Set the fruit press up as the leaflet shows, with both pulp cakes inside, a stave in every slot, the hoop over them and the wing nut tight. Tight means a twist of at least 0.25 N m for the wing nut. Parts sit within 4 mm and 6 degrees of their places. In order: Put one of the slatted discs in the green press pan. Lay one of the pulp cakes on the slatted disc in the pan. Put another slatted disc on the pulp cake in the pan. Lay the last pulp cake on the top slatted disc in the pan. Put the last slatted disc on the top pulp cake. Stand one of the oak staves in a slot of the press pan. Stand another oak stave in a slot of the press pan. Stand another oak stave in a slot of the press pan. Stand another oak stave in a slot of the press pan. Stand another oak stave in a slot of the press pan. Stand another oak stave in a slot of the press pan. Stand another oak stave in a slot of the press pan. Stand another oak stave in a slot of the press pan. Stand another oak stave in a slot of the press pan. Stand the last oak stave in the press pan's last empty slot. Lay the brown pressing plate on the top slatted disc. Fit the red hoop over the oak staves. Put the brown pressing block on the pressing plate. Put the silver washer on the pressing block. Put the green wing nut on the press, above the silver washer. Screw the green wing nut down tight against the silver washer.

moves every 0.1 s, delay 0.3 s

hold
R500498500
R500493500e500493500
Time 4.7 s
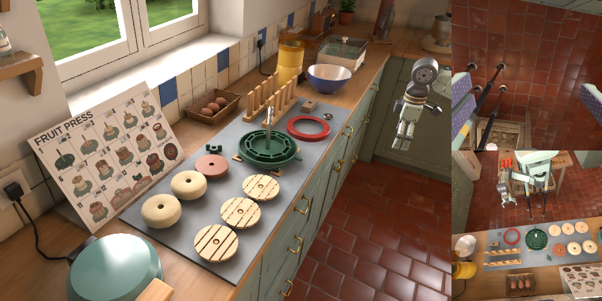C537 R650660479500600500541500591120e719629429

R500489500e500488500
R500490500e500489500
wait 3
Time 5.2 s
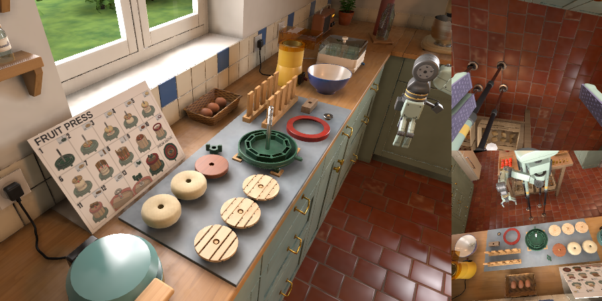C537 R650657479500600500541500591120e719626429

hold
R492494496501500503500
R482487491503500507500
R471480485505500510500
R464476482505500513500e500498500
R460473480506500515500e499497500
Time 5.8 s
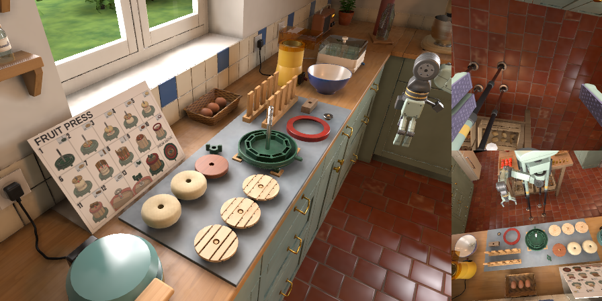C537 R649656478498600500541500591120e719625429

R459472479506500515500e498497501
R458472479506499516500e496499503
R457471479506499516500
R459471479506500516500
R459471479506500516500
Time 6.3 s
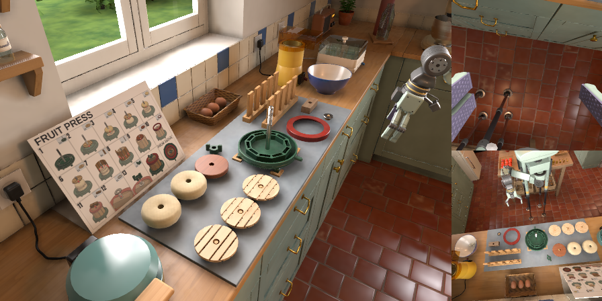C537 R630643469477597511541499591120e719624429

R459471479506500516500e493495505
R459471480506499516500e492493505
R458470479507499516500e490492506
R459471480507500516500e489491506
R458471479506500516500e487489506
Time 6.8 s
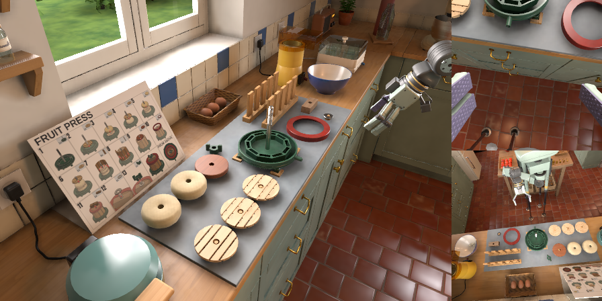C537 R608628458452585522541500591120e715622432

R458471479506499516500e485487506
R459471479507499516500e485486505
R458471478507500517500e482485506
R459472478507500516500e474492514
R458471479507499516500e465499522
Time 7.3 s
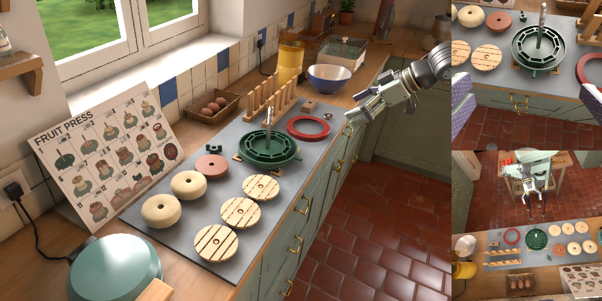C537 R586613448431565531541500591120e708615435

R458470479507499516500e460500523
R460470479507500516500e454501523
R463471480506500515500e449505523
R465475483505500514500e454503518
R475482489504500510500e465504512
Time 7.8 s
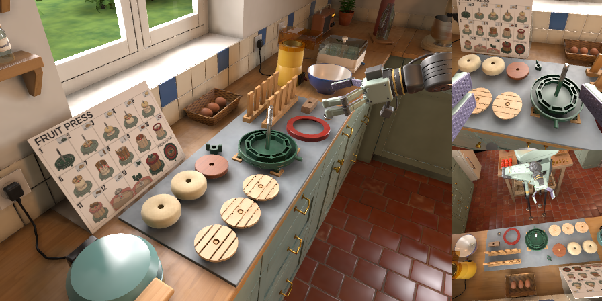C537 R564597437416540537541500591120e693610443

R484488492503500507500e472507510
R493495498e484508507
hold
hold
hold
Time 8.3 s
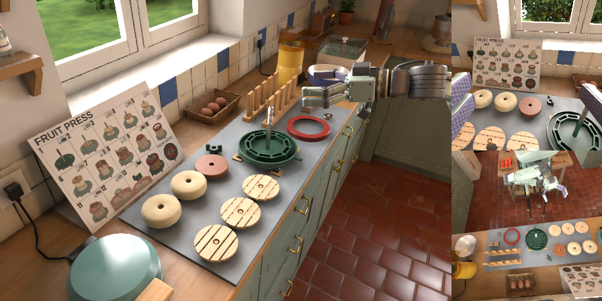C537 R549586429410519540540500591120e672612452

R500500500
R500499500501500500500
R499498500502500500500
R498497501504500500500e496501501
R497495501506500500500e494502502
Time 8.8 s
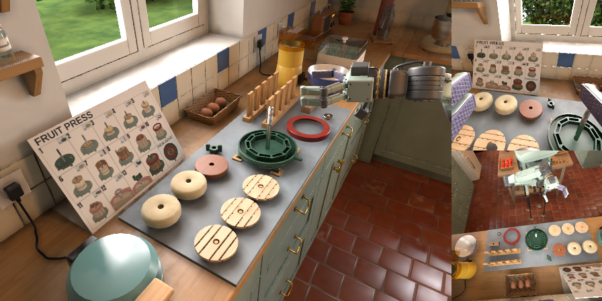C537 R548586429410518540541500591120e670613452

R497493502508500500500e493502502
R496490502510500500500e491502502
R496489502511500499500e489502502
R495488502513501499500e487502502
R494485503515501499500e486502502
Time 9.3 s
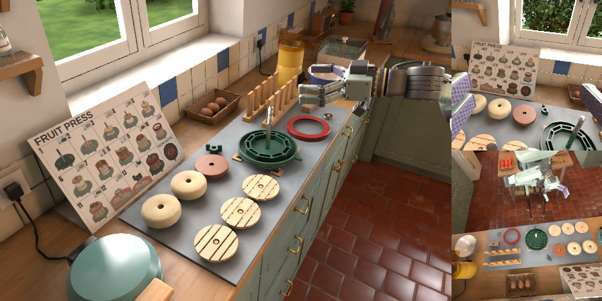C537 R547583430410514542541490591120e668613453

R493483503517501499500e485503503
R494482503518502499500e482504503
R494482502519503499500e480503502
R493480502521504498500e479502501
R493479503522505498500e477504501
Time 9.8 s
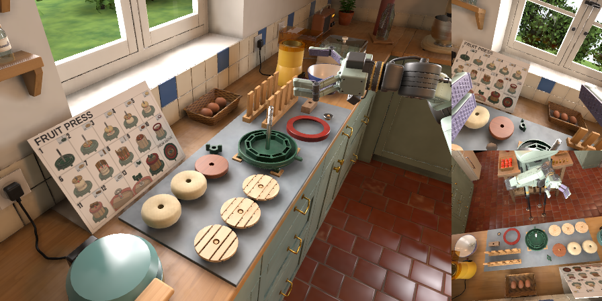C537 R544575431411505545541466584120e661614454

R493477503523506497500e474505501
R494477503524508497500e473505500
R494476502525509497500e472504498
R495476501524510496500e471504497
R496477501524512495500e469505496
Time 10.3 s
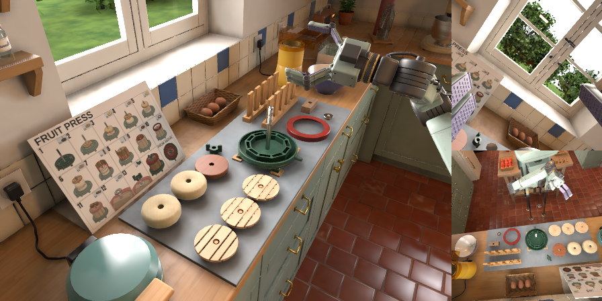C537 R541564433415491552544434561120e650616455

R497477500525513494500e468506495
R497478500524515493500e467505493
R498479499523516493500e468505492
R499481498522518492500e466506490
R500483497521519491500e465507488
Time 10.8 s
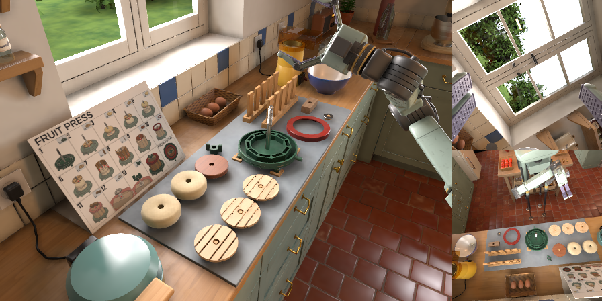C537 R538552433425474560543411516120e634618454

R501484496520521489500e463507485
R502486495519522488500e464506483
R503488493518523487500e464507481
R504491491516524486500e464507479
R505494489513525485500e465506477
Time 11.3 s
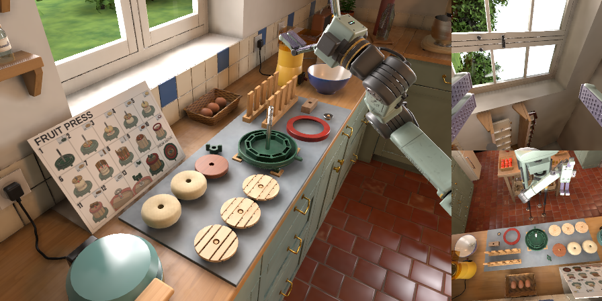C537 R538542432441461571523408468120e616621448

R506497487511526484500e466506475
R507499486509525483500e467507473
R509500483507525482500e467508470
R512499480504524483500e466506464
R516497479500522485500e465505457
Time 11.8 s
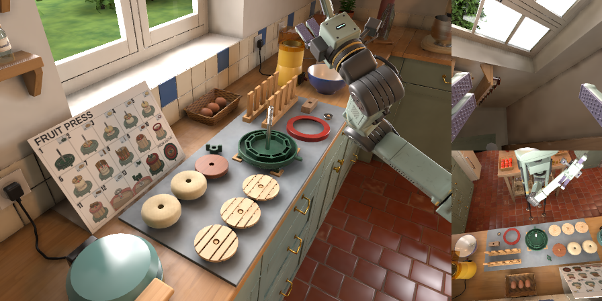C537 R541538426463456582477419446120e598625437

R519496480495520487500e465505451
R520498482491517489500e468503447
R519501485488514490500e473501445
R517505488486510491500e478500445
R514507489484507491500e482499442
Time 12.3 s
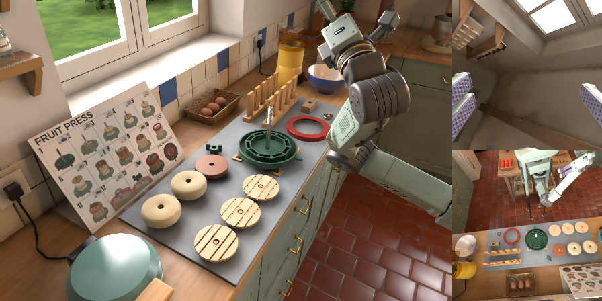C537 R549537416485464592436432464120e580628417

R512510491483505493500e486497441
R514511494481502498500e492494444
R521512502478498508500e497490447
R530512512476496522500e502485452
R534516522474498533500e505484460
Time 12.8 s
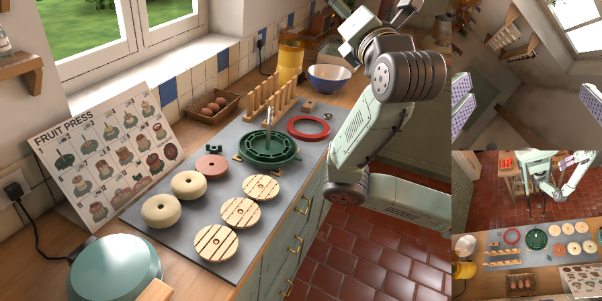C537 R556541410495493600423437492120e568628388

R532523528472500537500e507483464
R524530528471502534500e508485469
R517537526470504530500e510485470
R511543523470506526500e511486471
R505547519470507522500e511487473
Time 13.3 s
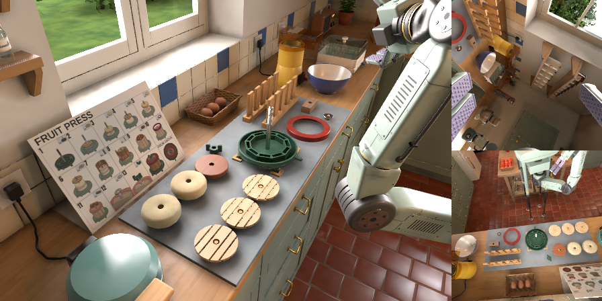C537 R572550419483533593460412524120e569621365

R500550513470508518500e511488475
R497552508470509514500e512488476
R495550503473509510500e512489479
R493551498474509507500e512490480
R493548494476509504500e512491482
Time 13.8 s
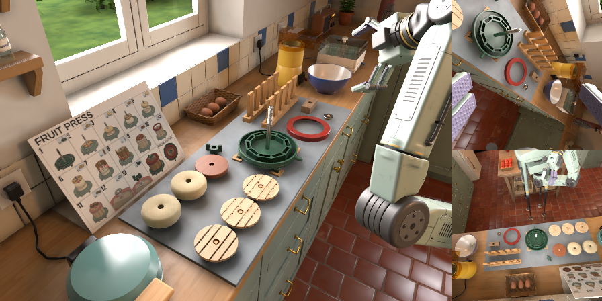C537 R575574428471567568500429570120e574614350

R493547490477508501500e512491483
R493544487479508499500e512491485
R494540485481507498500e511493486
R495536484484506497500e510494488
R496533484486506496500e509495489
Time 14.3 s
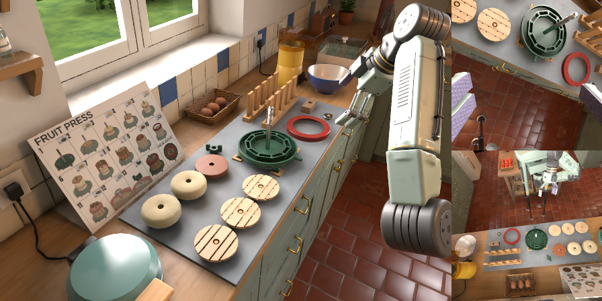C537 R571600426472588537519467592120e580609339

R497528485488505496500e508495490
R498525485489504496500e507496492
R499521486491503496500e507496493
R500517489493503496500e506497494
R500513491495502496500e504497496
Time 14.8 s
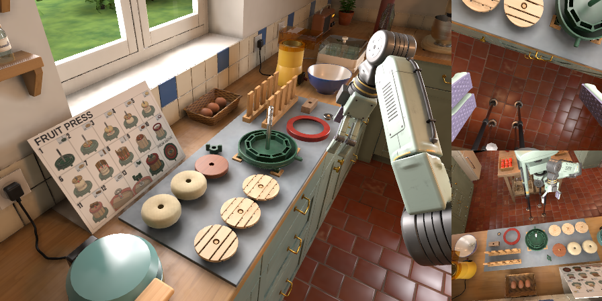C537 R569618418480597515528491595120e585606332

R500510493496502497500e503498497
R499506495497501498500e502499498
R500503498
hold
hold
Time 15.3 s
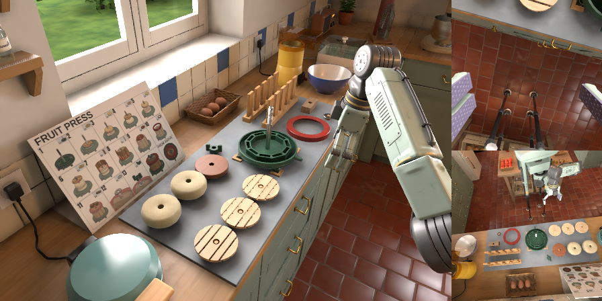C537 R569626413487599505533499595120e587605329

hold
B500499500
B501497501
B502493503
B503488504
R500500500 B503484505
B504481507
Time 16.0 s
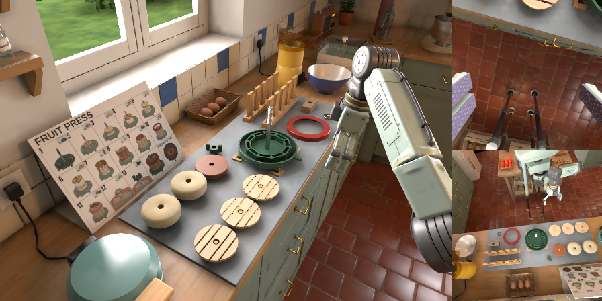C537 R569626413487599505532500595120e588605329

B505477509
B506473509
B507470510
B508467511
B508464513
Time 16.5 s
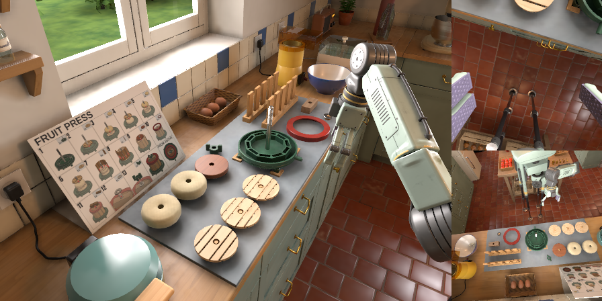C537 R569626418487599504530500595120e590605335

B509462513
B509461514
B510459515
B510457515
B510455515
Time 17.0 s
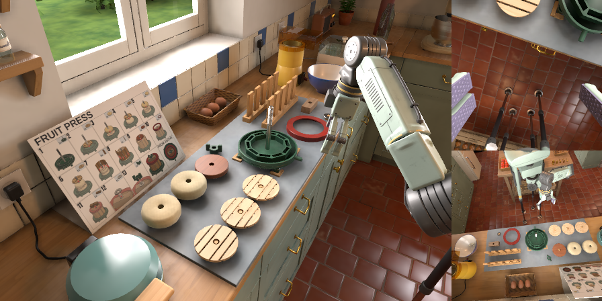C537 R570626431487599504526500597120e594605348

B510455516
B511455516
B511454516
B511454516
B510455516
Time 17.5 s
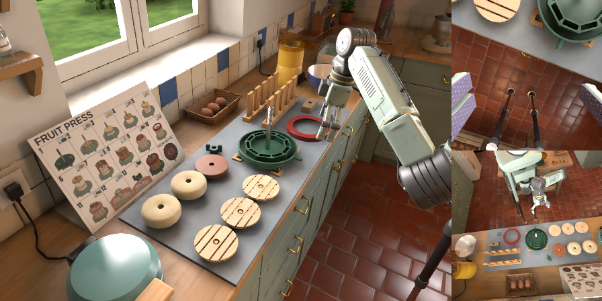C537 R569626446487599503521500598120e598605365

B510457515
B510458515
B510459515
B509461514
B508463513
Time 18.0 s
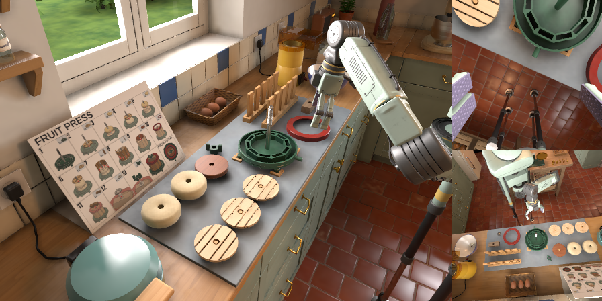C537 R568626462486599502515500599120e602605383

B508466511
B507469511
B506473510
B505476509
B505479507
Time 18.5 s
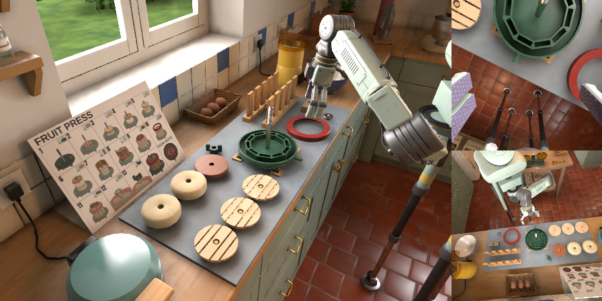C537 R566626475486599501510500599120e604605398

B504483505
B503486504
B502491503
B501495502
hold
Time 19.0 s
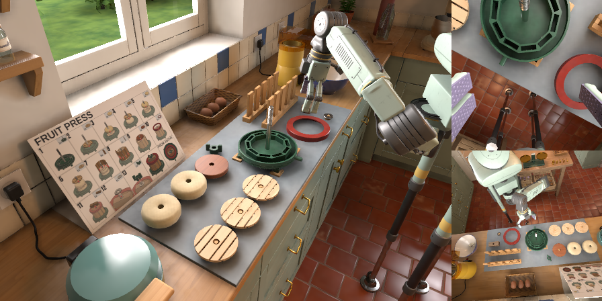C537 R565626483486599501507500600120e605605407

hold
hold
R494507490500499502500
R487514479500498504500
R482520469500496508500
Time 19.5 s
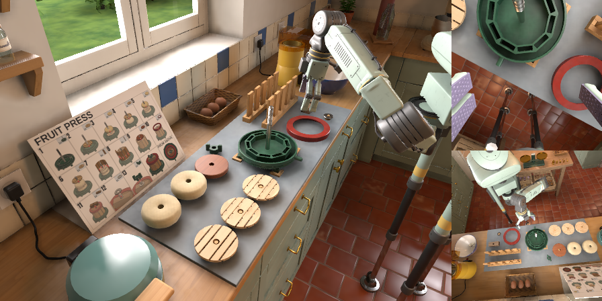C537 R565626485486599501506500600120e605605409

R479522464500494511500
R476525459500492513500e525523471
R474526458500491515500e528524472
R474526457499491516500e527525475
R474526456498491516500e527528476
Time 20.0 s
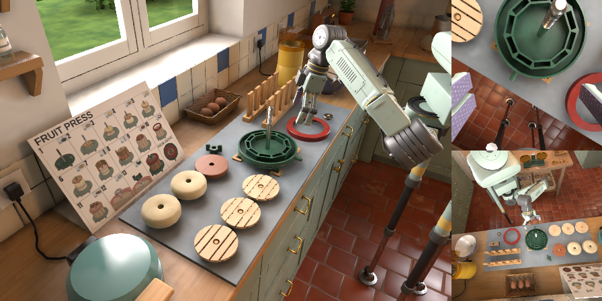C537 R558634474476597500501500600120e609613400

R475525457497492515500e525526480
R477523461498493512500e522524484
R479521466498495509500e517522488
R482519471498496506500e513518491
R486514478499498504500
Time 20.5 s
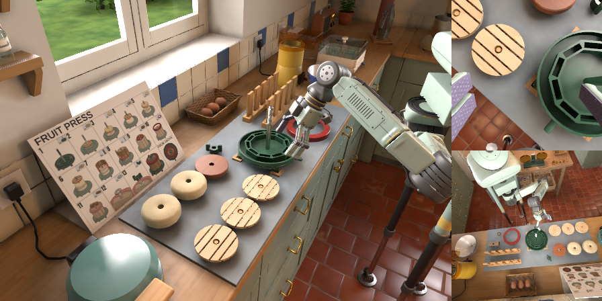C537 R544648451452587493485500599120e623626387

R491509485
R496504493
R499501498
hold
hold
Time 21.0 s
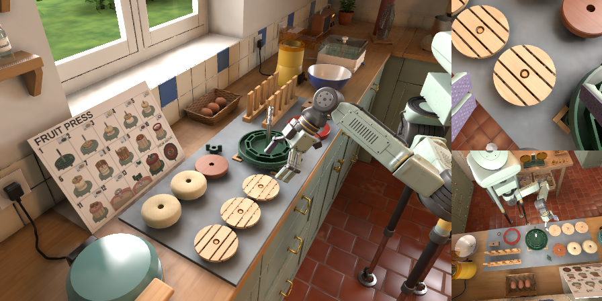C537 R535656438444582489480500598120e629635383

R496508499
R492517498
R489523498
R489524498500499500500e495509501
R490521498e497507500
R493516498
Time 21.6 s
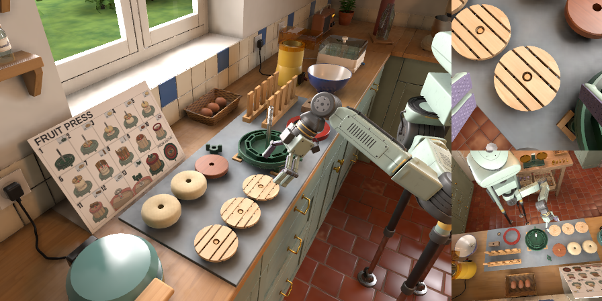C537 R533660437444582489480500598120e628637383

R494514498
R494514498
R493512498
R494510499
R497506500
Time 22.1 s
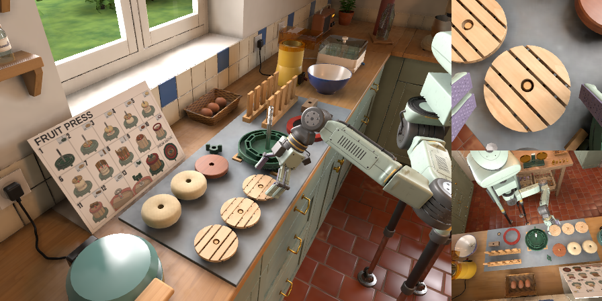C537 R528670436444582488479500598120e627642383

hold
hold
R500500500500500500483
hold
hold
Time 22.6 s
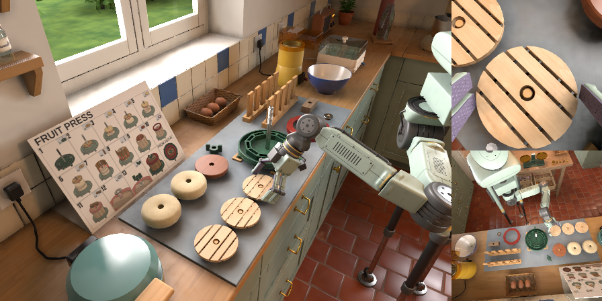C537 R526674435444582488479500598120e625645383

hold
hold
hold
hold
R500500500500500500492
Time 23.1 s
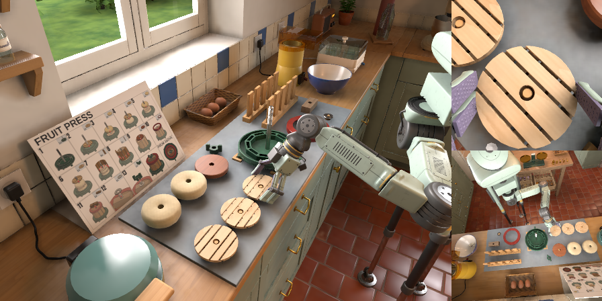C537 R526674435444582488479500598110e625645383

hold
hold
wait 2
R500487502
R500472505e494482504
R501458513e490471507
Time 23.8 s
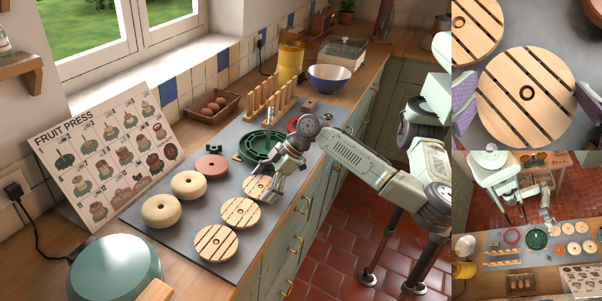C537 R526674435444582488479500598109e626645383

R503452519e487467510
R503447524
R502448525
R501449528e481467519
R502450530e482465521
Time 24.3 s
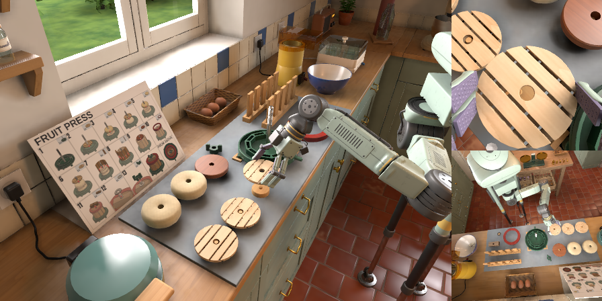C537 R527659440444582488479500598109e622635386

R503454534e482466523
R505458538e482468525
R508470544e483472526
R512481549500501500500e482477527
R514495548e484483524
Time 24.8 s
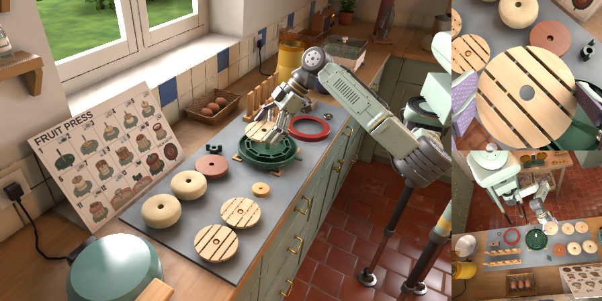C537 R528632455444582488479500598109e612617396

R514506542
R510510529
R506509518
R503505508
hold
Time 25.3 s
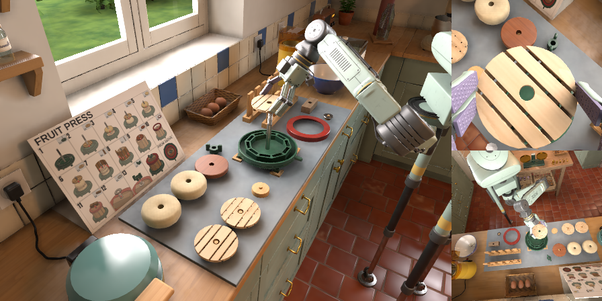C537 R535624479444582488480500598109e604606409

hold
hold
R501506500
R502512500
R502517500
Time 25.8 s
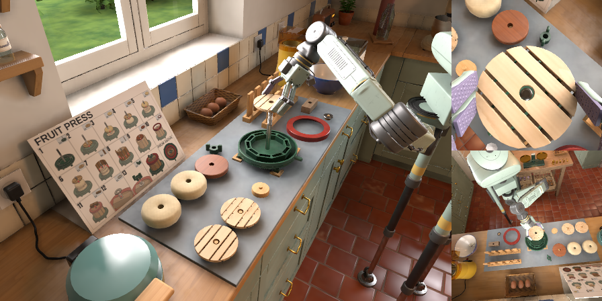C537 R537627484444582489480500598109e602606411

R501521500e500506495
R501532501e499510494
R501539500e498515493
R500548500e496520492
R501548501e495519493
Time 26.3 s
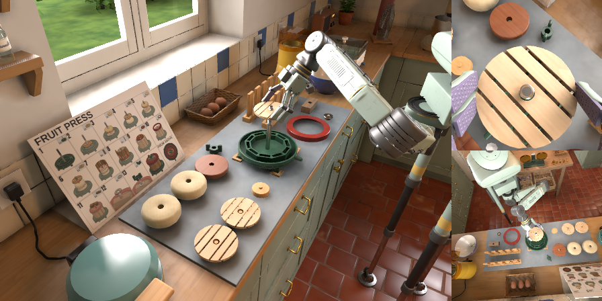C537 R537635484444582488480500598109e602608409

R501542501e495517495
R501533501e497514496
R501524500
R501517500500500500514
R501509501
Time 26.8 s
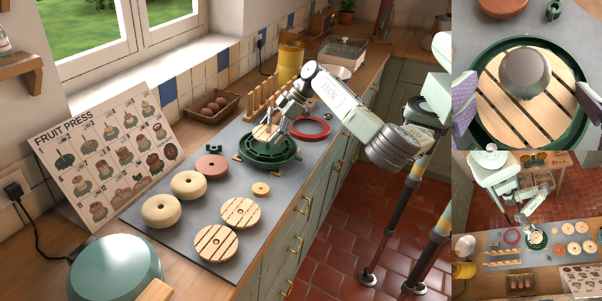C537 R537658484444582488480500598109e600617406

hold
hold
R499499499
hold
hold
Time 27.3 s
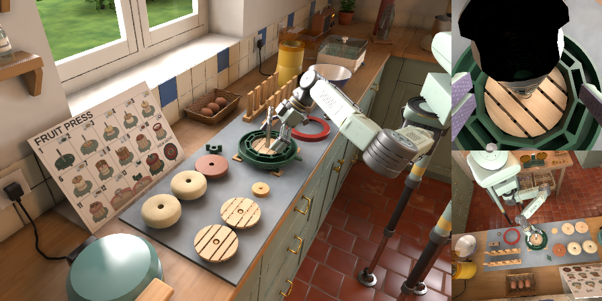C537 R537664484444582488480500598120e599621405

hold
R513489503
R524477504
R521469500e510484499
R507467494e511485498
R490462486e510489497
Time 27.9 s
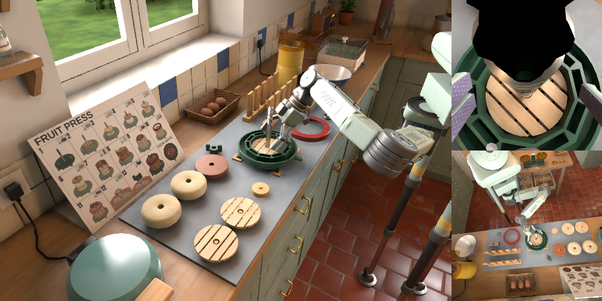C537 R539662484444582488480500598120e599620405

R478458479e509492497
R468462474e506495498
R462468471e503497499
R457475469e499500500
R455483469e496502502
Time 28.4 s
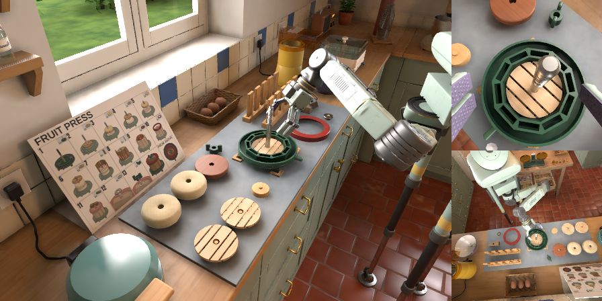C537 R540643479444582488480500598120e604613404

R453491467e494504503
R452497466e492507503
R453505468e490510503
R455511470e489511504
R458517471
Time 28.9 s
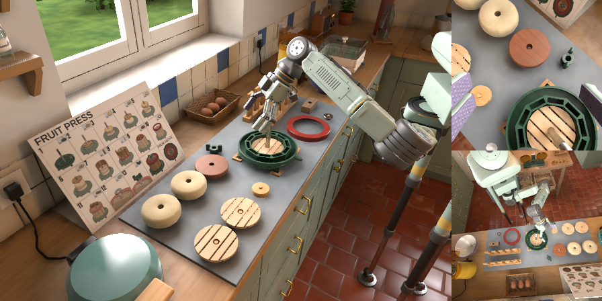C537 R517632464445582488480500598120e603614405

R461522473
R464526474
R468528477
R472528480
R477525483e493512502
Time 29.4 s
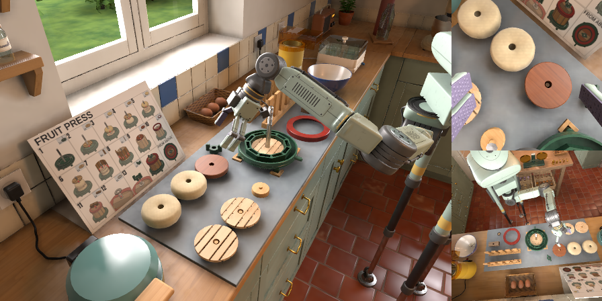C537 R494638448445582488480500598120e597620407

R483520488
R488514492
R494507497
hold
hold
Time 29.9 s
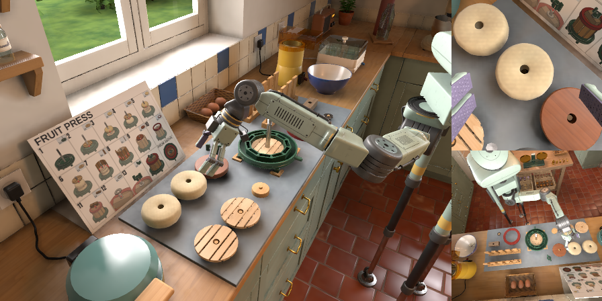C537 R481650438444582488480500598120e593628408

R496508500
R492517498
R489524497
R489525497
R490521498
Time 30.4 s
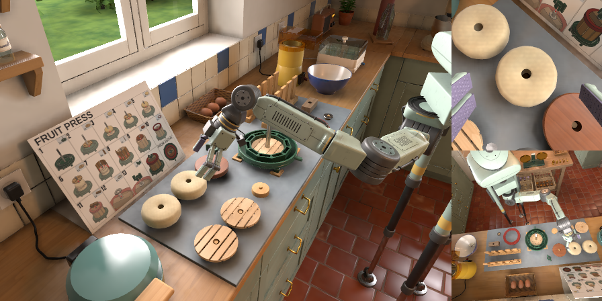C537 R479653437444582488480500598120e592629409

R492515498e496504503
R494513498
R494513498
R494513498
R495512499
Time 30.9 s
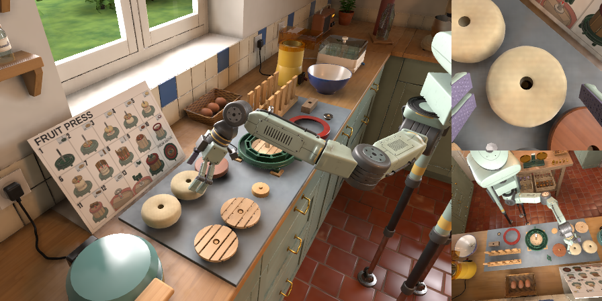C537 R473664436444582488480500598120e589635410

R497507500
hold
hold
R501500500500500500480
hold
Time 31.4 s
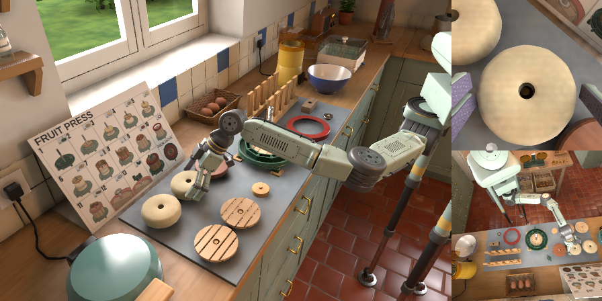C537 R471670435444582488480500598120e588638411

hold
hold
hold
hold
R500500500500500500492
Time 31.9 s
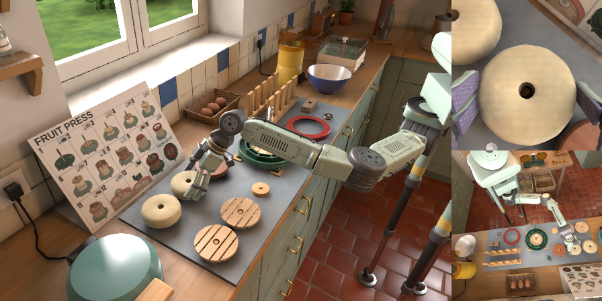C537 R471670435444582488480500598106e588638411

hold
hold
hold
R501487498
R504472498
R513457502501500500500e506477498
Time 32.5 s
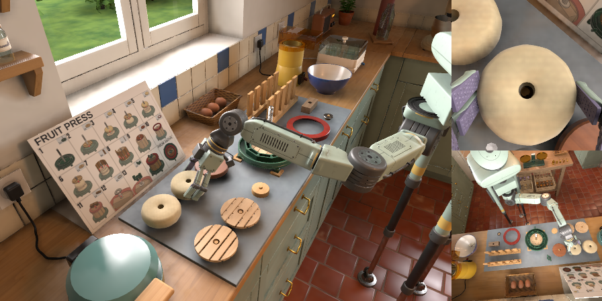C537 R471670435444582488480500598106e588638411

R523452509e511473495
R531454516e513473493
R535459524
R537464528
R538466531
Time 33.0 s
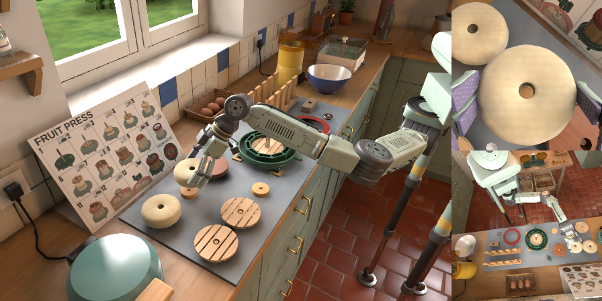C537 R476656436444582489480500598106e591630410

R539468531e511479499
R539469532e510477501
R539470532e508479503
R539472533e507479505
R540474535
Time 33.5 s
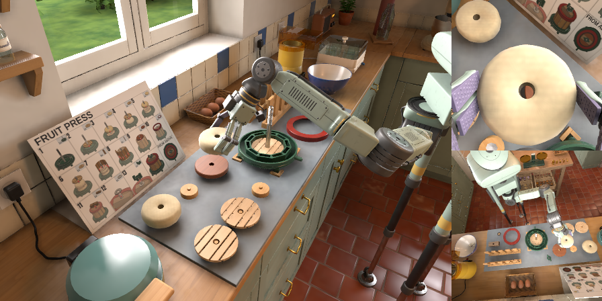C537 R495637450444582489480499598106e598620407

R541476536
R542482536
R543489536e504484508
R541497534e504486507
R536504529e502490505
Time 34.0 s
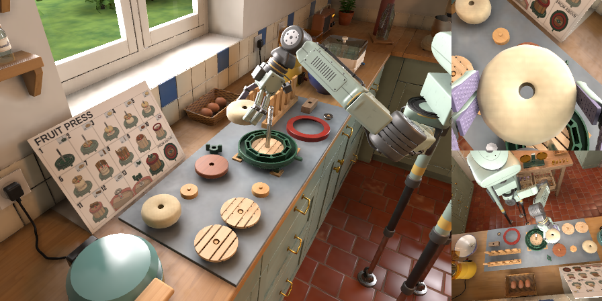C537 R516623467444582489480500598106e602609409

R526507521
R516507512
R507504505
R502501502
hold
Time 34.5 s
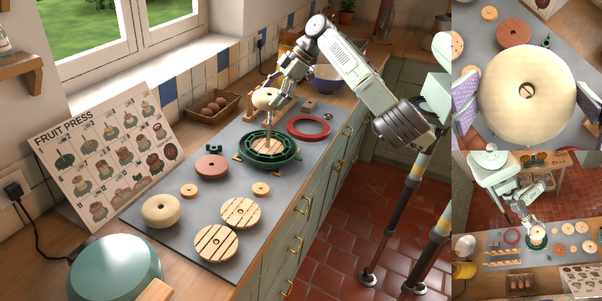C537 R536622482443582488480500598106e603603411

hold
R500505501499500500500
R500512501
R500519501
R500524500
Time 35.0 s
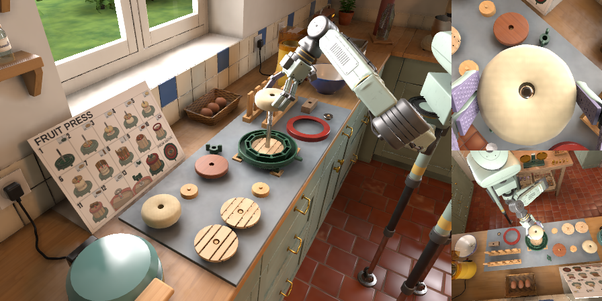C537 R537623484444582489480500598106e603604412

R501534500e499514491
R501543500e499516490
R501548500e498518491
R501549500e496520492
R501544500e496518493
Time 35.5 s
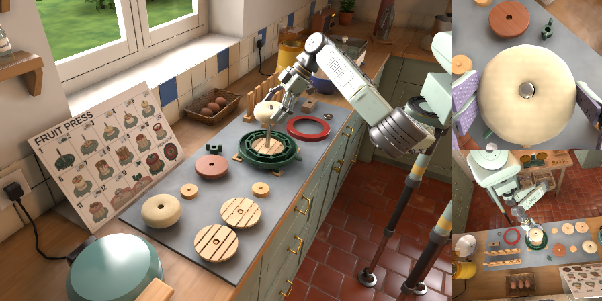C537 R537637484444582488480500598106e602608409

R501536500e496515495
R501525500e497511497
R500517500500500500514e498508498
R500509500e499504499
Re500501499
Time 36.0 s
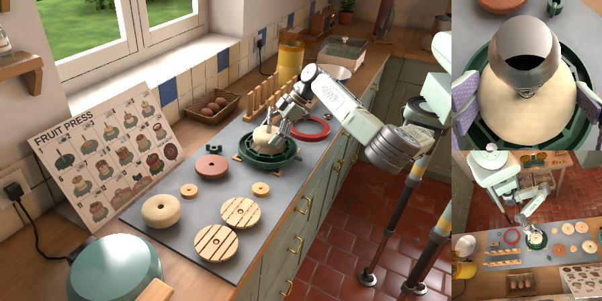C537 R537660484444582488479501598106e600618406

hold
hold
hold
R500500500
hold
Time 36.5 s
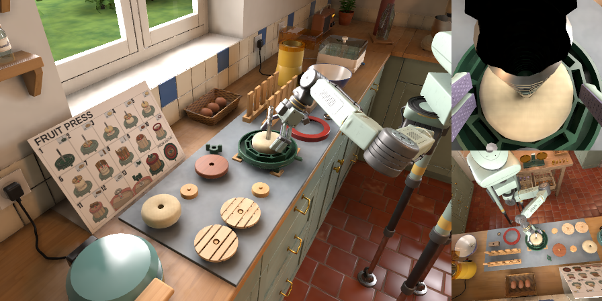C537 R537663484444582488480500598120e599620405

hold
R511491503
R523483503
R529481490
R528485474e531499476
R519490459e540508468
R509493450e543517466
R497496448e539520471
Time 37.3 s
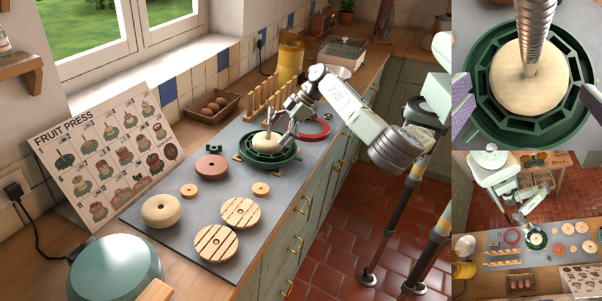C537 R545658483444582488480500598120e602618403

R488498450e533520477
R480499453e526518483
R476500455e519516488
R473501456e514514491
R472501457e511512493
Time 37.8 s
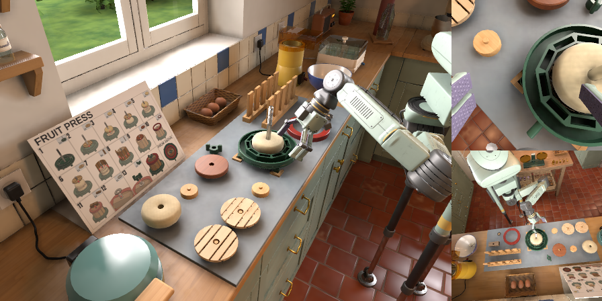C537 R548654459444582488480500598120e622625388

R472502457e507510496
R472502457e505512496
R473502459e503510497
R474503459e501509498
R477503462500500501500e500507499
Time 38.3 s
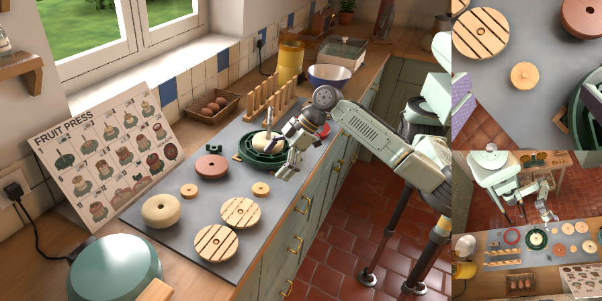C537 R533655436444582488480500598120e629633383

R481503467e498506500
R486502477e499504500
R490502485
R495501492
hold
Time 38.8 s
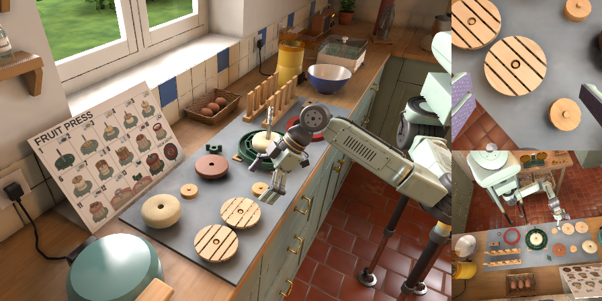C537 R520656415444582489480500598120e630637382

hold
hold
R496507499
R491515498
R488522497
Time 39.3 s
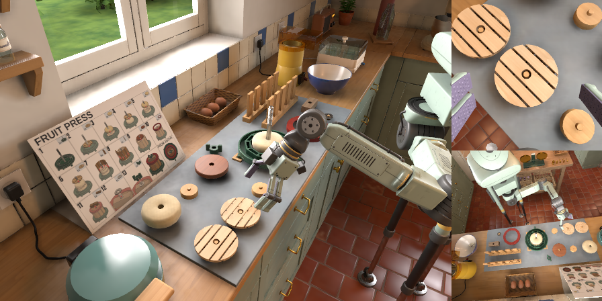C537 R518657411444582489480500598120e629638382

R488523497
R490520497e495508501
R492517498e496505501
R493514498
R493514499
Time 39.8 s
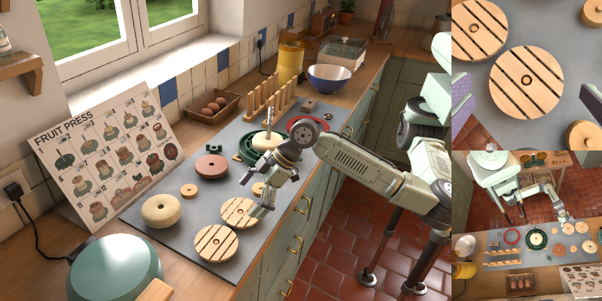C537 R513665410444582488480500598120e627643383

R494512499
R495511498
R498507499
hold
R500500500
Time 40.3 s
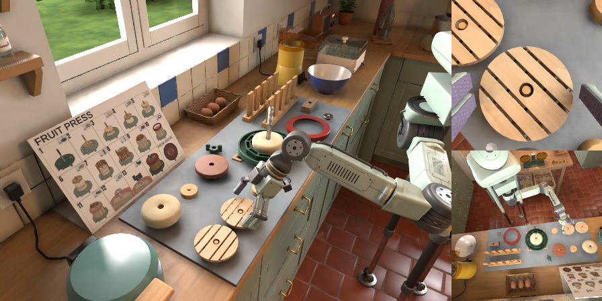C537 R510673410444582488480500598120e625646383

R500499499500500500483
hold
R500500500
hold
hold
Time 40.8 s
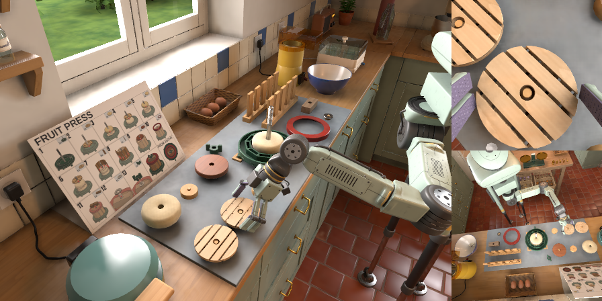C537 R509674409444582488480500598119e624647383

hold
hold
R500500500500500500492
hold
hold
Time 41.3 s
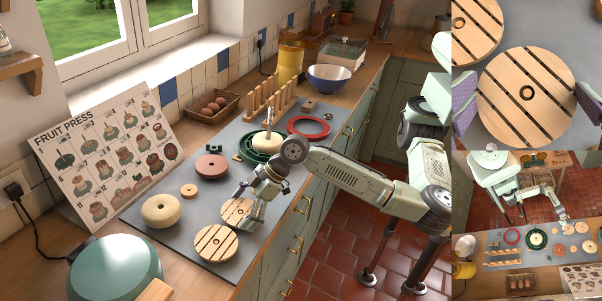C537 R509674409444582488480500598109e625647383

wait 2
R500488502
R501474505e497483502
R505463513
R508459522
R509458531
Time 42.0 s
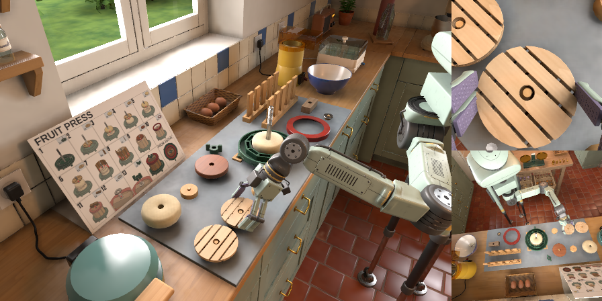C537 R509673409444582488480500598109e624647384

R511458537e490470509
R512459540e490470510
R514462541e489471512
R514466542e488474513
R515466544e487474515
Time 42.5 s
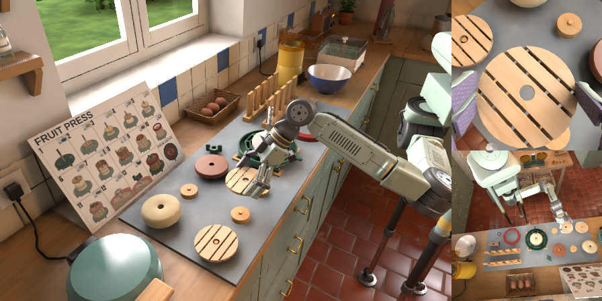C537 R513652422444582488480500598109e621633386

R515470544e487475516
R516473547e486475518
R517478548e486476519
R519481550e486477521
R519487551e485479522
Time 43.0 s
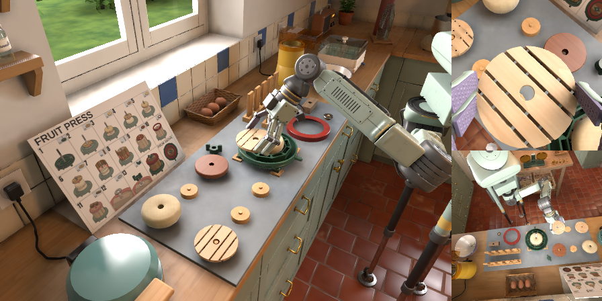C537 R522633445444582488480500598109e615619394

R518493549e485482522
R516499544e486486520
R514504539e487489518
R510507528e490494513
R506507518e494497508
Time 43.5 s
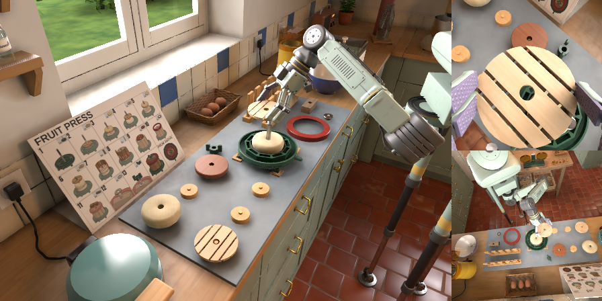C537 R532624470444582488480500598109e608607405

R503504508
hold
hold
hold
R501506500
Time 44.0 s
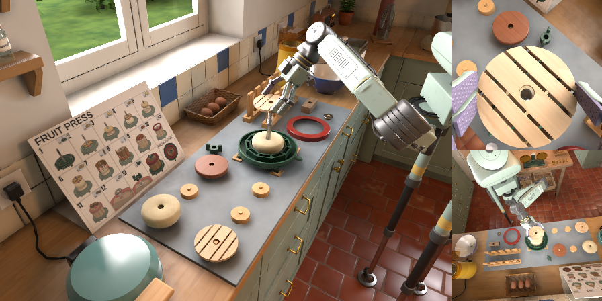C537 R537627484444582488480500598109e604604411

R501512500
R501516500
R500518499
R500526499
R500535499e498513493
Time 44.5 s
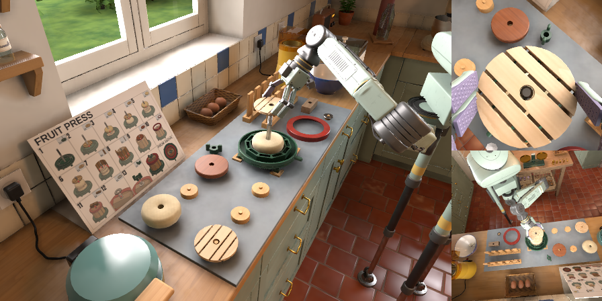C537 R537630484444582488480500598109e603605410

R501542500e498514493
R501542500e497515494
R501538500e496515495
R500529500e496512497
R500521500e497508499
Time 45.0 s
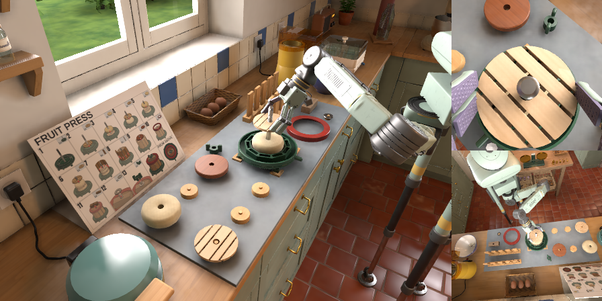C537 R537647484443582488480500598109e602611407

R501515500500500499514
R501508500
R501503500
hold
hold
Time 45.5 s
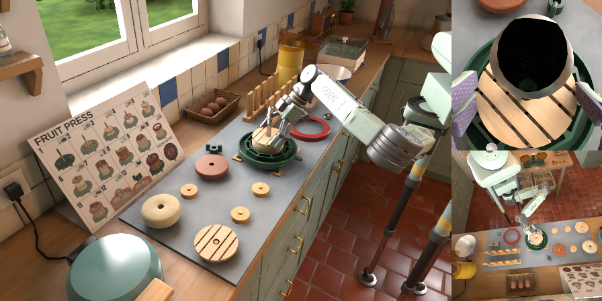C537 R537660483444582488480500598111e601617405

hold
R513490502
R527480502
R531477491
R526481475e529497479
R515487459e538507470
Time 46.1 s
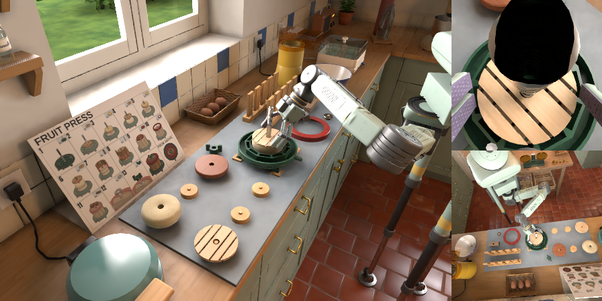C537 R539659484444582488480500598120e601617405

R505492447e541518467
R495497443500499500500e539524470
R486500445e534523476
R477502447e526522482
R470503452499500501500e516517489
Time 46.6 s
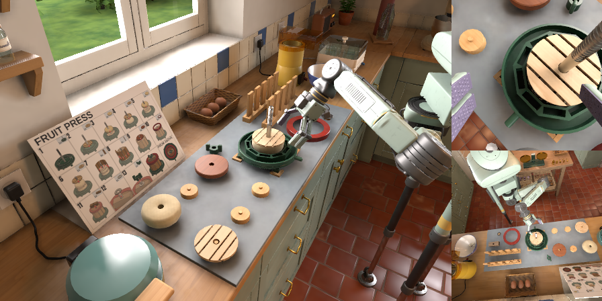C537 R550650468444582489480500598120e616619393

R463505456499500502500
R458505460
R453504464499499502500
R451504469e484505505
R449504473499500502500e481503507
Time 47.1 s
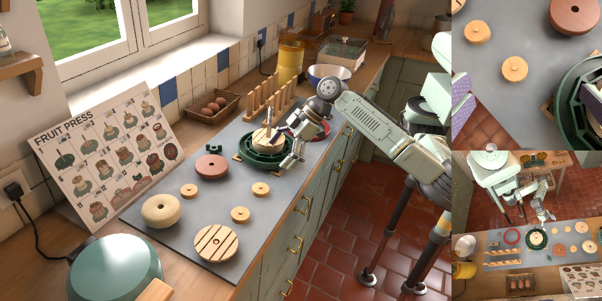C537 R536651442443581488480500598120e628629385

R448502477499500503500e476503510
R446501479e472503513
R445500481500500503500e469502516
R444499482e468501519
R445499482e465500523
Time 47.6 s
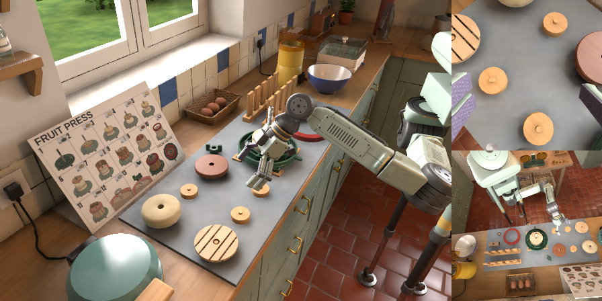C537 R510653426442580488480500598120e619633388

R447498484499499502500e466498526
R448497485
R454497487499500503500
R460498489
R471498492
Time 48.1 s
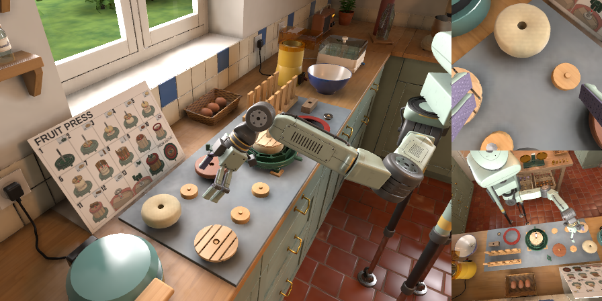C537 R482654416440579488480499598120e601633399

R481498495499499501500
R490498498
hold
hold
hold
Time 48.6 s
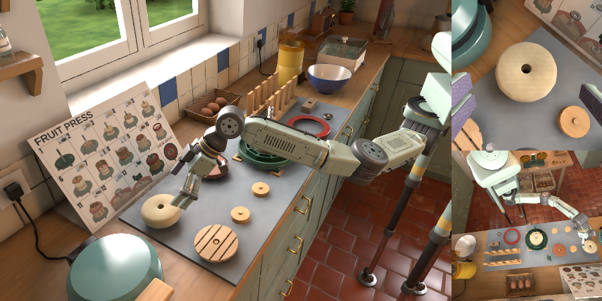C537 R464653411439578488480500598120e587633413

hold
hold
R495507499
R490515498
R487523497
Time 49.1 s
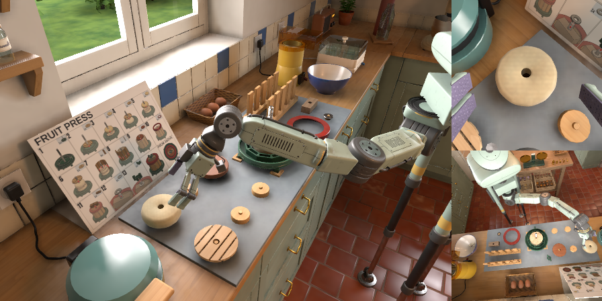C537 R463653411439578487479500598120e587633414

R487523496
R489520497
R491516498500500501500
R492513499
R493513498
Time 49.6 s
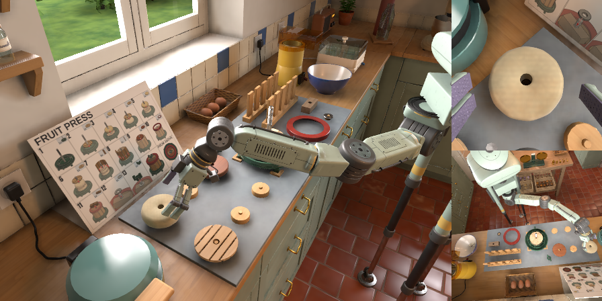C537 R458662410439578487479500598120e583636418

R493512499
R494510499
R497505499
hold
hold
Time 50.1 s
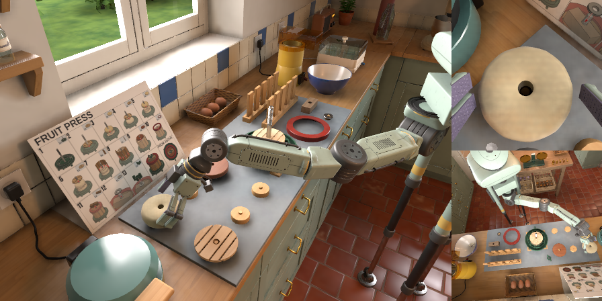C537 R454669409438578487480500598120e580640422

R500500500500500500480
hold
hold
hold
hold
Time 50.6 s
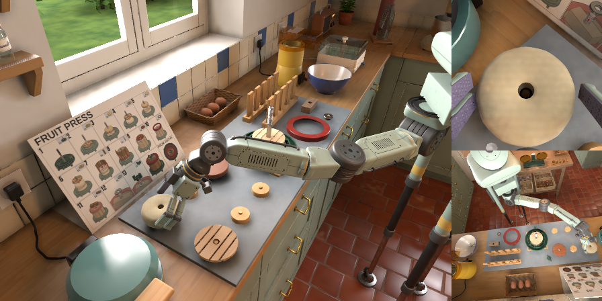C537 R453670409438578487480500598116e580641423

hold
R500500500500500500492
hold
hold
hold
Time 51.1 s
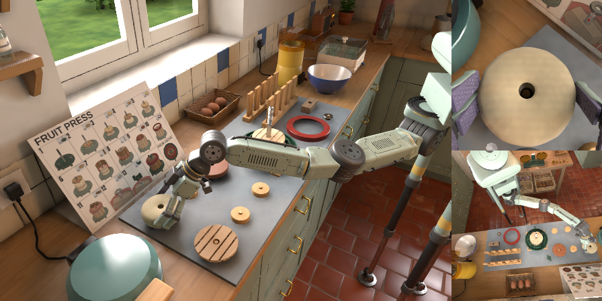C537 R453670409438578487480500598106e580640423

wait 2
R500487501
R503473504e502483502
R515462515
R529461524
R536468532
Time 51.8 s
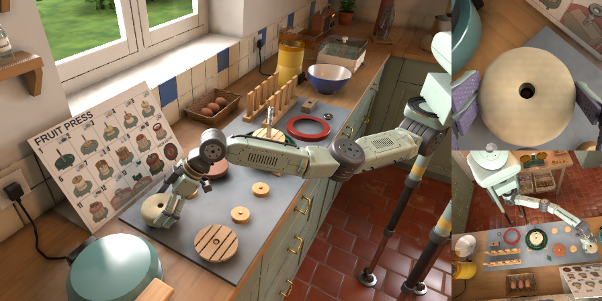C537 R453667409438578487480500598106e579640424

R538474535e525488472
R539476538e523486478
R540476538e519484484
R539476536
R539476537
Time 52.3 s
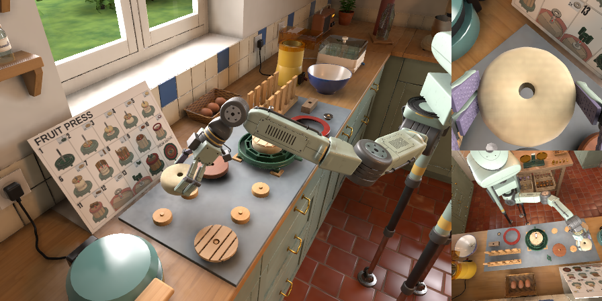C537 R469650423438577487479500598106e589632411

R539475537
R537475537e510482498
R537474537e509479501
R537474537e507480503
R538474538e505480505
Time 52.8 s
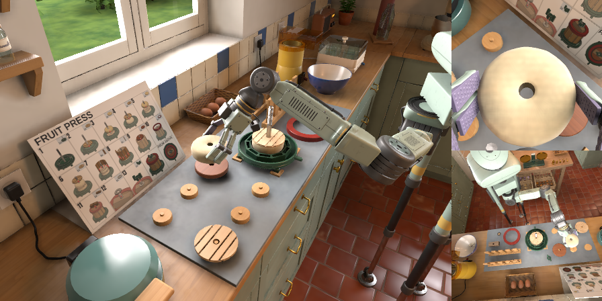C537 R490638442438577487479500598106e598625404

R538474538e504480507
R539476538e503480508
R541478539e502481510
R541483538e502482510
R542489538e501484510
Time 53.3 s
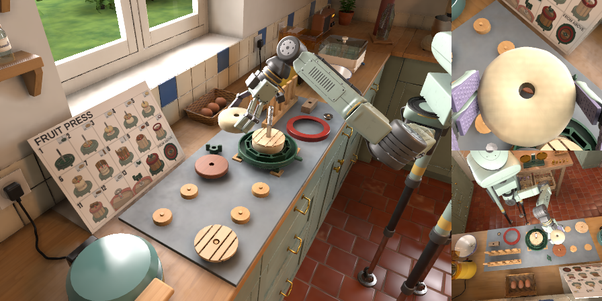C537 R510625461438577487479500598106e602614406

R539496534e500487509
R535502529e499491507
R526506520e499496504
R516506512e499498502
R507503505
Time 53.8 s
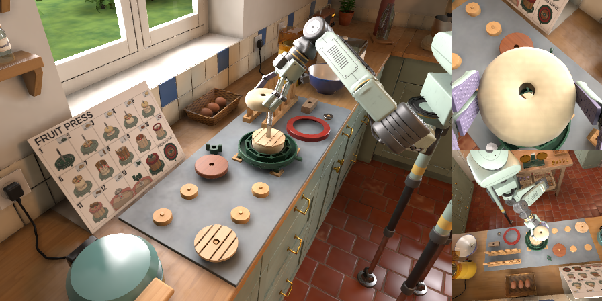C537 R531620480438577487479500598106e603606410

R502500502
hold
hold
R501506500
R501513499
R500520499
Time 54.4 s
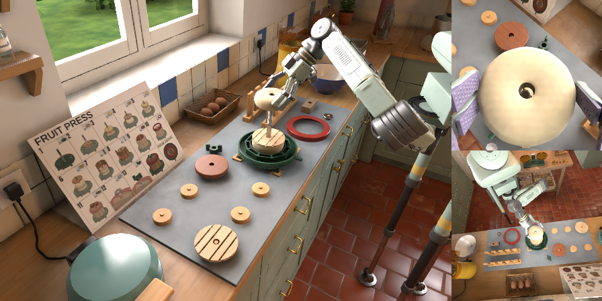C537 R537622484438578487480500598106e603605411

R500526500
R500537500e498515492
R500544500e498516492
R500544500e497516494
R501538500e497515494
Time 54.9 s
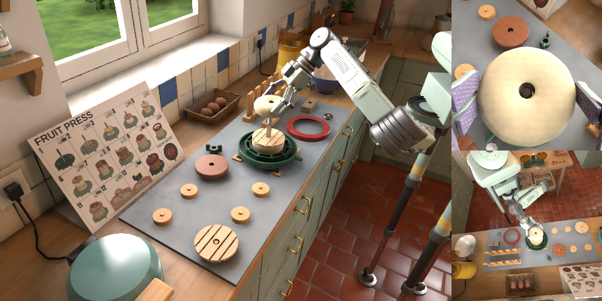C537 R537631484438578487480500598106e602608409

R501527500e498511496
R501518500500500499514e498507498
R500510500
hold
hold
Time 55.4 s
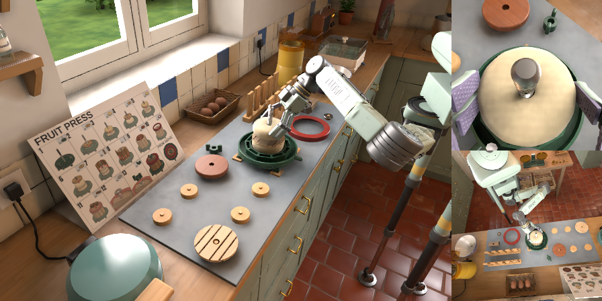C537 R537651484438578487480500598106e600616406

hold
hold
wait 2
R509490503
R519479505
R523476496
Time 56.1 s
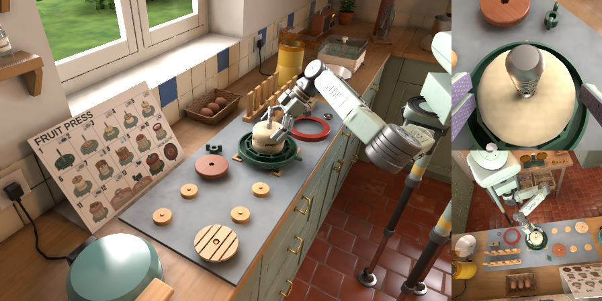C537 R537654484439578487480500598120e600617406

R522480483
R518487466e530506474
R514493454e538514467
R508499446e542523465
R501503444500500499500e540528469
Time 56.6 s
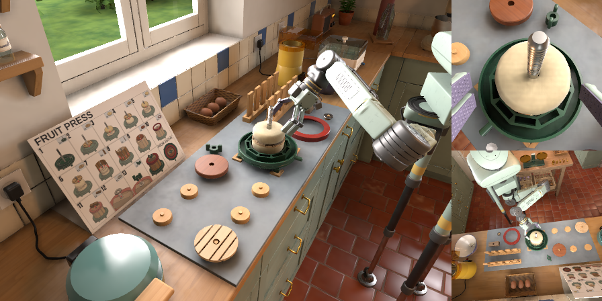C537 R546645482438578487480500598120e604615403

R494507443e537531474
R489507444500499499500e532528480
R483508447500499499500e526523486
R479508449500500498500e520519490
R476508450e513516494
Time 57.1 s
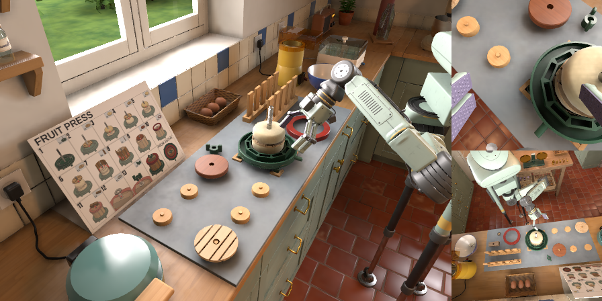C537 R548644455439578488480500598120e625627386

R474507454500499499500e506515496
R472507456500499499500e501513498
R470507457e497509500
R468507457e494507501
R467507459500500499500e491504502
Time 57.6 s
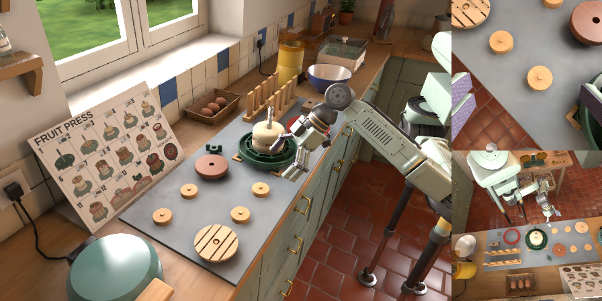C537 R536648428441580488480500598120e634638381

R466508460e486502504
R467507462
R468507463
R469506466500499500500
R472505471
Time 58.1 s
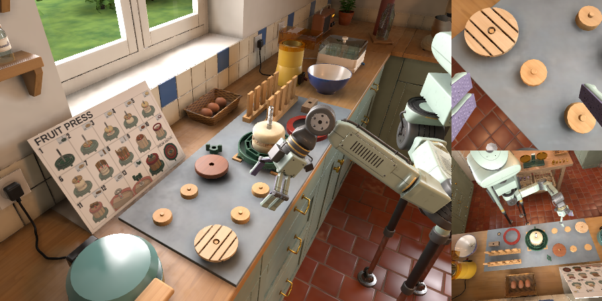C537 R519653406444582489480500598120e630641382

R475505474e483497507
R481504480e489495505
R487502488e491498504
R493500495
R497500499
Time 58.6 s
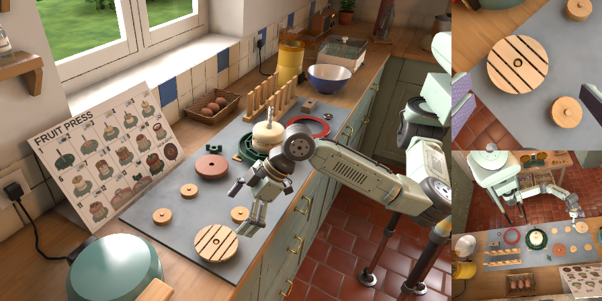C537 R504656389444582489480499598120e620642386

hold
hold
R496508499
R492516498499500500500
R489523498
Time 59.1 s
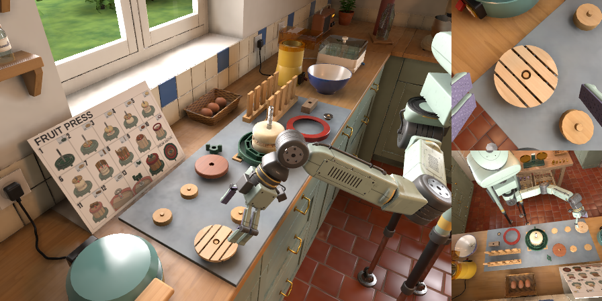C537 R500657385444582489480500598120e618642387

R488524497
R490521497
R492517498
R493513499e497503501
R493513498
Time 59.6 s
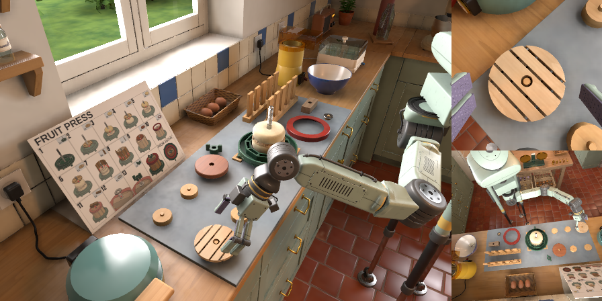C537 R496666384444582488480500598120e616646388

R494511498
R495511499
R497506500
hold
hold
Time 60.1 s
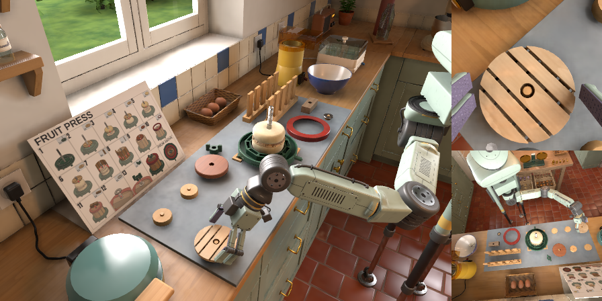C537 R492673383444582488480500598120e613649389

R500499500500500500483
hold
hold
hold
hold
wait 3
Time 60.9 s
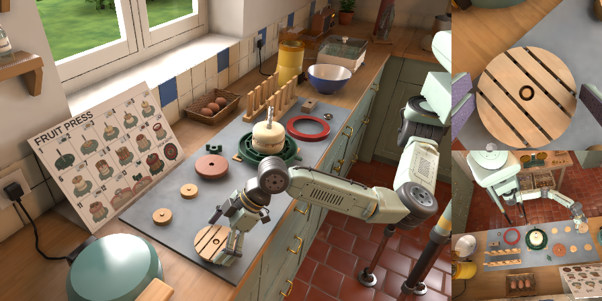C537 R492674383444582488480500598119e613650389

hold
hold
R500501500500500500491
hold
hold
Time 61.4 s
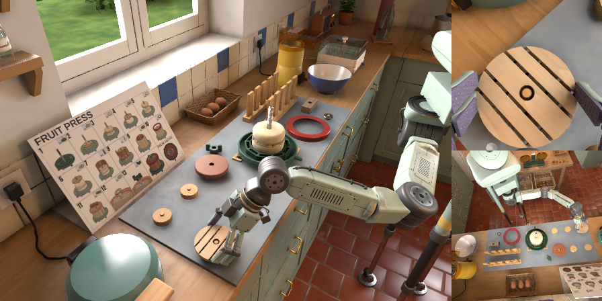C537 R492674383444582488480500598109e613650389

hold
hold
R500487502
R502473505
R507463515e502480500
R512461526e504478499
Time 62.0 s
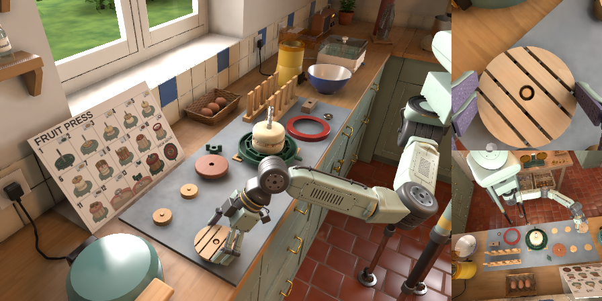C537 R492674383444582488480501598109e613650389

R516462536e505481499
R517465541e503483500
R518468543e502482501
R520471545e504481501
R521473547e500482503
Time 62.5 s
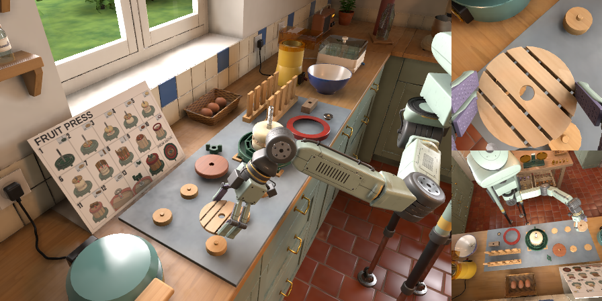C537 R496657393444582488479501598109e614641389

R520474549e497483505
R520477549e496483506
R521478550e496481507
R521479549e493482509
R521479550e491481511
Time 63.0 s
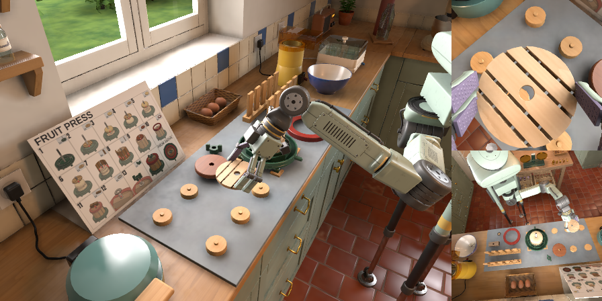C537 R507642417444582487479501598109e615632390

R521480552e489481513
R521482553e488480515
R521485552e487480517
R521486552e486480519
R522489553e485481521
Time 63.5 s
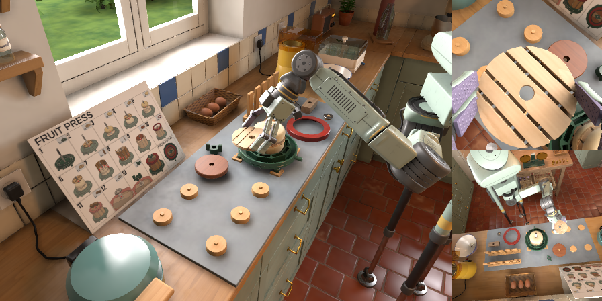C537 R519630443443582488479501598109e611622395

R522493553e485481522
R521499549e486484521
R518504542e487489518
R513507530e490495513
R507507518e494498507
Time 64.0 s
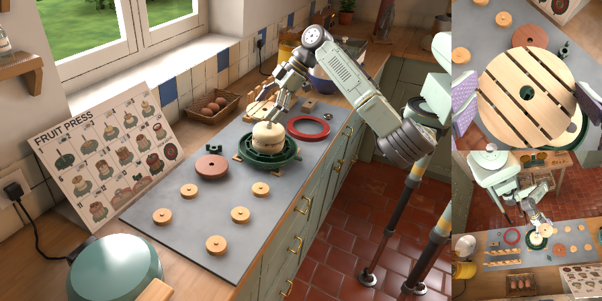C537 R531624470444582488479501598109e604611405

R503504507
R501501502
hold
hold
R500506499501500500500
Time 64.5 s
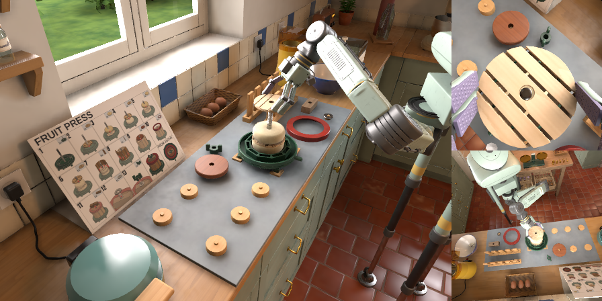C537 R537627484444582488479500598109e600608412

R500511499
R500515499
R499518500
R499525500
R499531501e499511494
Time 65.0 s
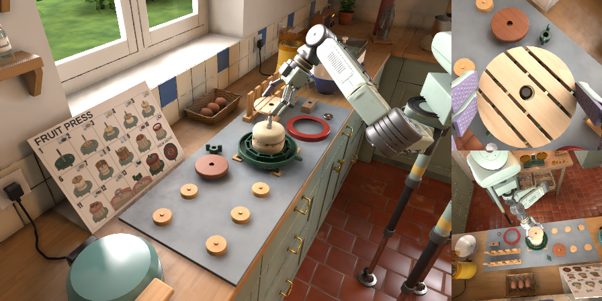C537 R537630484444582489480499598109e600609411

R500531501
R501527501
R501520501
R500516500500500500514
R500508501
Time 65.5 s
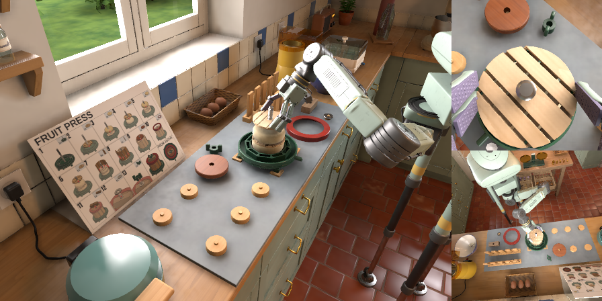C537 R537643484444582489479500598109e599615408

hold
hold
hold
hold
hold
hold
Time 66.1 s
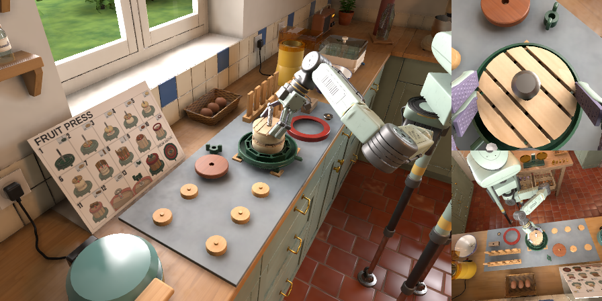C537 R537649484444582488479500598109e598618407

R500500499
hold
hold
hold
R504497502
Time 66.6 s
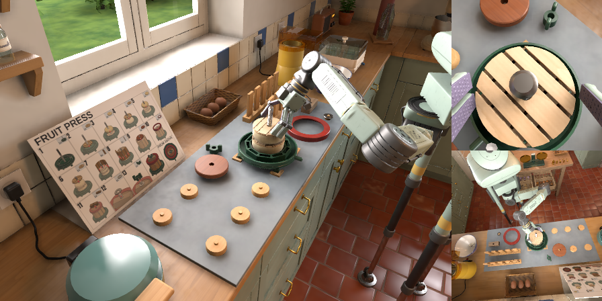C537 R537649484444582489480500598120e598618407

R509493503
R513490505
R515490507500501499460
R515489510500508498460
R516488511500514496460e504500496
R517488512500518495460
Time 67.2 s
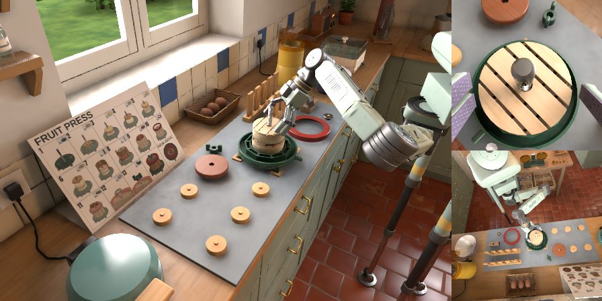C537 R540646485444582489480499598120e599617407

R516489514500519495460
R515491517500519495460
R513493517500518495460
R511493518500519495460
R508493518499518495460
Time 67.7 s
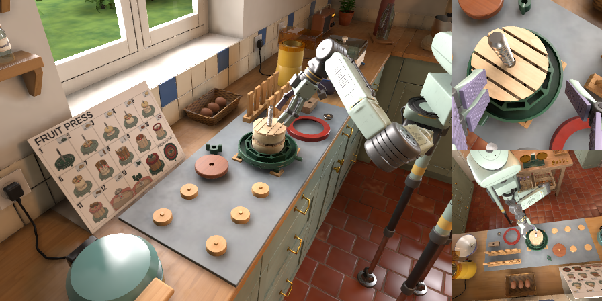C537 R549640491448585502504500600089e599617406

R506493520498519495464e489501511
R504494521498519495500
R501495521498519496500
R499495521498519496500
R498496522498519496500
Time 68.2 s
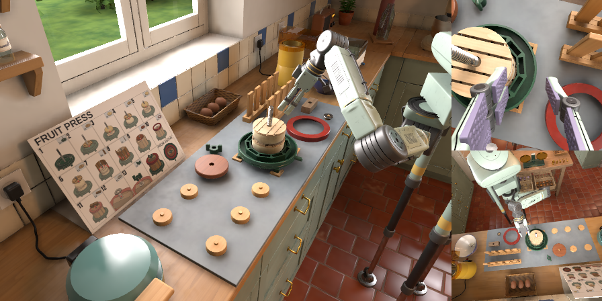C537 R554637501459590516537500593043e594620410

R497497522497519496500
R495498521496519496500
R494498521497519497500e486498523
R494498521497519497500
R493499520496519497500
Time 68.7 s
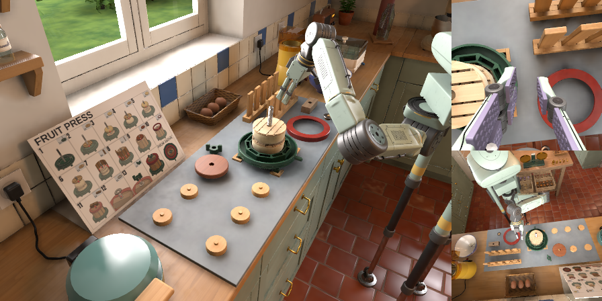C537 R554634512473593524567500574026e586622420

R492500521496519497500e493489523
R490500520496519498500e496485521
R489500518496519499500e493491525
R488502518496519499500
R487504517495518499500
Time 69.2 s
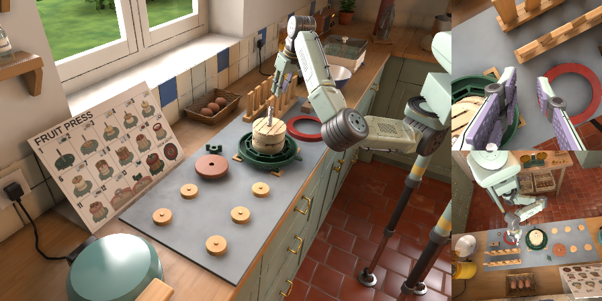C537 R551634523488596524589499546026e580620433

R487504516495519500500
R486505515495519500500
R485506515495519500500
R484506514495518501500
R484505513496518501500e498496526
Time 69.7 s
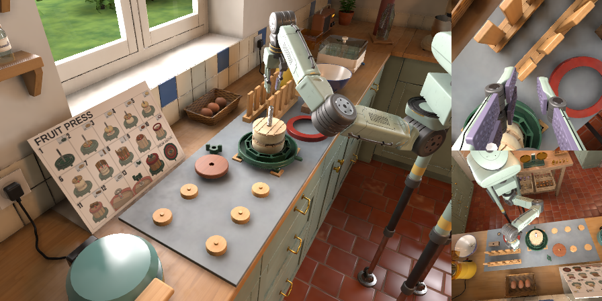C537 R545635532498598518599499513026e575618448

R484505512496518502500
R484506512495519502500
R484506511495519502500
R484506510496518502500
R486505509496518503500
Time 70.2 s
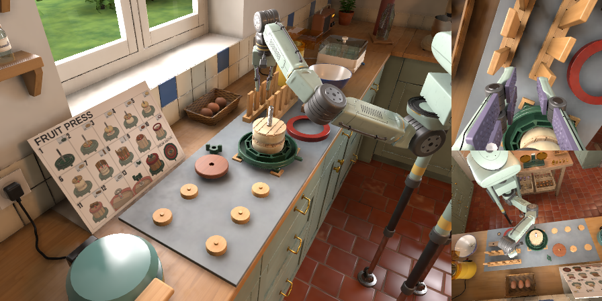C537 R536637540503600509598499479026e573617463

R487505508496517503500
R489503506498510502500
R491503504
R495502502500500501500
hold
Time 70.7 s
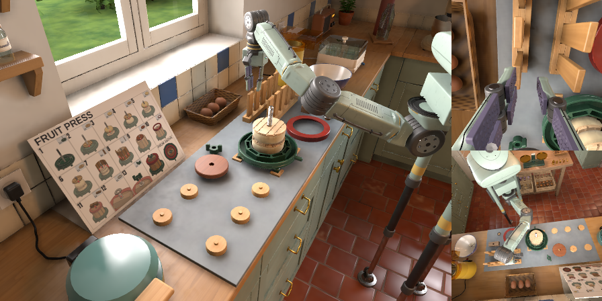C537 R529641545501600500585499448026e574617477

hold
hold
R500510501
R500520501e497508490
R500523500
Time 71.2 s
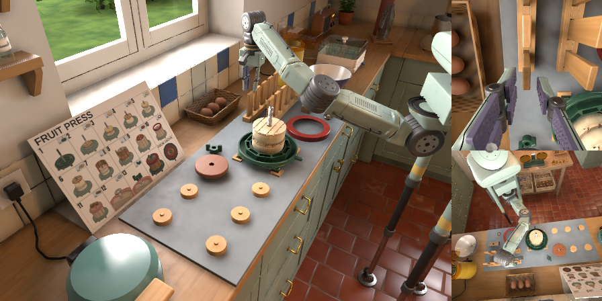C537 R526641546500600500584500445026e574618480

R500518499
R500510500
R500503500
hold
R500500500500500500474
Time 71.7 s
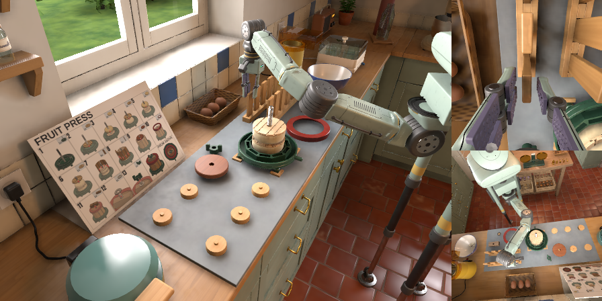C537 R526649546500600500584500445026e572621476

R500500500
hold
hold
hold
hold
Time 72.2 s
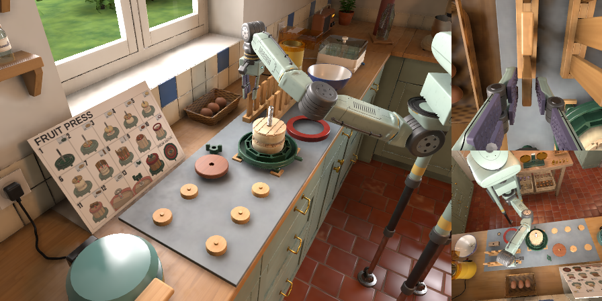C537 R526650547500600500584500445019e572622476

hold
hold
hold
hold
R500493500
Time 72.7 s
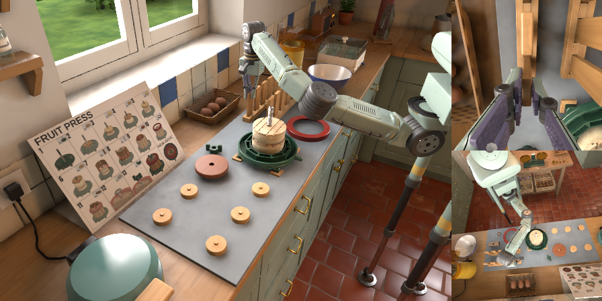C537 R526650546500600500584500445010e572622476

R500486501501501501500
R500482501
R500483499500501500500
R501485494500507500500
R503488488500514500500
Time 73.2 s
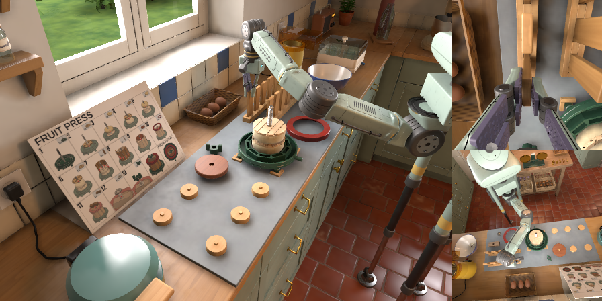C537 R526648547500600500583500445010e573621477

R505490481500517500500
R507492477500518500500e501494474
R508494474499519500500e504490469
R509495473499519500500e505490469
R510496472500519499500
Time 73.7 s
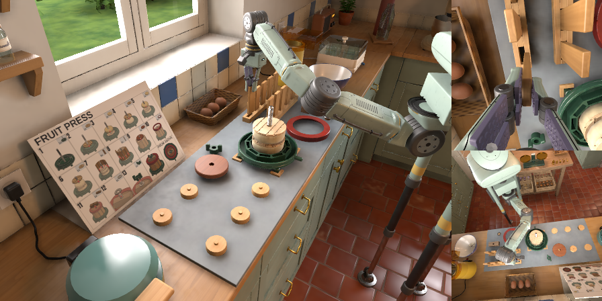C537 R527640542499600501573501432010e573618474

R510495472500520499500
R510495472500520499500e505499471
R510495473499520499500e509491472
R510495474499519499500e509492475
R510495474500520500500e507498475
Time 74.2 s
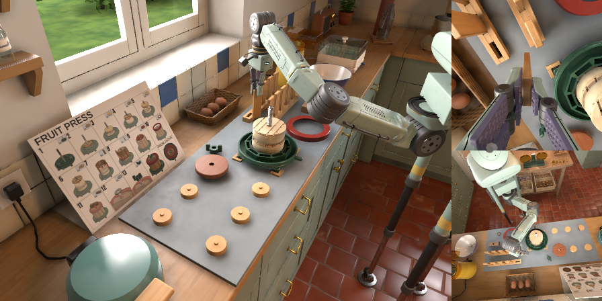C537 R532638528499600501545501411010e575615457

R509496476500520500500e506503477
R509496477500519500500e508498478
R509497479499519499500e511493479
R509499480499518499500e510496481
R508501481500518499500e507503482
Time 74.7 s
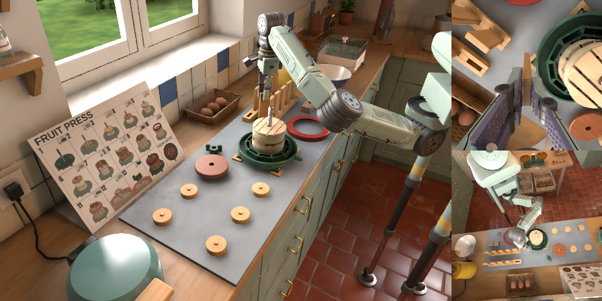C537 R537635514499600501510501400010e579613443

R507502483500517500500e504506484
R506503487500510500500e505502486
R505504490500504500500e506498489
Re505498493
R501500498
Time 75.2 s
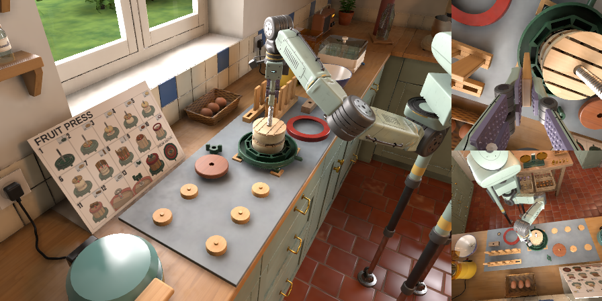C537 R541635503500600500477500403010e583613433

hold
hold
R499504499
R498509499
R499511500
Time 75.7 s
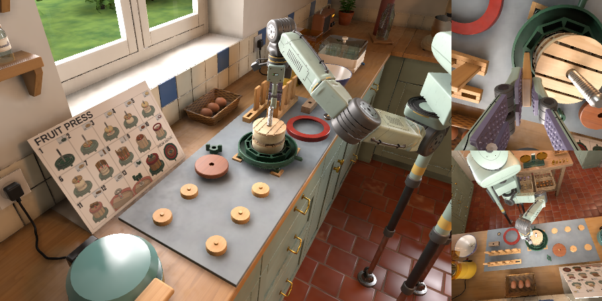C537 R542636501500600500473500404010e584612430

R500511500
R500512500
R500513500e500504497
R500509500
hold
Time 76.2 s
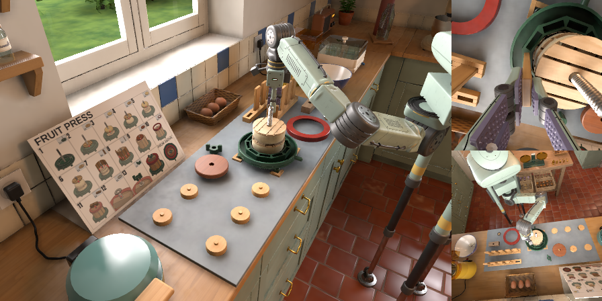C537 R542641500500600500473500404010e584615429

hold
R500501500500500499516
hold
hold
hold
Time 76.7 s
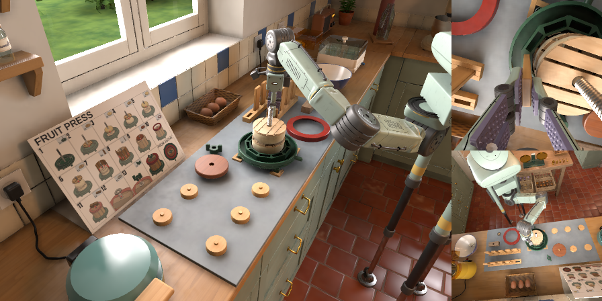C537 R542643500500600500473500404010e584616428

hold
hold
R499495500
R497486500
R495478501
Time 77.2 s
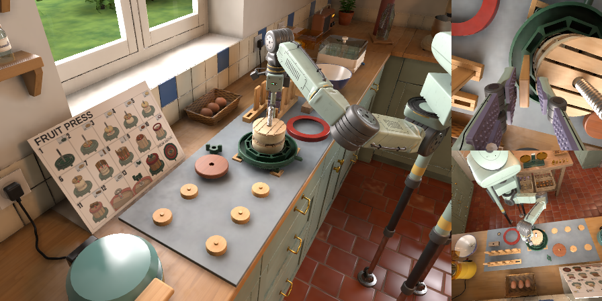C537 R542644500500600500473500404026e584616428

R495477502
R494478504500496501500e501485512
R494483507499489501500e501484514
R494488513499484500500e499486517
R494493518500482500500e497490519
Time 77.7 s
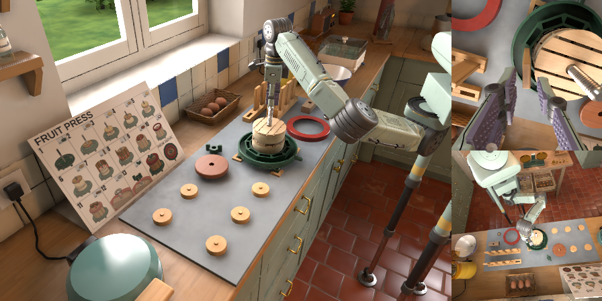C537 R540635501500600500474500403026e583613431

R495497523500481500500e496492521
R496501526500481500500e495494522
R497502530500481501500e495495523
R497504532500480501500e495496525
R497506534500480500500e496497526
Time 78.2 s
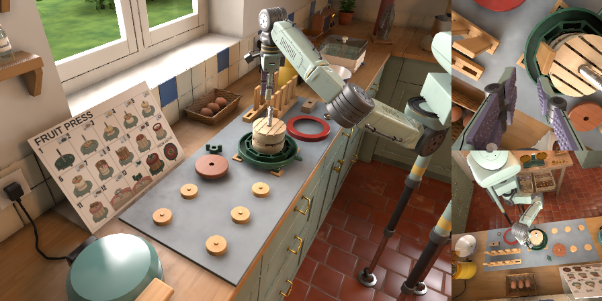C537 R537630510501600500504500400026e583607440

R497507534501480500500
R497508535500480501500
R496509535500481501500
R497509535500481500500e497500530
R497509536501480500500e498500531
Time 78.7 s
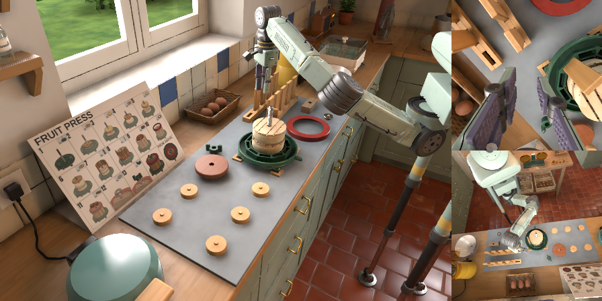C537 R536633527501600500540499408026e580605454

R497508535501481501500e499502530
R498509533500482501500e499504530
R498509530500482501500e500503528
R498508528500482501500
R498506523501486500500
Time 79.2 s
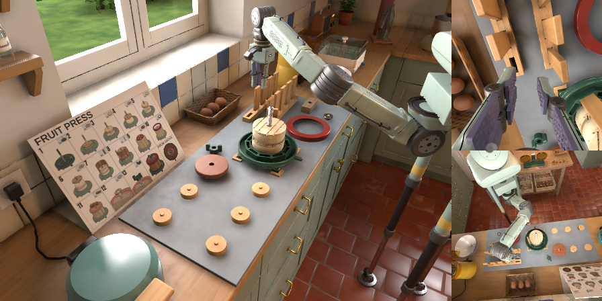C537 R535638546500600500569500428026e579606471

R499505519501493500500
R499504512
R500502505
hold
hold
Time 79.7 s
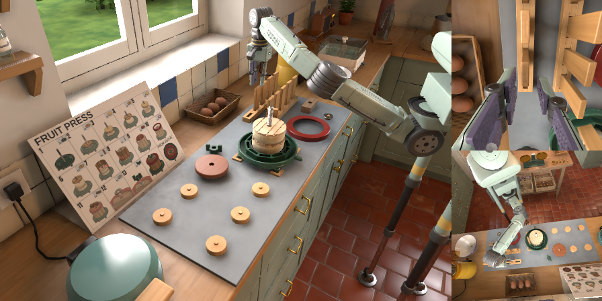C537 R534641558501600500584500445026e579608485

R500510500
R500520500
R500522500e496506492
R500517500
R501509500
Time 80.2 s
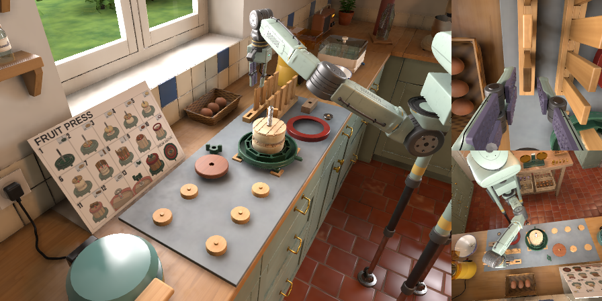C537 R534644559500600500584500445026e579609485

hold
hold
R500500500500500500474
hold
R500500500
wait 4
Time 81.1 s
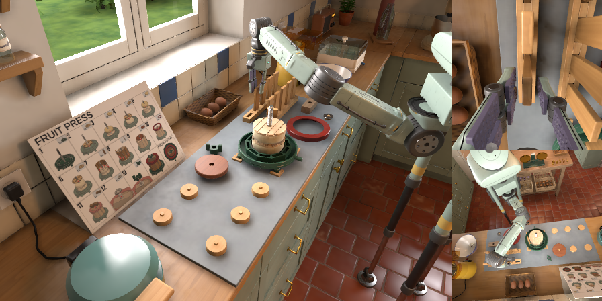C537 R534650559500600500584500445026e577611482

hold
hold
hold
hold
hold
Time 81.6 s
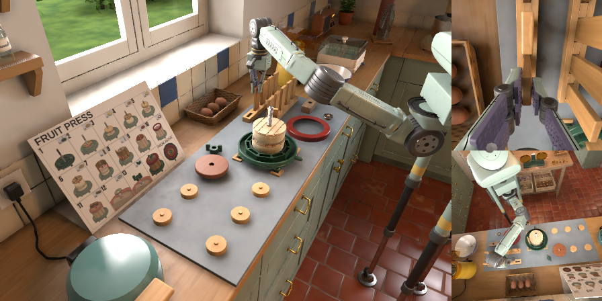C537 R534650559500600500584500445011e577611482

hold
hold
R500487501
R500474500
R500470496500500501500
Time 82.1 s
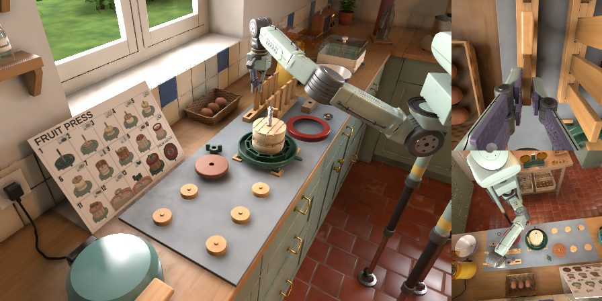C537 R534650559500600500584500445010e577611482

R500476487499501501500
R499481471499506500500e504487476
R499486456500511500500
R499491446500515499500
R498495443500518499500e501498448
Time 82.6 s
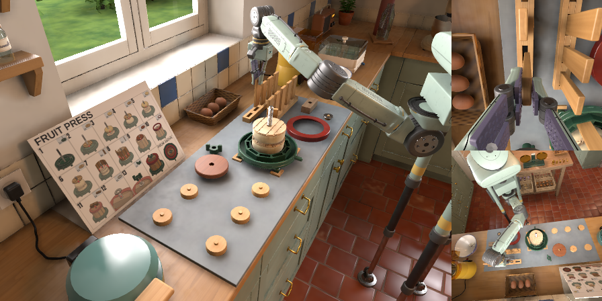C537 R534639555499600500583500444010e579608484

R498497443500519499500e504499449
R498497442500520499500e506501452
R497498445499520499500e507503458
R497499451499518499500e507504464
R497500457499517499500e507505469
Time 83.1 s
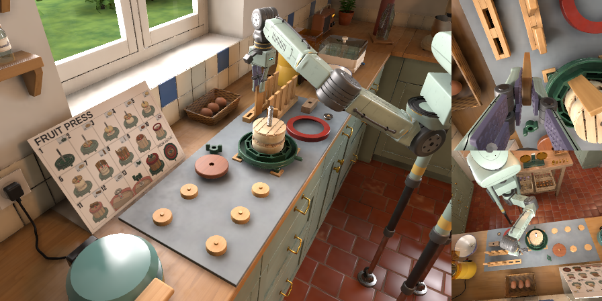C537 R533635527499600500562501422010e580604458

R498502463500514499500e506506473
R499505472500509500500
R500505481
R500503491
R500501497
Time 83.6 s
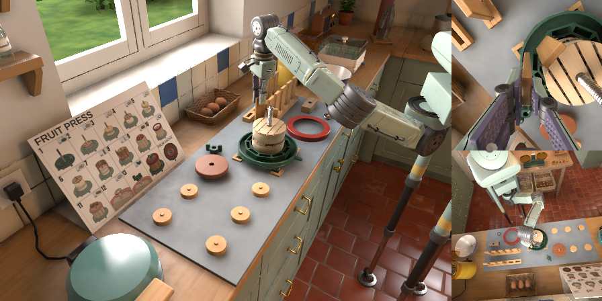C537 R531635504500600501536500407010e583606439

hold
hold
R500503500
R501507500500499499500
R501510500
R500512500
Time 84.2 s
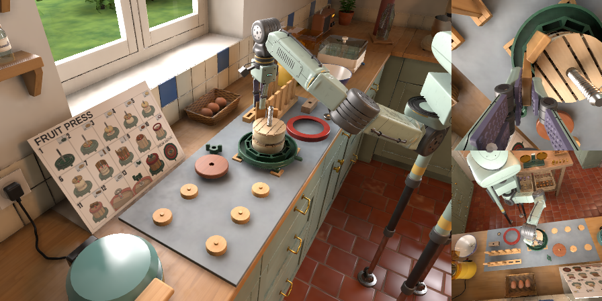C537 R531636500500600500535500406010e584608435

R500513500
R500513500e500504496
R500509500
hold
hold
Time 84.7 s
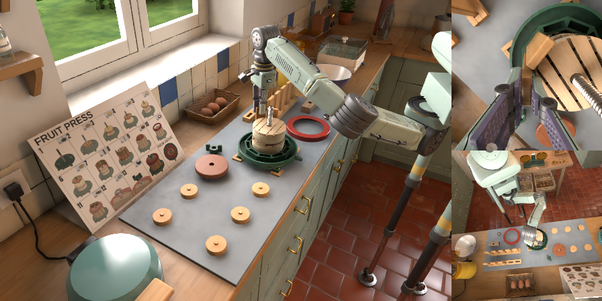C537 R531642500500600500536500407010e583611433

R500501500500500500516
hold
R500500500
hold
hold
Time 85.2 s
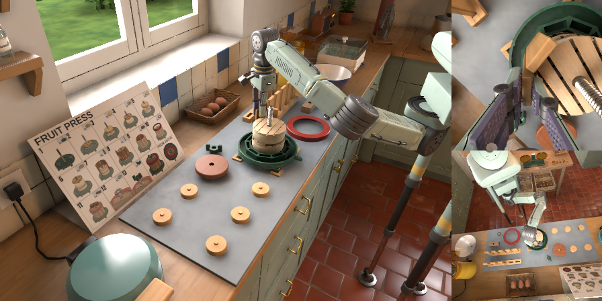C537 R531644500500600500536500407015e584611432

hold
R500490500
R501473499
R503465504e503483514
R505470513e502483518
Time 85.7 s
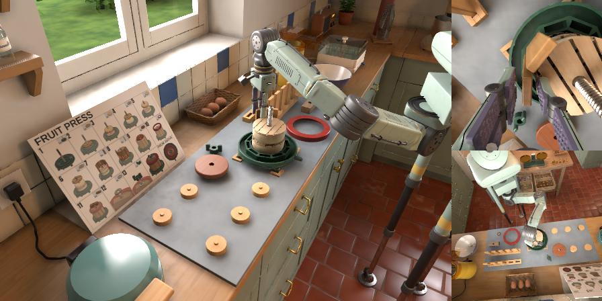C537 R531643500500600500536500407026e584611432

R505482526500499500500e497488524
R503496539500496500500e492494530
R502507548499491500500e489498536
R501515553499487500500e489501538
R501518555500484501500e490503538
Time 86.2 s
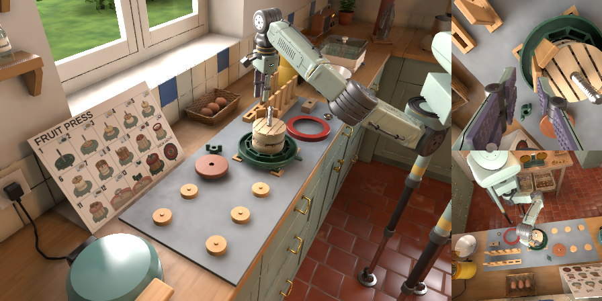C537 R533630507500600500537500407026e584605440

R502518555501482501500e492504539
R505516555501481500500e494504541
R507513557501481500500e496504544
R509510556500482501500e499503545
R510507554500483501500e502504546
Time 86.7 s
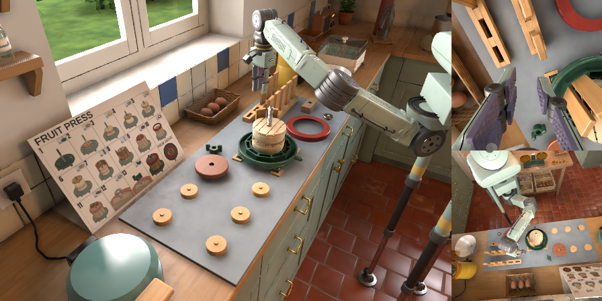C537 R535637535500600500560499420026e579605460

R510504549501485501500e504503544
R510502543501489501500e506503539
R509500533500493501500e507502531
R506499523e506502522
R503500513e504501512
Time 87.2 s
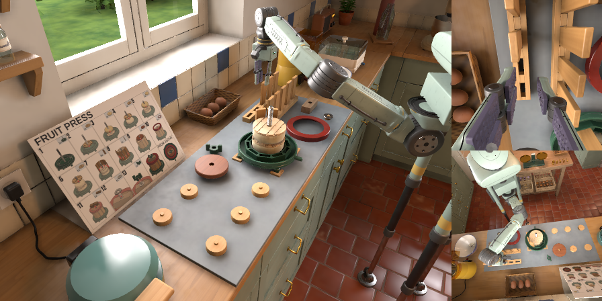C537 R540642563500600500581499442026e580607485

R501500505501500500500
hold
hold
hold
R501511500
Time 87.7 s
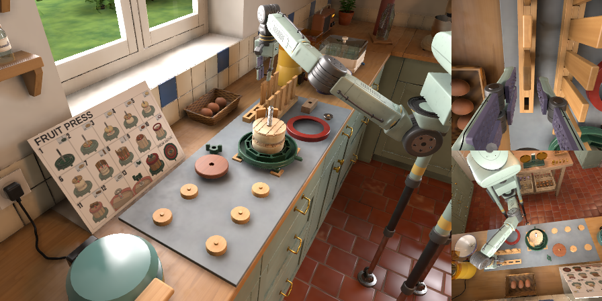C537 R543641572500600500584500445026e582608496

R502521501
R501523501
R500518500
R500510500
hold
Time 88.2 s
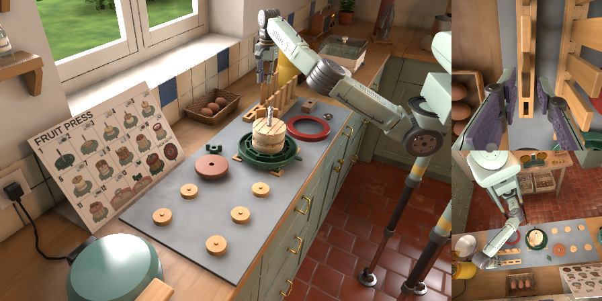C537 R543647572500600500584500445026e581609494

hold
R500500500500500500474
hold
hold
hold
hold
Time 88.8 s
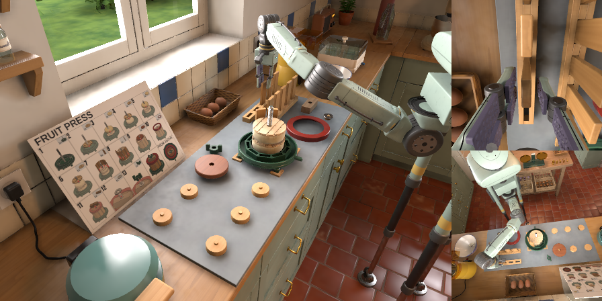C537 R543650572500600500584500445026e579612492

hold
hold
hold
hold
hold
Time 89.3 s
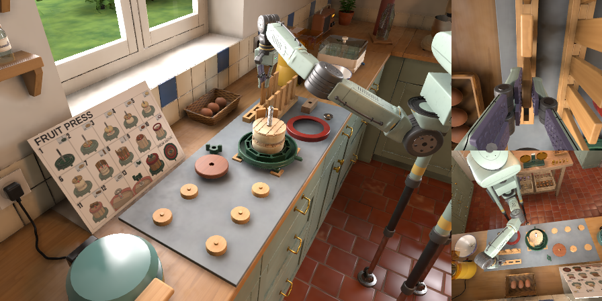C537 R543650572500600500584500445010e579612492

R500487501
R500474501500501500500e509488509
R499470495
R496474486
R491480469
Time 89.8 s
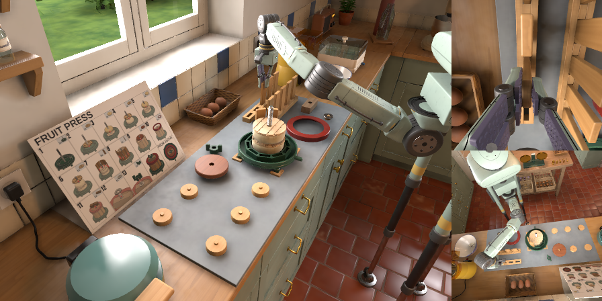C537 R543649572500600500584500445010e580611493

R486484454e496490463
R483489446e496491455
R482494446e497495457
R481498445e498497458
R481498446e500499462
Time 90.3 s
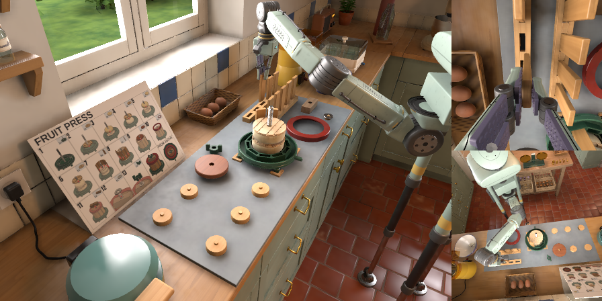C537 R539636560499600500583501445010e581605485

R479497446e501500464
R479497447e502500468
R479499447e503501470
R481499449e504502472
R485500450e505501472
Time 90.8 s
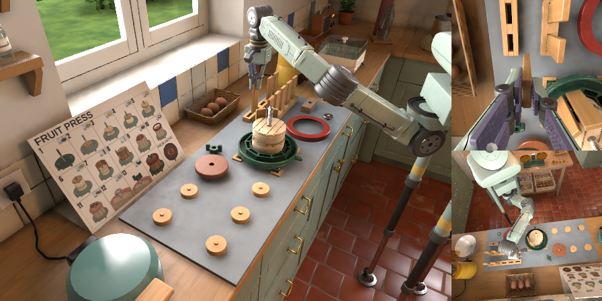C537 R529634532500600501583501444010e580603464

R490501452500499500500e506501471
R498503459e508501470
R505505465e509501470
R510505475e509500474
R510504486
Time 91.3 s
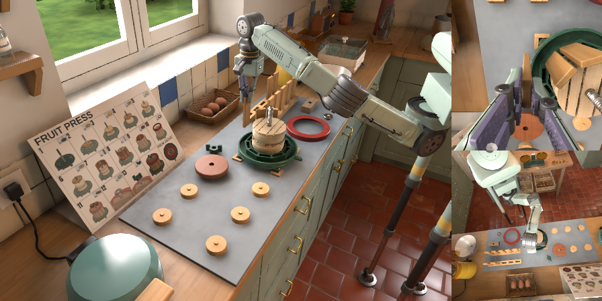C537 R520634505500600501583500445010e582604448

R507502495
R503501499
hold
hold
R500504499
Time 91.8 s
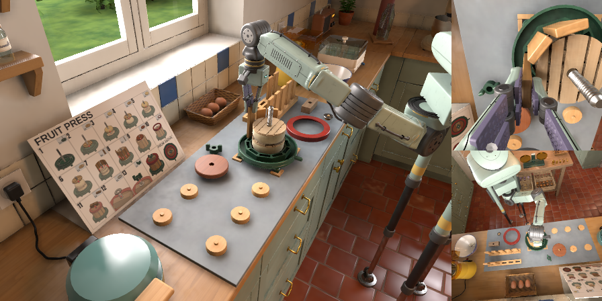C537 R523636494500600500584501445010e586604436

R501509499499500500500
R500511499
R500511500
R500513500
R500514500
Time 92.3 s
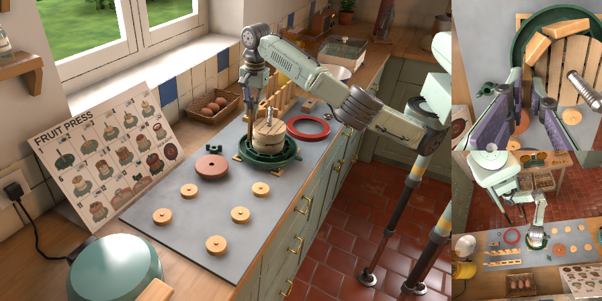C537 R523639493500600500584500445010e586605435

R500508499
hold
R500501500
hold
R500501500500500500516
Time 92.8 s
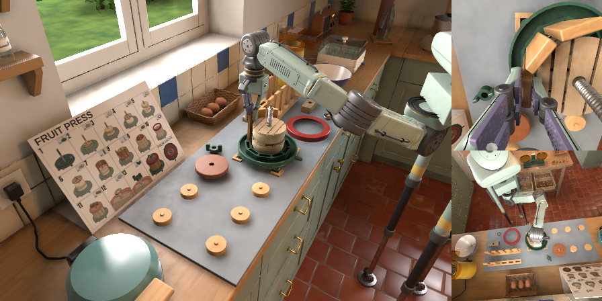C537 R523644493500600500584500445010e585608433

hold
hold
hold
hold
hold
R500497500
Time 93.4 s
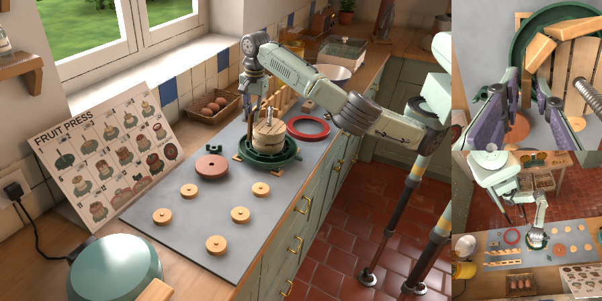C537 R523644493500600500584500445025e585608433

R500483500e502490507
R500467502e503483514
R502461511e501482521
R505465522e498485526
R507475536e496488532
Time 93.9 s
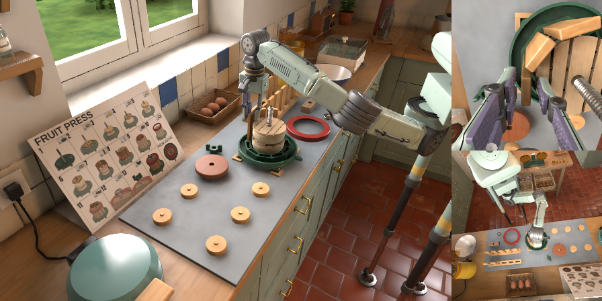C537 R523641493500600500584500445026e586607434

R509485546e494493535
R509493553e492496539
R509499556e493499539
R511504557e493501539
R513507555e495502536
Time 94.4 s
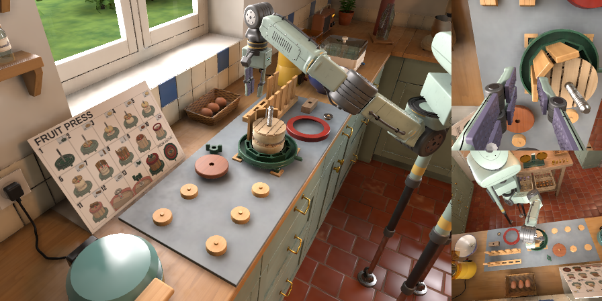C537 R526625507500600500584500445026e585600448

R514509553e496503535
R515510552e497504535
R516512551e498506535
R516513550e500506536
R517513551e502507537
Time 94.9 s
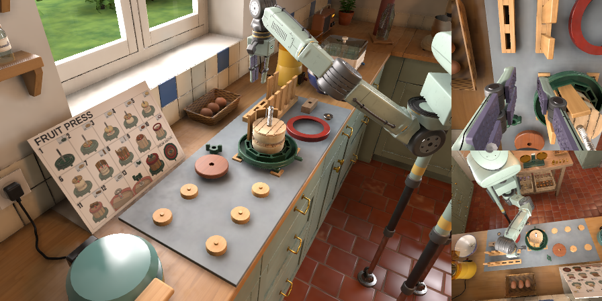C537 R533627537500600500584500445026e582600469

R518513549e503507537
R518514546e504508535
R517514544e506509534
R515513539e507508532
R514512535e507508529
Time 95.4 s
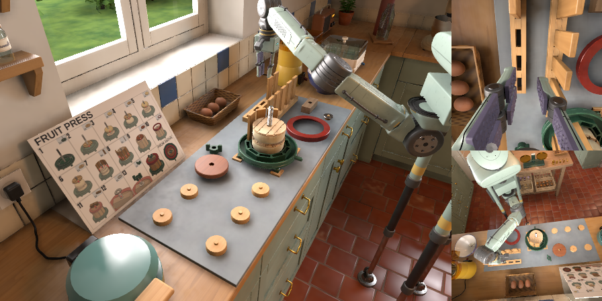C537 R542634563500600499584500445026e583604489

R510509525e506506520
R507506517
R504503508
hold
hold
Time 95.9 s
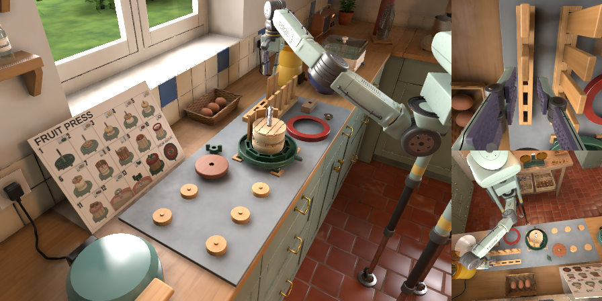C537 R550640582500600500584500445026e587608505

hold
R500511500
R499521500
R498524499
R499518499
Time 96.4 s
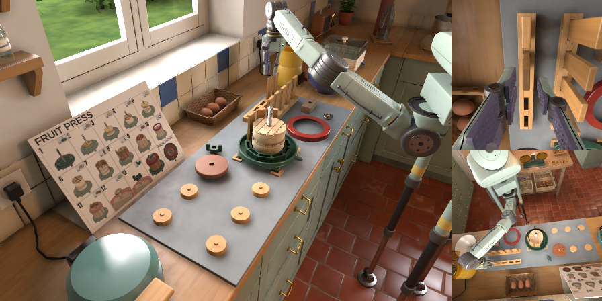C537 R551641584500600500584500445026e587608506

R500511499
R500504500
hold
R500500500500500500474
R500500500
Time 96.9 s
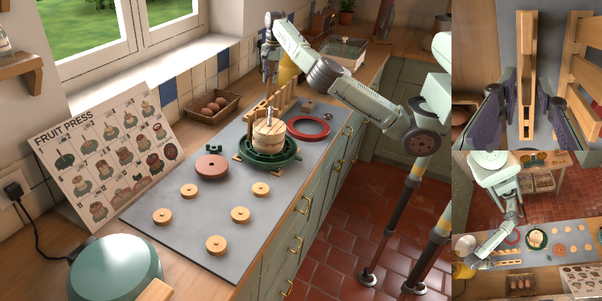C537 R551651584500600500584500445026e583612503

hold
hold
hold
hold
hold
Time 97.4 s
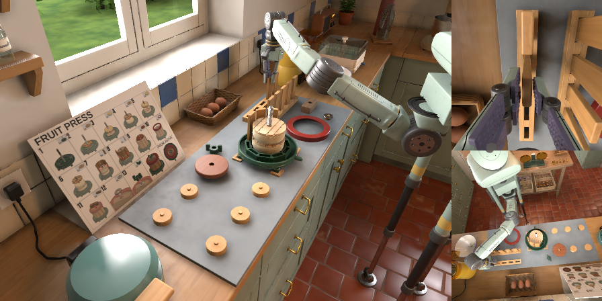C537 R551651584500600500584500445012e583612503

hold
hold
hold
R501488501
R501475501e510489509
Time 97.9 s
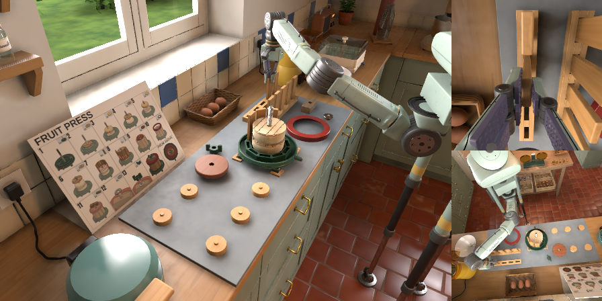C537 R551651584500600500584500445010e583612503

R498469496e511486507
R493471488501500499500e506488500
R485476472500499499500e499490483
R479481457500497500500e492488469
R476486449500494500500e490491460
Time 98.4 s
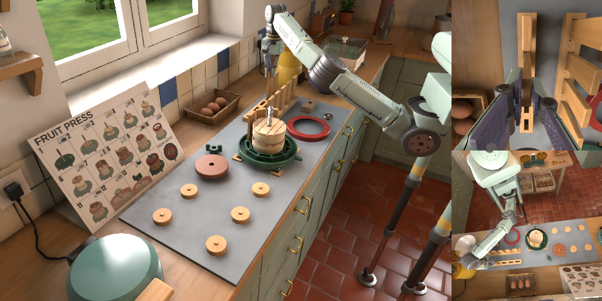C537 R551642584500600500584500445010e586609505

R474490448500491500500e491493461
R473493449499489500500e494494463
R474495450499487500500e495496467
R474496450500485500500e495496469
R474496451500485500500e497497472
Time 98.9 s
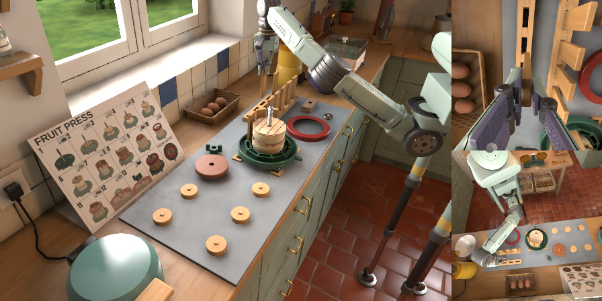C537 R540633563500600501588501452010e583604489

R475497452500485500500e499497473
R476499454500484500500
R477501454499485500500
R478502452499486500500
R480502451500488500500e501500475
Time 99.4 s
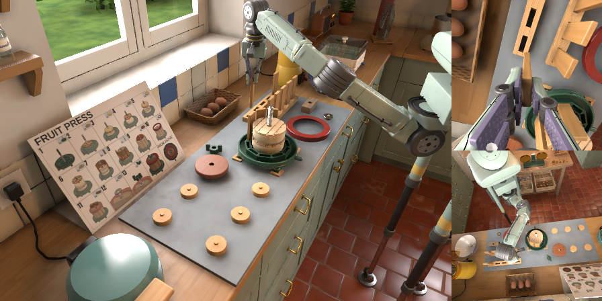C537 R526631537500600501597500476010e581602473

R483502451500490500500e502499475
R486503450499493500500e503500474
R489505449499495500500e504501470
R495506448e507500465
R502506451e511500461
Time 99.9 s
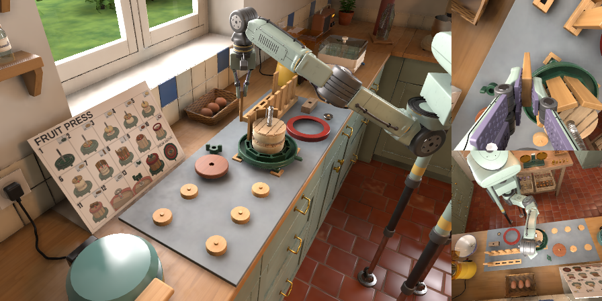C537 R514632512500600501600500500010e581603459

R513507461e514501458
R521506473e514505460
R522505485e511506470
R516503495e507503484
R509502501
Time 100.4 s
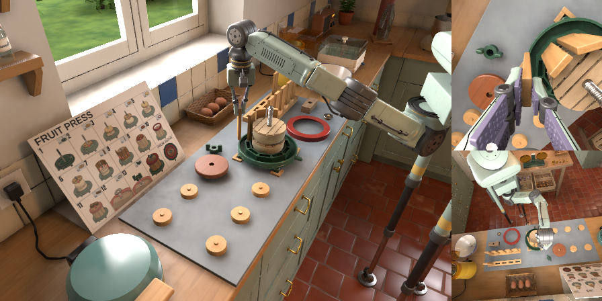C537 R513635487499600500600501505010e585603440

hold
hold
hold
R499503500
R499507500501500500500
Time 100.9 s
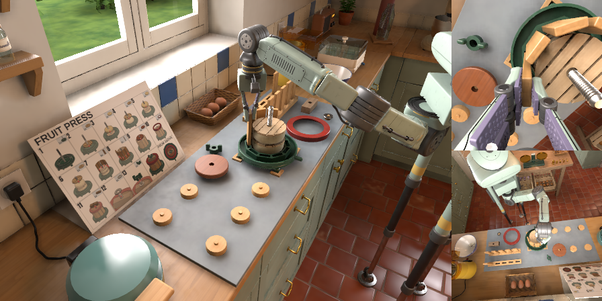C537 R520636483500600500600500505010e589604431

R499511500
R500512500
R500512500
R500512500
R500508500
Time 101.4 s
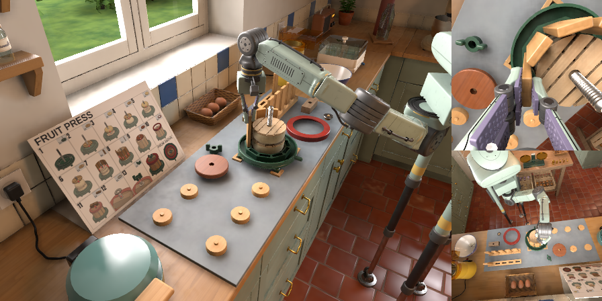C537 R520639483500600500600500505010e588606430

hold
hold
R500500500500500500516
hold
hold
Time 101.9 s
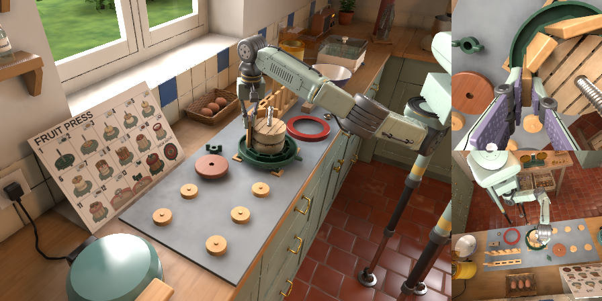C537 R520644483500600500600500505010e588608428

hold
hold
hold
R500492500
R501478499e502488508
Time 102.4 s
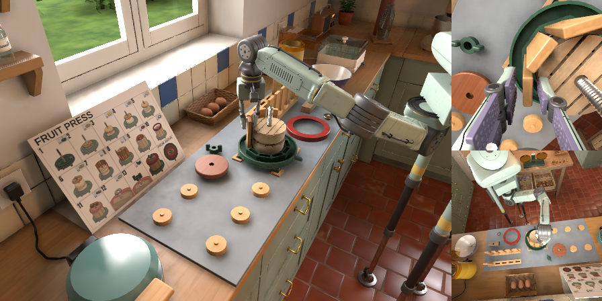C537 R520644483500600500600500505026e588608428

R502468506e502484515
R502466517e498484523
R502473531e493488530
R501481545500502500500e490492537
R500489554500503500500e487496542
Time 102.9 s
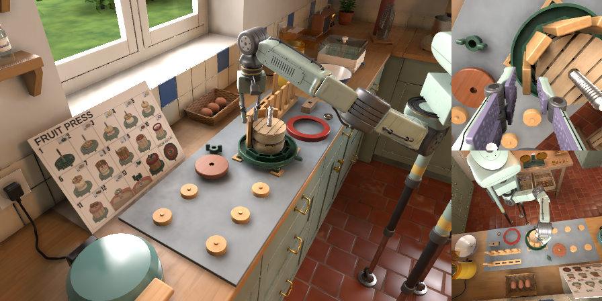C537 R520636483500600501600500505026e588604431

R500496558500505500500e487499545
R499502558500507500500e488503545
R499505559500509501500e489506547
R500507559500510501500e491507548
R501508556500510501500e494507548
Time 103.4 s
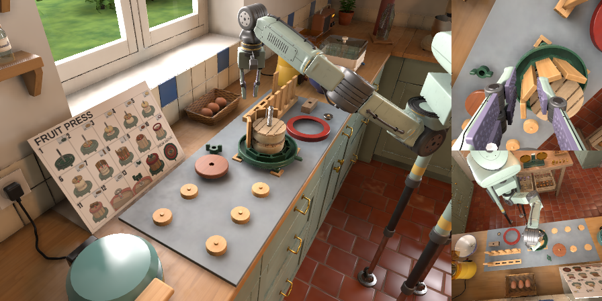C537 R521627506501600501600499501026e584600451

R503508556500511500500e498508551
R505508557500512500500e502509553
R509508558500513501500e506508552
R512507555500513501500
R517506554501513501500
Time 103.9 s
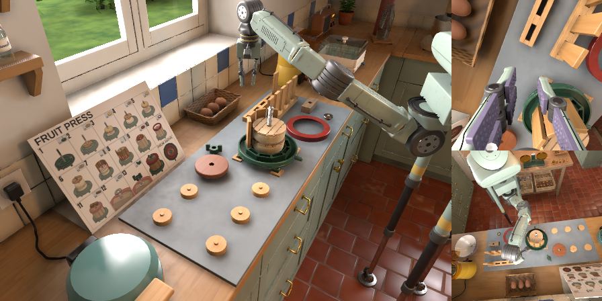C537 R522630537501600500598499483026e580604478

R522505552501512501500
R528505551500511501500
R533506549500510500500
R535508545500509500500
R538510543500508500500e511502516
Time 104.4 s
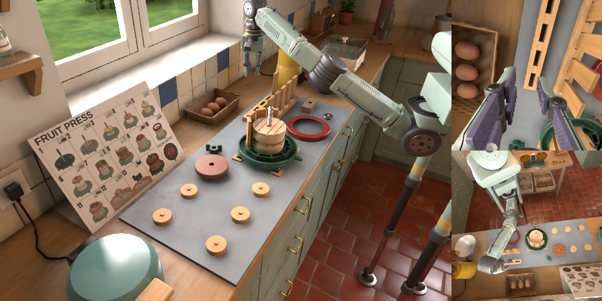C537 R530634565500600500592500460026e586608504

R538511538500506501500e507500510
R537511533501504500500e504501507
R528509524501502500500e503502506
R519506516
R511504509
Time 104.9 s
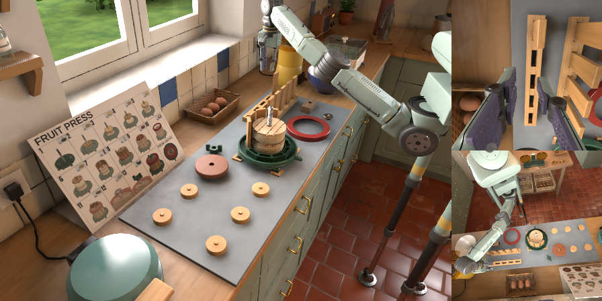C537 R550638589500600499584500446026e593610517

R504501503
hold
hold
R500511500
R500521500
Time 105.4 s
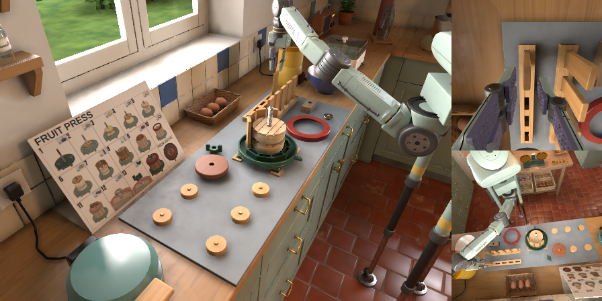C537 R559641597500600500583500445026e594611519

R499523500
R500517500500500499500
R501510500
hold
hold
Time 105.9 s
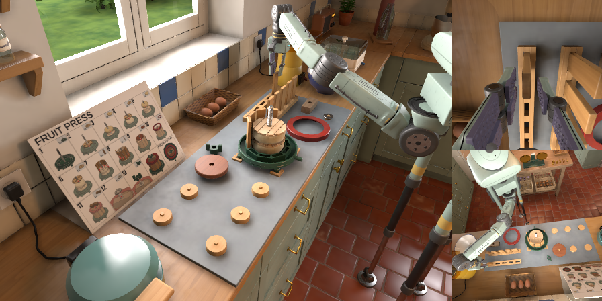C537 R559648597500600500583500445026e590614516

R500499500500500500474
hold
hold
hold
hold
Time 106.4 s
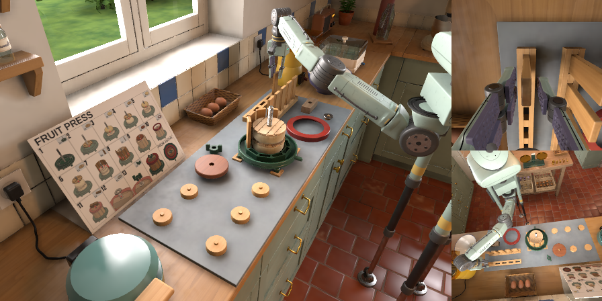C537 R559650597500600500583500445024e589615515

hold
hold
hold
hold
hold
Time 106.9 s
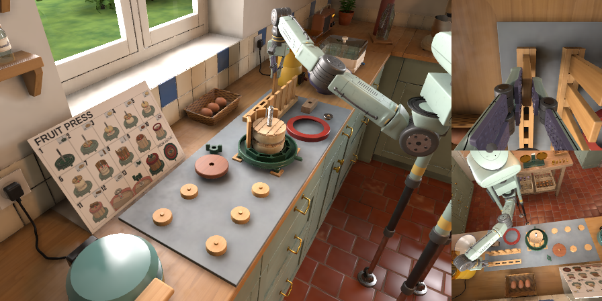C537 R559650597500600500583500445010e589615516

R501487500
R501475499
R499470496
R493474490
R482479477500498500500e499488490
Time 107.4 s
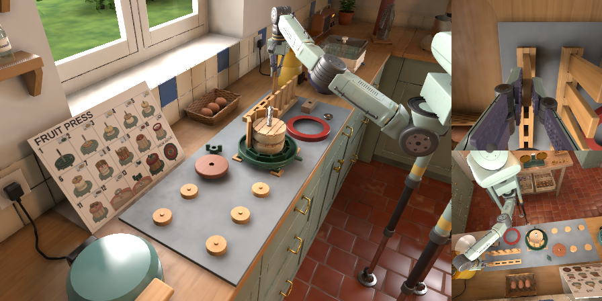C537 R559647597501600500583499445010e590614516

R473485465500497500500e489489475
R466491455500496500500e482492465
R466497453500494500500e480495462
R467501454499492500500e483498463
R466501453499490500500e486499466
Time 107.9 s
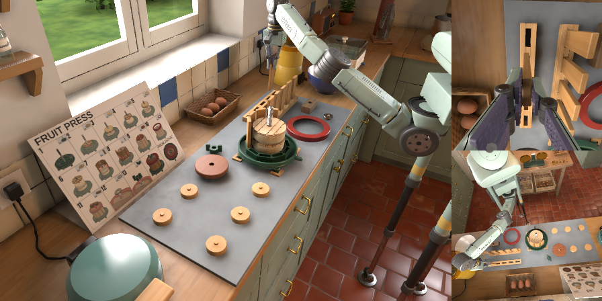C537 R551635585500600500585500447010e591608513

R467501455500488500500e489500470
R468501456500486500500e491500473
R470499458500485500500e493500477
R471498459500485500500e495499481
R471497459499484500500e497500486
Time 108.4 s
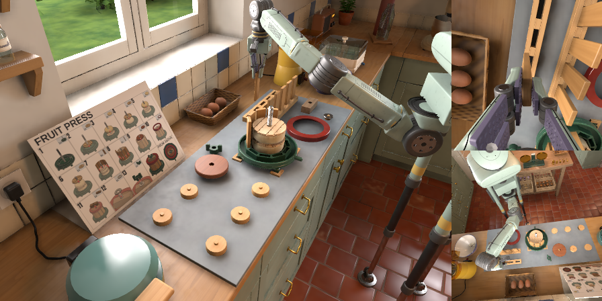C537 R533636561500600500593500463010e583607495

R471496460499483500500e498500491
R471495459500482500500e498501494
R472496460500483500500e499502498
R474497457499482501500e498502496
R477497456499482501500e498502494
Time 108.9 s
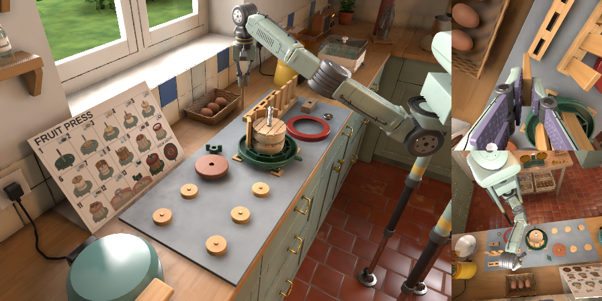C537 R517634540501600500600499492010e580607485

R481498454499482501500e497501485
R486499454500483500500e497498474
R492500452500483500500e498496460
R498500451500484500500e501495452
R504500450500485500500e505494446
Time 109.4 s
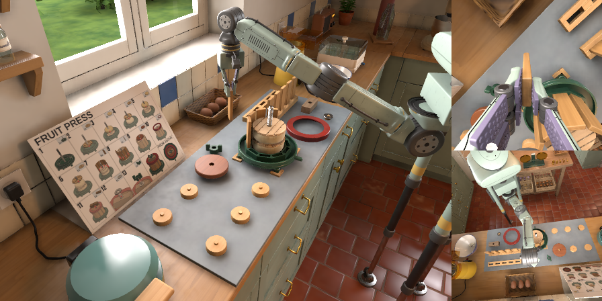C537 R504633517500600500597500525010e579608482

R509500449500486500500e509493444
R514500448500488499500e515493444
R518501451500490499500
R522502455500491499500
R526503462500492499500
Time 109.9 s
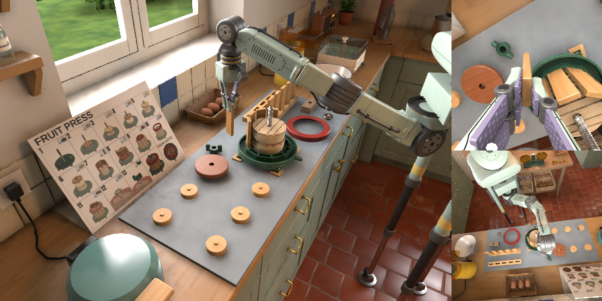C537 R505633490499600500586501550010e580605456

R530505476501495499500e520502458
R531506490500497499500e517504466
R525505501
R516503507500500499500
R508502507
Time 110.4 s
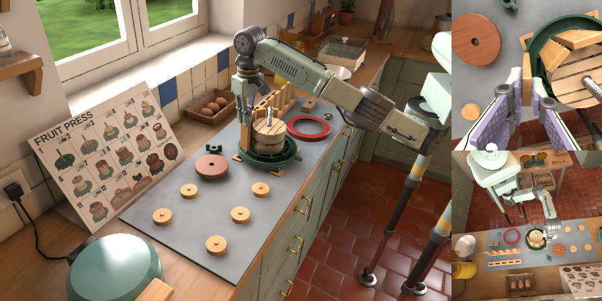C537 R518635471499600500579500562010e590603429

hold
hold
hold
R499503500
R499507500
R500511500
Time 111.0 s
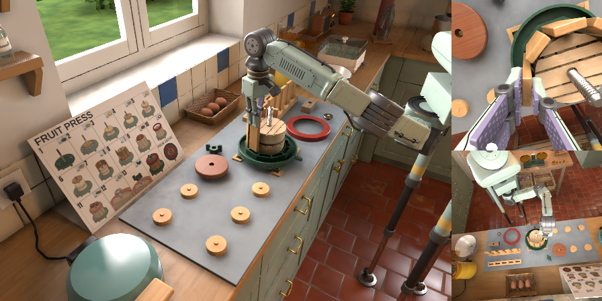C537 R524636473500600500578500562010e593604423

R500511500
R500512500
R500511500
R500508500
hold
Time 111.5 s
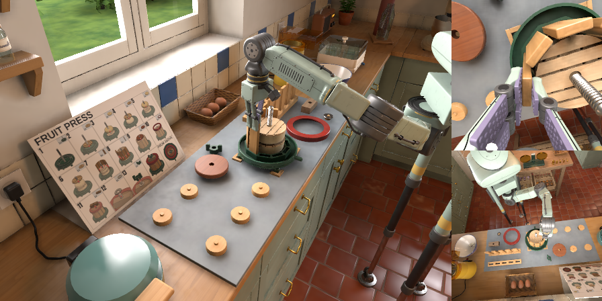C537 R524640473500600500578500562010e593606422

hold
hold
R500500500500500500516
hold
hold
hold
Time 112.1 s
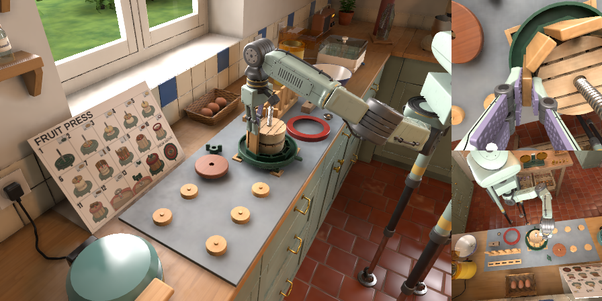C537 R524643473500600500578500562010e593607421

hold
hold
R500494501
R499484501e501491507
R497477502e500488512
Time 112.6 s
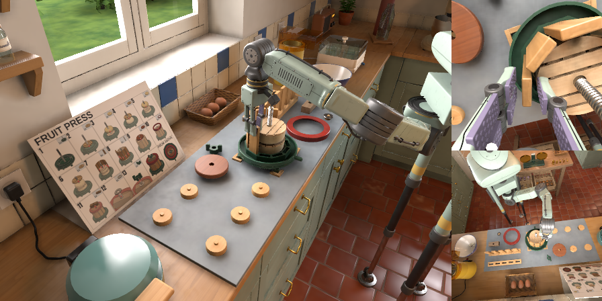C537 R524643473500600500578500562026e593607421

R496476504
R497480510500504500500
R499486516500510500500
R501491523500516500500
R503495528500519500500
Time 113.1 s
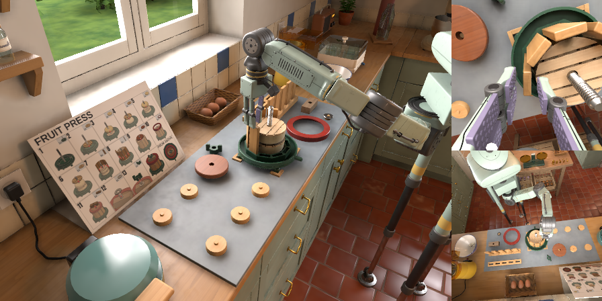C537 R523635474500600500578500562026e592603425

R505500531500519500500e493499514
R507503533500519501500
R509505535500519501500
R510506534500519500500
R511507535500520500500e492503514
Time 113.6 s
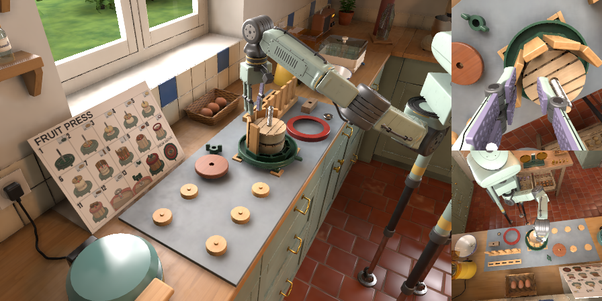C537 R524631486501600500592499539026e588603433

R512507534500520500500e493502514
R513507534500520500500e493503514
R513508533500519500500e492505514
R514508534501520500500e492506514
R515508531501519500500e493505513
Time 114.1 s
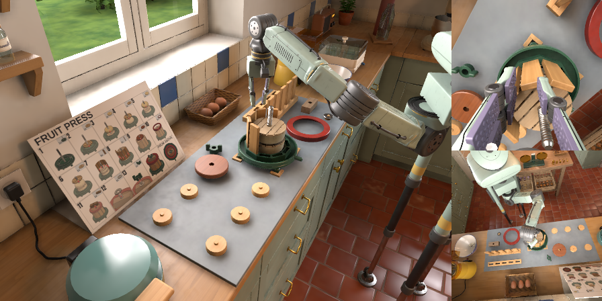C537 R530634505500600500600500503026e584604440

R515507529500518500500e493505514
R514507528500518499500e493505515
R513507526500519499500e494505514
R512507522500518500500
R511505520500514500500
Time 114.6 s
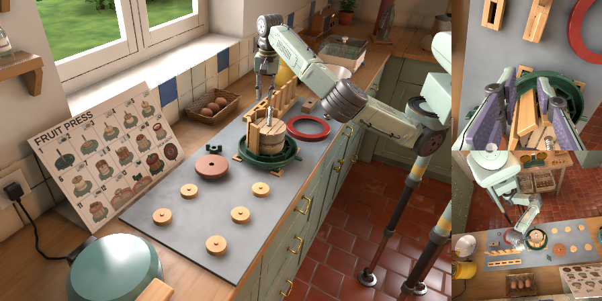C537 R538638521499600500595501469026e580607448

R509504517
R506503511
R503501504501500500500
hold
hold
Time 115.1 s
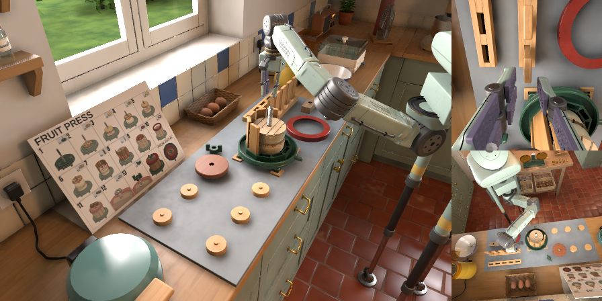C537 R544641533500600499584500445026e578609455

hold
R500510500
R500520499e498507494
R500523498e498507493
R500518498
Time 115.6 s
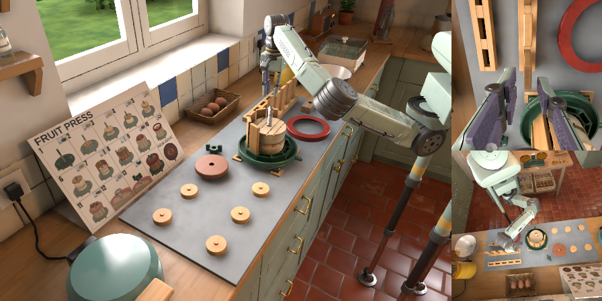C537 R545641534500600500584500445026e578609455

R500510499
hold
hold
R500500500500500500474
R500500500
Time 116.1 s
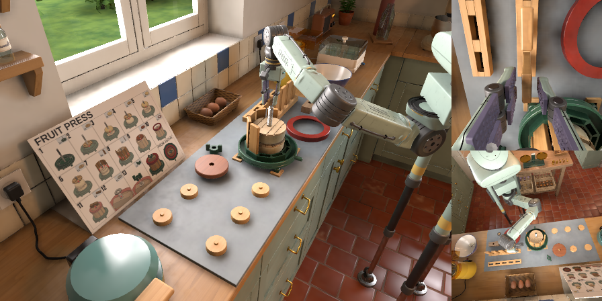C537 R545650533500600500584500445026e576613452

hold
hold
hold
hold
hold
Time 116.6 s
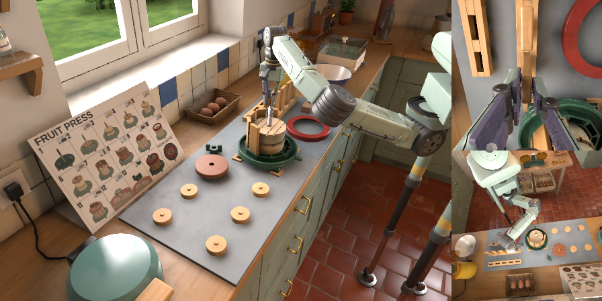C537 R545650533500600500584500445011e576613452

hold
hold
hold
R500493501
R500487501499500500500
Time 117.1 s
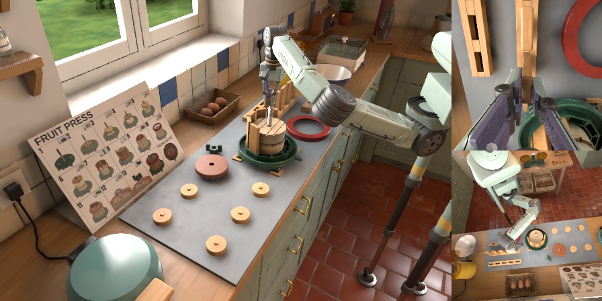C537 R545650533500600500584500445010e576613452

R500483500
R500483498500499501500
R501484494500493500500
R503486490500486500500e507488493
R504488486500482500500e509487488
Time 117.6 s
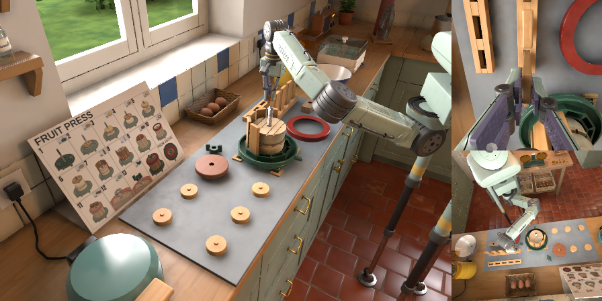C537 R544645533500600500584500445010e577611454

R506490482500481500500e510490483
R506492479500481500500e510492481
R506493477500481499500e511492480
R507494476500481499500
R507495476500481500500
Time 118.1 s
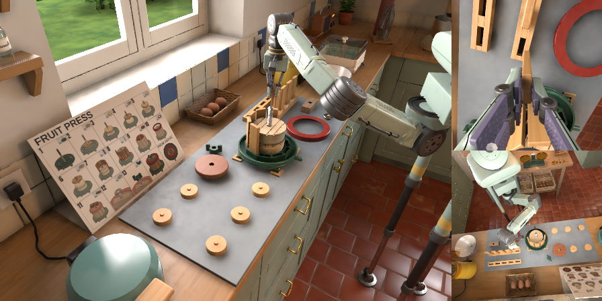C537 R546638526499600500595501470010e581606449

R507496476500480500500e506503479
R508496476500480499500e505506480
R507497477500481499500
R507497478499481500500
R507497478499481500500
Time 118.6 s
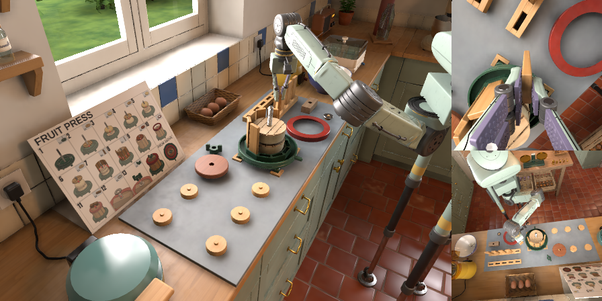C537 R550636514499600500600501506010e586603437

R506499478500480500500
R504501480500481499500
R502501482500482499500
R499502484500482500500e503506489
R497502486500483500500e501508490
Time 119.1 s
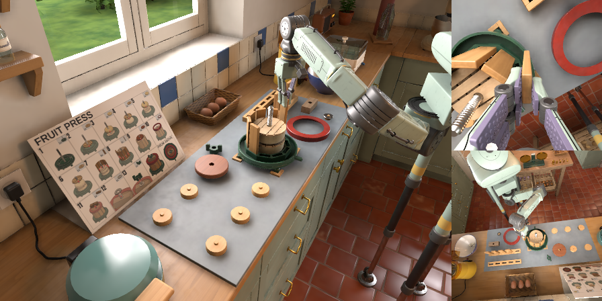C537 R553635502499600500592501540010e592603427

R496503489500489500500
R496503493
R497502496
hold
hold
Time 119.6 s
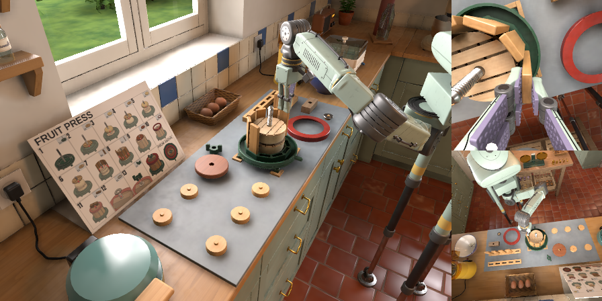C537 R552636495500600500578500563010e594605421

hold
R501504500
R501508500
R500511500
R499511500
R500512500
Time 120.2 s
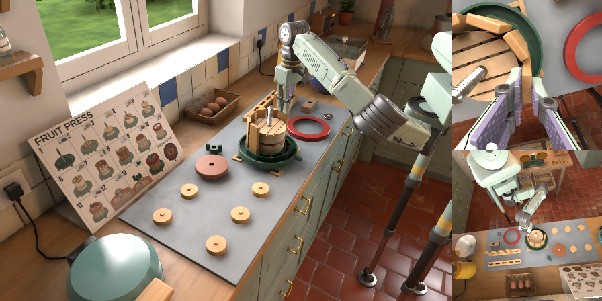C537 R552637494500600500578500563010e594605420

R501512500
R500508500
hold
hold
R500501500500501500516
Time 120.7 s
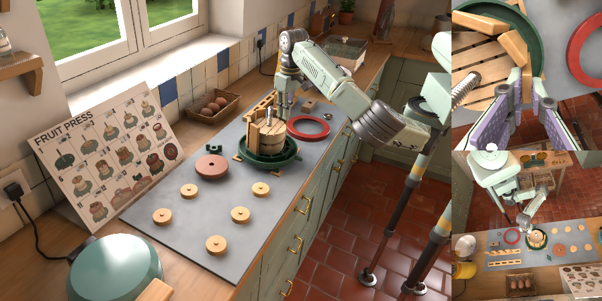C537 R552643494500600500578500563010e594608418

hold
R500501500500500500500
hold
hold
hold
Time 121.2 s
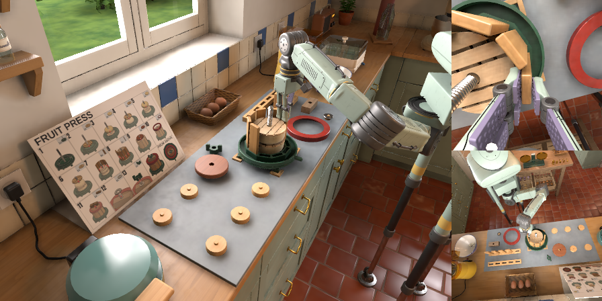C537 R552644494500600500579500562016e593609418

R500495499e503495501
R500486498e504491503
R500478499e503489505
R500476501
R500479504500504500500
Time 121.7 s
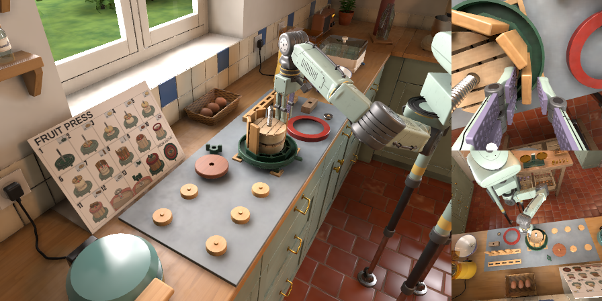C537 R552643494500600500578500562026e594608418

R500483509500511500500
R501488515500516500500
R501493519500518500500
R500498522499519500500e489500518
R499501525500519500500e488501520
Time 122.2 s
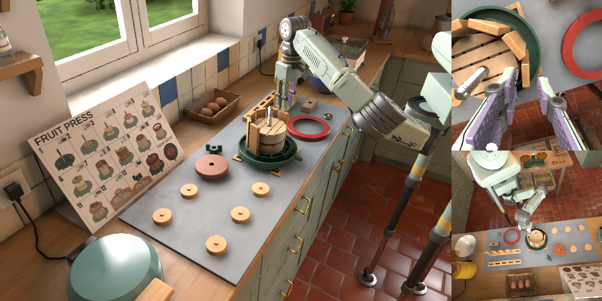C537 R552632495500600500582500557026e594604422

R500503527500519500500e487503520
R500504528500520500500e486505521
R501506530500520500500e486505523
R501507531500520500500e486506524
R500508532500520500500e487507524
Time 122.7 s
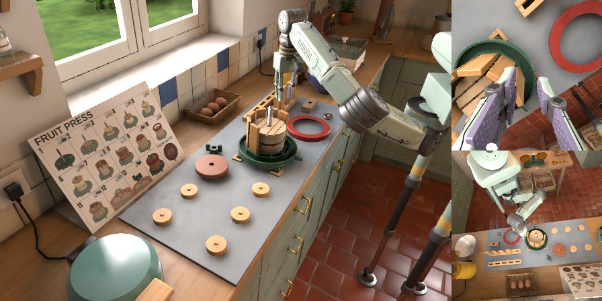C537 R552631507500600500597500526026e587605432

R500508531501520500500e488507524
R500509530501519500500
R500508530501519501500
R500508529500519501500
R500509529500519500500
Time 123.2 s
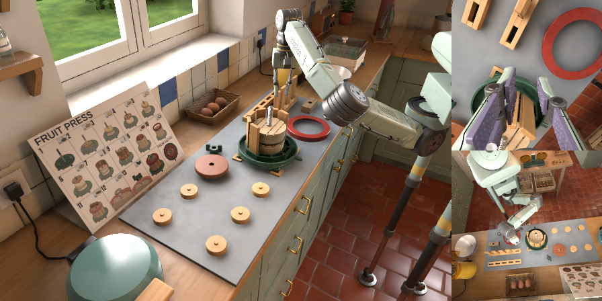C537 R552635523501600500599499489026e580608445

R499509527500518500500e494505523
R500507524501518500500e496503520
R500505520501514501500
R500505517
R500504512
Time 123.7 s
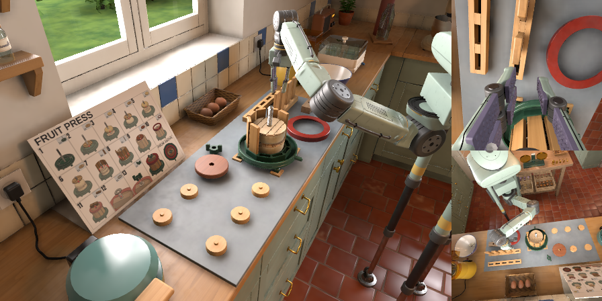C537 R553639539501600499590499456026e576612459

R500502505500500500500
hold
hold
hold
R500510500
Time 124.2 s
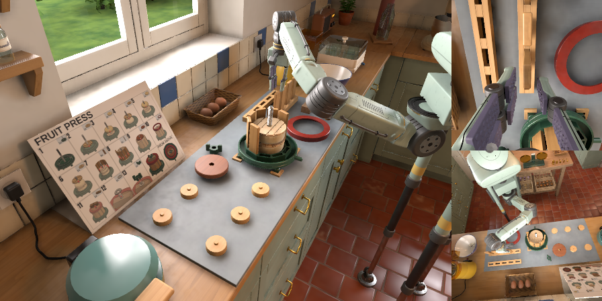C537 R553641546500600500583500445026e575613465

R500520500
R500523499
R501517499
R501510500e499503496
Re501498498
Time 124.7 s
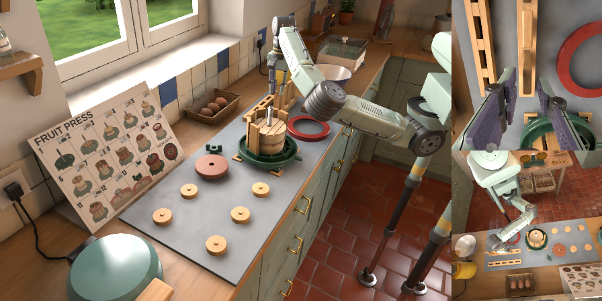C537 R553647546500600500583500445026e574616464

hold
R499499500500499500474
hold
R500500500500500500500
hold
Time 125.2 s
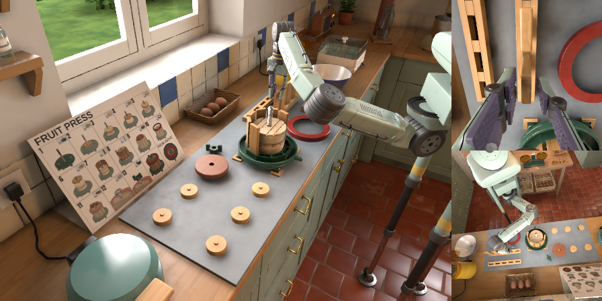C537 R553650546500600500584500445026e573618463

hold
hold
hold
hold
hold
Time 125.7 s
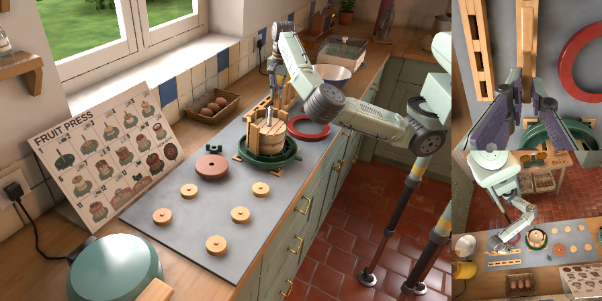C537 R553650546500600500584500445011e573617463

hold
R500489501
R500478501
R501475498
R501479492
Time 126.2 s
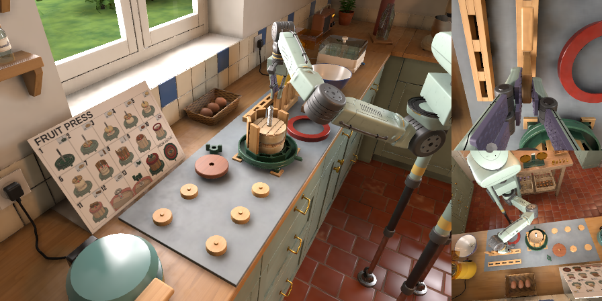C537 R553650546500600500584500445010e573617463

R502482476500497500500e506490480
R504485460500493500500e508492464
R506489448500489500500e510496453
R507493444500486499500e513499449
R510496443500483499500e516499448
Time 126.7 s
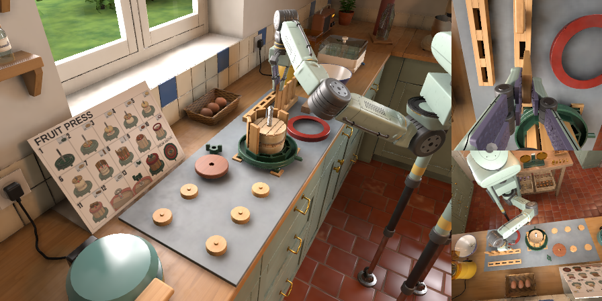C537 R553638539500600500585500448010e575613461

R513497443499482499500e520500449
R514496443499481499500e524499451
R514496446499481499500e526500455
R511496450499481499500e526500460
R506497457500484499500e522502468
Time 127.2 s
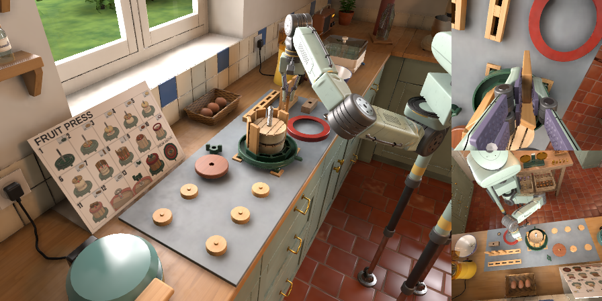C537 R558635510499600501596501473010e583611434

R496501464500487499500e520499476
R486504473499491499500e519491485
R482505484e511491494
R485503494
R491502499500500501500
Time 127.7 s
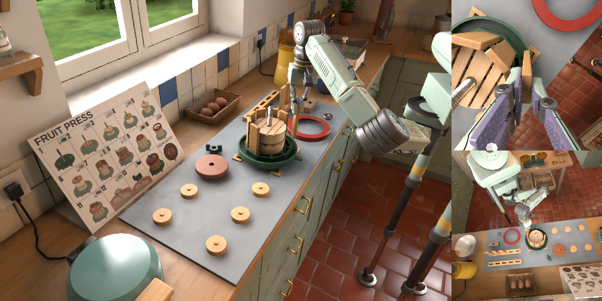C537 R560635487500600500600500502010e595612414

R497501500
hold
hold
R502504499
R503508497500499500500
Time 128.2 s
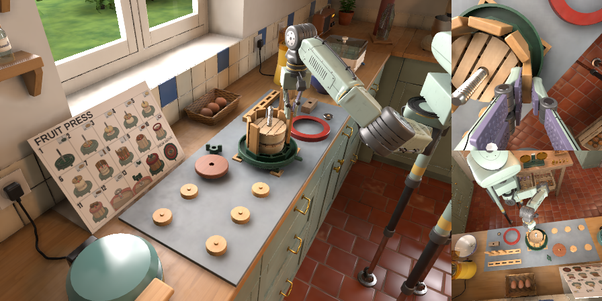C537 R554636484500600500600500504010e597610413

R502510498
R500511499
R500513500
R500514500
R500509500
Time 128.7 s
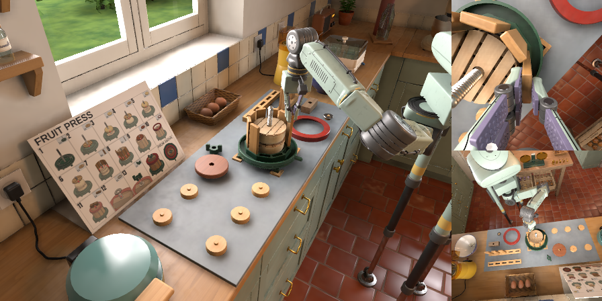C537 R555639484499600500600501505010e598611411

hold
hold
R500500500
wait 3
R500500500500500500516
hold
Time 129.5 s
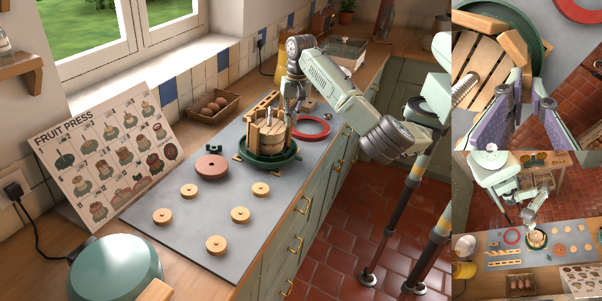C537 R555643484500600500600500505010e597614410

hold
hold
hold
hold
R499494500
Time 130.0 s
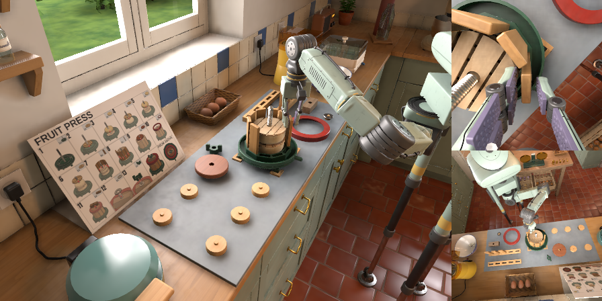C537 R555643484500600500600500505026e597614410

R496479499
R496467504
R499466517e495479521
R504475532500501500500e491479527
R511487546500504500500e487484531
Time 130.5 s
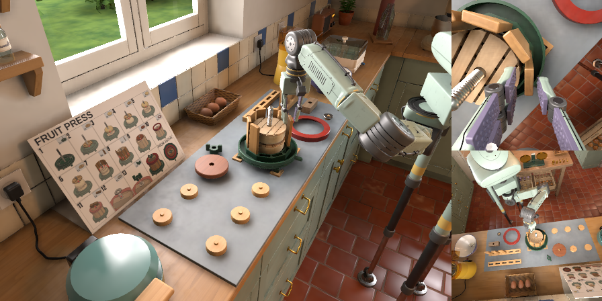C537 R554637483500600500600500505026e597613411

R515498553500508500500e483490533
R516506555500512500500e481495534
R515509556500516500500e480498537
R511511555500518500500e480502539
R507511555501519500500e481503542
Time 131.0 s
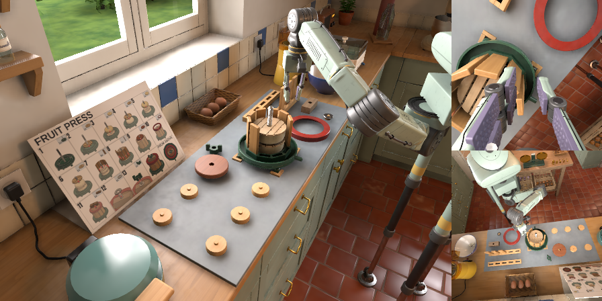C537 R559629504500600500600500497026e592604426

R504512555501519500500e482505544
R501512553501518500500e484507545
R497512550501517500500e487508545
R495512547501515500500e490508543
R493512542501512501500e493508539
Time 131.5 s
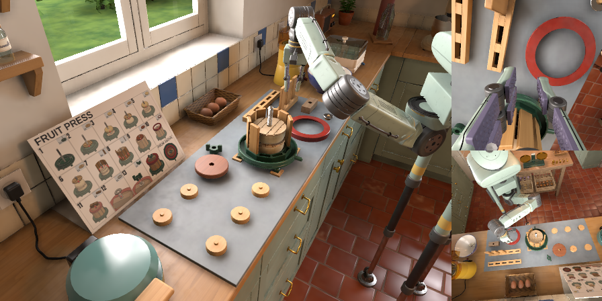C537 R564635534500600499593500464026e582604448

R493510536501508501500e496506533
R493507526
R495504515
R497503506
hold
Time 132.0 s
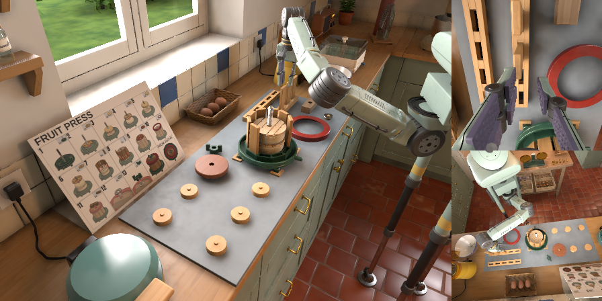C537 R562640556500600500584499445026e577608470

hold
hold
R500510500
R500520500
R500522500
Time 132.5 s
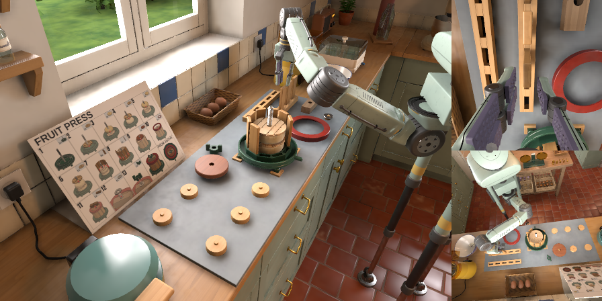C537 R561641558500600500584500445026e577609474

R500517500500501500500
R500510500
hold
hold
R501500500500500500474
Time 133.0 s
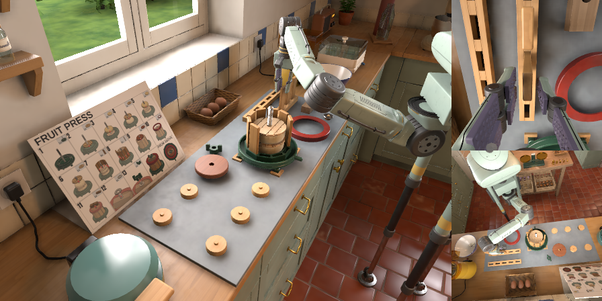C537 R561650558500600500583500445026e575613473

hold
hold
hold
hold
hold
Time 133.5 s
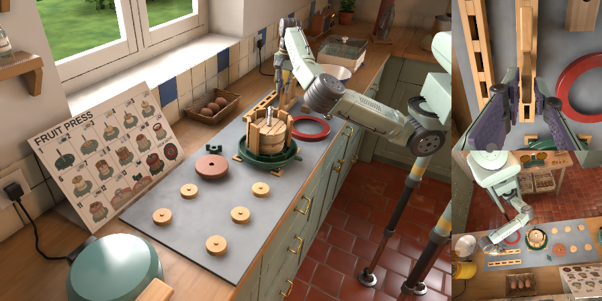C537 R561650558500600500583500445014e575614472

hold
hold
hold
hold
R499487501e504490504
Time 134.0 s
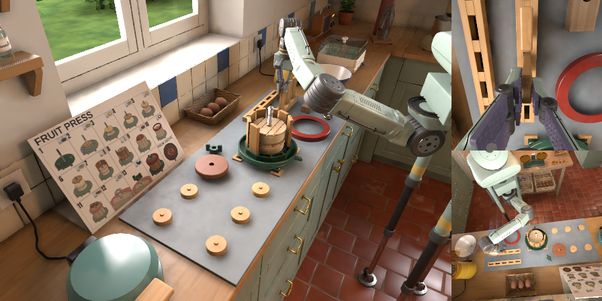C537 R561650558500600500583500445010e575614472

R499474501499499500500
R501468494
R504472484
R506478467e506489470
R510484453e506492455
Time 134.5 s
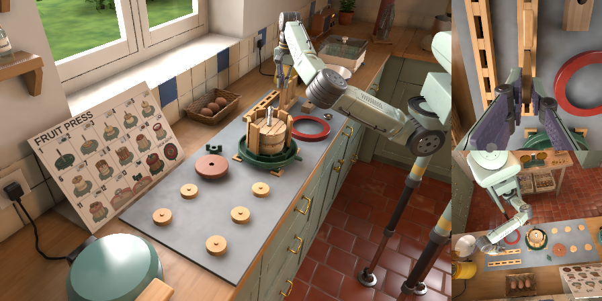C537 R561643558500600499584500445010e576610474

R512489445e507497447
R512492443500500499500e508501447
R510494444e510503449
R509495442e513505449
R508496442e515508451
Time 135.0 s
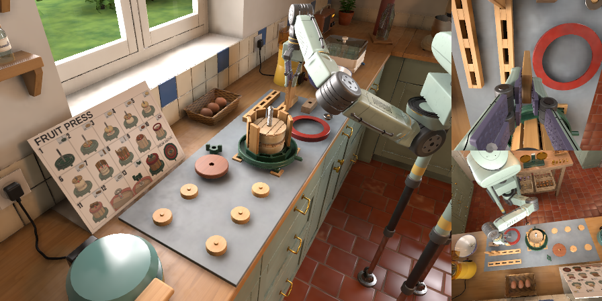C537 R565634537499600500584501445010e579606457

R506498441e517511452
R503499442e524505453
R500501441e531501452
R496502441e531504456
R492503444e533502462
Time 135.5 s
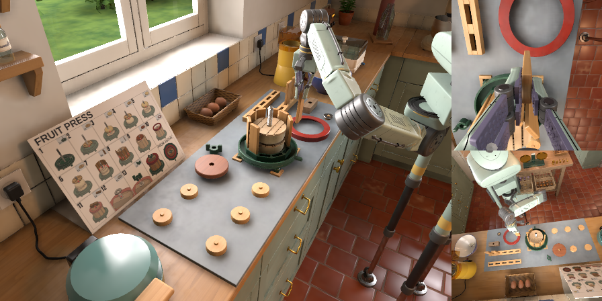C537 R568632507499600501584501445010e586609430

R486505449e530502469
R480506456e527496478
R473508469e514497490
R469507484e499500501
R474506498
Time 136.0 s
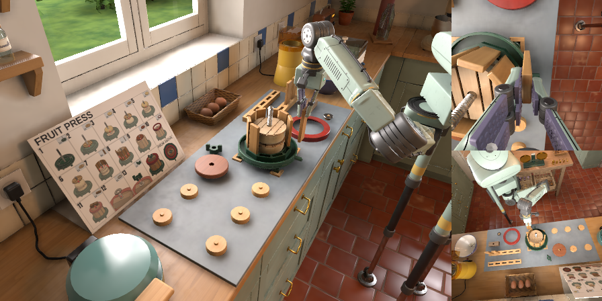C537 R564633478500600501584500445010e602611408

R482504505
R492501505
hold
hold
hold
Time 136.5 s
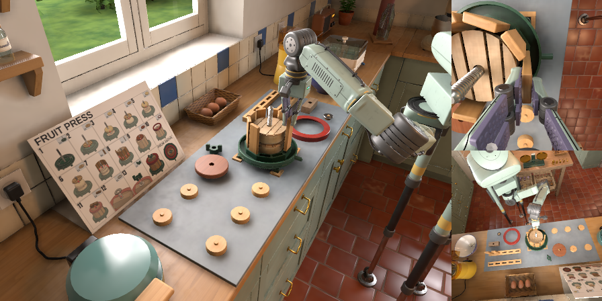C537 R552636473500600500584500445010e602611407

R500504501
R500508501
R500511500
R500511499
R500512500
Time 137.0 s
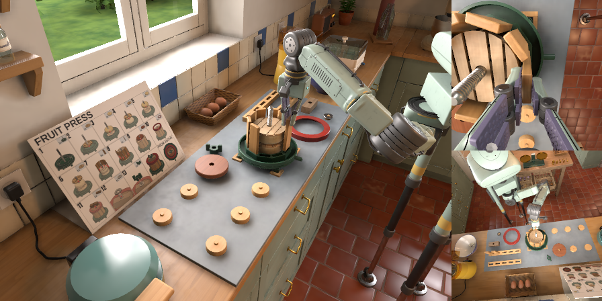C537 R551637474500600500584500445010e602611408

R500512500e501504497
R500509500500501500500e501502498
hold
hold
hold
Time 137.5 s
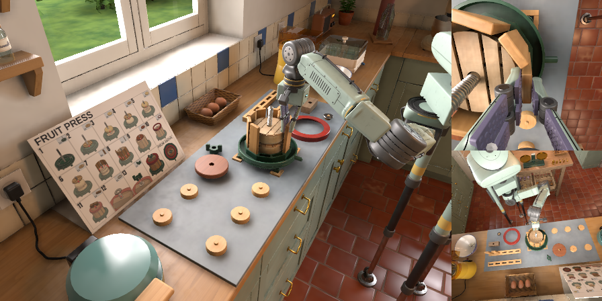C537 R551643474500600500584500445010e602614406

R500500500
hold
hold
hold
R500500500500500500516
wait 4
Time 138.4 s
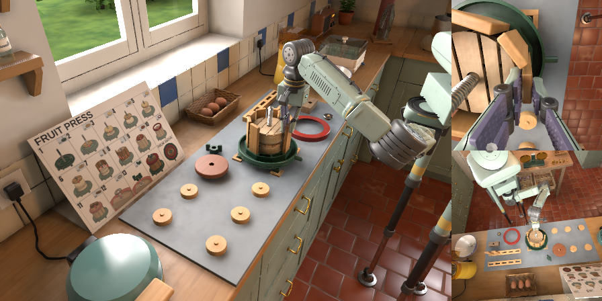C537 R551643473500600500583500445015e602614406

hold
R500494500
R500478501
R500465506e499481513
R503459517e495475521
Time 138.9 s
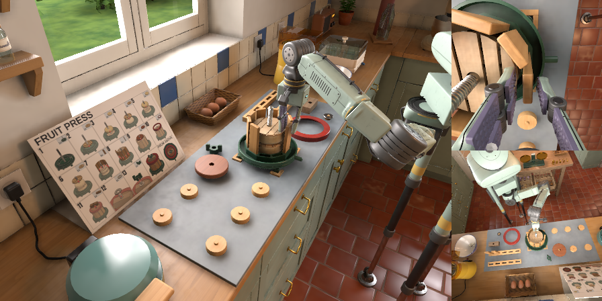C537 R551643473500600500583500445026e602614406

R505466530e491476526
R507478544e487479531
R507491552e484484533
R508500555e483488534
R508505556e483491534
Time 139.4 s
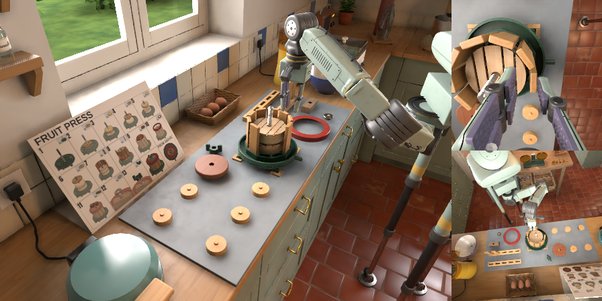C537 R553626482500600500583500445026e600605414

R509508556e476503536
R508508554e475508537
R509510554e480504538
R510510553e486498538
R510510552e485502540
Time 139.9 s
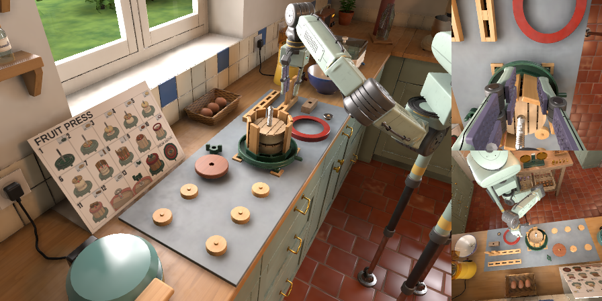C537 R558627511500600499583500445026e591600432

R508511552e482512543
R508514553e485512545
R508514552e492506544
R509514552e496503544
R509513549e498504542
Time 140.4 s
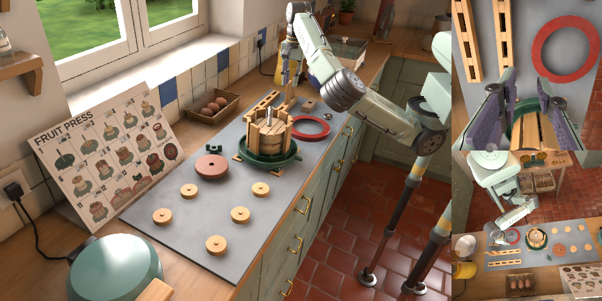C537 R563633539500600499583500445026e581603454

R508513545e500505539
R506511537e501505532
R504507527e502503523
R502503515
R500501506
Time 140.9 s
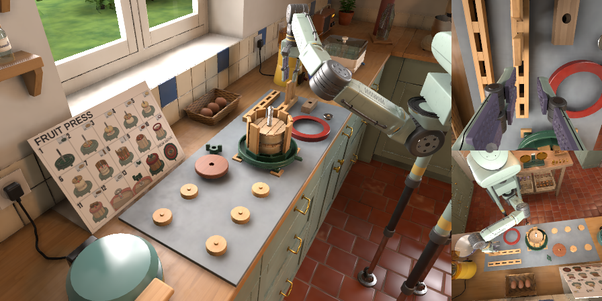C537 R568640565500600499583499445026e579605478

hold
R500500500
hold
R500504501500499500500
R501514501
R501521501
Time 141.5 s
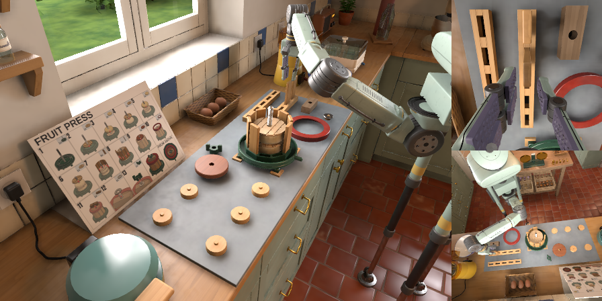C537 R569641571500600500583500445026e580606485

R500521501
R500515501
R500508500
hold
R500500500
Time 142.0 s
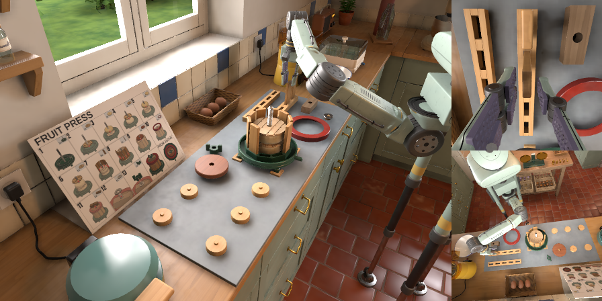C537 R569648571500600500584500445026e578610484

R500500500500500500474
hold
hold
hold
hold
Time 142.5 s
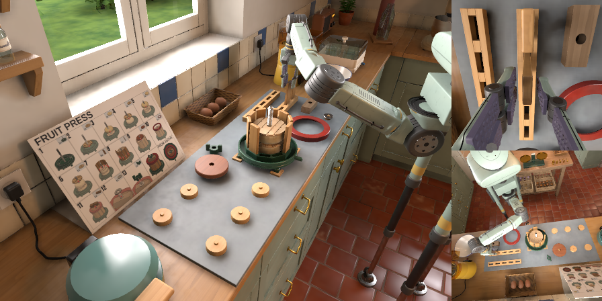C537 R569650571500600500584500445024e578611484

hold
hold
hold
hold
hold
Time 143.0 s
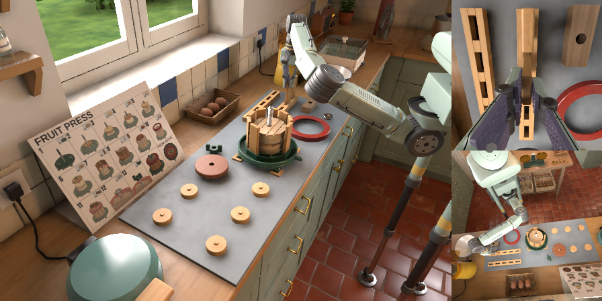C537 R569650571500600500584500445010e578611484

R501486501e504492502
R501474501e507488505
R501470496e508486499
R500475487e505488491
R500482470500501499500e501491473
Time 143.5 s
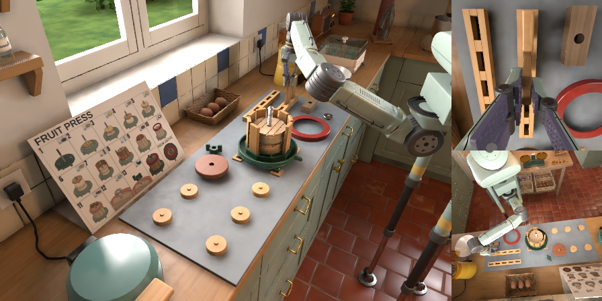C537 R569647571500600500584500445010e578610484

R501488454500502499500e498494456
R502492445500503500500e499497447
R503495442499505500500e501500445
R503495443499507499500e503504448
R501494442499508499500e505506448
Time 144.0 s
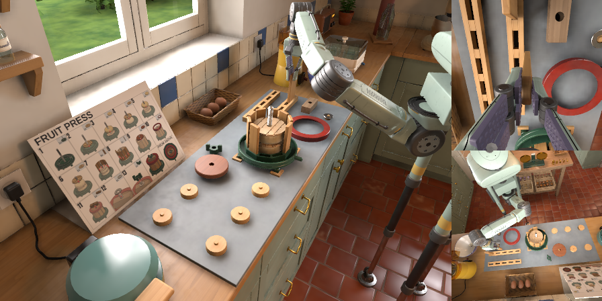C537 R570636557500600501583501444010e580604474

R500492441499509499500e507508451
R500492442499510499500e509509453
R499493444499511499500e510512456
R498495448499511499500e511512460
R497498449499511500500e519504459
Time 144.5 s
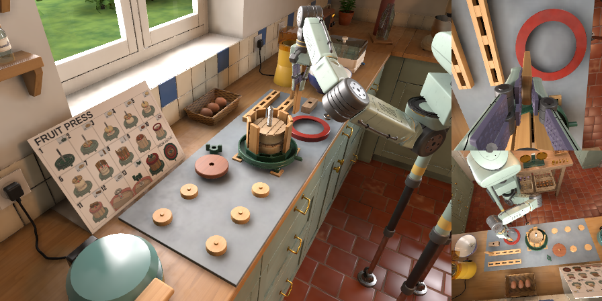C537 R570633527500600501574501433010e581606446

R496500449499512500500e523502459
R496502448499512500500e528500459
R494503448500511499500e532499460
R491504448500511499500e531502464
R488503448499510500500e530502469
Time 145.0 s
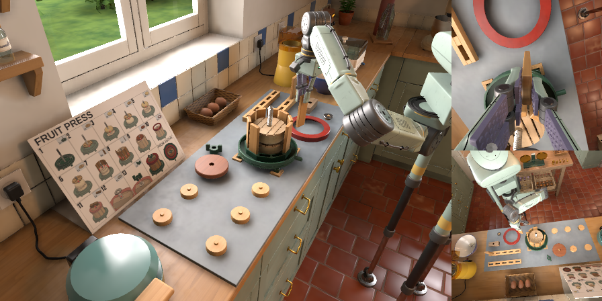C537 R568631499500600500559501419010e589610423

R484503450499509500500e526502475
R479503453499508500500e523500481
R472503460500507500500e515497490
R467503471499506501500e502499499
R465504489499504501500e488502508
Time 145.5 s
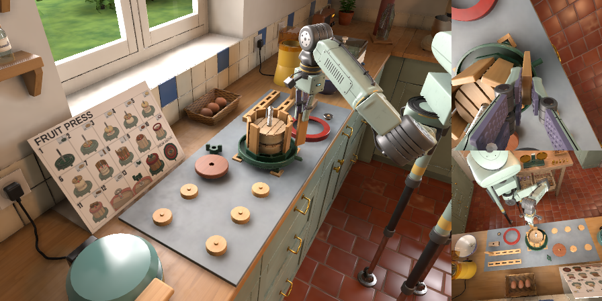C537 R561633472501600500543500410010e605611405

R467505506499503501500e480502515
R476505514e482501515
R488503515e489499511
R495501510
hold
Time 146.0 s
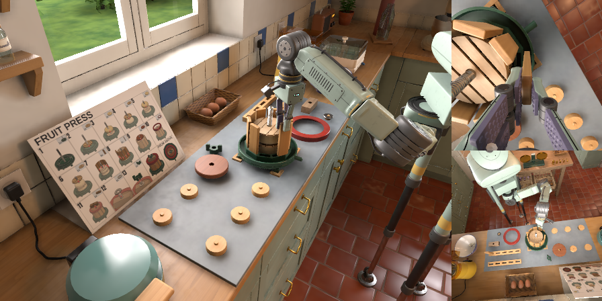C537 R545636464501600500535500406010e604611406

R500500501
hold
hold
hold
R500504500501500500500
R500509500
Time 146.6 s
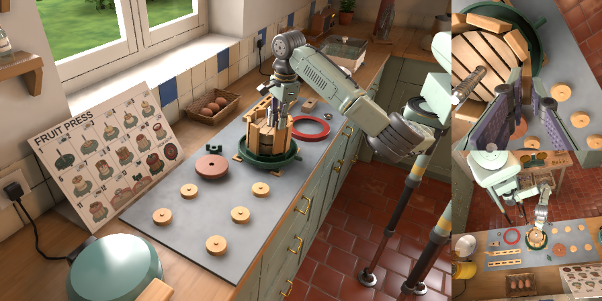C537 R543636468500600500535500406010e601611409

R500511500
R500511500
R500513501
R500513500e501505496
R500508500e502502497
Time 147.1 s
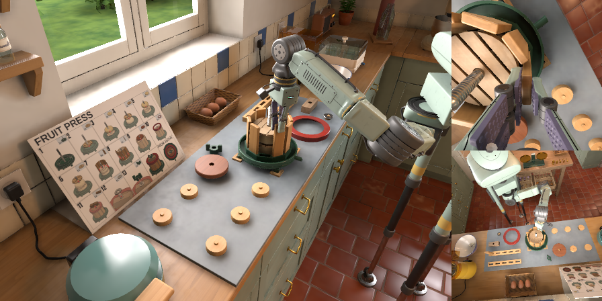C537 R543639467500600500535500406010e601613407

hold
hold
R500501501500500500516
hold
hold
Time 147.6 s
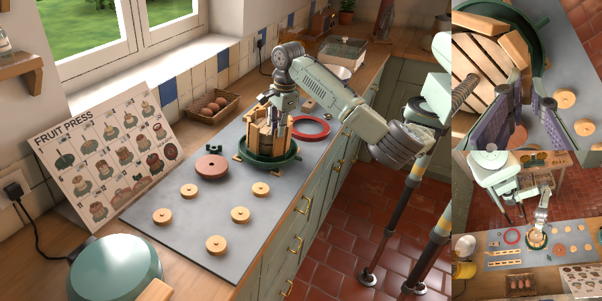C537 R543643467500600500535500406010e601615406

hold
hold
hold
R500497499
R499483499
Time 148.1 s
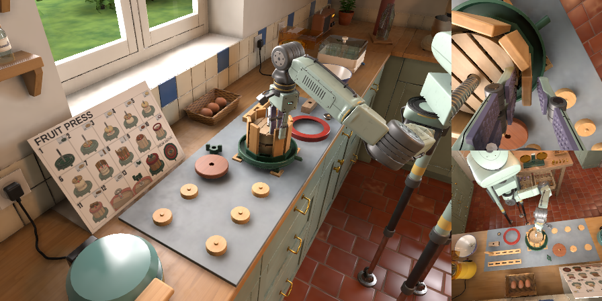C537 R543644468500600500535500406026e601615406

R500466500e500483510
R508457510e501476514
R518456520e501474517
R525466532500499500500e501476518
R528476540500498500500e500478518
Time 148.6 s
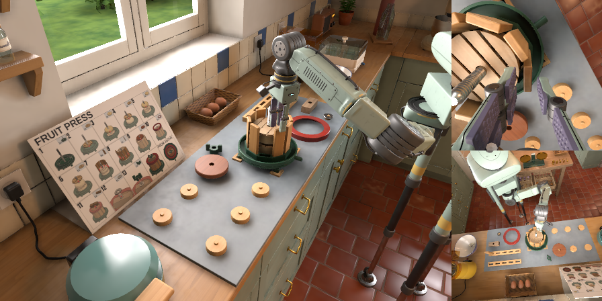C537 R543634468500600500535500406026e601612408

R529485546500496499500e498480520
R529491549500494499500e494484522
R527498550500492500500e486494524
R525501551500491500500e482497526
R523504554501490499500e477501531
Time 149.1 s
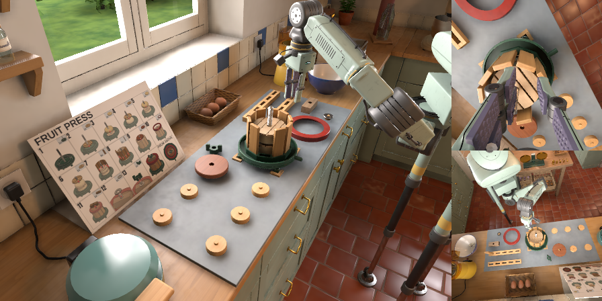C537 R557620487500600500539500408026e601599418

R519506555501489499500e475504536
R516509554501488500500e477504539
R513510554500487500500e479504541
R512510555500487500500e480504545
R510512555501488500500e481508547
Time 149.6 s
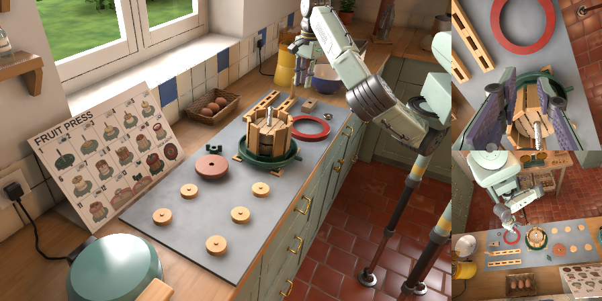C537 R570621515500600500555500417026e592598433

R507514555501488500500e484510548
R506515556501488500500e490506549
R504516557501489500500e496501549
R502517556501490501500
R501518555501492501500e495515551
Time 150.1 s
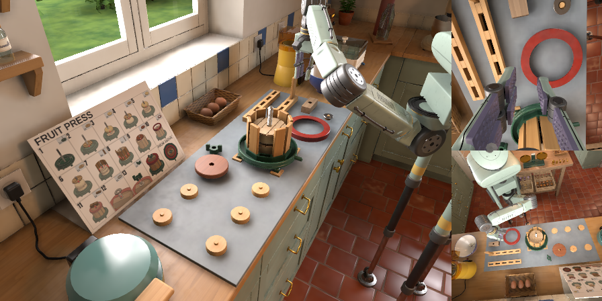C537 R575628544500600499573499431026e582600458

R500519553501494500500
R500518548501495500500
R500516541501497501500
R499512530
R498508519
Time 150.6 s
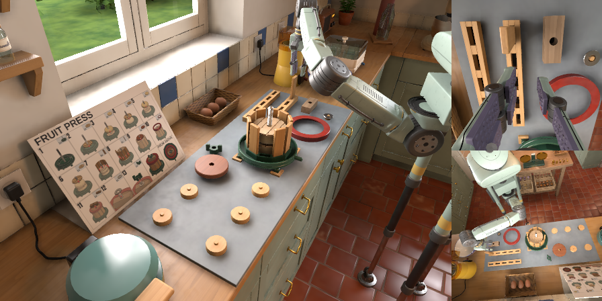C537 R577637573501600499582499443026e581605486

R498504509
hold
hold
hold
hold
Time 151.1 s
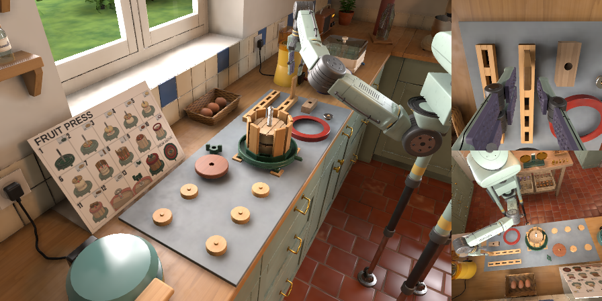C537 R578642584500600500583500445026e583609499

R501510500e498501496
R502519500500499500500e496504494
R501522500
R500518500
R500509500
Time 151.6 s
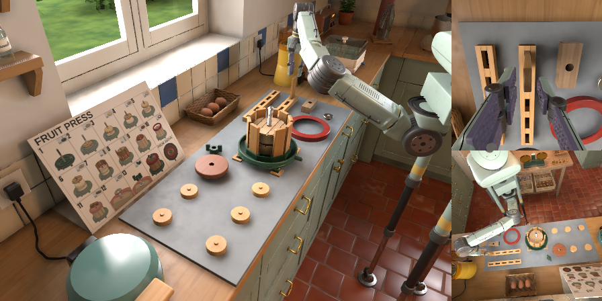C537 R578644584500600500583500445026e583609498

R501503500
hold
R500500500500500500474
hold
hold
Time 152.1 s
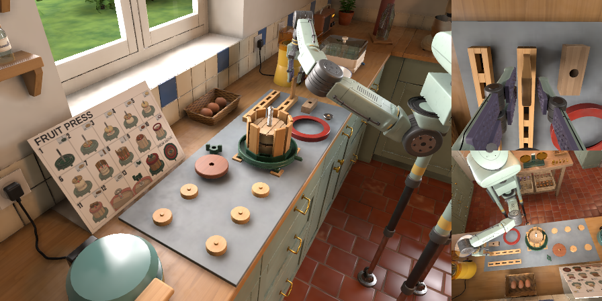C537 R578650584500600500584500445026e581612497

hold
hold
hold
hold
hold
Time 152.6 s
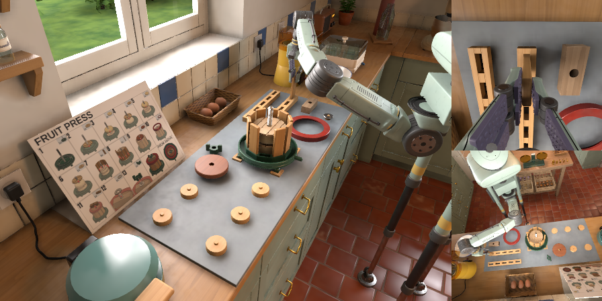C537 R578650584500600500584500445011e581612497

hold
hold
R500487501
R500474501
R501470495
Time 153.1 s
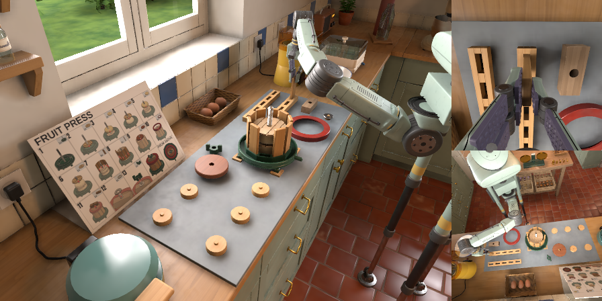C537 R578650584500600500584500445010e581612497

R502474486500499500500e504486490
R502480470500495500500e498486471
R504485455500490500500e494487455
R505493446500487499500e493491445
R506498443500486499500e496494442
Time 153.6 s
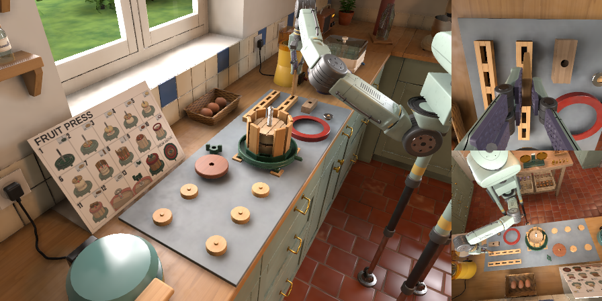C537 R579638581500600500585500447010e583608497

R506501443499485499500e499496443
R506501443499484499500e503496444
R506501445499483499500e506497446
R507501446499483499500e504507450
R507500447499482499500e503514454
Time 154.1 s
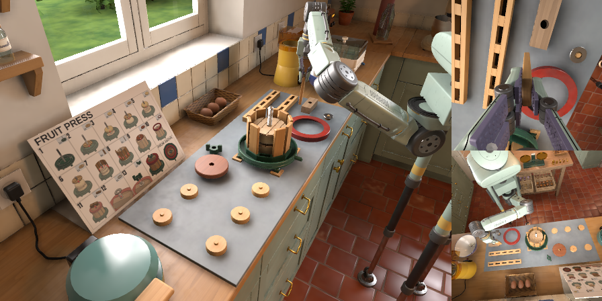C537 R581636552499600501595501469010e580603468

R507500449499481499500e508510455
R506498449499481499500e516503453
R505496450499481499500e521500454
R502496449499480499500e524502454
R500497449499480499500e525505456
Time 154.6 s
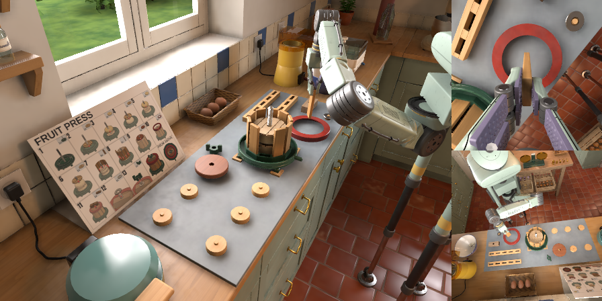C537 R584636524499600501600501501010e583606441

R496497449500480499500e532501456
R493497451500480499500e535499460
R488496452499480500500e531501467
R483497453499480500500e527505472
R478497456499480500500
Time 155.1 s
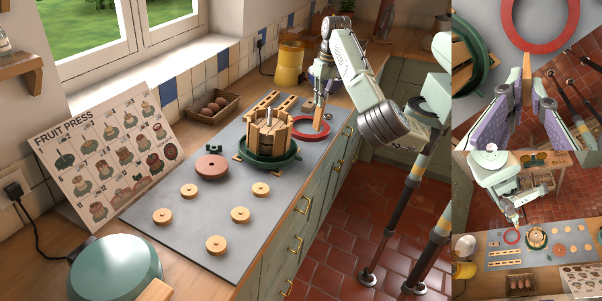C537 R583634498500600501593500535010e596607417

R473498456499480500500
R469498460499481500500
R466499462500481500500e510502492
R462500466500482501500e506499496
R458501469499482501500e500498501
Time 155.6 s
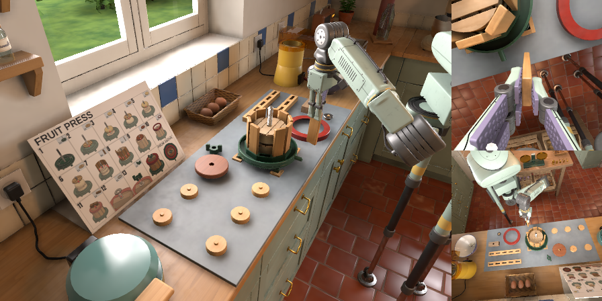C537 R572633474500600500575500567010e609609402

R455502476499483501500e492497507
R453502482499484501500e486497512
R453503492499485501500e480497517
R455504502499486501500e476497522
R463506515500486501500e477496523
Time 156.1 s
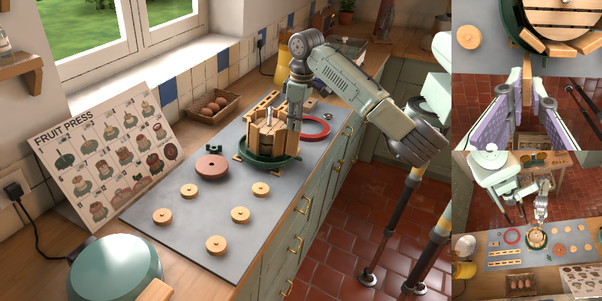C537 R550633459501600501549499587010e610610401

R474506524500488502500
R488505524500493502500
R498503519
R501501510500500500500
hold
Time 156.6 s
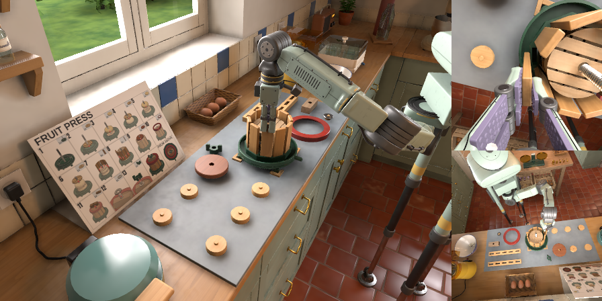C537 R532635464500600500527500596010e599608412

hold
hold
R501504500
R502509499500500501500
R501511499
R501511500
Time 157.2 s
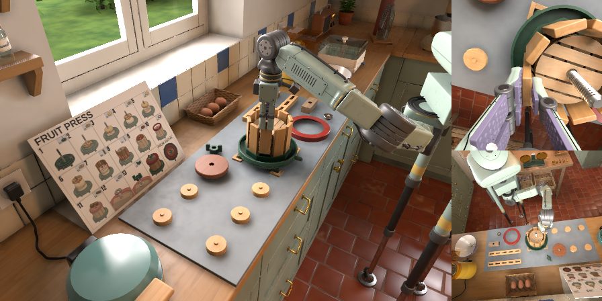C537 R532636467500600500527500596010e597608414

R500512500
R500513500
R500509499
hold
hold
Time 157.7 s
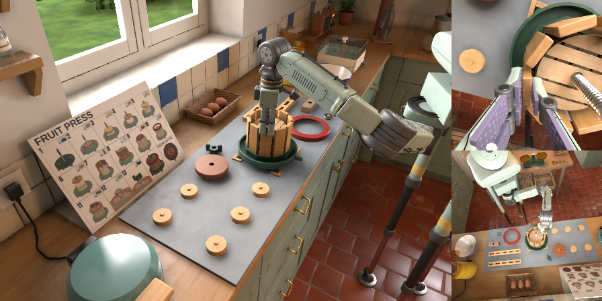C537 R533641467499600500527500596010e598611412

R500500500
hold
hold
hold
R500500500500500500516
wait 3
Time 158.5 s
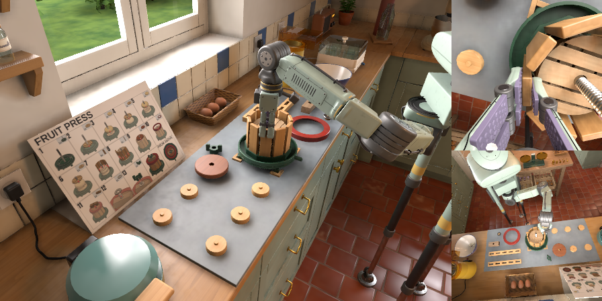C537 R533643467499600500527500596010e598612411

hold
hold
R500497500
R500491501
R499485501
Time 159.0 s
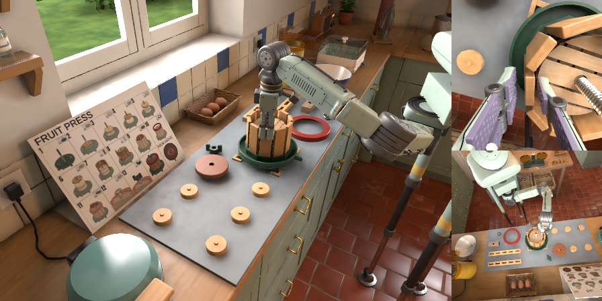C537 R533643467499600500526500596026e598612411

R497482501
R494483500500503500540
R491485500500510500540
R488489500500516500540
R485493500500519500540e491499512
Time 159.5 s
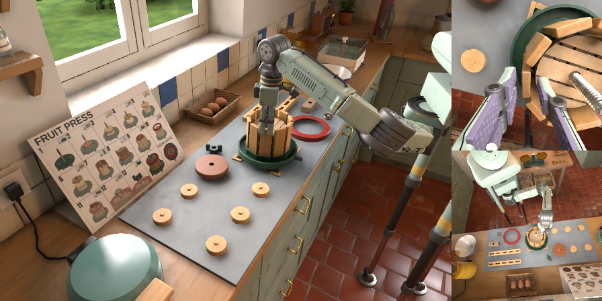C537 R532638467499600500527500596026e597610413

R483497499500519500540e491500512
R482500497499519500540e490502512
R480502496499520500540
R479503496500520501540
R478504497500520501540
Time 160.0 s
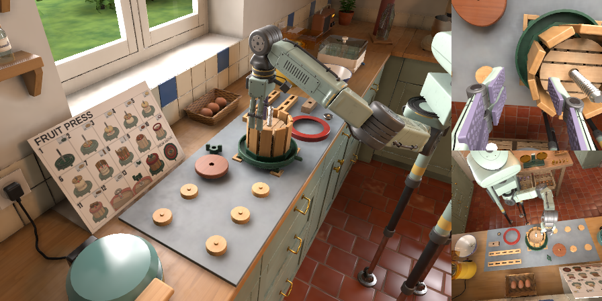C537 R526632467500600501551499586058e593609419

R478505496500520500536
R479506496499519500500
R479507496499520501500
R479507497500520501500e492502514
R480508497500519501500
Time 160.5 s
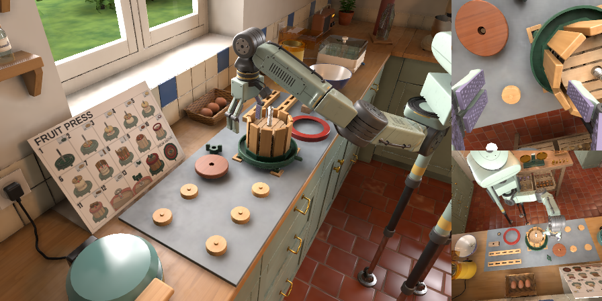C537 R515634465501600501579499562102e586612427

R481509497500519501500
R481510497500520501500
R482511497499520501500
R483512498499520501500
R484513498500520500500
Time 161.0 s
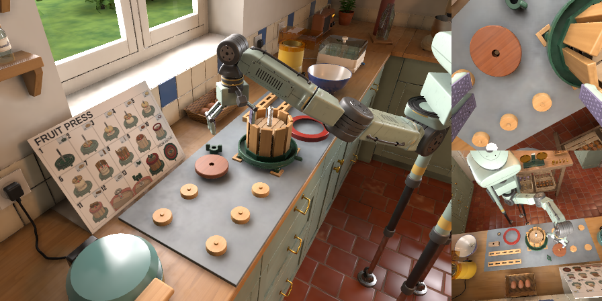C537 R504638464500600501596499529120e581614435

R485514498500520500500
R487515498500519501500
R488515498499519501500
R489515498500519501500
R490515499500520500500
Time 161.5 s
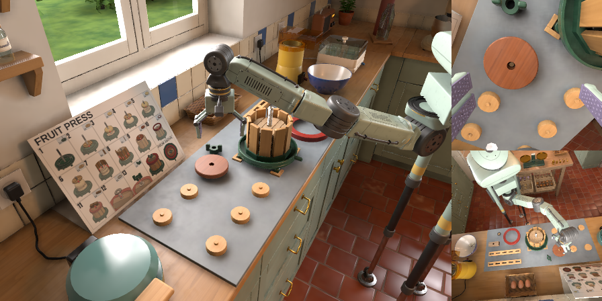C537 R495645463501600501600499493120e576618444

R492515498500520500500
R493514500500519501500
R495512500500516501500
R496510499
R497507500499502500500
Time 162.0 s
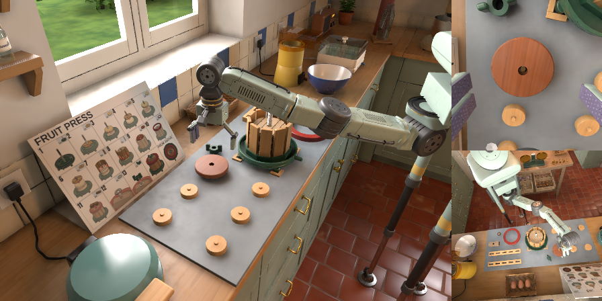C537 R490653462501600501591500458120e574622449

hold
R499501500
hold
R500500500
hold
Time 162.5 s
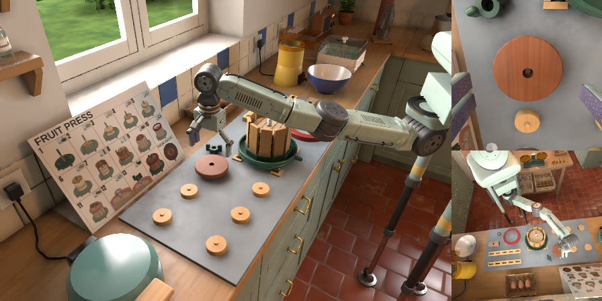C537 R488657462500600500584500445120e573624450

hold
R501509499e503502489
R501519498501500500500
R501523497501500500500
R500521499
R500518500
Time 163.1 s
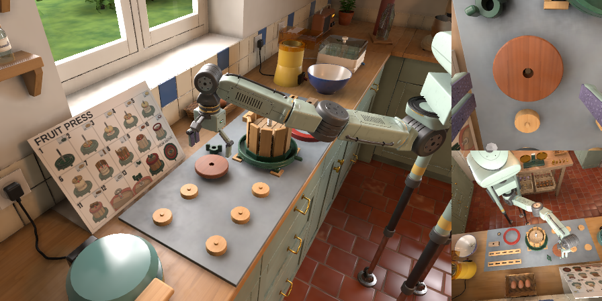C537 R488659462500600500584500445120e573624448

R500516500
R500514500
R500512500
R500507500
hold
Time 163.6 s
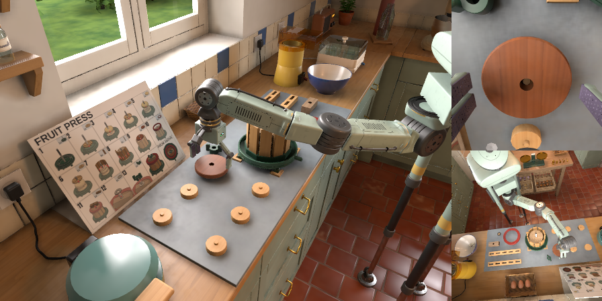C537 R488669461500600500584500445120e574630441

hold
R500500500500500500483
hold
hold
hold
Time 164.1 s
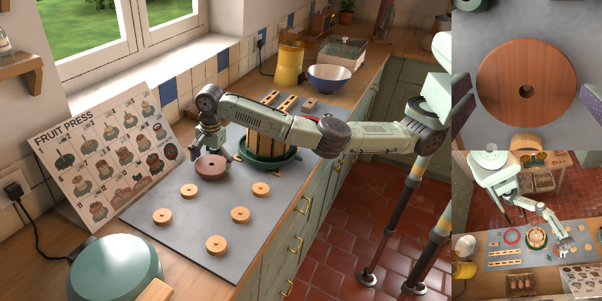C537 R488672461500600500584500445120e574632440

hold
hold
hold
hold
R502488501
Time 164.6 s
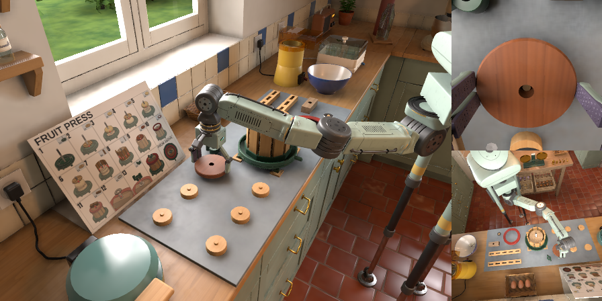C537 R488672461500600500584500445113e574632440

R504475502
R510462502e505479501
R516458502e508476495
R521454503
R524453506
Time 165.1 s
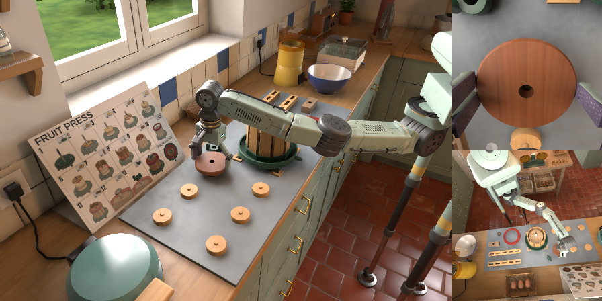C537 R489668461500600501584500445112e574630440

R528453508
R531454509e514476491
R534455511e516474491
R537458514e518471492
R538465519e519472492
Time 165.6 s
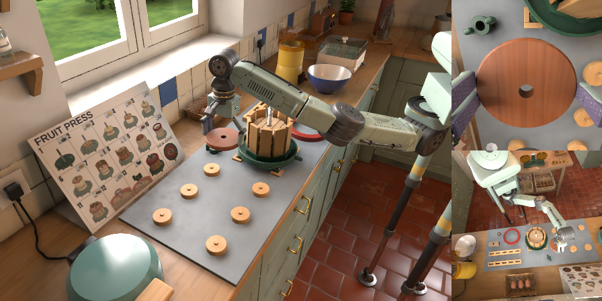C537 R500644464499600500584501445112e579618436

R538472521500500499500e519475492
R538481523e516483491
R537490524e512491490
R534500524e509496490
R530505523e507499491
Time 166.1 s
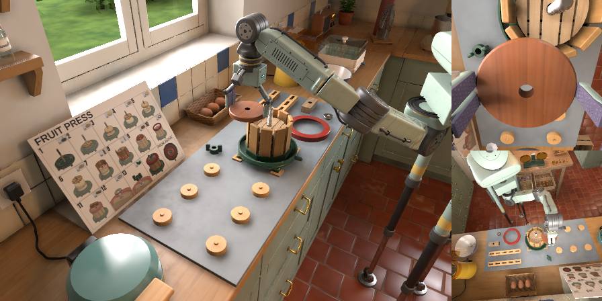C537 R519624471499600500584501445112e589604430

R523508518e504501493
R514507511e501502495
R506504505e500501497
R502501502
hold
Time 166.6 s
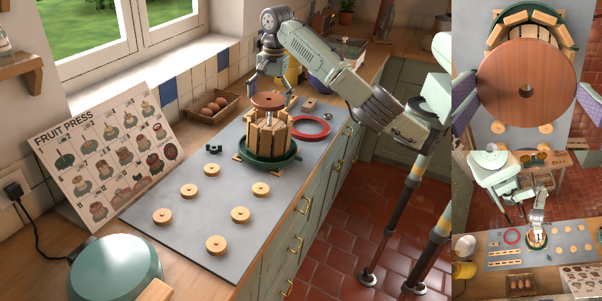C537 R536624483499600499584500445112e594601425

hold
R500506500
R501512500
R501516500
R500518500
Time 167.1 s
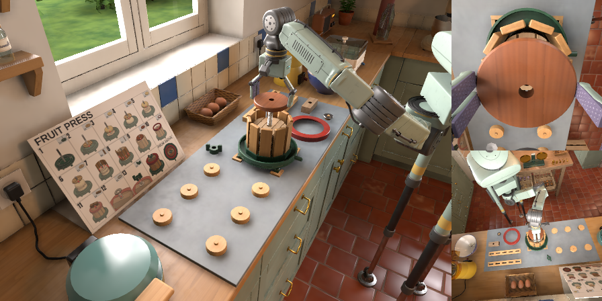C537 R537625484500600500584500445112e594601424

R500522500e500509493
R499523500e500509493
R499520500e499508494
R500515500500500500514e499506495
R500508500
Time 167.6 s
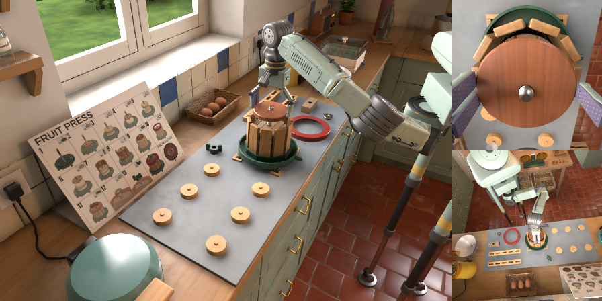C537 R538635484500600500584500445112e593606421

hold
R500500500
hold
hold
R507489511500500500460
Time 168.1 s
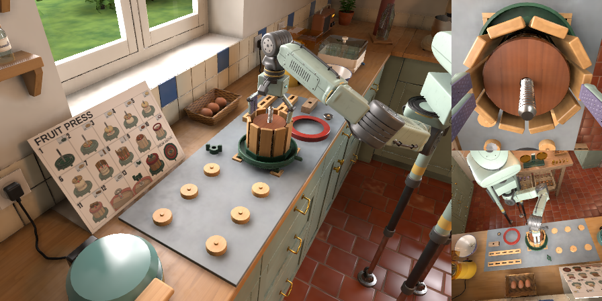C537 R538640484500600500584500445120e593608419

R514480524500500500460
R521484536500500500460e497486518
R525496542500500500460e496488518
R527507546500500500460e493493519
R528514546500500500460e485505519
R528523546500500499465e480515519
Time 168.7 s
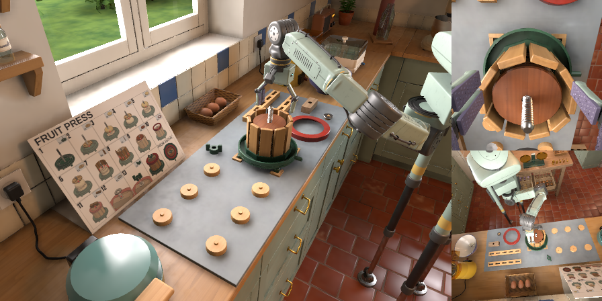C537 R544635495500600500584500445101e592605424

R526529544e481514519
R523534541e485510519
R522535537e487508519
R520535534e485514519
R517531529e482523518
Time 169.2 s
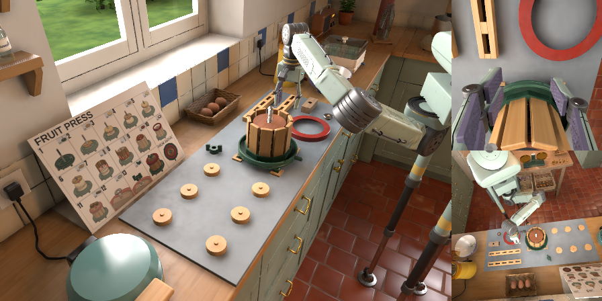C537 R559645518500600499584500445055e585607434

R512522521e486520514
R507514513
R503506506
hold
hold
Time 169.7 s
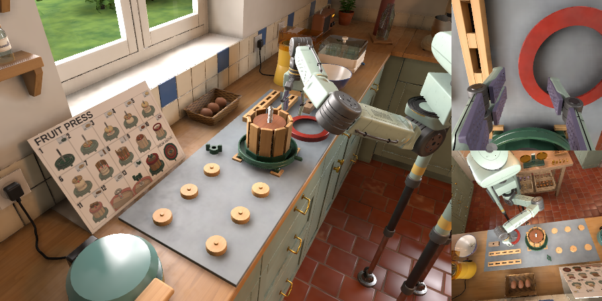C537 R568660533500600499584499445052e578614444

hold
R500509500
R499519500501501501500
R498525500
R499524500500500500500
R500521501e498507499
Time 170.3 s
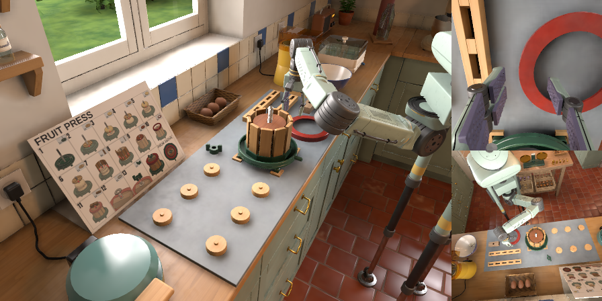C537 R568663534500600500584500445052e577616445

R500516501
R500508500
R500503500
hold
R500500500500500500460
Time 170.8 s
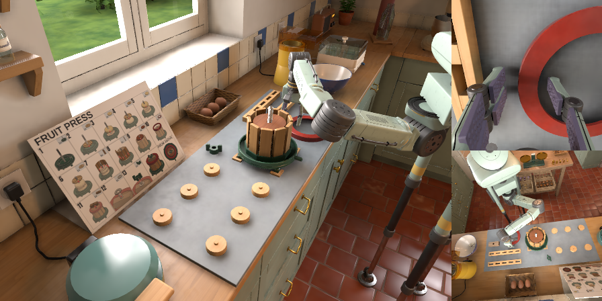C537 R568674534500600500583500445053e575621444

R500500500500500500460
R500500500500500500460
R500500500500500500460
R500500500500500500461
hold
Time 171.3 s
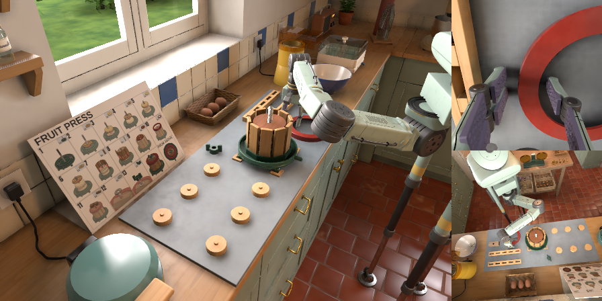C537 R568675534500600500583500445047e575621444

hold
hold
hold
hold
hold
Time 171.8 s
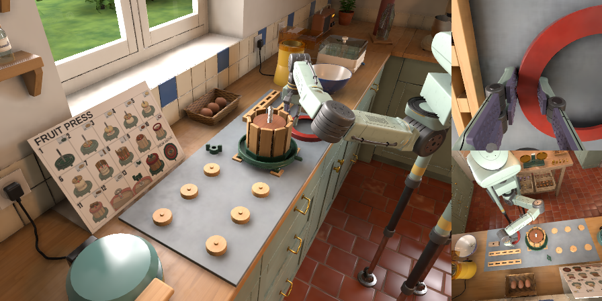C537 R568675534500600500583500445024e575622444

hold
R499488498
R496475496
R493458494e506482500
R491448492e508478501
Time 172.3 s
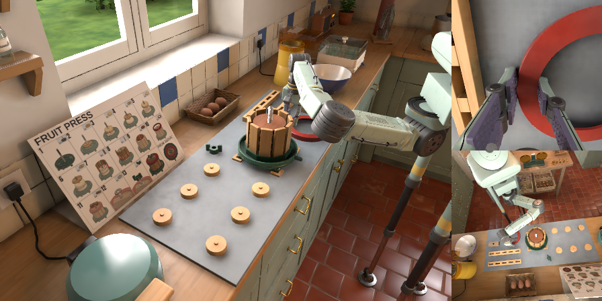C537 R568675534499600500583501445024e575621444

R488443490e510476501
R485444487e510478502
R483448484e509480502
R480450482e508482502
R476453478e508484502
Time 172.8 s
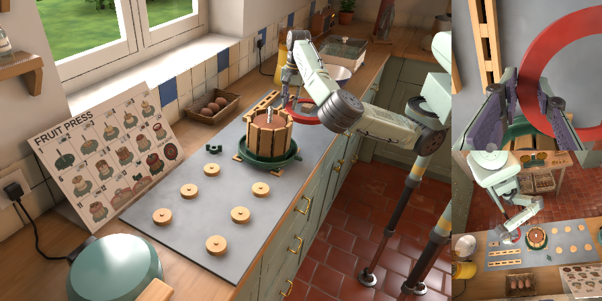C537 R563650530500600501583501445024e579613444

R472459475e507487502
R468465471e506489502
R465472468e507489501
R464484467499499500500e507491499
R463495466e504495497
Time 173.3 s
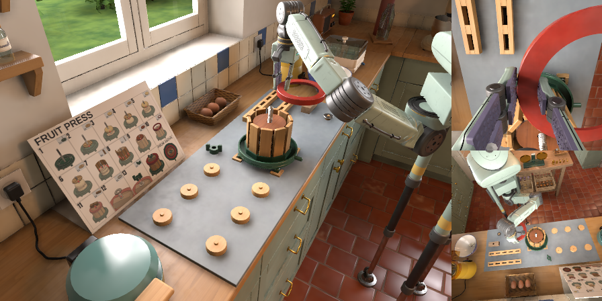C537 R550626519500600501583500445024e583604444

R465509468e500503493
R467520470e496511490
R472528474e495516488
R476531478e495517488
R484525485e496513491
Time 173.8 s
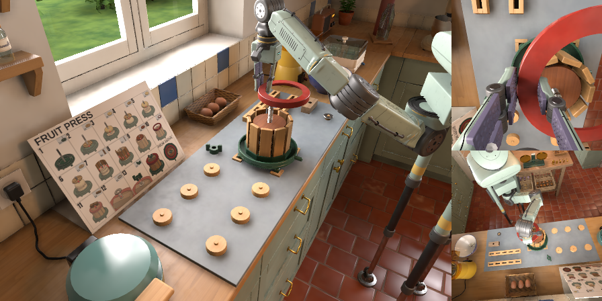C537 R532623502500600501584500445024e585602442

R491516491e498508495
R496507497
R499502499
hold
hold
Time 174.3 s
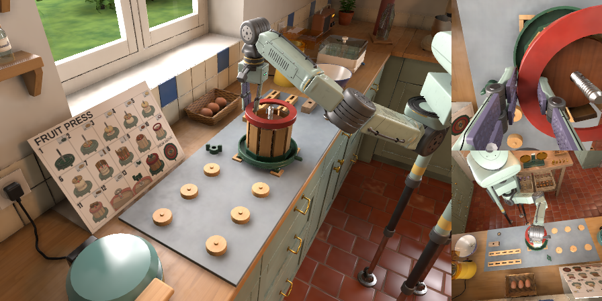C537 R522635494500600500584500445024e583609437

hold
R501505500499500499500
R501510500
R500513500
R500510500
R501506501
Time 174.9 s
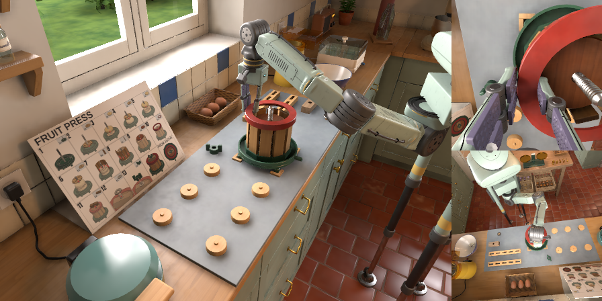C537 R522636494500600500584500445024e583609437

hold
R500499500
hold
hold
R500500500500500500520
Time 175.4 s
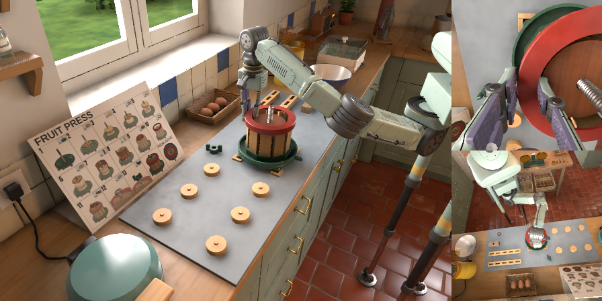C537 R522640494500600500584500445024e582612435

hold
hold
hold
hold
hold
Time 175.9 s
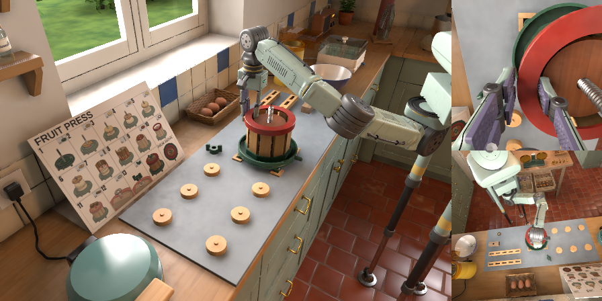C537 R522640494500600500584500445032e582612435

R500498500
R500485500
R502473502e503485511
R510474510e504484510
R520482520500500500522e504488507
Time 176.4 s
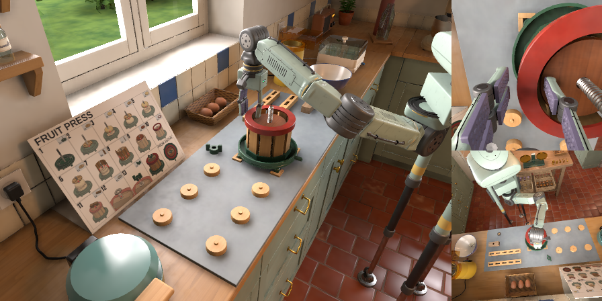C537 R522639494500600500584500445044e582612435

R530495531e502493504
R536503538e501496504
R539508542e499498506
R539511542e497499509
R538514541e496499511
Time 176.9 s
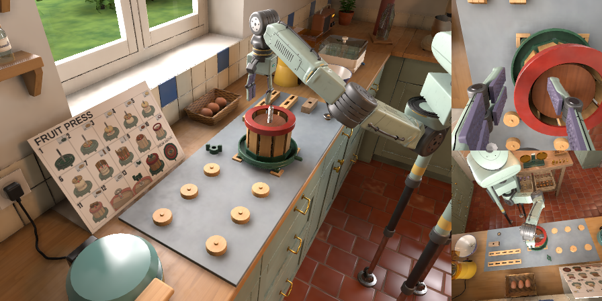C537 R532631504500600500584500445056e584606439

R539516541e496499513
R538517540e495500516
R538518541e494500519
R535518539e489508523
R535518539e486515526
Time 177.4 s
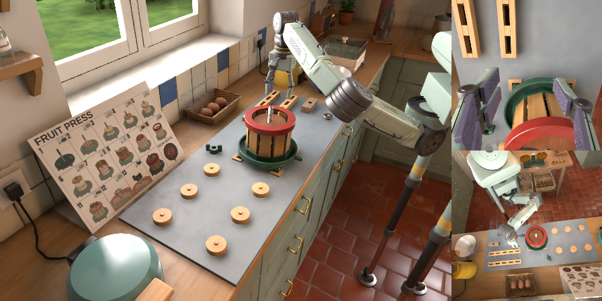C537 R553637525500600499584500445066e583605444

R535519538e489512527
R535519538e494504528
R533518536
R533518535
R530518532e493513531
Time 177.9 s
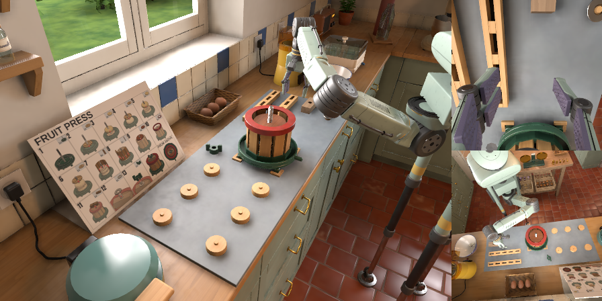C537 R572647545500600499584500445066e578608457

R529517530e493517531
R525515527
R521512523
R516508517
R511506512
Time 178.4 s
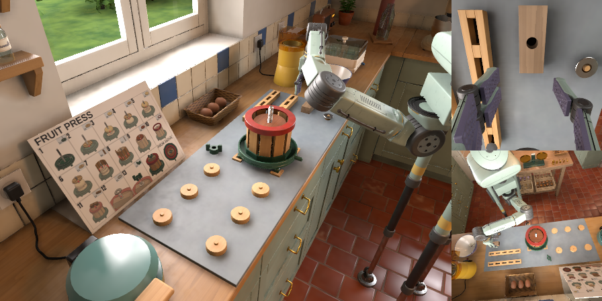C537 R589656562500600499584500445066e576612473

R505503506
hold
R500500500
hold
R500501500
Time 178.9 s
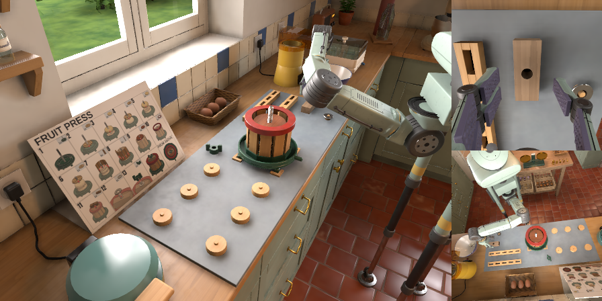C537 R595660569500600500584500445066e576614482

R500509500
R500517499e497505498
R499523499e496507497
R499522499e496508497
R500520500
R499515500
R500509500
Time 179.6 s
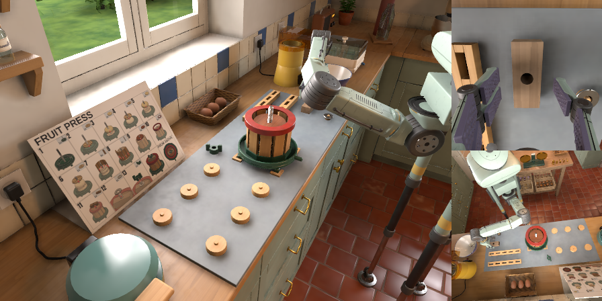C537 R595666569500600500584500445066e575616482

hold
hold
R500499500500500500464
hold
hold
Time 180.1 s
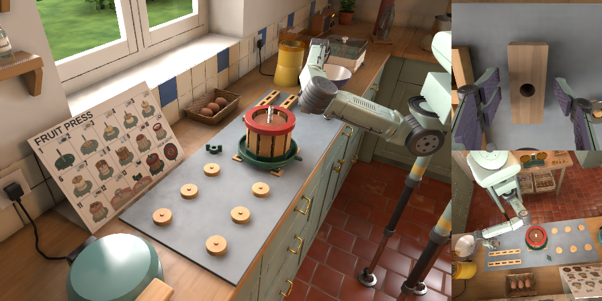C537 R595673569500600500584500445066e573620481

hold
hold
hold
hold
hold
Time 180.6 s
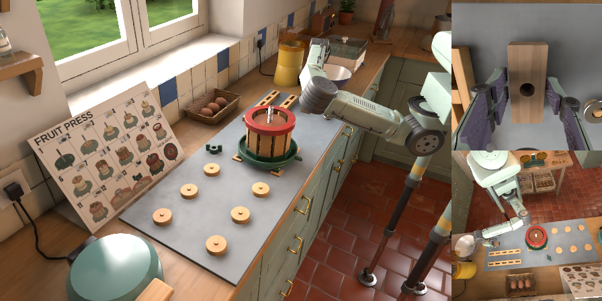C537 R595672569500600500584500445043e573619481

hold
hold
hold
hold
R494488491500500501500
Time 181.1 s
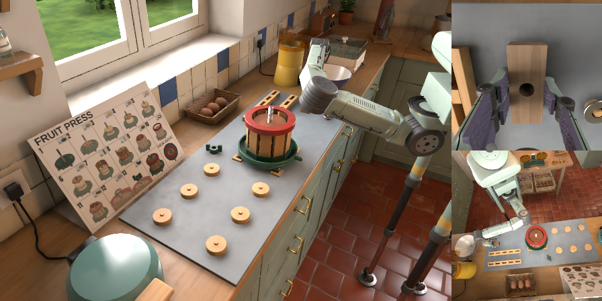C537 R595672569500600500584500445040e574619481

R486476481
R480467471501500500500e502488468
R476466464e504487464
R474466461e505489462
R474467460e505492464
R474469460e506493467
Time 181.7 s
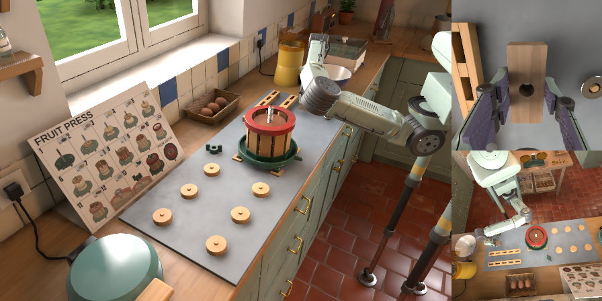C537 R590664562500600501584501445039e574616474

R472468459e507494468
R473469459e508494471
R473468459e509493474
R474468460e510493477
R474468459499500500500e510493479
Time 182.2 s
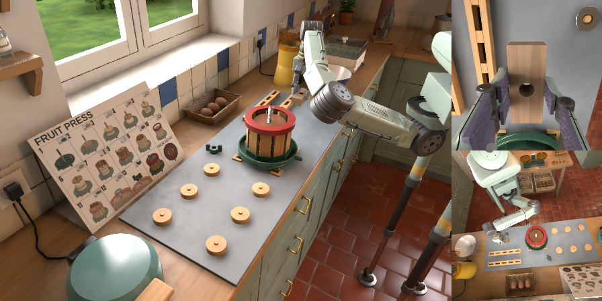C537 R575647541500600501584501445039e576612454

R474469458e510492481
R474470458e514487481
R474471458e520479481
R473473457e523475482
R470481454e521480482
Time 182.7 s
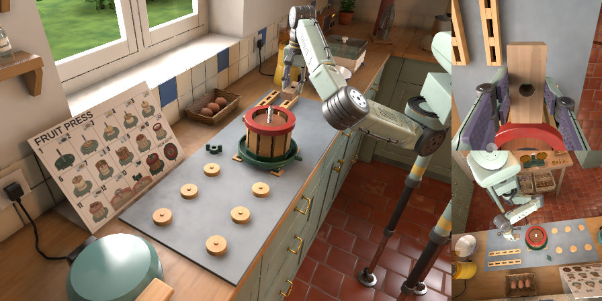C537 R561630520500600501584500445039e581609441

R470491454e517489483
R471498456e512496485
R475501462e508499488
R483504473e504502491
R490506484e501504494
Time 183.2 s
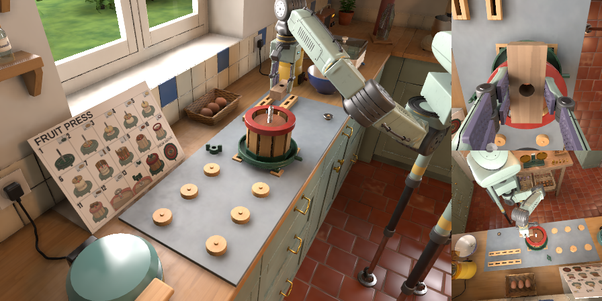C537 R546619496500600501584500445039e591600431

R495505494e500503497
hold
hold
R501500500
R501501500
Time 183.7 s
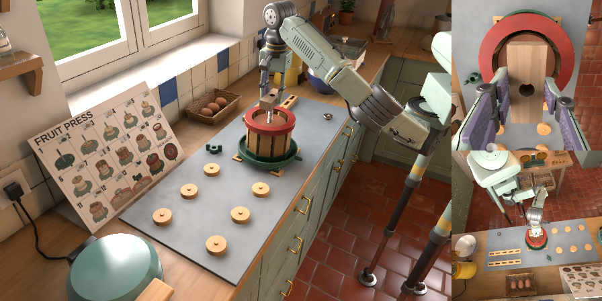C537 R537621484500600501584500445039e593601426

R501506499
R501511499
R500516499
R499519500
R499524500e499509493
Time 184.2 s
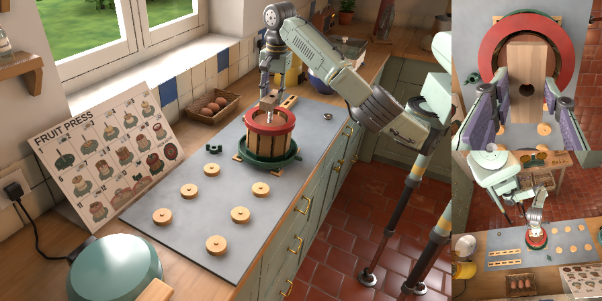C537 R538622484500600500584500445039e593602425

R500525501e500509492
R500522501e499509493
R500517500500501500517
R500509500
hold
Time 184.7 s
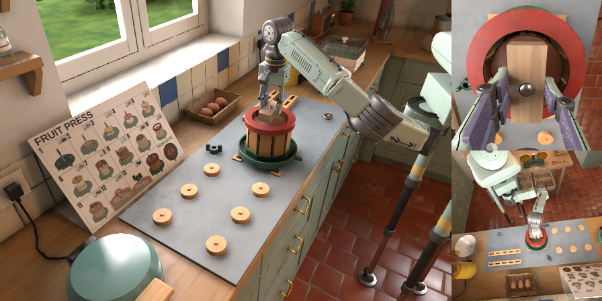C537 R537633484500600500584500445039e593606421

R500500500
hold
hold
hold
hold
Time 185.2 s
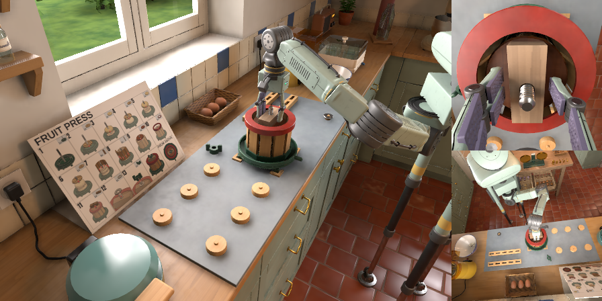C537 R537637484500600500583500444057e592609420

R500493500
R501486500
R504482503
R507483506500500500506
R510486510e503489506
R515489514
R519494517
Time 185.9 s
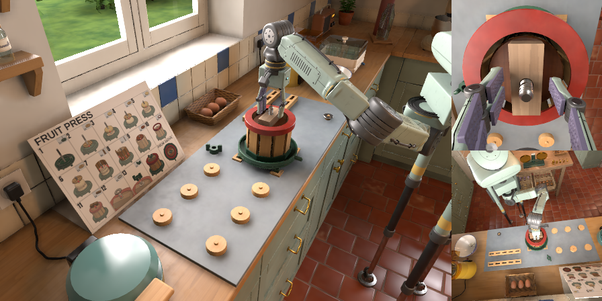C537 R538633484500600500583500444057e593607421

R522498519
R524503521
R526506523e502495502
R527509524e502495503
R528511524e500496504
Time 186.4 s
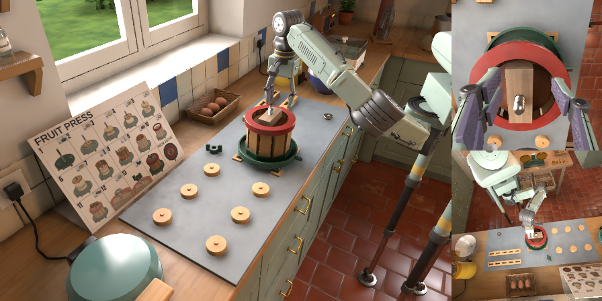C537 R546628492500600500583500445063e594603423

R529513525e495502505
R529514526e487511507
R530515527e487510509
R530516527
R531517528e487507514
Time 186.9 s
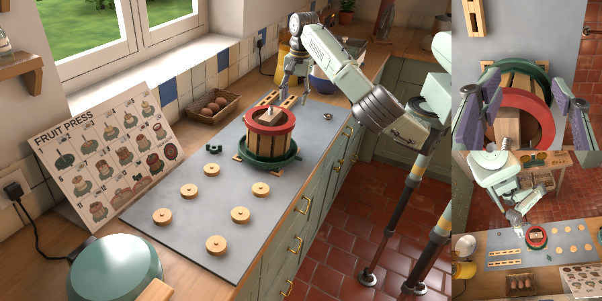C537 R561633504499600500583500445063e594601425

R531518528e483512518
R531519528
R531519528
R530518527e485508524
R530519527e483512526
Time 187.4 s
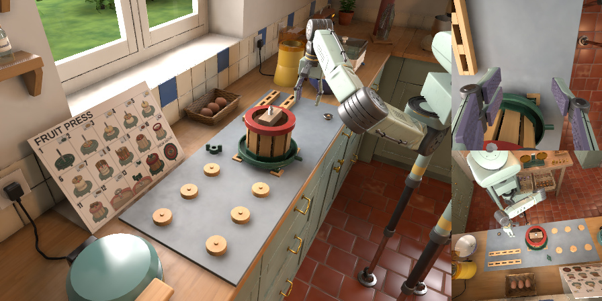C537 R578642518499600500583500445063e587606432

R527518525
R528518525e488508528
R526516524e486513530
R524517523e489510529
R522515520
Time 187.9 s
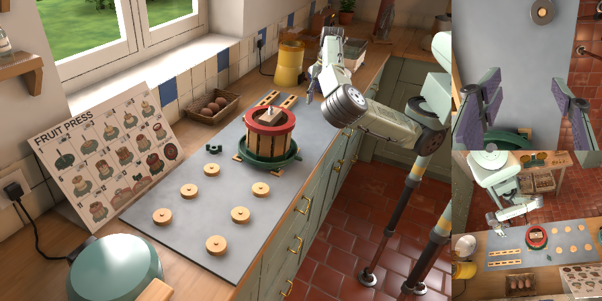C537 R594652532500600500583500445063e580609445

R519513517
R515510514
R511508511
R506504506
R502501501500499500500
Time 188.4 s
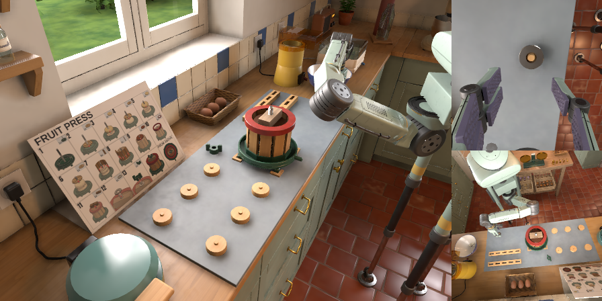C537 R606660543500600500583500445063e576612459

hold
hold
R500508500
R501517499
R501521499
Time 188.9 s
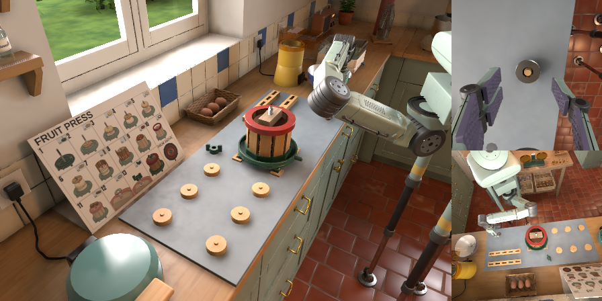C537 R609662546500600500584500445063e576612463

R501519499501500499500e497508497
R500517499e498506497
R500513500e499503498
R500507500e499503500
R500503500e500501500
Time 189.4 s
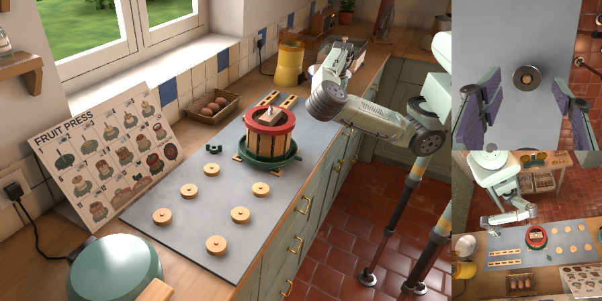C537 R609670546500600500584500445063e574615463

hold
R500500500500500500468
hold
hold
hold
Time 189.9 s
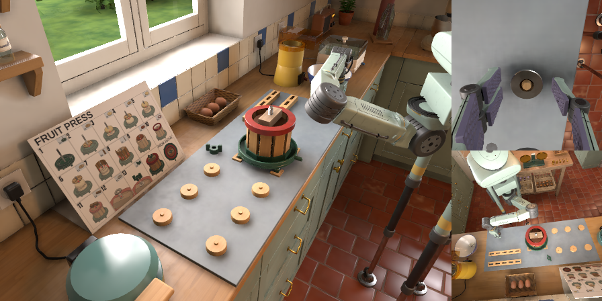C537 R609673545500600500584500445063e574616462

hold
hold
hold
hold
hold
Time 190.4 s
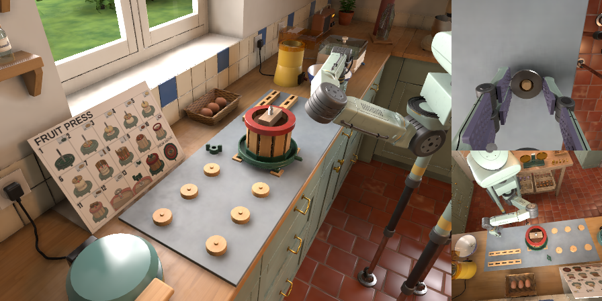C537 R609673546500600500584500445038e574616462

R500500500500500500490
hold
hold
hold
hold
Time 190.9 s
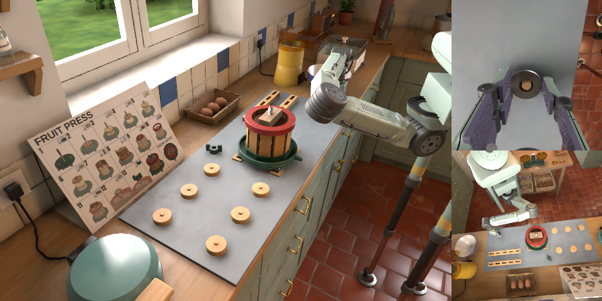C537 R609673546500600500584500445037e574616462

R498488499
R495475496500501501500
R484470486
R472470475
R463474468e507501461
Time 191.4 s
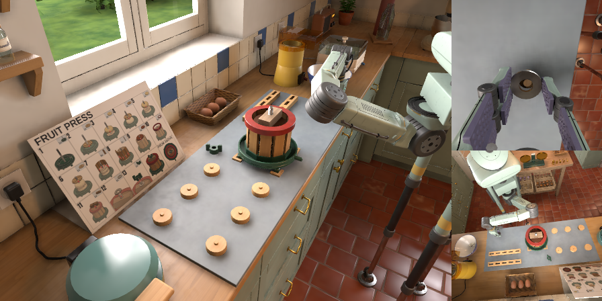C537 R609670545500600501584500445037e574616462

R462477466e508502462
R460478465e508505464
R461479465e508506469
R462478467e509503474
R463476468499499500500e511497477
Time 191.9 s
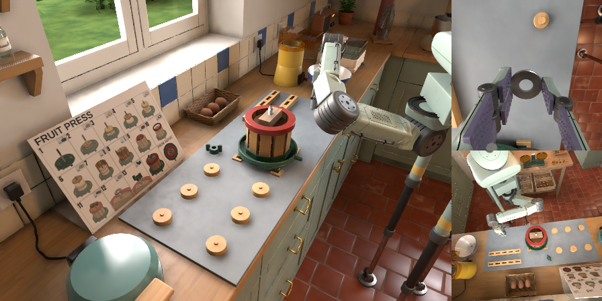C537 R592656531500600501583501445037e577615446

R462473469e517484478
R463472471e517482483
R464470472e511488490
R464468472e507492495
R463467472e506491498
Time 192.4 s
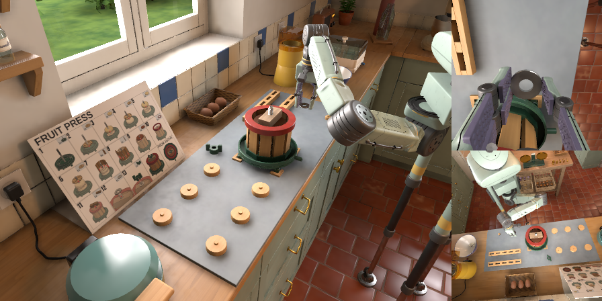C537 R572643514501600501584500445037e582615431

R465470472e509485499
R464474469e514479497
R463480467e515479497
R465490467e510488496
R470499469e505497495
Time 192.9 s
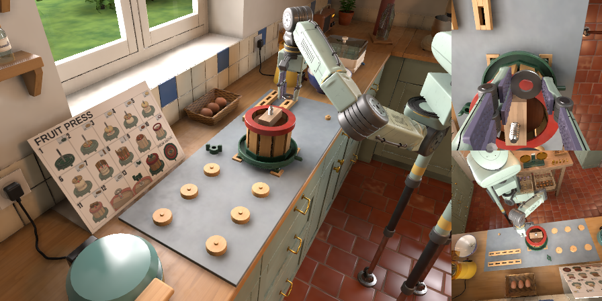C537 R553626499501600501584500445037e587609428

R479506477e502503494
R488509486e501505494
R495506494
hold
hold
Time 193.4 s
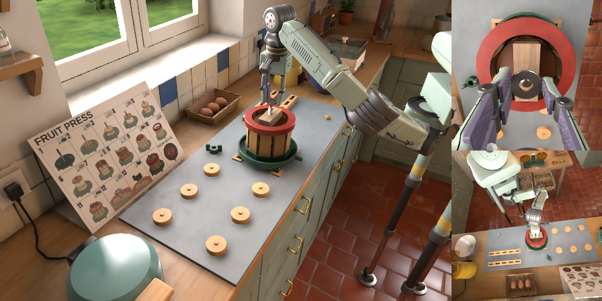C537 R538624484501600501584500445037e592604425

hold
R501505501
R502511501
R502514500499501500500
R501513500
R501512500500500500500
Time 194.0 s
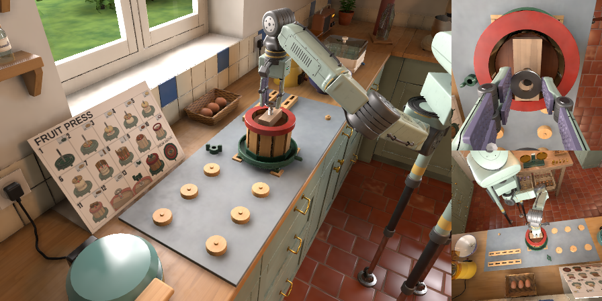C537 R537626484500600500584500445037e592605424

R500512500501499500519
R500508500
R500503500500500500500
hold
hold
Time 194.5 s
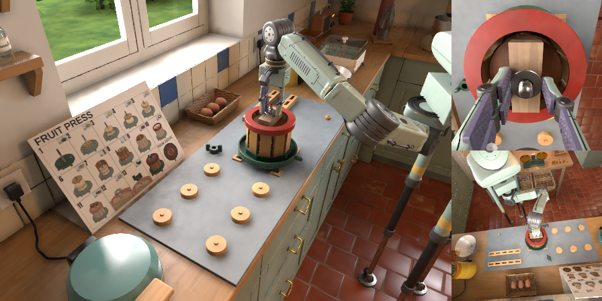C537 R538633484500600500584500445041e591609421

hold
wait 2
R502492504e502492504
R504485508500499500506
R502484513500494500500
R498488515500487500500
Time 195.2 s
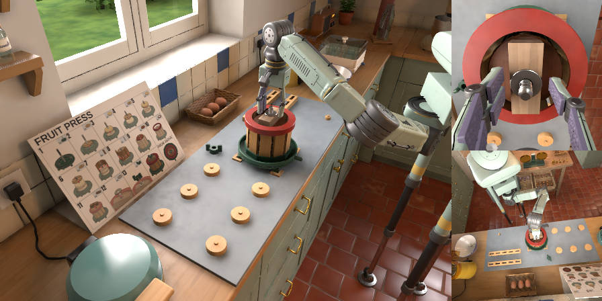C537 R538633484500600500584500445056e591609421

R493492517500483500500
R490496518500483500500
R487500518500482500500e494493520
R483504516500482500500e494494520
R481506513500482501500
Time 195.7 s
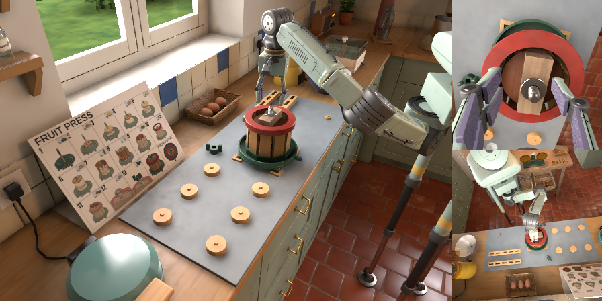C537 R537626491500600500592500462062e590604428

R479506511500481501500
R478507508500481500500
R477508506500481500500
R476508504500481501500
R476507503500480501500e494501516
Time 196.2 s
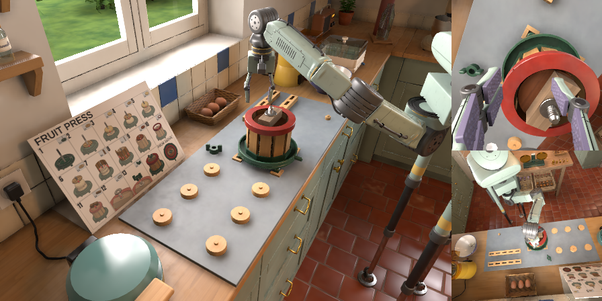C537 R528629499500600500600500495062e586602439

R478508501500480501500
R478508499500480501500
R478510497500480501500
R479510496500481500500
R480511494500481500500
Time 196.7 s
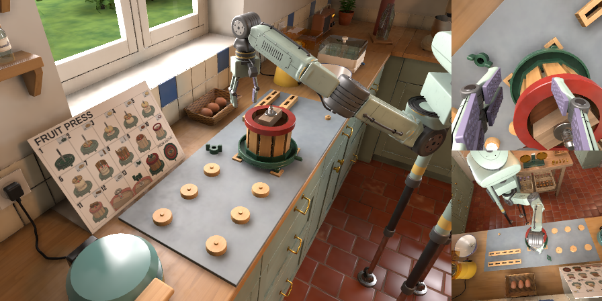C537 R515633501501600500595500531062e582604448

R481512493500480501500
R482514492500480501500
R483516491500481501500e496505506
R484517491500481501500
R485517491500481501500
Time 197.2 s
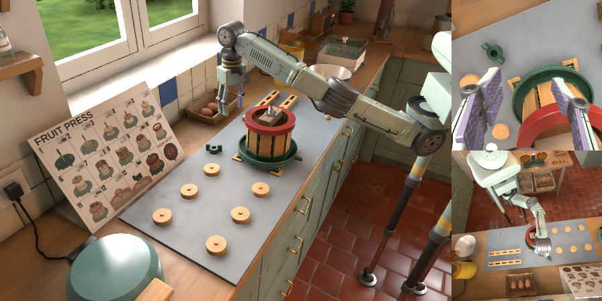C537 R505639498501600500578499563062e578608455

R486519491500482500500
R486521491500482500500
R487520491500482500500
R488520491500482500500
R489519492500483501500
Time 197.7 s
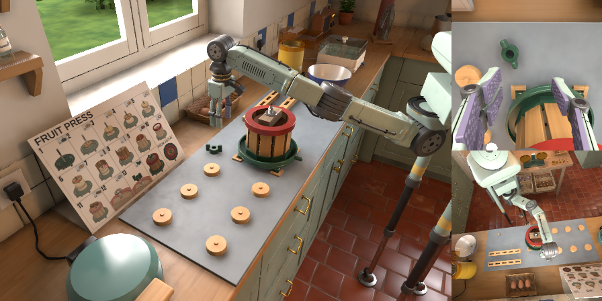C537 R497648493501600500552499585062e576613458

R491518493499485501500
R493515494499491500500
R494512496500496500500
R496507498
hold
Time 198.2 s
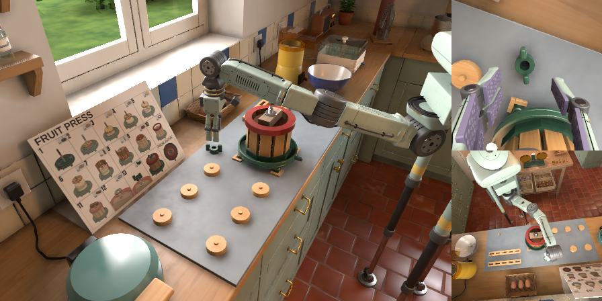C537 R491658489500600500524500597062e573619459

hold
hold
R500506501500497500500
R500513502500494500500
R501522502e500504488
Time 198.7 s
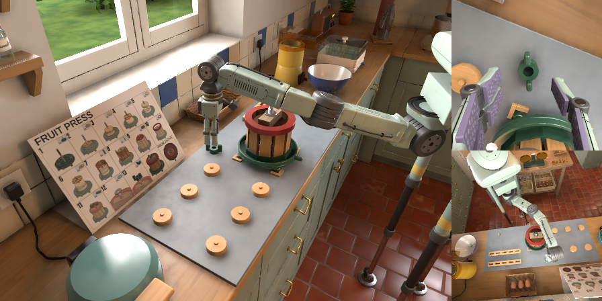C537 R489661488500600500523500597062e572621460

R501527502500498500500
R501526500
R500521500
R499511500
R500504500
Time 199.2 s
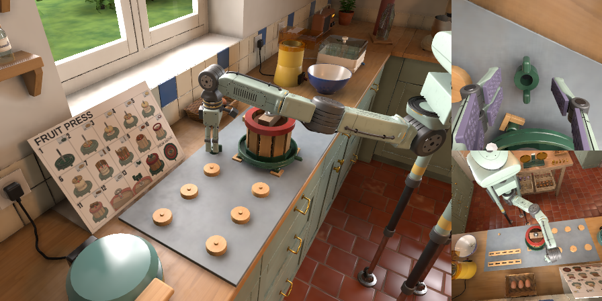C537 R490670489500600500517500599062e572623456

hold
R500500500500500500460
R500500500500500500460
R500500500500500500460
R500500500500500500460
R500500500500500500460
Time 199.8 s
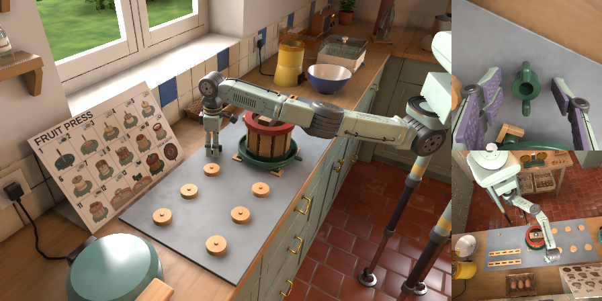C537 R490674489500600500517500599062e572625453

R500500500500500500460
hold
hold
hold
hold
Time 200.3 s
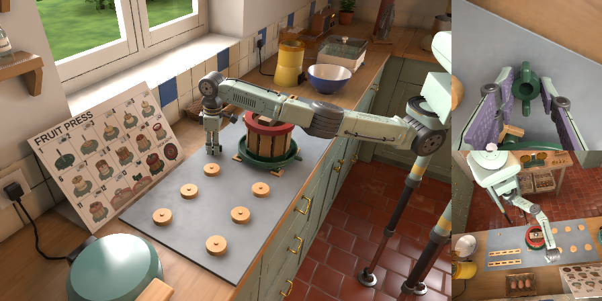C537 R490674489500600500517500599032e572625453

hold
hold
R503484500
R506467501
R509453501500501501500
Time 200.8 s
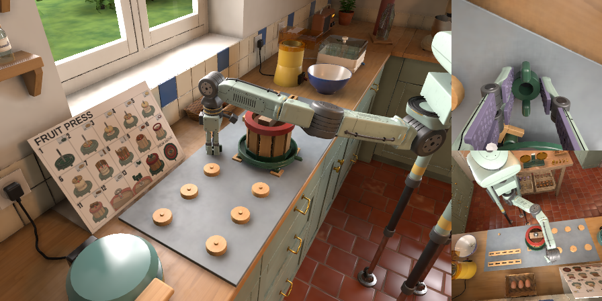C537 R490674489500600500517500599032e572625453

R513447501e509473504
R518444500e512470502
R522446500e512472499
R526449499500501499500e514474494
R531450498e517473488
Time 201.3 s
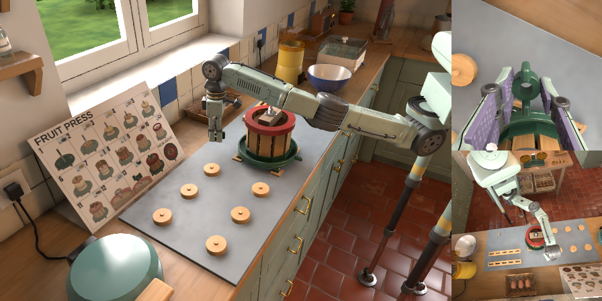C537 R493657489499600500518500598032e574617454

R537456496500501499500e520474480
R543460496500501499500
R549468494500502499500e524483466
R551476493e523492462
R548488493
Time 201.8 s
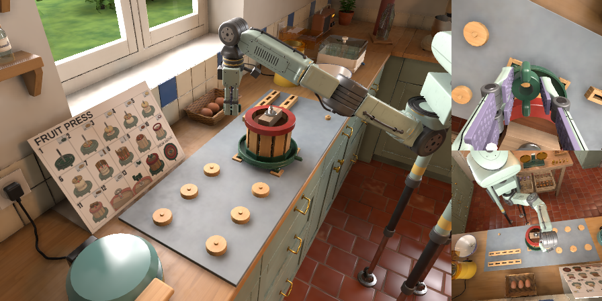C537 R508631488499600500519500598032e583602448

R543499494
R531506495e510507474
R518508497e500514483
R507507499
hold
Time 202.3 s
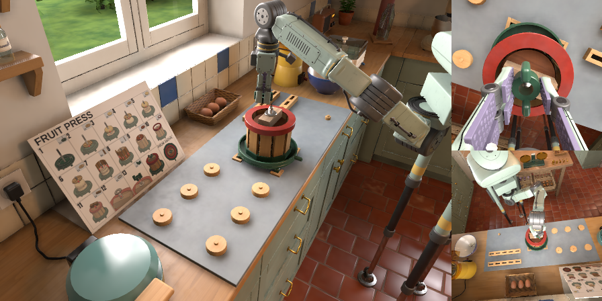C537 R533621485499600499520501598032e595597430

hold
hold
R500505500501500500500
R500510500
R500511500
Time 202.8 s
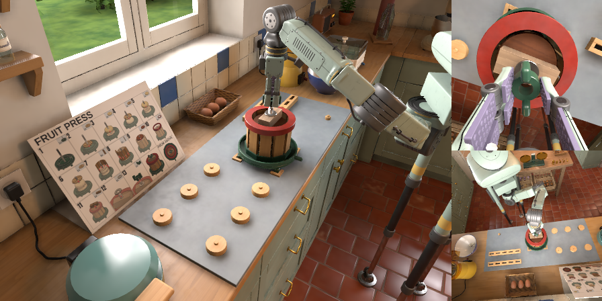C537 R538623484500600500521500598032e594600425

R500509501500504500500
R500506500500523500500
R500504500500543500500e492514498
R500504501500554500500e491516499
R500504501500556500500e492514499
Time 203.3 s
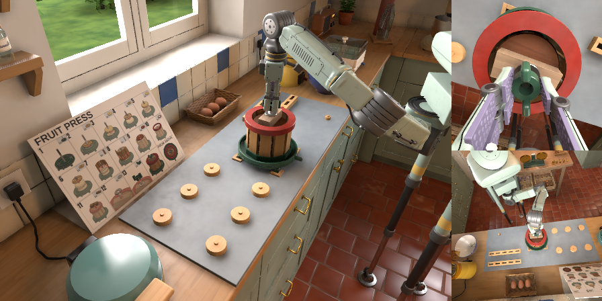C537 R538627484500600500526500597032e594602423

R499504501500557500500e495509499
R499504501500553500500e499504499
R499504501500534500500e500502499
R499504501500513500500
hold
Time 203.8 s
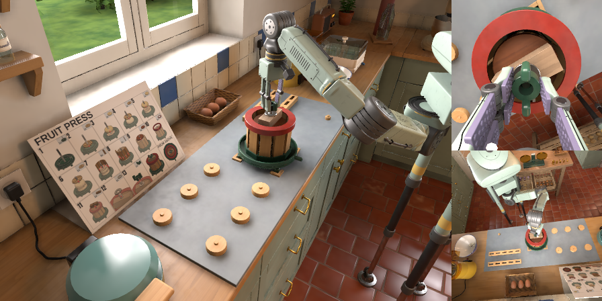C537 R538627484500600500594500533032e590608423

hold
R499500500
hold
hold
hold
R500500500
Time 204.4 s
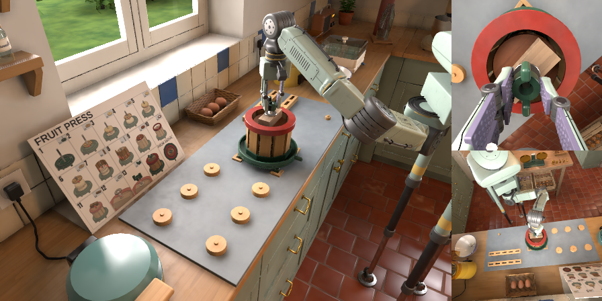C537 R538627484500600500599500514032e590608424

hold
hold
hold
R500500500500500500532
hold
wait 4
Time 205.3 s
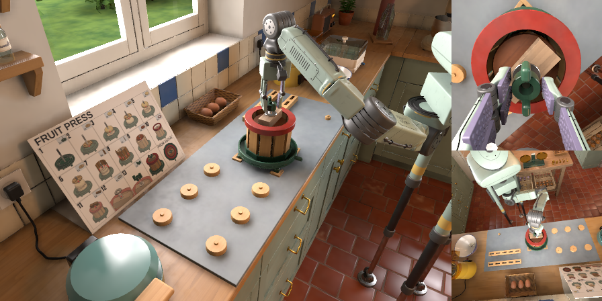C537 R538627484500600500599500514042e590608423

hold
R499495500e503493502
R499486500e506485505
R496485493500497500500e508485503
R492493482500493500500e508492497
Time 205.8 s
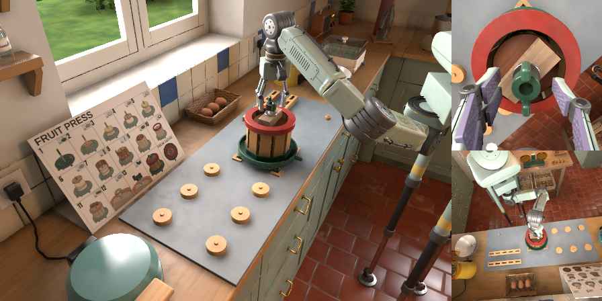C537 R538627484500600500599500514064e590608423

R487500475500490500500
R484501475500489500500
R481500483500489500500
R478500490500488501500
R478500499499489501500
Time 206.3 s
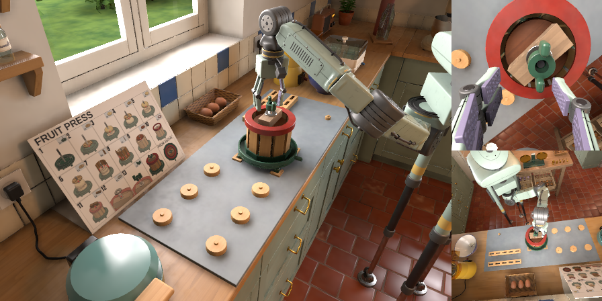C537 R533623476500600500597500524064e593603423

R479500506499489500500e491496520
R484501514500489500500e491495520
R490501519500488501500
R499500521500489501500
R507500521500489500500
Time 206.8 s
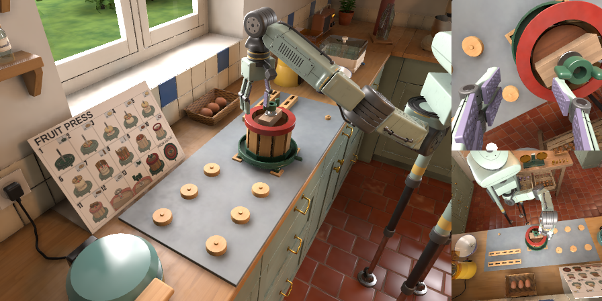C537 R523623474501600500590499544064e590603429

R516500518500489500500
R522500513500489500500
R526500505500489500500e514493485
R528500498500488500500e518492480
R526499489500488500500
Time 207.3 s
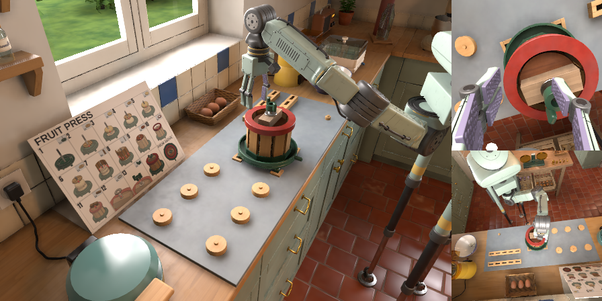C537 R526623484500600500579500561063e588602434

R522499482501489499500
R516500476501489499500
R508501474500490499500
R499501474500490499500e510499489
R491501476500489499500e506498495
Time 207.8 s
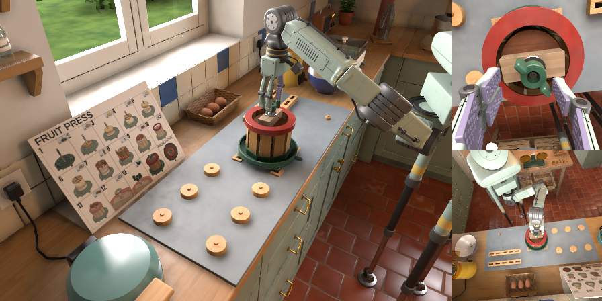C537 R538623480499600500565500576064e597599423

R485501481500488499500
R481500488500489500500
R479500497499489500500
R479500505499489500500
R483500513500489501500
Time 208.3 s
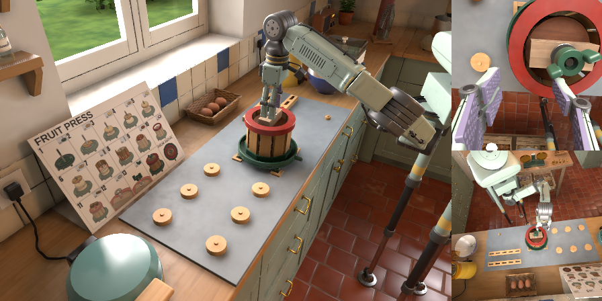C537 R535624468501600501548499588064e601599418

R489501518500489501500
R498501522500489501500
R505501524500489500500e494501508
R513501522500489500500e498502501
R519501517500489500500
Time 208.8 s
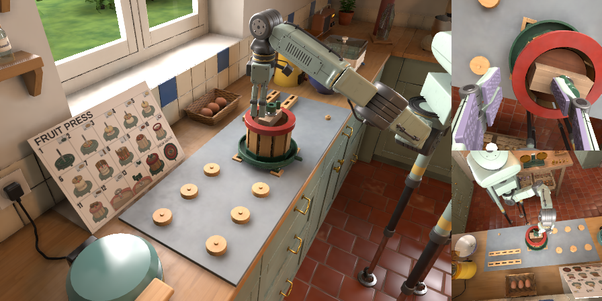C537 R527624473500600500529500596064e595599425

R525500511500489500500e508499489
R529500504500489500500e508504484
R528500495501489500500e511506480
R525500487501489499500
R520500481500489499500
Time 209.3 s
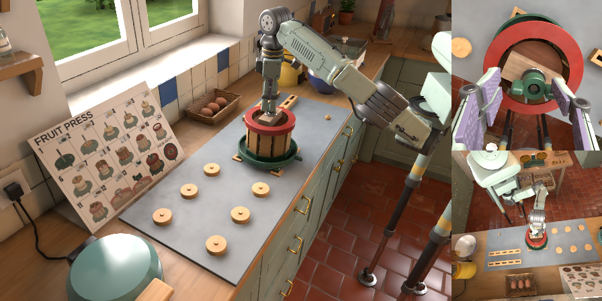C537 R536624482500600500509500600063e596599425

R513500478500489499500
R504501477500489499500
R496500476500489499500
R488500480500489499500
R483501487500489499500
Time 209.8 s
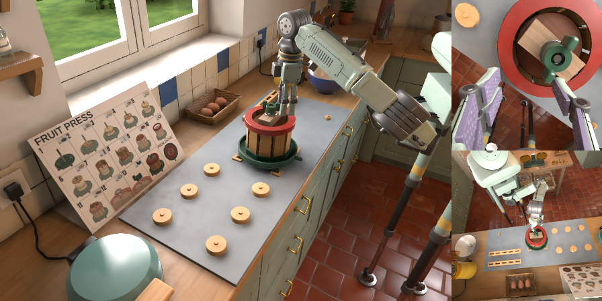C537 R546624474499600500489500599064e603600415

R480501496500489500500e494495509
R479501504500488500500
R482501512499489501500
R486501519499489501500
R493501524500489501500e485504514
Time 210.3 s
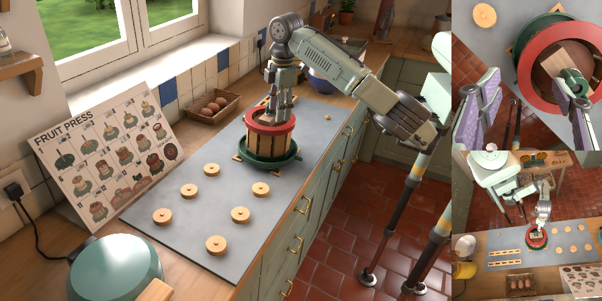C537 R539624467501600501469500595064e604600414

R500500526500489500500e487506511
R508500525500489500500
R516500522500489500500
R524500517500489500500
R526500510501489500500e506503490
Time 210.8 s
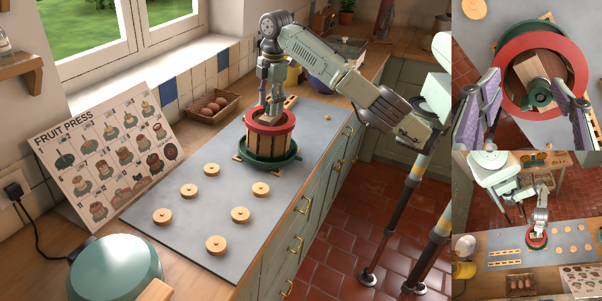C537 R535625478501600500450500586063e597600422

R527500502501489500500e507506485
R525501493500489500500
R521500486500489500500
R515500482500489499500
R507500479500489499500
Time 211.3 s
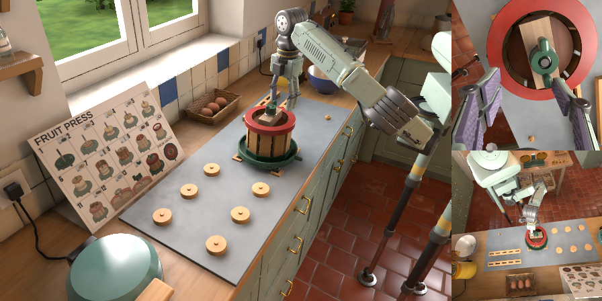C537 R547625483500600500433500574064e599599420

R499501479500489499500
R491501481500489499500
R484501486500489500500
R479501494500489500500
R477501502500489500500
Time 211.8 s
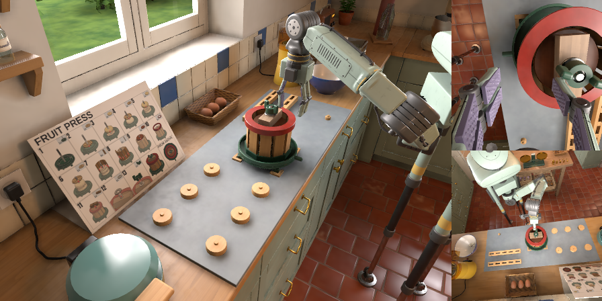C537 R552625474500600500419500559064e607599412

R478501511499489500500e482503516
R482501518499489501500e480504517
R487501524500489501500
R495501527500489500500
R504500525500492500500
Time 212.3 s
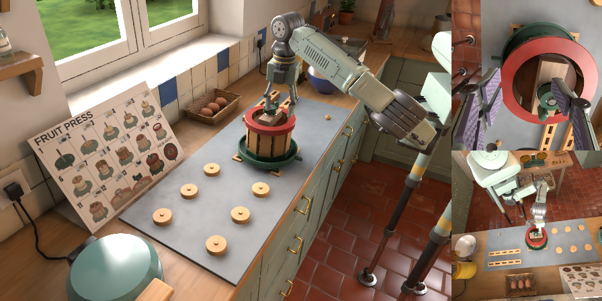C537 R541626474501600500409500542063e602600416

R513500520e494505503
R514500512e495509498
R507500505e497506498
R494500498500500500500
R482500493
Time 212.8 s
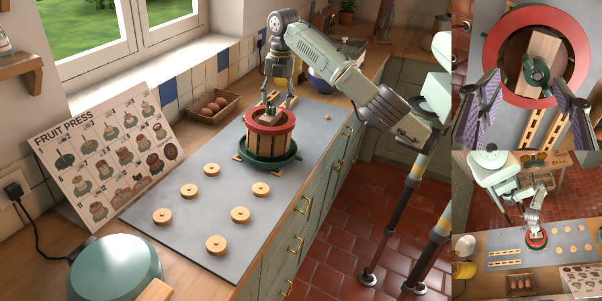C537 R542626486500600500404500529064e596600423

R481500491
hold
hold
hold
R500501500
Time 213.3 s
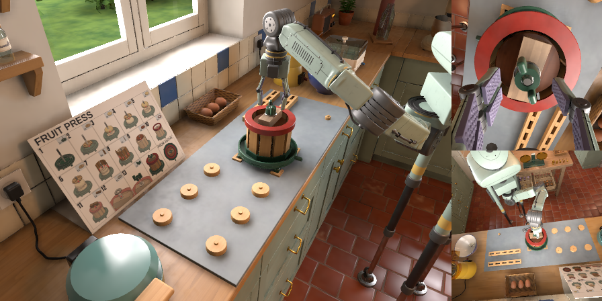C537 R537626484500600500404500529064e594602424

R500506500500502500500
R500511500500504500500
R500512499501504500500
R500509499501503500500
R501505499500502500500
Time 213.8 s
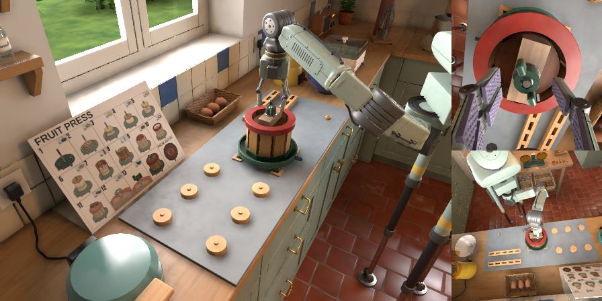C537 R538627484500600500405500531064e594603424

R500502500
hold
R500500500500500500460
R500500500500500500460
R500500500500500500460
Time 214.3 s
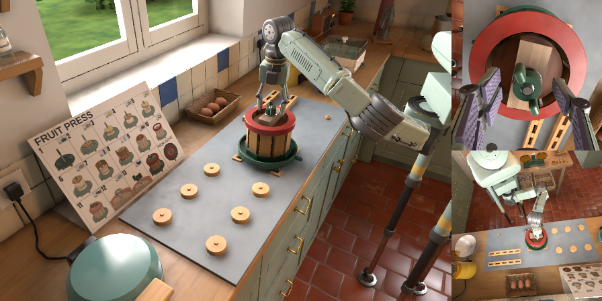C537 R538631484500600500406500535064e593605422

R500500500500500500460
R500500500500500500460
R500500500500500500460
R500500500500500500464
hold
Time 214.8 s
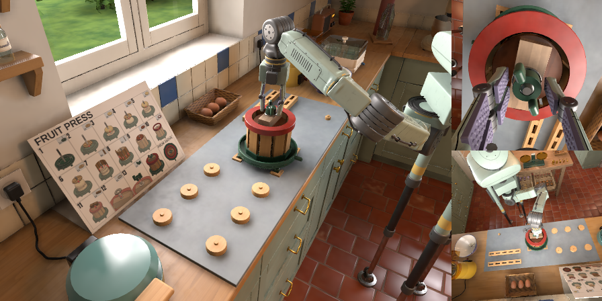C537 R538631484500600500406500535040e593605422

hold
hold
hold
hold
R500500500500519500500
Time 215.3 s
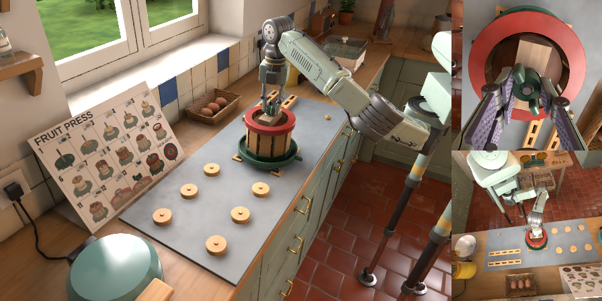C537 R537631484500600500406500535031e593605422

R500500500500538500500e494509500
R500500500500546500500
R500500500500547500500
R500500500500546500500e495509501
R500500500500546500500e499503500
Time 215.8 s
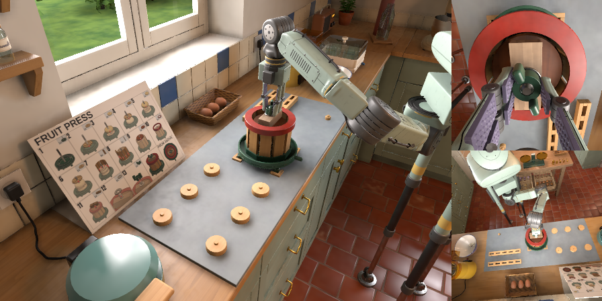C537 R537631484500600500424500565031e592607422

R500500500500547500500e500501500
R500500500500546500500e500500500
R500500500500541500500e501500499
R500500500500535500500e501500499
R501500500500531500500e501500499
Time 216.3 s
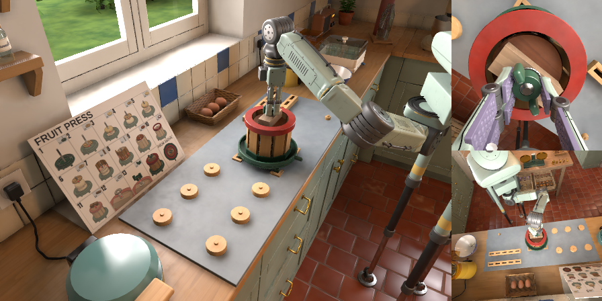C537 R537631484500600500499500600031e589611422

R501500500500526500500
R501500500500520500500e501500499
R500499500500516500500
R500499500500515500500e501499500
R500500500500515500500
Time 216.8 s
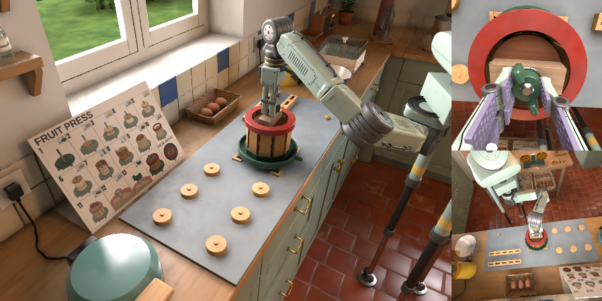C537 R537631484500600500553500585031e589611422

R500499500500515500500e501499499
R500499500500514500500
R500499500500512500500
R500499500500509500500e501500500
R500500500500497500500
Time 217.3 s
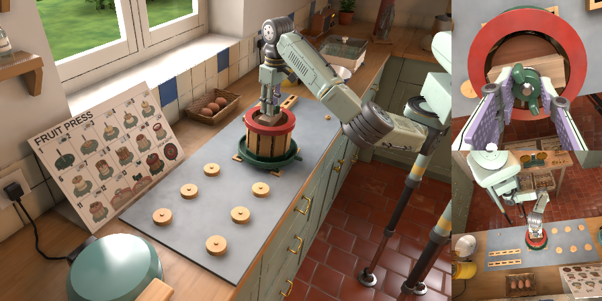C537 R537631484500600500573500568031e589611422

hold
hold
hold
hold
R500500500500499500531
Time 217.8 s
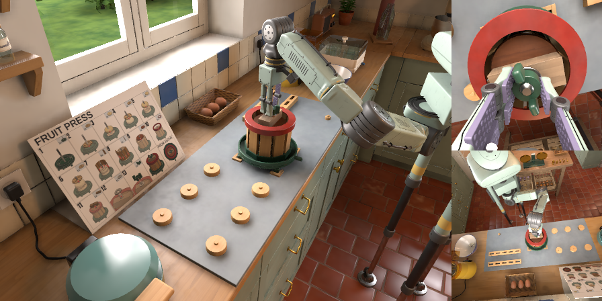C537 R537631484500600500576500565031e590611422

hold
hold
hold
hold
hold
hold
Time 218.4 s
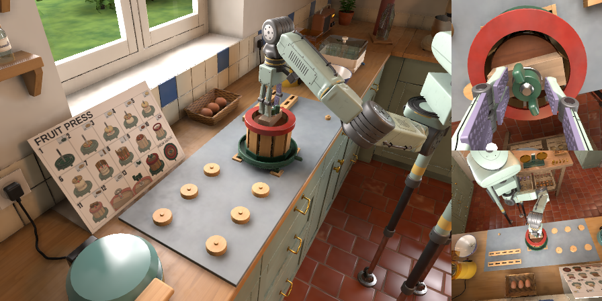C537 R537631484500600500575500566050e590611422

hold
R499492500
R498478501e505480509
R499470501e510471512
R504472498e513473508
R511481492500500500518e515482497
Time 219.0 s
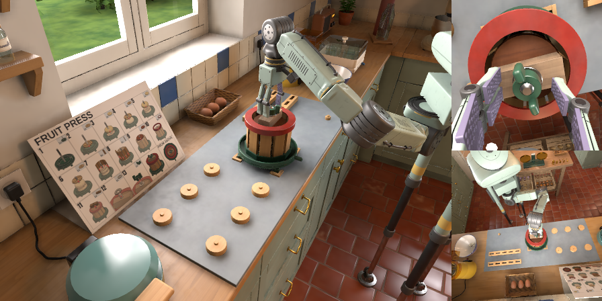C537 R537630484500600500575500566062e590610423

R519491484e518492483
R529497476e524499471
R539500470e531502464
R544501473e534502465
R547502484e530502471
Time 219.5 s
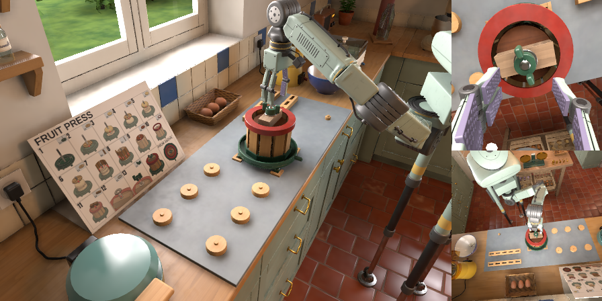C537 R541619481500600500575500566067e597599423

R543504498e522501481
R535505512e512498492
R524505519e503496501
R513503518
R506502512
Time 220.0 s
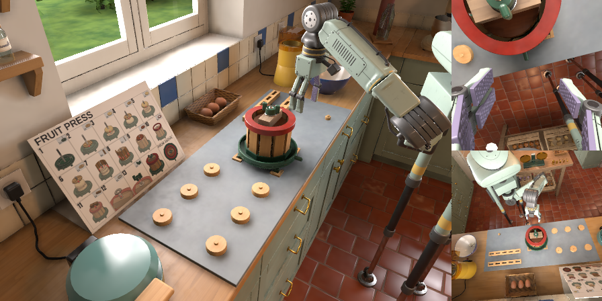C537 R563619470499600500575501566080e612600407

R502501506
hold
hold
R500500500
hold
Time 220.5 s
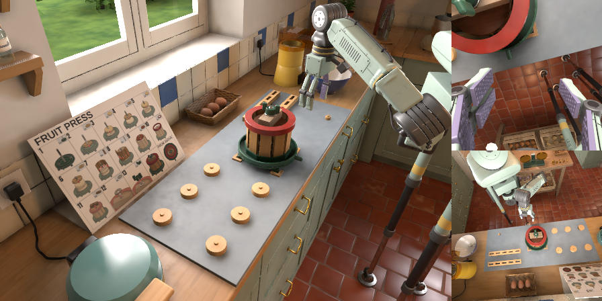C537 R570621477500600500575500566080e612598408

hold
R500501500
hold
hold
hold
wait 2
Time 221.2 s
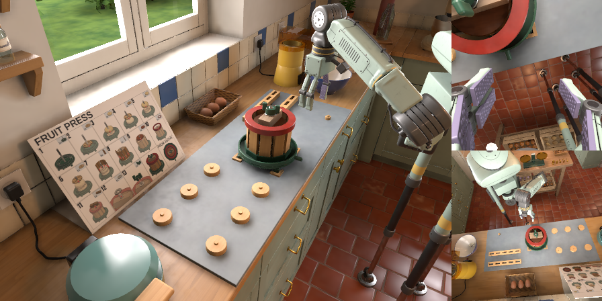C537 R570621478500600500575500566080e612599408

hold
hold
hold
hold
hold
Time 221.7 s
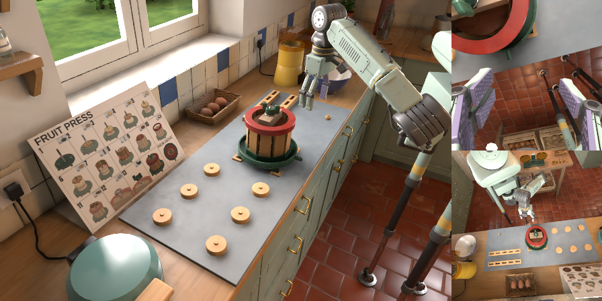C537 R570621478500600500575500566080e612599408

hold
hold
hold
hold
hold
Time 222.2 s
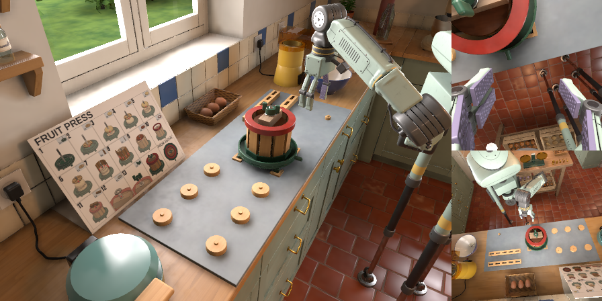C537 R570621478500600500575500566080e612599408

done
